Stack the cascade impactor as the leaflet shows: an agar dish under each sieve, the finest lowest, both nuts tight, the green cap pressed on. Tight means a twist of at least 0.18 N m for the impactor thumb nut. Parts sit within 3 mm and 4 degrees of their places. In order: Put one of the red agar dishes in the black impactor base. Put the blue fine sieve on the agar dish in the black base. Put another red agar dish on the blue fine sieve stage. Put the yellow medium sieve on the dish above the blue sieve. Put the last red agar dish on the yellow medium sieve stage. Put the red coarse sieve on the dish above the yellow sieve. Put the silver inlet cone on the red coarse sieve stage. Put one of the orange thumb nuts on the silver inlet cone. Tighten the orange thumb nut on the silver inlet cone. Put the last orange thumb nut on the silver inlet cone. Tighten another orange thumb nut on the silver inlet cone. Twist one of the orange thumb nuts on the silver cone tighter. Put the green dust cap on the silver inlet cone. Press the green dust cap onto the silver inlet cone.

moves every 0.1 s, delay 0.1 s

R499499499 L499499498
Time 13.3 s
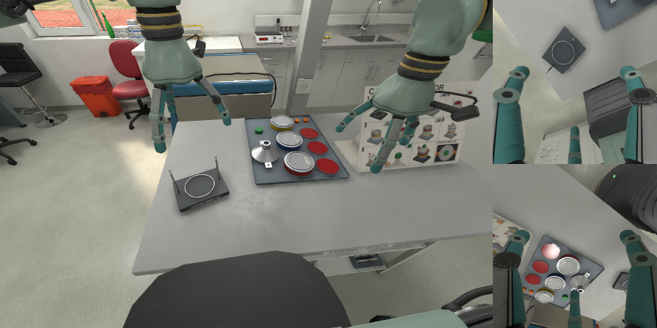C545 R571568334500600500401500485142t500418647i571541647m429541647e603488275 L467554333500600500599500515142t500582647i571459647m429459647e409509297 E492545

B500499502
B498497508
B496495516
R500498497 B495492523
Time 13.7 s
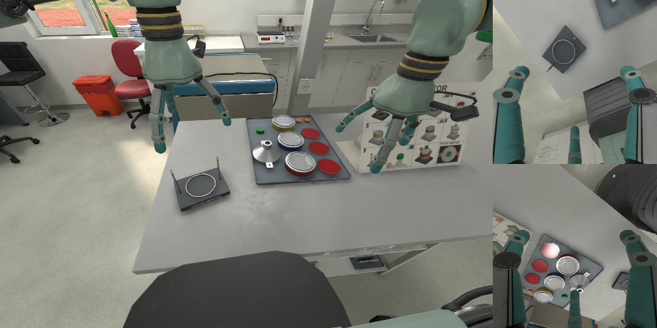C545 R571568334500600500401500485142t500418647i571541647m429541647e604488275 L467554333500600500599500515142t500582647i571459647m429459647e409509297 E492545

B494489531
B492487539
B490485546
B489482552
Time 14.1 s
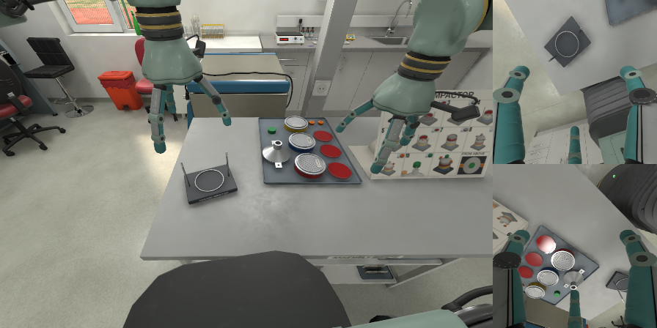C545 R571568334500600500401500485142t500418647i571541647m429541647e604488275 L467554333500600500599500515142t500582647i571459647m429459647e409509297 E492545

B488480559
B488478564
L500499499 B487476569
B486474574
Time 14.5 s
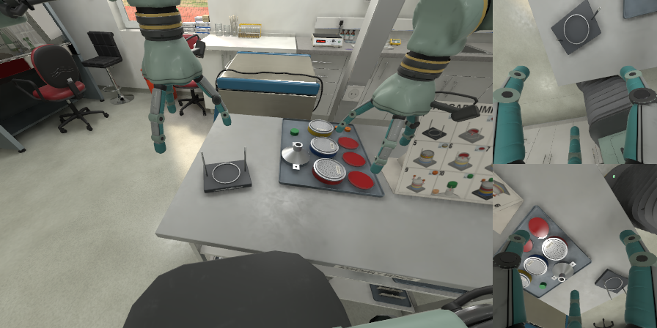C544 R571568334500600500401500485142t500418647i571541647m429541647e604488273 L467554333500600500599500515142t500582647i571459647m429459647e409509300 E492545

B484473578
B484472581
B484471583
B484471584
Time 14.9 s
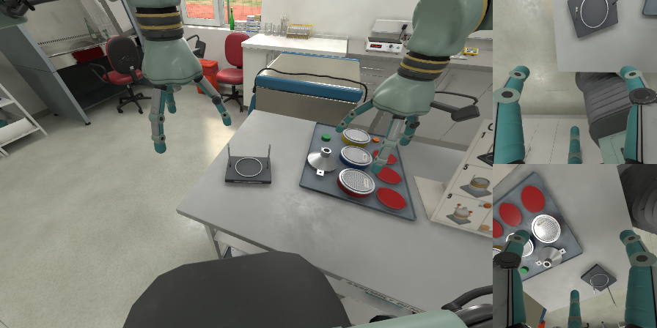C544 R571568334500600500401500485142t500418647i571541647m429541647e603488273 L467554333500600500599500515142t500582647i571459647m429459647e409509301 E492545

B483471585
B484470585
B484470585
B484471583
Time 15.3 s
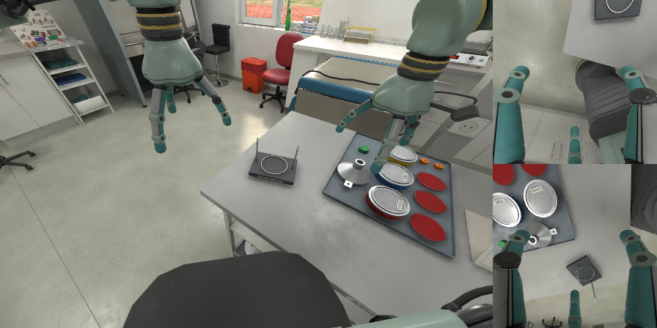C544 R571568334500600500401500485142t500418647i571541647m429541647e603488275 L467554334500600500599500515142t500582647i571459647m429459647e409509298 E492545

B484472581
B485473578
B485474575
B486476570
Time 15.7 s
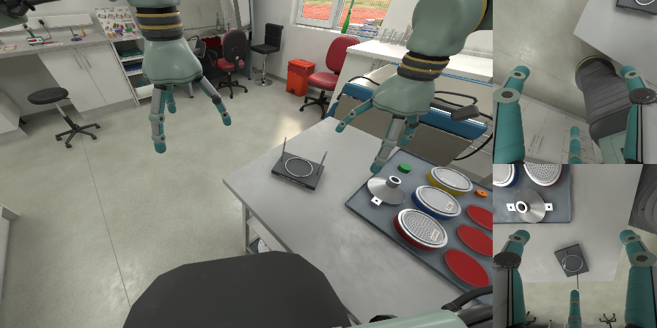C544 R571568334500600500401500485142t500418647i571541647m429541647e603488275 L467554334500600500599500515142t500582647i571459647m429459647e409509297 E492545

B487478565
B488479560
B489481554
B491484547
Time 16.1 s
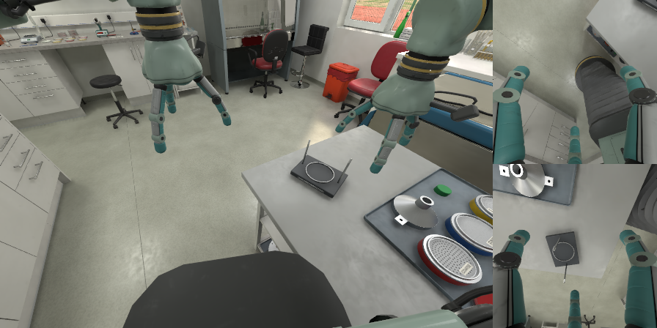C544 R571568334500600500401500485142t500418647i571541647m429541647e603488275 L467554334500600500599500515142t500582647i571459647m429459647e408509297 E492545

B492487540
B493489532
B495491525
B497494517
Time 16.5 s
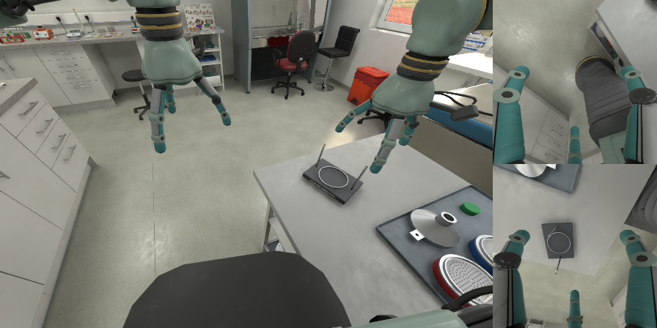C545 R570568334500600500401500485142t500418647i571541647m429541647e603487274 L467554334500600500599500515142t500582647i571459647m429459647e408509298 E492545

B498497509
hold
hold
hold
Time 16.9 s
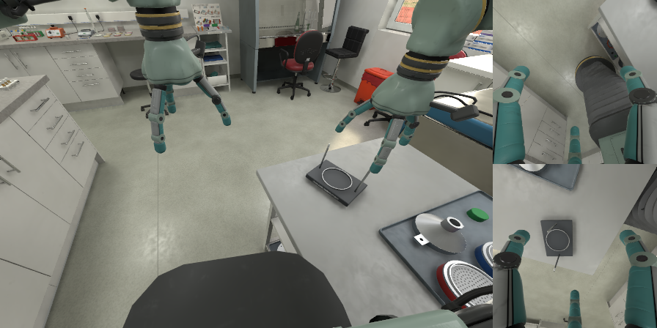C545 R570568334500600500401500485142t500418647i571541647m429541647e603487275 L467554334500600500599500515142t500582647i571459647m429459647e408509297 E492545

E493500
E472501
E441501
E407502
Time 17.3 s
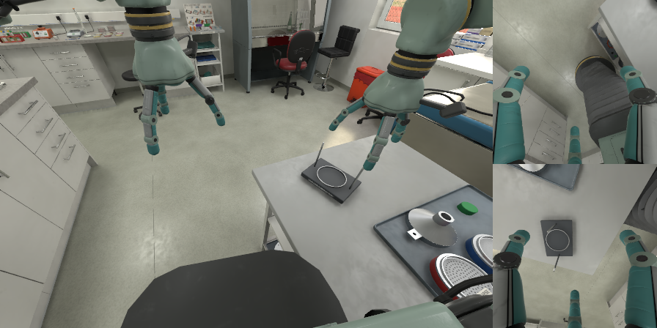C545 R561568341500600500403500476142t500418647i571541647m429541647e599487285 L458554330500600500597500524142t500582647i571459647m429459647e403509288 E486545

E378502
E359503
E352503
E358503
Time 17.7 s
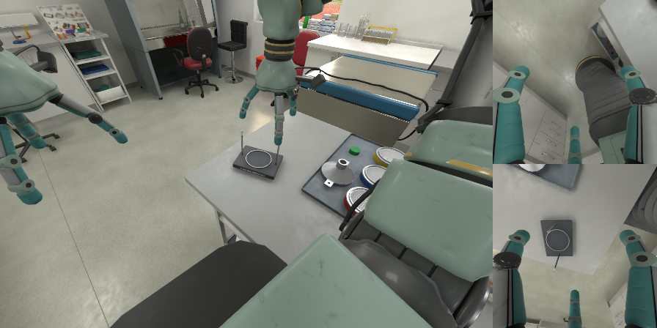C545 R504567357500600500425500434142t500418647i571541647m429541647e564487324 L417554301500600500575500566142t500582647i571459647m429459647e387509239 E459545

E376503
E405502
E441501
hold
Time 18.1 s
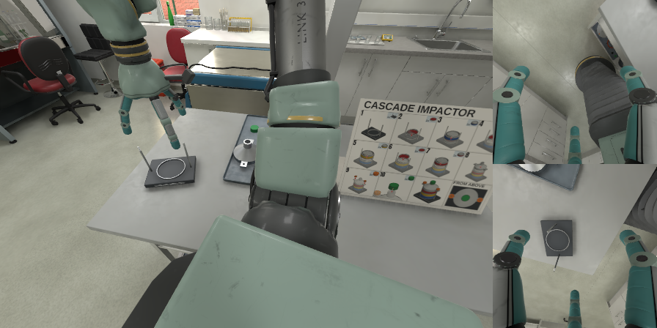C546 R442567344500600500467500406142t500418647i571541647m429541647e510487344 L394553252500600500533500594142t500582647i571459647m429459647e398509183 E430546

hold
hold
hold
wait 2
R508498501e505506507
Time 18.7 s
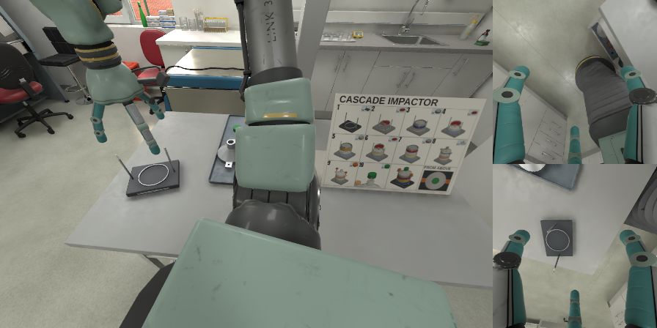C546 R435567340500600500473500404142t500418647i571541647m429541647e502487345 L393553245500600500527500596142t500582647i571459647m429459647e401509177 E426546

R516498504500498500500t500504500i497498500m503498500e514512515
R529502510500494500500t500512500i490494500m510494500e528523525
R538506514500489500500i490494500m510494500e536527526
R545510517500485500500t500509499i491495499m509495499e542528523
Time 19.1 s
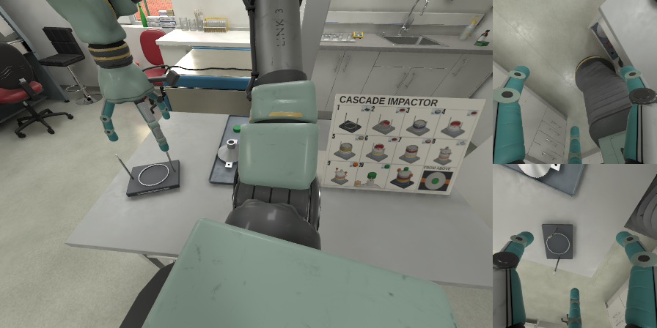C546 R441568342500600500477500403131t500427647i564537647m436537647e508491349 L393554245500600500527500596142t500582647i571459647m429459647e402509177 E426546

R546512518500481500500t500506500i491495500m509495500
R546513517501478500500t500505500i490495500m510495500
R544514517501477499500t500506500i496498500m504498500
R544514516501477499500t500507500i496498500m504498500
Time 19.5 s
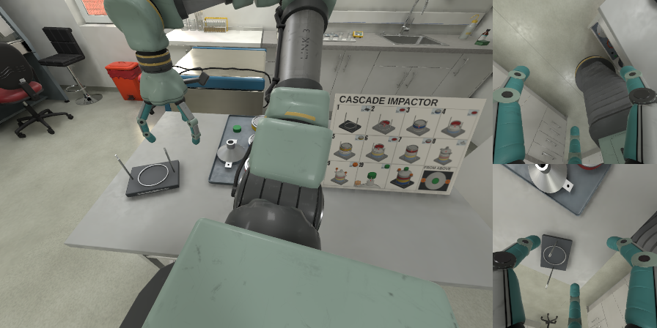C546 R457573349499600500502500400107t500436647i552530647m448530647e527502357 L393554245500600500527500596142t500582647i571459647m429459647e401509176 E426546

R544515517501477499500t500501500i499499500m501499500
R545515516500477500500t500503501i488493500m512493500
R545516516500477499500t500501500i499499500m501499500
R546516517500478499500t500505500i495497500m505497500
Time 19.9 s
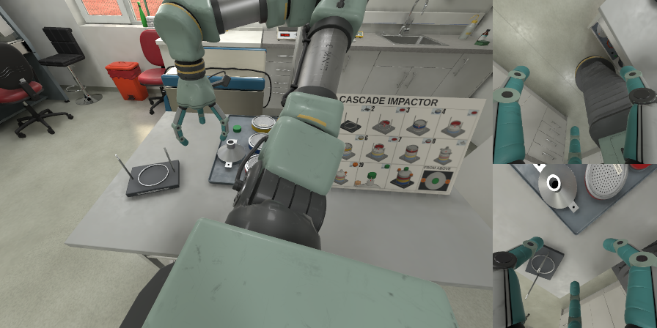C546 R470578355499600499526500403096t500440647i546527647m454527647e539508357 L392554245500600500527500596142t500582647i571459647m429459647e401509176 E426546

R546517518501478499500t500502500i504502500m496502500
R546517517501478500500t500501500
R546517516501477500500
R545517516501477500500
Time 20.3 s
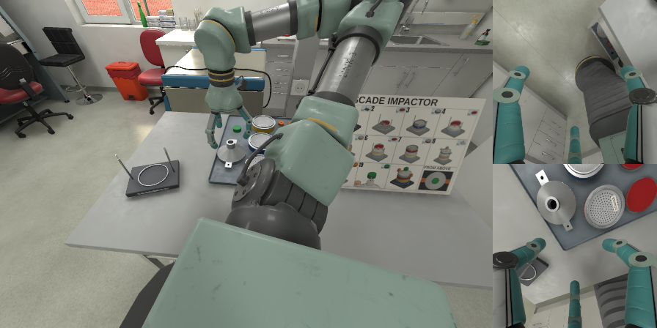C546 R487585362499600499553500415098t500442647i549528647m451528647e556511350 L392554245500600500527500596142t500582647i571459647m429459647e401509176 E426546

R543517517501477499500
R542517518501477499500
R542517518500477499500
R543518517500477500500
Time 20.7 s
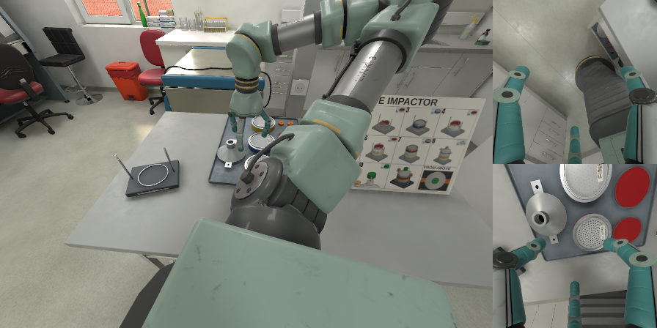C546 R500591368500600500572500430098t500442647i549528647m451528647e563512345 L392554245500600500527500596142t500582647i571459647m429459647e401509177 E426546

R543519517500478500500
R544520517501477500500
R544520517501477500500
R543521517501477500500
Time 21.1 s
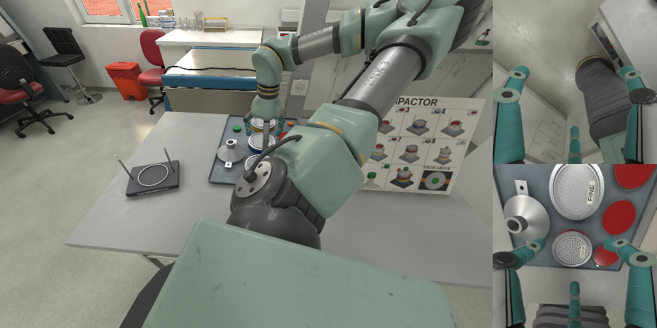C546 R516599375500600499589500455098t500442647i549528647m451528647e571514338 L392554245500600500527500596142t500582647i571459647m429459647e401509177 E426546

R542522516501477500500
R542523516501477499500
R542524515501478499500
R539525515501482499500
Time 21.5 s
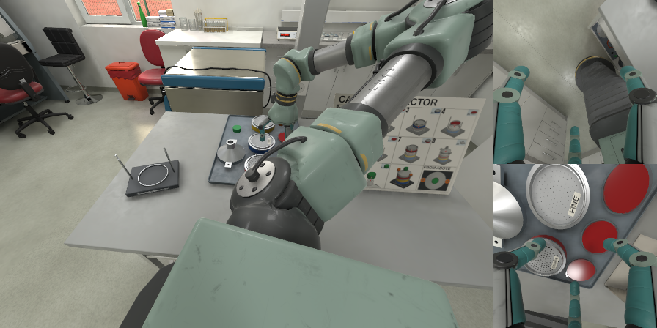C546 R530607381500600500598500480098t500442647i549528647m451528647e575517335 L392554245500600500527500596142t500582647i571459647m429459647e401509177 E426546

R534525513500486500500
R524523510
R516518506500496500500
R508511502
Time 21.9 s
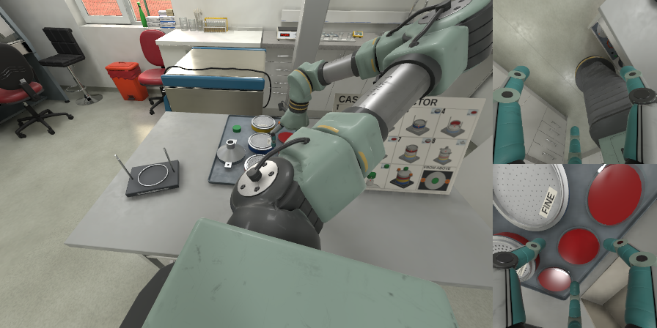C546 R539615385500600500600500492098t500442647i549528647m451528647e576520336 L392554245500600500527500596142t500582647i571459647m429459647e400509177 E426546

hold
hold
hold
hold
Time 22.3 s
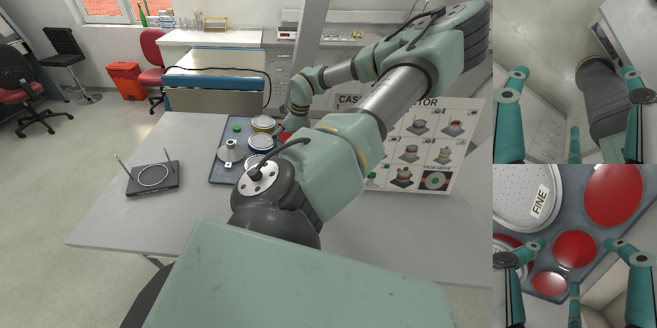C546 R541617385500600500600500493098t500442647i549528647m451528647e577522336 L392554245500600500527500596142t500582647i571459647m429459647e401509177 E426546

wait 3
R500497498
hold
hold
R501498499
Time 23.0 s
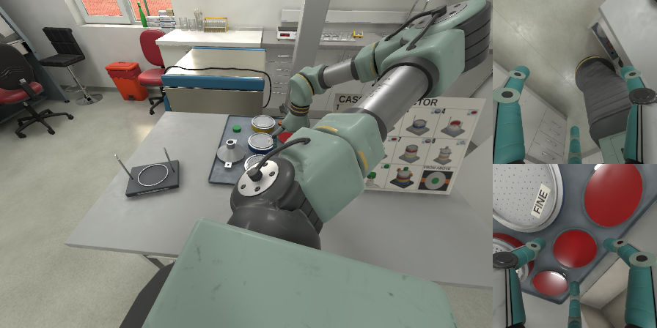C546 R540617385500600500600500493098t500442647i549528647m451528647e577522336 L392554245500600500527500596142t500582647i571459647m429459647e401509177 E426546

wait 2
R501500499500499500500
R501502499500498500500
R501504499
R501504499
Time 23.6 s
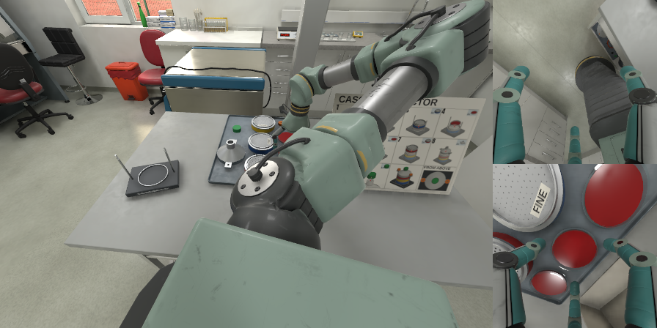C546 R541617385500600500600500494098t500442647i549528647m451528647e577522336 L392554245500600500527500596142t500582647i571459647m429459647e401509177 E426546

R501504498
R501504498
R501505498
R500504498
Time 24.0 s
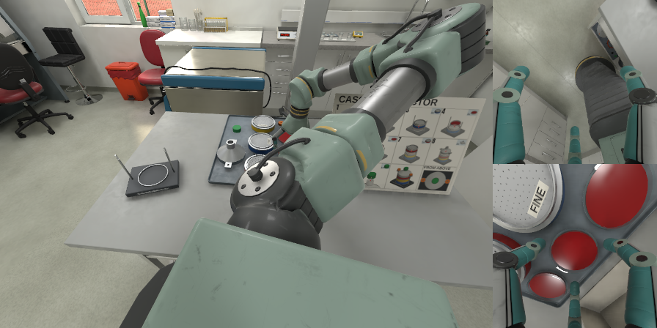C546 R541619385500600500600500495098t500442647i549528647m451528647e577523337 L392554245500600500527500596142t500582647i571459647m429459647e401509177 E426546

R500504499
R500504499
R500504499
R500504499
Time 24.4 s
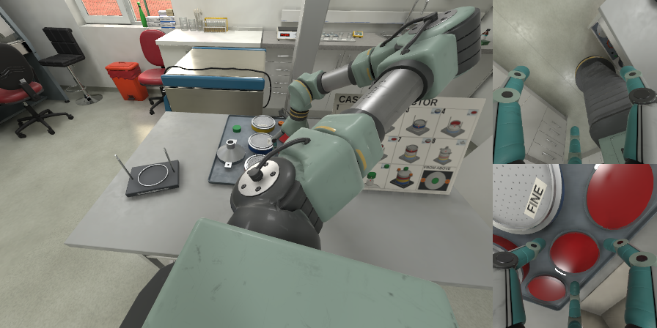C546 R541621385500600500600500495098t500442647i549528647m451528647e577524338 L392554245500600500527500596142t500582647i571459647m429459647e401509177 E426546

R500504499t500506500i496498500m504498500
hold
R501501499
Ri496498500m504498500
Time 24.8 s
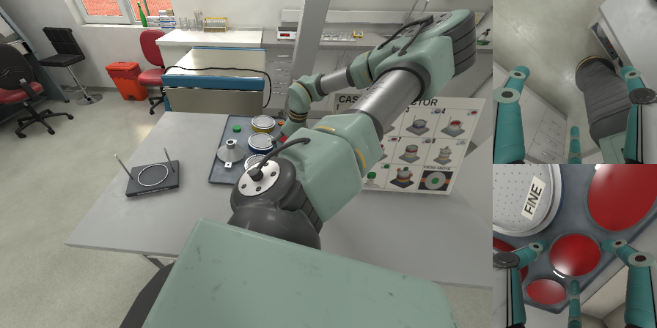C546 R540623385500600500600500495091t500447647i546527647m454527647e576525338 L392554245500600500527500596142t500582647i571459647m429459647e401509177 E426546

Ri496498500m504498500
Rt500496500i500500499m500500499
Rt500508499i487492498m513493498
Rt500520497i473485494m526485494
Rt500529494i464480488m535480488
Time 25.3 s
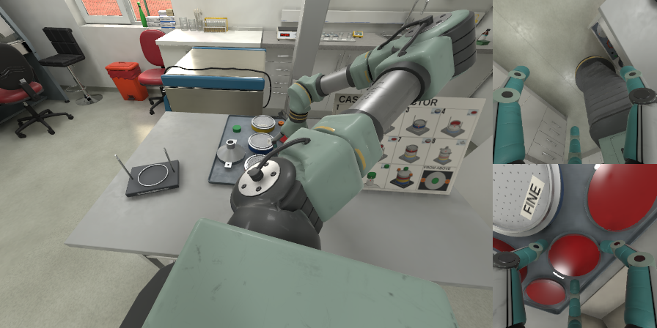C546 R541623385500600500600500495084t500448647i543524646m458524646e576525338 L392554245500600500527500596142t500582647i571459647m429459647e401509177 E426546

R500495499t500527495i467481490m533481490
R500492498t500523496i471483492m529484492
R501487498t500519497i476485494m525486494
R501485498t500516498i479487495m521488495
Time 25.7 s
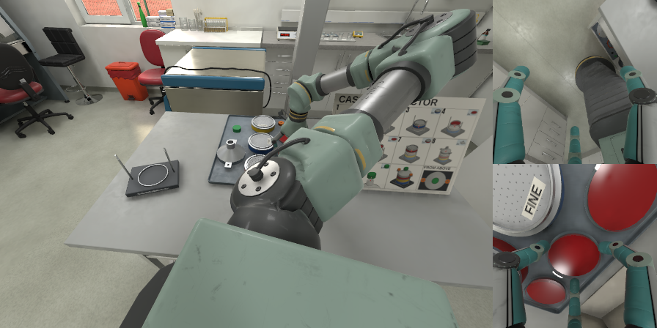C546 R540622385500600500600500495082t500449646i542524646m458524646e576524338 L392554245500600500527500596142t500582647i571459647m429459647e401509176 E426546

R500485498t500514498i481488496m519489496
R500487499t500514499i482489497m518490497
R501491499t500514499m518491497
hold
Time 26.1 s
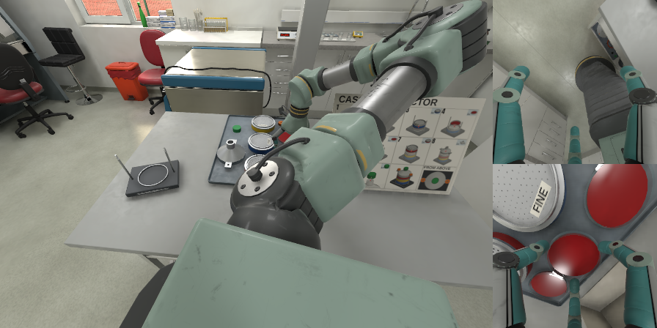C546 R540618385500600500600500495083t500448646i542524646m458524646e576522336 L392554245500600500527500596142t500582647i571459647m429459647e401509177 E426546

Rt500515498i480488496m520490496
hold
hold
R498490498
R493481497
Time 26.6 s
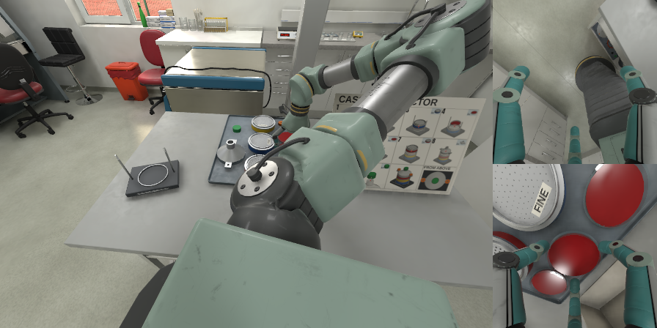C546 R540617385500600500600500495083t500448646i542524646m459524646e576521336 L392554245500600500527500596142t500582647i571459647m429459647e401509177 E426546

R482470495
R470465491500501500500
R458463487500502500500e487484504
R449465484500503500500
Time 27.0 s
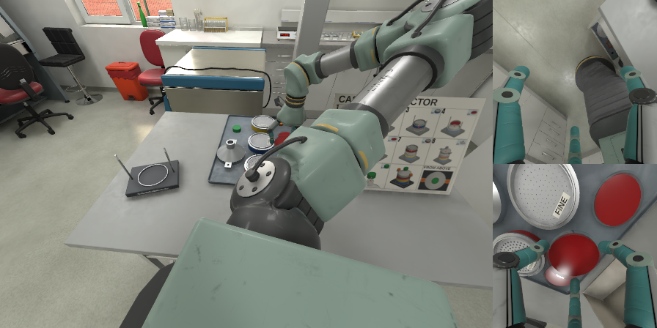C546 R533607383500600500600500494083t500448646i542524646m459524646e574517335 L392554245500600500527500596142t500582647i571459647m429459647e400509177 E426546

R443469484500504500500
R440472484500504500500i480489496m518489496
R437475482500504500500
R436475480500504501500
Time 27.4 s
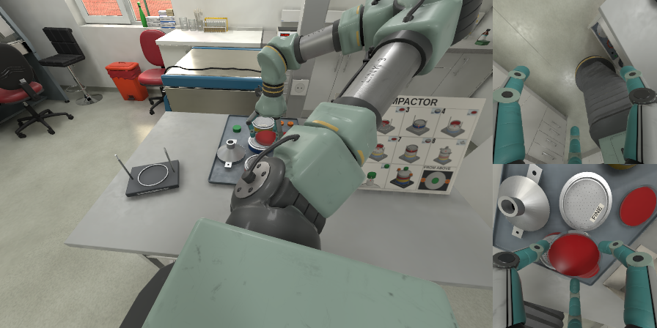C546 R511596377501600500599499489083t500448646i542524646m458524646e566511341 L392554245500600500527500596142t500582647i571459647m429459647e401509177 E426546

R435477480500503501500
R435478482500503501500e463503532
R435481484500503501500
R435482484500504501500i482488496m519490496
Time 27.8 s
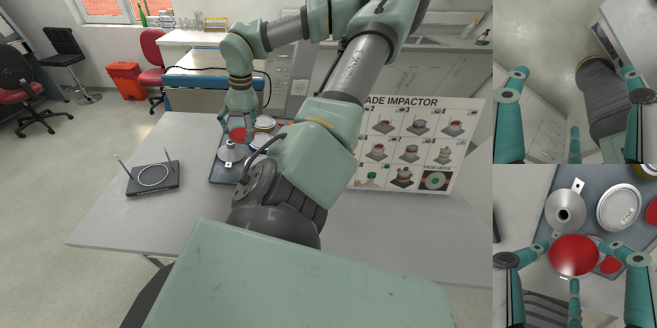C546 R492590372501600500599499486083t500448646i542525646m458523646e557510348 L392554245500600500527500596142t500582647i571459647m429459647e401509177 E426546

R435484484500504501500
R435485482500504501500
R435486481500504501500
R435487481500504501500
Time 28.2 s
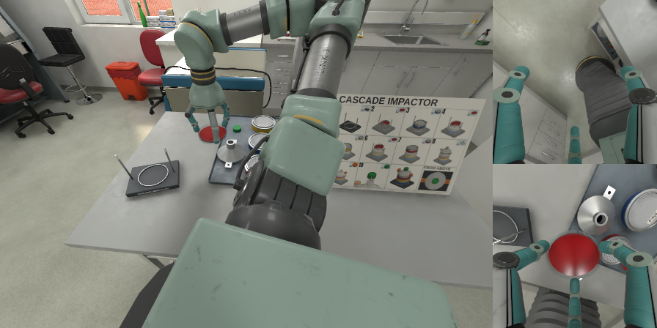C546 R469585367501600501598499481083t500448646i542524646m459524646e540512358 L392554245500600500527500596142t500582647i571459647m429459647e401509176 E426546

R435488481500504501500
R435489481500503501500
R435491482500503501500
R435493482499503501500
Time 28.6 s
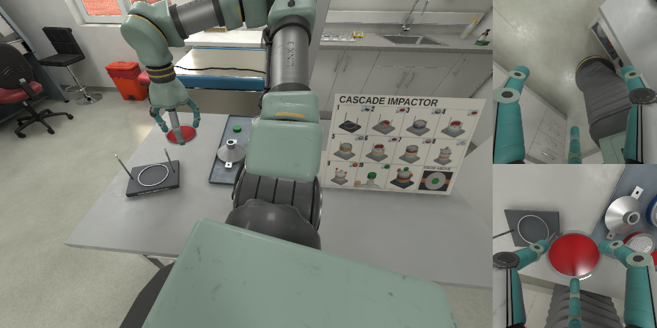C546 R445581360502600501597499476083t500448646i542524646m459524646e513507362 L393554245500600500527500596142t500582647i571459647m429459647e401509176 E426546

R437496482499503502500
R441499482500502502500
R451504485
R463509489
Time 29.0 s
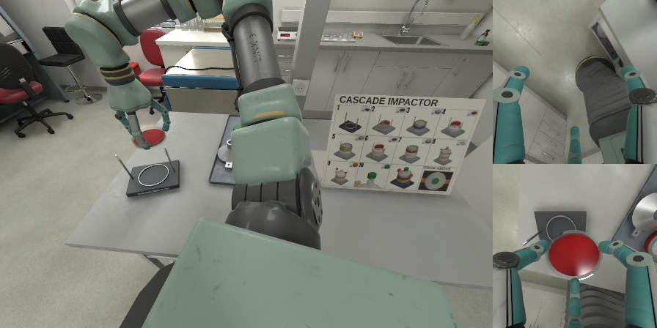C546 R424581354501600500596499473083t500448646i542524646m459524646e492503357 L393554245500600500527500596142t500582647i571459647m429459647e402509176 E426546

R478517493
R490526496
R497534498
R500538499
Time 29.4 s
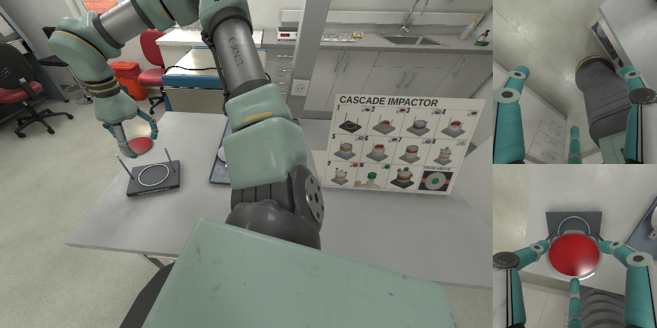C546 R419588353501600500596500473083t500448646i542524646m459524646e486505357 L393554245500600500527500596142t500582647i571459647m429459647e402509177 E426546

R501540500
R501540500
R502540499
R502538499
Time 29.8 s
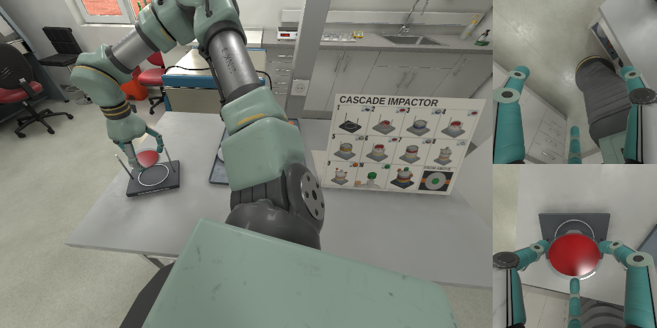C546 R418602353500600500596500473083t500448646i542524646m459524646e482511359 L393554245500600500527500596142t500582647i571459647m429459647e401509176 E426546

R502532498
R501525498
R501515498t500514499i482487496m518491497
hold
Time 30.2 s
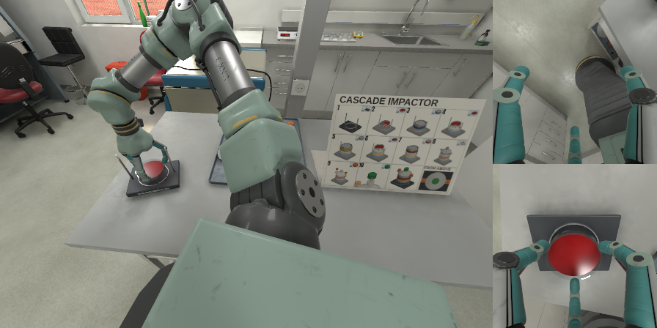C546 R419614353500600500596500473083t500448646i543524646m459524646e478517361 L393554245500600500527500596142t500582647i571459647m429459647e401509176 E426546

hold
Rt500515498i480487495m519491496
Rt500517498i479487495m520490496
hold
R500500499
R500503500
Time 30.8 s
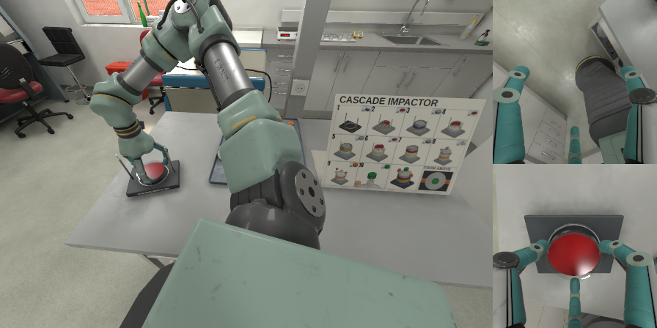C546 R419615353500600500596500473083t500448647i543524646m459524646e478517361 L393554245500600500527500596142t500582647i571459647m429459647e401509176 E426546

R501506500
R501508500
R501508499t500516498i480487495m518490496e495510502
R501507499
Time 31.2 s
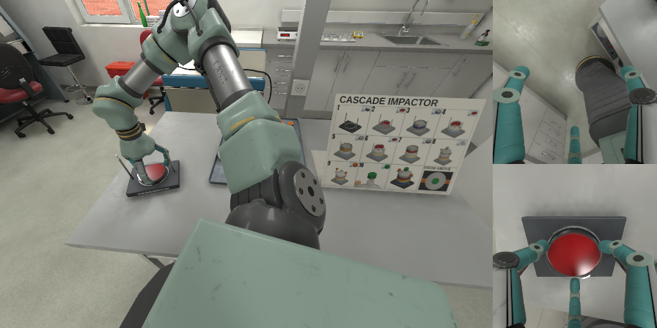C546 R419617353500600500596500473083t500448647i543524646m459524646e477518361 L393554245500600500527500596142t500582647i571459647m429459647e401509176 E426546

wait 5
R501499498
hold
hold
hold
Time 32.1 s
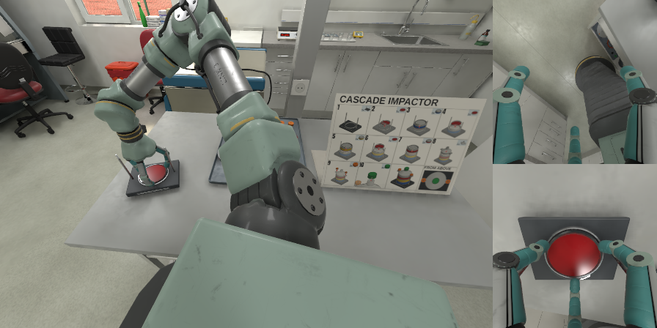C546 R419618353500600500596500473085t500447647i544524647m459524646e477520362 L393553245500600500527500596142t500582647i571459647m429459647e402509177 E426546

Rt500508500i490493499m509495499
R501498499t500501500i500500501m500500501
Rt500498500i501501500m499501500
R501496499t500497500i502501500m498501500
R501489498t500497500i503501500m497502500
R501480498t500495500i506503500m492504500
R504470499t500497500i504503500m493504500
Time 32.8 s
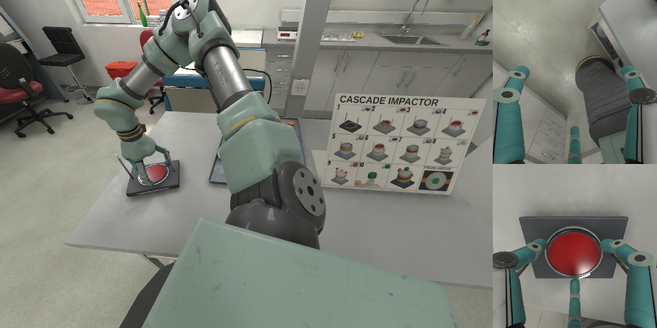C546 R419617353500600500596500473091t500444647i546525647m456525647e477520362 L393553245500600500527500596142t500582647i571459647m429459647e402509176 E426546

R509464501t500499500i503503500
R520462507t500492500i508506500m491505500
R532463513t500488500i511507500m489507500
R545469520
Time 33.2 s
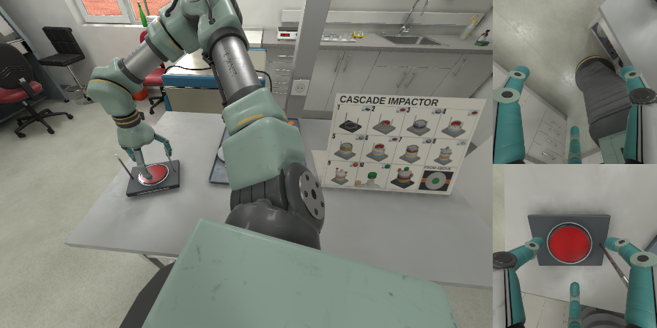C546 R424604355500600500596500473114t500435647i556532647m444532647e488513362 L393553245500600500527500596142t500582647i571459647m429459647e402509177 E426546

R554475524
R559482526
R561486527500499499500m499500500
R562491528
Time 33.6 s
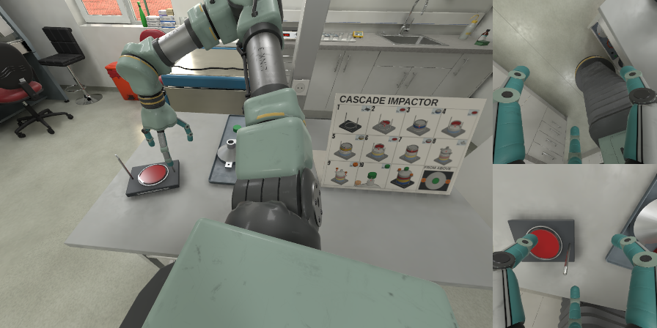C546 R442597364499600500596501473124t500430647i560535647m440535647e509513365 L393553245500600500527500596142t500582647i571459647m429459647e401509176 E426546

R563494529
R563498528
R562500528501499499500
R562502528
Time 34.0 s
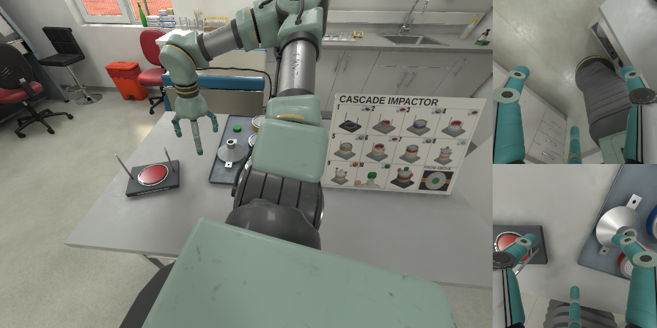C546 R461596373499600500597501474124t500430647i560535647m439535647e526516365 L393553245500600500527500596142t500582647i571459647m429459647e401509176 E426546

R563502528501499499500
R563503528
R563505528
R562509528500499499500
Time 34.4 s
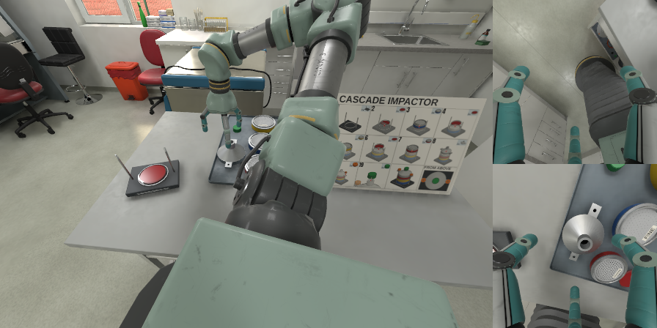C546 R481597383499600500597501475124t500430647i560535647m439535647e542514359 L392553245500600500527500596142t500582647i571459647m429459647e401509176 E426546

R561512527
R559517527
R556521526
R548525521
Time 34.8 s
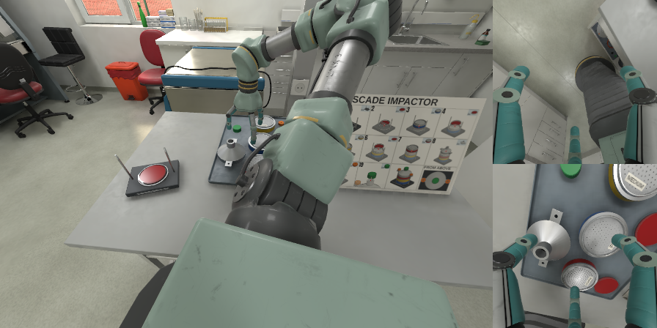C546 R501603393500600499597500476124t500430647i560535647m439535647e552514354 L392553245500600500527500596142t500582647i571459647m429459647e401509176 E426546

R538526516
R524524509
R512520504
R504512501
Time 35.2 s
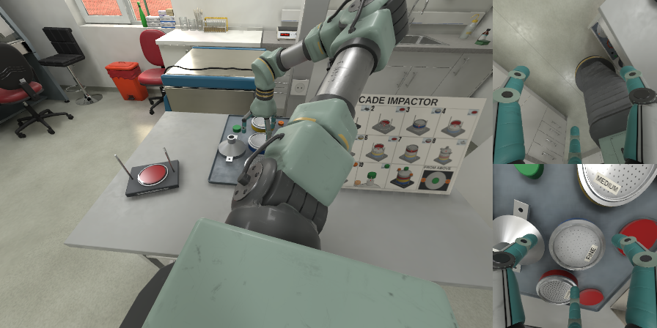C546 R514612399500600499597500476124t500430647i560535647m439535647e555518354 L392553245500600500527500596142t500582647i571459647m429459647e401509176 E426546

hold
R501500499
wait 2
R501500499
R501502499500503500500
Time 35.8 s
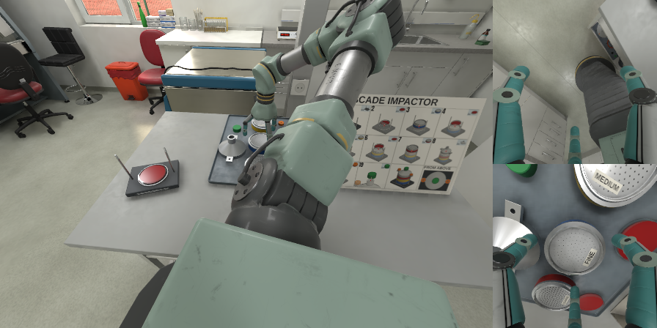C546 R514614399500600500597500476124t500430647i560535647m439535647e555519354 L392553245500600500527500596142t500582647i571459647m429459647e401509176 E426546

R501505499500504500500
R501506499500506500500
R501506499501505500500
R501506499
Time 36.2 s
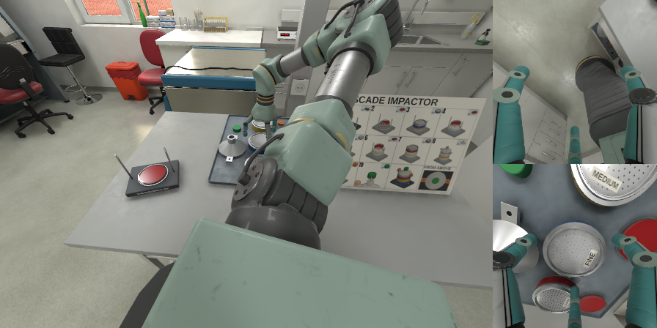C546 R514616399500600500596500471124t500430647i560535647m439535647e555520355 L392553245500600500527500596142t500582647i571459647m429459647e401509176 E426546

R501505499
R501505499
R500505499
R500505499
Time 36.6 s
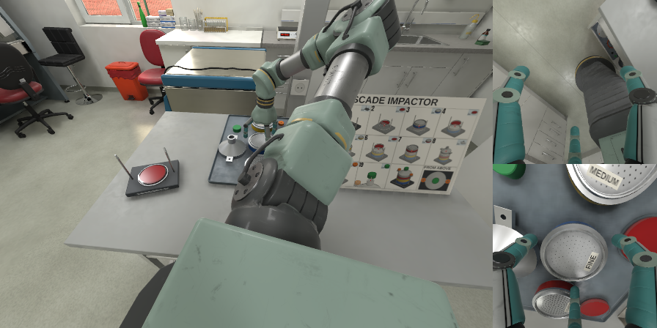C546 R514618399500600500595500470124t500430647i560535647m439535647e555521356 L392553245500600500527500596142t500582647i571459647m429459647e401509176 E426546

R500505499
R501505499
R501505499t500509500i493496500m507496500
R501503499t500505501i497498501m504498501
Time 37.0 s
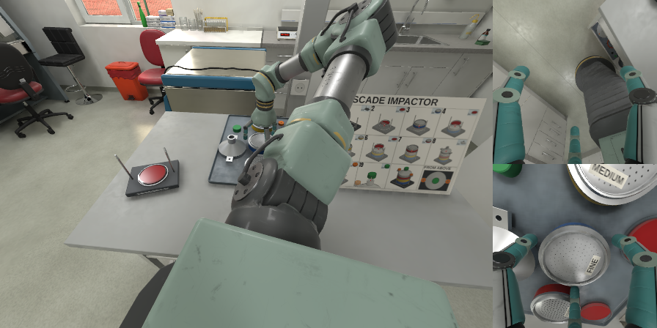C546 R514621399500600500595500470124t500430647i560535647m439535647e554522356 L392553245500600500527500596142t500582647i571459647m429459647e401509176 E426546

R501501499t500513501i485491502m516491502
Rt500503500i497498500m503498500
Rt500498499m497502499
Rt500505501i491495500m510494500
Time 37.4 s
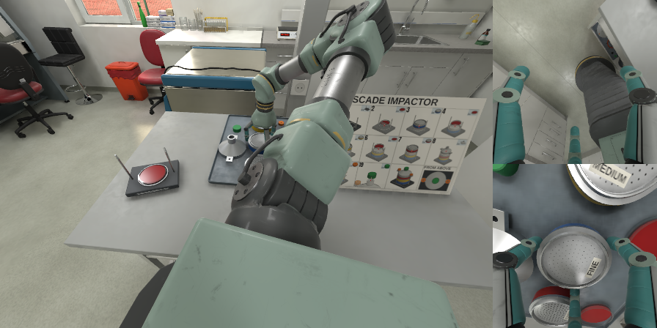C546 R514622399500600500595500470110t500436647i554531647m445532647e554522357 L392553245500600500527500596142t500582647i571459647m429459647e401509176 E426546

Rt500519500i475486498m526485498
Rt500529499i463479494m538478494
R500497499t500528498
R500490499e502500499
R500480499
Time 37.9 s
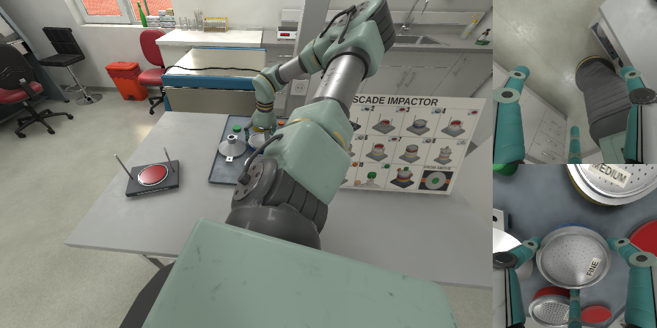C546 R514622399500600500595500470105t500438647i551529647m448530647e554522357 L392553245500600500527500596142t500582647i571459647m429459647e401509176 E426546

R497466497t500526498i466480494m534480494
R493455495t500524498i468482495m532481495
R484449489t500522499i471483496m530482496
R474449485t500521500i473484497m528484497
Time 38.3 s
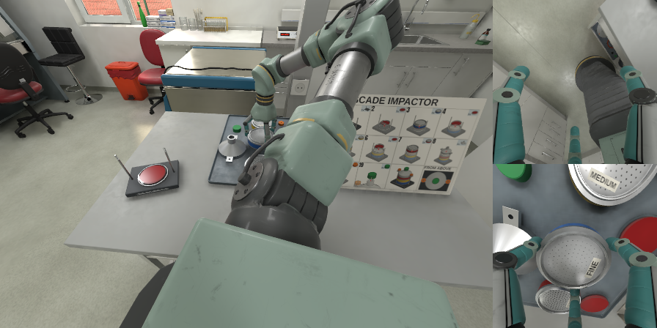C546 R512611399500600501595500470105t500438647i551529647m448530647e555517353 L392554245500600500527500596142t500582647i571459647m429459647e401509176 E426546

R461453479499499500500t500519500i474485498m527485498
R452458476t500518500i475485498m525485498
R445464473i476486498
R442469472m524486498
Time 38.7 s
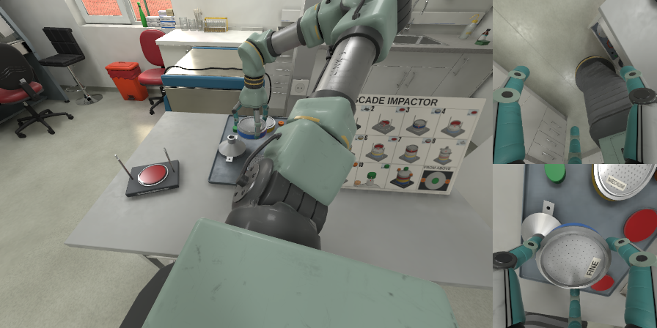C546 R501597393500600500595500470105t500438647i552529647m448530647e552511352 L392554245500600500527500596142t500582647i571459647m429459647e401509176 E426546

R441474470500499501500
R441478469e468500515
R441481470t500518500
R441483471i477486498
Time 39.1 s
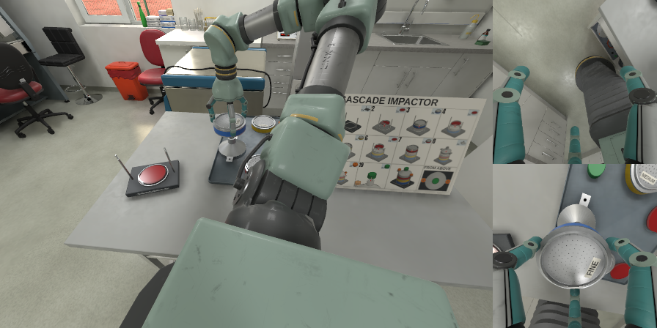C546 R479588382501600500596500471105t500438647i552529647m448530647e540508356 L392553245500600500527500596142t500582647i571459647m429459647e401509176 E426546

R440485471
R439487470500499501500
R438488470
R437490470
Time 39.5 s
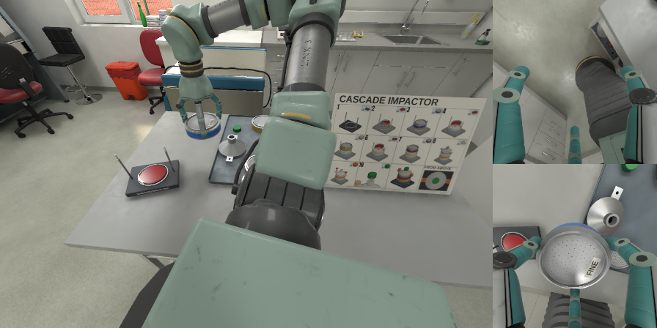C546 R461584374501600500596499472105t500438647i552529647m448530647e528507359 L392553245500600500527500596142t500582647i571459647m429459647e401509176 E426546

R436491471
R436493470
R438495470500499501500
R442497471
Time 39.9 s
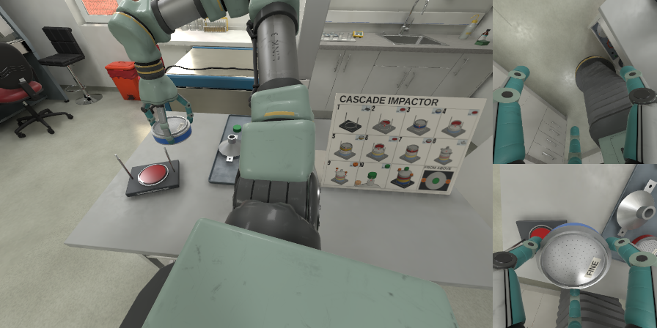C546 R439581364501600500596499472105t500438647i552529647m448530647e507503359 L393553245500600500527500596142t500582647i571459647m429459647e401509176 E426546

R450500474
R460504478e457505493
R474510485e471513501
R486516492
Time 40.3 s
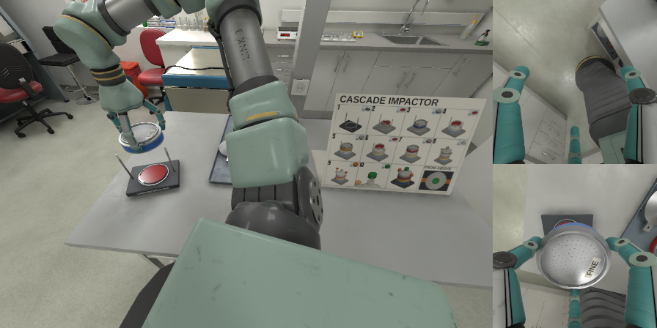C546 R422582355501600500596499473105t500438647i552529647m448530647e489501355 L393553245500600500527500596142t500582647i571459647m429459647e402509177 E426546

R494524497
R499531498
R501537498i477485498
R501539498
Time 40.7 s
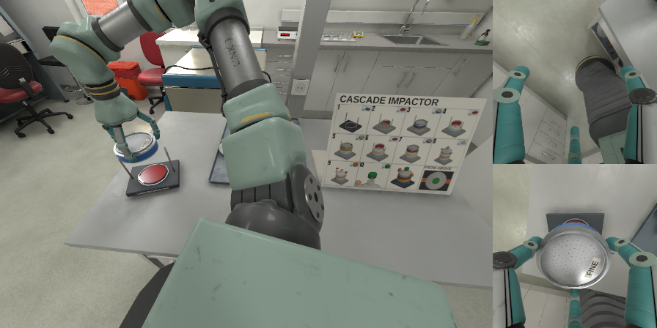C546 R417591353500600500596500473105t500438647i552529647m448530647e483507357 L393553245500600500527500596142t500582647i571459647m429459647e402509176 E426546

R501539498
R501537498
R502532498
R502525498
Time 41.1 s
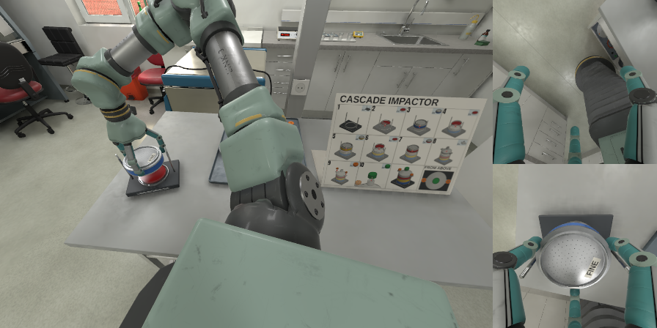C546 R418605353501600500596500473105t500438647i552529647m448530647e479513359 L393553245500600500527500596142t500582647i571459647m429459647e402509176 E426546

R501514498
hold
hold
Ri478484498m523486498
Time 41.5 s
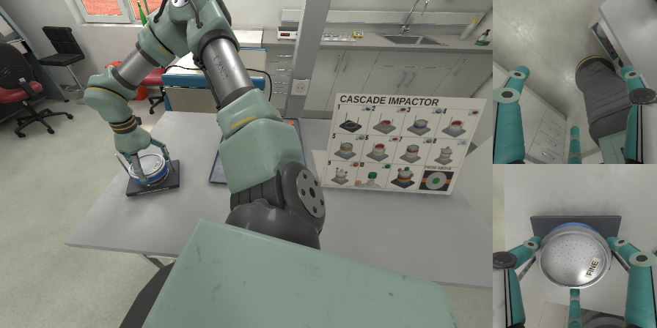C546 R418611353500600500596500473105t500438647i552529647m448530647e478515360 L393553245500600500527500596142t500582647i571459647m429459647e402509176 E426546

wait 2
R503499499
R504501500
R504505501
R503508501t500517500i479485498m522486499
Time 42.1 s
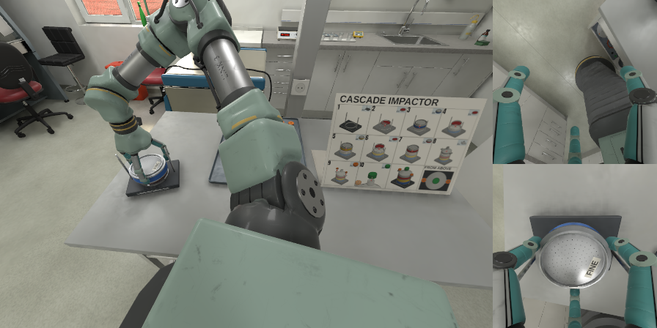C546 R418612353500600500596500473105t500437647i552529647m448530647e478515360 L393553245500600500527500596142t500582647i571459647m429459647e402509176 E426546

R503510500
R503510499
R502508498
R501506498e497508503
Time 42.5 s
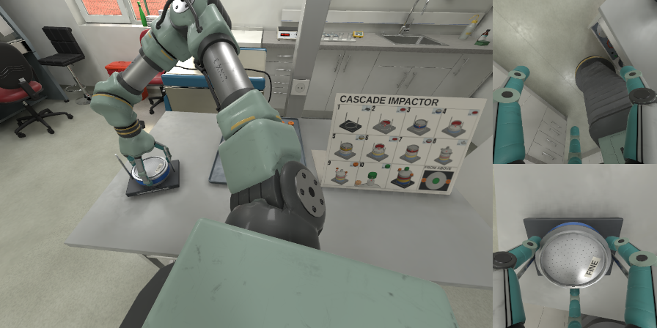C546 R419616354500600500596500473105t500437647i552528647m449529647e477518361 L393553245500600500527500596142t500582647i571459647m429459647e402509176 E426546

R501503499
hold
hold
hold
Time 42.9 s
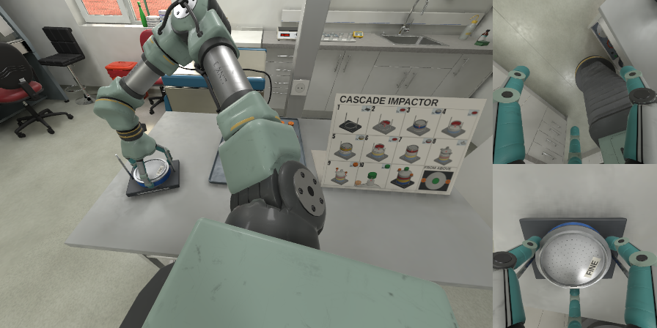C546 R419617354500600500596500473106t500437647i552528647m448529647e477519362 L393553245500600500527500596142t500582647i571459647m429459647e402509177 E426546

R501500499t500509501i489493500m511493500
Rt500501500i500500501m500500501
R501499499t500499500i501501500m499501500
R501498499t500497500i502501500m498501500
R501490499t500497500i503501500m497501500
R501481499t500493500i506504500m493504500
R501472499t500495500
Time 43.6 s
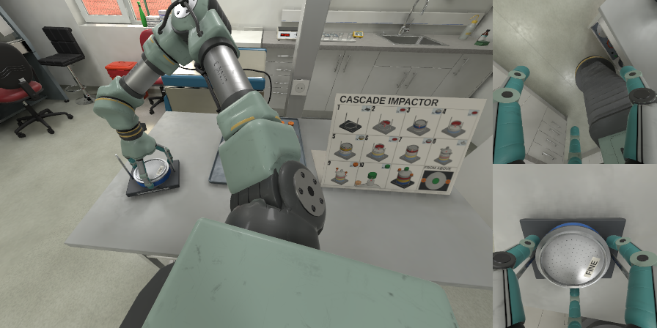C546 R419616354500600500596500473113t500433647i555530648m445531648e478519362 L393554245500600500527500596142t500582647i571459647m429459647e402509177 E426546

R504470500t500508500i497500499m502499499
R513472503i492497499m508496499
R524476508i492496499m508496499
R538481515500499500500i497498500m503499500
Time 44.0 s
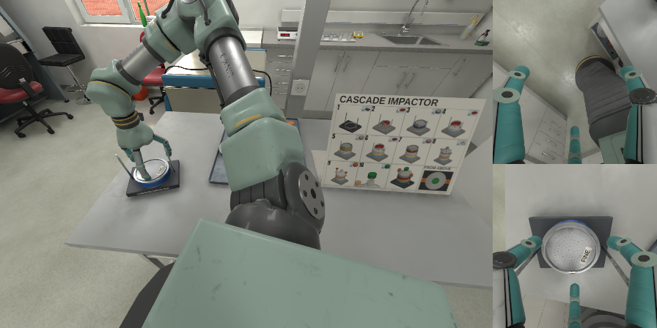C546 R422606355500600500596500473105t500439647i552530647m448530647e485513362 L393553245500600500527500596142t500582647i571459647m429459647e402509177 E426546

R549485521t500500499i498499500m503499500
R558489525m502499500
R561491526500499500500t500503500
R561493526i495498500m504497500
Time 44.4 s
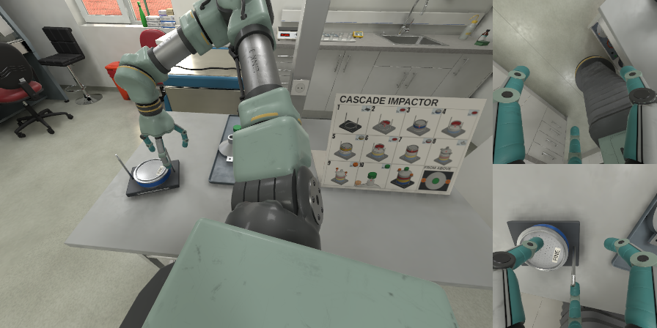C546 R437602362499600500596501474102t500439646i550529647m450529647e499513365 L393553245500600500527500596142t500582647i571459647m429459647e401509176 E426546

R561494526500499499500t500511500i486492499m513492499
R561496525500499499500t500503500i496498500m504498500
R561497526t500499500i505503500m496502500
R563499526500499499500
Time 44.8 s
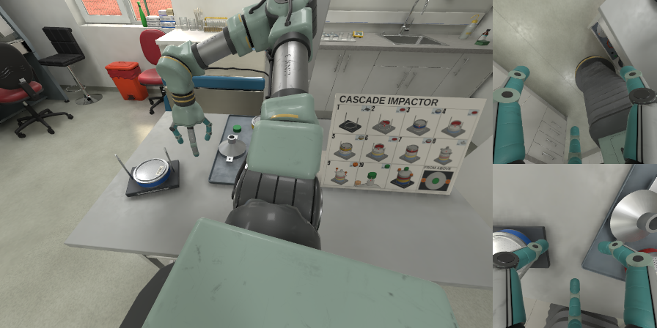C546 R457601372499600499597501475086t500446647i543525647m457525646e522517366 L393553245500600500527500596142t500582647i571459647m429459647e401509176 E426546

R564499527501499498500m495503500
R564500528501499498500i502501500
R563500529501499499500
R562501528
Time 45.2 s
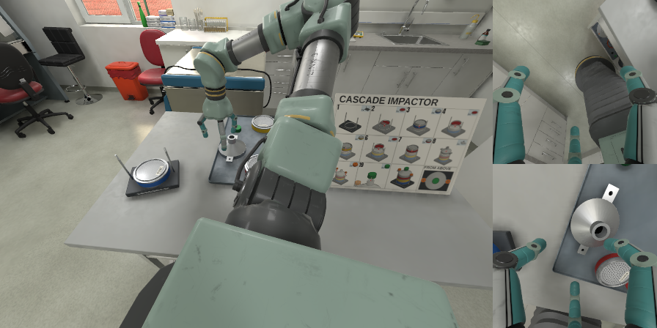C546 R478602381500600500597500476099t500443647i550529647m451528647e538515361 L392553245500600500527500596142t500582647i571459647m429459647e401509176 E426546

R562502527500499500500
R563504527500499499500
R563505527
R563507526501499499500
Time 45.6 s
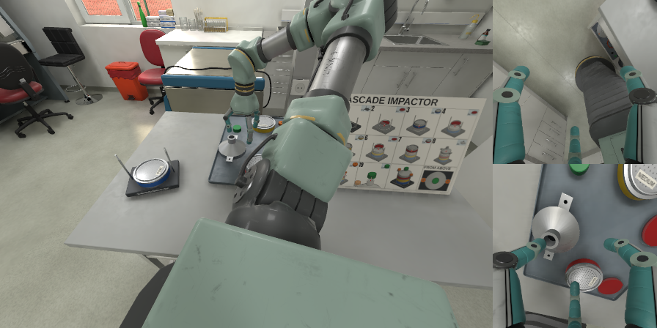C546 R499603391499600499597500477099t500443647i550529647m451529647e549512354 L392553245500600500527500596142t500582647i571459647m429459647e401509176 E426546

R561508525
R560510525500499500500
R559512525500499500500
R559515524
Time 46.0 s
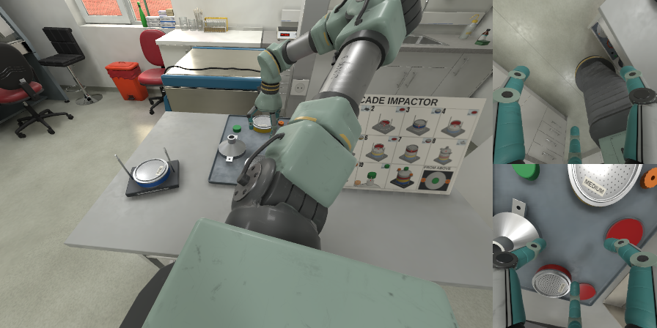C546 R519606401499600499598500478099t500443647i550529647m451529647e556514351 L392553245500600500527500596142t500582647i571459647m429459647e401509176 E426546

R557518522501499499500
R549520519501499499500
R539522515
R526521510
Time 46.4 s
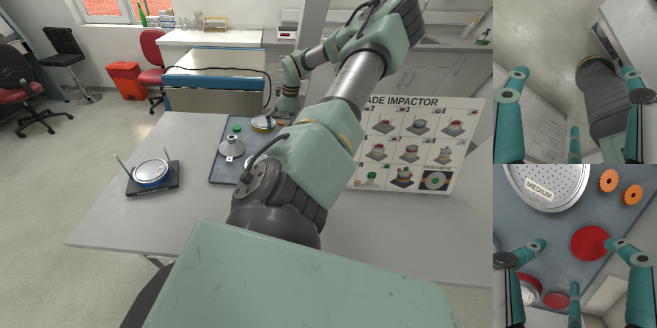C546 R538613409500600500598500479099t500443647i550529647m451529647e561519351 L392553245500600500527500596142t500582647i571459647m429459647e401509176 E426546

R515519506
R507512503
hold
R501500499
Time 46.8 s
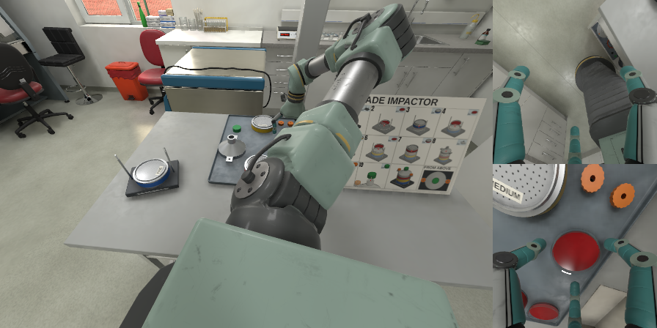C546 R543620411500600500598500480099t500443647i550529647m451529647e561524353 L392553245500600500527500596142t500582647i571459647m429459647e401509176 E426546

hold
hold
R501499499
R502501499
R502503500
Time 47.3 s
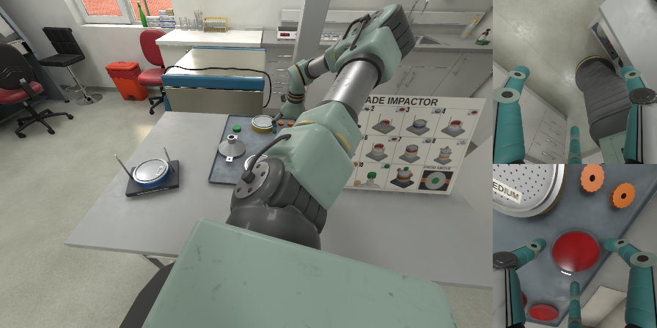C546 R543620411500600500598500480099t500443647i550529647m451529647e561525353 L392553245500600500527500596142t500582647i571459647m429459647e401509176 E426546

R502504500
R501505500
R501505499
R500504499t500506500i496498500m504497500
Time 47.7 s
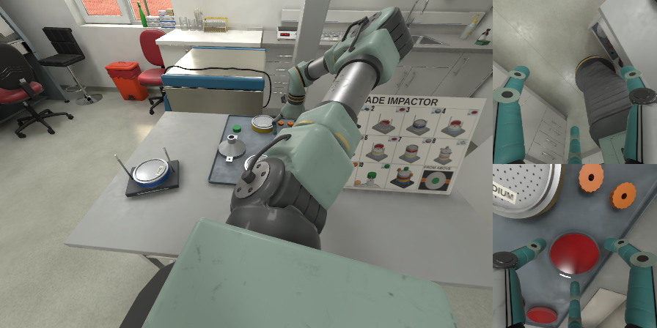C546 R543621411500600500598500480099t500443647i550529647m451529647e561526353 L392553245500600500527500596142t500582647i571459647m429459647e401509176 E426546

hold
R500500499t500504500i496498500m504498500
Ri496497500m504498500
Ri496497500m504498500
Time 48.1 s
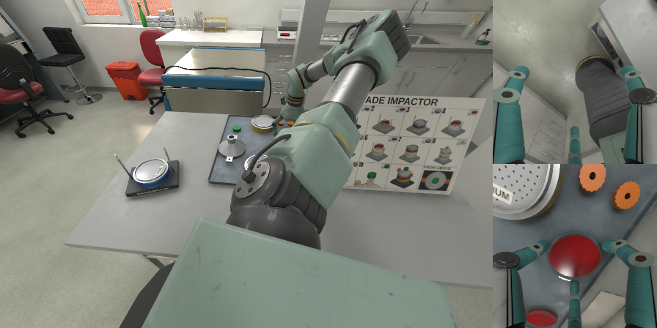C546 R543623411500600500598500480088t500448647i545526647m455526647e561526354 L392553245500600500527500596142t500582647i571459647m429459647e401509176 E426546

Rt500502500i496498500m504498500
Rt500505500i493496500m507496500
Rt500517498i480489496m521488496
Rt500527494i467481490m533481490
Rt500529493i465480488m535479488
Rt500525495i470483491m531482491
Rt500520497i475485494m526484494
R500498499t500516498i479488496m521486496
Rt500514499i482489497m518488497
Rt500513498i484490497m517489497
Rt500513498i484491497
Rt500514498i483490497m518489497
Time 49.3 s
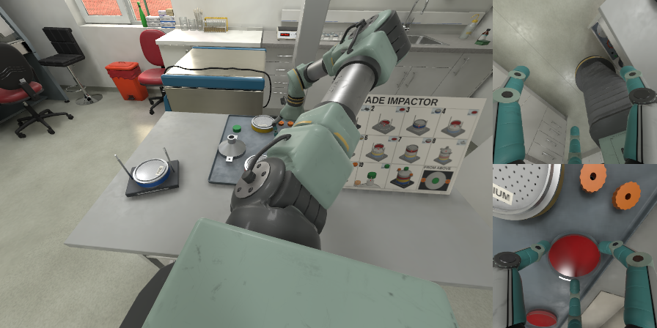C546 R543623412500600500598500480084t500449647i542524646m457525647e561527354 L392553245500600500527500596142t500582647i571459647m429459647e401509176 E426546

R500497499t500515498i482490497m519488496
R497491497e501499499
R492483495
R480475490
R467470484
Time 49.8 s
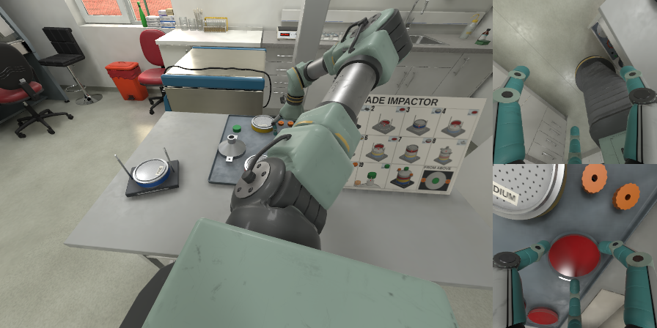C546 R542621411500600500598500480083t500450647i542524647m457525647e561526353 L392553245500600500527500596142t500582647i571459647m429459647e401509176 E426546

R455468478
R447469474
R443471473500501500500
R442473472
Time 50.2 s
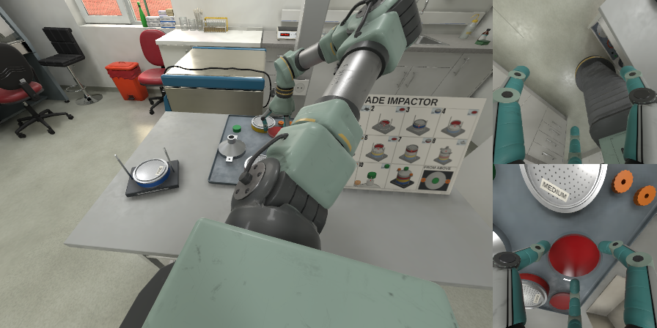C546 R528611405500600500598500480083t500450647i542524647m457525647e559517351 L392553245500600500527500596142t500582647i571459647m429459647e401509176 E426546

R442474472e484488504
R442475471500501501500e483491505
R441476470
R440478469499502501500
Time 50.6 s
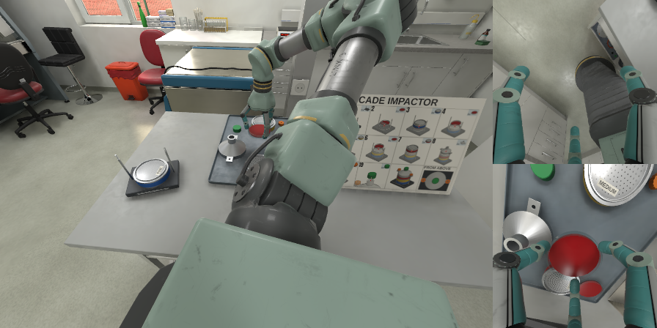C546 R506601395500600500598500478083t500450647i542524646m457525647e552511352 L392553245500600500527500596142t500582647i571459647m429459647e401509176 E426546

R439478469
R439479470
R440479470500501501500
R441480470
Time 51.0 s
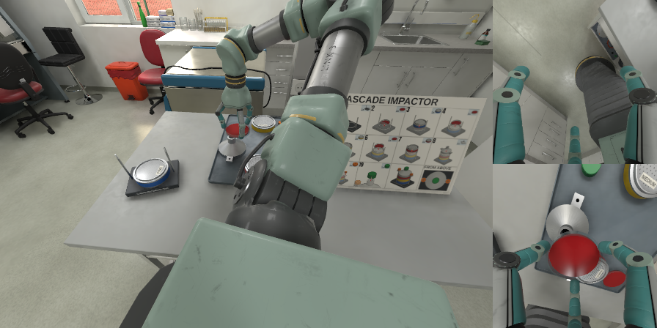C546 R485594385500600500597500477083t500450647i542524646m457525647e542508356 L392553245500600500527500596142t500582647i571459647m429459647e401509176 E426546

R441480471500501501500
R440480471
R438481471500501500500t500514498i483489497m518488497
R437482470
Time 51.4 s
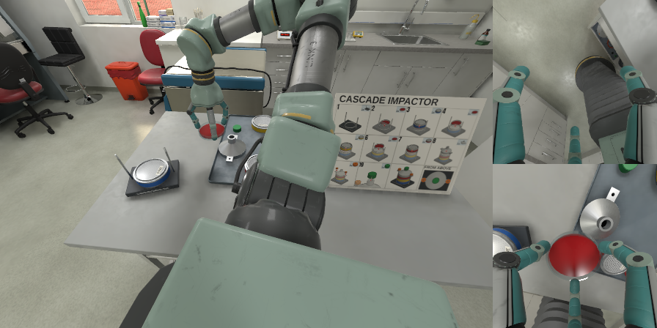C546 R464588375500600500597500476083t500450647i542524646m457525647e527507360 L392553245500600500527500596142t500582647i571459647m429459647e401509176 E426546

R437483469500501501500
R437484469
R438485469500501502500
R439486470499501501500t500516498m519488496
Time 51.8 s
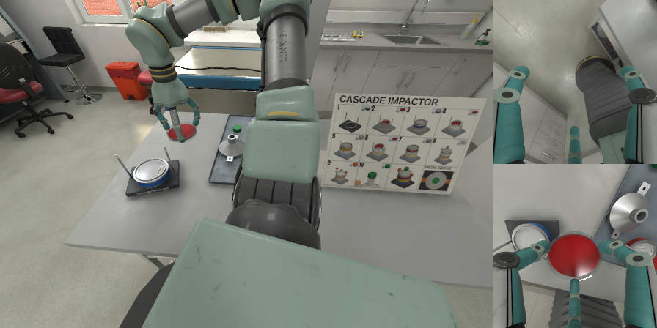C546 R443583365501600500597499475084t500449646i542524647m457524647e508502358 L393553245500600500527500596142t500582647i571459647m429459647e401509176 E426546

R443490472
R449495475e447499490
R460502481e459508497
R472508486e470511501
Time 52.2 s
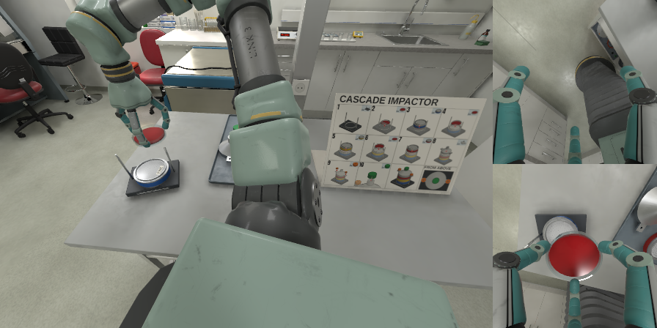C546 R426580357501600500596499474083t500449646i542524646m457524646e493500355 L393553245500600500527500596142t500582647i571459647m429459647e402509177 E426546

R484518493e478514503
R492527497e483515505
R498535499e486518508
R500539499
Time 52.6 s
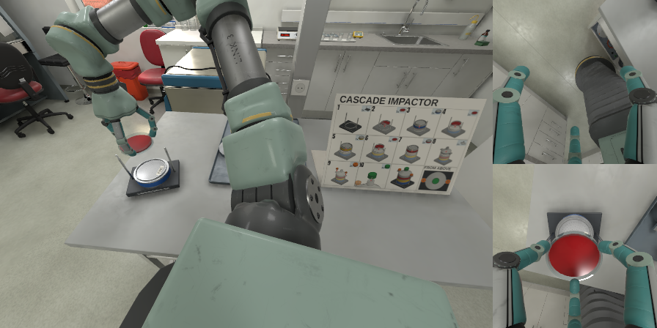C546 R418588354501600499596499474083t500449646i542524646m457524646e484505356 L393553245500600500527500596142t500582647i571459647m429459647e402509177 E426546

R500541499
R500541498
R500534498
R501526498
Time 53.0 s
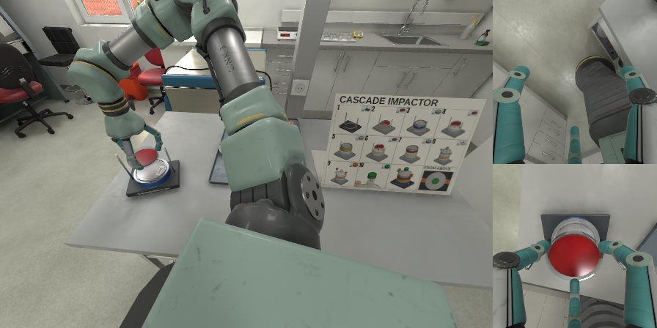C546 R418601354501600499596499474083t500449646i542524646m457524646e481510358 L393554245500600500527500596142t500582647i571459647m429459647e401509176 E426546

R502515498
hold
hold
hold
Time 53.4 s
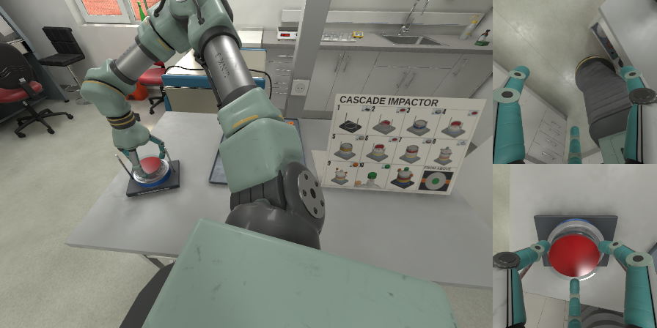C546 R418608353500600499596499474083t500449646i542524646m457524646e479513359 L393554245500600500527500596142t500582647i571459647m429459647e402509176 E426546

R502499500
R503500500501500501500
R503502500
R503503499
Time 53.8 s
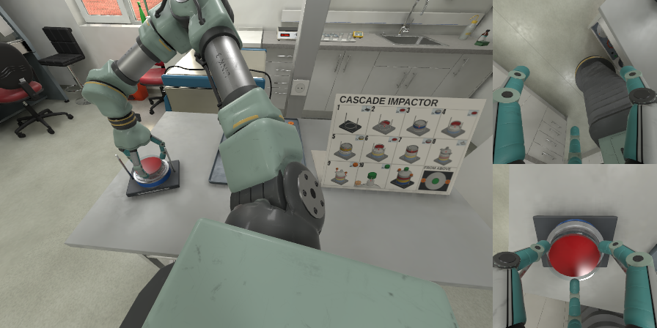C546 R418608354500600500597500474083t500449646i542524646m457524646e479513360 L393554245500600500527500596142t500582647i571459647m429459647e402509176 E426546

R502505499
R501506498
R501505498
R501504499
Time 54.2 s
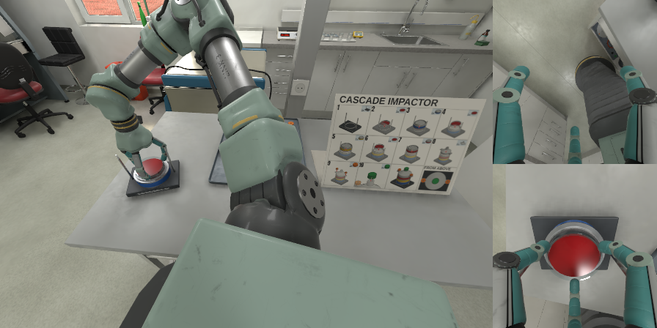C546 R418611354499600500596501474083t500449646i542524646m457524646e479515360 L393554245500600500527500596142t500582647i571459647m429459647e401509176 E426546

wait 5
R501498498
Rt500515498i484488497m518488497
hold
hold
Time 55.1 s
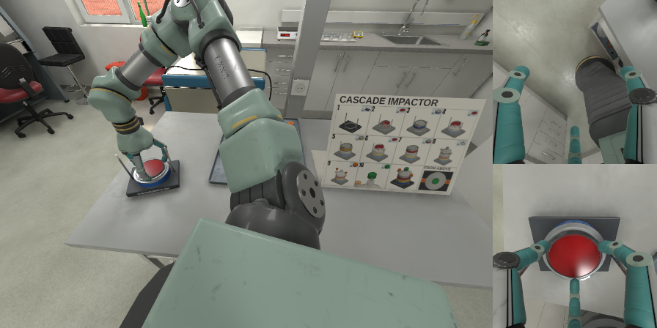C546 R418612354499600500596501474083t500449646i543524646m457524647e479515360 L393554245500600500527500596142t500582647i571459647m429459647e401509176 E426546

R501497498t500508499i491494499m509494499
Rt500501500i500501500m500500501
R501497499t500499500i501501500m499501500
R501497499t500498500i502501500m498501500
R502491500t500496500i503501500m497501499
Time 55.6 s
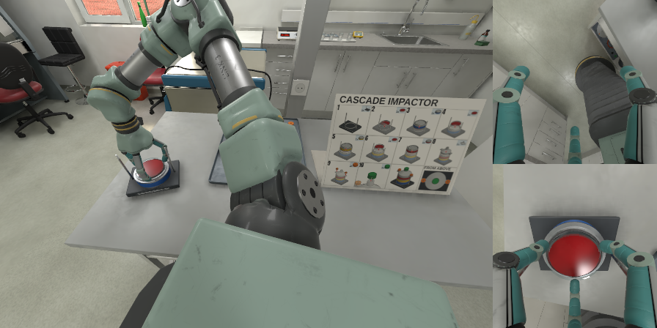C546 R418611354499600500596501474088t500447646i544525647m455526647e479515360 L393554245500600500527500596142t500582647i571459647m429459647e401509176 E426546

R505485502t500499500i501500500m499500500
R513480508t500492500i508505500m493504500
R523479515500501500500t500484500i515509500m486509500
R535479525t500486500
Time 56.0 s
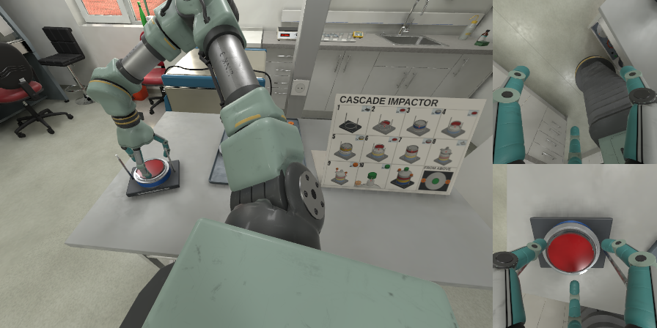C546 R421607356499600500596501474099t500441647i549528647m451528647e482513360 L393554245500600500527500596142t500582647i571459647m429459647e402509177 E426546

R543481533e547502512
R549484539500502499500e552506513
R552488541i501501500
R553490542501502499500
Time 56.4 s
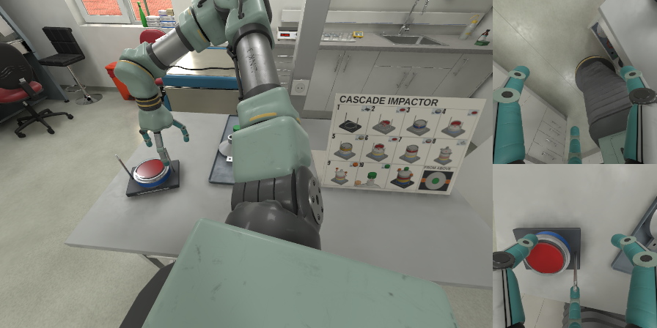C546 R437601369499600500596501472123t500430647i560534647m440535647e503514365 L393553245500600500527500596142t500582647i571459647m429459647e401509176 E426546

R554492541
R555493541501502499500
R556495541
R555497542500502499500
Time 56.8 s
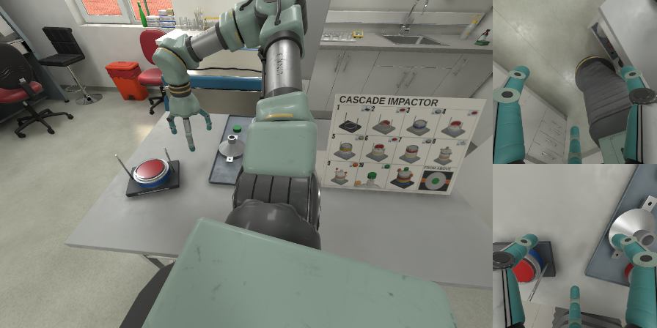C546 R453599382499600500595501470124t500430647i561535647m440535647e517516367 L393554245500600500527500596142t500582647i571459647m429459647e401509176 E426546

R554498542
R554499542501502499500
R555499542501502499500
R555500542501502499500
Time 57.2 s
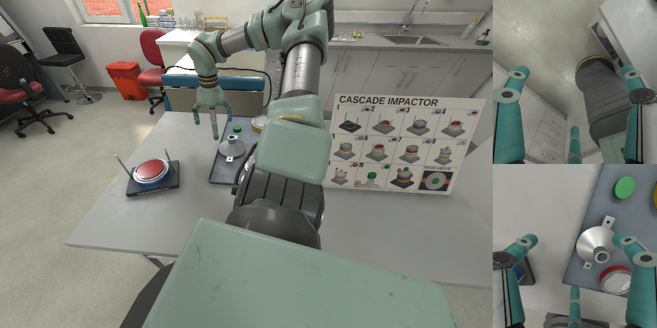C546 R470599396499600499595501468124t500430647i561535647m440535647e530518365 L392554245500600500527500596142t500582647i571459647m429459647e401509176 E426546

R555501542
R554502542501502499500
R554503542
R553505541
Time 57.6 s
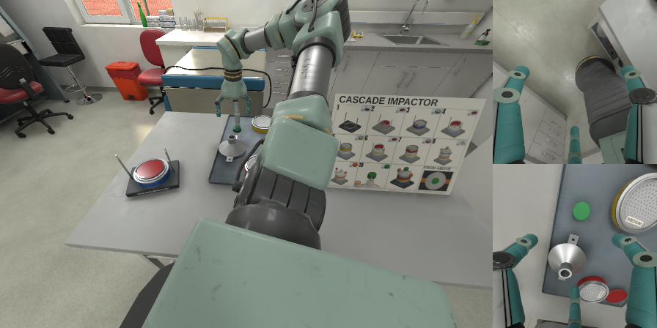C546 R491600413500600500594500466124t500430647i561535647m440535647e537520364 L392554245500600500527500596142t500582647i571459647m429459647e401509176 E426546

R553508539500502499500
R551513537
R549518535501502500500
R543523530501501500500
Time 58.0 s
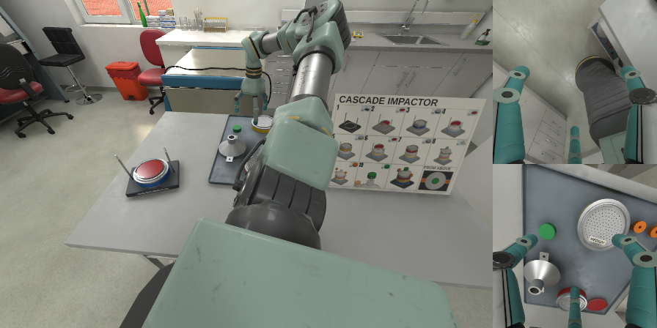C546 R506604425500600499593500464124t500430647i561535647m440535647e538524365 L392554245500600500527500596142t500582647i571459647m429459647e401509176 E426546

R535525524
R523523516
R513519509
R506511503
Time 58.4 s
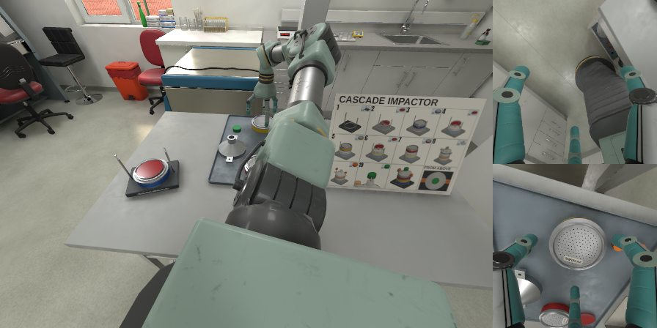C546 R517613434500600499593500464124t500430647i561535647m440535647e537535369 L392554245500600500527500596142t500582647i571459647m429459647e401509176 E426546

hold
hold
hold
hold
hold
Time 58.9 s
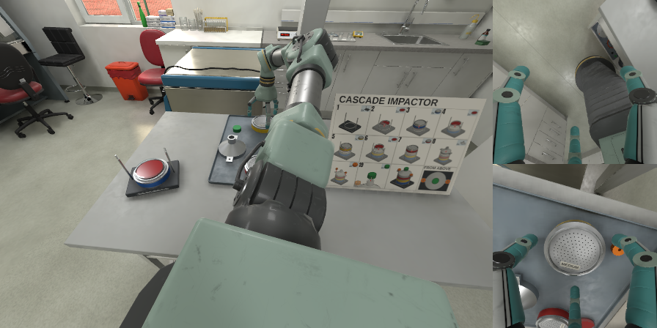C546 R518615434500600500593500464124t500430647i561535647m440535647e537536369 L392554245500600500527500596142t500582647i571459647m429459647e401509176 E426546

R501501499
R501503499
R501505499
R500506498
R500506498
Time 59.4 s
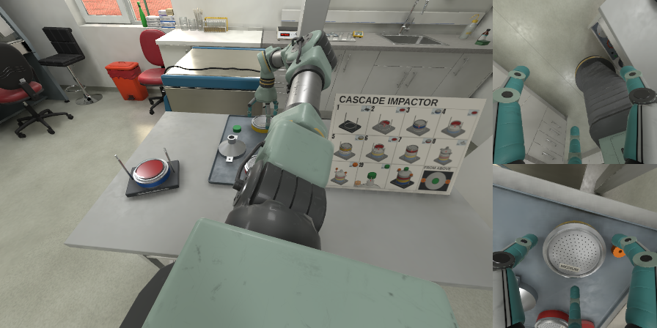C546 R518616435500600500593500464124t500430647i561535647m440535647e537536369 L392554245500600500527500596142t500582647i571459647m429459647e401509176 E426546

R500505498
R500505498
R501505499
R501505499
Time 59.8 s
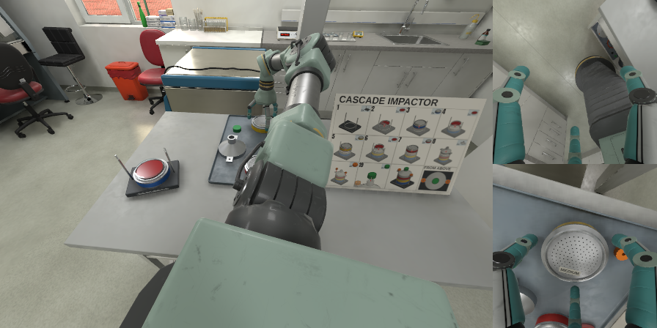C546 R518619435500600500593500464124t500430647i561535647m440535647e536538370 L392554245500600500527500596142t500582647i571459647m429459647e401509176 E426546

R501505499
R500505498
R500505498t500505500i497498500m503498500
R501503498t500511500i490495500m509495500
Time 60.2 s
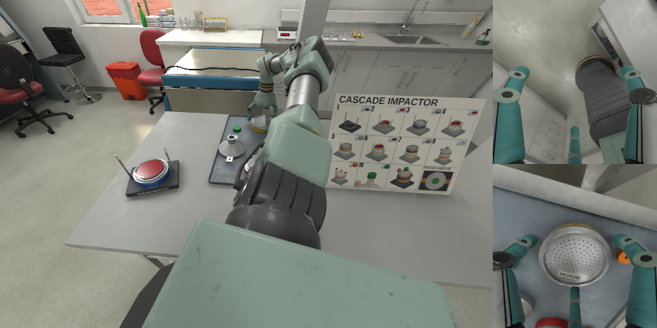C546 R518621435500600500593500464124t500430647i561535647m440535647e536539370 L392554245500600500527500596142t500582647i571459647m429459647e401509176 E426546

R501501498t500508501i491495502m509494502
Rt500499500i499499500m502499500
Rt500499500i495497500m506497500
Rt500512501i479488499m521488499
R501499499t500525499i465480495m535480495
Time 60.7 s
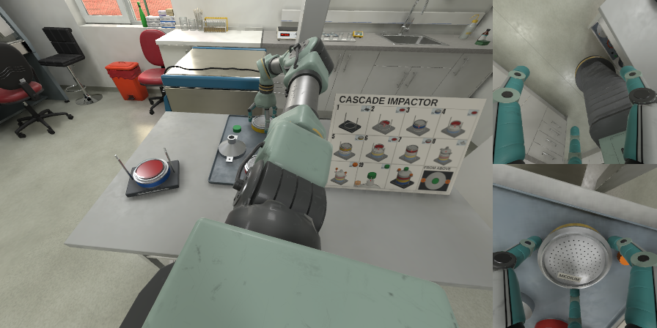C546 R518622435500600500593500464109t500436647i554530647m447531647e536540370 L392554245500600500527500596142t500582647i571459647m429459647e401509176 E426546

Rt500528498i461479493m539478493
Rt500528498m538479493
R499495497t500527498i463480493
R497487495t500525499i465481494m535481494
R490478489t500522499i468483495m532483495
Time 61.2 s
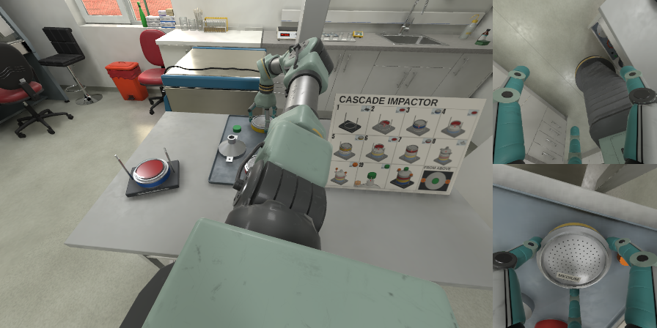C546 R517622435500600500593500464105t500438647i552529647m448529647e536539370 L392554245500600500527500596142t500582647i571459647m429459647e401509176 E426546

R480470481t500520500i471484497m529485497
R469465472t500517500i474486498m527486498
R460464465500499500500t500516500i476487498m525487498e503471490
R454465461500498500500t500515500i477488498m524488498e501474491
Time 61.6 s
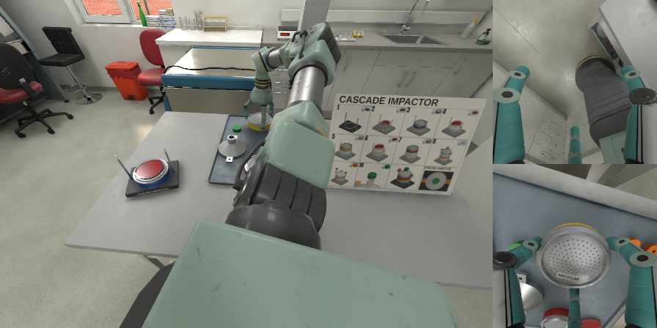C546 R510613428500600500593500464105t500438647i552529647m448529647e538529366 L392554245500600500527500596142t500582647i571459647m429459647e401509176 E426546

R452468460m523488498e498477492
R452469459500498500500t500514501i478488499
R453471459m522489499
R453472458i479489499
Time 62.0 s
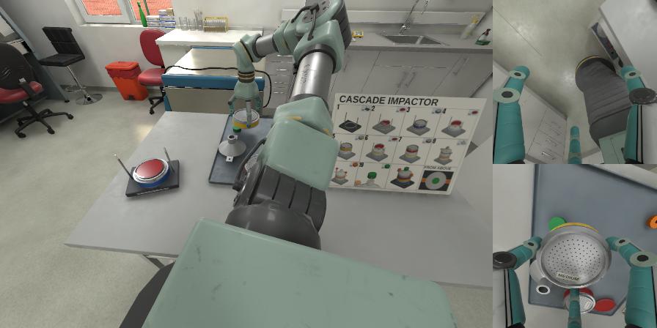C546 R494602415501600500594500466106t500437647i552529647m448529647e537520364 L392553245500600500527500596142t500582647i571459647m429459647e401509176 E426546

R452472458499498501500t500516500i477488498m523488498
R451473458t500517500i475487498m525487498
R450473458500498501500
R449475458
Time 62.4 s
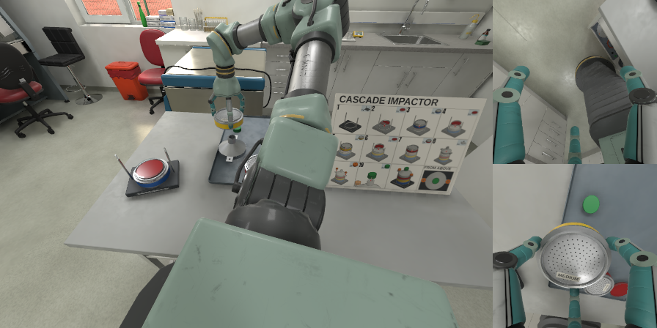C546 R477593401500600500595500468106t500437647i552529647m448529647e532514363 L392553245500600500527500596142t500582647i571459647m429459647e401509176 E426546

R448476458500498500500
R448478457
R449479457499498501500
R450480456
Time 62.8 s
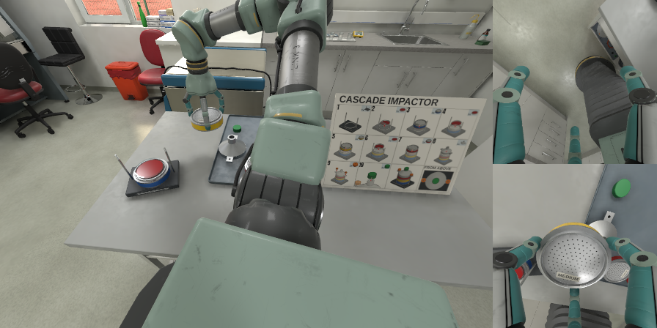C546 R459586387501600501595499469106t500437647i552529647m448529647e521509362 L392553245500600500527500596142t500582647i571459647m429459647e401509176 E426546

R451481456500498501500
R450482455
R449484456500498501500
R449487457
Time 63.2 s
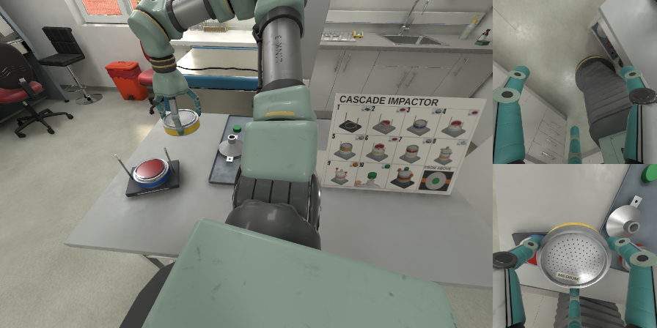C546 R444581374501600501596499471106t500437647i552529647m448529647e511504360 L393553245500600500527500596142t500582647i571459647m429459647e401509176 E426546

R450491459499498501500
R454498462
R460506467e456502491
R469515474e465513500
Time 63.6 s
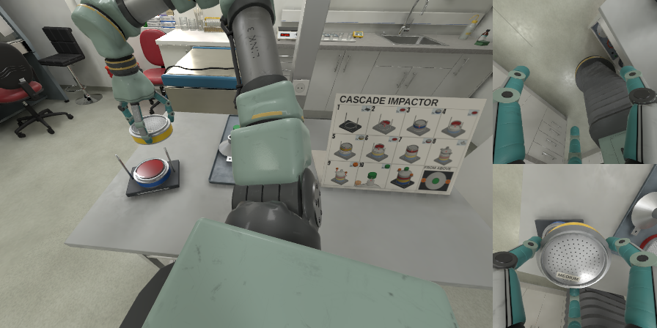C546 R427578361501600500596499473105t500437647i552529647m448529647e495499355 L393553245500600500527500596142t500582647i571459647m429459647e402509176 E426546

R481524484e475519507
R491531492e482521510
R497535497
R500537498
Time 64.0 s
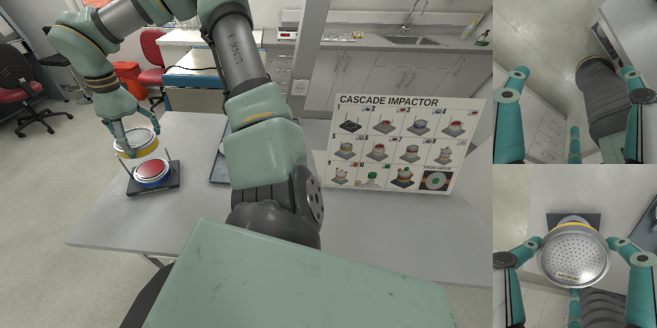C546 R418588354501600500596499473105t500437647i552529647m448529647e485505357 L393553245500600500527500596142t500582647i571459647m429459647e402509177 E426546

R501538498
R501534498i476486498
R500528499
R500518499
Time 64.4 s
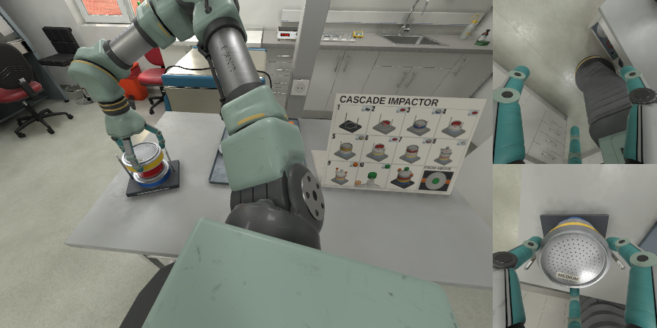C546 R418600354501600500596499473105t500437647i552529647m448529647e482510358 L393553245500600500527500596142t500582647i571459647m429459647e402509176 E426546

hold
hold
hold
hold
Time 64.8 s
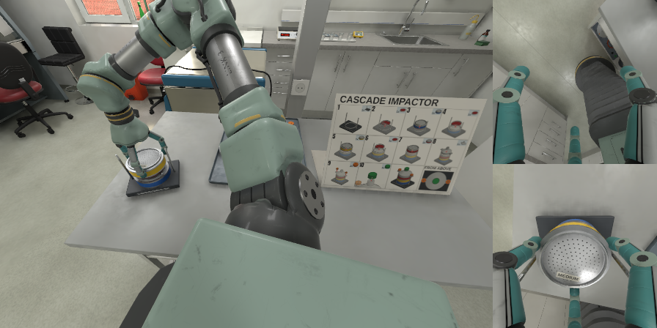C546 R418605354500600500596500473105t500437647i552529647m448529647e480512359 L393553245500600500527500596142t500582647i571459647m429459647e402509176 E426546

R502502498
R503506498
R504510498
R503511498
R502510498
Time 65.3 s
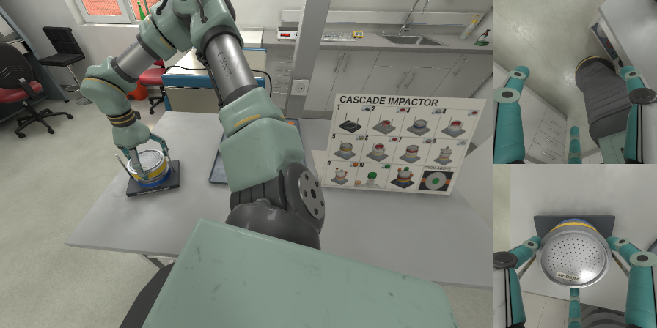C546 R418607354500600500596500473105t500437647i552529647m448529647e480513360 L393553245500600500527500596142t500582647i571459647m429459647e402509176 E426546

R501507499
R501504499
hold
Ri477485498m524487498
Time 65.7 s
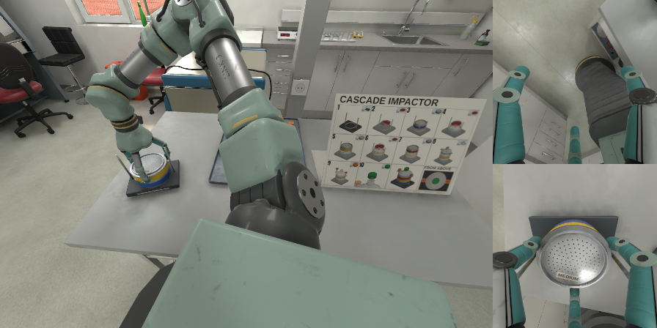C546 R419610354500600500596500473105t500437647i552529647m448529647e479515360 L393553245500600500527500596142t500582647i571459647m429459647e402509176 E426546

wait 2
Rt500508500i488493500m512493500
R501499498t500499500i499500500m500500501
Rt500499500i501501500m499501500
R500497498t500498500i502501500m498501500
R501490498t500497500i503502500m497502500
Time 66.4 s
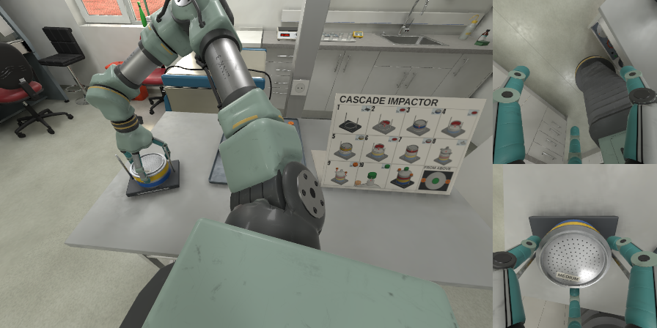C546 R419611354500600500596500473110t500435647i554530647m447530647e479515360 L393553245500600500527500596142t500582647i571459647m429459647e401509177 E426546

R501479498t500493500i506504500m493504500
R501466498t500495500i506504500
R502456499i504503500
R507455499501499500500t500500499e514483495
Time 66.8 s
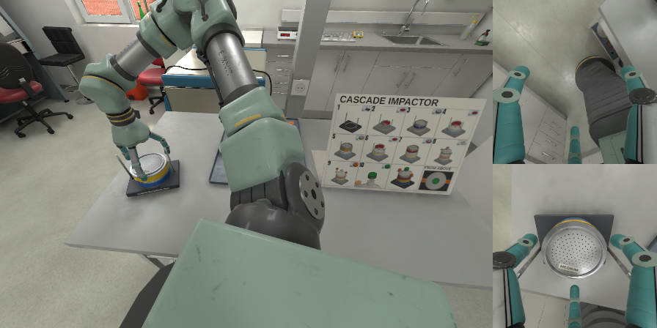C546 R419604353500600500596500473123t500429647i560534647m440534647e481512359 L393553245500600500527500596142t500582647i571459647m429459647e402509176 E426546

R515458499t500509499i497499499m502499499
R531464499500496500500t500510500i491495500m509495500
R546469500500494500500t500511500i490495500m509495500
R560475501500492500500t500501501i496498501m504498501
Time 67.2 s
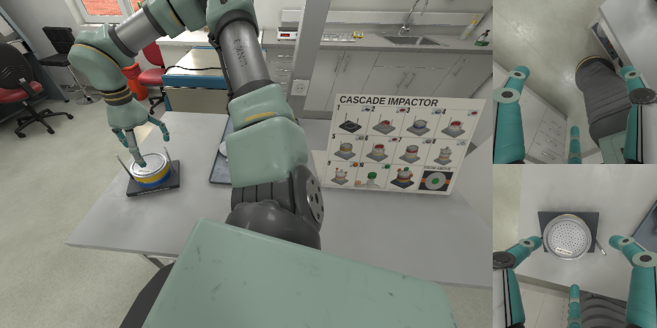C546 R427589354500600500597500477107t500439647i553531647m447530647e494505359 L393554245500600500527500596142t500582647i571459647m429459647e402509177 E426546

R567481501500491499500t500510500i486492500m514492500
R571488501500490499500t500498500i498499500m502499500
R571494501500490499500t500500499i500500499m500500499
R570498503500489499500t500499499
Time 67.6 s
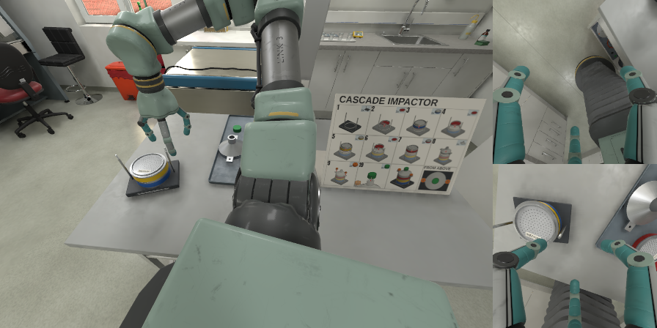C546 R450584355499600500599501488097t500441647i548528647m452527647e518507361 L393554245500600500527500596142t500582647i571459647m429459647e401509177 E426546

R569500505501489499500
R569502508501489499500t500501500
R570504510500490499500
R571506513500490498500
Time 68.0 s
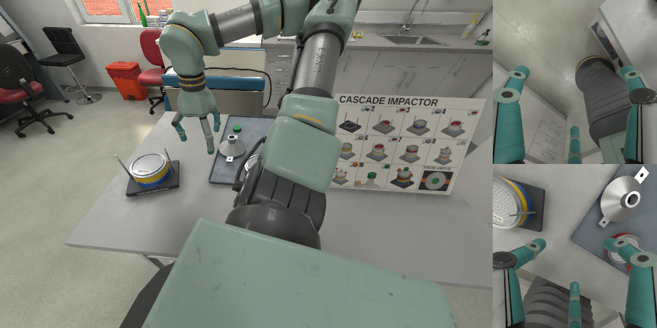C546 R470585357499600500600501499099t500443646i550529647m450528647e537511359 L392554245500600500527500596142t500582647i571459647m429459647e401509176 E426546

R571507515500490498500
R570510515501490499500
R569513514501490499500
R569517512501490499500
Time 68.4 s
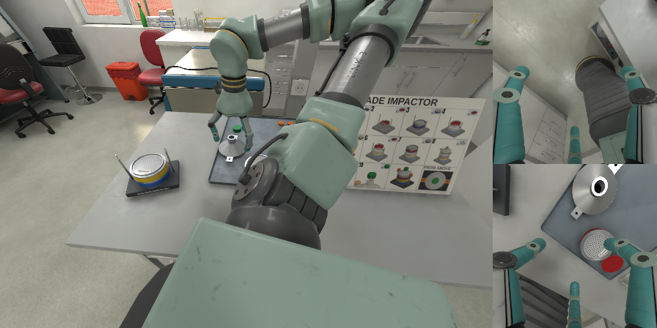C546 R493588363499600500599501511099t500442646i550529646m450528647e557510348 L392554245500600500527500596142t500582647i571459647m429459647e401509176 E426546

R570519510500490499500
R568523507500490499500
R565527504500489499500
R560533499501489500500
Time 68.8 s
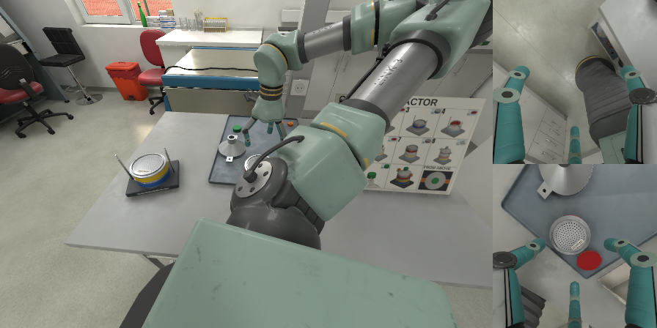C546 R519597367500600500597500524099t500442646i550529646m450528647e574511331 L392554245500600500527500596142t500582647i571459647m429459647e401509177 E426546

R554537494501490500500e525516476
R542539485501493500500e520518482
R530538478500495499500e516517488
R517532476500497499500
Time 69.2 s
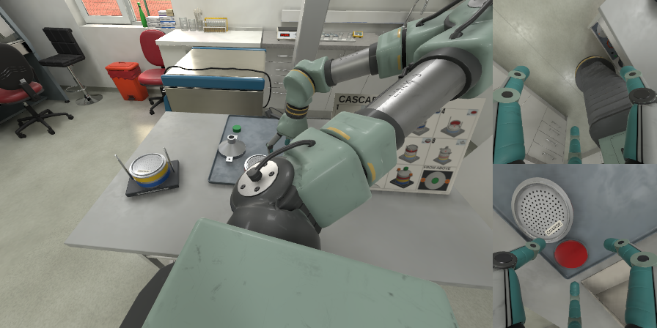C546 R533608364499600500594500533099t500442646i550529646m450528647e581515325 L392554245500600500527500596142t500582647i571459647m429459647e400509177 E426546

R509525478
R503515485
R501506491
hold
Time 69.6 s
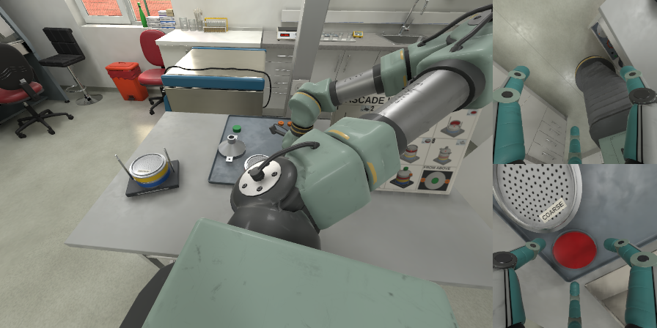C546 R537617358500600500594500535099t500442646i550529646m450528647e584519323 L392554245500600500527500596142t500582647i571459647m429459647e401509177 E426546

hold
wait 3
R501499500
hold
hold
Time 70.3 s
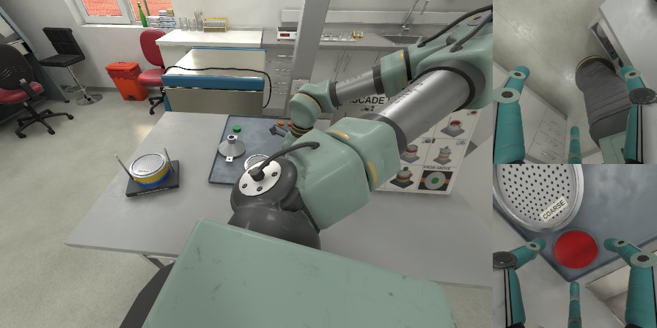C546 R537617358500600500594500535099t500442646i550529646m450528647e584519323 L392554245500600500527500596142t500582647i571459647m429459647e401509177 E426546

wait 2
R501501500
R502503500500501500500
R502505500
R502506499
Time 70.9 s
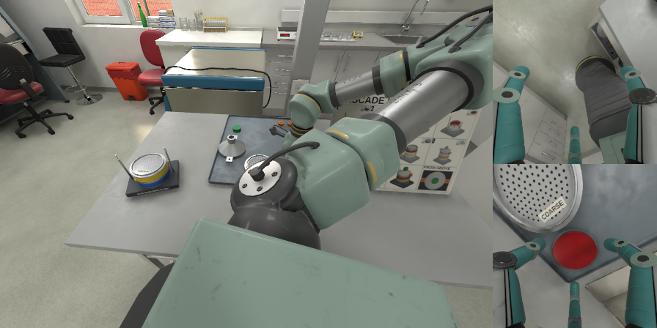C546 R537618358500600500594500534099t500442646i550529646m450528647e584520323 L392554245500600500527500596142t500582647i571459647m429459647e401509177 E426546

R501506499500501500500
R501505499
R501505499
R501505499
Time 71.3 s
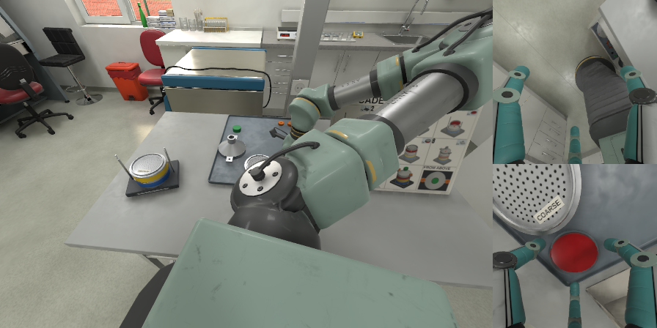C546 R537620358500600500594500533099t500442646i550529646m450528647e584521325 L392554245500600500527500596142t500582647i571459647m429459647e401509177 E426546

R500505499
R500504499t500504500i496498500m504498500
R500503499t500505500i495497500
R500502499m504498500
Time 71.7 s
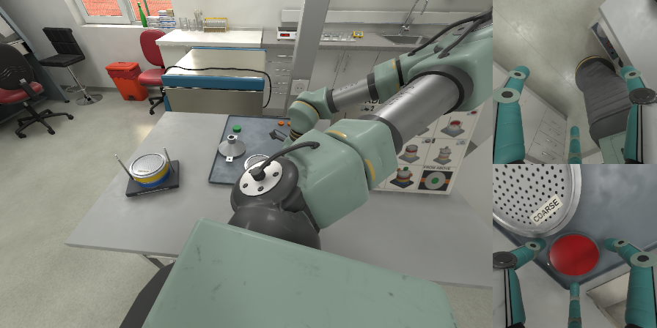C546 R537623358500600500594500533095t500444646i548528646m452528647e584523326 L392554245500600500527500596142t500582647i571459647m429459647e401509177 E426546

Ri495497500m504498500
Rt500502500m504498500
Rt500503500i497498500m504498500
Rt500505500i499500500m500501500
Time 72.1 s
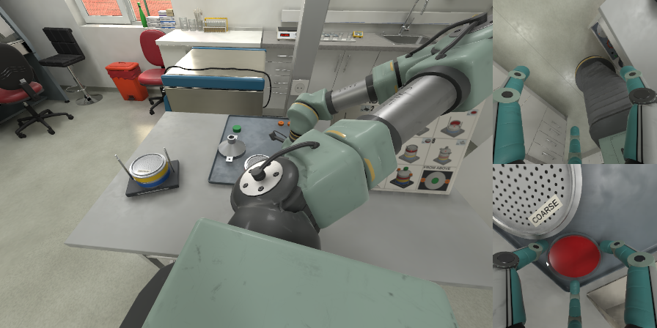C546 R537623358500600500594500533087t500448646i544525647m455526647e584523326 L392554245500600500527500596142t500582647i571459647m429459647e401509177 E426546

Rt500510499i486492498m513492498
Rt500521497i473484493m527484494
R501497499t500528494i463478487m537478488
R501494499t500526495i468481490m533481490
R501488499t500522496i472484493m528485493
R501481501t500519497i476486494m524487494
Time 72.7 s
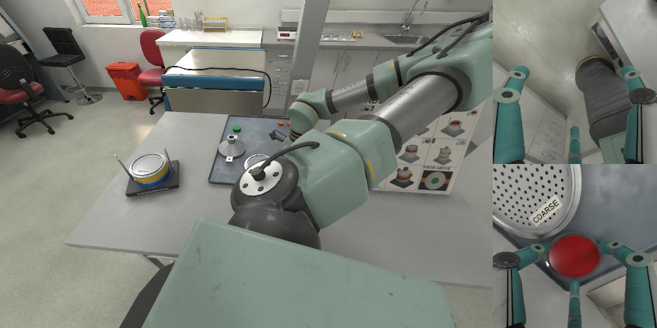C546 R537622358500600500594500533083t500450646i542524646m457524646e584523326 L392554245500600500527500596142t500582647i571459647m429459647e401509177 E426546

R501473509t500516498i479488496m521489496e498488493
R501465522t500515498i481489496m519490496
R496459531500501500500t500514499i482489497m518490497
R488454534500502500500
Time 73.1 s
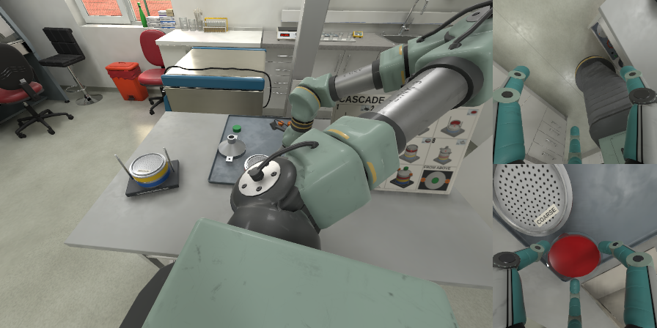C546 R537611365501600500594499533083t500449646i542524646m457525646e582517324 L392553245500600500527500596142t500582647i571459647m429459647e401509177 E426546

R475453528500505501500i482490497
R462454518500507501500t500515498i480489496m519490497
R450459507500509501500t500516498i479488496m520489497e476486523
R442465498500510500500e473489527
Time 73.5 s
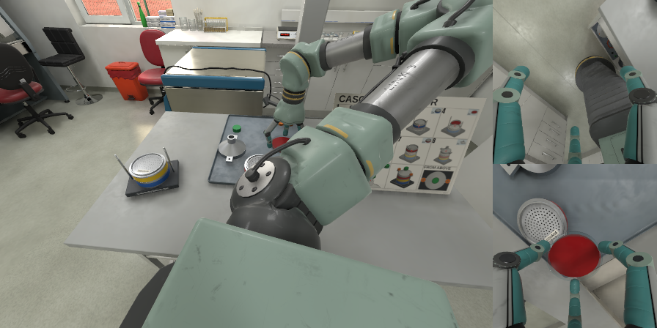C546 R525596372500600500596500526083t500449647i542524646m457525646e575510329 L392553245500600500527500596142t500582647i571459647m429459647e401509177 E426546

R437471493500511500500
R433475488500511500500
R437479486500510500500
R448483485500508501500
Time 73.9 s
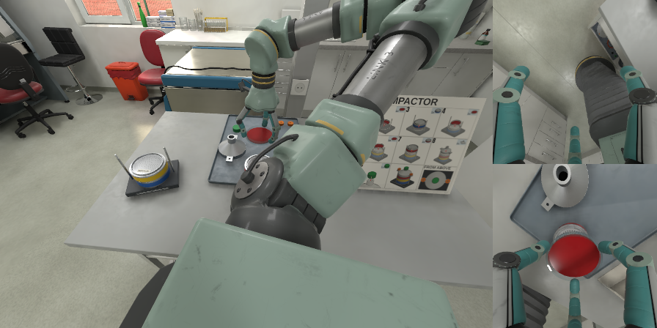C546 R503587369501600500599499514083t500449647i542524646m457524647e564507340 L392553245500600500527500596142t500582647i571459647m429459647e401509177 E426546

R459487486500506501500
R465489487500505501500
R467491487500505501500
R467492488500505501500
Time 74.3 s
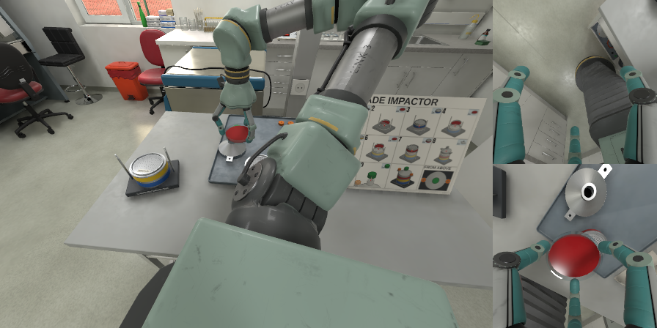C546 R490583365500600500600500507083t500449647i542524646m457524647e555506346 L392553245500600500527500596142t500582647i571459647m429459647e401509177 E426546

R467493488500505501500
R467494488500505500500
R466494488500505500500
R466495489500505500500
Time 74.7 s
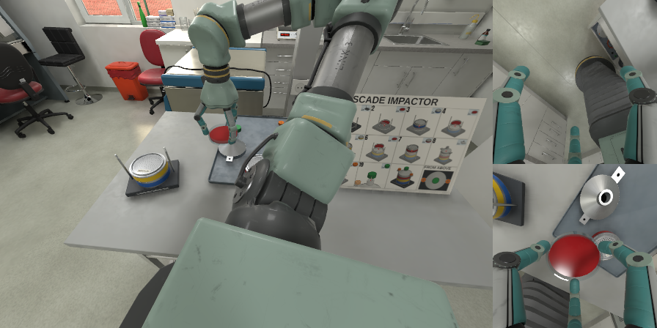C546 R478582361501600500600499501083t500449647i542524646m457524647e546506352 L392553245500600500527500596142t500582647i571459647m429459647e401509177 E426546

R466494490500506501500
R467494490500506501500
R460493489500506501500
R448493489500508501500
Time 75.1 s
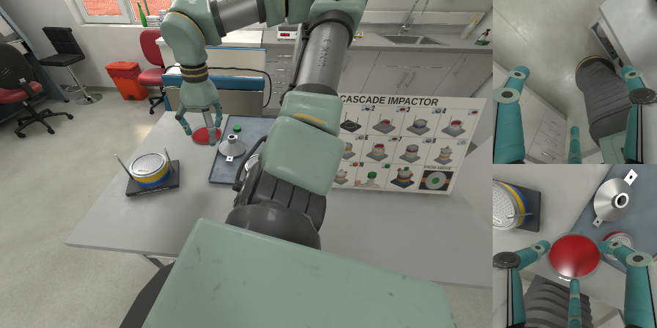C546 R466580358501600500600499494083t500449647i542524646m457524647e535505356 L392553245500600500527500596142t500582647i571459647m429459647e401509177 E426546

R437494489500509501500
R430495490500510501500
R430497491500510501500
R431498493500510501500i480488496m520490496
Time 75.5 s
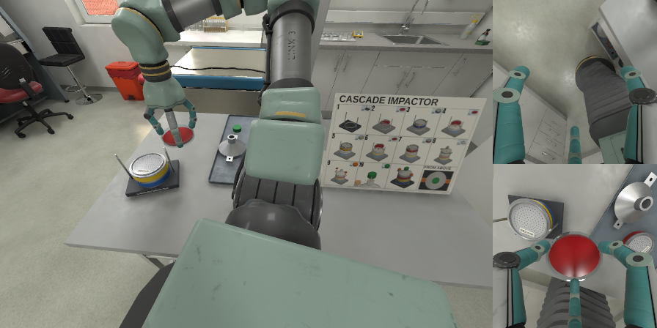C546 R444579355501600500598499483083t500449647i542524646m457524647e512501358 L392553245500600500527500596142t500582647i571459647m429459647e401509176 E426546

R437500495500509501500
R444502497500507501500
R455506499
R467509499
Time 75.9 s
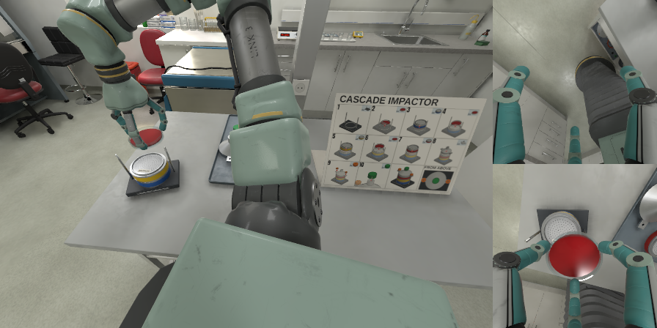C546 R425580354501600500597499474083t500449647i542524646m457524647e495499355 L393553245500600500527500596142t500582647i571459647m429459647e402509177 E426546

R480516499
R490525498
R497534499
R499539499e487521511
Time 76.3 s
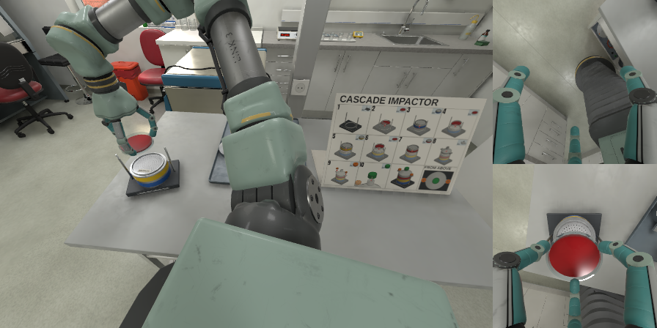C546 R418586354501600500597499474083t500449647i542524646m457524647e485502354 L393553245500600500527500596142t500582647i571459647m429459647e402509177 E426546

R500537499
R501531498
R501521498
R502510498t500515498i481488496m520491497
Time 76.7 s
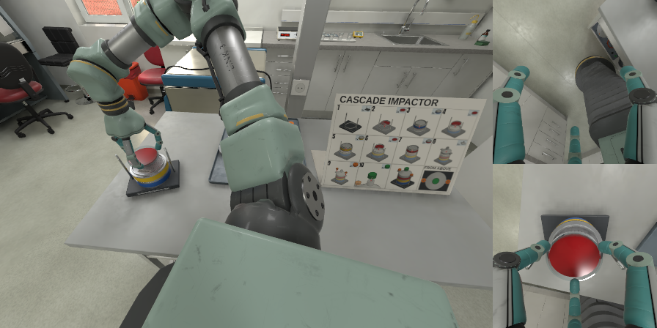C546 R418599354500600500597500474083t500449647i542524646m457524647e482508357 L393554245500600500527500596142t500582647i571459647m429459647e402509176 E426546

hold
hold
hold
hold
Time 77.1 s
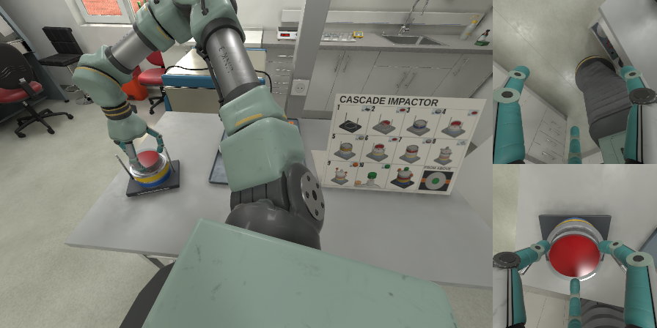C546 R418601354500600500597500474083t500449647i543524646m458525647e481510358 L393553245500600500527500596142t500582647i571459647m429459647e401509176 E426546

R501501499
R501504498
R501507498
R501508499
R501507499
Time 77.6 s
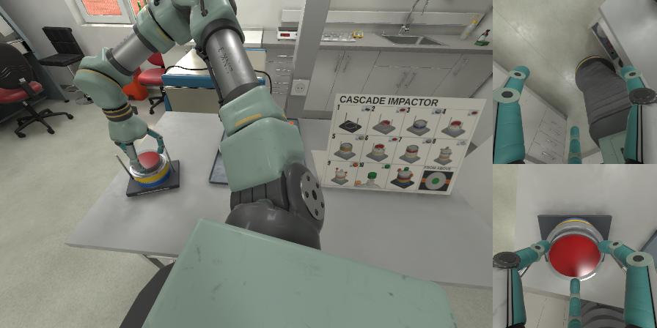C546 R418603354500600500597500474083t500449647i543524646m458525647e480511358 L393554245500600500527500596142t500582647i571459647m429459647e402509177 E426546

R501505499
hold
hold
hold
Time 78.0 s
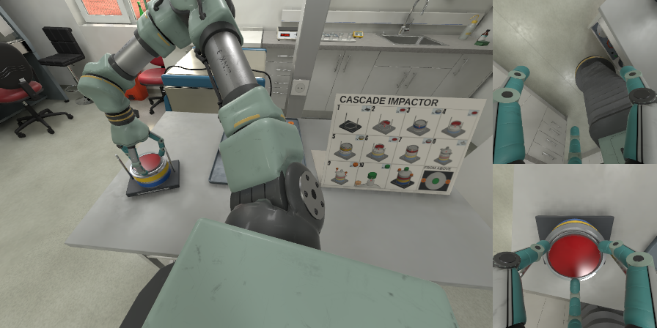C546 R418605354500600500597500474083t500449647i543524646m458525647e480511359 L393554245500600500527500596142t500582647i571459647m429459647e401509177 E426546

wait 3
R501498498
hold
hold
Rt500508499i490494499m510495499
R501497499t500499500i499500500m500499500
Rt500498500i501501500m499501500
R501496499t500497500i502501500m498501500
R502490499t500497500i503502500m497502500
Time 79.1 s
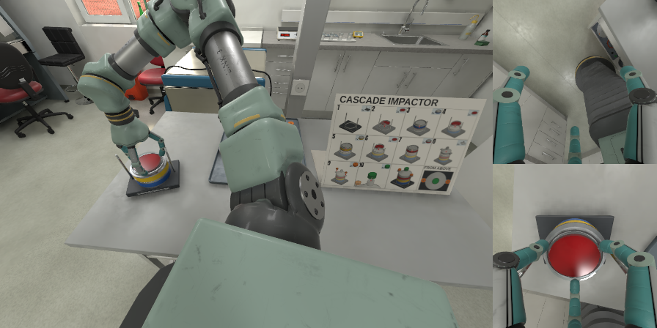C546 R418605354500600500597500474088t500447647i545525646m456526647e480511359 L393554245500600500527500596142t500582647i571459647m429459647e402509176 E426546

R504481499t500499500i501500500m499501500
R510470499t500492500i508505500m492505500
R518462500500499500500t500484500i514509500m485508500
R531461501500498500500t500486500i513508500m486508500
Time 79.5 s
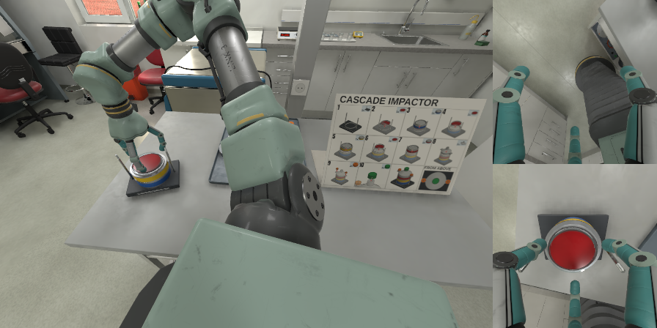C546 R421597354500600500597500474106t500438647i552530647m448530647e485507358 L393554245500600500527500596142t500582647i571459647m429459647e402509176 E426546

R543466502500496500500
R554474505500495500500
R560482507500495499500
R564490508500496499500e563508508
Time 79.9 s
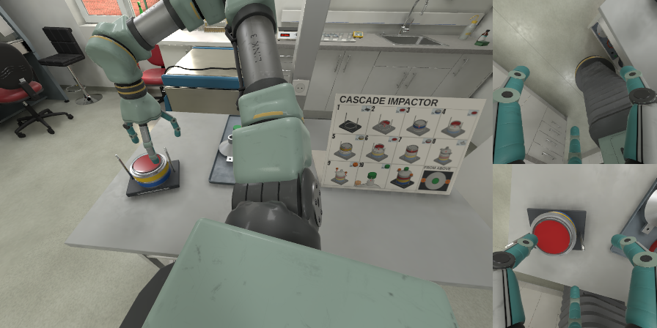C546 R437587356499600500598501479124t500430647i560535647m440535647e504504360 L393553245500600500527500596142t500582647i571459647m429459647e401509177 E426546

R566496507500496499500
R567502506501495499500
R567506505501495499500
R567510504501495499500
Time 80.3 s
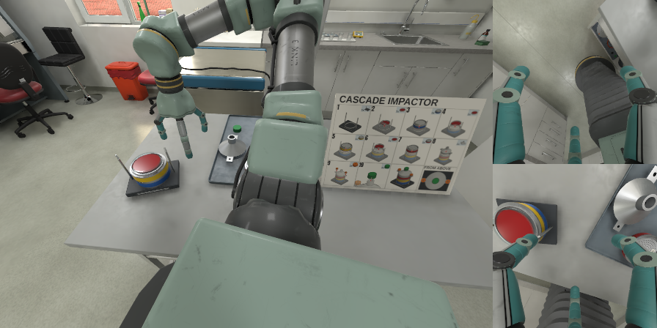C546 R459587359499600500599501484124t500430647i560535647m440535647e528509361 L393553245500600500527500596142t500582647i571459647m429459647e401509176 E426546

R566513505500495499500
R566515506500495499500
R566517507500495499500
R565521506500496499500
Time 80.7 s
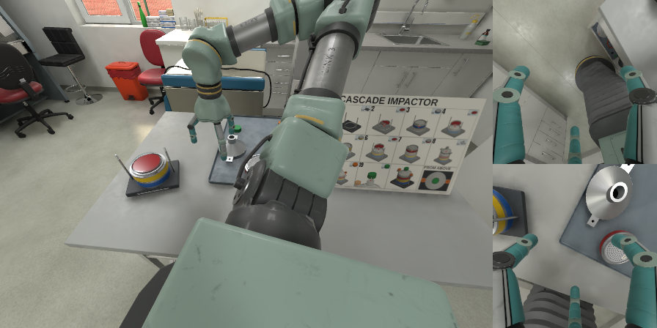C546 R478592361499600500599501489124t500430647i560535647m440535647e543511356 L392553245500600500527500596142t500582647i571459647m429459647e401509176 E426546

R564525504500496499500
R559529504500496499500
R554531504501496499500
R543532503501496499500
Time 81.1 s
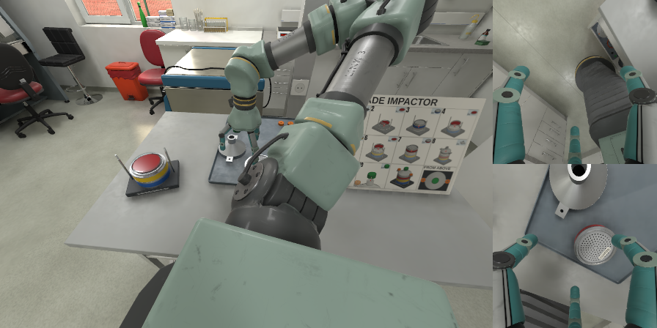C546 R501602364499600500600501495124t500430647i560535647m439535647e561510345 L392553245500600500527500596142t500582647i571459647m429459647e401509177 E426546

R533532502
R521528500
R512523500
R505514499
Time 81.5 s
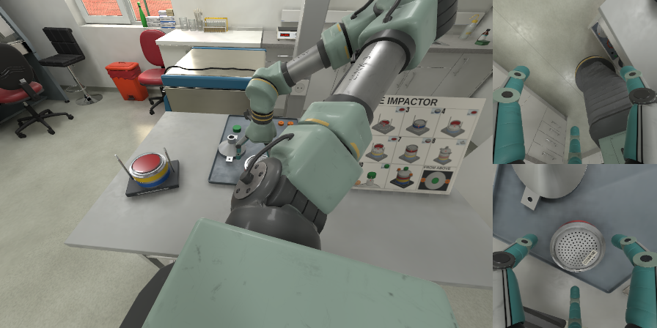C546 R510613364500600500600500497124t500430647i560535647m439535647e564513344 L392554245500600500527500596142t500582647i571459647m429459647e401509177 E426546

hold
hold
hold
R501499499
R502501500
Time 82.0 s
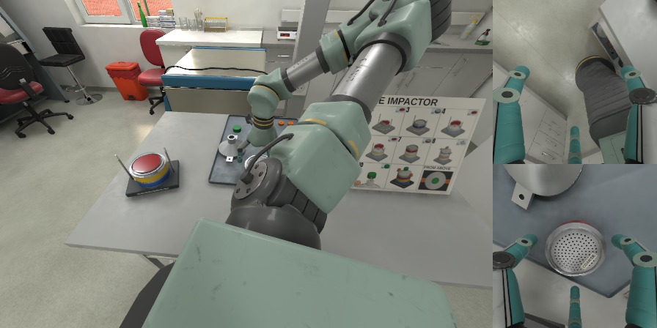C546 R510615364500600500600500497124t500430647i560535647m439535647e564514345 L392554245500600500527500596142t500582647i571459647m429459647e401509177 E426546

R502503500
R502505500
R501505499
R501505499
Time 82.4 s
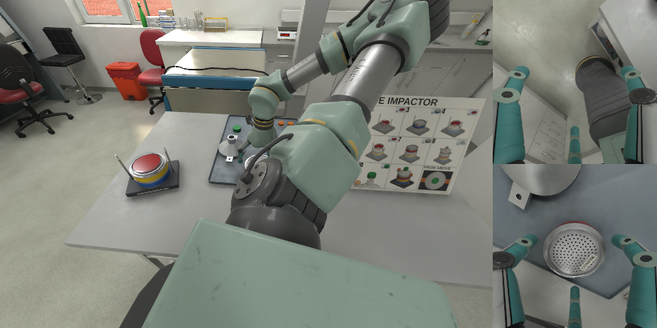C546 R511616365500600500600500497124t500430647i560535647m439535647e564514345 L392554245500600500527500596142t500582647i571459647m429459647e401509177 E426546

R501505499
R502506499
R502506499
R501506499
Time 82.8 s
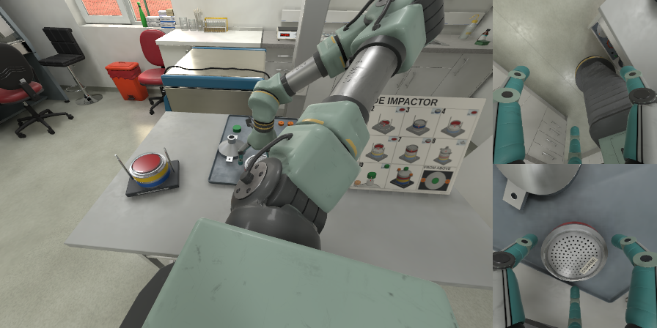C546 R511618365500600500600500497124t500430647i560535647m439535647e563515347 L392554245500600500527500596142t500582647i571459647m429459647e401509177 E426546

R500505499
R500505499
R500505499t500507500i497498500m503498500
R501504499i491495500m510494500
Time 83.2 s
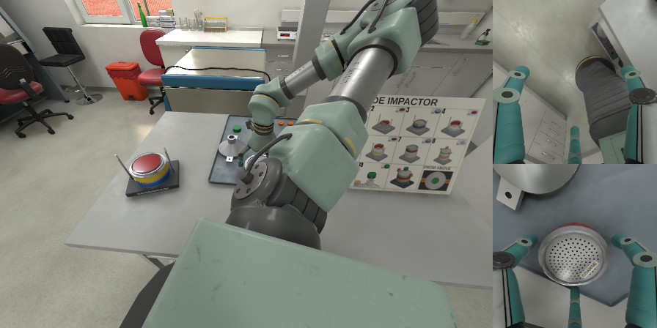C546 R511621365500600500600500497124t500430647i560535647m439535647e563517348 L392554245500600500527500596142t500582647i571459647m429459647e401509177 E426546

R501502499
Ri496498500m503498500
Rt500497500
Rt500509501i486492500m515492500
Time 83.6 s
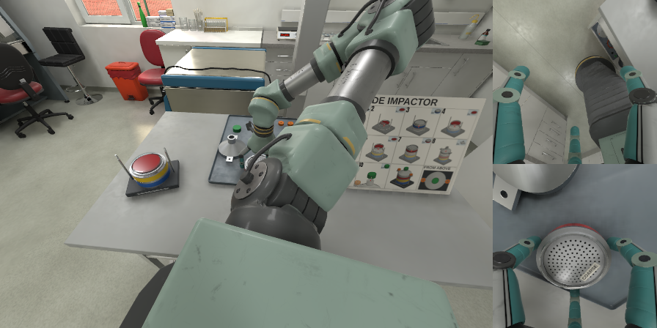C546 R511622365500600500600500497110t500435647i553531647m446531647e562517349 L392554245500600500527500596142t500582647i571459647m429459647e401509177 E426546

Rt500521500i471483497m530483497
Rt500530498i461478492m539478492
Rt500528498m538479493
R499495499t500526499i465481494m535480495
R497487498t500522499i468483495m532482496
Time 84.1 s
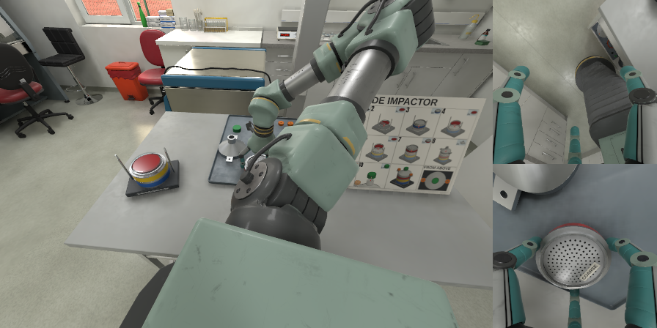C546 R511622365500600500600500497105t500438647i551529647m448530647e562517349 L392554245500600500527500596142t500582647i571459647m429459647e401509177 E426546

R489478498t500519500i472485497m528485497
R478469497500501500500t500517500i476487498m525487498
R466463495500502500500t500514501i478488499m522489499
R456460494500503500500t500513501i480490499m520490500
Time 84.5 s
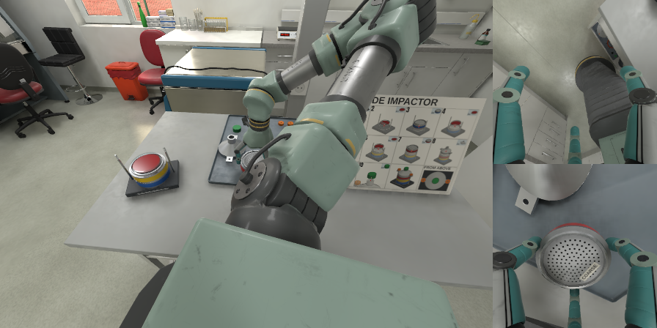C546 R504613364500600500600500496106t500437647i551529647m448530647e560514348 L392553245500600500527500596142t500582647i571459647m429459647e401509176 E426546

R449460493500504501500t500512501i481491500m518491500
R446463492500505501500i481491499
R445465491499505500500t500514500i479489499m521489499e467510527
R445466490499505500500t500516500i477487498m524488498e462512528
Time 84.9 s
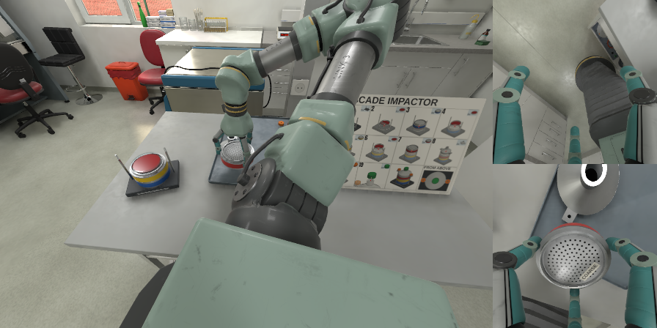C546 R486601362500600500600500491106t500437647i551529647m448530647e551515355 L392554245500600500527500596142t500582647i571459647m429459647e401509177 E426546

R444467490500505501500i476487498m524487498e457512527
R442468490500505501500t500516500
R441469491500505501500
R440470492500505501500
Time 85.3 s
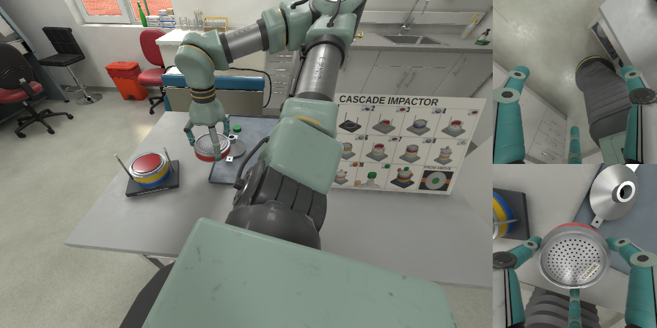C546 R467590359501600500599499485106t500437647i551529647m448530647e535517363 L392553245500600500527500596142t500582647i571459647m429459647e401509176 E426546

R440471492500504501500
R438473492500504501500t500515500i477488498m523488499
R438475491500504501500
R438478490500504502500
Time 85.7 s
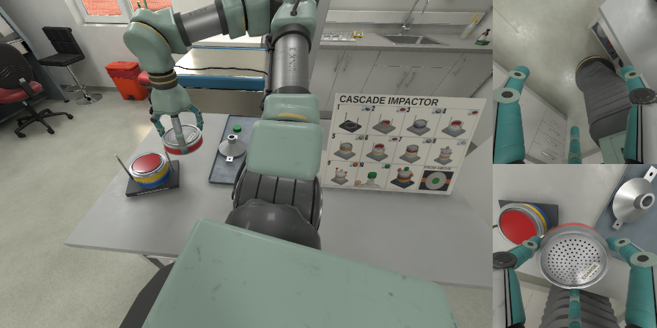C546 R446582357502600500598498479106t500437647i551529647m448530647e515510363 L393553245500600500527500596142t500582647i571459647m429459647e401509176 E426546

R439482490500504502500
R440488492500504502500
R446496494
R457506495500502502500
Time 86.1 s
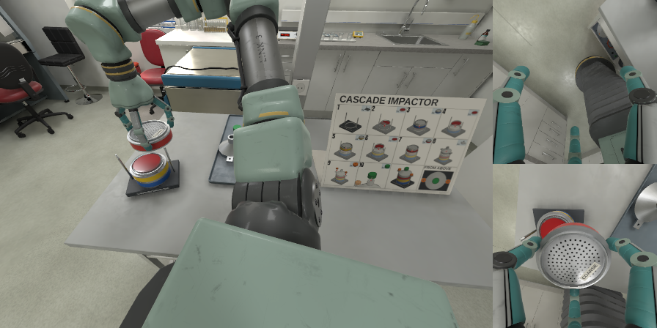C546 R426578354501600499597499475106t500437647i551530647m448529647e495504358 L393553245500600500527500596142t500582647i571459647m429459647e402509177 E426546

R471516496m523490498
R484525497
R493531498501500501500
R498534498
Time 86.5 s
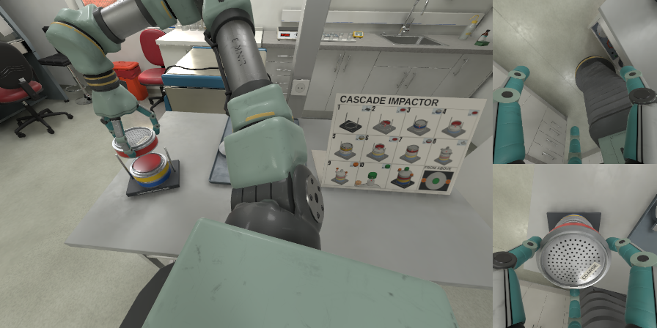C546 R419585354500600499596500474106t500437647i552530647m448530647e487505358 L393553245500600500527500596142t500582647i571459647m429459647e402509177 E426546

R500532498
R501526498
R501518499
Rt500514500i478488498m522490499
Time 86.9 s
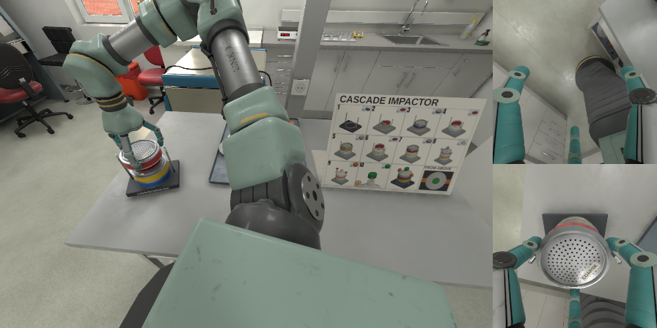C546 R418597353500600500596500474106t500437647i552530647m448530647e484511360 L393553245500600500527500596142t500582647i571459647m429459647e402509176 E426546

hold
hold
hold
R502501498
R503505499
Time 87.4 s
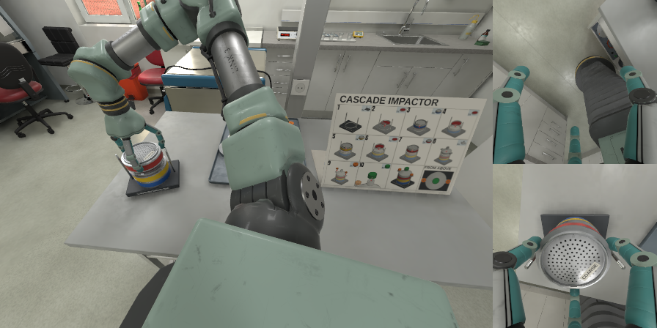C546 R418598354500600500597500474106t500437647i552529647m448530647e483511360 L393553245500600500527500596142t500582647i571459647m429459647e402509176 E426546

R503509499
R502511499
R501510499
R501507499
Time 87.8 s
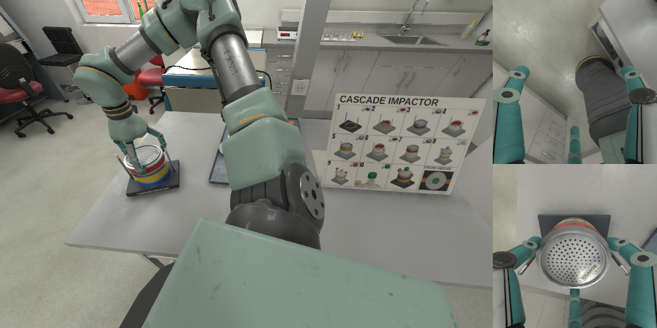C546 R419602354500600500597500474106t500437647i552529647m448530647e483513361 L393553245500600500527500596142t500582647i571459647m429459647e402509176 E426546

R501503499
hold
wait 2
Rt500510501i483491500m516493500
Rt500504500i494497500m506498500
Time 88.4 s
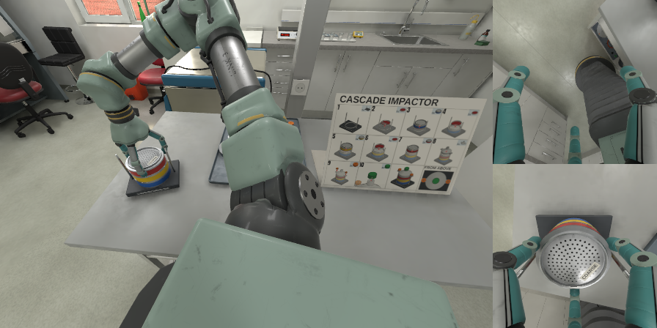C546 R419604354500600500597500474107t500436647i552530647m448530647e482514361 L393553245500600500527500596142t500582647i571459647m429459647e402509176 E426546

Rt500499500i501500500m499500500
R501496499t500498500i502501500m498501500
R501489499t500497500i502501500m497502500
R501479499t500496500i503502500m497502500e503495499
R504467500500497500500t500494500i506504500m494504500
R509459502500494500500t500506500i496498500m503498500
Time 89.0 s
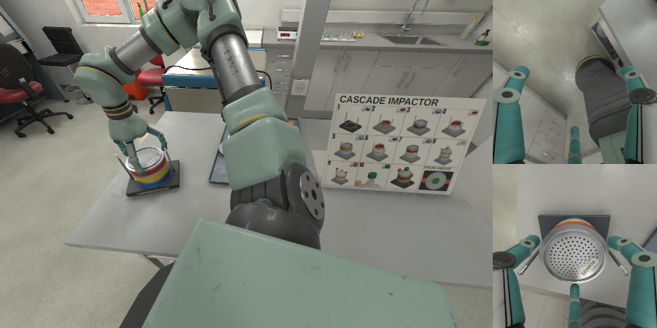C546 R419600354500600500597500474115t500432647i555532647m444532647e483513361 L393553245500600500527500596142t500582647i571459647m429459647e402509176 E426546

R519457508500488500500t500516500i490495500m509495500
R529461514500483500500i490495500
R539471521500480500500i490495500m510495500
R546480525500478500500i490494500m510495500
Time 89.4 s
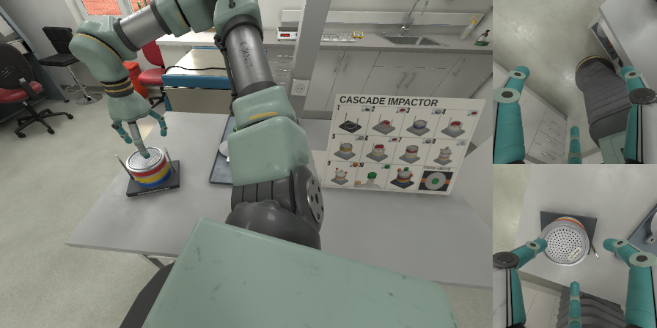C546 R425587357499600500599501488095t500446647i548528647m451528647e492508361 L393554245500600500527500596142t500582647i571459647m429459647e402509177 E426546

R550491528500477499500t500502500i490494500m510494500
R552500529500477499500t500505500i490494500m510494500
R552507528501477499500t500508500i496497500m509495500
R552512527501477499500t500510500i495497500m505497500
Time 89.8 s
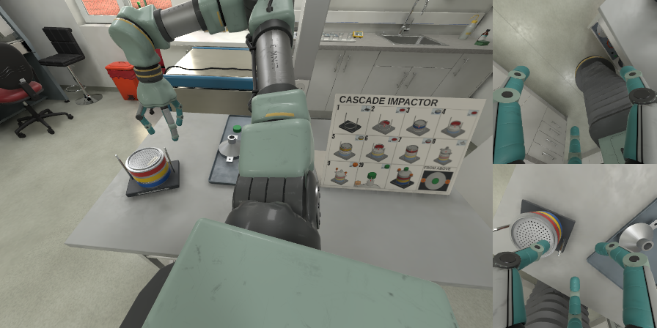C546 R444585369499600499598501518072t500451647i536521647m464521647e514512365 L393554245500600500527500596142t500582647i571459647m429459647e401509176 E426546

R551515525501477499500i499499500m501499500
R551518525500477499500t500507498i488493497m510494497
R550519526501477499500t500504500i498499500m501499500
R549521526501477499500t500507499i492496498m508495498
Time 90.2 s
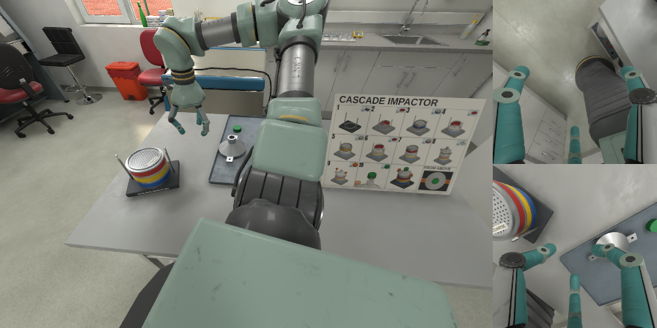C546 R460591378499600499590501544055t500461646i529517646m471517646e530520366 L393554245500600500527500596142t500582647i571459647m429459647e401509176 E426546

R548522526501477499500t500501501i504502501m497502501
R546524525501477499500
R542524523500480499500
R537523520501484499500
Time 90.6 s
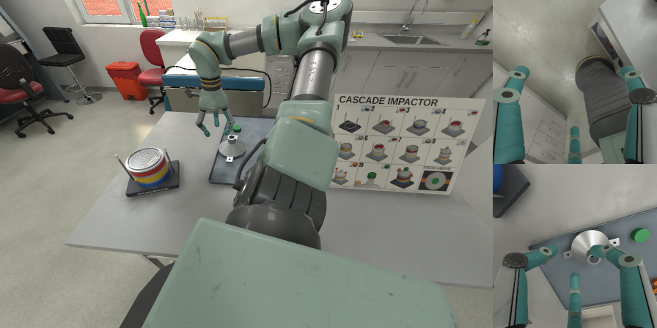C546 R475599387500600500575501566058t500462647i532518647m468518647e540521364 L392554245500600500527500596142t500582647i571459647m429459647e401509176 E426546

R528520515500490500500i501501500m499501500
R519517510
R510510505
hold
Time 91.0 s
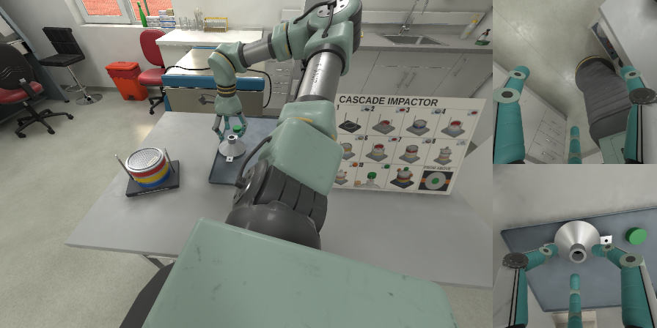C546 R483605392500600499569501573060t500462647i533519647m468519647e543522363 L392554245500600500527500596142t500582647i571459647m429459647e401509176 E426546

hold
hold
R501499499
R502501500501500500500
R503503501
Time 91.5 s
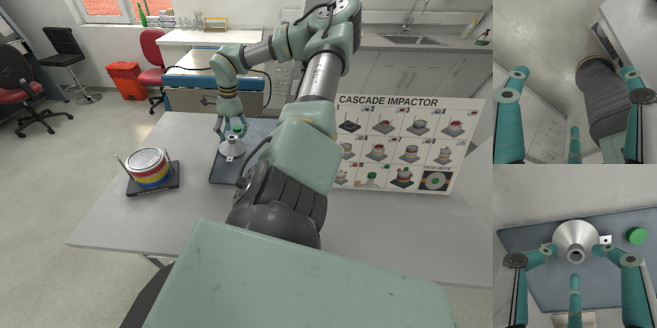C546 R483606392500600499569501573060t500462647i533519647m467519647e543522363 L392554245500600500527500596142t500582647i571459647m429459647e401509176 E426546

R503504500
R502505499
R502505499
R502505499
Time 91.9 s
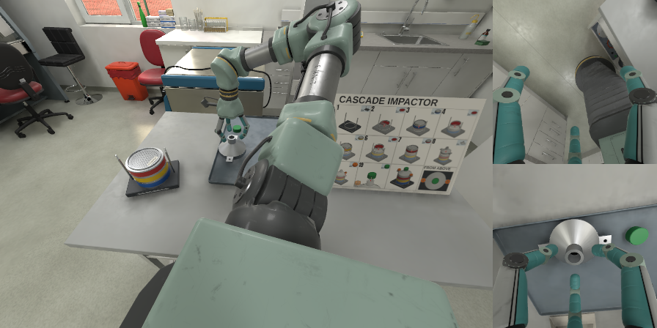C546 R484608392500600500569500573060t500462647i533519647m467519647e543523363 L392554245500600500527500596142t500582647i571459647m429459647e401509176 E426546

R502505499
R501505499
R501505499
R501505499t500505500i496498500m504498500
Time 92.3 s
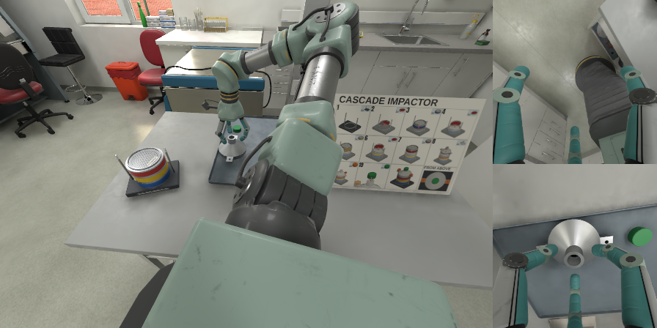C546 R484610392500600500569500573060t500462647i533519647m467519647e543524363 L392554245500600500527500596142t500582647i571459647m429459647e401509176 E426546

Rt500513500i490494500m510494500
R501502498t500513500i490494500m510494500
Rt500513500i489494500m510494500
Rt500506500i490494500m510494500
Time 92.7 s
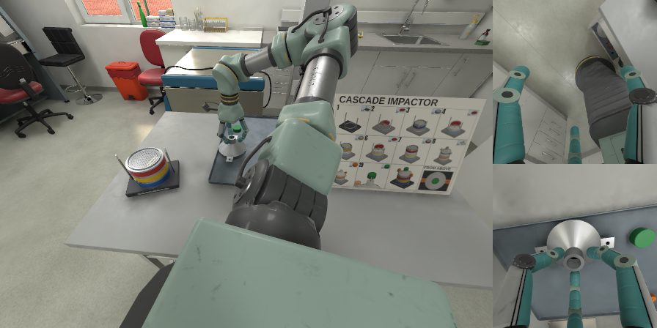C546 R484612392500600500569500573038t500474647i524514647m476514647e543525364 L392554245500600500527500596142t500582647i571459647m429459647e401509176 E426546

Rt500501499i495497500m505497500
Ri499500499m505497499
Rt500512495i487493493m511493494
Rt500521492i478487487m521488487
R500494499t500516494i482489491m517490491
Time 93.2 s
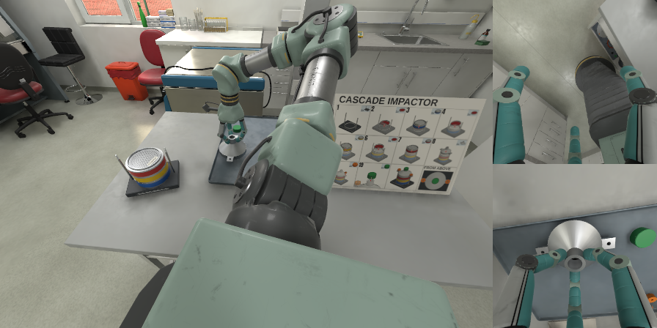C546 R484612392500600500569500573028t500478646i519511647m482510647e543525364 L392554245500600500527500596142t500582647i571459647m429459647e401509176 E426546

R500486499t500517492i479487488m520488488
R498474497500503500500t500519491i476486486m523486486
R493461495500508500500e499490496
R487453491500513500500t500520490i475485485m524486485
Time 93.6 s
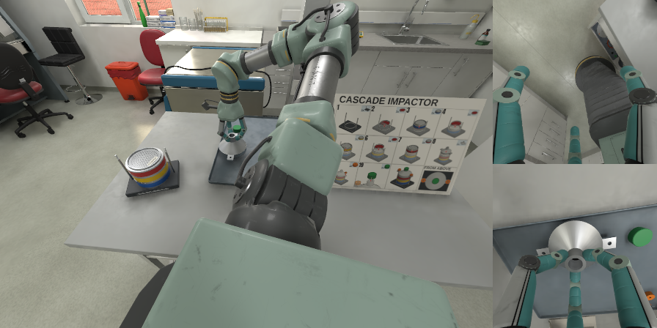C546 R484607392500600500570500571025t500480646i518511646m483511646e543522362 L392554245500600500527500596142t500582647i571459647m429459647e401509176 E426546

R480451487500518500500t500523488i472483482m527484482
R474454483500521500500t500525486i469482479m529482479
R469459480500522500500t500526485i468481477m531482477
R466464478500522500500
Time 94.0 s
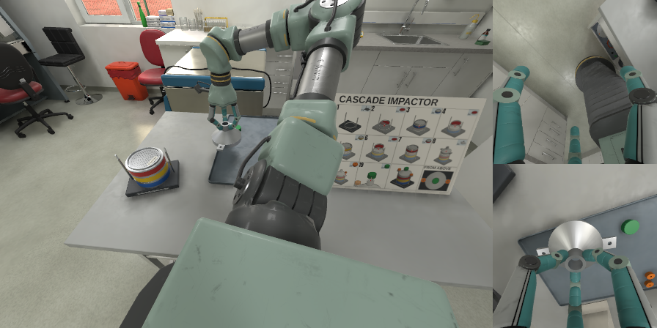C546 R476592388500600500583500555025t500480646i518511646m483510646e540517362 L392553245500600500527500596142t500582647i571459647m429459647e401509176 E426546

R463468477500522500500
R461471475500522500500
R460474475500522500500
R459476474500522501500
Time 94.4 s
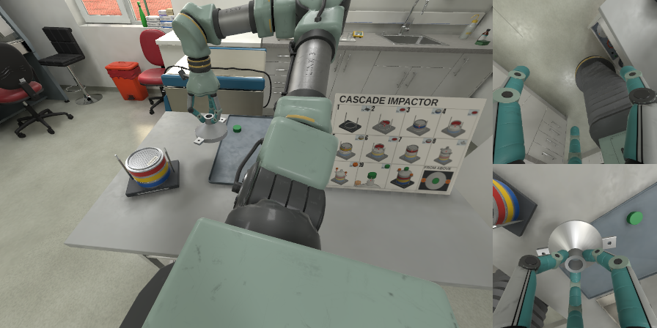C546 R464581381501600500595499532025t500481646i518511646m483511646e530513363 L392553245500600500527500596142t500582647i571459647m429459647e401509176 E426546

R458478473500522501500
R456481472500522501500
R455483471500522501500
R454486471500522501500
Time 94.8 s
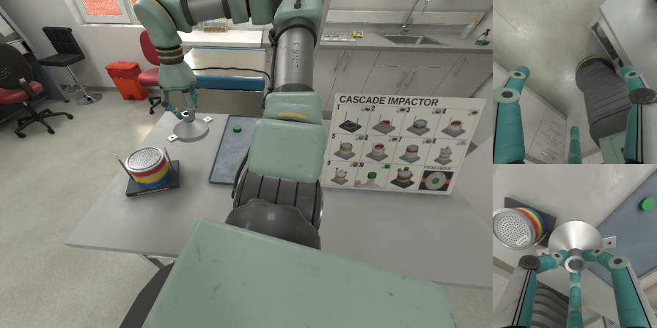C546 R449575372501600500600499506025t500481646i518511646m483511646e516507361 L393553245500600500527500596142t500582647i571459647m429459647e401509176 E426546

R454487471500522501500
R454490472500523501500
R454494472499523501500
R455499474499520501500
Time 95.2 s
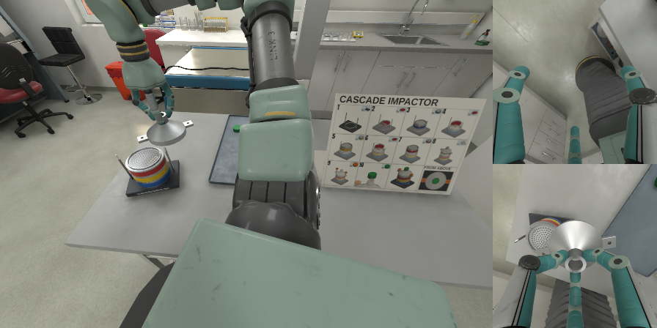C546 R435572364501600500599499483025t500481646i518511646m483511646e505502358 L393553245500600500527500596142t500582647i571459647m429459647e401509176 E426546

R459504475500516501500i468482477
R468508480500512501500
R479511486
R490510492
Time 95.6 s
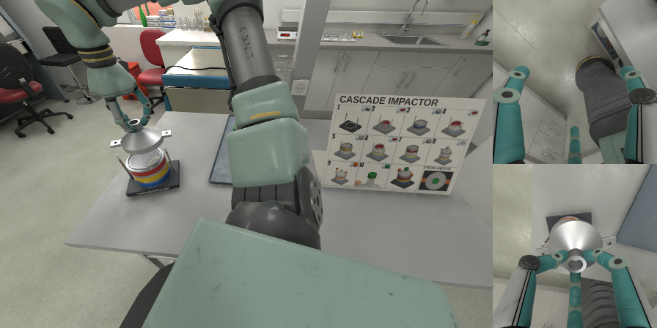C546 R421573355501600500593499463025t500481646i518512646m483511646e490500354 L393554245500600500527500596142t500582647i571459647m429459647e402509177 E426546

hold
R500501498
hold
hold
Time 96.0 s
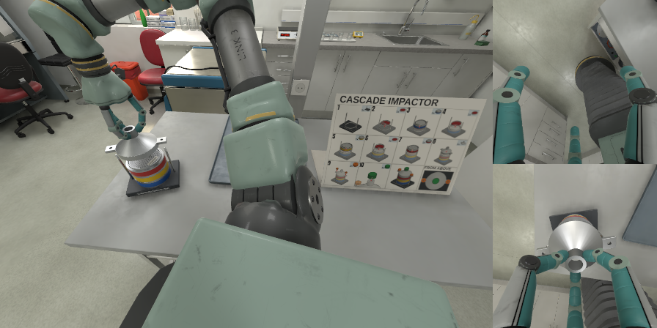C546 R418576354500600500592500460025t500481646i518512646m483511646e487501354 L393553245500600500527500596142t500582647i571459647m429459647e402509176 E426546

hold
R502501497500504500500e496504502
R503504496500507500500e497505503
R504507495500508500500
R503507495500506500500
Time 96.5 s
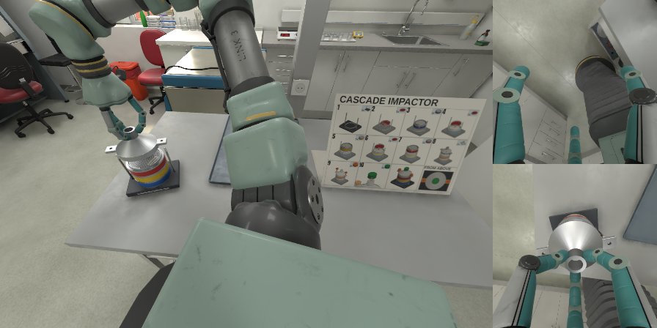C546 R418577353500600500590500457025t500481646i518512646m483511646e487501355 L393553245500600500527500596142t500582647i571459647m429459647e402509177 E426546

R502505496
R502503497
hold
hold
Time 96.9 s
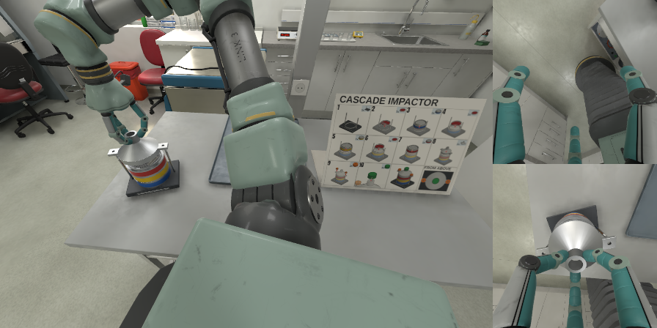C546 R418580352500600499588500452025t500481646i518512646m483511646e487502355 L393554245500600500527500596142t500582647i571459647m429459647e402509176 E426546

R501498499
Ri468482478m531483478
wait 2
R500498500501498500500
R499498501501497500500
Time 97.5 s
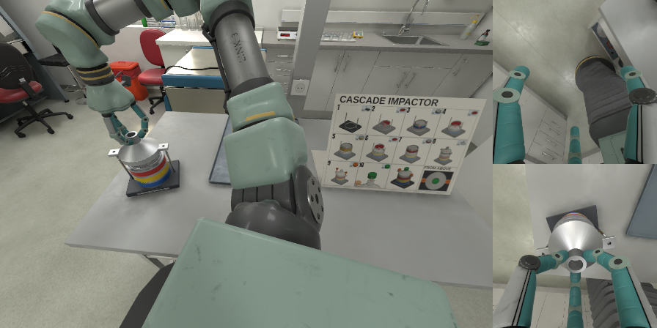C546 R418580353500600499588500452025t500481646i518512646m483511646e487502355 L393554245500600500527500596142t500582647i571459647m429459647e402509176 E426546

R499498502500496500500
R499498502500497500500
R500498501500498500500
hold
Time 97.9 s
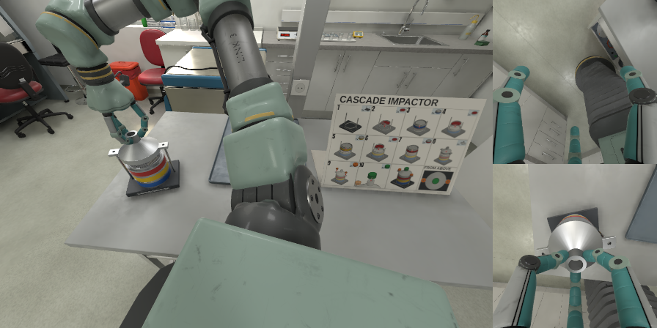C546 R418580354500600500590500456025t500481646i518512646m483511646e486503355 L393553245500600500527500596142t500582647i571459647m429459647e402509176 E426546

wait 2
R501498498
R501500498
R502501498
R502503498
R502503498m532484477
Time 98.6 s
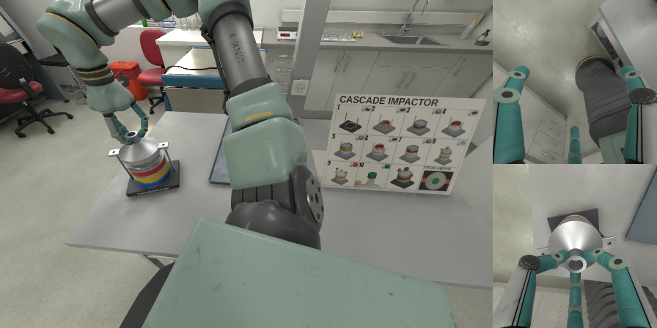C546 R418581354500600500590500456025t500481646i518512646m483511646e486503355 L393553245500600500527500596142t500582647i571459647m429459647e402509176 E426546

R501504498
R501504498500499500500
R501505499
R501505499
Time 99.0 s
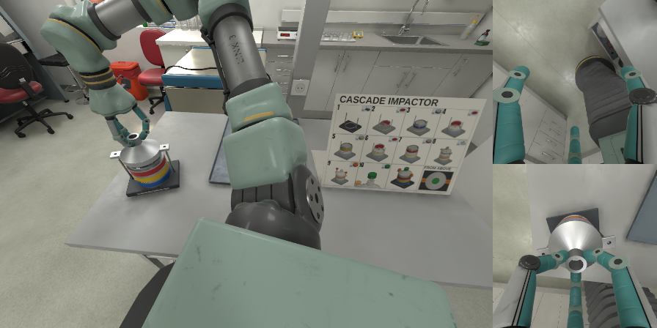C546 R418583354500600500590500457025t500481646i518512646m483512646e486504356 L393553245500600500527500596142t500582647i571459647m429459647e402509176 E426546

R501505499
R501505499
R501505498
R501505498
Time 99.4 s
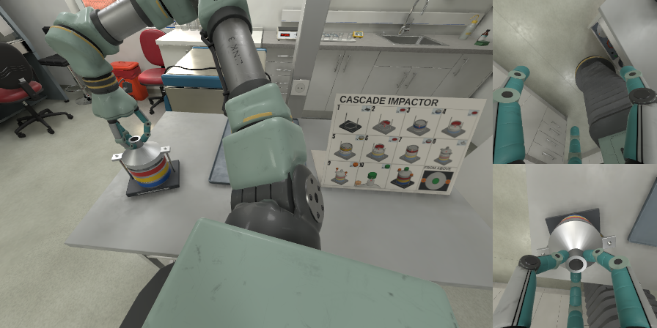C546 R418585354500600500590499457025t500481646i518512646m483512646e485505357 L393553245500600500527500596142t500582647i571459647m429459647e402509176 E426546

R501505499
R501504499
hold
hold
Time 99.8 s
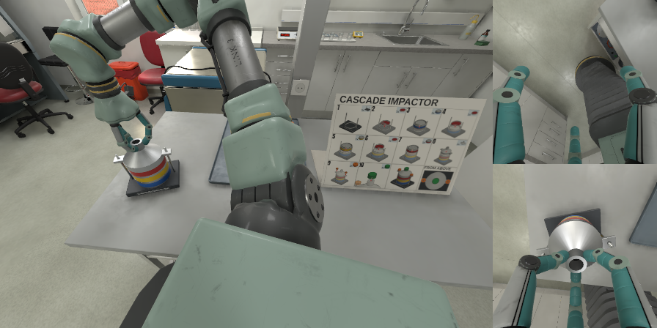C546 R418588354500600500590500457025t500481645i518512646m483512646e485506357 L393554245500600500527500596142t500582647i571459647m429459647e402509176 E426546

hold
Rt500513494i482490491m517491491
R501499499t500501500i499500500m501500500
Rt500499500i501501500m499501500
R501498499t500497500i502501500m498501500
R501491498t500497500i503501500m498501500
R501482498t500492500i506503500m493504500
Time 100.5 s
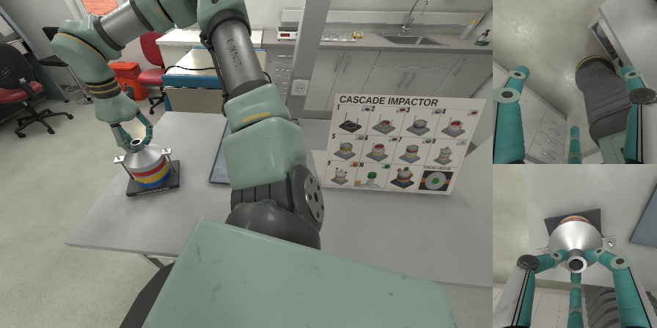C546 R418587354500600500590499457031t500478646i520514647m481513647e485506357 L393554245500600500527500596142t500582647i571459647m429459647e401509177 E426546

R504472500t500485501i512506500m486507500
R509468503t500496500i502500500m496501500
R520471510500499500500i500498500
R531476518500498500500t500504500
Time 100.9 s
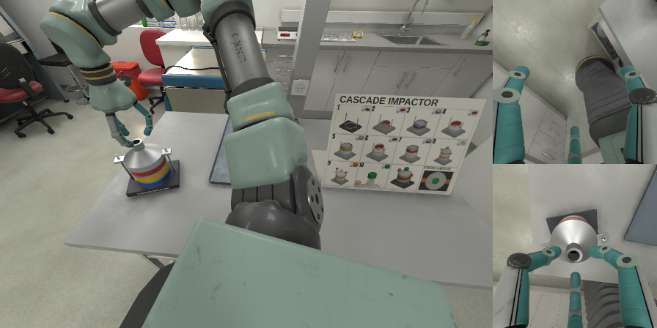C546 R419579355500600500590500457048t500469647i527517647m472517647e487503356 L393554245500600500527500596142t500582647i571459647m429459647e402509177 E426546

R543485527500495500500t500501500m502498500e541505512
R550492533500493500500
R556498536500492500500
R558501538501492500500
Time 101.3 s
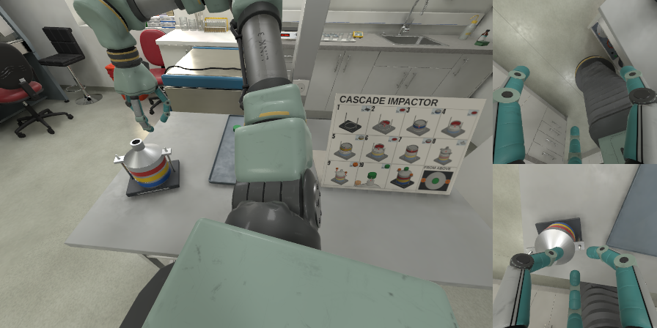C546 R433574364499600499593500462042t500471646i526514647m475515647e501503359 L393553245500600500527500596142t500582647i571459647m429459647e401509177 E426546

R558505537501492499500
R557508536501492499500
R556510535501491499500
R556511536501491499500
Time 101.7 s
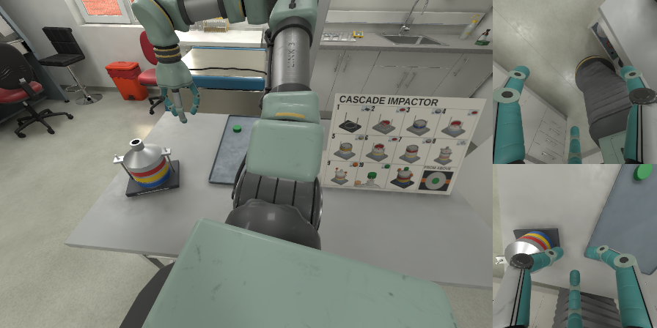C546 R455577379499600500596501473042t500471646i526514647m475514647e524511363 L393553245500600500527500596142t500582647i571459647m429459647e401509176 E426546

R556511536501491499500
R556512537500492499500
R556513537501492499500
R556515538501492499500
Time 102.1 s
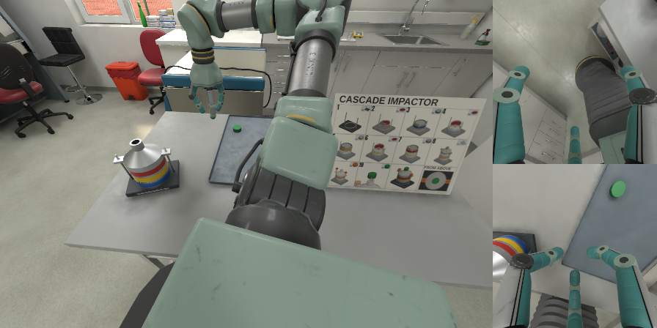C546 R471581390499600499598501481042t500471646i526514647m475514647e534515362 L392553245500600500527500596142t500582647i571459647m429459647e401509176 E426546

R555516537501492499500
R555516536501492499500
R555516536501491499500
R555517537501491499500
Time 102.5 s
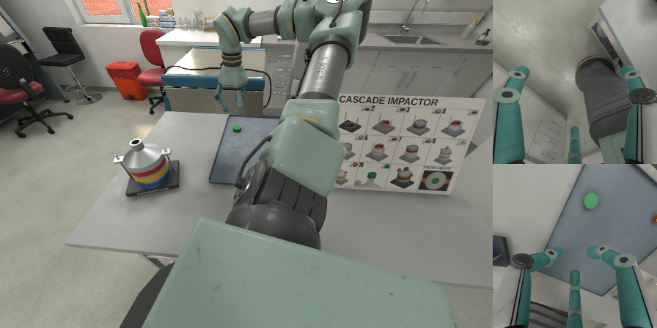C546 R489587403500600500600500491042t500471646i526514647m475514647e543517360 L392553245500600500527500596142t500582647i571459647m429459647e401509176 E426546

R555519537500491499500
R555521536500492500500
R554523535500492500500
R553524534501492500500
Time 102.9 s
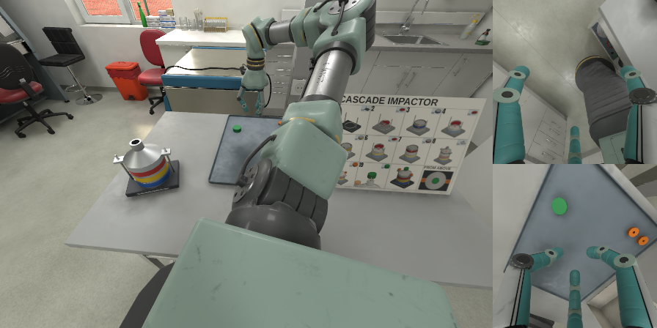C546 R507594416500600499600500501042t500471646i526514647m475514647e547520360 L392553245500600500527500596142t500582647i571459647m429459647e401509176 E426546

R551525533501491499500
R550526532501491499500
R548529530501492499500
R545531528501493500500
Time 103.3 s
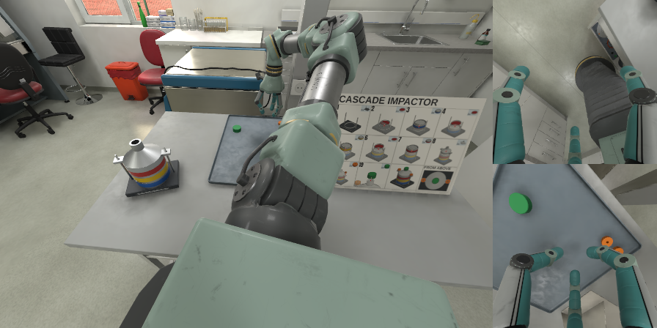C546 R527605430500600499599500512042t500471646i526514647m475514647e547530364 L392553245500600500527500596142t500582647i571459647m429459647e401509176 E426546

R538531523501494500500
R530530518
R520526511
R512520506501499499500
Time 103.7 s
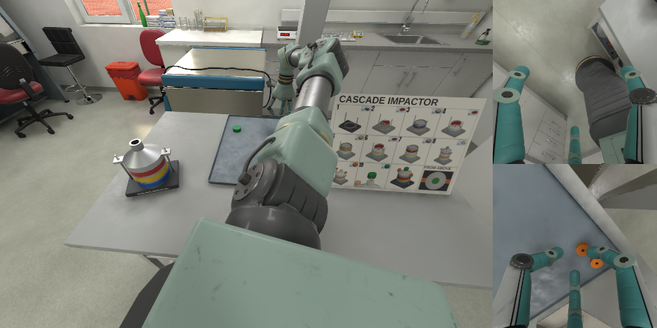C546 R537615436499600500598501517042t500471646i526514647m475514647e544539367 L392553245500600500527500596142t500582647i571459647m429459647e401509176 E426546

R505512502
hold
hold
hold
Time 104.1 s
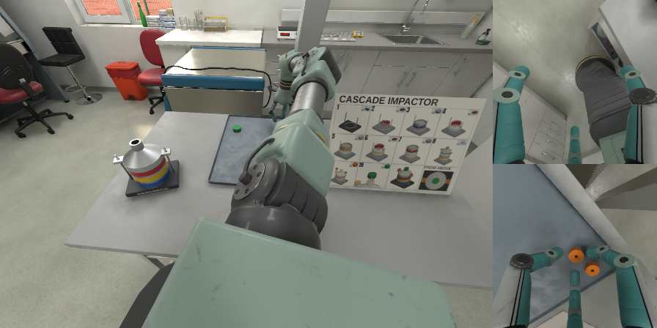C546 R539619438500600500598500518042t500471646i526514647m475514647e542544369 L392553245500600500527500596142t500582647i571459647m429459647e401509176 E426546

hold
R502500499
R503501500
R504503500
R503504500
R502505499
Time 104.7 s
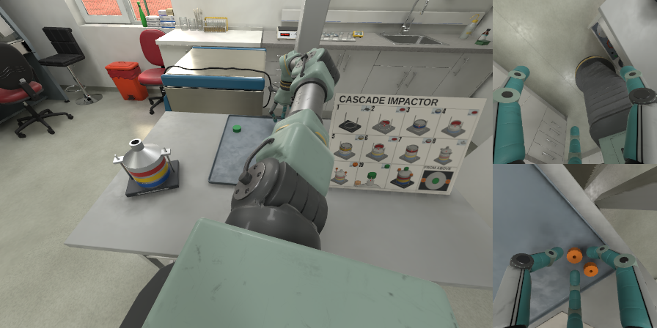C546 R540620438500600500598500518042t500471646i526514647m475514647e541545369 L392553245500600500527500596142t500582647i571459647m429459647e401509176 E426546

R501504498
R501504498
R501504498t500504500i496498500m504498500
R500503498t500511500i490495500m509495500
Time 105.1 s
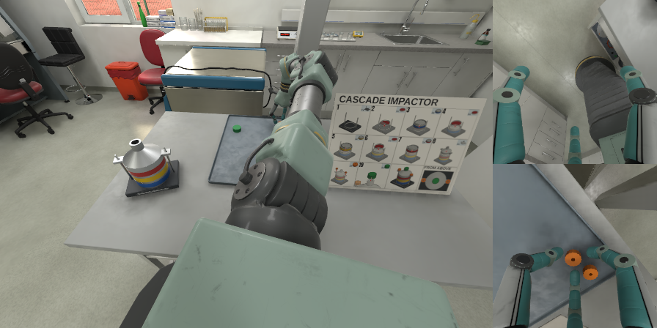C546 R540622439500600500598500518042t500471646i525514647m475514647e540547370 L392553245500600500527500596142t500582647i571459647m429459647e401509176 E426546

R501502498t500503499i495497498m505497498
Rt500502500i497499500m503498500
Rt500501499i498499499m502499499
Rt500507498i492495497m508496497
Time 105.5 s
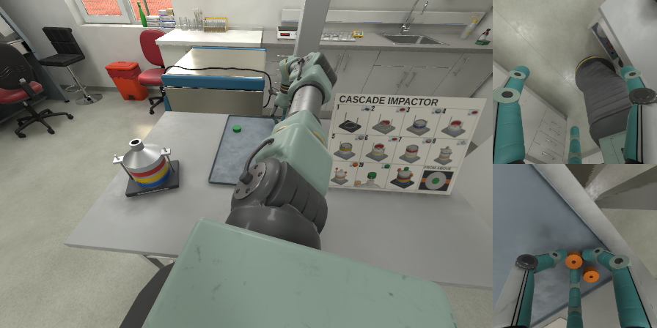C546 R540624439500600500598500518029t500477646i519511646m481511646e540547370 L392553245500600500527500596142t500582647i571459647m429459647e401509176 E426546

Rt500502500i498499500m502499500
Rt500498501i501500501m498501501
Rt500503499i496498498m504497498
R498494497t500508496i489494494m511493494
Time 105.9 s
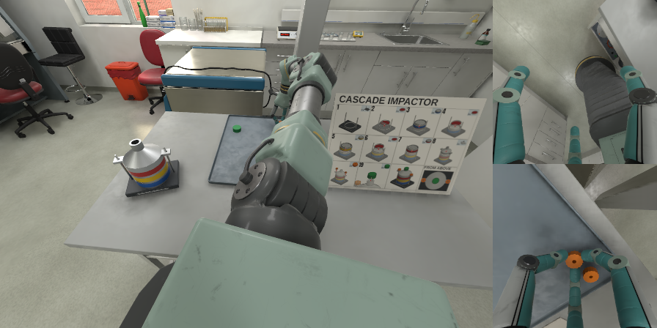C546 R540624439500600500598500518025t500479646i517510646m483510646e540547370 L392553245500600500527500596142t500582647i571459647m429459647e401509176 E426546

R496487495500499500500t500513495i485491492m516491492
R489479490500497500500m514492493
R480474482500494500500e516475490
R469473474500489500500e518471488
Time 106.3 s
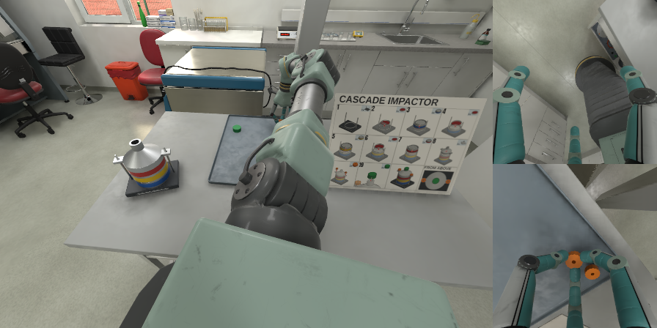C546 R539621438500600500598500519020t500481646i515509645m485509645e542544369 L392553245500600500527500596142t500582647i571459647m429459647e401509176 E426546

R460473469500484500500e517471486
R456475466500480500500t500511495
R453477463500478501500
R453479462499477501500
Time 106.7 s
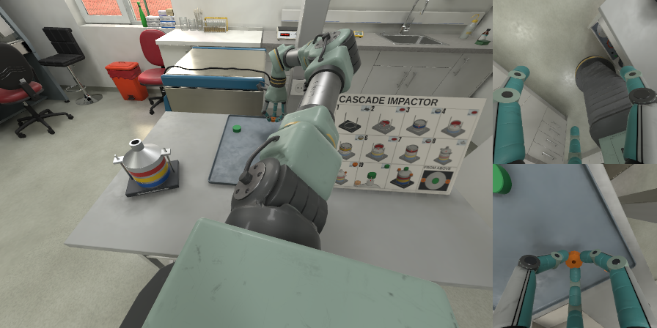C546 R526612429501600500594499535020t500481646i515509645m485509645e548534364 L392554245500600500527500596142t500582647i571459647m429459647e401509176 E426546

R452479462499477501500
R452479462499477500500
R452479462500478500500
R453480462500478500500
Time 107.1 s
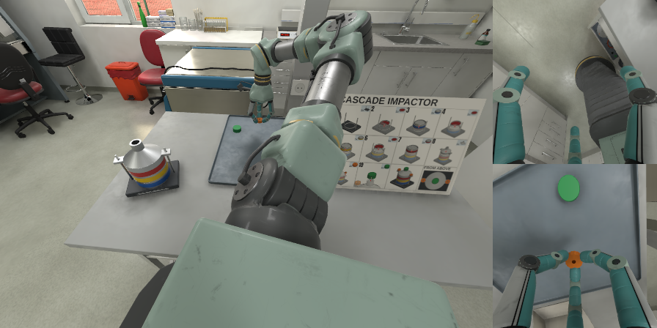C546 R510606416500600500581500559020t500481646i515509645m485509645e550526361 L392554245500600500527500596142t500582647i571459647m429459647e401509176 E426546

R454482461500478501500
R454483461499477501500e490498504
R454482461499477501500i488491494m512491494e487500506
R454482462499477500500e484502508
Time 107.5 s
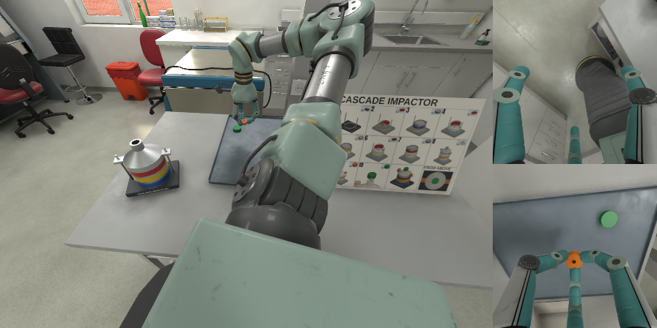C546 R494600403500600500563499578020t500481646i515509645m485509645e547523361 L392554245500600500527500596142t500582647i571459647m429459647e401509176 E426546

R454483463500477500500
R454484464500477500500
R453484463500477501500
R453484462499477501500
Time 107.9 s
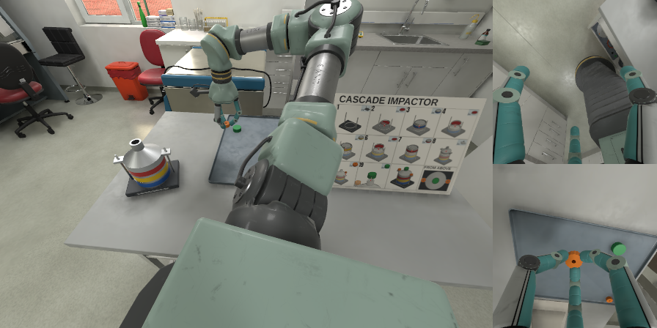C546 R478594391501600500539499592020t500480646i515509645m485509646e541522363 L392553245500600500527500596142t500582647i571459647m429459647e401509176 E426546

R453485462499477501500
R453486462500478500500
R453487463500478501500
R452488462500478501500
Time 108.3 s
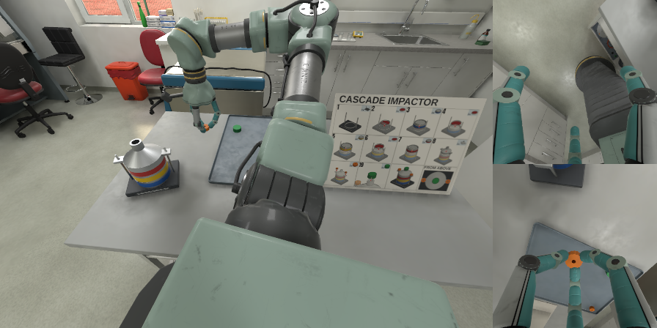C546 R459589377501600500510499600020t500480646i515509645m485509646e527522367 L392553245500600500527500596142t500582647i571459647m429459647e401509176 E426546

R452488462499478501500
R453490463499480501500
R458492466499485501500
R465495471499490501500
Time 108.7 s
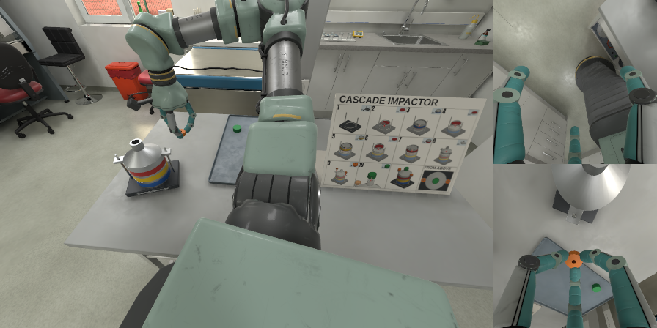C546 R443586365501600500485500599020t500480646i515509645m485509646e511514366 L393553245500600500527500596142t500582647i571459647m429459647e401509176 E426546

R474498479
R483500486
hold
R498499497500500501500
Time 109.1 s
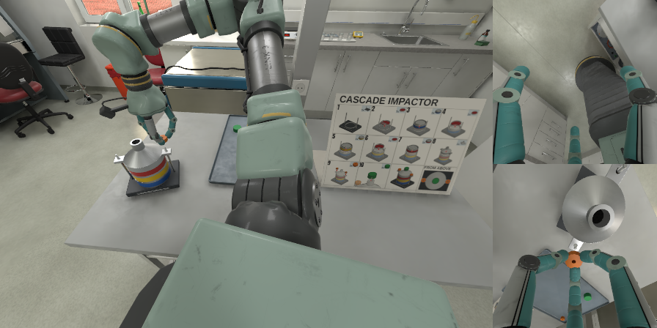C546 R435585358501600500478501598020t500480646i515509645m485509646e503511364 L393553245500600500527500596142t500582647i571459647m429459647e402509177 E426546

hold
R501498499
Rt500512494i489490493m512491493
hold
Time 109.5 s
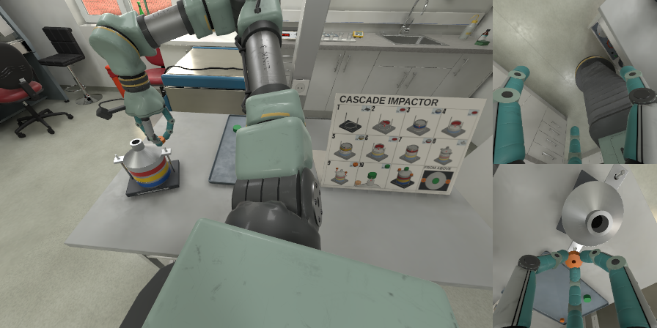C546 R434586358500600500478500598020t500480646i515509645m485509646e503511364 L393553245500600500527500596142t500582647i571459647m429459647e401509176 E426546

R501501499
R502504500
R502508500
R502509500
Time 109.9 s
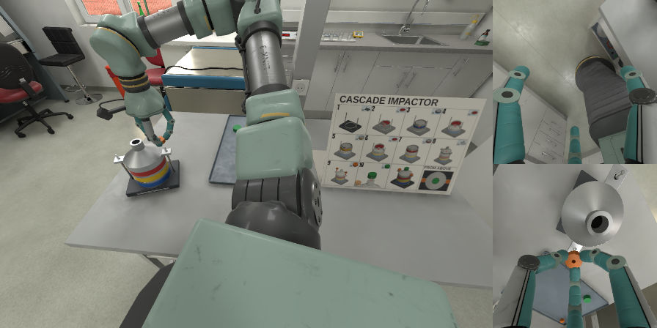C546 R434586358500600500479500598020t500480646i515508645m486509645e503511364 L393553245500600500527500596142t500582647i571459647m429459647e401509177 E426546

R502507499
R501504499
hold
R501500498
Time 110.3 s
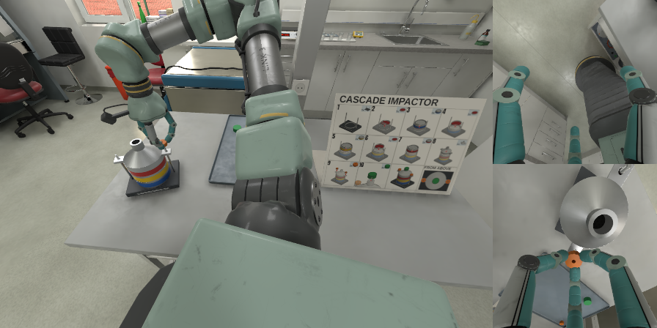C546 R434589358500600500478500598020t500480646i515508645m486509645e503513365 L393553245500600500527500596142t500582647i571459647m429459647e401509176 E426546

hold
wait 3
R501500499
R501501500
R501503499
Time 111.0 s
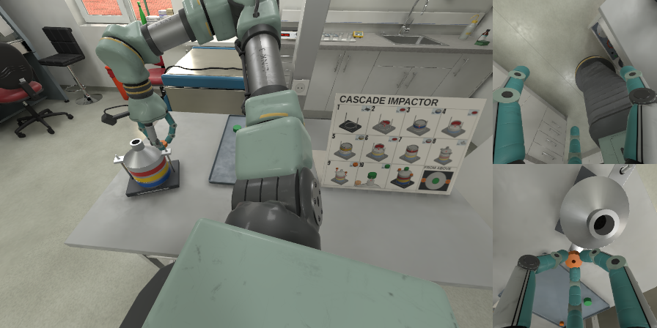C546 R434590358500600500478500598020t500480646i515508645m486509645e503513365 L393553245500600500527500596142t500582647i571459647m429459647e401509176 E426546

R501503499
R501504498
R501504498
R501505498
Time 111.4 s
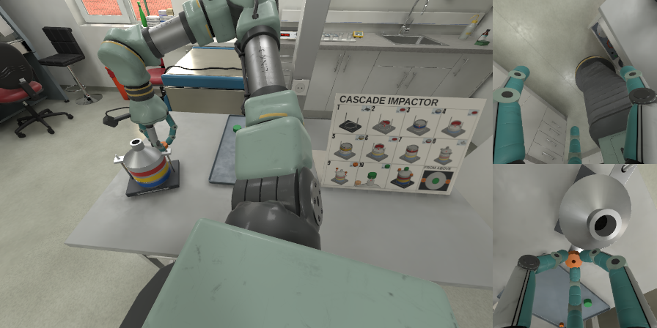C546 R434591358500600500479500598020t500480646i515508645m486509645e502514365 L393553245500600500527500596142t500582647i571459647m429459647e401509176 E426546

R501498499
Ri489491494m510491494
hold
R501497498
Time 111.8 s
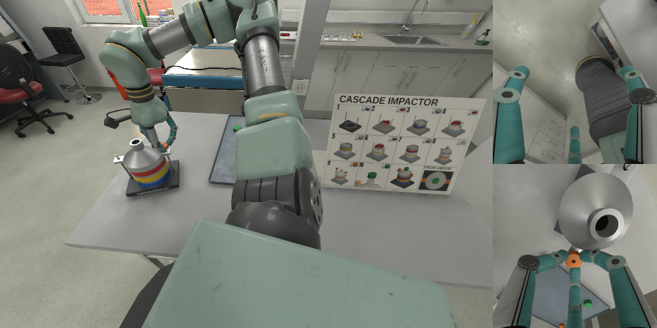C546 R434592358500600500479500598020t500480646i515508645m486508645e502514365 L393553245500600500527500596142t500582647i571459647m429459647e401509176 E426546

hold
hold
R501496498
R501494498
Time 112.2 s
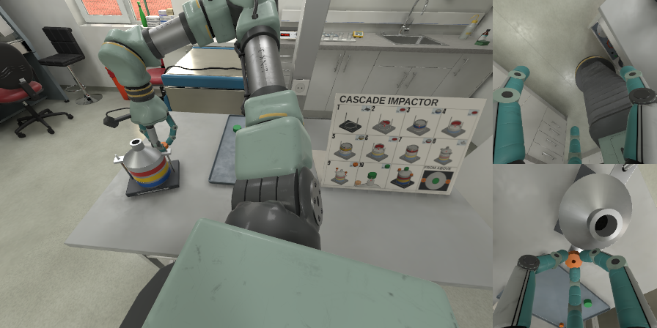C546 R434592358500600500478500598020t500480646i515508645m486508645e502514365 L393553245500600500527500596142t500582647i571459647m429459647e401509176 E426546

R501492498
R501493498
R501495499
hold
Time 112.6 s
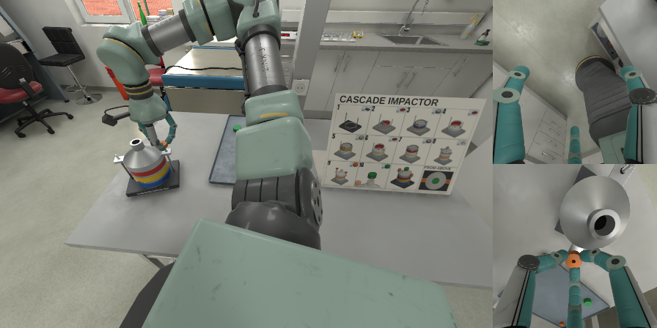C546 R435590358500600500478500598020t500480646i515508645m486508645e503513365 L393553245500600500527500596142t500582647i571459647m429459647e401509176 E426546

hold
hold
hold
R501498498500500501500
R501499499499500502500
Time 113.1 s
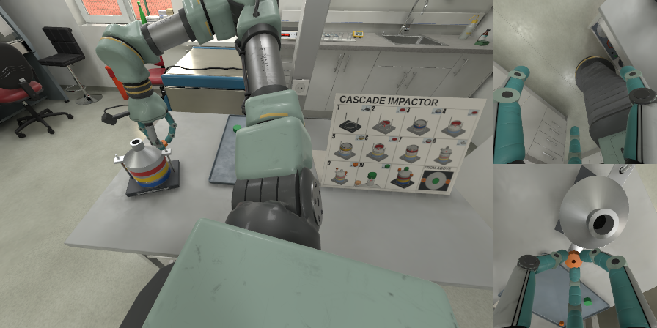C546 R435590358500600500478500598020t500480646i515508645m486508645e503513365 L393553245500600500527500596142t500582647i571459647m429459647e401509176 E426546

R502500500498500502500
R502501500
R501502500
R500503499
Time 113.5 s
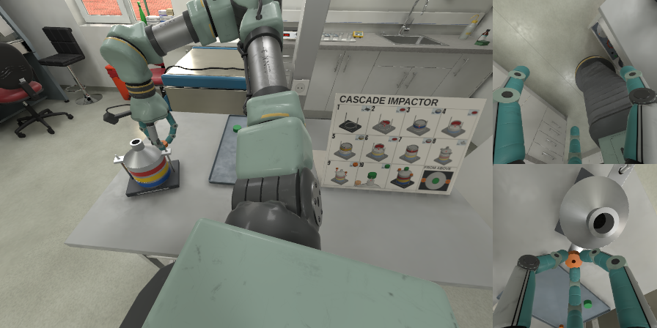C546 R435590358498600498478502598020t500480646i515508645m486508645e504514366 L393553245500600500527500596142t500582647i571459647m429459647e401509176 E426546

R500504498
R501504498
R501504498
R501505499
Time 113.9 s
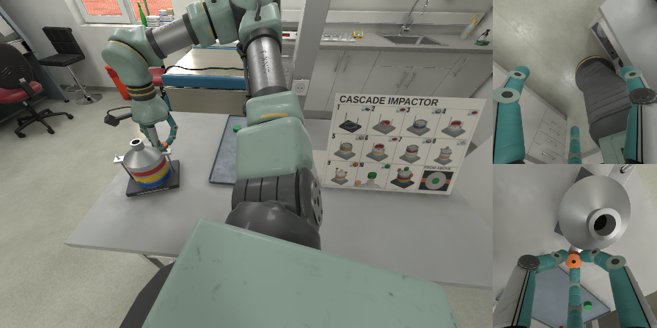C546 R434592358498600498478502598020t500480646i515508645m486508645e504515366 L393553245500600500527500596142t500582647i571459647m429459647e401509177 E426546

R501497499
hold
Rm509490494
hold
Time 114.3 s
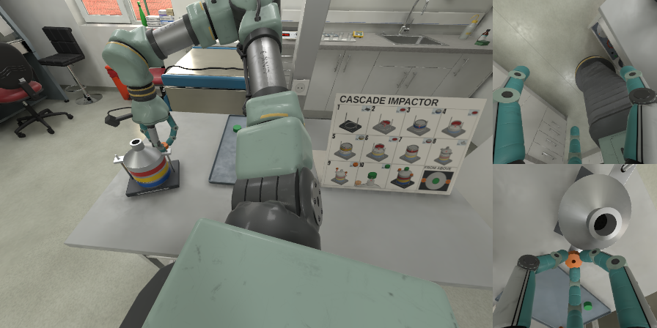C546 R435592358498600498478502598020t500480646i515508645m486508645e504515366 L393553245500600500527500596142t500582647i571459647m429459647e401509176 E426546

hold
hold
R500499499
R500501499
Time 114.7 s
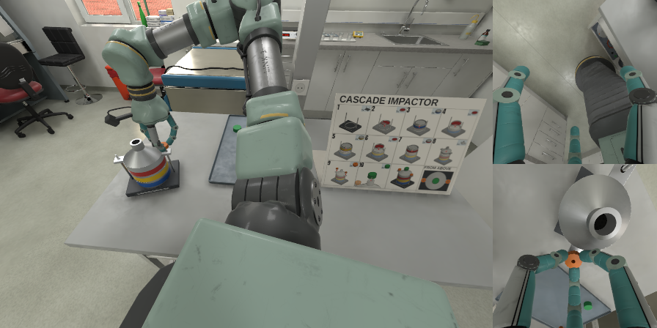C546 R435592358498600498478502598020t500480646i515508645m485507645e504515366 L393553245500600500527500596142t500582647i571459647m429459647e401509176 E426546

R500504499
R501506499
R501506498
hold
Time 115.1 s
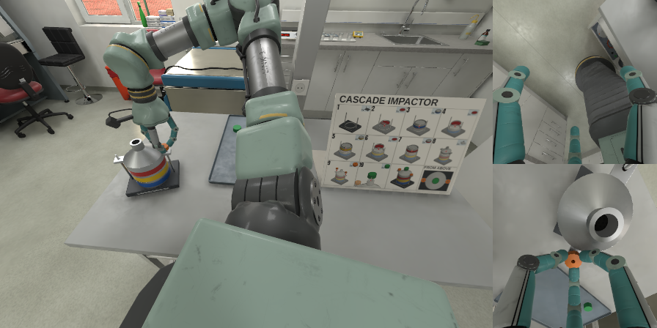C546 R434594359498600498478502598020t500480646i515508645m485507645e503516366 L393553245500600500527500596142t500582647i571459647m429459647e401509176 E426546

R501500498
hold
Rt501514494m511492494
hold
R501499498500501500500t501515493i489489493m513491493
R501499499500516500500t501521488i480484485m521485485
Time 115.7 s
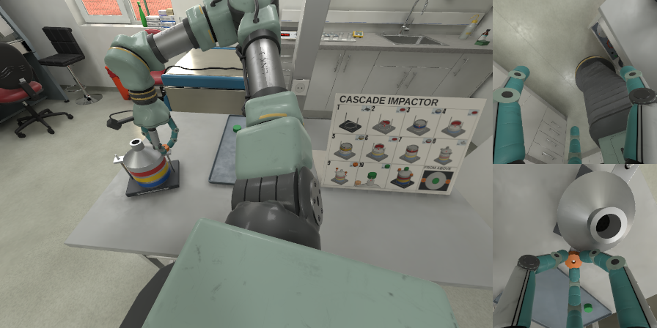C546 R434594358498600498478502598020t500480646i514508645m485508645e503516366 L393553245500600500527500596142t500582647i571459647m429459647e401509176 E426546

R501499499500536499500t501523487i478483483m523484483
R501499498499552499500i477483483m523484483
R501498498499559499500t501524486i476482482m524483482e497501500
R501498498499561499500t500525485i475482481m525482481
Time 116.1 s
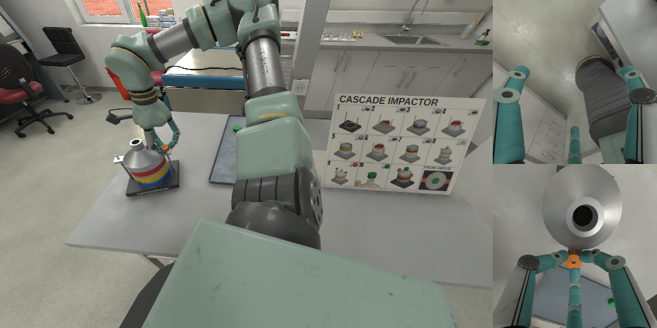C546 R435594358499600498528503596019t500481645i514508645m486508645e503515366 L393553245500600500527500596142t500582647i571459647m429459647e401509176 E426546

R500498498499561499500
R500498499500546499500
R500498499500526499500t500521488i478484484m522484485
Rt500509496i490493495m510493495
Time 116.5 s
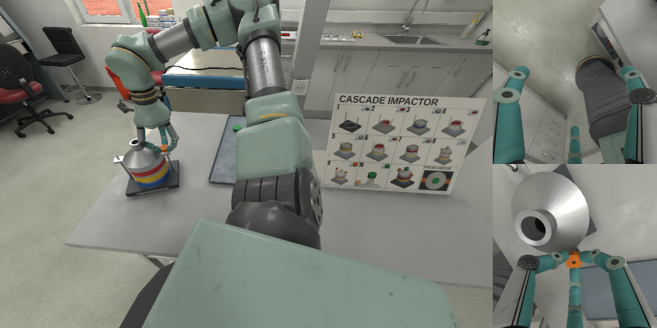C546 R435594358499600498574502567019t500481645i514508645m486509645e503515366 L393553245500600500527500596142t500582647i571459647m429459647e401509176 E426546

R500497499t500499500i501500500m499500500
R500495498501495503500t500498500i502500500m499501500
R501493498501488506500t500497500i502501500m498501500
R502494498502471506500m499500499e511507504
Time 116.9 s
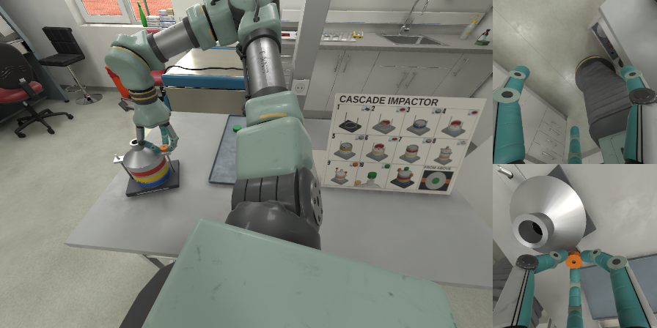C546 R435594358498600498575503566024t500479645i516510646m483510646e503515366 L393553245500600500527500596142t500582647i571459647m429459647e401509176 E426546

R502495498503455504500t500499500e506506503
R502497498504442502500t500501500i500499499
R501498498504437501500
R501498499504436501500i501500500m499501500
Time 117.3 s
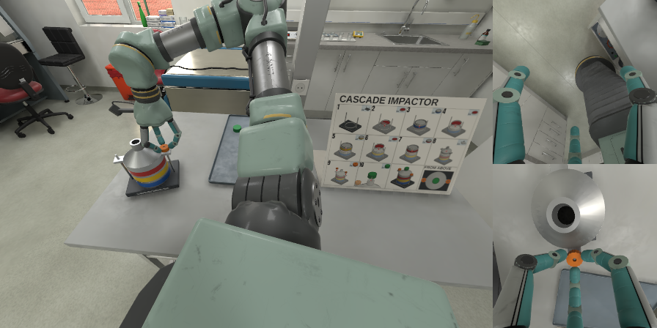C546 R435592358493600499523503597025t500478645i517510645m483510645e507517367 L393553245500600500527500596142t500582647i571459647m429459647e401509176 E426546

R500498499504435501500i503502500m498501500
R501498499504435501500
R501498499504435501500t500499501i502501501m498501501
R501498499505435501500t500498501i502501501m498501501e498501501
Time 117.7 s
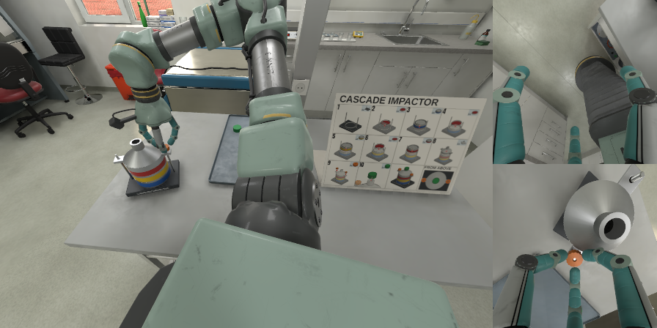C546 R435592358494600498457499590028t500478645i519511645m481511645e507516367 L393553245500600500527500596142t500582647i571459647m429459647e401509176 E426546

R501499499505437501500t500497501i502501501m498501501
R501502499503453501500
R501504498501473500500t500502501i499500501m501500501
R501504498t500504500i497498500m503498500
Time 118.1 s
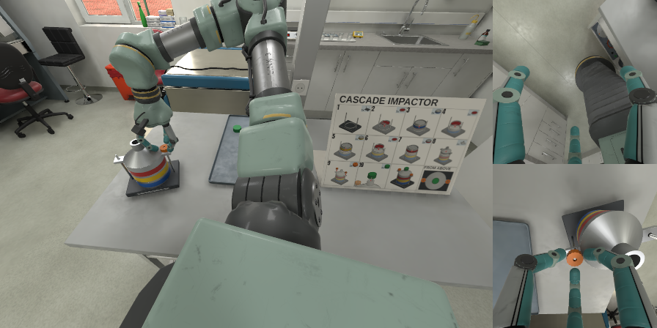C546 R435593358493600498411495545032t500476646i521512646m479512646e507516367 L393553245500600500527500596142t500582647i571459647m429459647e401509176 E426546

R501502498500499500500t500505500i496498500m504498500
R501500498499518500500t500504500i496498500m504498500
R501499498498541500500t500505498i494497498m506497498
R500499498497559499500t500513493i485491491m515491491
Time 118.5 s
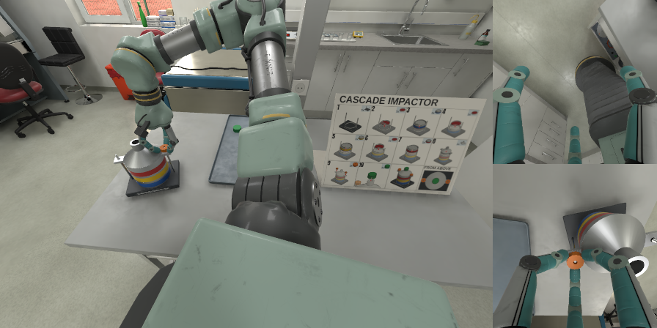C546 R435594358494600498414495550024t500480647i518510647m483510646e507517367 L393553245500600500527500596142t500582647i571459647m429459647e401509176 E426546

R500499499496567499500t500517491i479488487m520487487e497502501
R500498499495570499500t500517491i478489487m520487487
R500498499495570499500t500519490i476489485m522486485
R501498499496570499500i476490485
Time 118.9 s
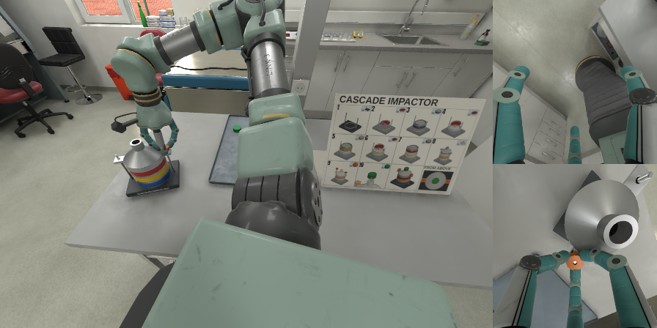C546 R435595358494600498473500596020t500482646i516507645m485510645e506517367 L393554245500600500527500596142t500582647i571459647m429459647e401509176 E426546

R501498498496570499500e498502501
R501498498496570499500m522485485
R501498499495571499500
R501497499495571499500
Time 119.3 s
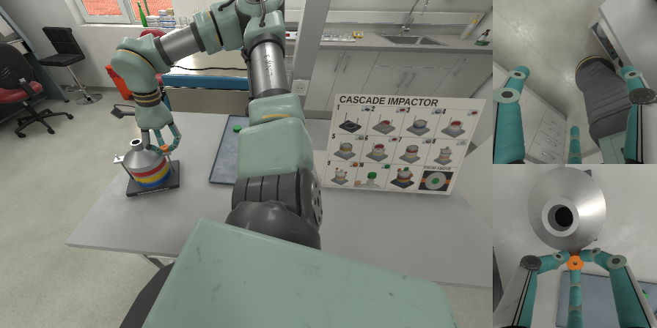C546 R435595358494600498561505579019t500483646i516507645m485510645e506518368 L393554245500600500527500596142t500582647i571459647m429459647e401509176 E426546

R501497499496570499500e499503501
R501497499496570499500i476491486
R501498498496570499500
R501497498495570499500
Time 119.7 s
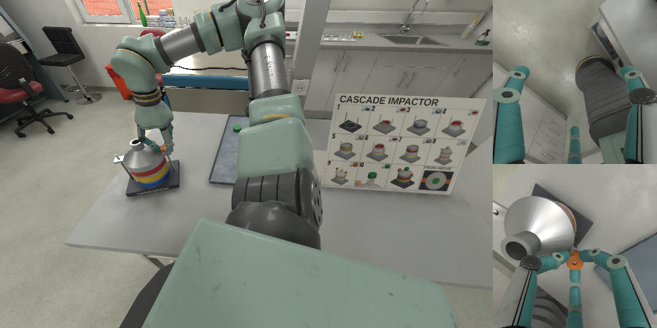C546 R435595358494600498598506518019t500483646i516507645m485509645e507518368 L393553245500600500527500596142t500582647i571459647m429459647e401509176 E426546

R501497498495570500500
R501497498495570499500t500517491i478493488m520486487e498502501
R501497498496570499500t500519489i476492486m522485484
R501497498496570499500
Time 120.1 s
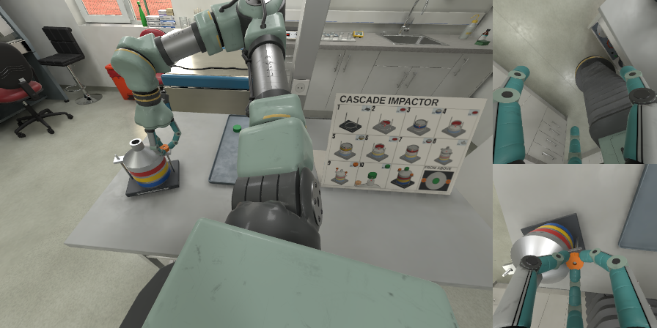C546 R435595358494600498573503432020t500483646i515508644m484509645e507519368 L393553245500600500527500596142t500582647i571459647m429459647e401509176 E426546

R501497497496570499500e499504502
R501497498495571499500
R501497498495571500500i476491486m524484483
R501497498495570500500t500519489
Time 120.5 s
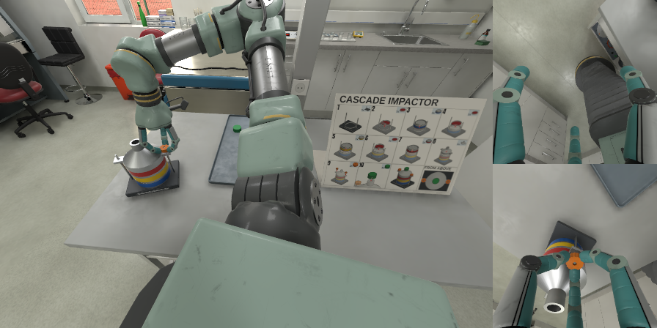C546 R435595358494600498499498400019t500483645i515509644m484509645e507520368 L393553245500600500527500596142t500582647i571459647m429459647e401509176 E426546

R500497497496570499500t500519489i476490485m525484482
R500497498496570499500e497503501
R500497498496570499500
R500497498495570500500t500520489i475490485m526484481
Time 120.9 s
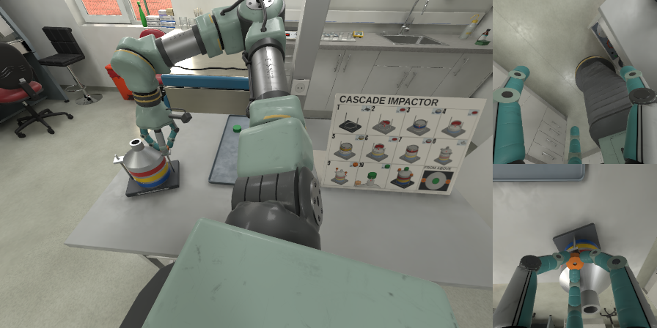C546 R435595358494600498434495425019t500483645i515509644m484509646e507520369 L393553245500600500527500596142t500582647i571459647m429459647e401509176 E426546

R500496499495569500500
R500496499497552500500
R500496499498529500500
hold
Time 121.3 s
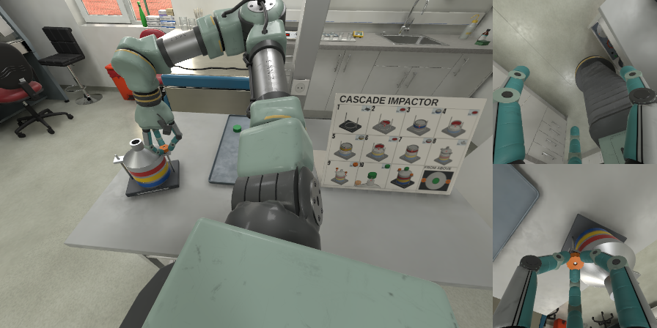C546 R435595358494600498401493488019t500483645i515509645m484509646e507521369 L393553245500600500527500596142t500582647i571459647m429459647e401509176 E426546

R500496499500503500500
Rt500519490
hold
hold
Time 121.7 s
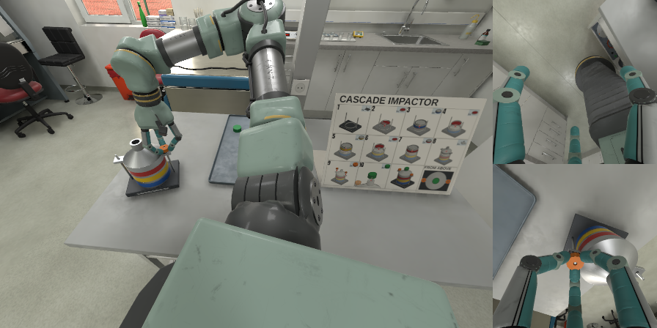C546 R435595358494600498400494494019t500483645i515509645m484509646e507521369 L393553245500600500527500596142t500582647i571459647m429459647e401509176 E426546

Rt500511494i485494492m516490490
R500495500500498501500t500502499i497499499m503498499
R500493500501493501500t500499500i501501500m499501500
R500490500501485501500t500498500i502501500m498501500
R500491499503467501500t500498499i502502499m497502499e498498499
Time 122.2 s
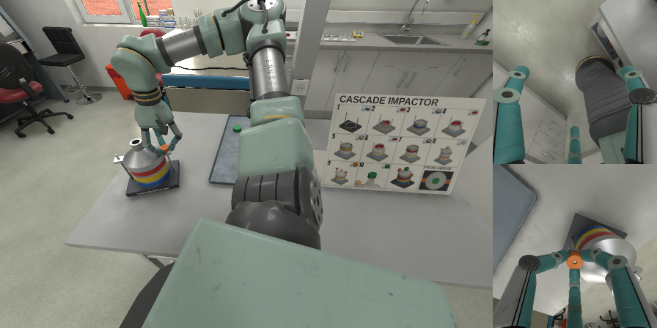C546 R435593358493600498401493487025t500480646i517510646m482510646e507521369 L393553245500600500527500596142t500582647i571459647m429459647e401509176 E426546

R500494499504449501500
R501498499504437501500i501501500
R501499499505433501500t500498501i502501501m499501501
R501499499505432501500t500497501i503501501m499501501
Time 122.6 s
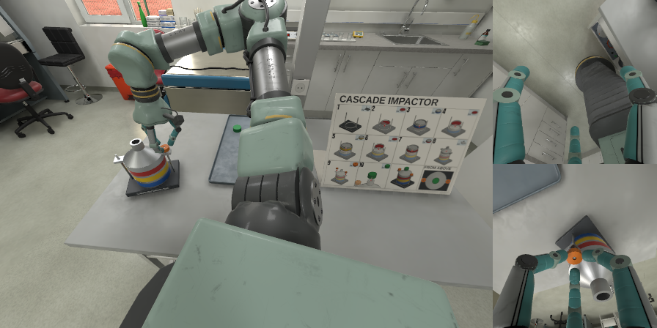C546 R434592358493600498430494429029t500479645i519511645m480511645e508520369 L393553245500600500527500596142t500582647i571459647m429459647e401509176 E426546

R501499498505431501500t500497501m499501501e496498499
R502499498505431501500t500498501i502501501
R501499499505431501500
R501498499505431501500
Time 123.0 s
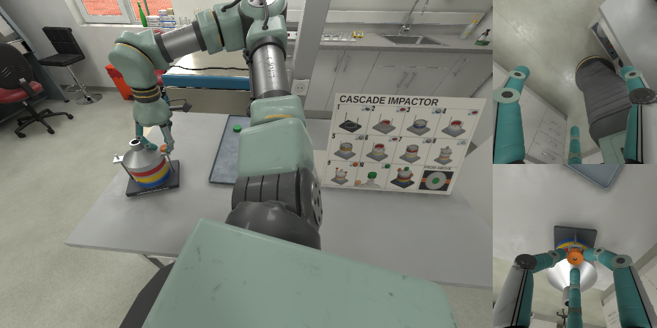C546 R434592358493600498493498400033t500476646i521512646m479512646e507519368 L393553245500600500527500596142t500582647i571459647m429459647e401509176 E426546

R501498499505431501500
R501498498505431501500e497499500
R501498498505432501500
R501498499505432501500
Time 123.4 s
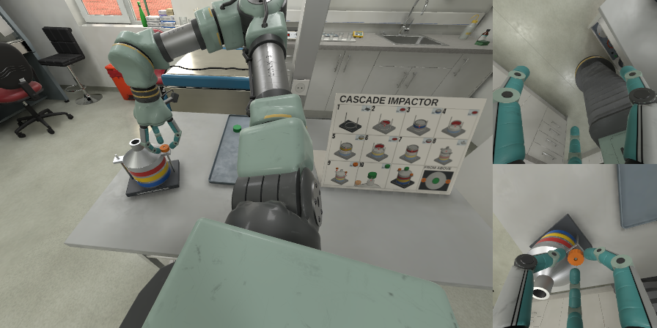C546 R434592358493600498575504434033t500475647i521512647m479512646e507518368 L393553245500600500527500596142t500582647i571459647m429459647e401509176 E426546

R501498499505431501500
R501498499505431501500
R501498499505431501500e498500500
R501498499505431501500
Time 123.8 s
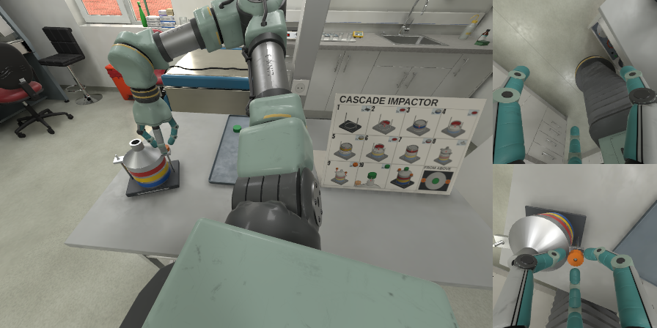C546 R434592358494600499600506498033t500475647i521512647m479512646e507517367 L393554245500600500527500596142t500582647i571459647m429459647e401509176 E426546

R501499499504431501500
R501499499504431501500
R501498499504431501500
R501498499505431502500e498500500
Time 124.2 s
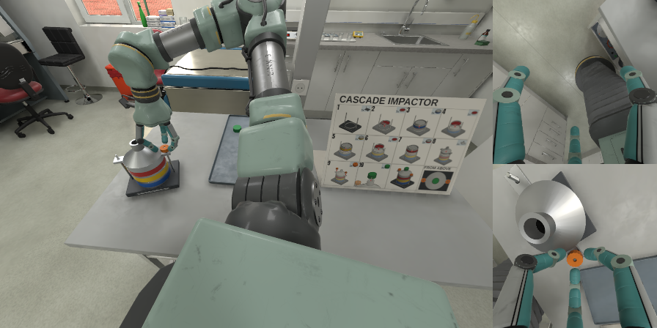C546 R435592358494600498562505578033t500475647i521512647m479512646e507517367 L393554245500600500527500596142t500582647i571459647m429459647e401509176 E426546

R501498498505432502500
R501498498505432502500
R500498499505431501500
R500498499505431501500e495499499
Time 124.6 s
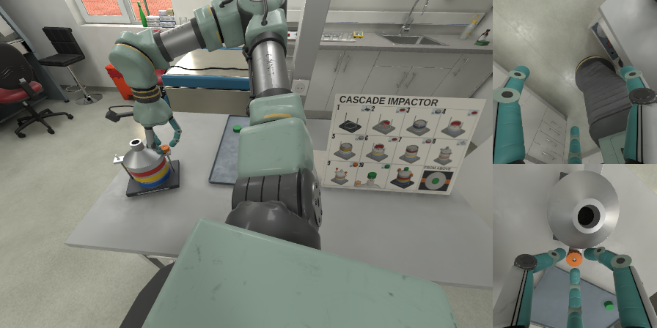C546 R434592358493600498486501599033t500475647i521512647m479512646e507517367 L393554245500600500527500596142t500582647i571459647m429459647e401509176 E426546

R501499499505431501500
R502499498505431501500
R502499499505435501500
R501501499503454500500
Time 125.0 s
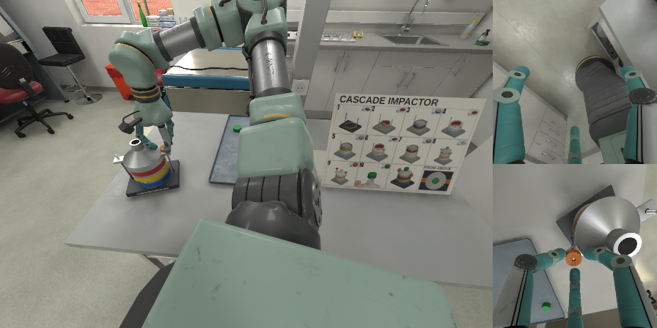C546 R435592358493600499419495558033t500475647i521512646m479512646e507516367 L393553245500600500527500596142t500582647i571459647m429459647e401509176 E426546

R500503499502475500500t500504500i497498500m503498500
R500504499t500505500i496498500m504498500
R500503499500502500500t500505500i496497500m504498500
R501501498498523500500t500501500i499500500m501500500e498505502
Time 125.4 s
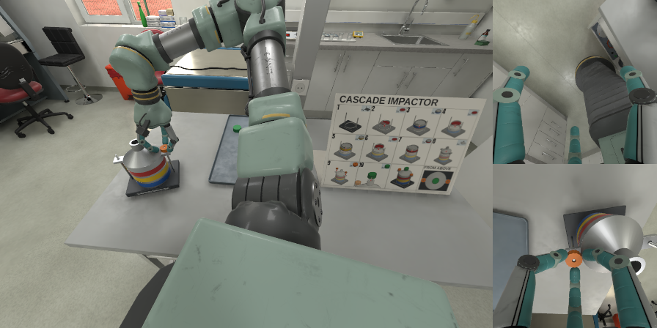C546 R434594358493600499409495540026t500479647i518511647m482511646e506516367 L393553245500600500527500596142t500582647i571459647m429459647e401509176 E426546

R501500498497545500500t500507497i492496496m507496496
R500499499496562499500t500514493i484491491m516490491
R500499499496568499500t500521489i477486485m523486485e497502501
R499498499495570499500t500523487i474485482m525485483
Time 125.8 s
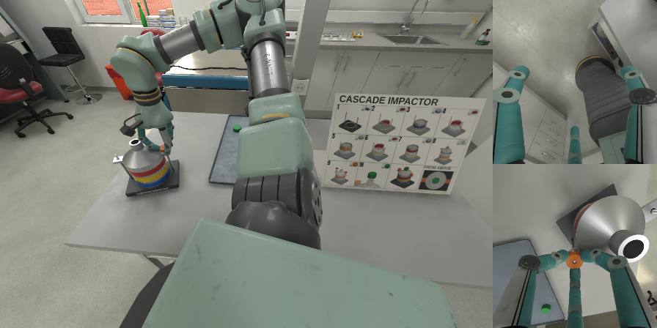C546 R434594358494600498440497580021t500480646i515509645m485509645e506517367 L393553245500600500527500596142t500582647i571459647m429459647e401509176 E426546

R499497499496570500500t500524487i474485481m526486482
R499497499496570499500
R499497499496570499500t500523487e498502501
R499497499495570500500
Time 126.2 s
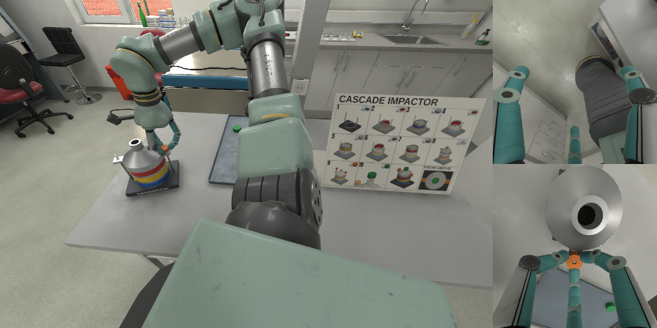C546 R434595358494600498517503598020t500481646i514509645m484508645e506517367 L392553245500600500527500596142t500582647i571459647m429459647e401509176 E426546

R499497499495570500500i476484482
R500497499496570500500
R500497499496570499500
R499497499496570499500e499504502
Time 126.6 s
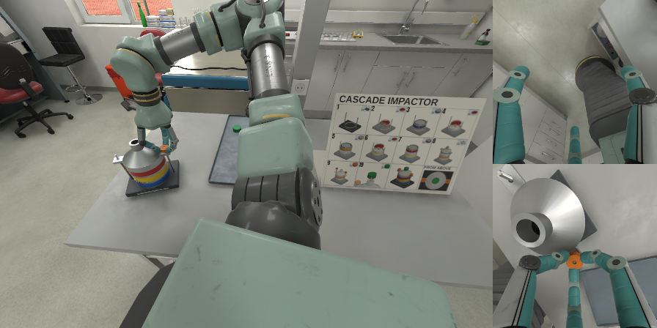C546 R434595358494600498584506554019t500482646i514510644m484508645e506518368 L392553245500600500527500596142t500582647i571459647m429459647e401509176 E426546

R499497499495570500500i477483483m527488482
R499497500496570500500
R500497500496570500500
R500497499496570499500
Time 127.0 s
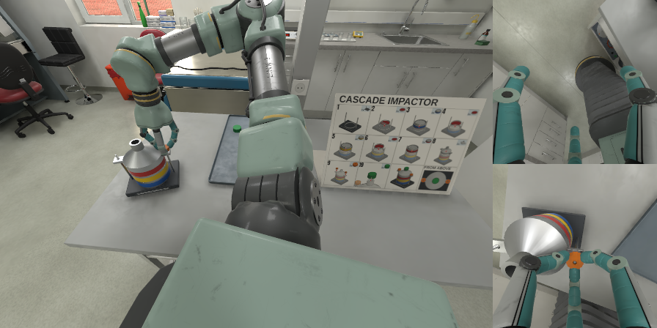C546 R434595358494600498597506475019t500482646i514510644m484508645e506520368 L392553245500600500527500596142t500582647i571459647m429459647e401509176 E426546

R500497499495571500500
R500497500495571500500e499503501
R500497500496570500500
R500497499496570499500
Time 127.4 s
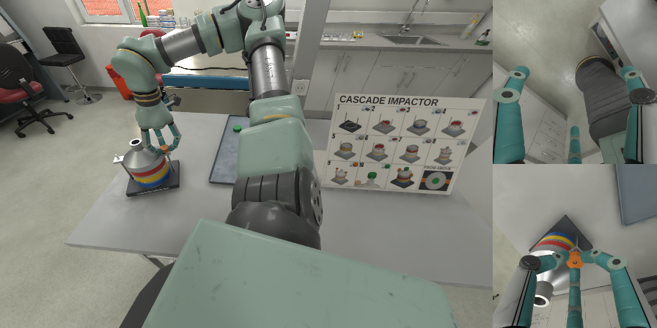C546 R435595358494600498537501407020t500482645i515510645m485509645e507520369 L393553245500600500527500596142t500582647i571459647m429459647e401509176 E426546

R500497499496570499500e498504502
R500497499495570500500i475482482m527487481
R500497499495570500500
R500496499496570500500
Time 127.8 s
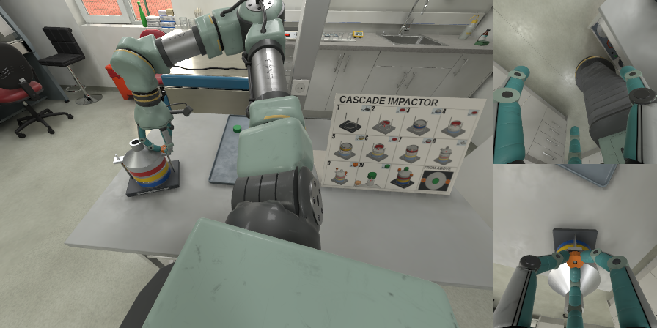C546 R434595358494600498466496406019t500482645i515509645m486509645e507521369 L393553245500600500527500596142t500582647i571459647m429459647e401509176 E426546

R501497499496570499500
R500497499496570499500e498503501
R500497499496567500500
R500497499497548500500
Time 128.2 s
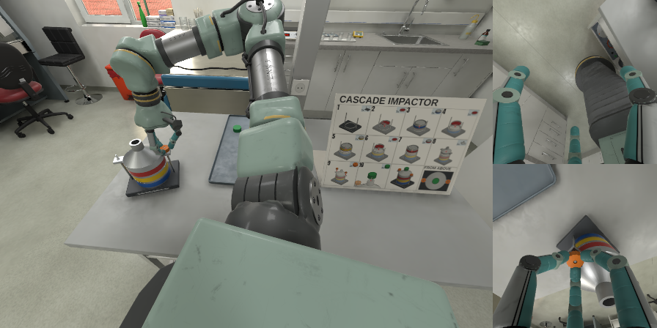C546 R434595358494600499405494470019t500482645i516508645m486509645e507522369 L393553245500600500527500596142t500582647i571459647m429459647e401509176 E426546

Ri474484482m525487483
hold
R500497498
Rt500521488m524487483
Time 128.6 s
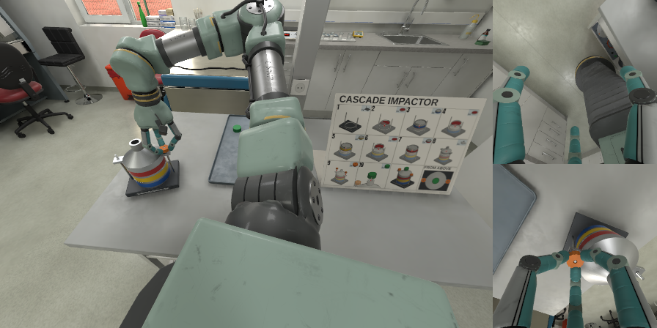C546 R434595358494600498401494492020t500482645i516508645m487509645e507522369 L393553245500600500527500596142t500582647i571459647m429459647e401509176 E426546

R500497498500500501500
hold
hold
R500496498t500511495i486492492m513493493
R501495498500498500500t500501500i499500500m501500500
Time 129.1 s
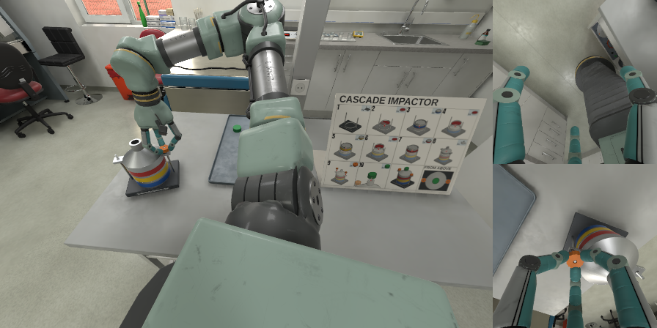C546 R434595358493600498401493492020t500482645i516508645m486509645e507522369 L393553245500600500527500596142t500582647i571459647m429459647e401509176 E426546

R501493497501493501500t500499500i501501500m499501500
R501492497501485501500t500498500i502501500m498501500
R502493497502467501500t500498499i502501499m498501499
R502495498503450501500i502501500e498498499
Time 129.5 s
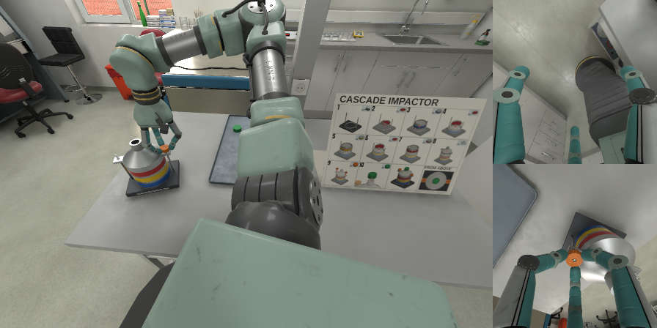C546 R434593358493600499401493485025t500478646i518509646m484510646e508522369 L393553245500600500527500596142t500582647i571459647m429459647e401509176 E426546

R501497499505438501500m498501500e497498499
R501498499505433501500t500499501i502501501m497502501
R501499499505432501500t500498501i502502501m497502501
R501498499505431501500m497501501
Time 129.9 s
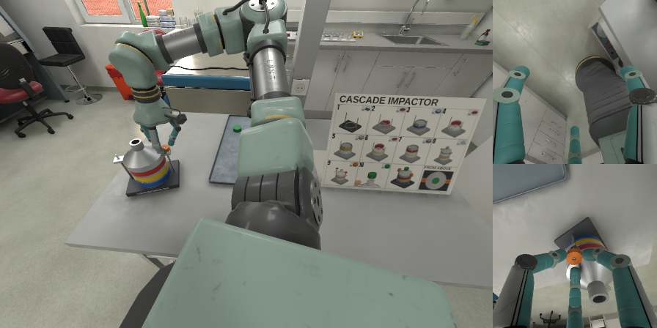C546 R434592358493600498430494429028t500477646i520510646m482511645e508521369 L393553245500600500527500596142t500582647i571459647m429459647e401509176 E426546

R501498499505431501500e497498499
R501498499505431501500t500499500
R502499499505432501500
R501499499505432501500
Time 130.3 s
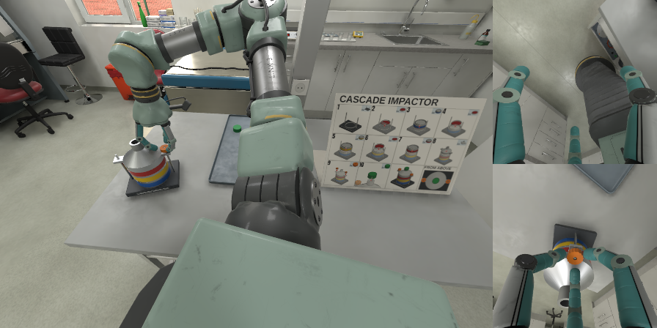C546 R435592358493600498514499401033t500475646i521512646m479512646e507520368 L393553245500600500527500596142t500582647i571459647m429459647e401509176 E426546

R501498498505432502500
R501498498505431502500e496498499
R501498498505431501500
R501499499505431501500
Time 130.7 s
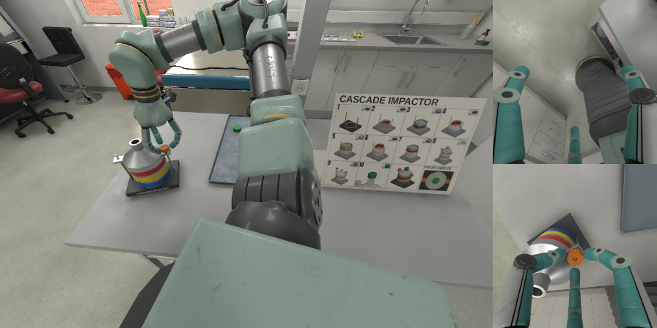C546 R435592358493600498574504433033t500475646i521512646m479512646e508519368 L393553245500600500527500596142t500582647i571459647m429459647e401509176 E426546

R501499499505432501500e497499500
R501499499505432501500
R501498499505432501500
R501499499505431501500
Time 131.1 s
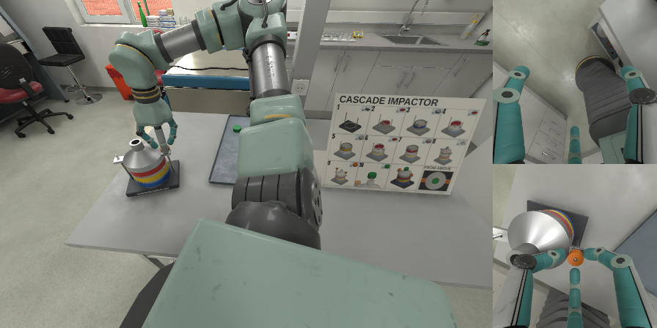C546 R435593358493600498598507518033t500475646i521512646m479512646e507518368 L393554245500600500527500596142t500582647i571459647m429459647e401509176 E426546

R501498499505431501500e498500500
R501498498505431501500
R501498498504432501500
R501498498504432501500
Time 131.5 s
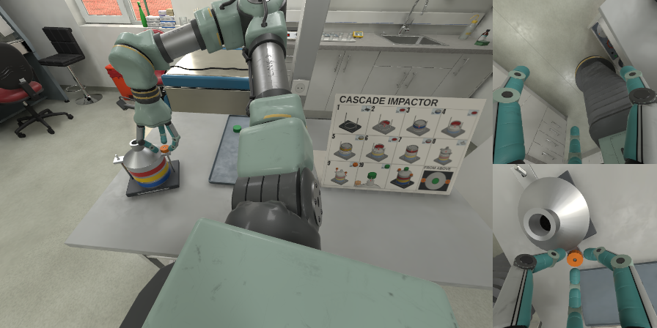C546 R435593358493600499554505584033t500475646i521512646m479512646e507518368 L393554245500600500527500596142t500582647i571459647m429459647e401509176 E426546

R501498499504432501500
R501498499505431502500
R501498499505431502500e498501500
R501498498505431501500
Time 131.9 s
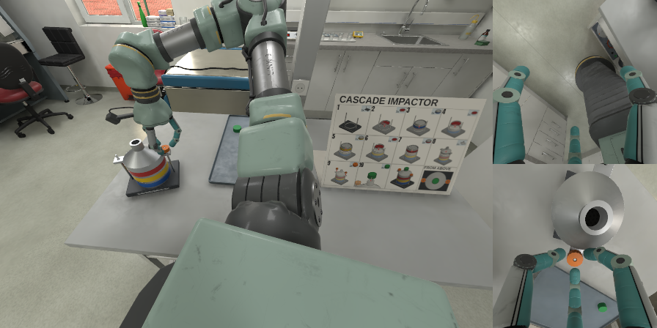C546 R435593358493600498477500597033t500475646i521512646m479512646e507517367 L393554245500600500527500596142t500582647i571459647m429459647e401509176 E426546

R501498498505432501500
R501499499505435501500
R501501499503454501500
R501504499t500504500i497498500m503498500
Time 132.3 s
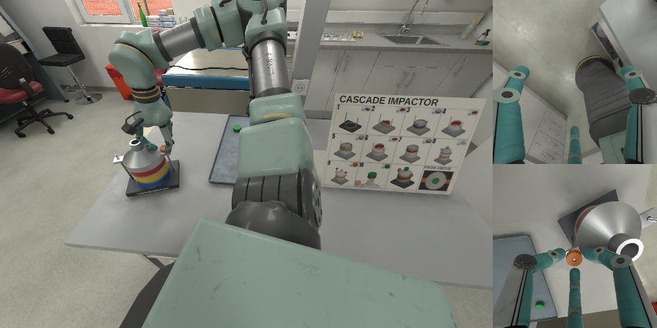C546 R435592358493600498420495560033t500475646i521512646m479512646e507516367 L393553245500600500527500596142t500582647i571459647m429459647e401509176 E426546

R500504499501492500500t500505500i496498500
R500503499500502500500m503498500
R501500499499522500500i499499500e497504502
R501499498497545499500t500507497i491495496m509495496
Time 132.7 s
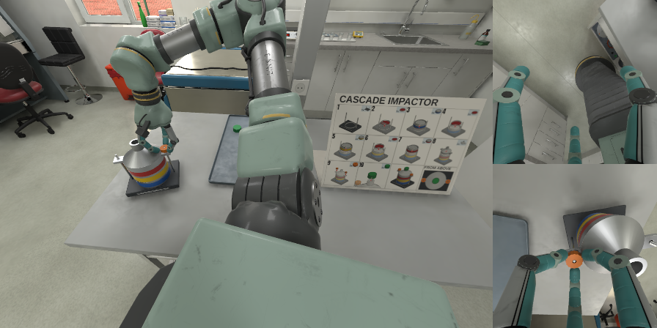C546 R434594358493600498409494542026t500479647i518510646m482510646e506517367 L393553245500600500527500596142t500582647i571459647m429459647e401509176 E426546

R501499498496562499500t500515493i482490490m518490490
R501499499495568499500t500512495i487492493m514491493
R501498498495569499500t500513494i485492491m515490491e499503501
R501497498495570499500t500515493i482490490m518488490
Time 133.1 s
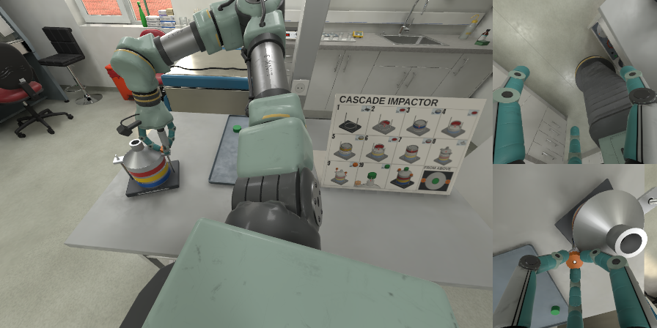C546 R434595358493600498449498586021t500481646i515509645m484510645e506518367 L393554245500600500527500596142t500582647i571459647m429459647e401509176 E426546

R500498498495570499500t500517491i480489487m520487487
R500497498496570499500t500519490i477487485m523486485
R500498498496570499500t500520489i475486483m525485483e498502501
R500498498496570499500t500521488i474485482m526485482
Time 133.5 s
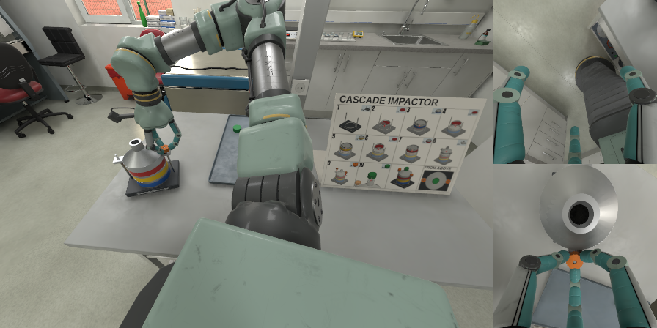C546 R435595358493600498529504596020t500482646i515509645m484509645e506518368 L393553245500600500527500596142t500582647i571459647m429459647e401509176 E426546

R500498498495570500500i475485482
R500497499495570500500i475486483m525485483
R500497499495570500500e499504502
R500497499495571499500
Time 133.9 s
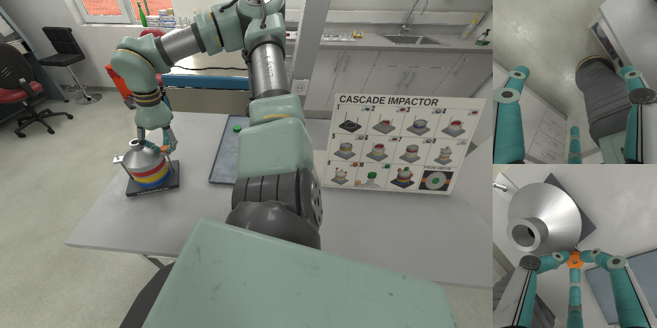C546 R435595358493600498594507534020t500482645i515508645m485509645e507519368 L393553245500600500527500596142t500582647i571459647m429459647e401509176 E426546

R500497499495571499500
R500497499495570499500
R500497499495570499500e499503501
R500497499495570499500
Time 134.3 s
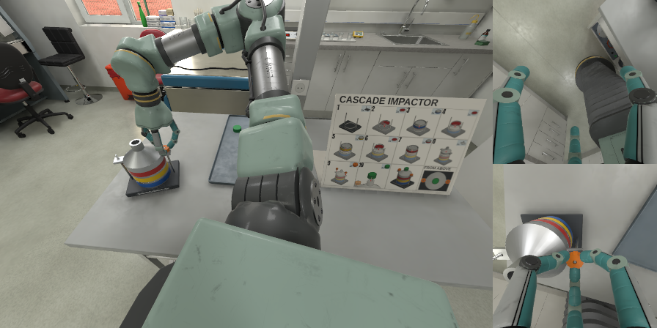C546 R435595358494600498589505454020t500482645i515509645m484509645e507520368 L393554245500600500527500596142t500582647i571459647m429459647e401509176 E426546

R500497499496570500500
R500497499496570500500e499505502
R500497498496570500500
R500497499495570499500
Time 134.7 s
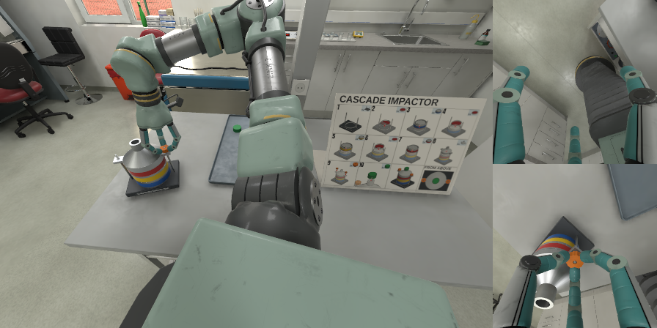C546 R435595358493600499526500403020t500482645i515509645m484509645e507521369 L393553245500600500527500596142t500582647i571459647m429459647e401509176 E426546

R500497499495570499500
R500496498495571499500e499504502
R500496498495571500500
R501497498495570500500
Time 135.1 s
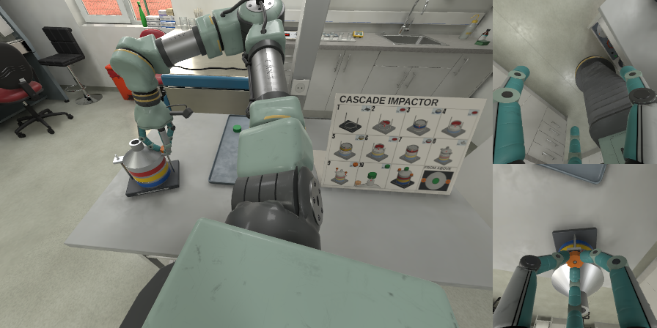C546 R434595358494600498456496410020t500482645i515509645m484509645e507522369 L393553245500600500527500596142t500582647i571459647m429459647e401509176 E426546

R501497498495570500500
R501497498496566499500
R500497498497547499500
R500497499498525500500
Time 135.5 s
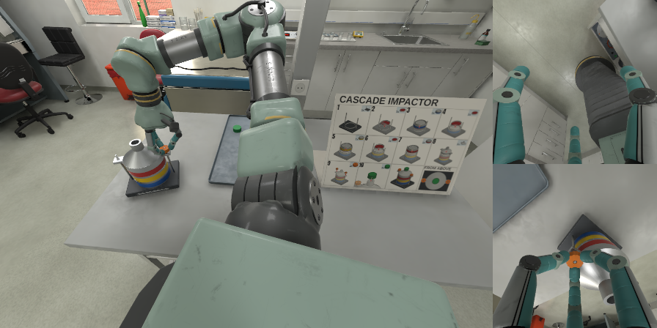C546 R435595358493600498402493480020t500482645i515509645m484509645e507523369 L393554245500600500527500596142t500582647i571459647m429459647e401509176 E426546

hold
R500496499500502501500
Rt500520489i475485483m526486482
R500497498
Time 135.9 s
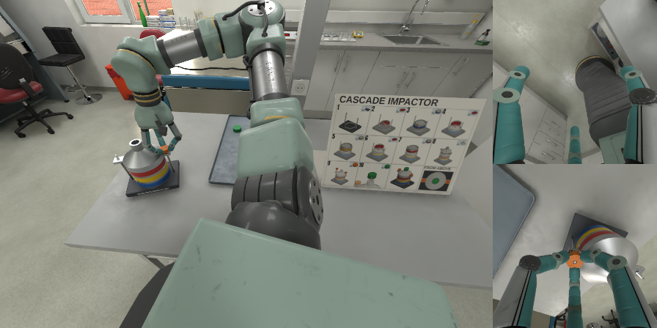C546 R434595358493600498400493494020t500482645i515509645m485509645e507523370 L393554245500600500527500596142t500582647i571459647m429459647e401509176 E426546

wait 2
R500496498t500510495i487492493m514493492
R500495498t500499500i499500500m501500500
R501493498501493501500t500499500i501501500m499501500
R501491498501484501500t500498500i502502500m498501500e500500500
R502492498502466501500t500499499i502502499m498501499e499499499
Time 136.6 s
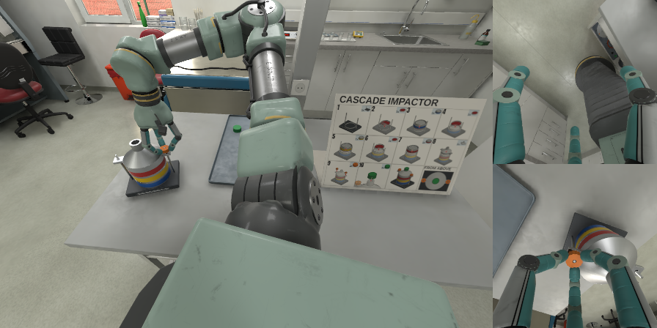C546 R434594358493600498401493492024t500479646i516509646m483510646e507523370 L393554245500600500527500596142t500582647i571459647m429459647e401509176 E426546

R502495499504450501500i502501500e498498499
R502498499505438501500t500498500i503501500m498501500e497496498
R501498499505433501500t500498501i503501501m498502501
R501499499505431501500t500498501m498502501
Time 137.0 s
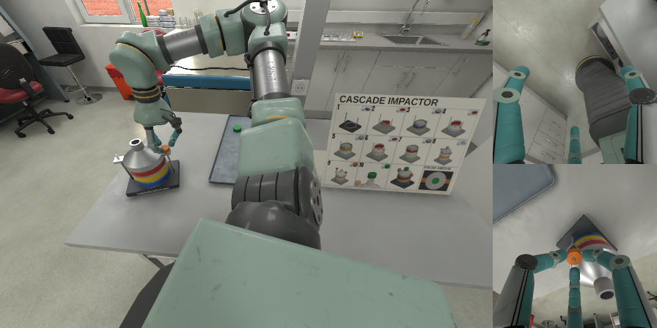C546 R435592358492600498417493445028t500478645i518511645m481510645e508522370 L393553245500600500527500596142t500582647i571459647m429459647e401509176 E426546

R501499499505431501500t500498501i502501501e496497499
R501499499505431501500m498501501
R501499498505432501500
R501498498505432501500m499500500
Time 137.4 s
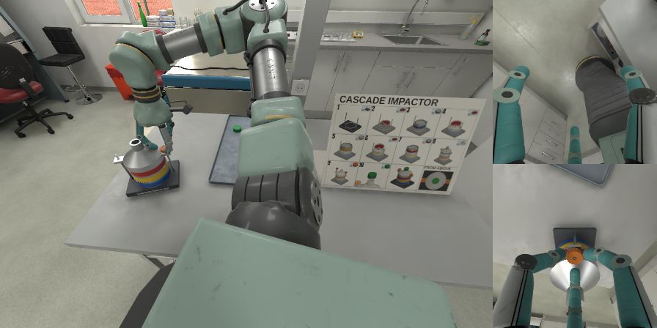C546 R435593358493600498483497402033t500476646i521512646m479512646e508521369 L393553245500600500527500596142t500582647i571459647m429459647e401509176 E426546

R501498498505431501500e497498499
R501497499505431501500
R501498499505431502500
R501498499505431502500
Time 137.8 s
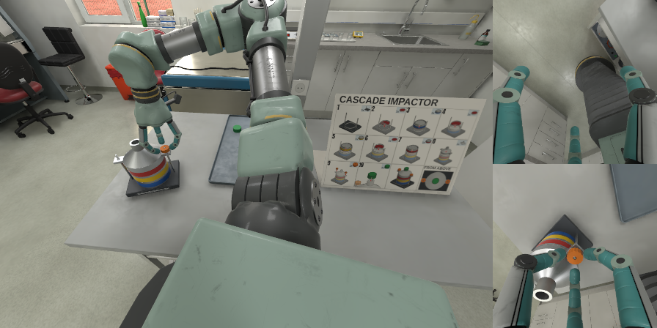C546 R435592358493600498567503426033t500476646i521512646m478512646e507520368 L393554245500600500527500596142t500582647i571459647m429459647e401509176 E426546

R501499499505431502500
R501499498505431501500e496498499
R501498498505432501500
R501498498505432501500
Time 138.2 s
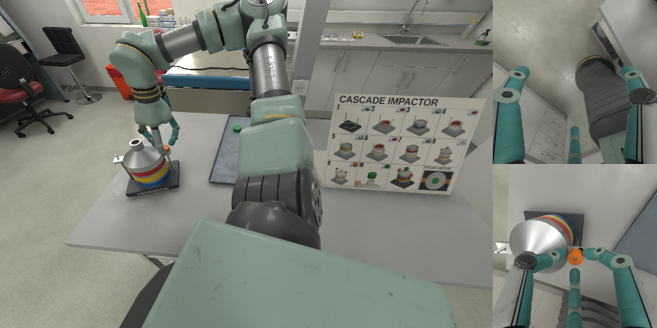C546 R435593358493600498599507488033t500476646i521512646m478512646e507519368 L393553245500600500527500596142t500582647i571459647m429459647e401509176 E426546

R501498499505431502500
R501499499505431502500e498500500
R501499499505431501500
R501499499505432501500
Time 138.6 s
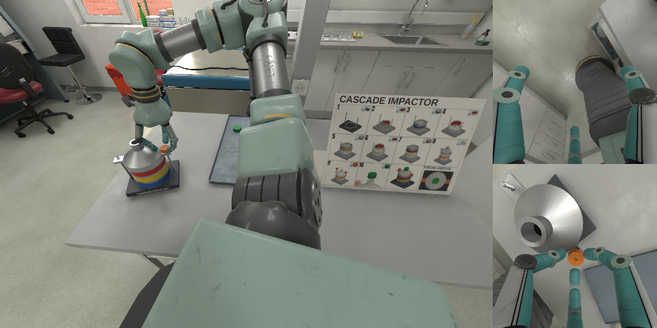C546 R435592358493600498570506571033t500476646i521512646m478512646e507518368 L393553245500600500527500596142t500582647i571459647m429459647e401509176 E426546

R501499499505431501500
R501499498505431501500e497500500
R501498498505431501500
R501498499505431501500
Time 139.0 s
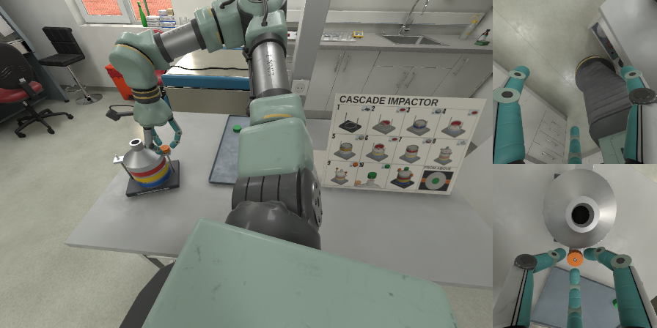C546 R435593358493600498507502600033t500476646i521512646m478512646e507517367 L393553245500600500527500596142t500582647i571459647m429459647e401509176 E426546

R501498499505432501500
R501498499505431502500
R501498499505435501500e497500500
R501501499503454501500
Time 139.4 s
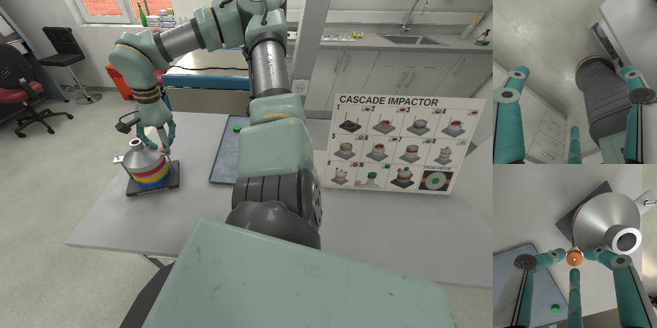C546 R435593358493600498425496566033t500476646i521512646m478512646e507517367 L393553245500600500527500596142t500582647i571459647m429459647e401509176 E426546

R501504498502476500500t500504500i497499500m503498500
R501504498t500505500i496498500m504498500
R501502498500502500500t500505500m504498500
R501500499498522500500t500503500i496498500m504498500
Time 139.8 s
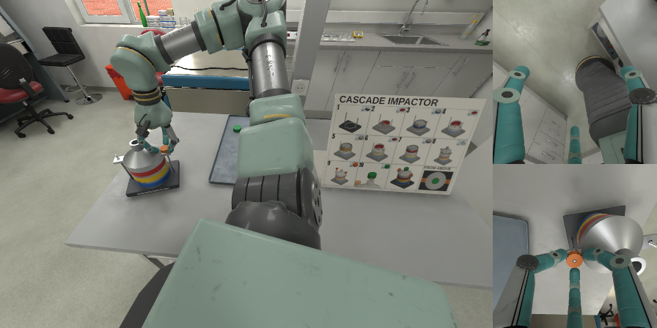C546 R435594358493600498409494541028t500479647i519511646m480511646e507518368 L393554245500600500527500596142t500582647i571459647m429459647e401509176 E426546

R501499499497545499500t500506498i492496497m508495497
R501499499496561499500t500513494i485491492m516490491
R501499499495568499500t500512494
R501498498495570499500i486492492e498505502
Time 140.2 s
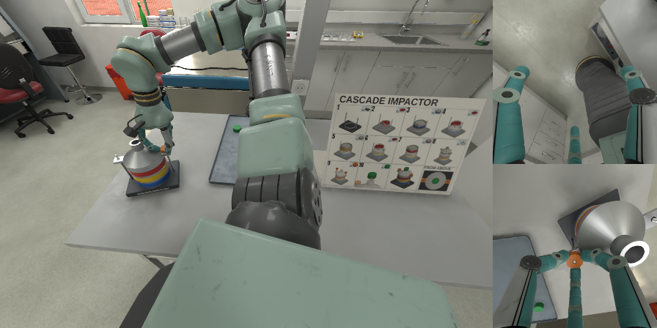C546 R435595358493600498440497580021t500482646i516509646m484511646e507518368 L393554245500600500527500596142t500582647i571459647m429459647e401509176 E426546

R501498498495570499500t500512494i485492492m514489492
R501498498495570499500t500514493i483491490m516487490
R501497498495570499500t500515492i481489489m517486489
R501497498495570499500
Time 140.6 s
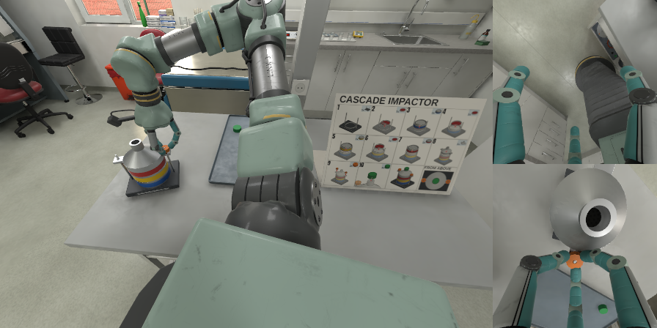C546 R435595358493600498508502600020t500482646i515509645m485511645e507519368 L393553245500600500527500596142t500582647i571459647m429459647e401509176 E426546

R501497498495570499500i482490489e498502501
R501497498495570499500m516486489
R501497498495570499500
R501497497495570499500e498503501
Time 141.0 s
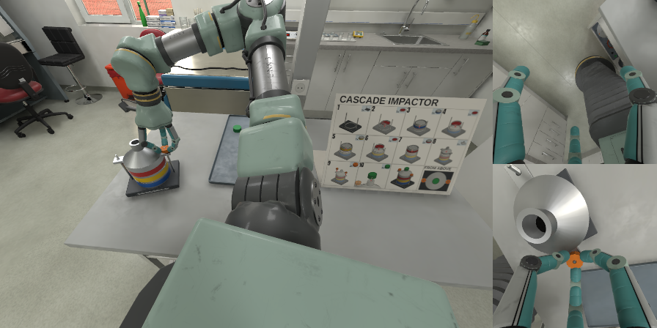C546 R435595358493600498584507553020t500482646i515509645m485510645e507519368 L393554245500600500527500596142t500582647i571459647m429459647e401509176 E426546

R501497497496571499500t500516491i482490489
R501497497496571499500t500517491m518485488
R500496497495570499500i481489489e497503501
R500496497495570500500t500519490i481489488m519485487e498505502
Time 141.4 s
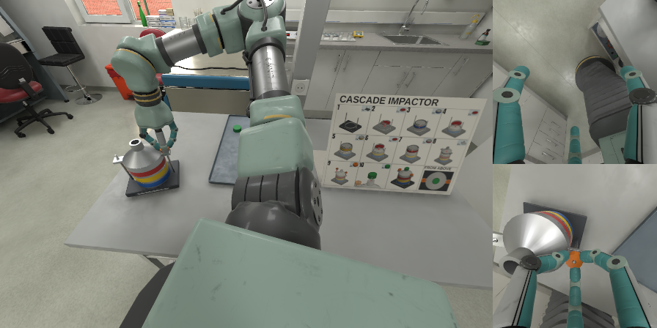C546 R435595358494600499598506483020t500482646i515508645m485509645e507520368 L393553245500600500527500596142t500582647i571459647m429459647e401509176 E426546

R500496498495570500500e498505502
R500496498495570500500e498503501
R499496498495570499500e497503501
R499496498495570499500
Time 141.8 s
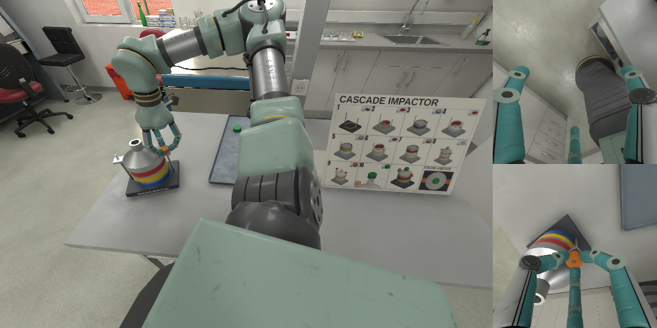C546 R435595358493600498546501411020t500482646i515508645m484509646e507522369 L393553245500600500527500596142t500582647i571459647m429459647e401509176 E426546

R499496498495570499500
R500496498496570500500t500518490i482489489m518484487
R500496498496570500500
R500496499495570500500e499505502
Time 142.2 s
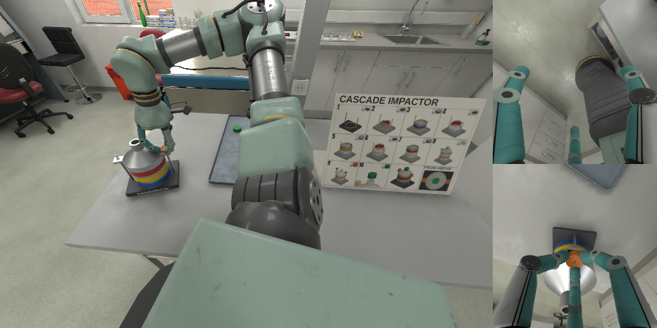C546 R435595357494600499466496406020t500482646i514509645m484509646e507522369 L393553245500600500527500596142t500582647i571459647m429459647e401509176 E426546

R500497499495570500500t500519490i482488489m520484486e498506502
R500497499495570499500t500520489i481488488m521484485
R500497499495567499500i480487487m521483484
R500497499497548500500
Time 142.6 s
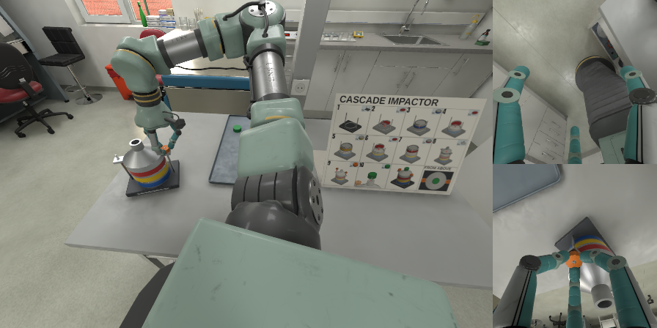C546 R435595358493600498412493452020t500482646i514509645m484509646e507524370 L393553245500600500527500596142t500582647i571459647m429459647e401509176 E426546

hold
Rt500518491i483488489m519485487
Rt500515493i486490492m515486490
Rt500514493i488490493m514487490
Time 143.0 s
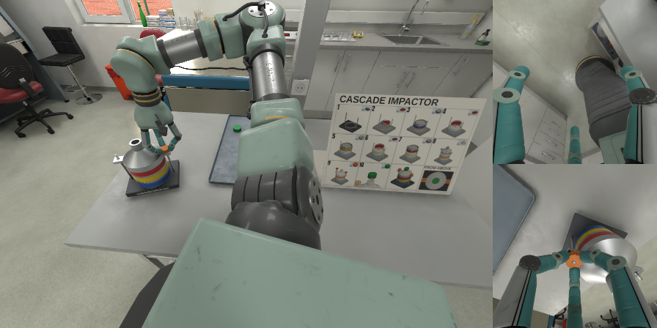C546 R434595358493600499401493492020t500482646i514509645m484509646e507524370 L393553245500600500527500596142t500582647i571459647m429459647e401509176 E426546

hold
Rt500508497i493495497m507493496
R501496499t500501500i499500500m501500500
R501491499t500499500i501501500m499501500
R501484499t500498499i502501499m498501499
R501472499t500497499i502502499m497501499e500491497
R501461499t500498500i503502500m497502500
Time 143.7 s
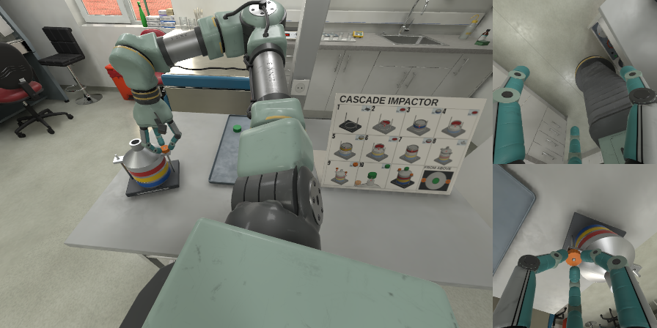C546 R434592358493600499401492492024t500479646i516509645m483510646e508523370 L393553245500600500527500596142t500582647i571459647m429459647e401509176 E426546

R503453501t500498501i503502501m497502501
R506452503t500498501i503501501
R514455506500498499500t500494501i506503501m495503501
R523461512500496499500
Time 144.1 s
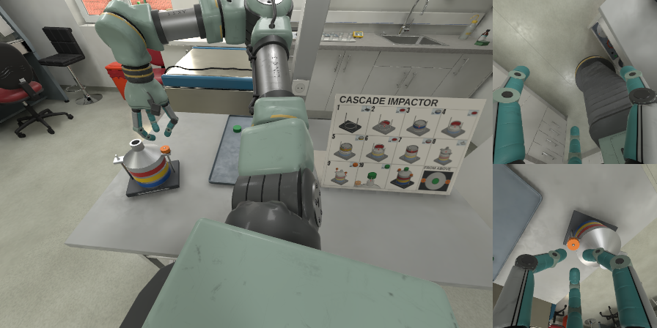C546 R435579359492600499401492492031t500477646i519512646m479511646e510518368 L393554245500600500527500596142t500582647i571459647m429459647e401509176 E426546

R534468519500494499500t500496500
R544476526501492499500i502501500
R551483531501490499500
R555490534501489499500
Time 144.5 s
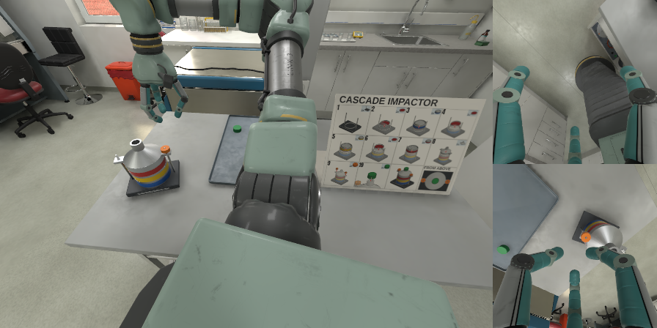C546 R445567365493600498401493486041t500471647i524514646m475514647e519516367 L393554245500600500527500596142t500582647i571459647m429459647e401509177 E426546

R556496536501489499500
R556501537502489498500
R556506537502489498500
R556509536502489498500
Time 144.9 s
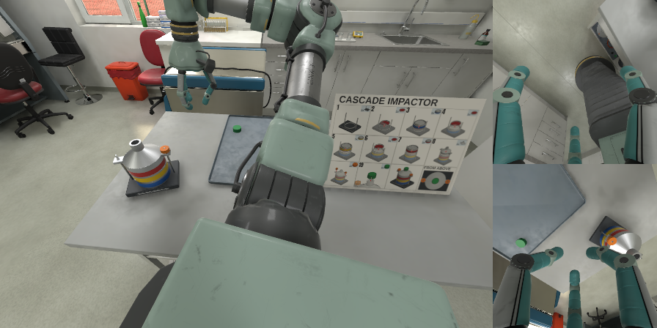C546 R463565377493600498404493474042t500471647i525514646m475514647e534523366 L392554245500600500527500596142t500582647i571459647m429459647e401509176 E426546

R557512536501489498500
R559514537501489498500
R559516537502489498500e528500486
R558517537502489498500e524501487
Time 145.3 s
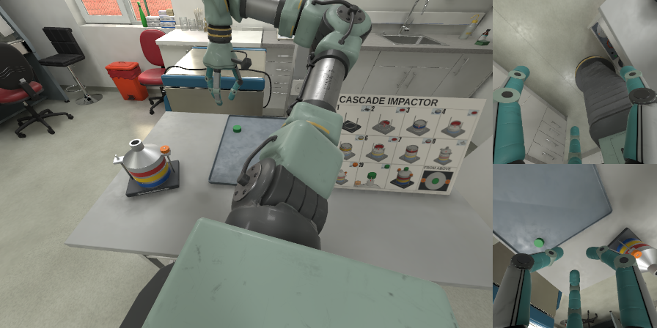C546 R481569390494600498408494461042t500471647i525514646m475514647e547524362 L392554245500600500527500596142t500582647i571459647m429459647e401509176 E426546

R556518536502489498500e518502490
R554519535501489498500
R553520534501489498500
R553522533501489498500
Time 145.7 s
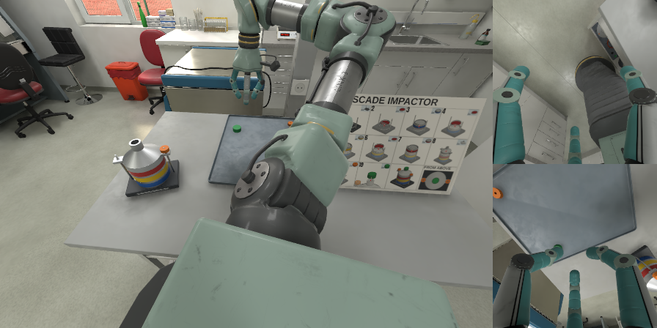C546 R502576405496600498415496448042t500471647i525514646m475514647e556525357 L392553245500600500527500596142t500582647i571459647m429459647e401509176 E426546

R552525533502489499500
R552528533502489499500
R551529534501489499500
R550530534501489498500
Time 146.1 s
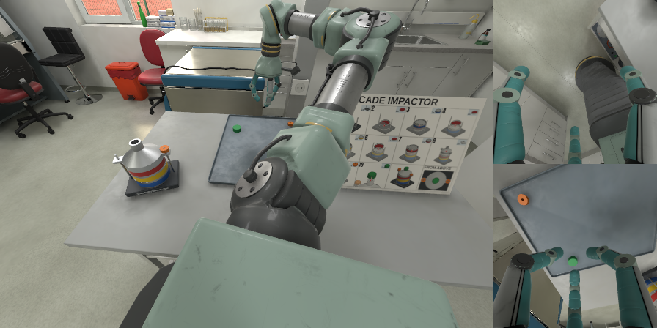C546 R520586417497600499422497437042t500471647i525514646m475514647e558528357 L392553245500600500527500596142t500582647i571459647m429459647e401509176 E426546

R549532534501489498500
R548534533502489498500
R546538531501489499500
R543541528501490499500
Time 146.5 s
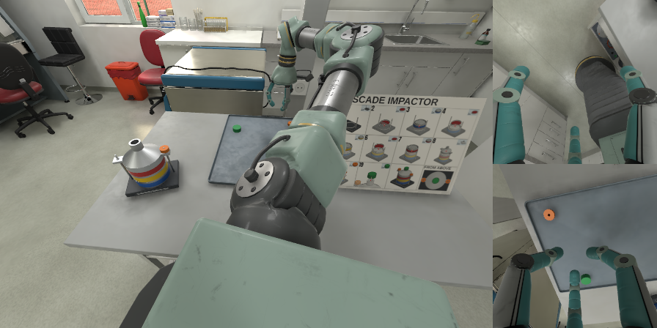C546 R534596427498600499430498429042t500471647i525514646m475514647e555533360 L392553245500600500527500596142t500582647i571459647m429459647e401509176 E426546

R537542523501492499500
R529542517501494499500
R520536511
R511527505501498499500
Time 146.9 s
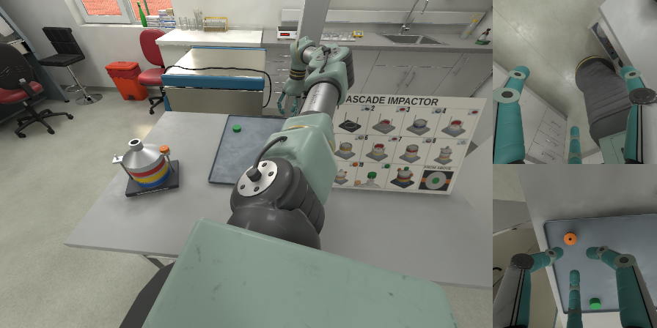C546 R547611436499600499438499422042t500471647i525514646m475514647e548544366 L392553245500600500527500596142t500582647i571459647m429459647e401509176 E426546

R505517502
hold
hold
hold
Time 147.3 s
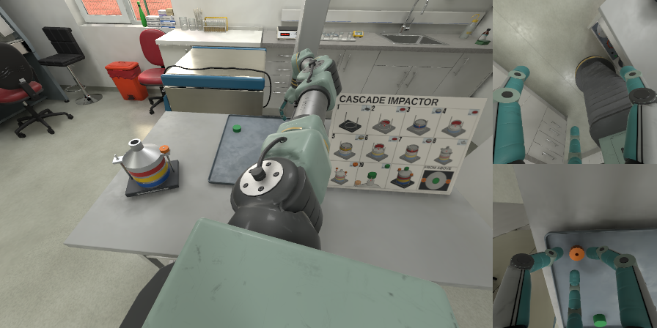C546 R550619438500600500439500421042t500471647i525514646m475514647e544550368 L392553245500600500527500596142t500582647i571459647m429459647e401509176 E426546

hold
R500499497
R500499496
R501500494
R501502494
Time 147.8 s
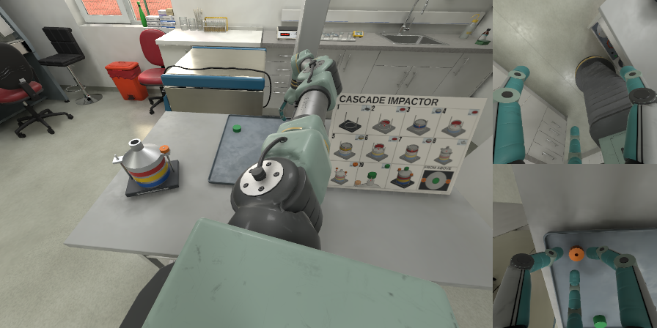C546 R550619438500600500439500421042t500471647i525514646m475514647e545550368 L392553245500600500527500596142t500582647i571459647m429459647e401509176 E426546

R501504495
R501504496
R500504498
R500504498
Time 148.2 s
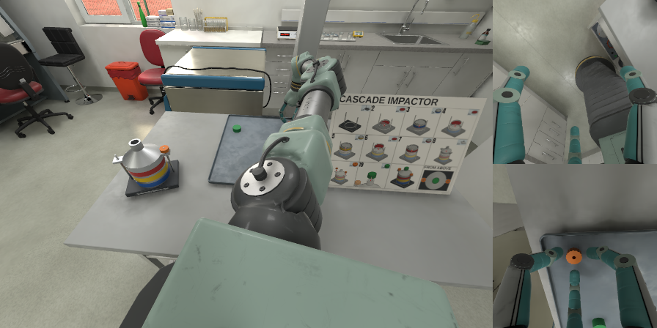C546 R550621437500600500439500421042t500471647i525514646m475514647e547549367 L392553245500600500527500596142t500582647i571459647m429459647e401509176 E426546

R500505498
R501505498
R500504498t500509500i493496500m508496500
Rt500502499i498499499m503499499
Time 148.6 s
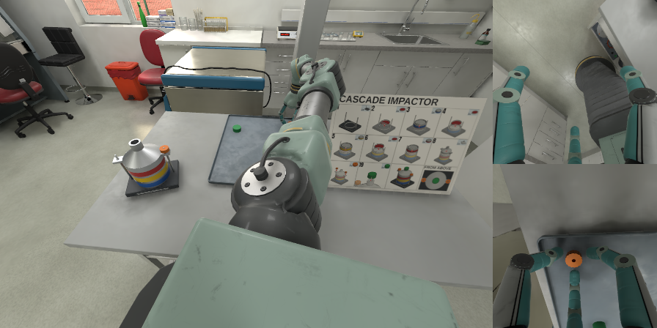C546 R550623437500600500439500421041t500471647i525514646m475514647e547550367 L392553245500600500527500596142t500582647i571459647m429459647e401509176 E426546

Rt500506498i492496498m509495497
Rt500505500i496498500m505497500
Rt500503501i498498501m503498501
Rt500503501i498499501m502499501
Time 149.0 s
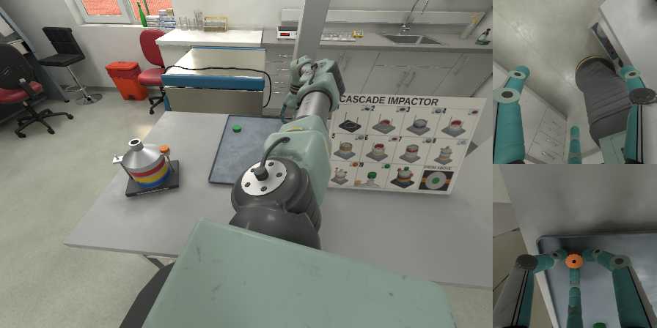C546 R550624437500600500439500421025t500479646i518511646m483510646e546551367 L392553245500600500527500596142t500582647i571459647m429459647e401509176 E426546

Rt500501499i499499499m502499499
Rt500506498i493496497m507496497
R501497498t500506497i492495496m508495496
R500489498t500507497i491495496m509495495
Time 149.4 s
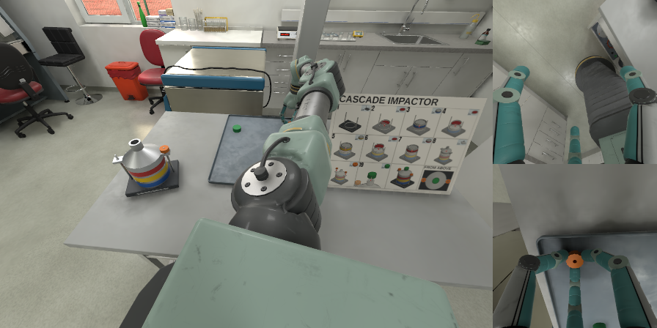C546 R550624437500600500439500421022t500481646i517510646m485509646e546551367 L392553245500600500527500596142t500582647i571459647m429459647e401509176 E426546

R500479498t500508497i490494496m510494495
R499464497t500508497i490494495m510494495e504486497
R497452494500499500500m510494495e507480495
R491444491500497500500i489494495e509474492
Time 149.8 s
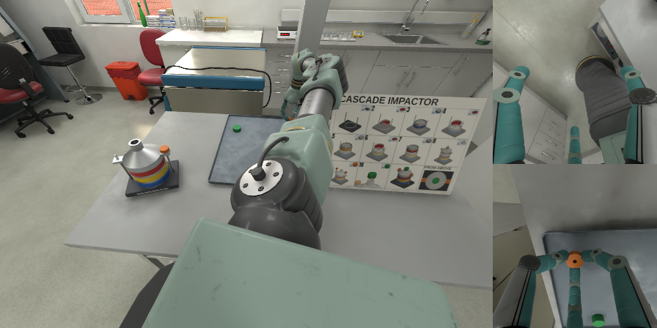C546 R550614436500600500439500421021t500481646i516510646m485509646e548546366 L392553245500600500527500596142t500582647i571459647m429459647e401509176 E426546

R485441488500496500500t500509496i489493494m512493494
R477442485500494500500t500511495i487492493m513493493
R471444482500493500500i486491492m514492492
R465447478500491501500t500512495
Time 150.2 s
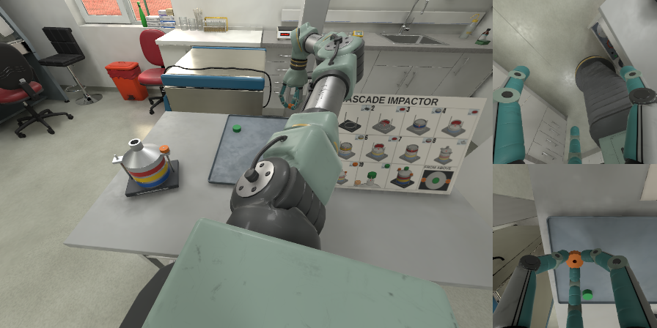C546 R543594432500600500444500417021t500481646i516509645m485508645e552534362 L392553245500600500527500596142t500582647i571459647m429459647e401509176 E426546

R460449475500491501500
R456453472500491501500
R453457471500491500500
R451461469500491500500e496478493
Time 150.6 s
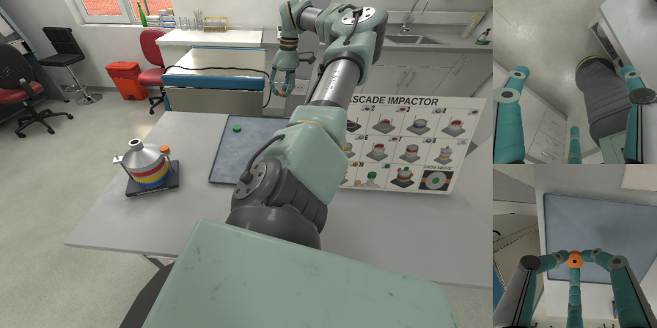C546 R528578424500600501453501412020t500481646i516509645m485508645e553522357 L392553245500600500527500596142t500582647i571459647m429459647e401509176 E426546

R449465468499491501500
R448468467500491501500
R447471467500491501500
R446474467500491501500
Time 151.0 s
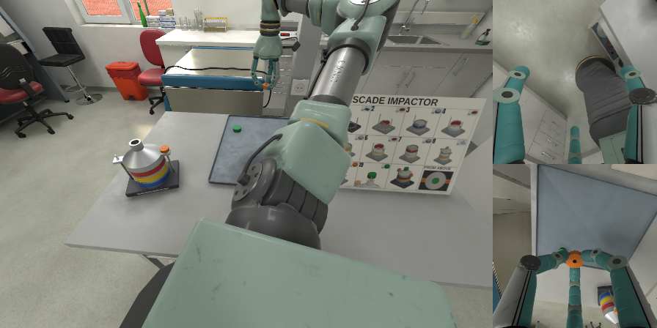C546 R510568413500600501463501407020t500481646i516509645m485508645e551516355 L392553245500600500527500596142t500582647i571459647m429459647e401509176 E426546

R444476467499491501500
R443479465499491501500
R443480463500491500500
R443483463500491500500
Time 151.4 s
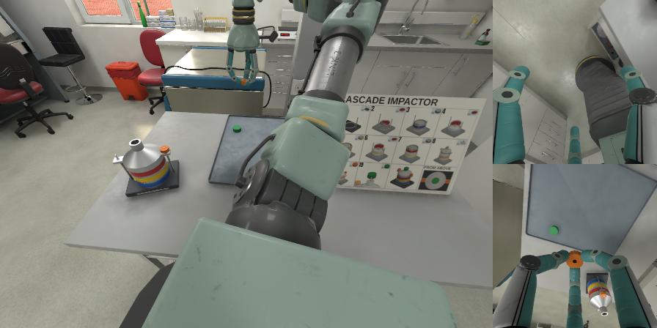C546 R491560402500600500473500404020t500481646i516509645m485508645e544511356 L392554245500600500527500596142t500582647i571459647m429459647e401509176 E426546

R442484463500491501500e469493509
R442487464499491501500
R443489464499491501500
R443491464500491501500
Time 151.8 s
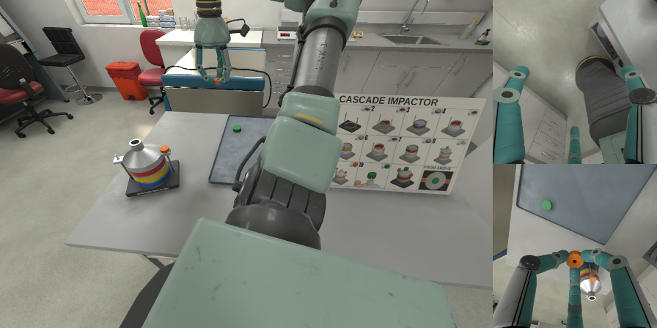C546 R473556391501600500482500402020t500481646i516509645m485508645e536508358 L392553245500600500527500596142t500582647i571459647m429459647e401509176 E426546

R442493463500491501500
R441496464500491501500
R440499464500491501500
R440502465500491501500
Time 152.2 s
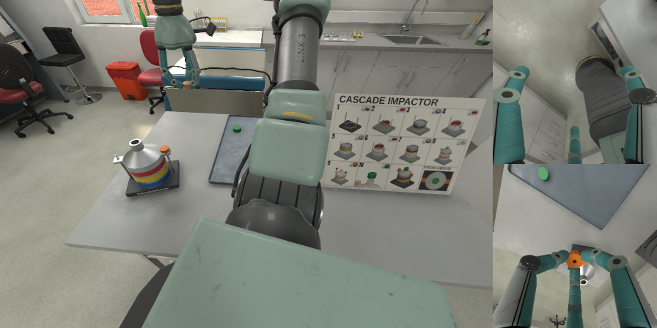C546 R453555379501600500493501400020t500481646i516509645m486508645e522504359 L392553245500600500527500596142t500582647i571459647m429459647e401509176 E426546

R440505465500491502500
R441507466499491502500
R442509466499491502500t500512494m513492493
R443512466500491501500
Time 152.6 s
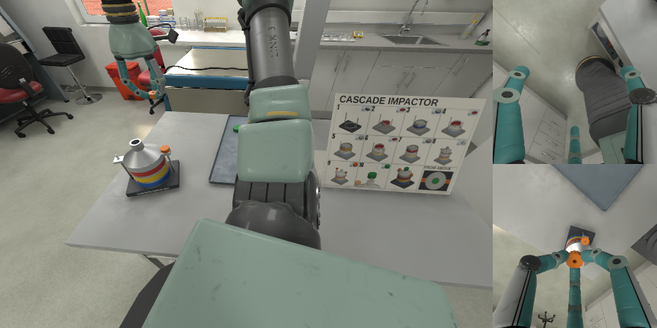C546 R433557368501600500504500400020t500481646i516509645m486508645e505500357 L393553245500600500527500596142t500582647i571459647m429459647e401509176 E426546

R444516465500491501500e444503490
R446522466500491501500
R449528468500491501500
R457534473500493501500
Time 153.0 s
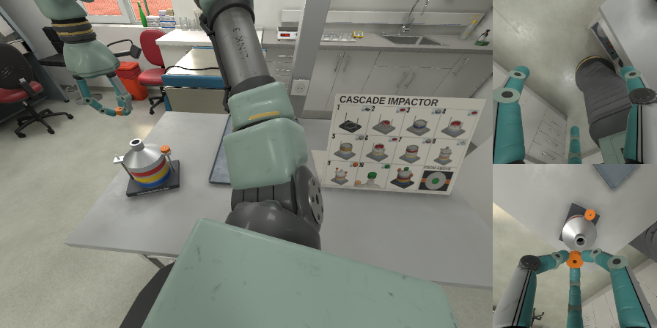C546 R414563356501600500514500401020t500481646i516509645m485508645e487500353 L393554245500600500527500596142t500582647i571459647m429459647e402509177 E426546

R465538478500495501500
R476540485500497502500
R485539491500498502500
R493533495
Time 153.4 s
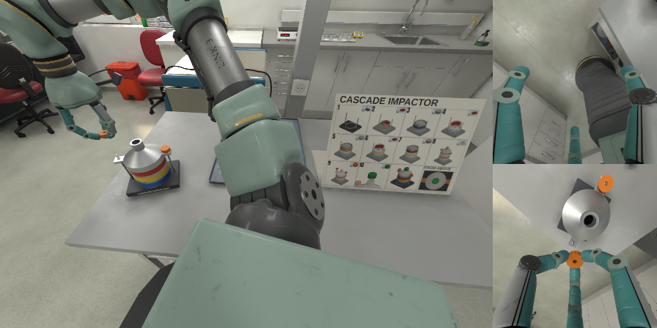C546 R402578349500600500520500402020t500481646i516509645m485509645e472506351 L393554245500600500527500596142t500582647i571459647m429459647e402509177 E426546

R498525498e490516506
R500514499e494511504
R501506499e495507502
Re496504500
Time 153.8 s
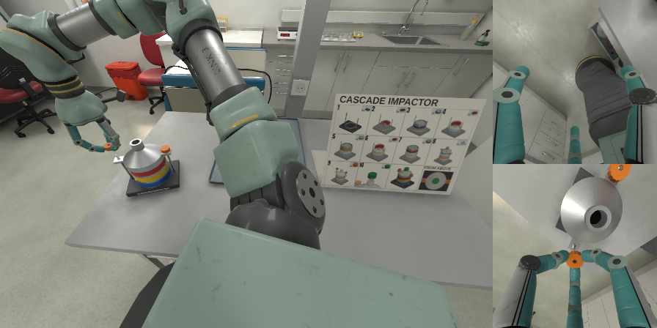C546 R401585349500600500521500402020t500481646i516509645m485508645e471509353 L393553245500600500527500596142t500582647i571459647m429459647e402509177 E426546

hold
hold
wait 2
R501502499501500499500
R501506500
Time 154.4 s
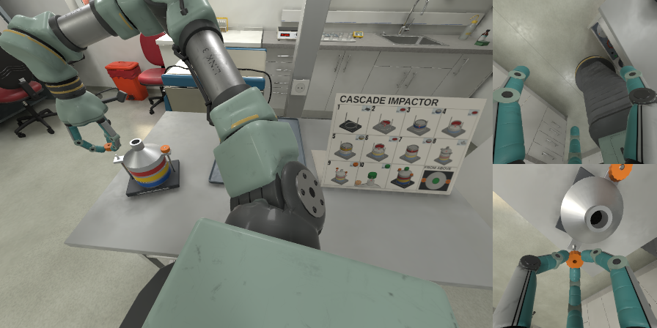C546 R401585349500600500521500402020t500481646i516509645m485508645e471509353 L393553245500600500527500596142t500582647i571459647m429459647e402509177 E426546

R501509500
R501510501
R501508500501500500500
R501505499
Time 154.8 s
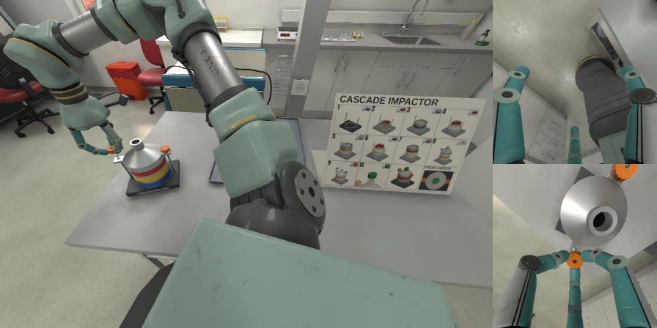C546 R401589349501600501521501402020t500481646i516509645m485508645e470511353 L393553245500600500527500596142t500582647i571459647m429459647e402509177 E426546

R501502498
hold
R501499499
hold
Rm512492494
hold
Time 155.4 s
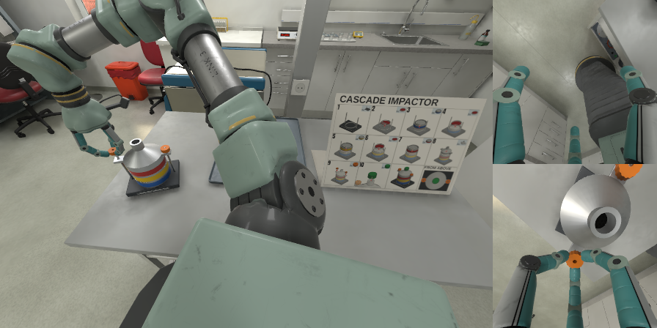C546 R401590349500600501521501402020t500481646i516509645m485508645e469511353 L393553245500600500527500596142t500582647i571459647m429459647e402509177 E426546

hold
R500499498
R500500498
R500501498
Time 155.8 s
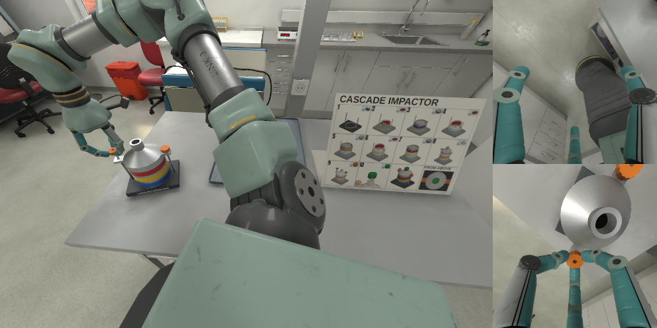C546 R401590349500600501521501402020t500482646i516510645m485509646e469511353 L393553245500600500527500596142t500582647i571459647m429459647e402509177 E426546

R501502498
R501503499
R501504499
R501504500
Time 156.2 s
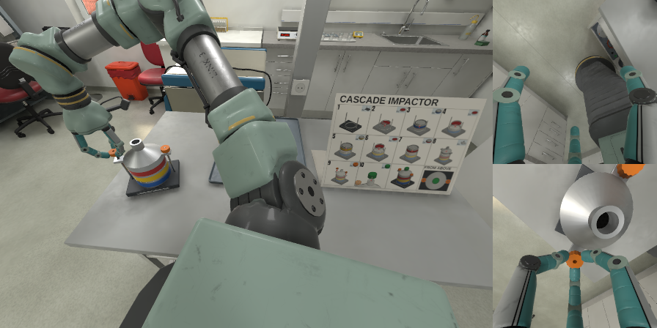C546 R401592349501600501521501402020t500482646i516510645m485509646e469512353 L393553245500600500527500596142t500582647i571459647m429459647e402509177 E426546

R502504499
R502504499
R502504499
R501503499i487489492m513492493
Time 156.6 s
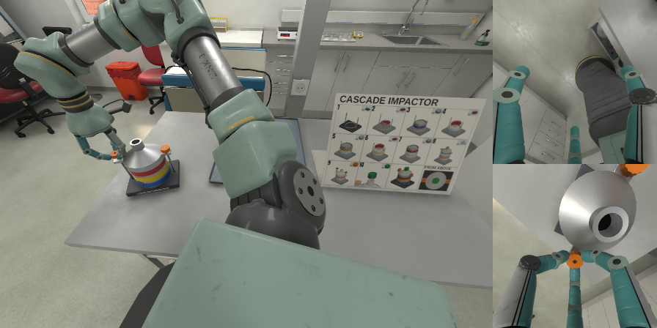C546 R401593349500600501521501402020t500482646i516510645m485509646e469513354 L393553245500600500527500596142t500582647i571459647m429459647e402509177 E426546

R501502499
hold
hold
hold
R501500499500520500500t500514493i484488490m516490491
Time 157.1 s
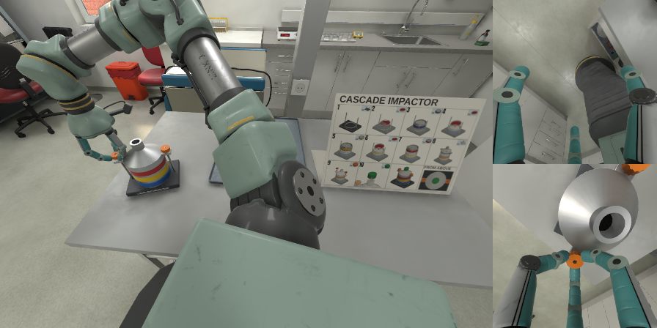C546 R401594349500600501521501402020t500482646i516510645m485509646e468513354 L393553245500600500527500596142t500582647i571459647m429459647e402509177 E426546

R502500499500540500500t500518490i479485486m521487487e496502499
R502500499500556501500t500519490i478485485m522487486
R502501499500561501500i477485485
R503500499500562501500
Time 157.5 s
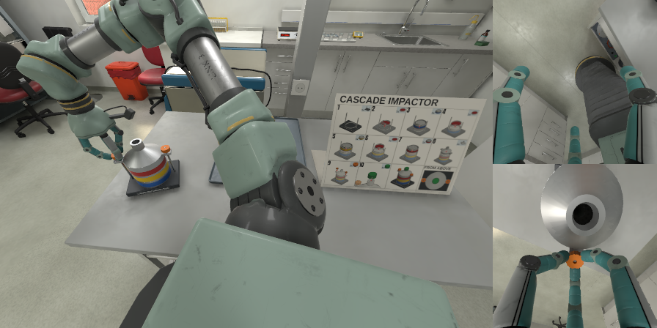C546 R401594349500600501477501403020t500482645i516509645m486508645e468513354 L393553245500600500527500596142t500582647i571459647m429459647e402509177 E426546

R503500498500559500500e495500497
R503501498500542500500
Rt500515493i482489490m517490491
R502500498t500505498i494496497m506496497
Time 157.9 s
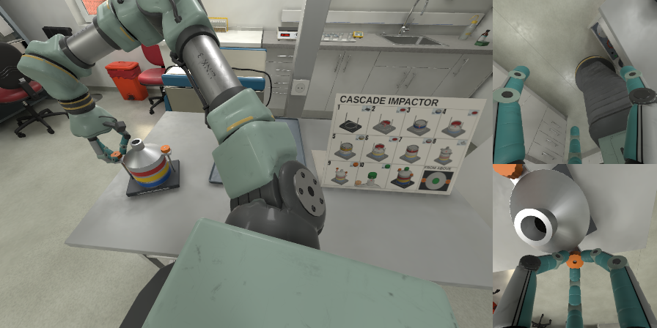C546 R401594350500600501426501433020t500482645i516509645m486508645e468512353 L393553245500600500527500596142t500582647i571459647m429459647e402509177 E426546

R502499497500501499500t500499500i501500500m499500500
R502496497500495496500t500498500i502501500m499501500
R502493498500486493500t500497500i503501500m498501500
R501493498499467493500
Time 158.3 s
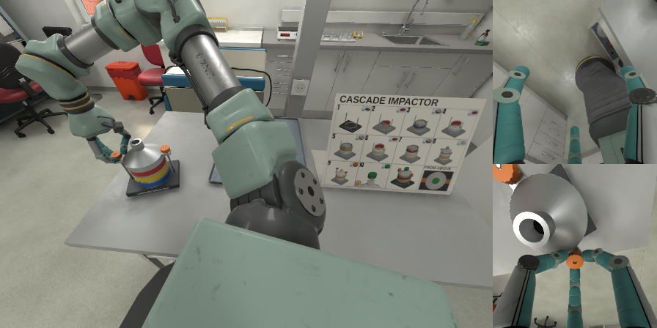C546 R401594349502600501426503433025t500480646i518511646m483510646e468512353 L393553245500600500527500596142t500582647i571459647m429459647e402509177 E426546

R500494498498449496500m500500499
R501496498496436498500m500500499
R501498498496431499500e497506502
R501498499495430499500t500499500i501501500m497502500
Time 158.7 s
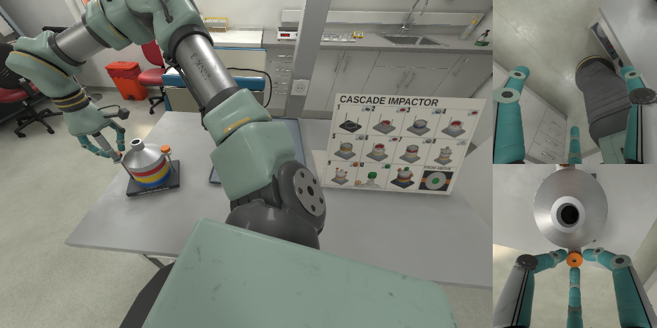C546 R402593349507600502475503403028t500478646i519511646m482510646e465511351 L393553245500600500527500596142t500582647i571459647m429459647e402509177 E426546

R501499499495430499500
R501498499495430499500t500498501i501501501e497506502
R500498499496430499500i501501501m499501501
R501498499496430499500m499501501
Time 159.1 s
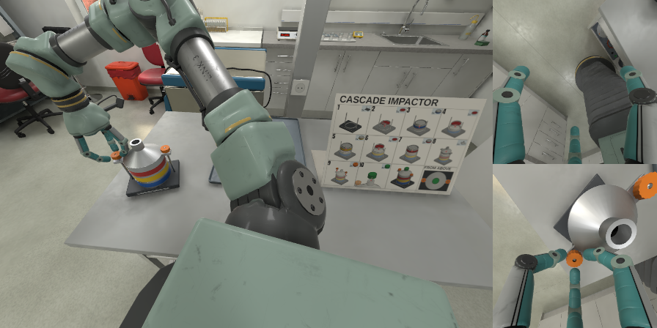C546 R401593349507600501563497422032t500476647i521512646m479512646e466513352 L393553245500600500527500596142t500582647i571459647m429459647e402509177 E426546

R501498499496430499500t500499500i501500500e497505501
R501498498495430499500
R501499498495430499500
R501499498495431499500e497505501
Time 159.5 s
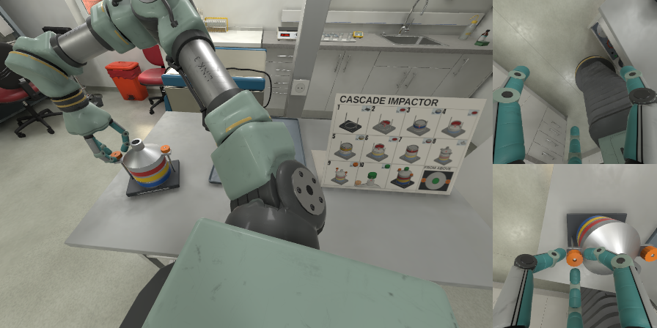C546 R401593349507600502598493483034t500475647i521512646m479513647e466514353 L393553245500600500527500596142t500582647i571459647m429459647e402509177 E426546

R501499499496431499500
R501498499496430499500
R501498498495430499500e497505501
R501498498495430499500
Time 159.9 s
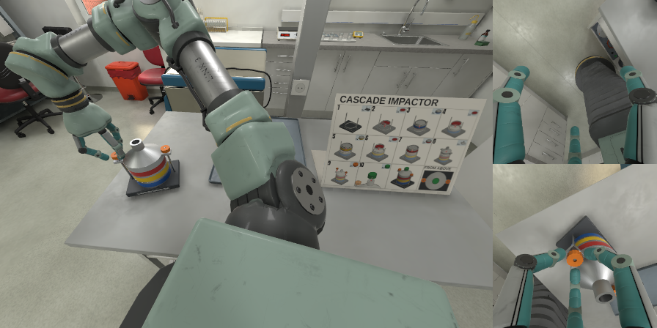C546 R401593349507600502579493561034t500475647i522512646m479513647e466515353 L393553245500600500527500596142t500582647i571459647m429459647e402509177 E426546

R501499498495430499500
R501499499495430499500
R501499499495430499500e497505501
R501498499496430499500
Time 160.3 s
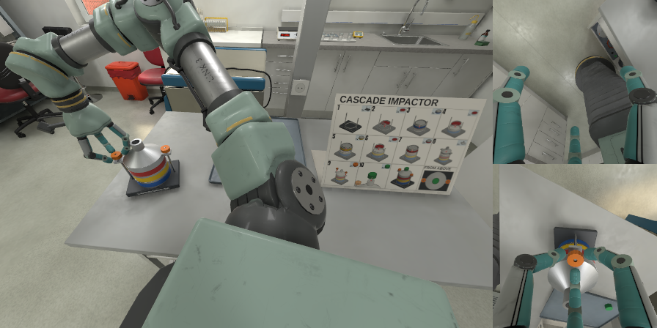C546 R401593349507600501509498600034t500475647i522512646m479513647e466515354 L393553245500600500527500596142t500582647i571459647m429459647e402509177 E426546

R501498499496430499500
R501498499496430499500
R501498499496434499500e496504500
R501500499497453499500
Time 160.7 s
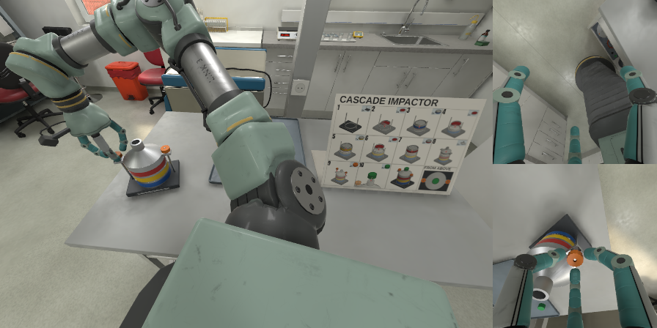C546 R401593349507600502433503574034t500475647i522512646m479513647e466516354 L393554245500600500527500596142t500582647i571459647m429459647e402509177 E426546

R502503499498475499500t500504500i497499500m503498500
R502504499t500505500i496498500m504497500
R501502498500502500500t500505500m504497500
R501500498502523501500t500504500i496498500m504498500
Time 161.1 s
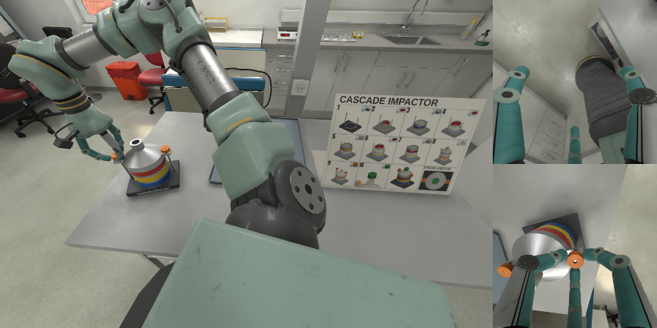C546 R402594349507600502413505550027t500479647i519511646m481511647e466517355 L393554245500600500527500596142t500582647i571459647m429459647e402509177 E426546

R501499498503545501500t500503499i496498498m504497498
R501499498504561501500t500509496i488493494m512493494e496502498
R501499498505568501500t500513494i483491491m517489490
R501499498505570501500t500513494i483491491m517489490
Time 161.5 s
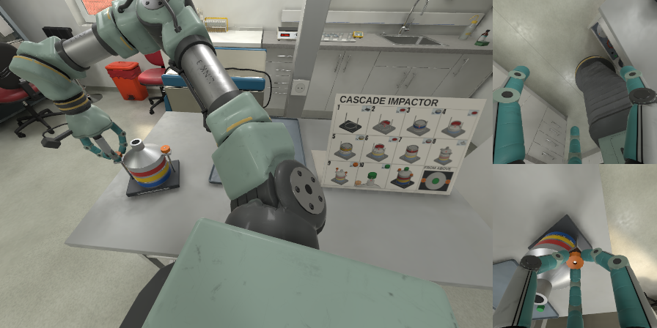C546 R402594349507600502449502586022t500482646i517509646m484510646e466516354 L393553245500600500527500596142t500582647i571459647m429459647e402509177 E426546

R501498498505570501500t500514493i482490490m517488489e496501498
R501498498505570501500t500515492i480490488m518486487
R501498498505570501500t500514493i481490489m517486488
R501498499505570502500e497501499
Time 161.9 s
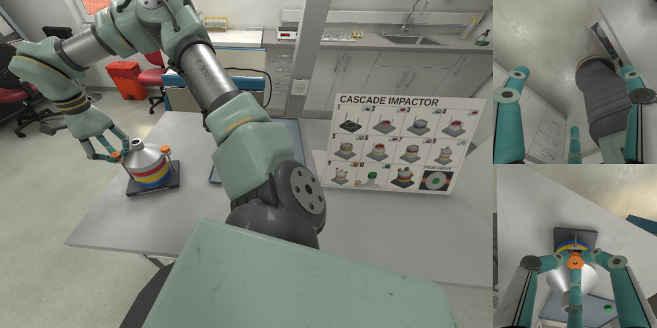C546 R402595349507600501538496593020t500483645i516509645m485510646e466516354 L393553245500600500527500596142t500582647i571459647m429459647e402509176 E426546

R501498499505570502500t500514493i480489488m518485488
R501498499505570501500
R501498499505571501500e495500497
R501498498505571501500
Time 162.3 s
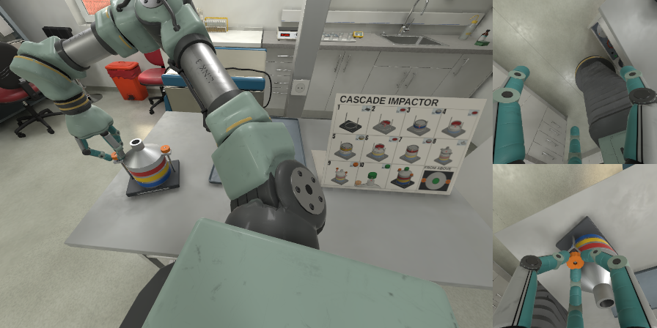C546 R401595349507600501589493544020t500483645i516509646m485510646e466516354 L393553245500600500527500596142t500582647i571459647m429459647e402509176 E426546

R502498498506570501500
R502498498505570501500e495500497
R501498499505570500500
R501498499505570501500
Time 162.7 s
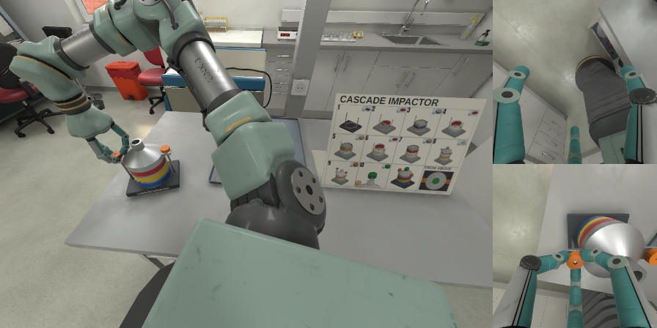C546 R401595349506600501589495454020t500483645i517509646m486510646e466515353 L393553245500600500527500596142t500582647i571459647m429459647e402509176 E426546

R501498499505570501500e494499496
R501498498505570501500
R501498498505570501500
R501498498505571500500t500515492i479490487m517485488e494500496
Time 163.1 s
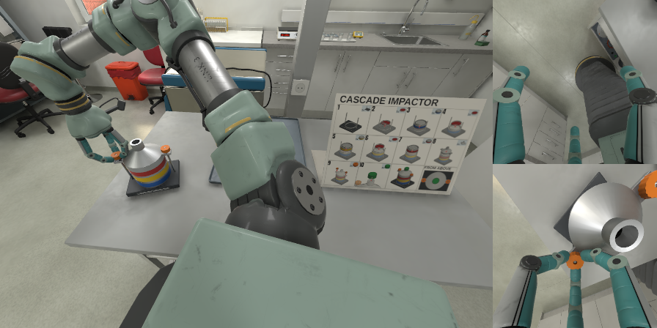C546 R401595349506600501527500404020t500482646i517509646m486510645e465514352 L393553245500600500527500596142t500582647i571459647m429459647e402509177 E426546

R501497498505571500500
R501497499505570501500
R501497499505570501500t500517491i478490486m518485487
R501497499505570501500t500518491i477489486m518484487e495498495
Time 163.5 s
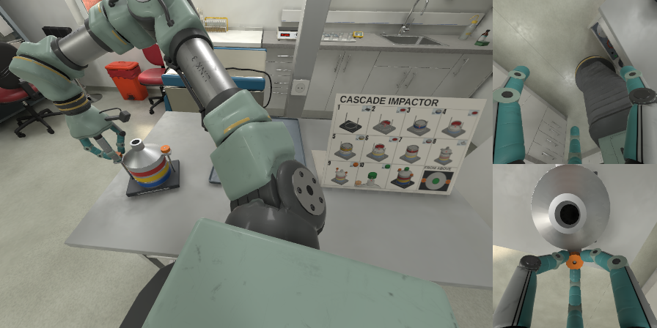C546 R401595349506600502447505415020t500482646i516509645m485509645e465512351 L393553245500600500527500596142t500582647i571459647m429459647e402509176 E426546

R502497498505570501500
R502497498505570501500t500518490
R502497499504567501500
R502497499503548501500i480488487m519486487e495500497
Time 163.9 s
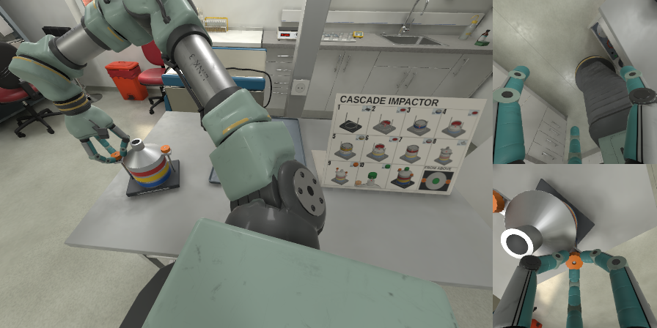C546 R401595349507600502404507471020t500482646i515509645m484508645e465511350 L393553245500600500527500596142t500582647i571459647m429459647e402509176 E426546

hold
hold
Rt500516492i483489489m517487489
Rt500518491i480487487m520485487
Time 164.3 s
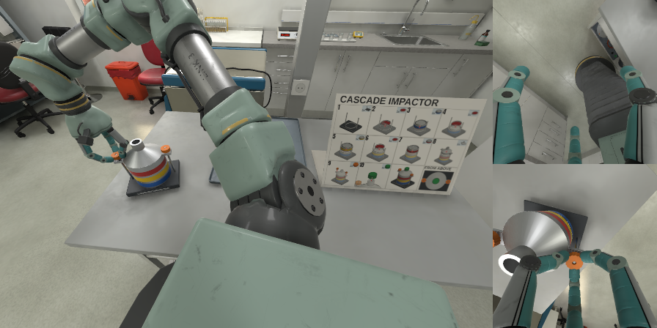C546 R402595349507600502400506503020t500482646i515509645m484508645e465511350 L393553245500600500527500596142t500582647i571459647m429459647e402509176 E426546

hold
Rt500509495i489493494m510492494
R502496499t500500499i499500500m501500500
R501494499500497500500t500499500i501501500m499501500
R501491499499491499500t500498500i502501500m498501500
R500491498498476499500t500497500i502501499m497501499
R500494498497457499500
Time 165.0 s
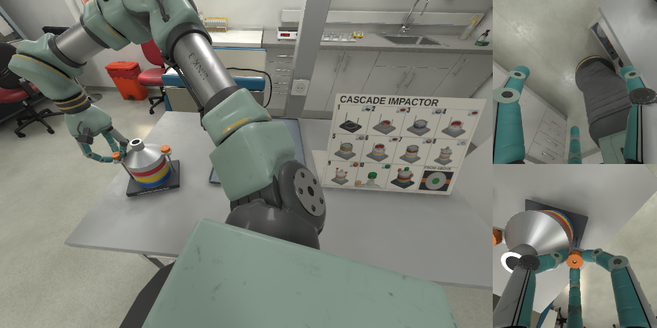C546 R401593349507600501400507497025t500479646i518511646m482510646e464510350 L393553245500600500527500596142t500582647i571459647m429459647e402509177 E426546

R501497499496442499500
R501499499496435499500t500498501i502501501m498501501e498508504
R501499499496433499500i503501501m498501501
R501499499496432499500m499501501
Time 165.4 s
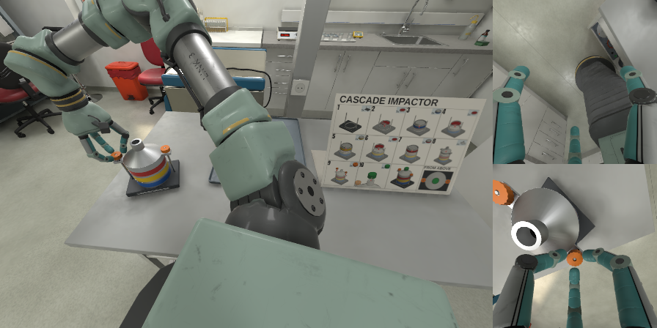C546 R401592349507600502423506437030t500477646i519512646m480511646e465512351 L393553245500600500527500596142t500582647i571459647m429459647e402509177 E426546

R501499499495431499500t500499500m499501501
R502499498495431499500
R501499498495431499500e498507503
R501498498496432499500
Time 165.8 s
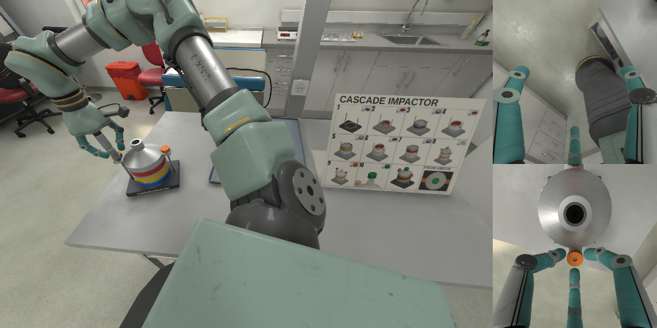C546 R401593349507600501483503402033t500475647i521512646m478512647e465512351 L393553245500600500527500596142t500582647i571459647m429459647e402509177 E426546

R501498498496432499500
R501498498495432499500
R501498498495431499500e497506502
R501498499495431499500
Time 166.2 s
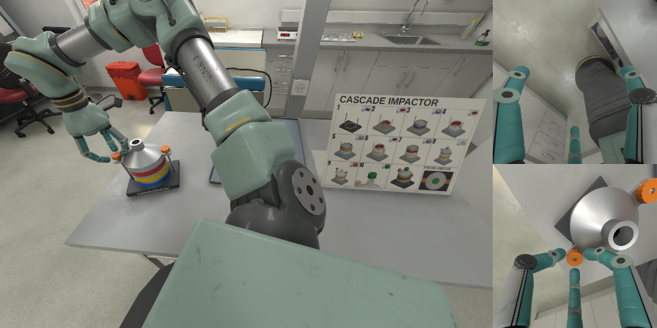C546 R401593349507600502559497419034t500475647i521512646m478512647e465513352 L393554245500600500527500596142t500582647i571459647m429459647e402509177 E426546

R501498499496431499500
R501499499496431499500
R501499499496431499500e497505501
R501498499495432499500
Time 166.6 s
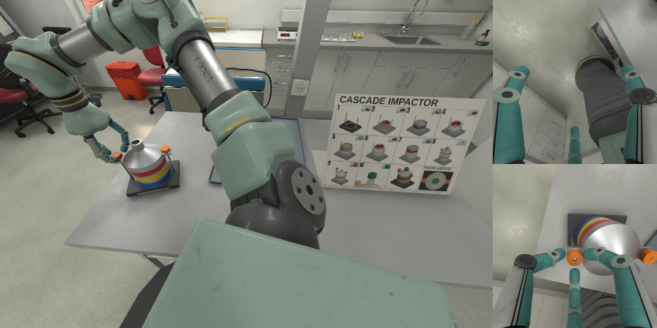C546 R401593349507600502599493488034t500475647i521512646m478512647e465514353 L393554245500600500527500596142t500582647i571459647m429459647e402509177 E426546

R501498499495432499500
R501498499495432499500
R501499499495431499500e497505501
R501498498495431499500
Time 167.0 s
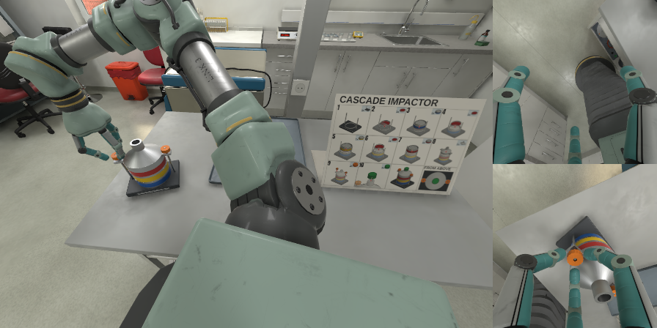C546 R401593349507600502571494571034t500475647i521512646m478512647e466515353 L393554245500600500527500596142t500582647i571459647m429459647e402509177 E426546

R501499498495431499500
R501498498496432499500e497504500
R501498498496432499500
R501498499496432499500
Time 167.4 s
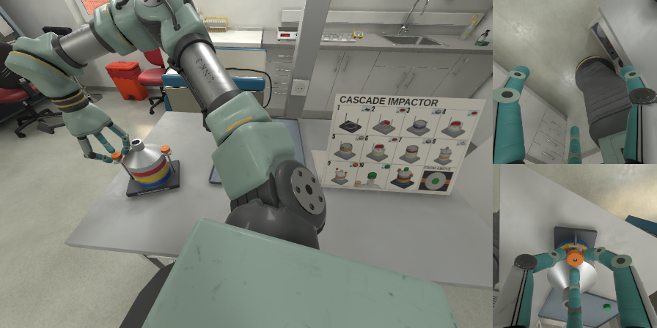C546 R401593349507600502497498600034t500475647i521512646m478512647e466516354 L393554245500600500527500596142t500582647i571459647m429459647e402509177 E426546

R501498499495431499500
R501498499495431499500e496504500
R501500499496443499500
R501503499498465499500
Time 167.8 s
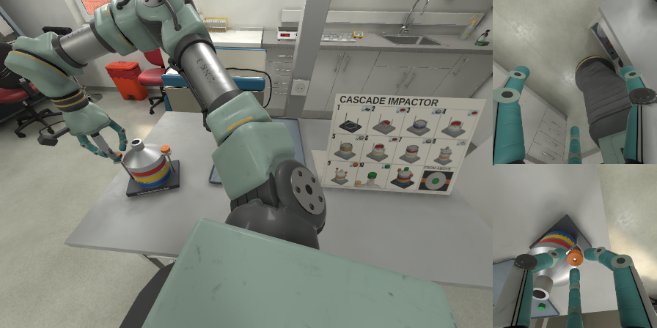C546 R401593349507600502426504567034t500475647i521512646m478512647e466516355 L393554245500600500527500596142t500582647i571459647m429459647e402509177 E426546

R501504499t500505500i497498501m505498500
R501503498
R501501498501512500500t500505500i496498500m505497500
R501500498502534501500t500503499i496498498m504498498
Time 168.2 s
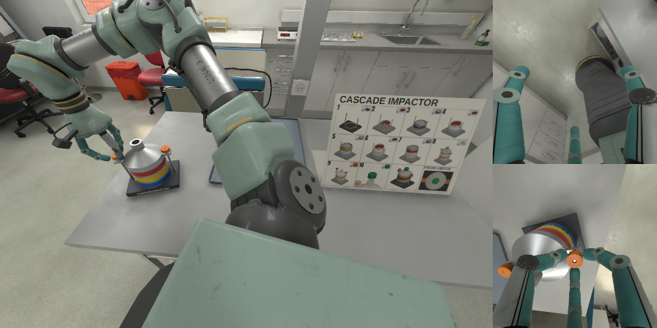C546 R401594349507600502414505550028t500479647i519511647m481511647e466517355 L393554245500600500527500596142t500582647i571459647m429459647e402509177 E426546

R501499499504554501500t500509496i488493494m512493494e497503499
R501499499505565501500t500512494i484491491m516490491
R501498499505569501500t500512494m515489491
R502498499505570501500t500514493i482491490m517487489
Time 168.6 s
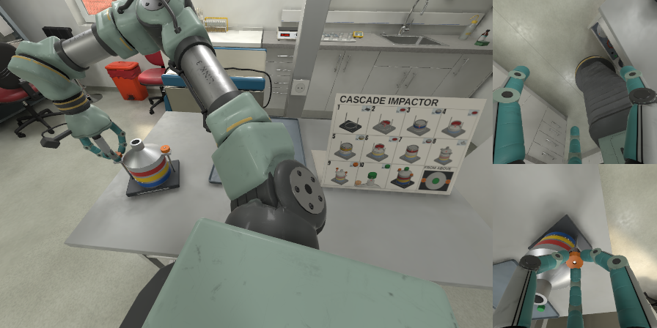C546 R401594349507600502449502586021t500482646i516508645m485510646e466517354 L393553245500600500527500596142t500582647i571459647m429459647e402509177 E426546

R502498499505570502500t500516492i479490487m520486486e497501499
R501497498505570502500t500518490i477489485m522484484
R501497498505571502500i476489485
R501497498505571501500m523483484e495501498
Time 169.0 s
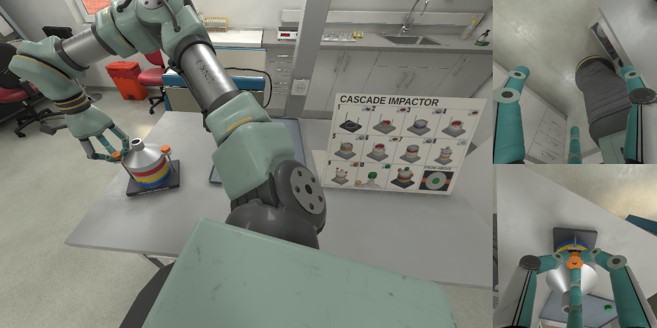C546 R401594349507600501528497596020t500483645i516508645m485510646e466516354 L393553245500600500527500596142t500582647i571459647m429459647e402509177 E426546

R501497498505570501500t500519490i474488484m524482482
R502497498505570501500i473488483m525482481
R502498498506570501500t500519489i473488482
R502498498506570501500t500519490e495500497
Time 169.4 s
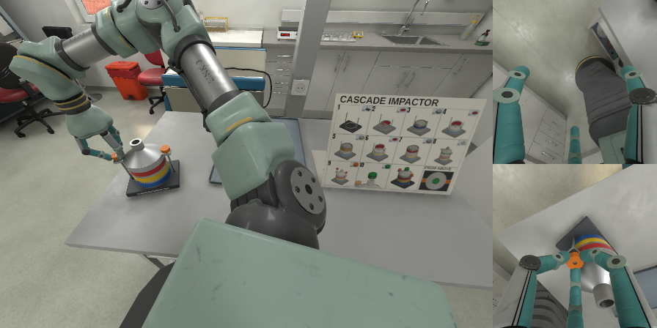C546 R401595349507600501594493534019t500483645i516508645m485510646e466516354 L393553245500600500527500596142t500582647i571459647m429459647e402509176 E426546

R501497498505570501500
R501497498505570501500
R501497498505570501500i473489483m524482482
R501497498505570501500e495500497
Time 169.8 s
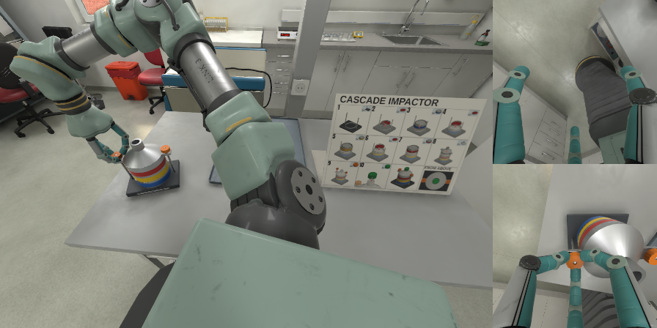C546 R401595349507600501589495454019t500483645i516508645m485510645e466515353 L393553245500600500527500596142t500582647i571459647m429459647e402509176 E426546

R501497498505571501500
R501497498505571501500
R501497498505570501500t500518491i473490483m523482483
R501497498505570501500e494499496
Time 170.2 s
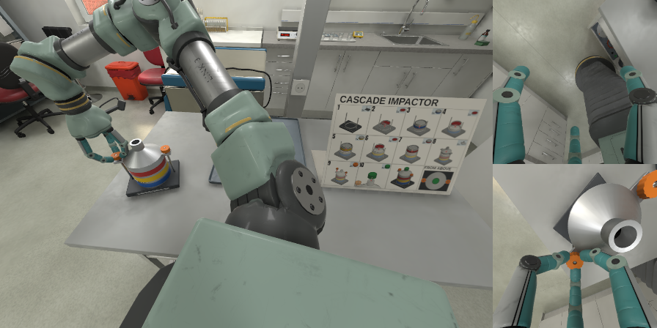C546 R402595349507600501536499407019t500483645i516508646m485510645e466514353 L393553245500600500527500596142t500582647i571459647m429459647e402509176 E426546

R501497498505570501500i474491484m522482484
R500498498505570501500
R500497499505570500500t500518491i476492485m521484485e494499495
R501497499505570501500t500517491i477492486m521485486
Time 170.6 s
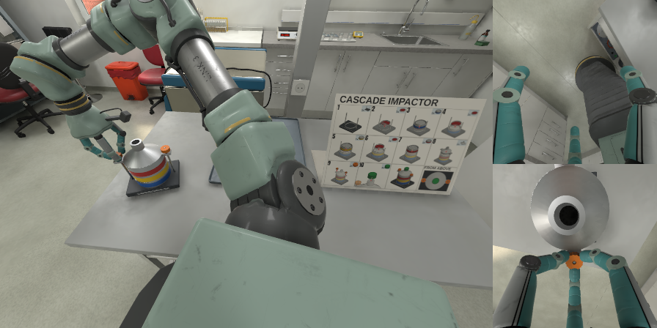C546 R401595349506600502447505415020t500482646i515508645m484508645e465513352 L393553245500600500527500596142t500582647i571459647m429459647e402509176 E426546

R501497499505571501500i478492486m520486486
R501497499505571501500i479492487m520486487
R501497499504558501500e494499496
R501497500502536500500
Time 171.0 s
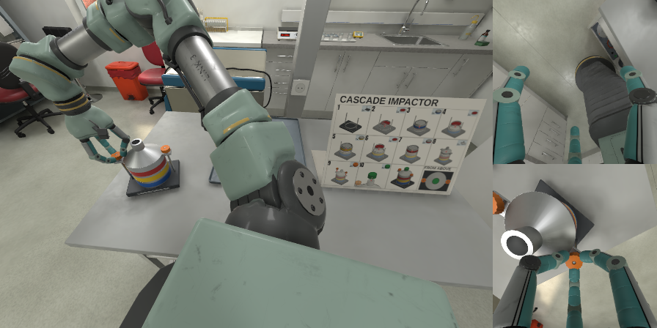C546 R401595349507600502402507482020t500482646i514508645m484508645e465511350 L393554245500600500527500596142t500582647i571459647m429459647e402509177 E426546

Ri479492487m521486486
hold
hold
hold
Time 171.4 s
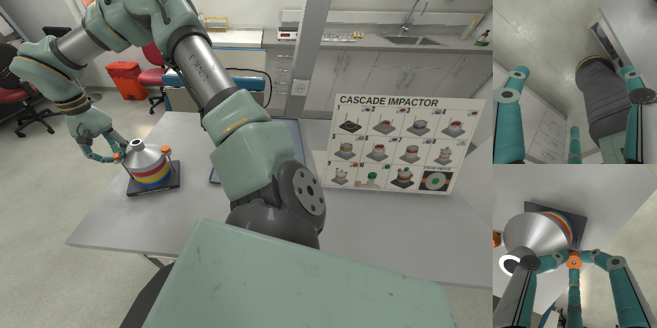C546 R401595349507600501400507504020t500482646i514508645m484508645e465512351 L393554245500600500527500596142t500582647i571459647m429459647e402509177 E426546

R502496499t500509496i489496495m511492494
R502495499501499500500t500499500i499500500m501500500
R501493499500493500500t500498500i501501500m499501500
R501492499500484500500t500497500i502501500m498501500
R501493499498467500500t500497499i502501499m497501499
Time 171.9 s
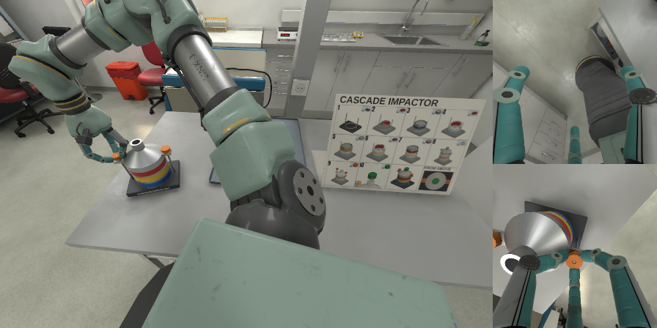C546 R401594349507600502400507500024t500479646i517510646m482510646e465511350 L393554245500600500527500596142t500582647i571459647m429459647e402509177 E426546

R501496499497450499500t500498500
R501498498496438498500i502501500m498501500e497507502
R501499498496433498500t500499501i503502501m498502501
R501499499495431499500t500498500
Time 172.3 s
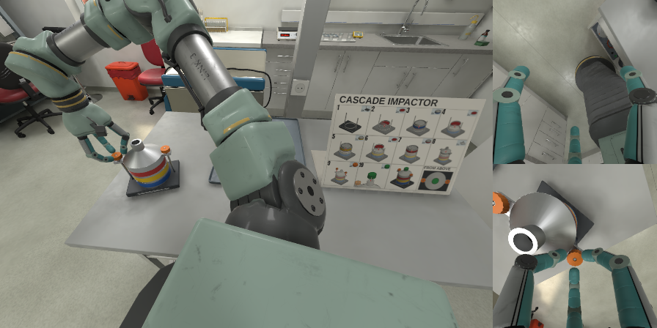C546 R401593349507600502411507454029t500477646i518510645m480510645e465511351 L393554245500600500527500596142t500582647i571459647m429459647e402509177 E426546

R502499499495431499500t500498500i502501501
R501499499495431499500
R501498498496431499500i501501500e497507502
R500498499496431499500
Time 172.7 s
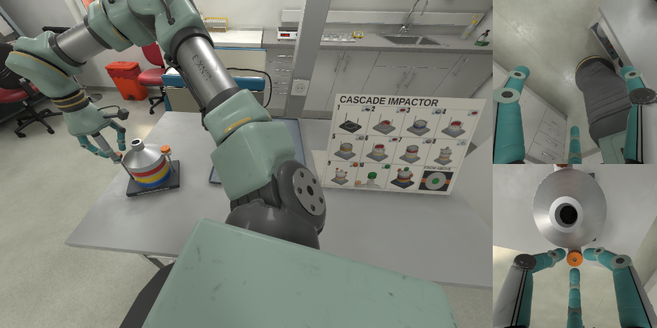C546 R401593349507600502482503402033t500475646i521512646m479512646e465513352 L393554245500600500527500596142t500582647i571459647m429459647e402509177 E426546

R501499499496432499500
R501498499496432499500
R501498498495432498500e496505501
R501498498495431498500
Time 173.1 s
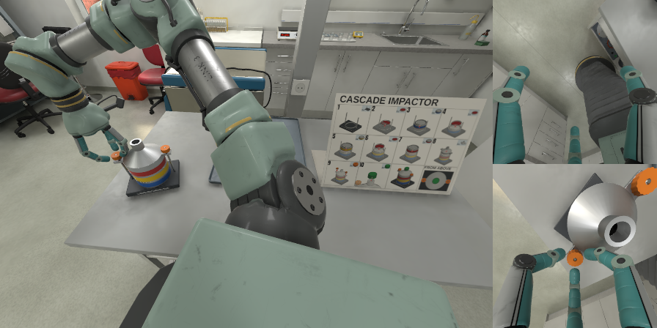C546 R401593349507600502550498414034t500475646i521513646m479512646e466514353 L393553245500600500527500596142t500582647i571459647m429459647e402509177 E426546

R501498499495431499500
R501499500496431499500
R501498500496431499500e498505501
R501498499496431499500
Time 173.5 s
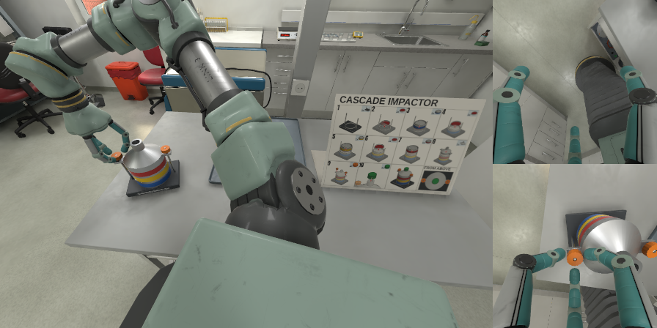C546 R401593349507600502597494477034t500475646i521513646m479512646e466515353 L393554245500600500527500596142t500582647i571459647m429459647e402509177 E426546

R501498498495432499500
R501499499495432499500
R501499499495432499500
R501498499496431499500e497505501
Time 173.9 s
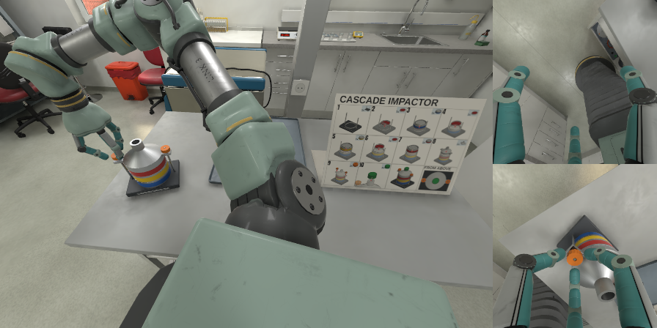C546 R401593349507600502583493555034t500475646i521513646m479512646e466515354 L393553245500600500527500596142t500582647i571459647m429459647e402509177 E426546

R501498498496431499500
R501498498496431498500
R501498499495431498500
R500498498495431498500e496504499
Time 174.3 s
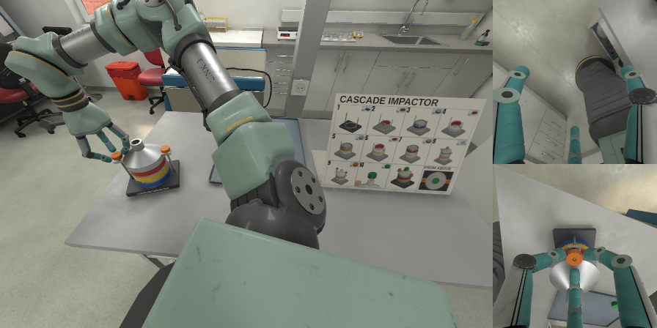C546 R401593349507600502518497598034t500475646i521513646m479512646e466516354 L393553245500600500527500596142t500582647i571459647m429459647e402509177 E426546

R500498498495432499500
R501499498495432499500
R502499499496435499500
R502501499497454499500
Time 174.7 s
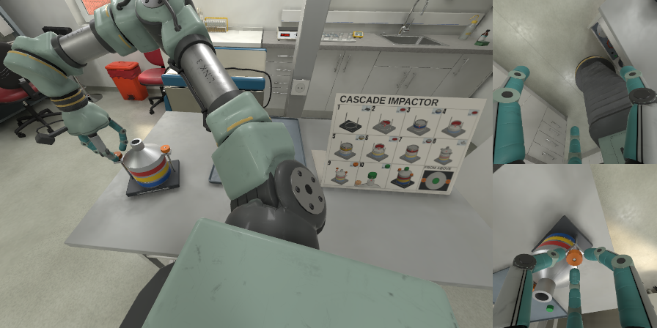C546 R401593349507600502433503575034t500475646i521513646m479512646e466516354 L393553245500600500527500596142t500582647i571459647m429459647e402509177 E426546

R502503498499475499500t500503500i497498500m503499500
R501503498t500504500m504498500
R501502499500502500500i497498500
R501501499501523501500t500504500i497498500m504498500e497506502
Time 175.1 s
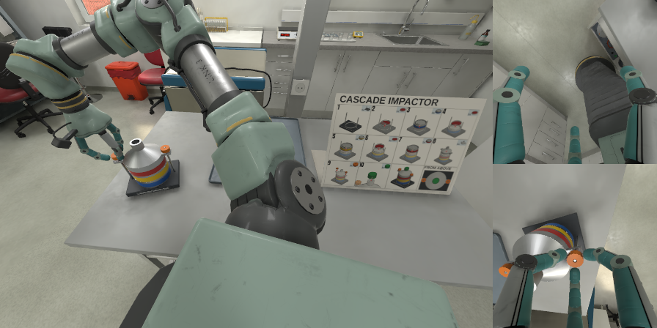C546 R401594349507600502414505550029t500477646i519512646m481511646e466516354 L393553245500600500527500596142t500582647i571459647m429459647e402509177 E426546

R501500499503545501500t500501499i498499499m502499499
R501499499505561501500t500509496i488493494m512493494
R501498499505568501500t500514493i482490489m518489489e496501498
R501498499505570502500t500517492i478489487m521487487
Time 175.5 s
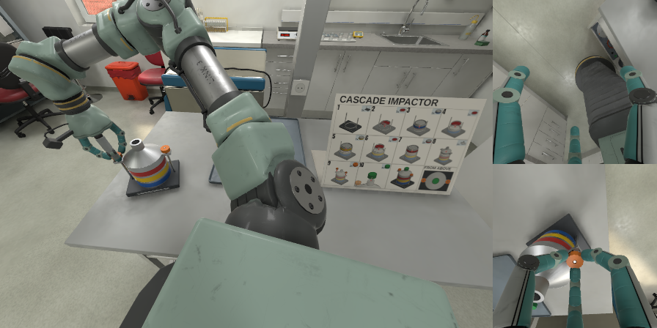C546 R401595349507600502441503581023t500480645i517509646m484510646e465517354 L393553245500600500527500596142t500582647i571459647m429459647e402509177 E426546

R502497499505570502500t500518491i476489485m523486484
R502497498505570502500t500520490i474488483m526484482e497501499
R501497498505570501500t500522488i471486480m528483479
R501497498505570501500i471487480m528482479
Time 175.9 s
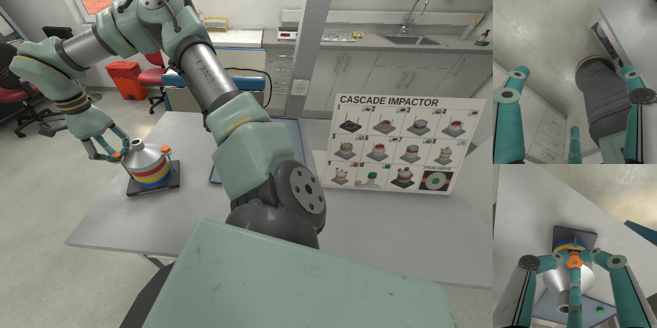C546 R402595349507600502529496596019t500483645i516507645m485510645e466517355 L393553245500600500527500596142t500582647i571459647m429459647e402509177 E426546

R501497498505570501500e496500497
R501497498506570501500
R501497498506570501500
R501497498506571501500e496501498
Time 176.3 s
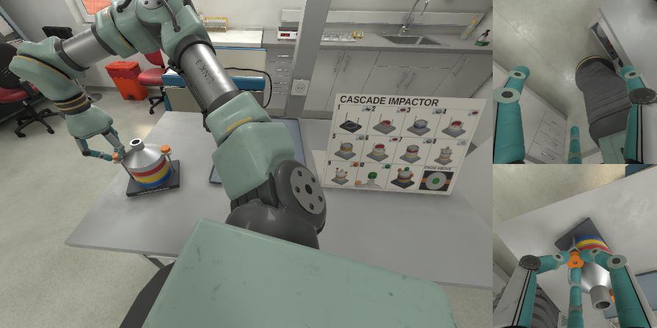C546 R401595349507600501590493544019t500483644i516507645m486510645e466516354 L393553245500600500527500596142t500582647i571459647m429459647e402509176 E426546

R502497499505571502500i470488479m527480478
R502497499505570502500
R502497499505570501500
R501497498505570501500
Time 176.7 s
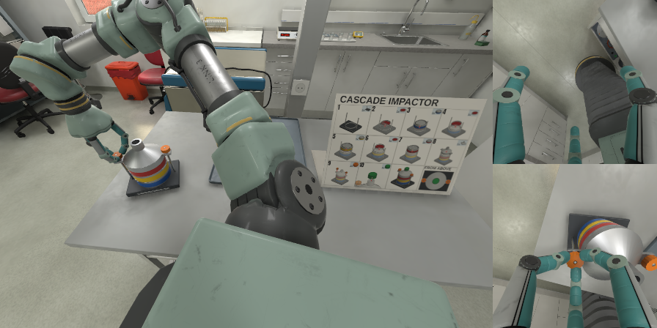C546 R402595349506600501596494473019t500483644i516507645m486510645e466516354 L393553245500600500527500596142t500582647i571459647m429459647e402509176 E426546

R501497498505570501500e494498495
R501497498505570501500
R501497498505570500500i469488479m527480479e494501496
R501497498505571500500
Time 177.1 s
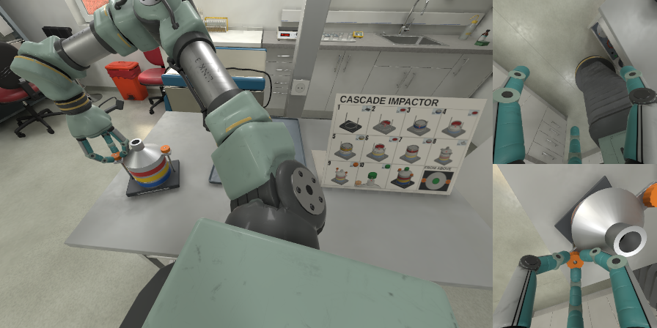C546 R401595349506600501536499407019t500483645i516507645m486510645e466514353 L393553245500600500527500596142t500582647i571459647m429459647e402509176 E426546

R501497498505571501500
R501497498505570501500
R501497498505570501500t500521488i469489479m526481480e494499496
R501497499505570501500
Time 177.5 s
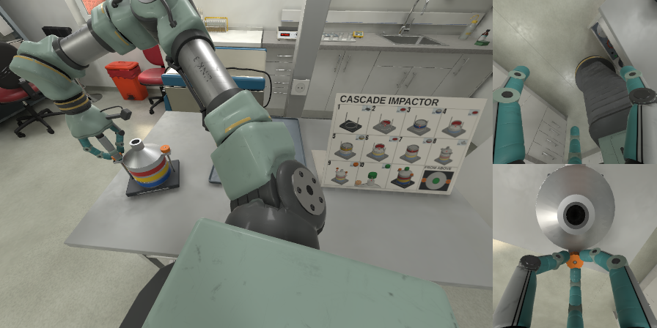C546 R401594349506600502456504411019t500483645i516507645m485509645e465513352 L393553245500600500527500596142t500582647i571459647m429459647e402509176 E426546

R501497499505570501500
R501497499505570501500t500521488i470490480e494499496
R501497499505567501500
R501497499503548500500
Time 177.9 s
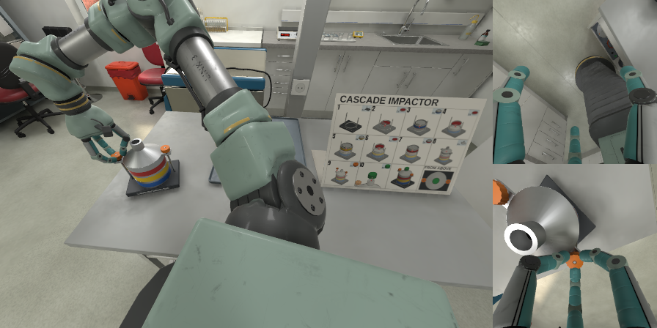C546 R401595349506600502404507472019t500482645i516508645m485509645e465512351 L393553245500600500527500596142t500582647i571459647m429459647e402509177 E426546

hold
hold
hold
hold
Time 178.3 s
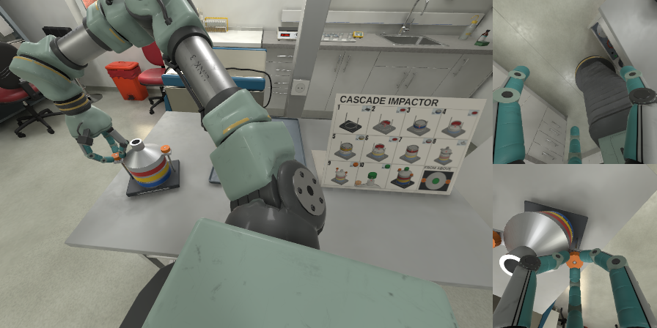C546 R402595349507600502400507504019t500482645i515508645m485509645e465512351 L393553245500600500527500596142t500582647i571459647m429459647e402509177 E426546

Rt500516492i478491487m520486487
R501496499t500506498i492497497m508495497
R500493499500494500500t500499500i501500500m499500500
R500491499499485500500t500498500i501501500m499501500
R500492499498467500500t500498499i502502499m498501499
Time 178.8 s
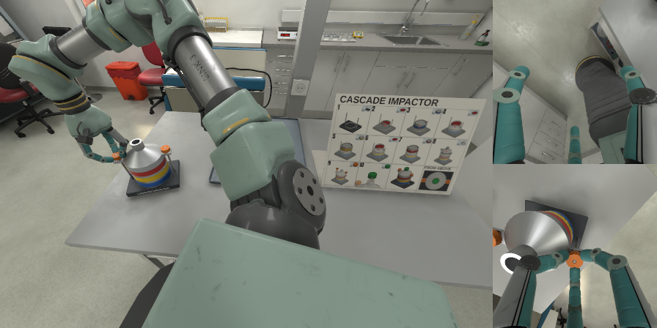C546 R401594349507600502400507497024t500480646i518509646m483510646e465512351 L393553245500600500527500596142t500582647i571459647m429459647e402509177 E426546

R501494498497450499500
R501498498496438499500t500498500i502502500m497502500e497507502
R501499498496433498500t500497501i503502501m497502501
R502500499495431498500m497502501
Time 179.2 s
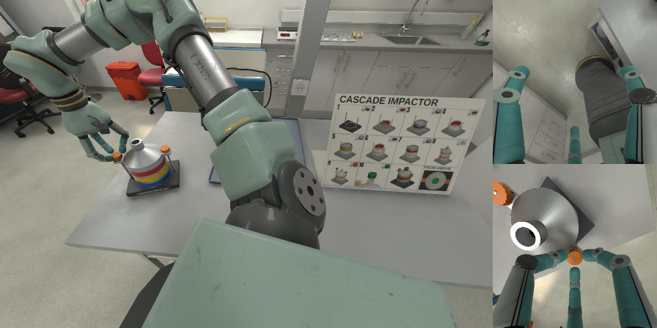C546 R401592349506600502416506446027t500478645i519510645m481511645e465511351 L393553245500600500527500596142t500582647i571459647m429459647e402509177 E426546

R502499499496431499500t500498501i502502501m498501501
R501498499495431499500e498506503
R501498498495431499500i501501501
R501498498495431498500t500499500
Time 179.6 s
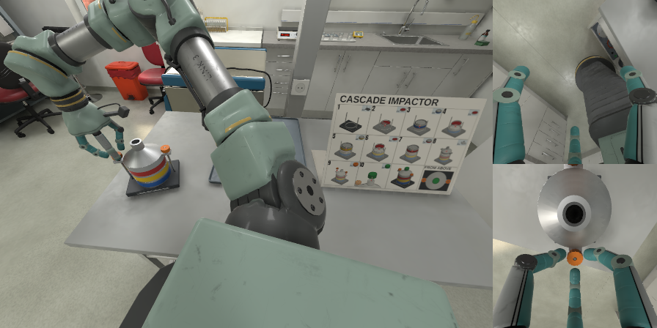C546 R401593349507600502492502400033t500476646i521512646m479512646e465513352 L393553245500600500527500596142t500582647i571459647m429459647e402509177 E426546

R501498498496431499500m499500500
R500498498496432499500e497505501
R500498498496432499500
R501499499495432499500
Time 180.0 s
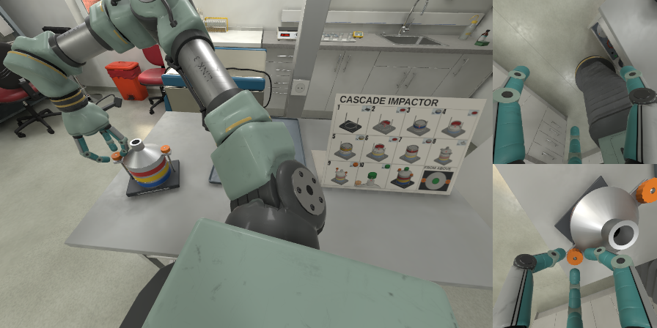C546 R401593349507600502559498419034t500475646i522513647m478512646e465514353 L393554245500600500527500596142t500582647i571459647m429459647e402509177 E426546

R501499499495431499500
R501499499495431499500e497505501
R501498499496431499500
R501498499496431499500
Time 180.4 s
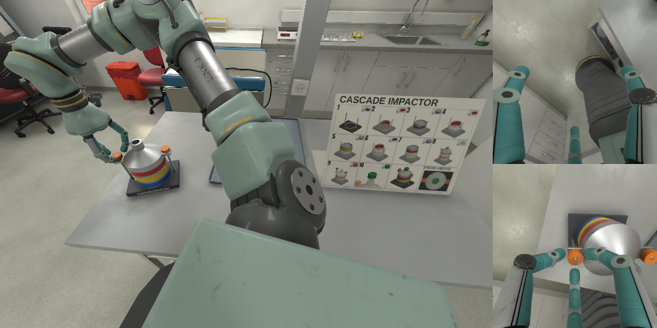C546 R401593349507600502600493497034t500475646i522513647m478512646e466515353 L393554245500600500527500596142t500582647i571459647m429459647e402509177 E426546

R502498499496431499500e497505501
R502498499495431499500
R502499499495432498500
R501498499495432499500
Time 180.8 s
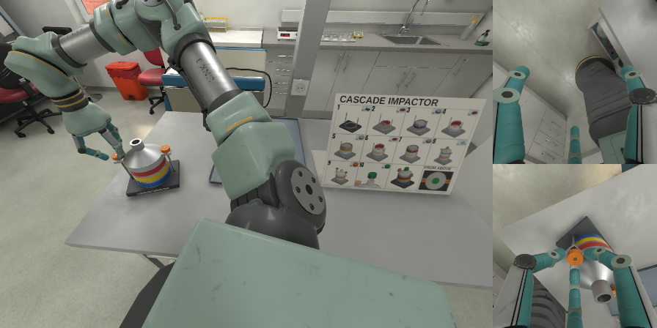C546 R401593349507600502577494563034t500475646i522513647m478512646e466515354 L393553245500600500527500596142t500582647i571459647m429459647e402509177 E426546

R500498499496431499500e496504500
R500498499496431499500
R501499498496431499500
R501499498495431498500
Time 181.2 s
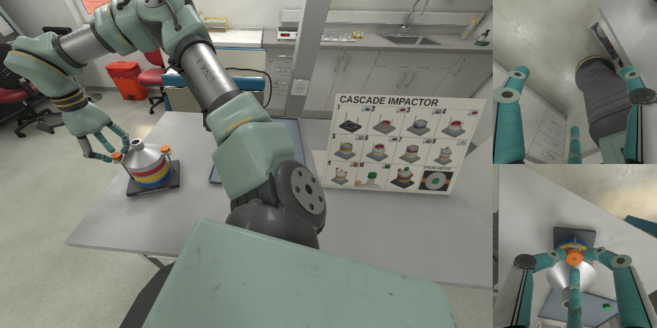C546 R401593350507600502507497600034t500475646i522513647m478512646e466516354 L393553245500600500527500596142t500582647i571459647m429459647e402509177 E426546

R501498498495431498500e497504500
R501498499495432499500
R502498499496435499500
R501501498497454499500
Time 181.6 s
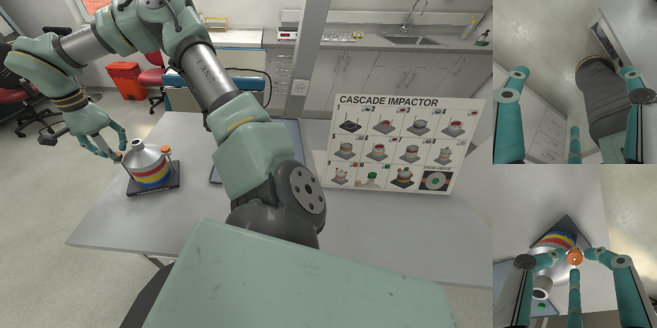C546 R401593349507600502433503574034t500475646i522513647m478512646e466517355 L393554245500600500527500596142t500582647i571459647m429459647e402509177 E426546

R501503498499475500500t500504500i496498500m503499500
R501504497i496497500m504498500
R501503498500502500500t500505500i495497500
R501501498501523500500t500504500m504498500
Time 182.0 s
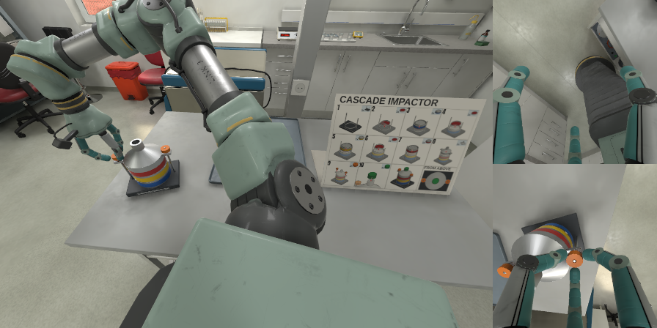C546 R401594349506600502414505550028t500479646i518511647m481511646e466517355 L393554245500600500527500596142t500582647i571459647m429459647e402509177 E426546

R501499499503545501500t500503499i495497498m505497498e496503499
R501498499505561501500t500509496i488493493m512493494
R501498499505568501500t500510495i486493492m513491493
R501498499505570501500t500511495i485493492m513490492e496501498
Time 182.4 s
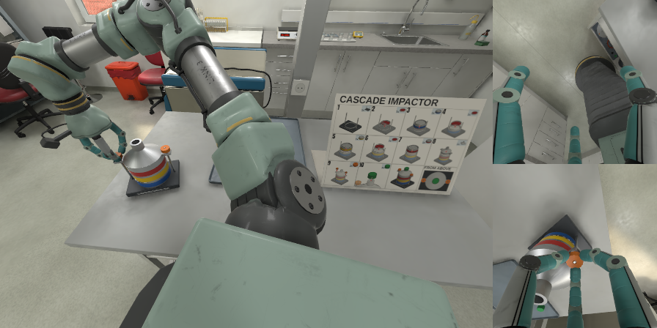C546 R401594349507600502458501591021t500482646i516507645m484511646e466517354 L393553245500600500527500596142t500582647i571459647m429459647e402509176 E426546

R501497498505570502500t500512494i483493491m515489491
R502497498505570502500t500514493i480492489m518487489
R502497498505570502500t500515492i478491487m520486487e497501499
R502497498505570501500t500517491i475489484m523484484
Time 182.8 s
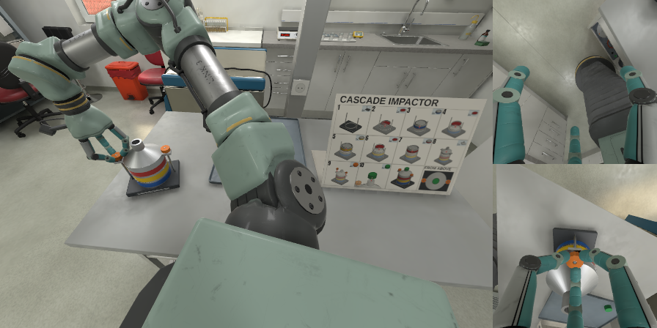C546 R401595349507600502538496592020t500483645i516507645m484511646e466517354 L393554245500600500527500596142t500582647i571459647m429459647e402509176 E426546

R502497498505571501500
R502497498505571501500i474489483m523483483e496501498
R502497498505570501500
R502497498505570501500
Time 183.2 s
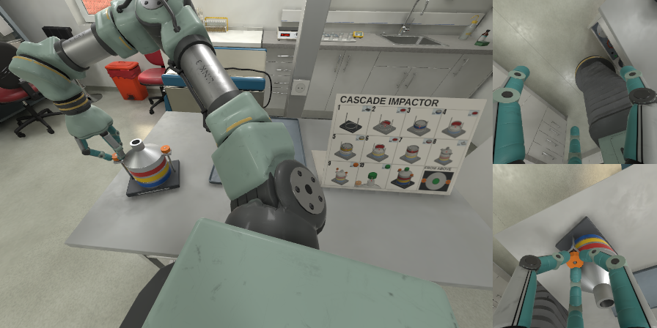C546 R401595349507600502594493534019t500483645i516507645m485511645e466517354 L393554245500600500527500596142t500582647i571459647m429459647e402509176 E426546

R502497497505570501500t500518490i473490483m523482483
R501497497506570501500e496500497
R501497497505570501500
R501497497505570501500
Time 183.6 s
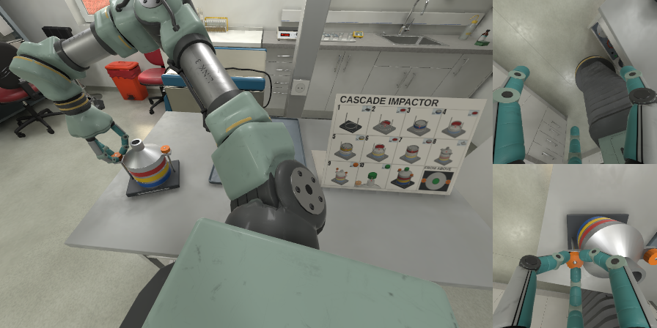C546 R401595349507600502589495454019t500483645i516507646m485510645e466516354 L393554245500600500527500596142t500582647i571459647m429459647e402509176 E426546

R501497497505570501500i472490482
R500497497505570501500e495500496
R500497497505570501500i471491482m523481483
R500497497505571501500t500519490
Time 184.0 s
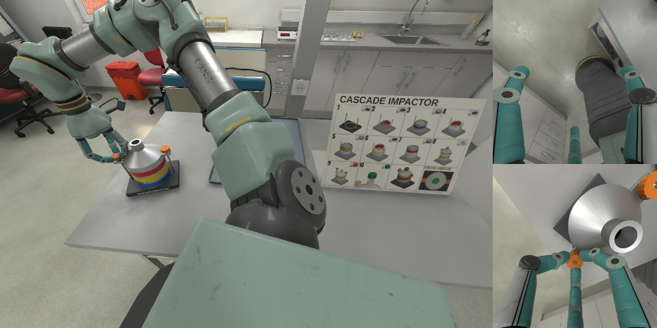C546 R401595349507600501536499407019t500483645i516507645m485510645e465515353 L393553245500600500527500596142t500582647i571459647m429459647e402509176 E426546

R499497497505571501500i471491481e494499496
R499497498505570501500i471491481
R499497498505570501500m523482483
R499497499506570501500i472492482m522482483e495499496
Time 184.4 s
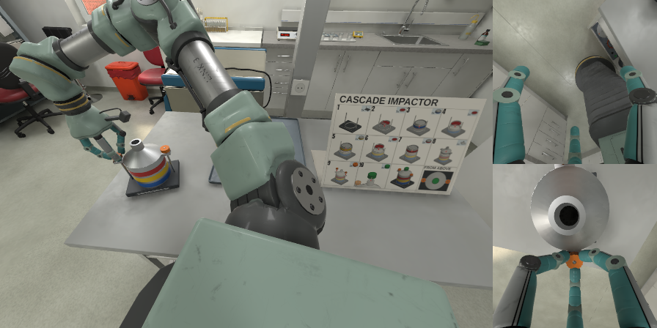C546 R401595349507600501447505416019t500482645i515507645m484509645e465514352 L393553245500600500527500596142t500582647i571459647m429459647e401509176 E426546

R499497499506570501500t500519490i473492483m522483484
R500497499505570501500
R500497499505566502500i474493484m521484485
R500497500503547501500
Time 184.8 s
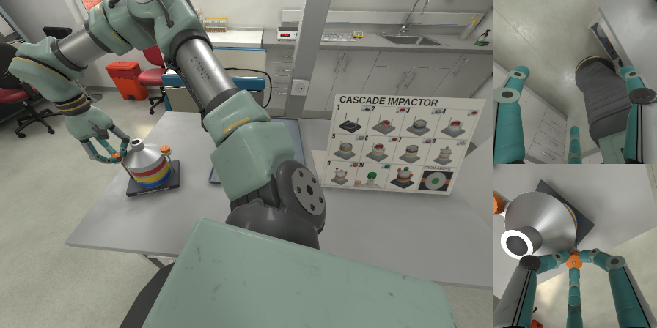C546 R401595349507600502402507481019t500482646i514507645m483508645e465513352 L393554245500600500527500596142t500582647i571459647m429459647e402509177 E426546

R500497500502525501500
hold
Ri476492485m524485484
hold
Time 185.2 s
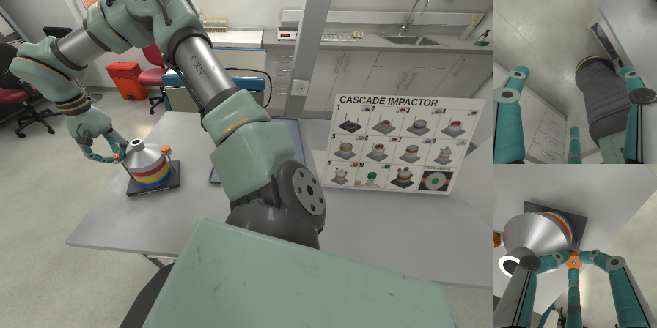C546 R401595349507600502400507504019t500482646i513508645m483508645e464512351 L393554245500600500527500596142t500582647i571459647m429459647e402509177 E426546

hold
Rt500510495i487496493m513492493
R501496500t500499500i499500500m500499500
R501493500500493500500t500499500i501501500m499500500
R501491500499484500500t500498500i502501500m498501500
R501491500498466499500t500498499i502502499m498501499e498503500
R501494499497449499500e498506502
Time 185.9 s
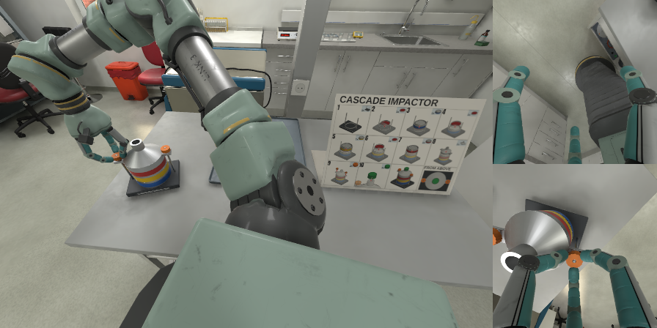C546 R401594349507600502400507497024t500479646i516509646m481509645e465512351 L393554245500600500527500596142t500582647i571459647m429459647e402509177 E426546

R501498499496436499500t500498500i503502500m499501500e497507502
R501499499496431499500t500498501i504502501m499502501
R501499499496430498500t500498501
R501498499496430498500t500498501i503501501m499502501e496506501
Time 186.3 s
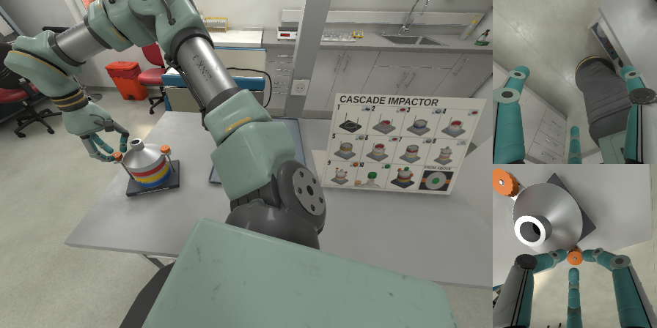C546 R401592349506600502424506436029t500477646i519511645m480510645e465513352 L393553245500600500527500596142t500582647i571459647m429459647e402509177 E426546

R501498499495430498500
R501499499495430499500i501501501m499501501
R501499499495430499500
R501499499495430499500e497505501
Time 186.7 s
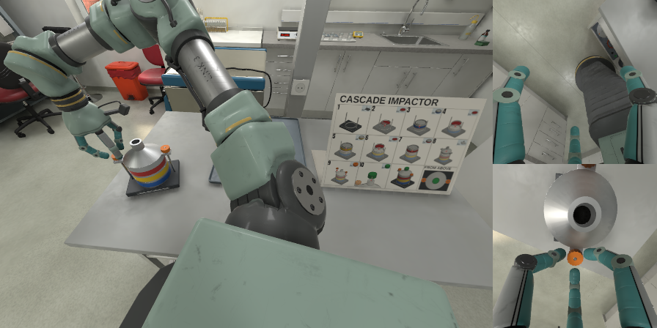C546 R401592350507600502506501400034t500475647i521512646m479512646e466514353 L393553245500600500527500596142t500582647i571459647m429459647e402509177 E426546

R501498498496430499500
R501498498496430499500
R501498498496430499500e496505501
R501498498495430498500
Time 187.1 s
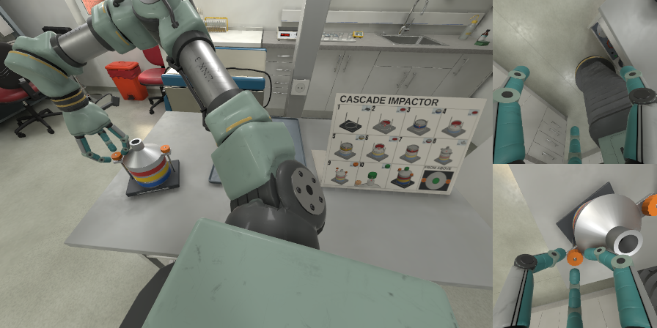C546 R401592349507600502577496437034t500475647i522513647m478512647e466514353 L393553245500600500527500596142t500582647i571459647m429459647e402509177 E426546

R501499498495430498500
R501499499495430498500
R501499499495430499500e497504501
R501498499495430499500
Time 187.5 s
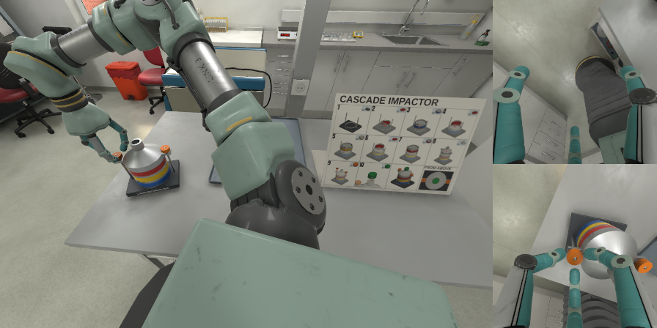C546 R401593349507600502600493504034t500475647i522513647m478512647e466515353 L393553245500600500527500596142t500582647i571459647m429459647e402509177 E426546

R501498499495430499500
R501498499495429499500e497504500
R501498499495429499500
R501498499495430499500
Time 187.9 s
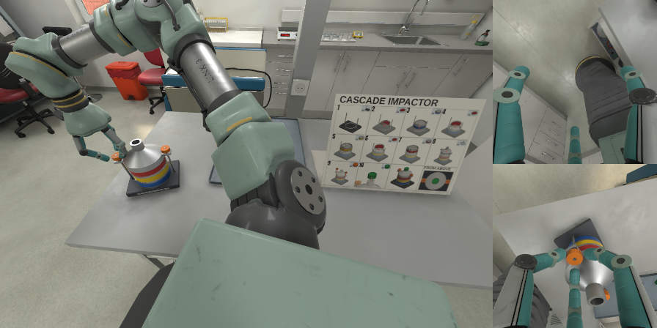C546 R401593349507600502564494576034t500475647i522513647m478512647e466516354 L393554245500600500527500596142t500582647i571459647m429459647e402509177 E426546

R501498499496430499500e497504500
R501498499496430499500
R501498498495430499500
R501499498496434498500
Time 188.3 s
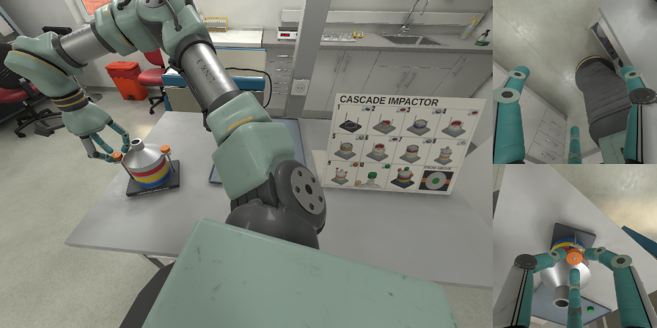C546 R401592350507600502487499599034t500475647i522513647m478512647e466516354 L393553245500600500527500596142t500582647i571459647m429459647e402509177 E426546

R501501499497453499500
R502504499t500504500i496498500m504498500
R502504499499491500500t500505500i496497500m505498500
R501503499500501500500t500505500i496497500m505498500
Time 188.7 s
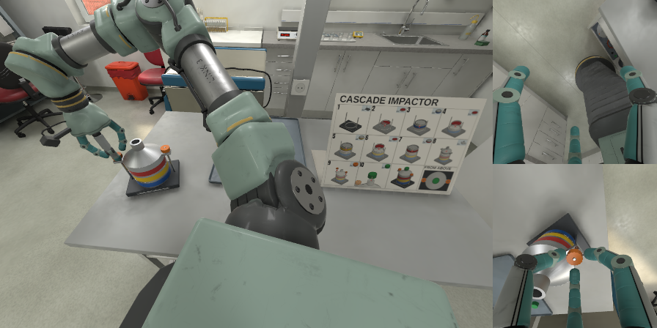C546 R401593350507600502433503574033t500476647i521512647m479512647e466516354 L393553245500600500527500596142t500582647i571459647m429459647e402509177 E426546

R501500499502521500500t500501500i499499500m501499500e496506501
R500499499503543501500t500507496i491495495m509495495
R501499499504559501500t500515492i481490489m518489489
R501499499504565502500t500510495i486493493m513493493
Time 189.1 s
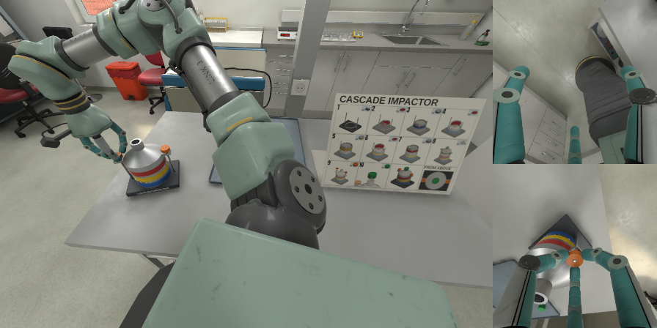C546 R401594350507600502456501590022t500481646i517509646m484509645e466518355 L393553245500600500527500596142t500582647i571459647m429459647e402509177 E426546

R501498499505566502500t500512495i483492492m515491492
R501498499505566501500t500515493i480491489m518489489e496501498
R501498499505566501500t500517491i477489486m521487486
R501498499505566501500t500520490i474488483m524486484
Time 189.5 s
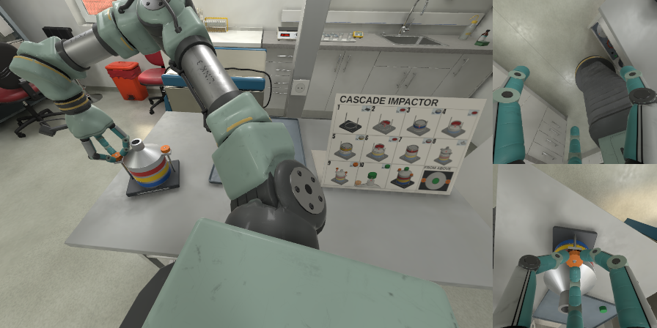C546 R401594350507600502522497598020t500482645i516508646m485509645e466517355 L393553245500600500527500596142t500582647i571459647m429459647e402509177 E426546

R501498499505567502500t500521488i472487480m526484481
R501498499505567502500t500522487i471486479m528483479e497500498
R501498499505567502500
R501497499505566501500t500521488e496503499
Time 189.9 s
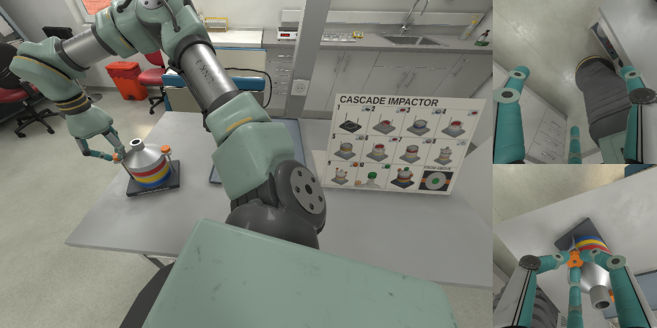C546 R401595350507600502589493545019t500483645i516508645m485510645e466516354 L393553245500600500527500596142t500582647i571459647m429459647e402509177 E426546

R501497499505566501500t500516492i476490485m522485485
R501497499505566501500t500514493i478492487m519486487
R501497499505567501500
R501497498505567501500t500515493i477491486m521486486
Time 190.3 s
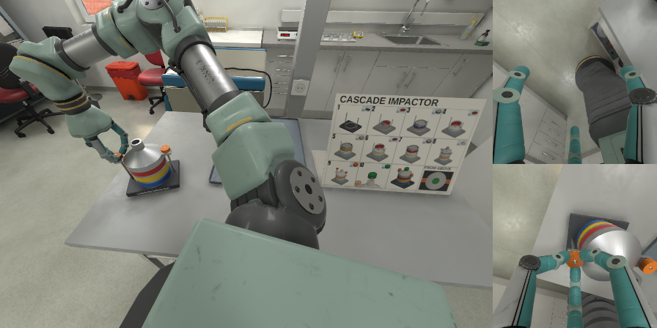C546 R401595349507600502597494478020t500483645i516508645m485510645e466516354 L393553245500600500527500596142t500582647i571459647m429459647e402509177 E426546

R501497498505567501500t500514493i478491487m520487487e496500497
R501497498505566501500
R501498499505566501500
R501498499505566501500e496500497
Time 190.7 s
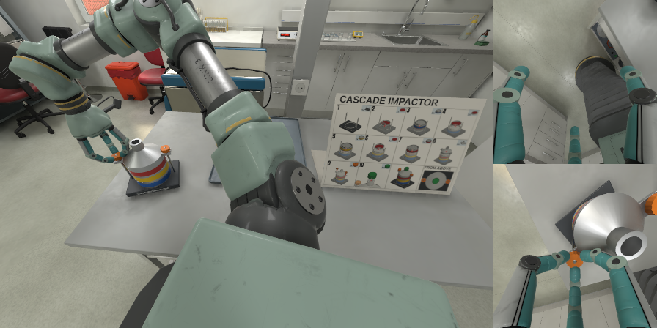C546 R401594349507600502554498416020t500482645i516509646m485509645e466515354 L393553245500600500527500596142t500582647i571459647m429459647e402509177 E426546

R500498499505567501500
R501498499505567501500t500517491i474490484m522485485
R501498499505567501500t500519490i471489481m524483483e495500497
R501497499505567501500t500522488i469487478m526482480
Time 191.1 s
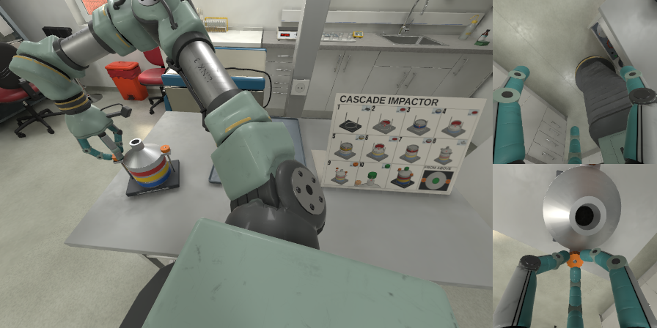C546 R401594349507600502469504405020t500483645i516508646m485510645e465514353 L393553245500600500527500596142t500582647i571459647m429459647e402509177 E426546

R500498499505567501500m526481480
R500498499505567501500t500521488i468488478e495499496
R500498499505566501500
R501498499505563501500
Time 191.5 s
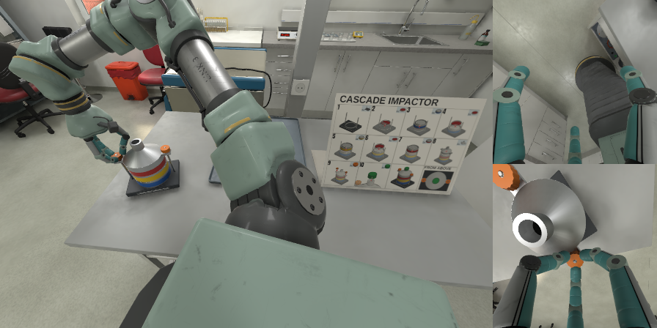C546 R401594349507600502411507455019t500483645i517507646m486510644e465514352 L393553245500600500527500596142t500582647i571459647m429459647e402509177 E426546

R501498499503545501500
R501498499502525501500i467489477m522479481
hold
Ri466491477m520477481
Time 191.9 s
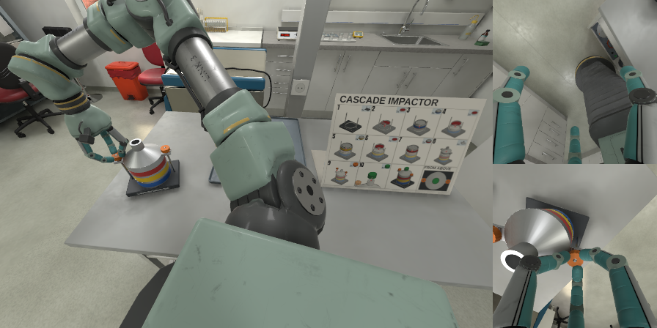C546 R401594350507600502400507502015t500486643i515507645m489511644e465512351 L393553245500600500527500596142t500582647i571459647m429459647e402509177 E426546

Ri476486482m524483481
hold
R503500499t500515491i478487484m521485483
R503497499t500505497i489494494m510491493
R503496499499496499500t500493502i503503501m495500501
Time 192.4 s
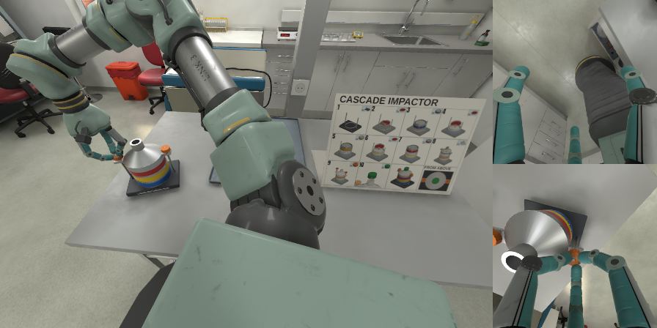C546 R401594350506600502400506503013t500486643i513507644m489510644e465512351 L393553245500600500527500596142t500582647i571459647m429459647e402509177 E426546

R503496499499490499500t500489503i509506503m490503502e498504501
R503497499498476499500t500488504i511507503m488504503e498505502
R502499499497458499500t500494502i508504502
R501499499496443499500i503501501m497501501
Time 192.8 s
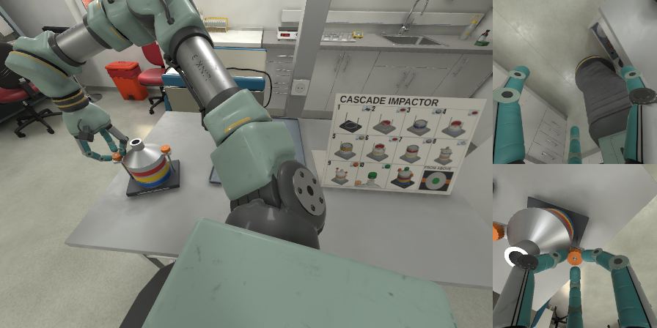C546 R401593350507600502401507492029t500477646i519511646m481511646e465512352 L393553245500600500527500596142t500582647i571459647m429459647e402509177 E426546

R501499499496435499500
R501498498496432499500i499500500e498506502
R501498498496431499500
R502499498495431499500
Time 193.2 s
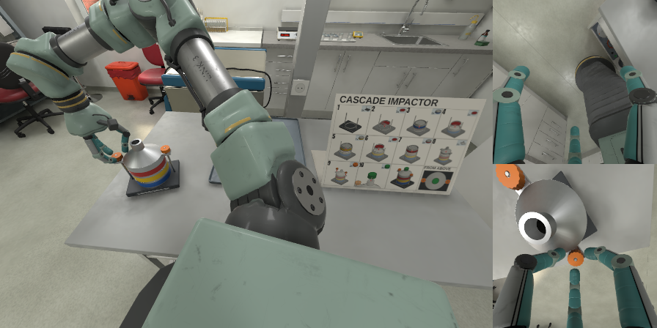C546 R401593350507600502430506429035t500475647i522512647m478513647e466513352 L393554245500600500527500596142t500582647i571459647m429459647e402509177 E426546

R501499499495431499500
R501499499496444499500
R501498499498465499500
R501498498
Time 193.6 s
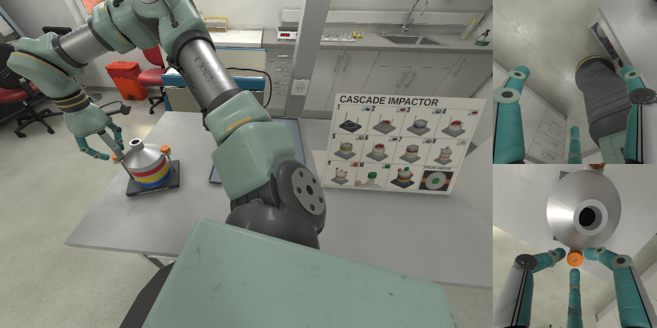C546 R401593350507600501506501400035t500475647i522513647m478512647e466514353 L393553245500600500527500596142t500582647i571459647m429459647e402509177 E426546

hold
hold
hold
R501501499
R501503498t500505500i496498500m504498500
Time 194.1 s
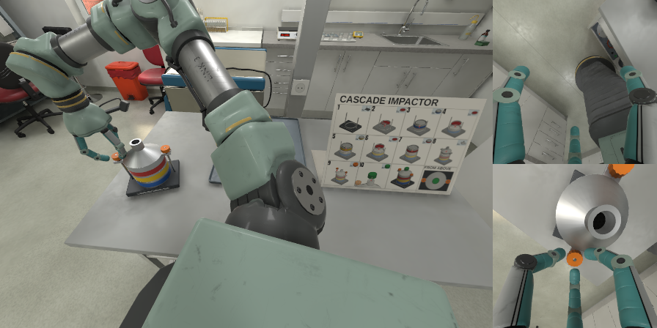C546 R402593349507600502514501401035t500475647i522513647m478512647e466514353 L393553245500600500527500596142t500582647i571459647m429459647e402509177 E426546

R501504498t500506500i496497500m505498500e496507502
R500502498500501500500t500506500i496497500m505498500
R501500499501509500500t500504500i496497500m505497500
R501499499502519501500t500506497i492496496m508495496
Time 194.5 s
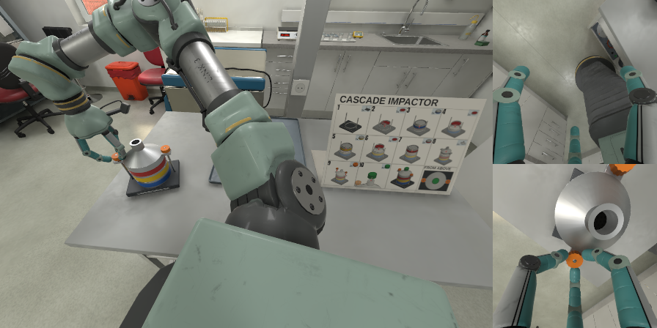C546 R401595349507600502513501401025t500480647i518510647m482511647e465515353 L393554245500600500527500596142t500582647i571459647m429459647e402509177 E426546

R501499498502526501500t500513493i483491490m516490490
R501499498502529501500t500514492i482490489m517488489
R501498499502530501500t500512494i485493492m513489492
R502498499502530501500t500517491i478492487m517485488
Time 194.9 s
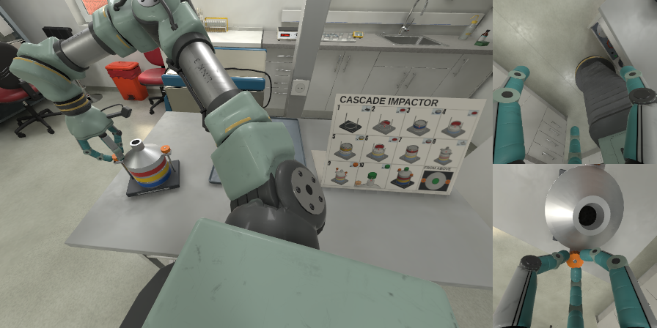C546 R401595349507600502488503401021t500482646i517507646m486511645e465515353 L393554245500600500527500596142t500582647i571459647m429459647e402509177 E426546

R502498498502530500500t500521489i472490483m521482484e496503499
R502498497502529500500t500522488i469490481m521480483
R502498497501523500500i468491481m520479483
R502498497501517501500i468493481m519478483
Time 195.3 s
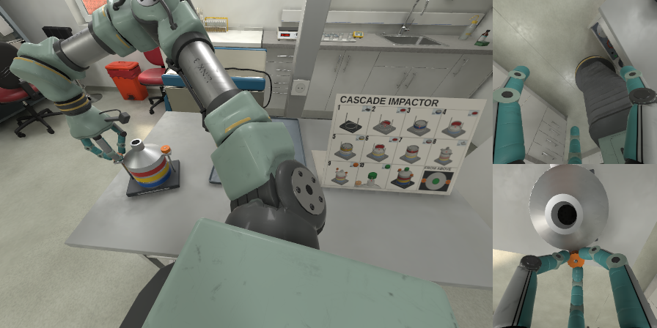C546 R401595350507600502455505411020t500483646i519504645m489513645e465515353 L393554245500600500527500596142t500582647i571459647m429459647e402509176 E426546

R501497498501512501500i470496483m518477483
R501497498501511500500t500520489i470498484m517476484
R501497498501510500500i471500484m516475484
R500497498501510500500i471501485m515474485
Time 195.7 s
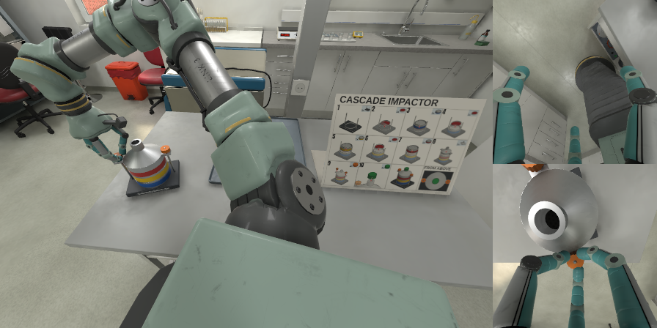C546 R401595349507600502439506421019t500483645i517502645m489513645e465515353 L393554245500600500527500596142t500582647i571459647m429459647e402509176 E426546

R500497498501510500500t501519490m514474485
R500497498501511500500t501519490i471502486m514473485
R500498498501511500500t501519490i471503486m513473485
R500498498501511500500t501519490i471504486m513473485
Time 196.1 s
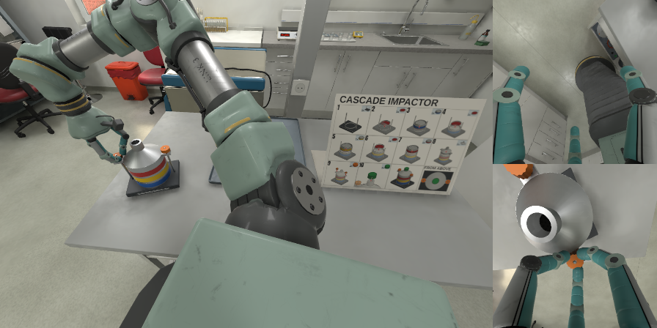C546 R401595349507600502432506427019t500483646i517502645m488513645e465514352 L393554245500600500527500596142t500582647i571459647m429459647e402509176 E426546

R500498499501510501500
R500498499501510501500t501519490i471504486m513472485
R500498499501510500500
R501499499500500500500t501519489i471505486m513472484
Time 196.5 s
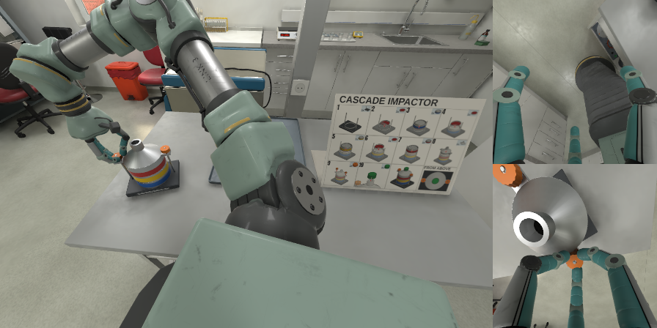C546 R401595349507600502424506436019t500483646i516503645m487512645e465514352 L393554245500600500527500596142t500582647i571459647m429459647e401509176 E426546

Rt501517490i474504487m514476485
R500498500
hold
hold
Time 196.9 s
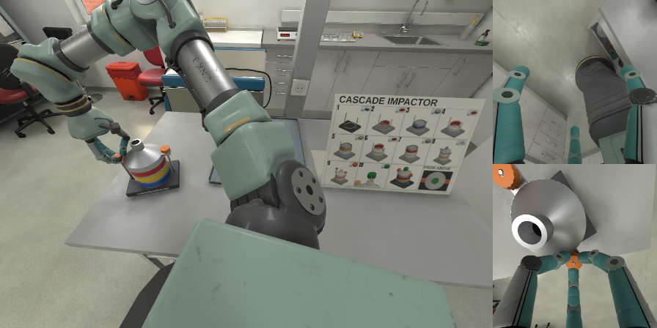C546 R401595349507600502424506435018t500483645i512507644m482507645e465514353 L393554245500600500527500596142t500582647i571459647m429459647e401509177 E426546

Rt501516491i479497489m520483486
R500497500501499500500t500506498i494496497m508494496
R500495500500494500500t500499501i508493503m500504501
R500493501500485500500t500498500i509495502m499504500
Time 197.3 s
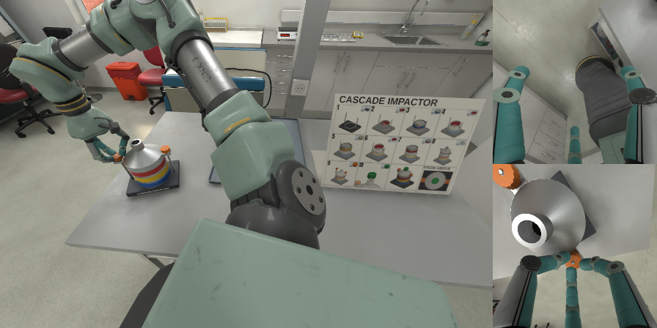C546 R401595349507600502424506435019t500482646i505514643m481504646e465514352 L393554245500600500527500596142t500582647i571459647m429459647e401509177 E426546

R500494501498466500500t500498500i509496502m498504500
R501496500497448499500t500498499i507498501m497503500
R501498499496436498500i505499500m498502500e497506502
R501499499496431498500t500498500i505501500m499502500
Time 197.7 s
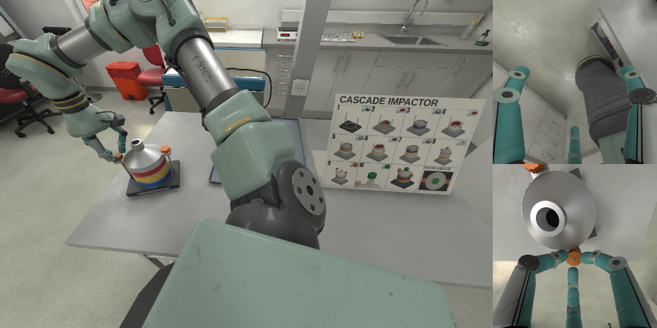C546 R401593349506600502449505414024t500480646i514510645m479508646e465513352 L393554245500600500527500596142t500582647i571459647m429459647e402509177 E426546

R501499499495430499500t500498500i505502501m500502500
R501499499495429499500t500497501m500503501
R501499498495429499500i503502502e497505501
R501499498496429498500i502501501
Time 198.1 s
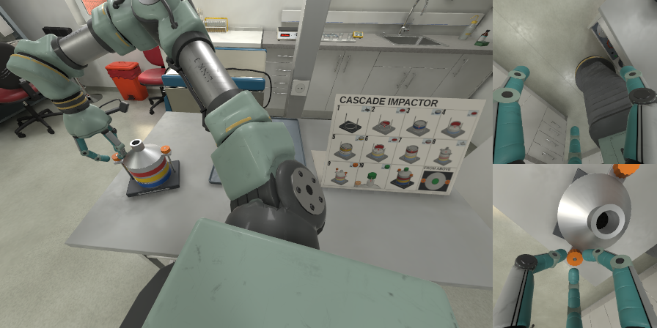C546 R401594349506600502538499407031t500476646i520512646m479511646e466515353 L393554245500600500527500596142t500582647i571459647m429459647e402509177 E426546

R501499499496430498500
R501498499496430499500e497504500
R501498499495430499500
R502498499495429499500
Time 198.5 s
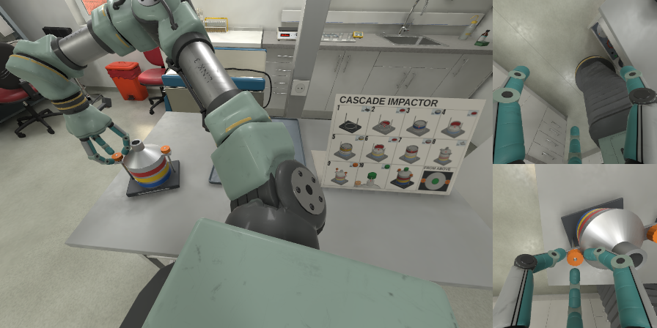C546 R401594349507600502594494466033t500475647i521512646m479512647e466515354 L393554245500600500527500596142t500582647i571459647m429459647e402509177 E426546

R502498499496429498500e497505501
R501498499496429499500
R501498498495429498500
R501496498495433499500
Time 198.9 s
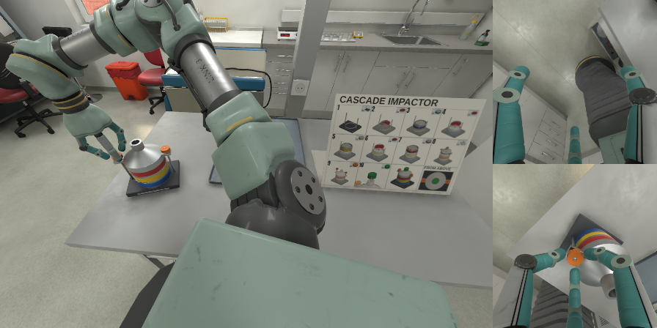C546 R401594349507600502588493547034t500475647i521512646m479512647e466516354 L393554245500600500527500596142t500582647i571459647m429459647e402509177 E426546

R501490498497453499500
R501481499499474500500
R504469499499488501500
R509460500499491502500e512485498
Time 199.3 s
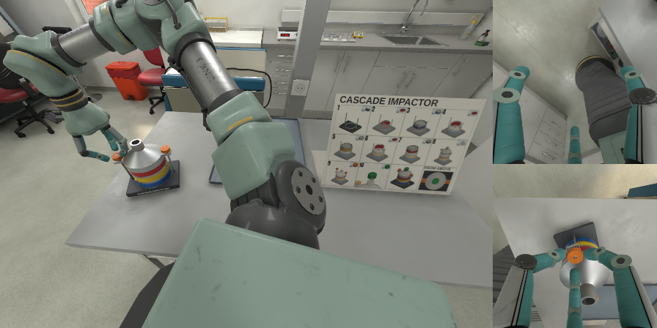C546 R401590349506600502553495585034t500475647i521512646m479512647e467513353 L393554245500600500527500596142t500582647i571459647m429459647e402509176 E426546

R519459504499489503500e524486505
R531465507499487503500
R544477511499484504500
R554490514498482505500
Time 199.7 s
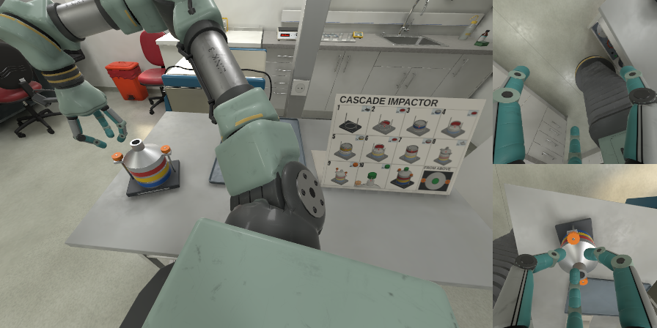C546 R406579351503600502543497590034t500475647i521512646m479512647e475509355 L393554245500600500527500596142t500582647i571459647m429459647e402509177 E426546

R558505515498480505500
R556518514499480505500
R546527510500481504500e549532524
R535530507500485503500
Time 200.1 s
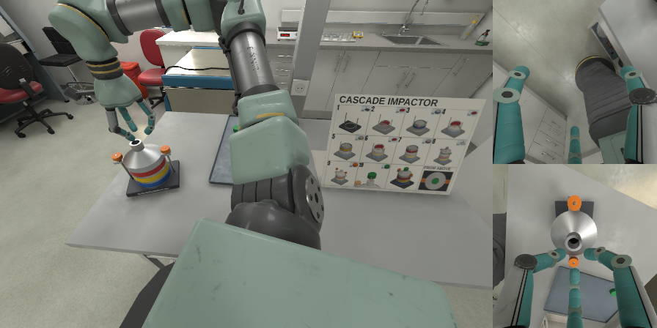C546 R424579356497600500522501598034t500475647i521512646m479512647e496513364 L393554245500600500527500596142t500582647i571459647m429459647e401509177 E426546

R522526504500490502500
R513521502500494501500
R506512500
hold
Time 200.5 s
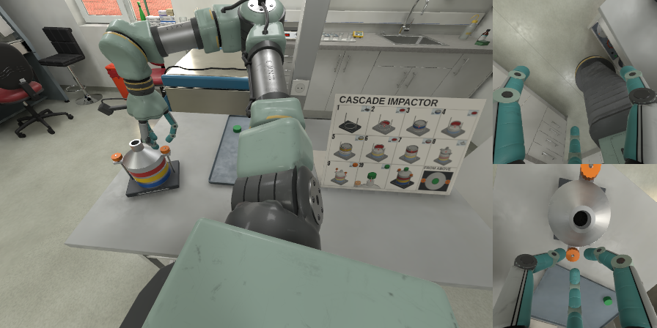C546 R434589358493600499507502600034t500475647i521512646m479512647e507523370 L393554245500600500527500596142t500582647i571459647m429459647e401509176 E426546

hold
hold
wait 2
R502502498
R503505497
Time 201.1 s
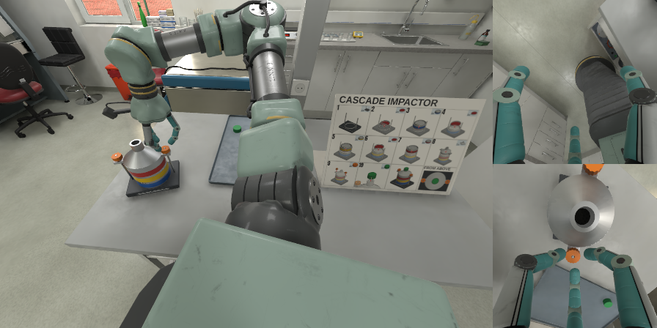C546 R434590358493600499507502600034t500475647i521512646m479512647e507523370 L393554245500600500527500596142t500582647i571459647m429459647e401509176 E426546

R504509497
R503509498
R502508499
R501505500t500504500i497498500m504498500
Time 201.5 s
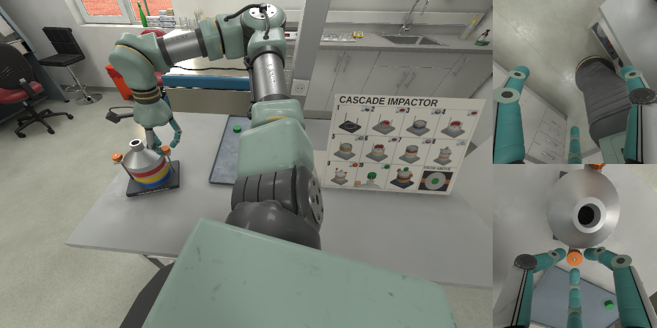C546 R435593358493600499507502600034t500475647i521512646m479512647e508525370 L393554245500600500527500596142t500582647i571459647m429459647e401509176 E426546

R501503499t500505500i496498500
R501501499500504500500t500505500i496498500m505498500
R501500498498521500500t500504500i496498500m504498500
R501499499497540500500t500504498i495497497m505497497e498505501
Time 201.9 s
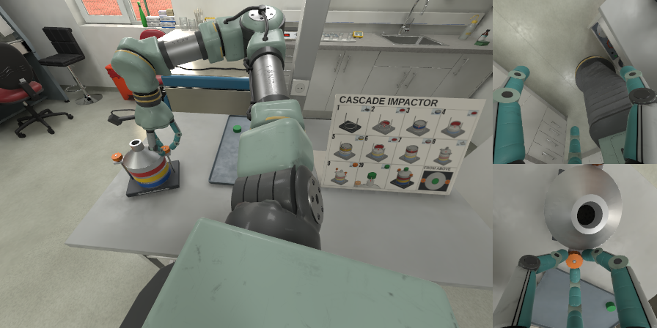C546 R435595358493600499509502600025t500480647i518510646m482511647e508525371 L393554245500600500527500596142t500582647i571459647m429459647e401509176 E426546

R501499499496555500500t500510495i488493493m513492493
R501499500496561499500t500515492i482490489m518488489
R501498499496562499500t500518491i478491488m519486488
R501497499496563499500i478494489m517485488e496503501
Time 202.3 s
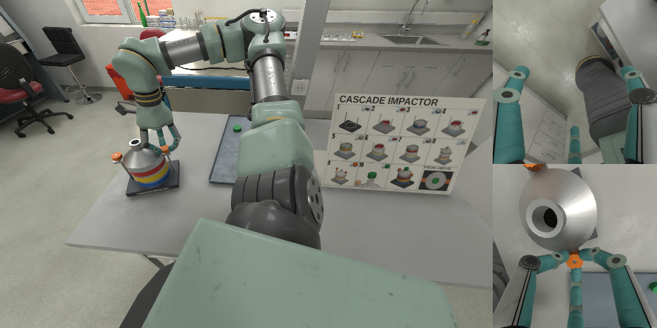C546 R435595358493600498565506576020t500481646i517505645m487511645e508527371 L393553245500600500527500596142t500582647i571459647m429459647e401509177 E426546

R501497499496563499500t500519490i475494486m520483485
R501497499496563499500t500520489i473492484m521482483
R501497499496563499500t500516491i477496488m517483487e498503501
R501497499496563499500t500518490i475495486m520481484
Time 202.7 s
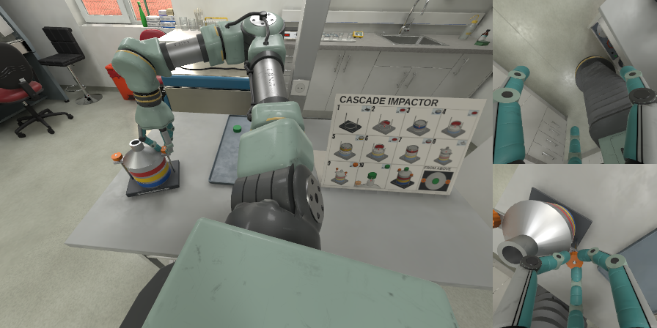C546 R435595358493600498600507503018t500483645i515504644m487511645e508528372 L393554245500600500527500596142t500582647i571459647m429459647e401509176 E426546

R501498499496563499500t500520488i473494483m522479481
R501498499496563499500i472495484e498506502
R501498499496563499500m523478481
R501498499496564499500t500521488m524477480
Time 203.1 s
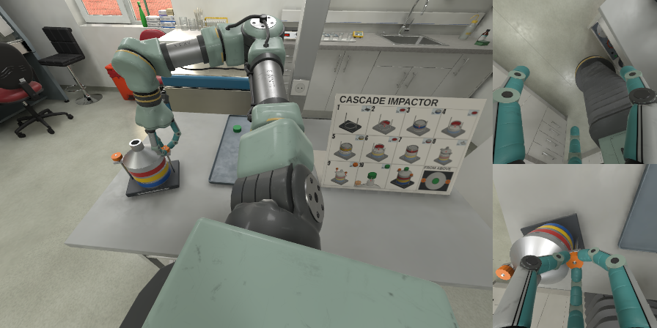C546 R435595358494600498576504435019t500483645i516505644m486512646e508530372 L393554245500600500527500596142t500582647i571459647m429459647e401509176 E426546

R501498499496564499500i471495483m524476479
R501498498496562500500i470496483m524475478
R501498498497552500500
R500497499497542500500e497504501
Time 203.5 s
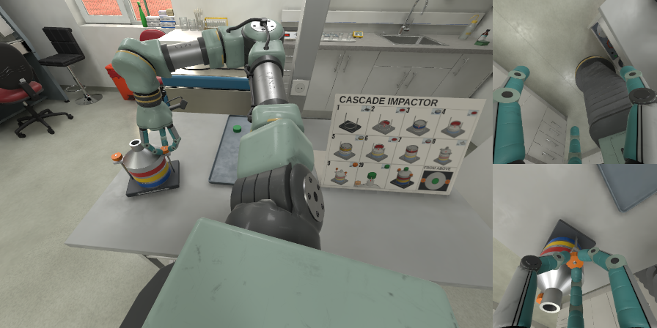C546 R435595358493600499515500401018t500484645i516505644m486512646e508531372 L393554245500600500527500596142t500582647i571459647m429459647e401509176 E426546

R500497499498534499500i470498483m523474478
R500498499498532500500
R500498499498531500500
R500498499498530500500i469499483m523473477
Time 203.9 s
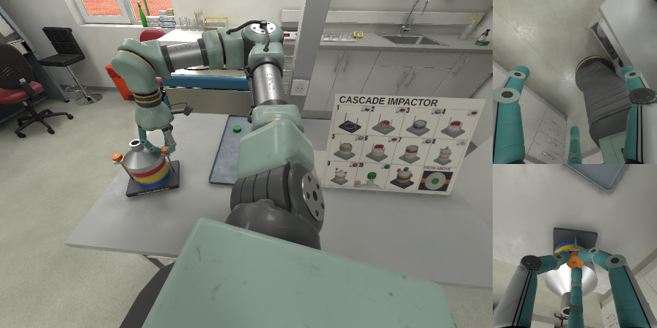C546 R435595358494600499481498402019t500484645i516505644m486512646e508532373 L393554245500600500527500596142t500582647i571459647m429459647e401509176 E426546

R500498499498530500500
R500498499498530500500
R500498499498530500500i468500482m523472477
R500497499498530500500e499504501
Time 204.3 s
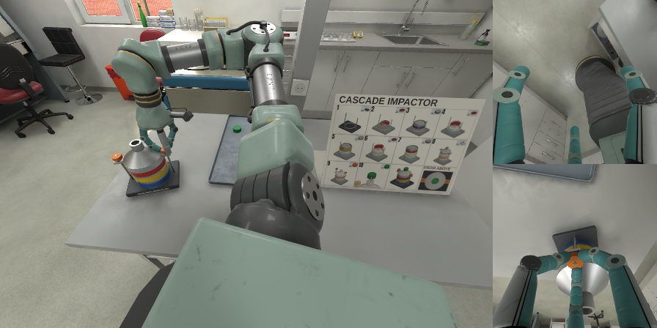C546 R435595358494600499449496414019t500484645i516505644m486512646e508532373 L393554245500600500527500596142t500582647i571459647m429459647e401509176 E426546

R500497499498531500500
R500497500498531500500t501521488i467501482m522471477
R500497500498531500500
R500497500498531501500
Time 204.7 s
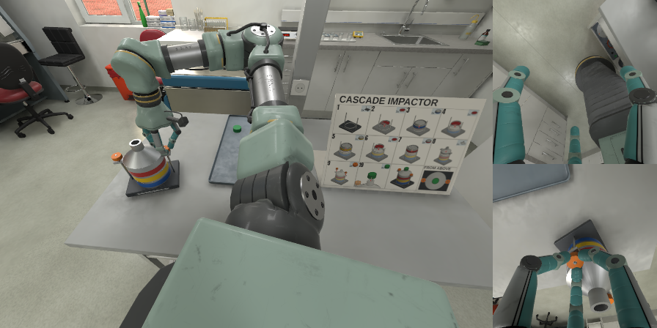C546 R435595358494600498423494437019t500484645i516505645m486512646e508533373 L393554245500600500527500596142t500582647i571459647m429459647e401509176 E426546

R500497500498531501500t501520489i467503482m522470477
R500497500498531500500
R500497500498531500500t501520489i466504482m521469477
R499497500498529500500
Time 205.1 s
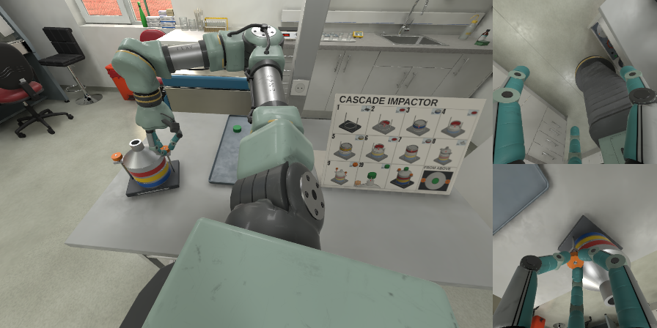C546 R435595358494600498404494471019t500484645i517505645m487514646e508533373 L393554245500600500527500596142t500582647i571459647m429459647e401509177 E426546

R499497500499521500500t501520488i466505482m519465476
Rt501521488i468502482m517465476
Rt501522488i472496484m515466478
R503498498500503501500t501524487i477491486m515466477
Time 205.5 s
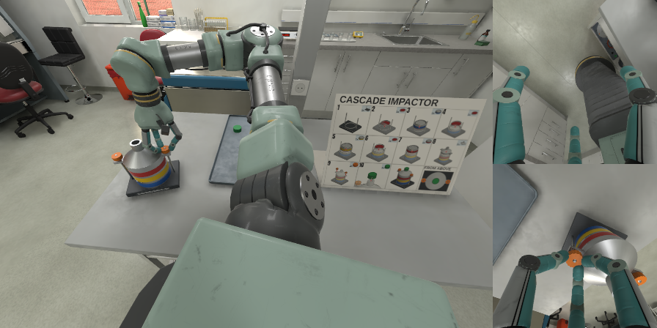C546 R435595359494600499401494488015t500482645i494514636m488503643e508533373 L393554245500600500527500596142t500582647i571459647m429459647e402509176 E426546

R503498496t501528484i496480493m517480484
Rt500519490i504486501m518505494
Rt500515493i507491504m516506497
R497497496500500500500t500485503i528514513m484517509
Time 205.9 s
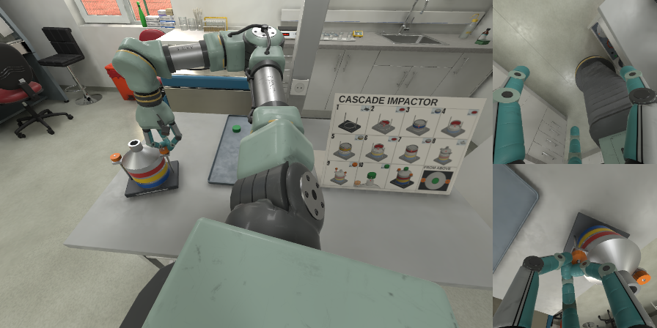C546 R435595358493600499401493490006t500487645i493504635m492491638e507534373 L392553245500600500527500596142t500582647i571459647m429459647e401509176 E426546

R497496497t500482502i527512511m483517508
R498496496t500480502i527512510m484517508
R501496497t500495500i525510508m494513503
R502494498t500503499i523508506m499507501e498501500
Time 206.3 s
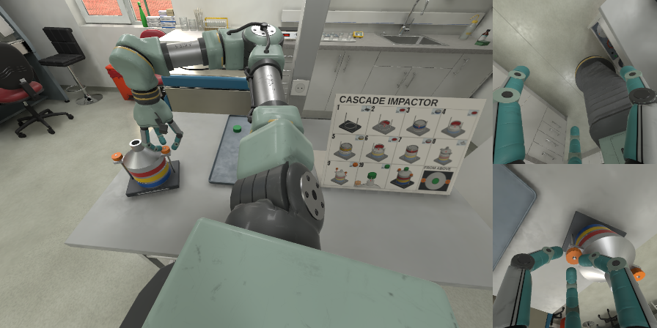C546 R434593358493600499401493490036t500468647i517512645m477509646e508533373 L392554245500600500527500596142t500582647i571459647m429459647e401509177 E426546

R502490499t500506499i512503503m501504500
R502488499i499498500
R502489498i494497499
R501492498
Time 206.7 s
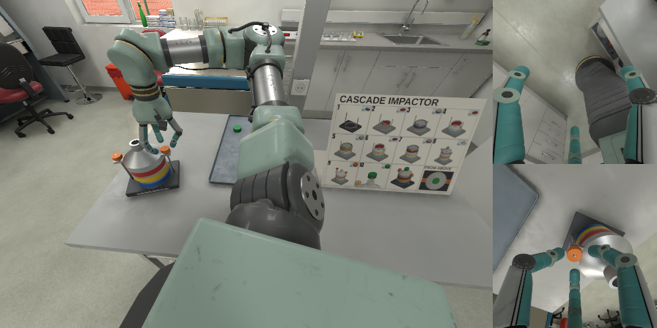C546 R435590358493600498401493490039t500474647i526514647m478513647e508533373 L393553245500600500527500596142t500582647i571459647m429459647e401509176 E426546

R501495499i497499499
R501497499
hold
hold
hold
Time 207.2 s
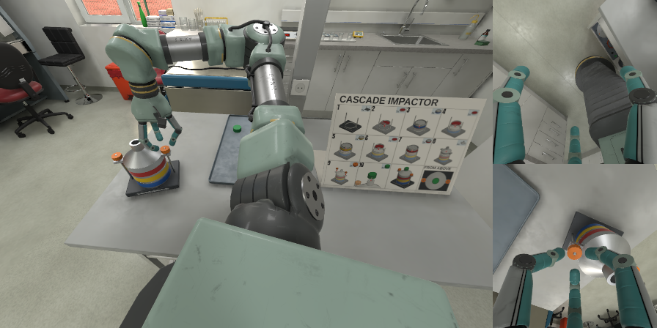C546 R435590358493600498401493490037t500474647i523513646m478513647e508532373 L393553245500600500527500596142t500582647i571459647m429459647e401509176 E426546

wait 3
R502505498501494500500
R502511497501485500500
R502511497502469500500
R501505497503454501500
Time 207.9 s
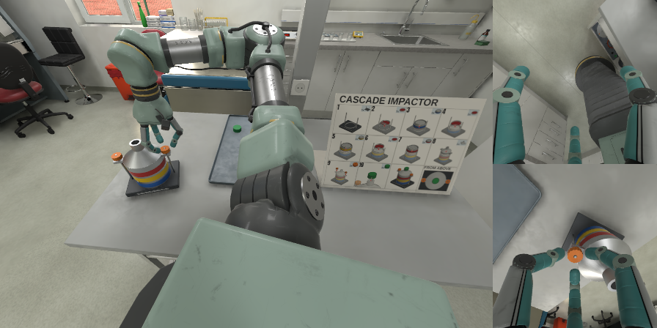C546 R435592358493600499402493480037t500474647i523513646m478513647e508533373 L393553245500600500527500596142t500582647i571459647m429459647e401509176 E426546

R501500497504444501500e498499500
R501499498504440501500
R501499498504439501500
R500499499504439501500
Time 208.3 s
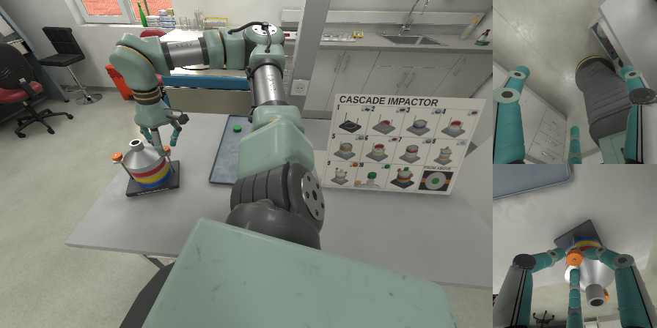C546 R435593357494600498441495419037t500474647i523513646m478513647e508532373 L393554245500600500527500596142t500582647i571459647m429459647e401509176 E426546

R500498499504439501500
R500498499505439501500
R501497498504439501500e498497499
R501498498504439501500
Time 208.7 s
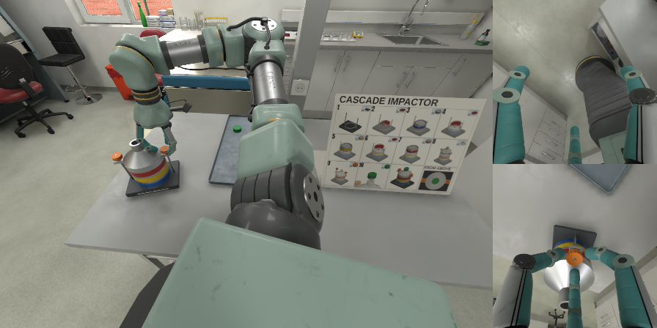C546 R435593357494600498509499400037t500474647i523513646m478513646e508530372 L393554245500600500527500596142t500582647i571459647m429459647e401509176 E426546

R501498499504439501500
R501498499504439501500
R501498499504439501500
R501498499504442501500e500498500
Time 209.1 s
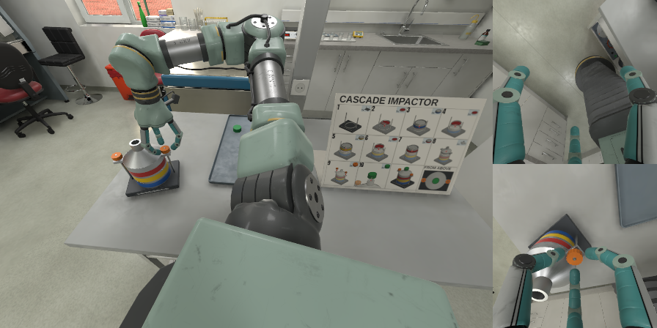C546 R435593357494600498566503425037t500474647i523513646m478513646e508529372 L393553245500600500527500596142t500582647i571459647m429459647e401509176 E426546

R501498499503459501500
R502498499502478501500
hold
hold
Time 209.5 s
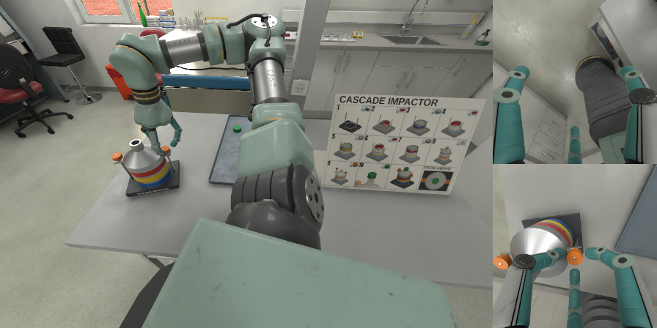C546 R435593358493600499592506462037t500474647i523513646m478513646e508529372 L393554245500600500527500596142t500582647i571459647m429459647e401509176 E426546

hold
R500502499
R500505499t500504500i497498500m503498500
R500505499t500505500i492495500m504498500
R500503499500502500500t500505500i496498500m504498500
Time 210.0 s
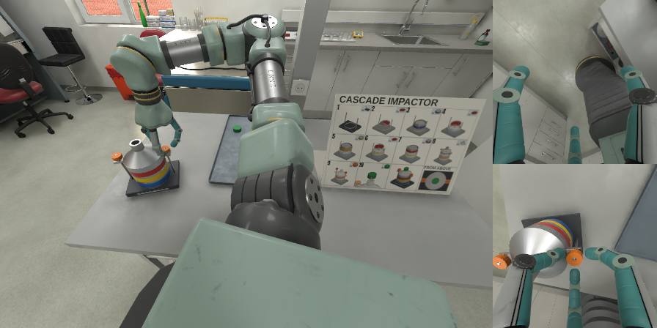C546 R435594358493600499592506462035t500475647i523513646m478512646e508529372 L393554245500600500527500596142t500582647i571459647m429459647e401509176 E426546

R501500498499510500500t500505500i496498500m504498500
R501499498499519500500t500502500m502499500
R501498499498526500500t500507497i490494496m510495496
R501498499498529500500t500515492i481489489m518489489
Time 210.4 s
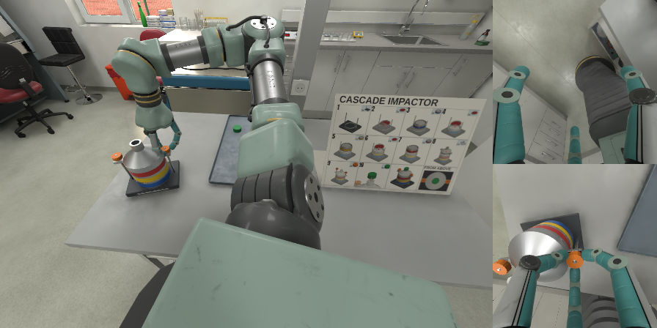C546 R435595357493600499586505450024t500480647i517510647m483510647e508530372 L393554245500600500527500596142t500582647i571459647m429459647e401509176 E426546

R501498499498529499500i481490489
R501498499498529499500t500516492i479490488m517488489
R501498499498529499500t500518491i475489485m519485487
R501498499498530500500t500521488i471489481m522481483
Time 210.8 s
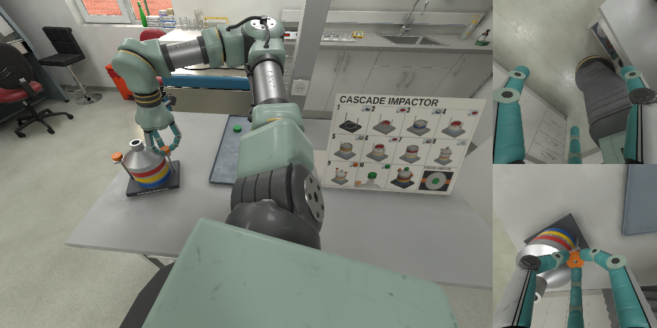C546 R435595358494600498564503424020t500482645i517506646m487512645e508530372 L393554245500600500527500596142t500582647i571459647m429459647e401509176 E426546

R501498499498530500500t500522487i468489479m524479480e498504501
R501497498498530500500t500521488i469492480m522478481
R501497498498530500500i468494481m520476482
R502497498498529500500i467497481m518474482
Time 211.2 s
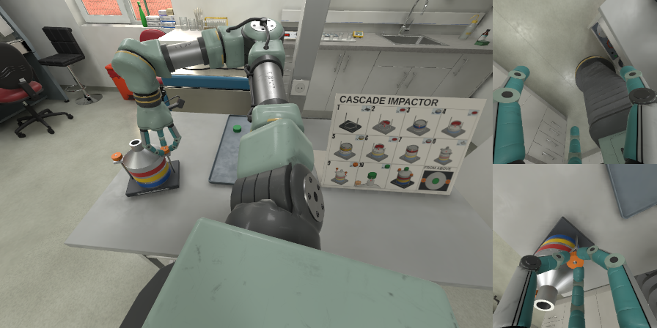C546 R435595358493600498538501408019t500483645i518502645m490514645e508531372 L393553245500600500527500596142t500582647i571459647m429459647e401509176 E426546

R502497498499523500500i466499481m516472482
R502497498499517499500t501520489i466502482m514470483
R501498498501493500500t501520489i466503482m513468482
Rt501520489i466505483m513467482
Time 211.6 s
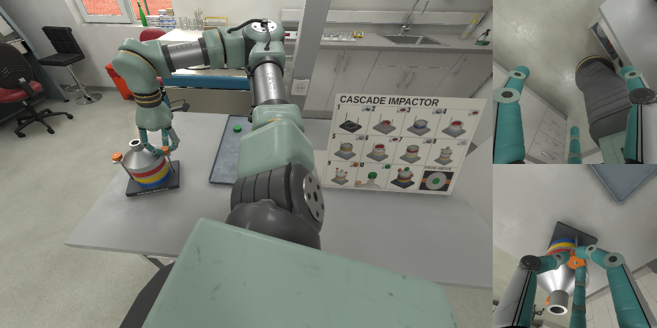C546 R435595358493600499512499401019t500483645i518499644m492516644e508531372 L393553245500600500527500596142t500582647i571459647m429459647e402509176 E426546

Rt501520489i466506483m512466482
Rt501520489i466506483m512466482
Rt501521489i466507483m513465481
Rt501511495i481501492m509482491
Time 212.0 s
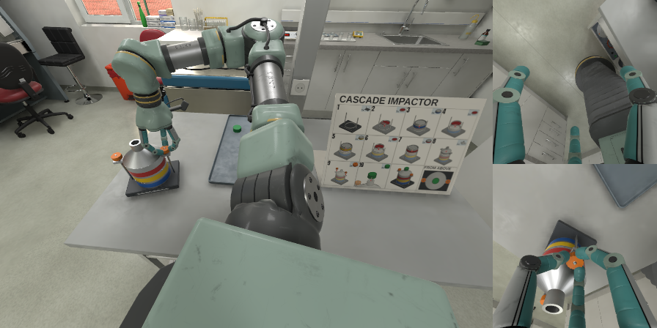C546 R435595358493600499523500403019t500483645i517500644m490515645e508531372 L393553245500600500527500596142t500582647i571459647m429459647e401509176 E426546

R500497499t500500499i500499500m501500500
R500492499t500499500i501501500m499501500
R501484499t500498500i502502500m497501500
R503473501t500500499i499501500m499499500
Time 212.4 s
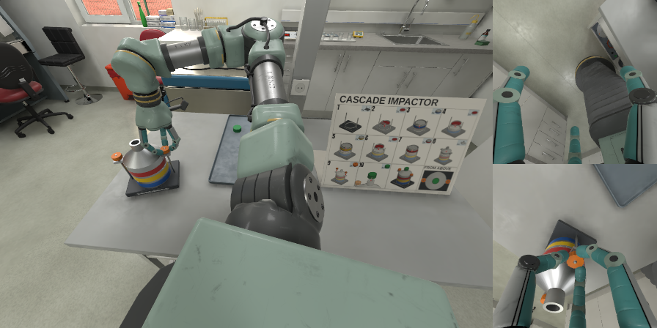C546 R435594358493600499522500402024t500481646i520500645m489516645e508530372 L393554245500600500527500596142t500582647i571459647m429459647e401509176 E426546

R508464506t500499500i500501500m499500500
R515464516t500489501i508510501m488503501
R523471528500500499500t500486501i511514501m484503501e519502500
R532484539t500488501i509513501m485502501e525515503
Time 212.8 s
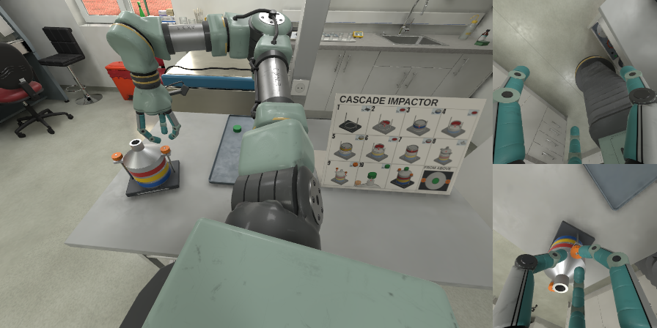C546 R437584361493600499522500402033t500474646i523506646m483517645e511527371 L393553245500600500527500596142t500582647i571459647m429459647e401509177 E426546

R538498548500500498500i505508501m491500501e527526505
R541509552
R543518552501500497500t500499500i501502500m497499500
R542523551t500499500
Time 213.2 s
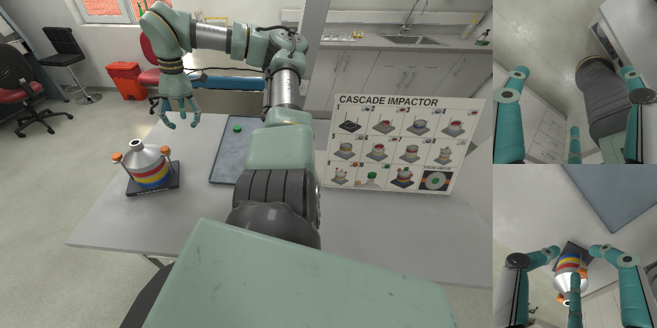C546 R451584380494600498522499402052t500466647i530516647m471518646e524539373 L393553245500600500527500596142t500582647i571459647m429459647e401509176 E426546

R542526550501500497500m499500500
R540529549i500501500e510559501 Le500500502
R540531547501500497500e507553499
R541533547e509538497
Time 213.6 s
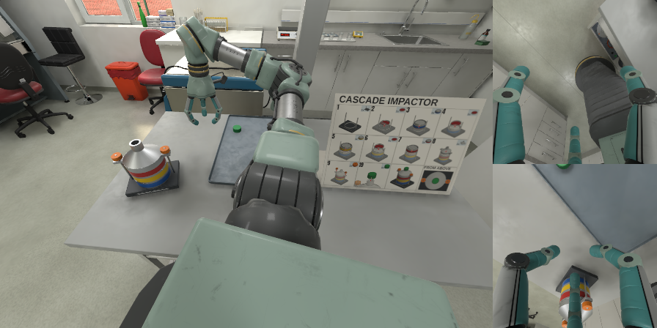C546 R462592395495600498522499402054t500465646i530517646m470517646e528553374 L392554245500600500527500596142t500582647i571459647m429459647e401509176 E426546

R542534547501500497500e512520496
R541534547501500497500e510508497
R539535546502500497500e507503498
R536534542e503504499
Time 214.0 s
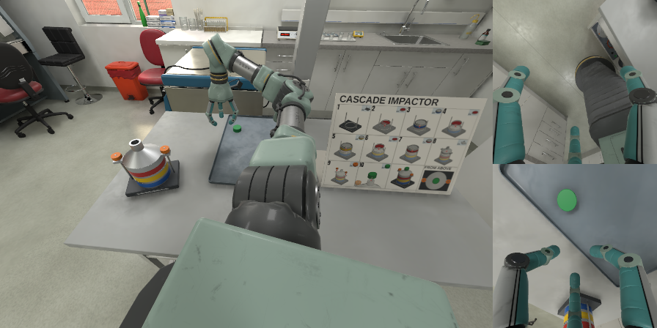C546 R475604412498600498522498402054t500465646i530517646m470517646e531564373 L392553245500600500527500596142t500582647i571459647m429459647e401509176 E426546

R532532536e500505500
R526527528
R518522520
R511515511501500499500
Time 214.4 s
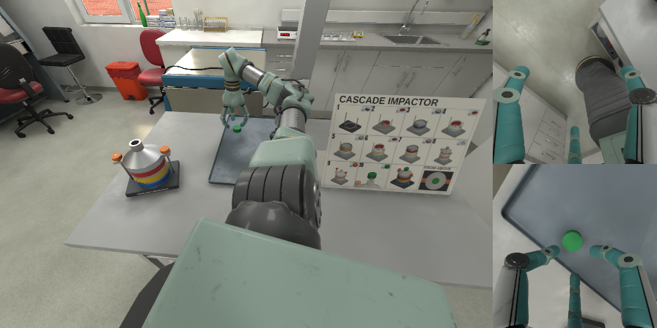C546 R485615424499600498522499402054t500465646i530517646m470518646e532566372 L392554245500600500527500596142t500582647i571459647m429459647e401509176 E426546

R506507504
hold
hold
R502498498
hold
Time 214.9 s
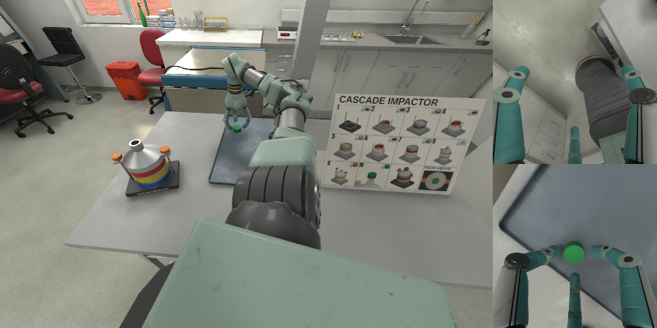C546 R487619427500600499522499402054t500465646i530517646m470517646e531566372 L392554245500600500527500596142t500582647i571459647m429459647e401509176 E426546

hold
R502500498
R502502499
R502504499
R502505499
R502505499
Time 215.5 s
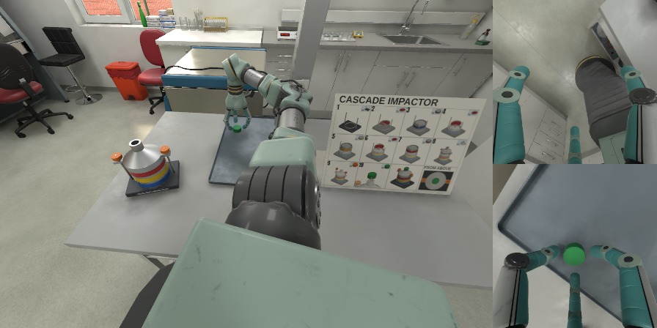C546 R487620427500600499522499402054t500465646i530517646m470518646e531566372 L392554245500600500527500596142t500582647i571459647m429459647e401509176 E426546

R502505498
R502505498
R502504498t500504500i497498500m503498500
R502503498t500512500i490494500m510494500
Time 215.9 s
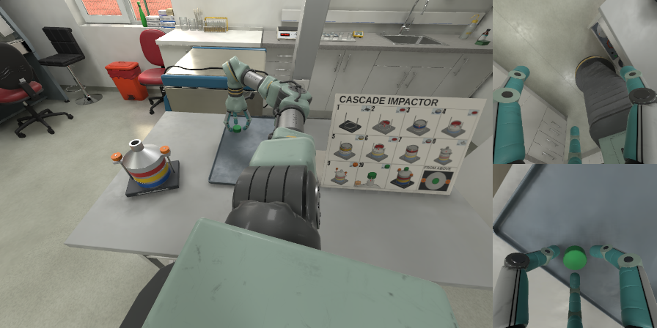C546 R487623427500600499522499402054t500465646i530517646m470517646e531567372 L392554245500600500527500596142t500582647i571459647m429459647e401509176 E426546

Ri490494500m510494500
Rt500502499i496498499m504498499
Rt500505498i493496497m508496497
Rt500509497i489493495m512493495
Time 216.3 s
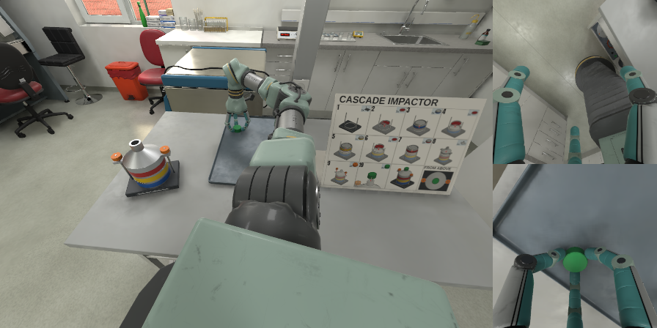C546 R487624427500600499522499402037t500474646i522513646m477513646e531567372 L392554245500600500527500596142t500582647i571459647m429459647e401509176 E426546

Rt500510497i488493495m512493495
hold
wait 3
R502498496
hold
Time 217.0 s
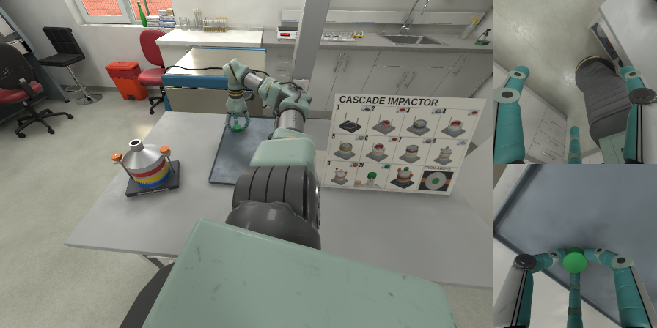C546 R487624427500600499522499402033t500476646i521512646m479512646e531567372 L392554245500600500527500596142t500582647i571459647m429459647e401509176 E426546

hold
hold
R499489496
R496480493
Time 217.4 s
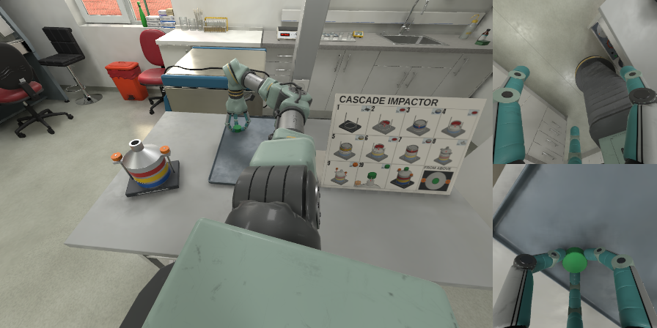C546 R487624427500600499522499402033t500476646i521512646m479512646e531568372 L392554245500600500527500596142t500582647i571459647m429459647e401509176 E426546

R488470485
R480465476
R472462467
R467462462
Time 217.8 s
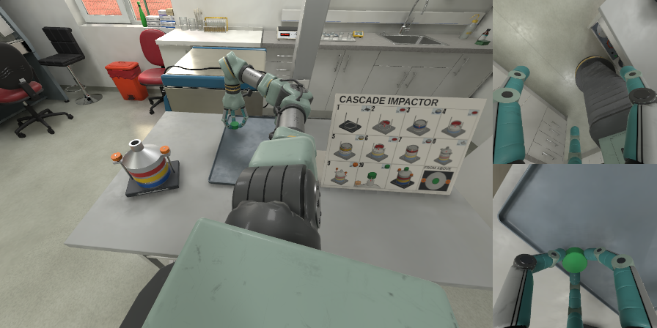C546 R483616423500600499522499402033t500476646i521512646m479512646e532565372 L392554245500600500527500596142t500582647i571459647m429459647e401509176 E426546

R464463458
R462464456
R461465455
R461465454
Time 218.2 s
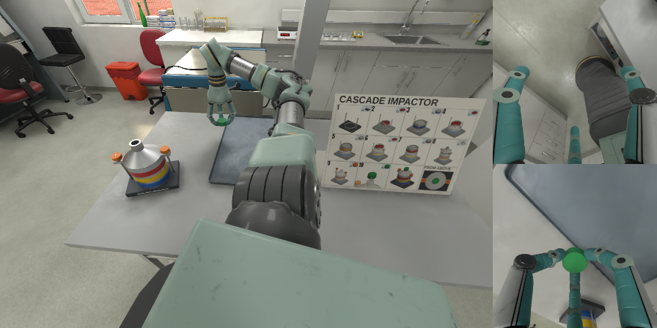C546 R471604410500600500522500402033t500476646i521512646m479512646e529559373 L392554245500600500527500596142t500582647i571459647m429459647e401509176 E426546

R461467454
R460469454i489495496
R459471453
R458473453
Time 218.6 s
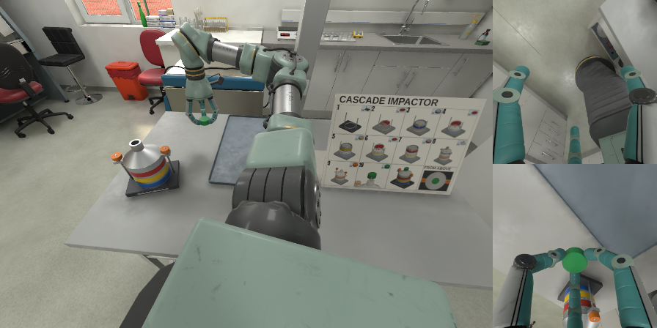C546 R456592393501600500522500402033t500476646i521512646m479512646e521541374 L392554245500600500527500596142t500582647i571459647m429459647e401509176 E426546

R458473453500500501500e466467496
R459474454e463469494
R458474454e460470492
R457475453e457468489
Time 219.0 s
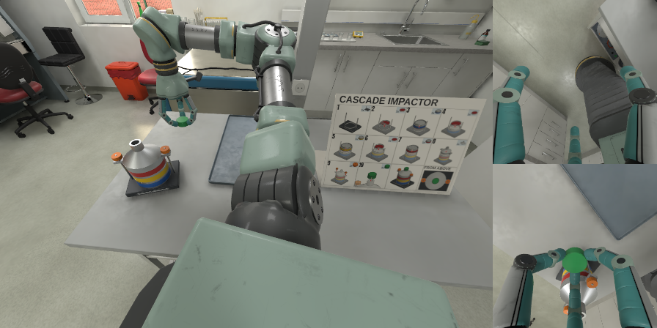C546 R441583378501600500522500402033t500476646i521512646m479512646e510529372 L393553245500600500527500596142t500582647i571459647m429459647e401509176 E426546

R457477453e455472488
R458481454e455477487
R462486458
R466491464
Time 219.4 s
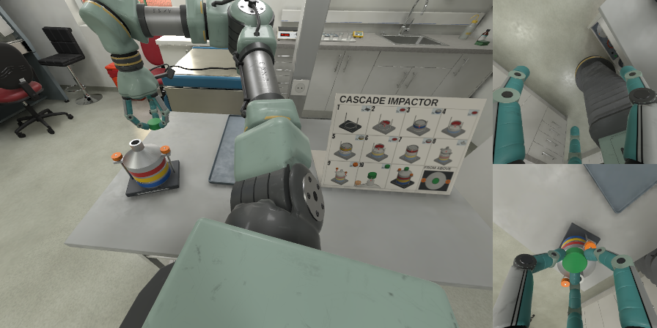C546 R427576363501600500522500402033t500476646i521512646m479512646e495520367 L393553245500600500527500596142t500582647i571459647m429459647e402509176 E426546

R476498473
R485503481
R493504490
R498502495
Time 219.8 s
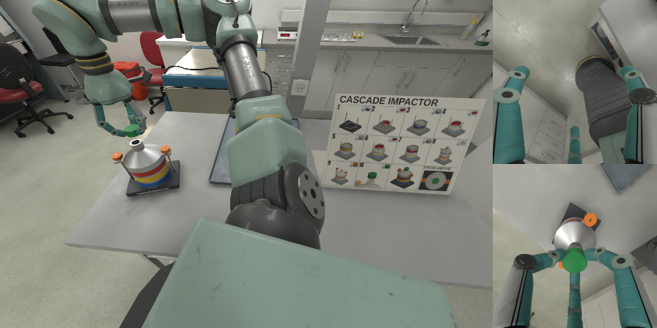C546 R419576354501600500521500402033t500476646i521513646m479512646e489518365 L393554245500600500527500596142t500582647i571459647m429459647e402509177 E426546

hold
hold
hold
hold
hold
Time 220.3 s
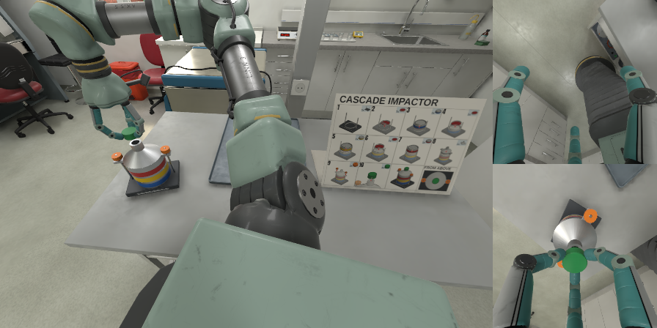C546 R418577353500600500522500402033t500476646i521513646m479512646e488518365 L393553245500600500527500596142t500582647i571459647m429459647e402509176 E426546

hold
R500499500
hold
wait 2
R501501498
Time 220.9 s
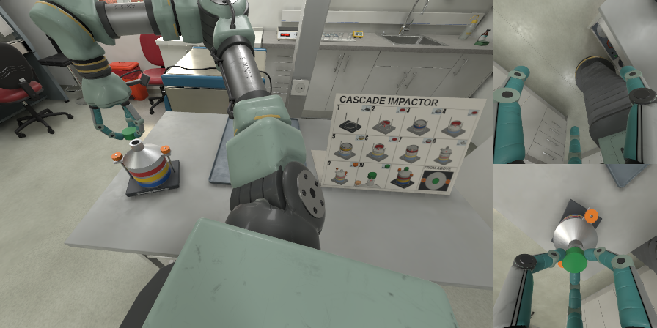C546 R418577354500600500522500402033t500476646i521513646m479512646e488518365 L393553245500600500527500596142t500582647i571459647m429459647e402509176 E426546

R501505498
R501508497
R501509497
R501507498
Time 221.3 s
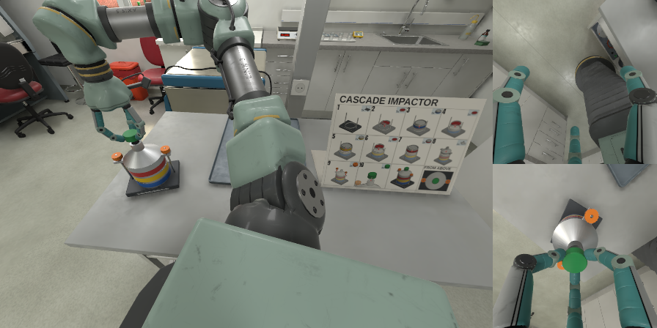C546 R418579353500600500522500402033t500476646i521513646m479512646e488519365 L393553245500600500527500596142t500582647i571459647m429459647e402509176 E426546

R501504499
R501502499
hold
hold
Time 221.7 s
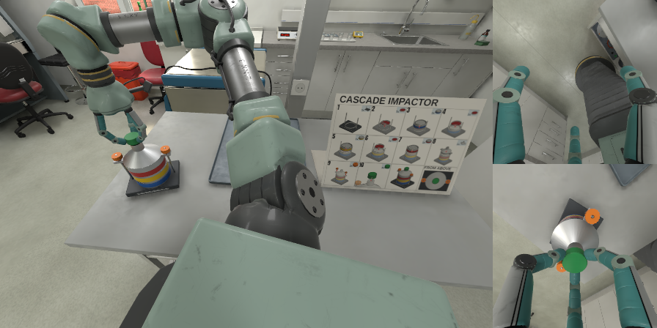C546 R418581353500600500522500402033t500476646i521513646m479512646e488520366 L393553245500600500527500596142t500582647i571459647m429459647e402509176 E426546

hold
Rt500509496i490494496m510494496
R502499499
hold
R502500499
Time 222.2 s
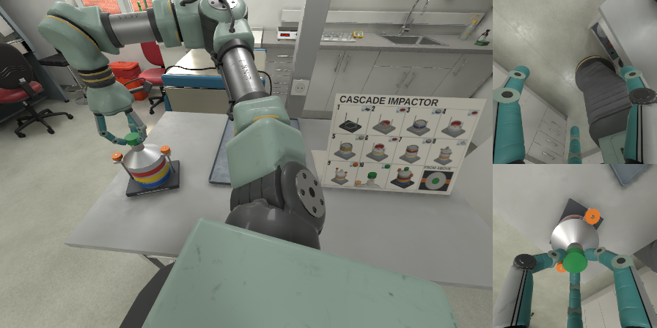C546 R418581353500600500522500402033t500476646i521513646m479513646e488520366 L393553245500600500527500596142t500582647i571459647m429459647e402509176 E426546

R501501499
R501503498
R501504498
R501504498
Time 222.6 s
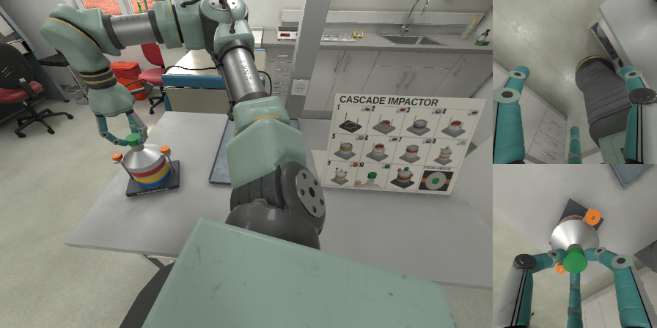C546 R418583353500600500522500402033t500476646i521513646m479513646e488521366 L393553245500600500527500596142t500582647i571459647m429459647e402509176 E426546

R501503499
R501503499
R501503499
R501504499
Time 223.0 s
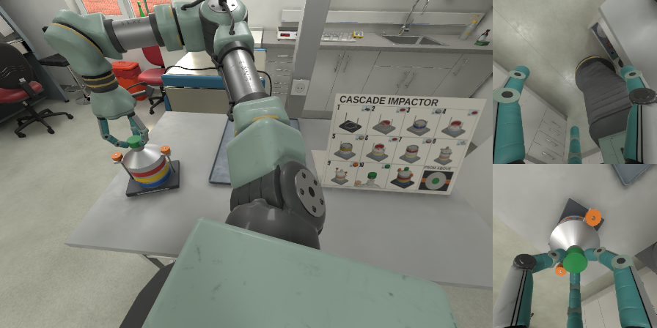C546 R418584353500600500522500402033t500476646i521513646m479513646e488522366 L393553245500600500527500596142t500582647i571459647m429459647e402509176 E426546

R501503499
R501502499
Rt500506498i491494496m510494496
hold
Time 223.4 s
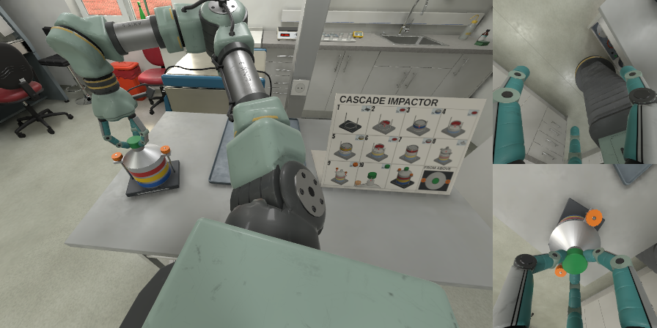C546 R418585354500600500522500402028t500478645i518511645m481511645e488522367 L393553245500600500527500596142t500582647i571459647m429459647e401509177 E426546

R501503499501500499500
Rt500507498
hold
R501502500
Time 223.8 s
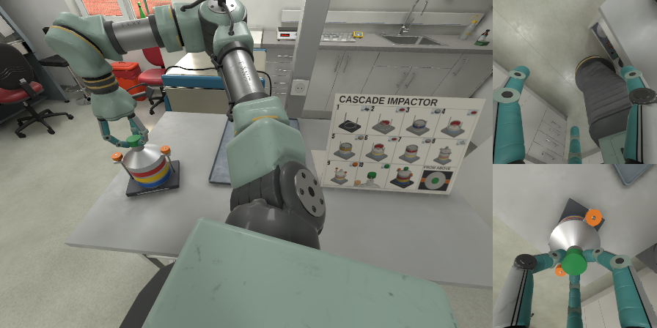C546 R418585354500600500522500402027t500477645i518510644m481510644e487522367 L393553245500600500527500596142t500582647i571459647m429459647e401509177 E426546

R502500500
R502498500
Ri491495497
hold
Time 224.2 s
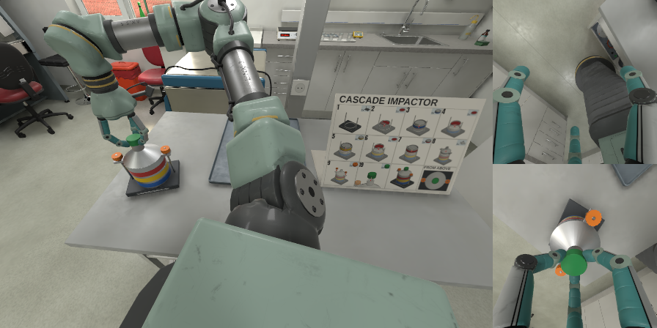C546 R418584354500600500522500402027t500477645i518510645m481510645e487521366 L393554245500600500527500596142t500582647i571459647m429459647e401509177 E426546

Rt500508497
hold
hold
R501501498
R501502498m509495497
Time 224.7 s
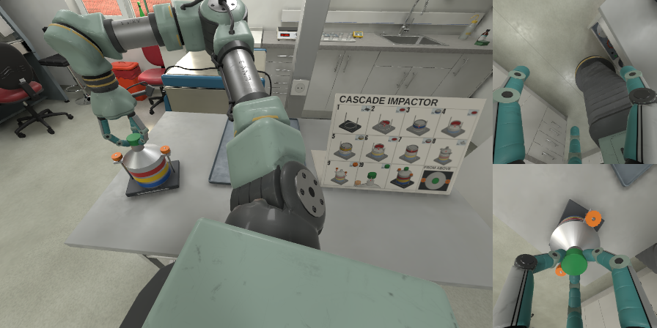C546 R418584354500600500522500402027t500477645i519510645m482510644e488521366 L393553245500600500527500596142t500582647i571459647m429459647e401509177 E426546

R500504498
R500505498t500508497i490495496
hold
R501505499
Re496506501
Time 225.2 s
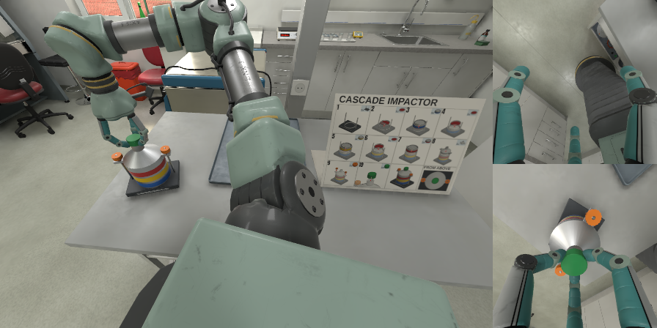C546 R418584354500600500522500402027t500478645i518511645m482510645e487522367 L393553245500600500527500596142t500582647i571459647m429459647e401509177 E426546

hold
hold
hold
hold
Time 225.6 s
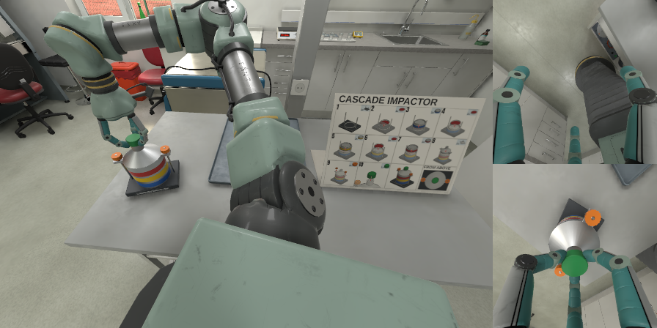C546 R418584354500600501521501402027t500478645i518511645m481511645e487522367 L392553245500600500527500596142t500582647i571459647m429459647e401509177 E426546

hold
Rt500498501i500499500m500501501
R501502500t500501500i496497498m504498499
R502498500t500506498i490494496m509495496
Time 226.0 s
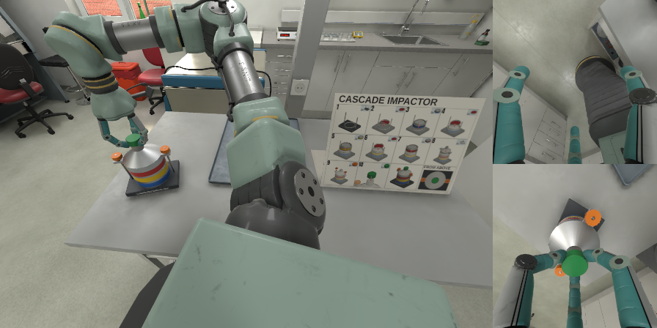C546 R418584354500600501521501402029t500478645i518511646m481511645e487522367 L392553245500600500527500596142t500582647i571459647m429459647e401509177 E426546

R502494500t500509497i488493495m512493495
hold
R502496499500500500500
hold
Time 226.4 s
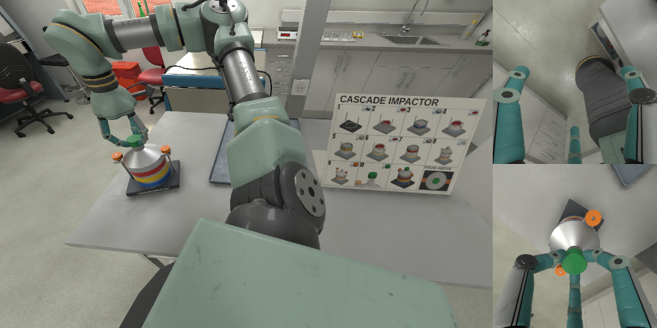C546 R419584354501600500522500402027t500478646i517511645m481511645e488522367 L393553245500600500527500596142t500582647i571459647m429459647e402509177 E426546

Rt500508497
hold
hold
R502501499i490493495
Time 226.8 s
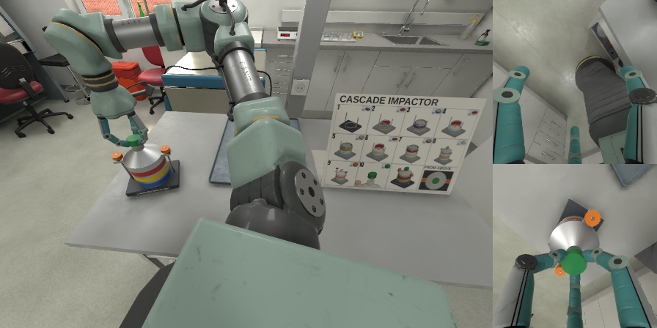C546 R419584354501600500522500402028t500477646i517511645m481511645e488522367 L393553245500600500527500596142t500582647i571459647m429459647e402508177 E426546

R502502499
R502504499
R501505499m511493496
hold
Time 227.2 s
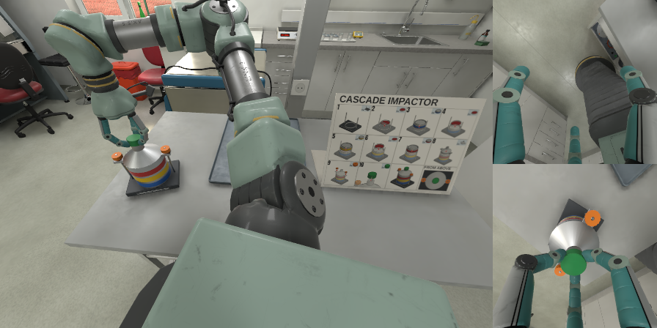C546 R419584354500600500522500402027t500477646i517510645m481511645e488522367 L393553245500600500527500596142t500582647i571459647m429459647e402509177 E426546

hold
R501504500
hold
Rt500509497
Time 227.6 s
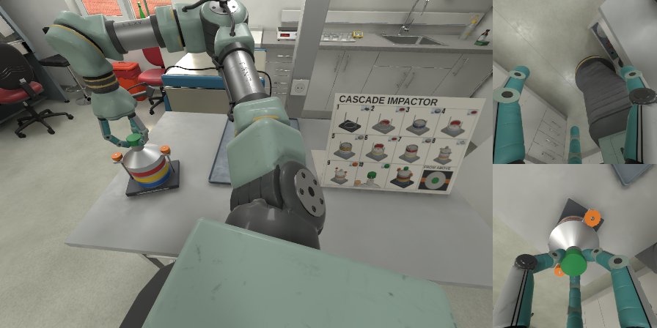C546 R418584354500600500522500402027t500477646i518509645m482511645e488522367 L393553245500600500527500596142t500582647i571459647m429459647e401509177 E426546

hold
R501502500
R501500500
R501498500
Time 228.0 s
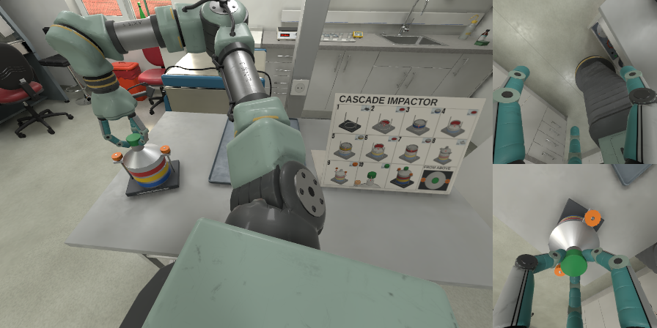C546 R418584354500600500522500402027t500478646i518510645m481511645e488522367 L393553245500600500527500596142t500582647i571459647m429459647e401509177 E426546

R501497499
R501497499
hold
hold
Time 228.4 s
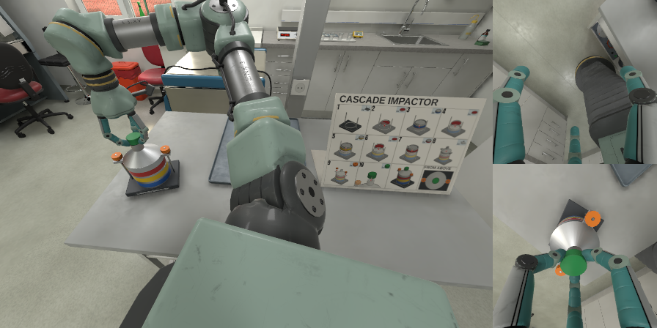C546 R418583354500600500521500402027t500477646i518509645m482510645e488522367 L393553245500600500527500596142t500582647i571459647m429459647e402509177 E426546

hold
R502491498i490495496m510495496
R505484497t500508497
R514480494
R526485490t500507497i491496496m509495496
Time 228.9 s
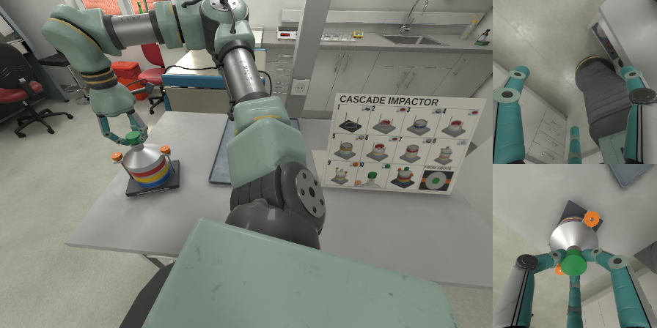C546 R419581354501600500522500402027t500477646i518509646m481511646e488520366 L393553245500600500527500596142t500582647i571459647m429459647e402509176 E426546

R540497485t500506498i492496497m508495497e530509510
R550512482m508495497e536520514
R553526481m509495496e538528515
R551537481m509495496e536533514
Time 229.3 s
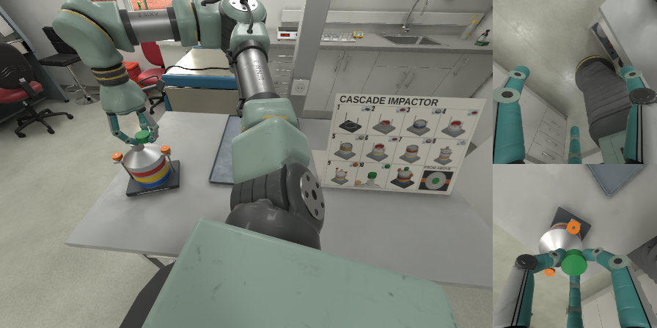C546 R430580350500600500522500402030t500476647i519510646m480511647e498522369 L393553245500600500527500596142t500582647i571459647m429459647e402509177 E426546

R545547483t500506497i492496496m508495496e530536512
R540553485t500506498i492496497m508495497e525539510
R532559487
R525562489t500510496i488493494m512493494
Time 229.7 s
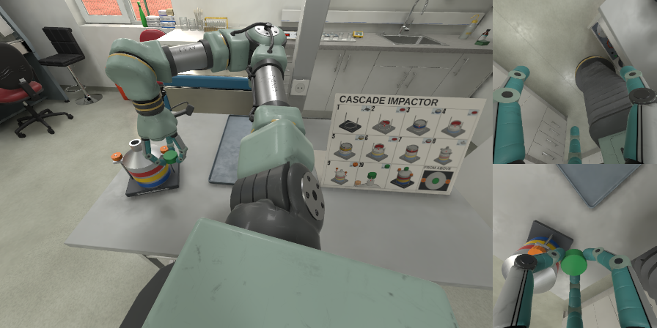C546 R446595344500600501522501402033t500475647i520511647m479512647e510535373 L393553245500600500527500596142t500582647i571459647m429459647e401509176 E426546

R517558492t500511496i486492494m514492494
R510551495e500512503
R505539497500500501500t500511496i486492493m514492494e493503500
R502528499t500512496e493497500
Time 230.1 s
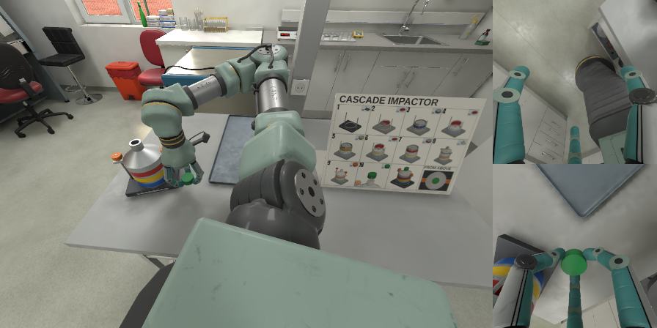C546 R453615342501600500522500402033t500475647i520511647m479512647e513544375 L393553245500600500527500596142t500582647i571459647m429459647e401509176 E426546

R500515499
R500506499
hold
R501499499
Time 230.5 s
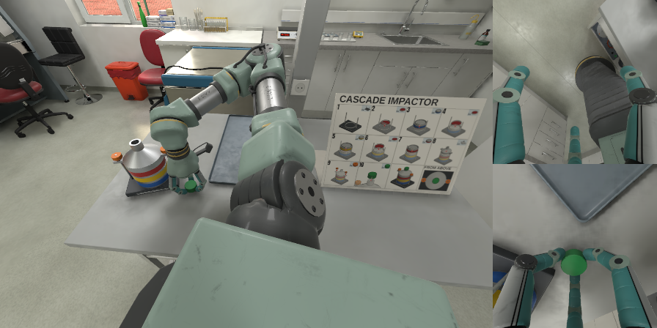C546 R453623342500600500522500402033t500475647i520511647m479512647e511543375 L393553245500600500527500596142t500582647i571459647m429459647e401509176 E426546

Rt500510496i487492494m513493494
hold
R501499499
R501500499
R501502499
R501503499t500511496m514492494
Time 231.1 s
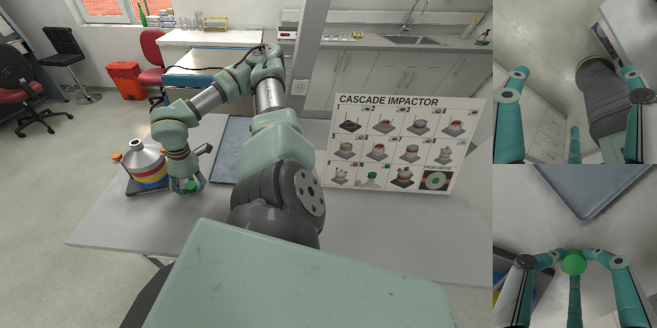C546 R453624342500600500522500402033t500475647i520511647m479512647e511543375 L393553245500600500527500596142t500582647i571459647m429459647e401509176 E426546

R501503499i486492493
R501503499
R501503499
R501504499
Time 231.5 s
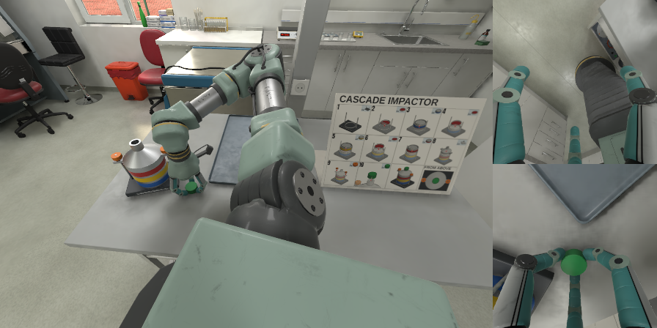C546 R453625342500600500522500402033t500475647i520511647m479512647e511543375 L393553245500600500527500596142t500582647i571459647m429459647e401509176 E426546

R501498499
hold
hold
hold
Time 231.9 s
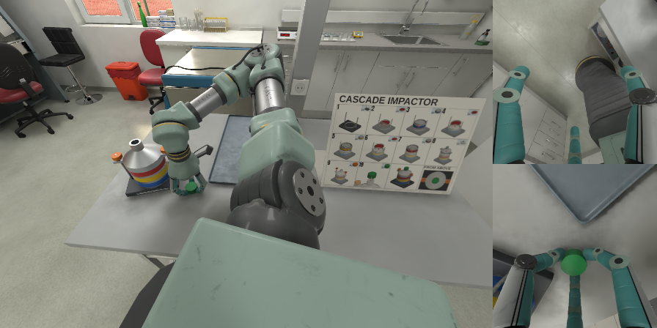C546 R453625342500600500522500402033t500475647i520511647m479512647e511543375 L392553245500600500527500596142t500582647i571459647m429459647e401509177 E426546

hold
hold
Rt500509497i489494495m511494496
Rt500503499i496498499m504498499
Rt500499500i501500500m499500500
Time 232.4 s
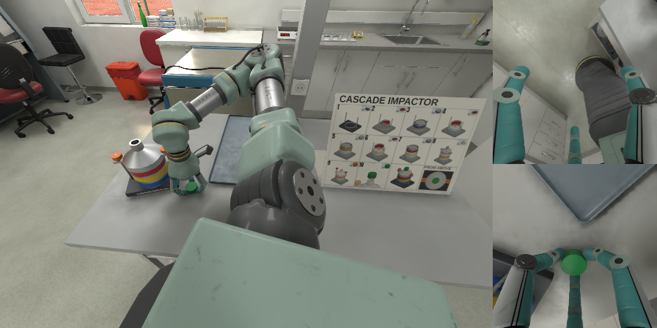C546 R453625342500600500522500402033t500474647i520511647m479512647e511543375 L393553245500600500527500596142t500582647i571459647m429459647e401509176 E426546

R501498499t500498500i502501500m498501500
R501495499t500497500i502501500m497502500
R501491499t500496500i503502500m497502500
R501486499t500492499i508505499m493504499
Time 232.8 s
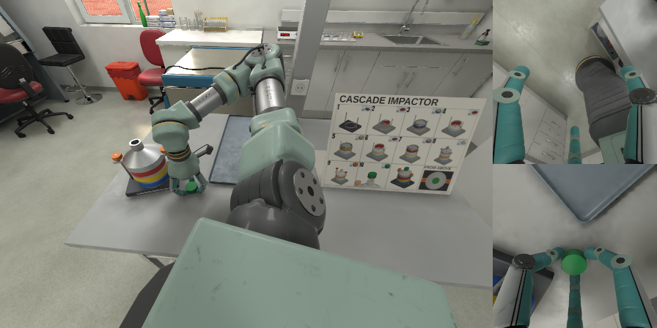C546 R453624342500600500522500402040t500471647i523513647m476514647e511543375 L393553245500600500527500596142t500582647i571459647m429459647e401509176 E426546

R501483499t500494499
R501483499
R501486499m498501500
R501490499
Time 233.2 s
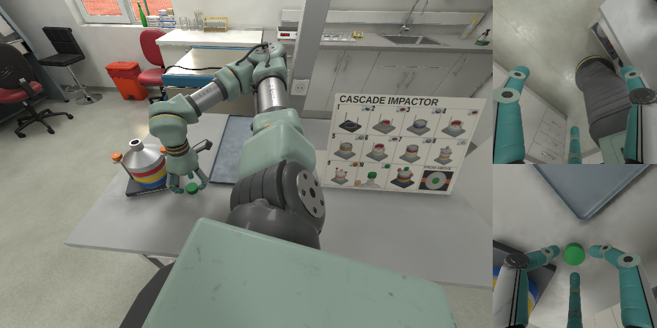C546 R453620342500600500522500402053t500465646i530517646m470517646e512542375 L393553245500600500527500596142t500582647i571459647m429459647e401509176 E426546

hold
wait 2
R500499499
R500501499
R500503499
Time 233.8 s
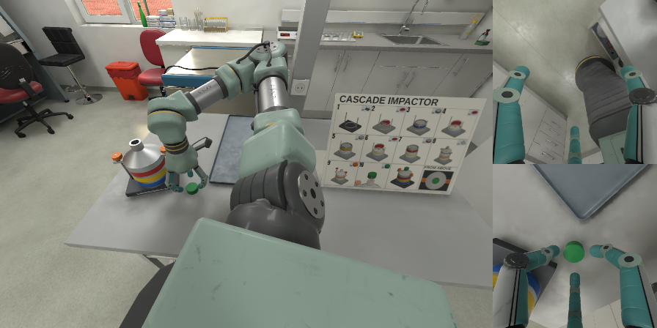C546 R453618342500600500522500402054t500465646i530517646m470517646e513542375 L393553245500600500527500596142t500582647i571459647m429459647e401509176 E426546

R500505499
R501506499
R501506499
R501506499
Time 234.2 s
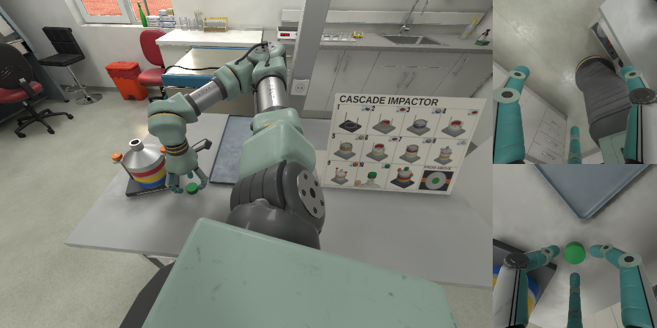C546 R453620342500600500522500402054t500465646i530517646m470517646e512542375 L393553245500600500527500596142t500582647i571459647m429459647e401509176 E426546

R500505499
R500505499
R500505499
R501505499t500504500i497499500m503498500
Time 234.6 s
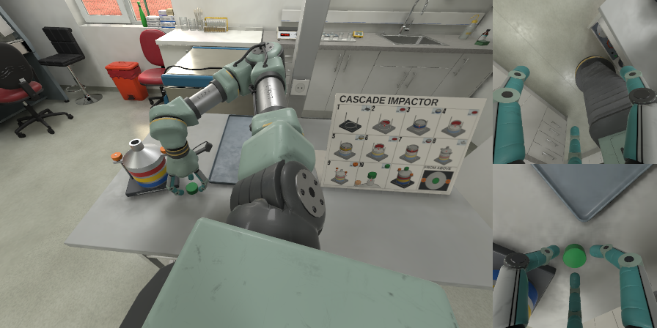C546 R453622342500600500522500402054t500465646i530517646m470517646e511542375 L393553245500600500527500596142t500582647i571459647m429459647e401509176 E426546

R501504500t500511500i490495500m510494500
Rt500511500m510494500
Rt500501500i498499500m502499500
R501499499t500504498i495497498m506497497
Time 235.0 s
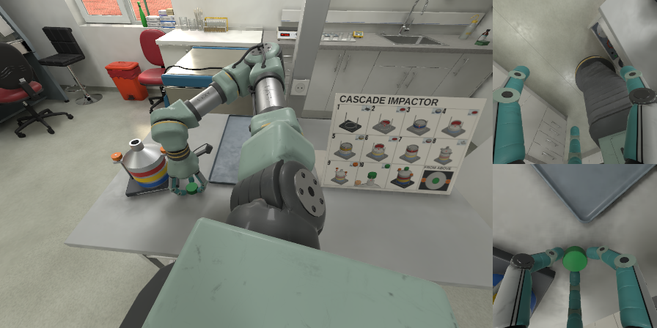C546 R453624342500600500522500402038t500474646i523514646m477513647e511543375 L393553245500600500527500596142t500582647i571459647m429459647e401509176 E426546

Rt500508497i490494496m510494495
Rt500510497i488493495m512493495
hold
hold
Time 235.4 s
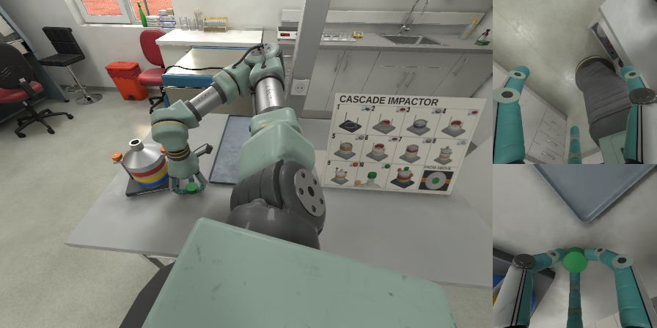C546 R453624342500600500522500402033t500475646i522512645m479512645e511543375 L393553245500600500527500596142t500582647i571459647m429459647e401509176 E426546

R501490498
R501480498
R501464498
R500453499
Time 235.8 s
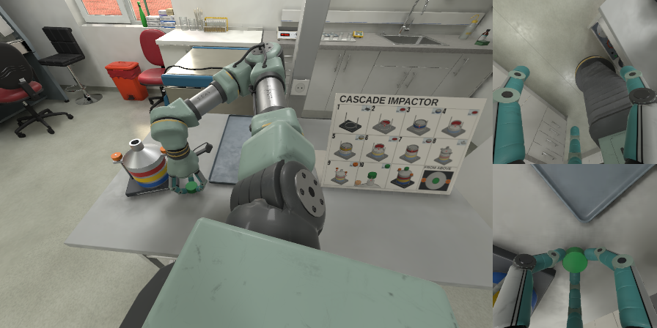C546 R453621342500600500522500402033t500475646i522512645m479512645e512541375 L393553245500600500527500596142t500582647i571459647m429459647e401509176 E426546

R497442500e505484497
R492436501
R483434504
R474436507
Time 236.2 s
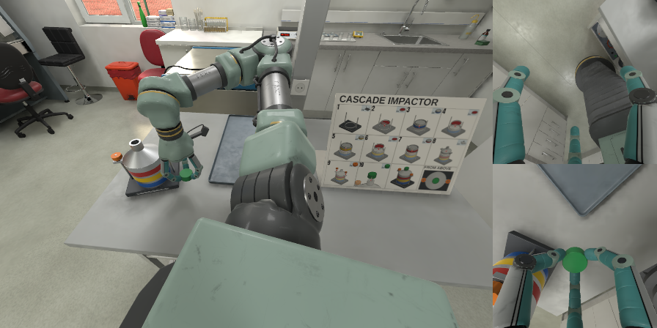C546 R451602343499600500522500402033t500475646i522512645m479512645e513534373 L393553245500600500527500596142t500582647i571459647m429459647e401509176 E426546

R465442510
R458448512
R452456515e460465484
R448464516
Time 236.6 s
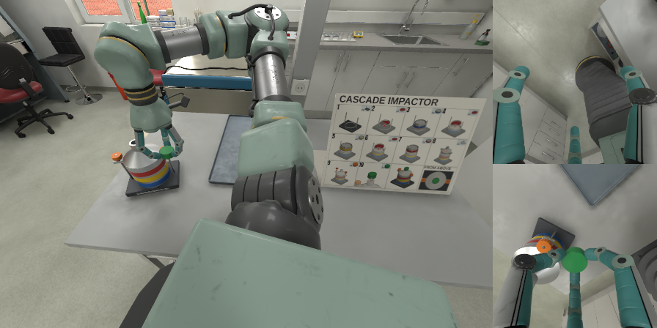C546 R441585346500600500522500402033t500475646i522512645m479512645e507523370 L392553245500600500527500596142t500582647i571459647m429459647e401509176 E426546

R450476515
R456485513
R467495510500500501500
R478502507
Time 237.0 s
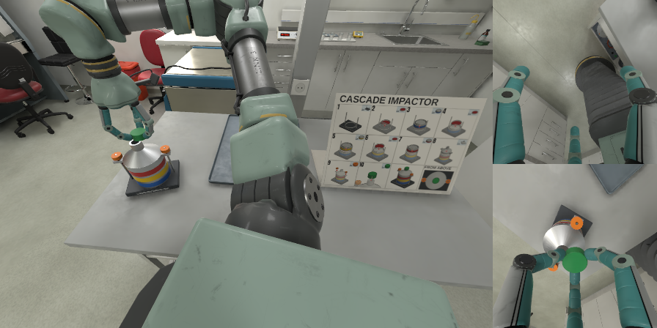C546 R422575352501600500522500402033t500475646i522512645m479512645e491513363 L393553245500600500527500596142t500582647i571459647m429459647e402508177 E426546

R489504504
R496502501
hold
hold
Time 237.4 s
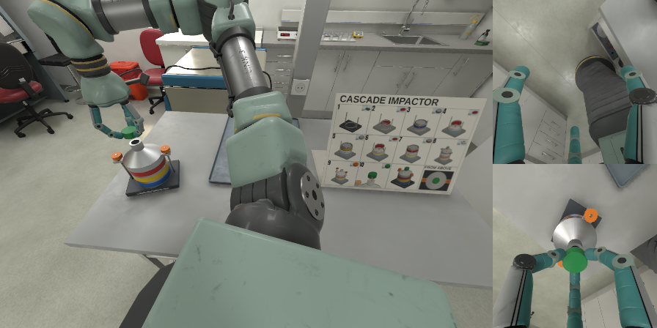C546 R418576353500600500522500402033t500475646i522512645m479512645e488514363 L393553245500600500527500596142t500582647i571459647m429459647e402508176 E426546

hold
R501502498501500499500
R501506497502500499500
R501510497502500498500
R501510497502500499500
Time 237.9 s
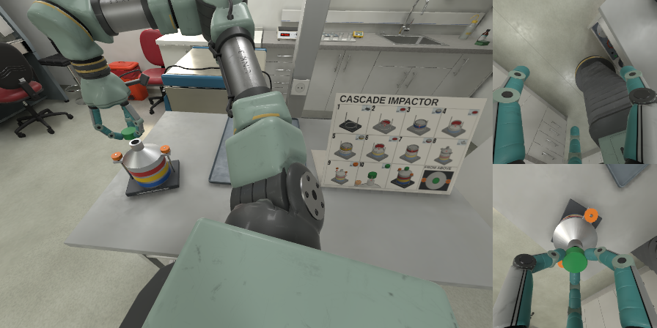C546 R418578353501600501522501402033t500475646i522512645m479512645e487514363 L393553245500600500527500596142t500582647i571459647m429459647e402508176 E426546

R501508498
R501505498
hold
hold
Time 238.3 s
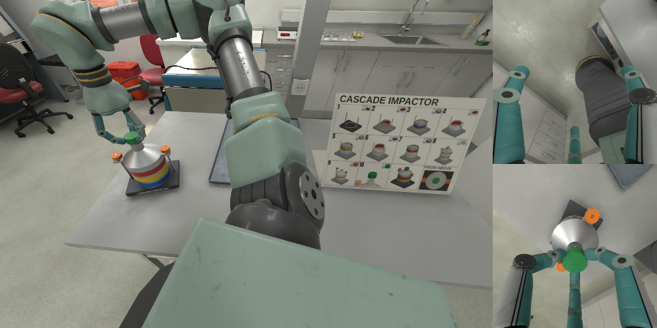C546 R418581353502600502522502402033t500475646i522512645m479512645e487515363 L393553245500600500527500596142t500582647i571459647m429459647e402508176 E426546

R501499499
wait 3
R501499499
R501500499
R501501498
R501502498
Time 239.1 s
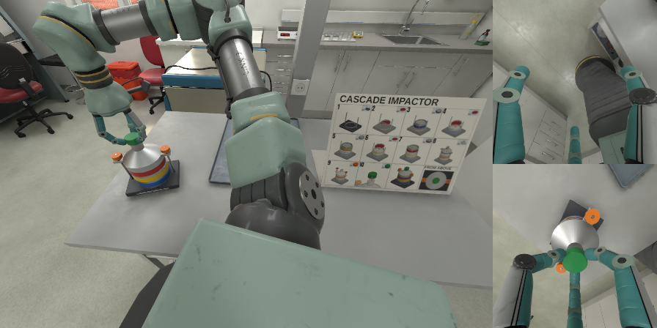C546 R418581353502600502522502402033t500475646i522512645m479512645e487515363 L393553245500600500527500596142t500582647i571459647m429459647e402508177 E426546

R501503499i490495496m510495497
R501504499
R501504499
R501504499
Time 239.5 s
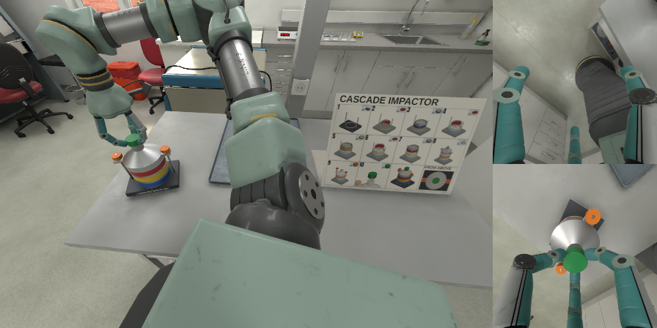C546 R418583353501600502522502402033t500475646i521513645m479512646e486516363 L393553245500600500527500596142t500582647i571459647m429459647e402508177 E426546

R501503499e496506502
R500504499
R500504498
R501503498
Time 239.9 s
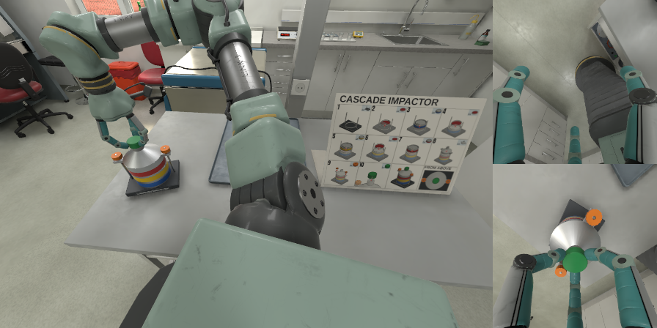C546 R418585353502600502522502402033t500476646i521513645m479512646e486517364 L393553245500600500527500596142t500582647i571459647m429459647e402508176 E426546

hold
hold
Rt500506498i492496497m507496497
R501499498t500502499i497499499m502498499
R501498498t500499500i501500500m499500500
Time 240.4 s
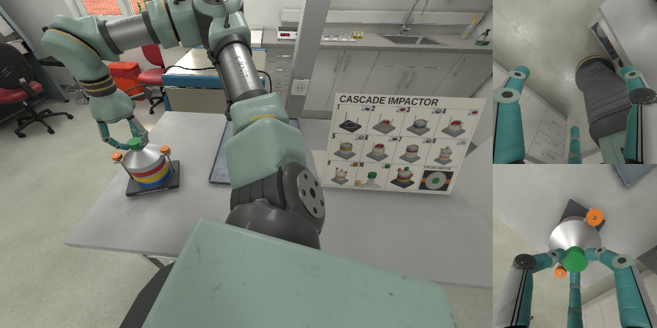C546 R418585353501600502522502402033t500475646i522513645m479512646e486518364 L393553245500600500527500596142t500582647i571459647m429459647e402509176 E426546

R501496498t500498500i502501500m498501500
R502492499499500500500t500497500i503502500m497502500
R502489499498500501500t500496500i503502500m497503500
R503486499t500493500i506504500m493504500
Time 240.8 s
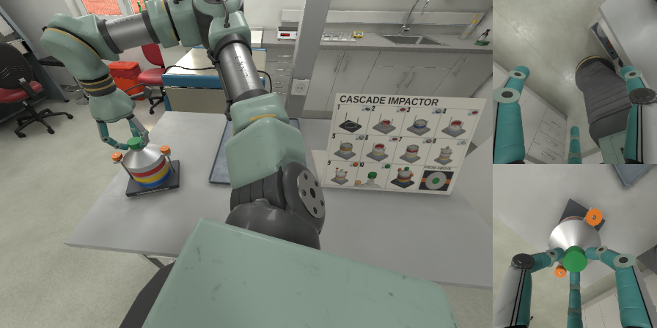C546 R418584353501600502522501402040t500472646i524514646m477513646e487517364 L393553245500600500527500596142t500582647i571459647m429459647e402509176 E426546

R503486499t500503501i498499501m503498501
R502489499t500511501i491495501m509494501
R501493498i491495501m510494500
Rt500513500i489494500m512493500
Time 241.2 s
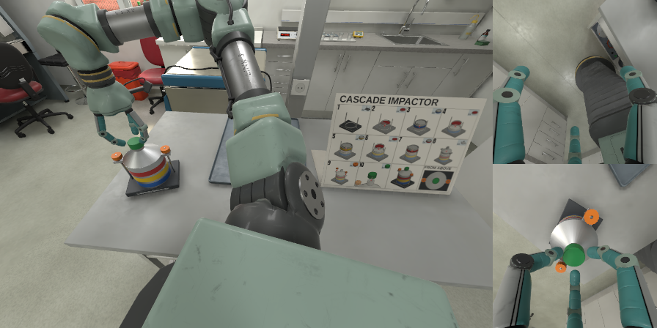C546 R418581353501600500522500402033t500476647i522513647m479512647e488516364 L393553245500600500527500596142t500582647i571459647m429459647e402509176 E426546

Rt500506499i489494499m506497499
R501497499t500506500i495497500m505497500
Rt500505500i495497500m504498500
R501498499t500504499i497498498m505497498
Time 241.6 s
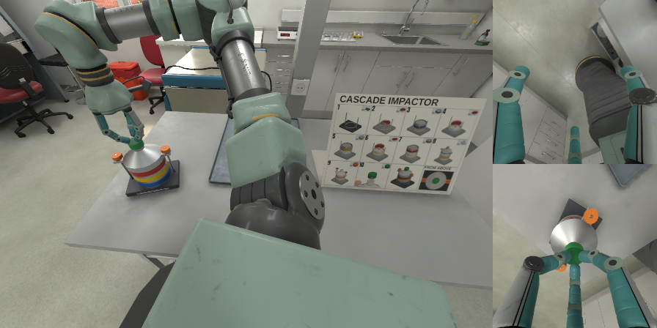C546 R418580353501600500522500402013t500486647i512507647m487507647e488516364 L393553245500600500527500596142t500582647i571459647m429459647e402509176 E426546

Rt500502500i498499500m502499500
hold
Ri500500501
R501499499
R500501499
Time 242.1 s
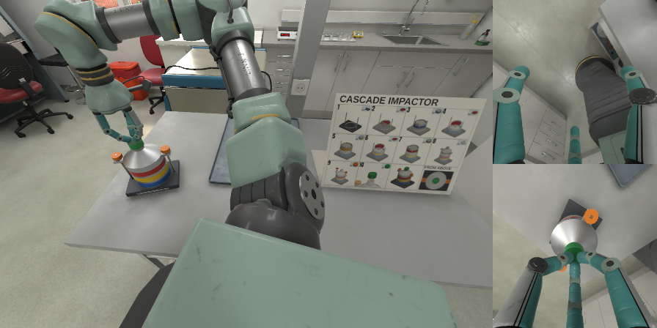C546 R418580353501600500522500402008t500488647i510506647m490506647e488516364 L393553245500600500527500596142t500582647i571459647m429459647e402509176 E426546

R500503499
R500505499
R500505499
R501506499
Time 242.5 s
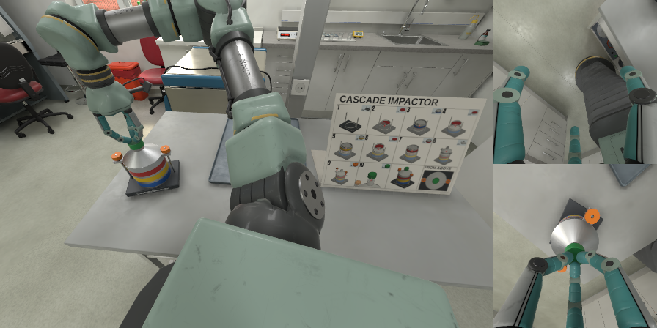C546 R418581353500600500522500402007t500489647i510506647m490506647e487516364 L393553245500600500527500596142t500582647i571459647m429459647e402509177 E426546

R501506499
hold
R501505499499500500500m499500500
hold
Rt500500499
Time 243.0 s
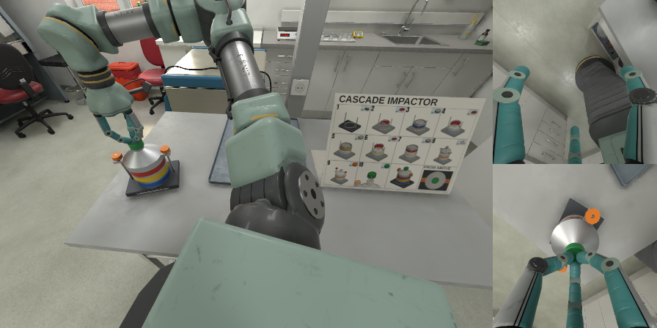C546 R417582353500600501522501402007t500489647i510506647m491506647e487516364 L393553245500600500527500596142t500582647i571459647m429459647e401509177 E426546

hold
R501504499
R502497498
R505487496t500494501i504503501m494503501
R512473490t500486500i514509500m485509500
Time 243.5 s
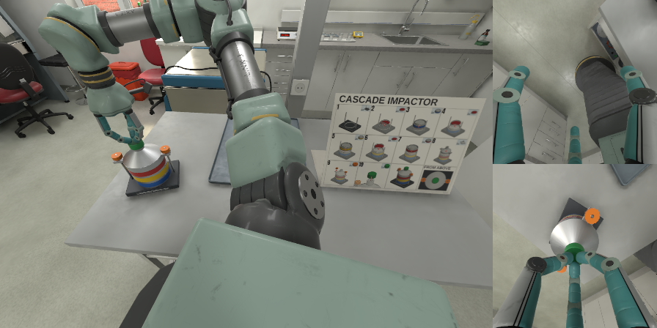C546 R418581353500600500522500402009t500487646i511506647m489506647e488516364 L393553245500600500527500596142t500582647i571459647m429459647e402509177 E426546

R521459483t500479501i519511500m481511500e515484496
R529450477t500476500i522513500m479513500e521482495
R534448474t500477500i521512500m480512500
R533452476
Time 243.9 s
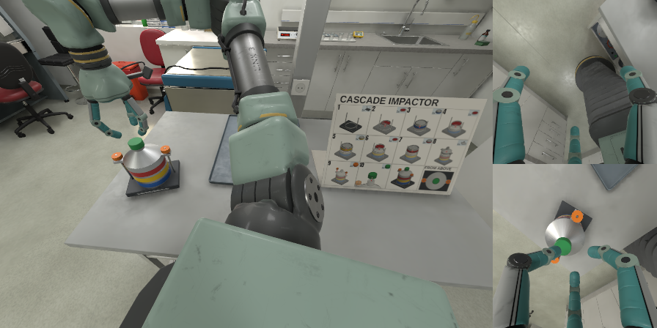C546 R426566347500600500522500402063t500460647i534519647m466519647e496510363 L393553245500600500527500596142t500582647i571459647m429459647e402509176 E426546

R528459479t500492500
R522468483
R517476486
R511486490
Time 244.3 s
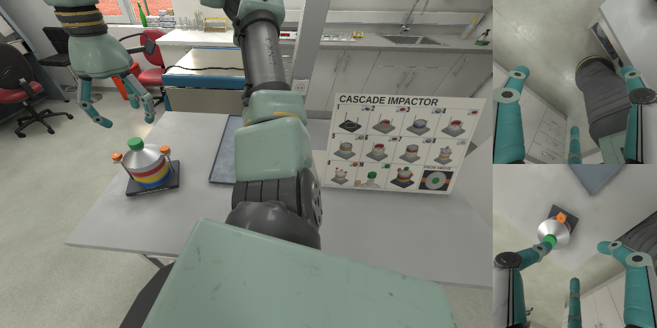C546 R434554341500600500522500402079t500452647i541524646m459524646e502505360 L393553245500600500527500596142t500582647i571459647m429459647e402509177 E426546

hold
hold
R501498499
hold
hold
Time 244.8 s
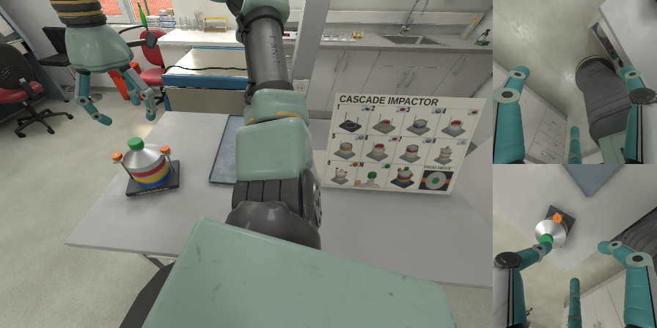C546 R436553340500600500522500402080t500452647i541524646m459524646e503504360 L393553245500600500527500596142t500582647i571459647m429459647e402509177 E426546

hold
hold
hold
hold
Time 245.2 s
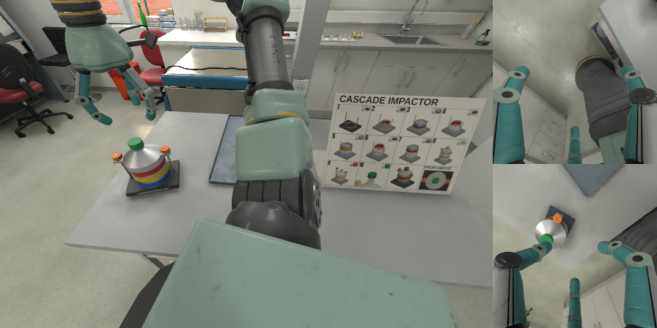C546 R436553340500600500522500402080t500452647i541524646m459524646e503504360 L393553245500600500527500596142t500582647i571459647m429459647e402509177 E426546

hold
hold
hold
hold
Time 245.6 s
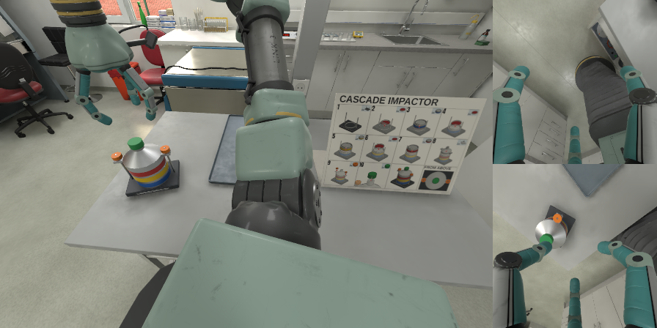C546 R436553340500600500522500402080t500452647i541524646m459524646e503504360 L393553245500600500527500596142t500582647i571459647m429459647e402509177 E426546

done
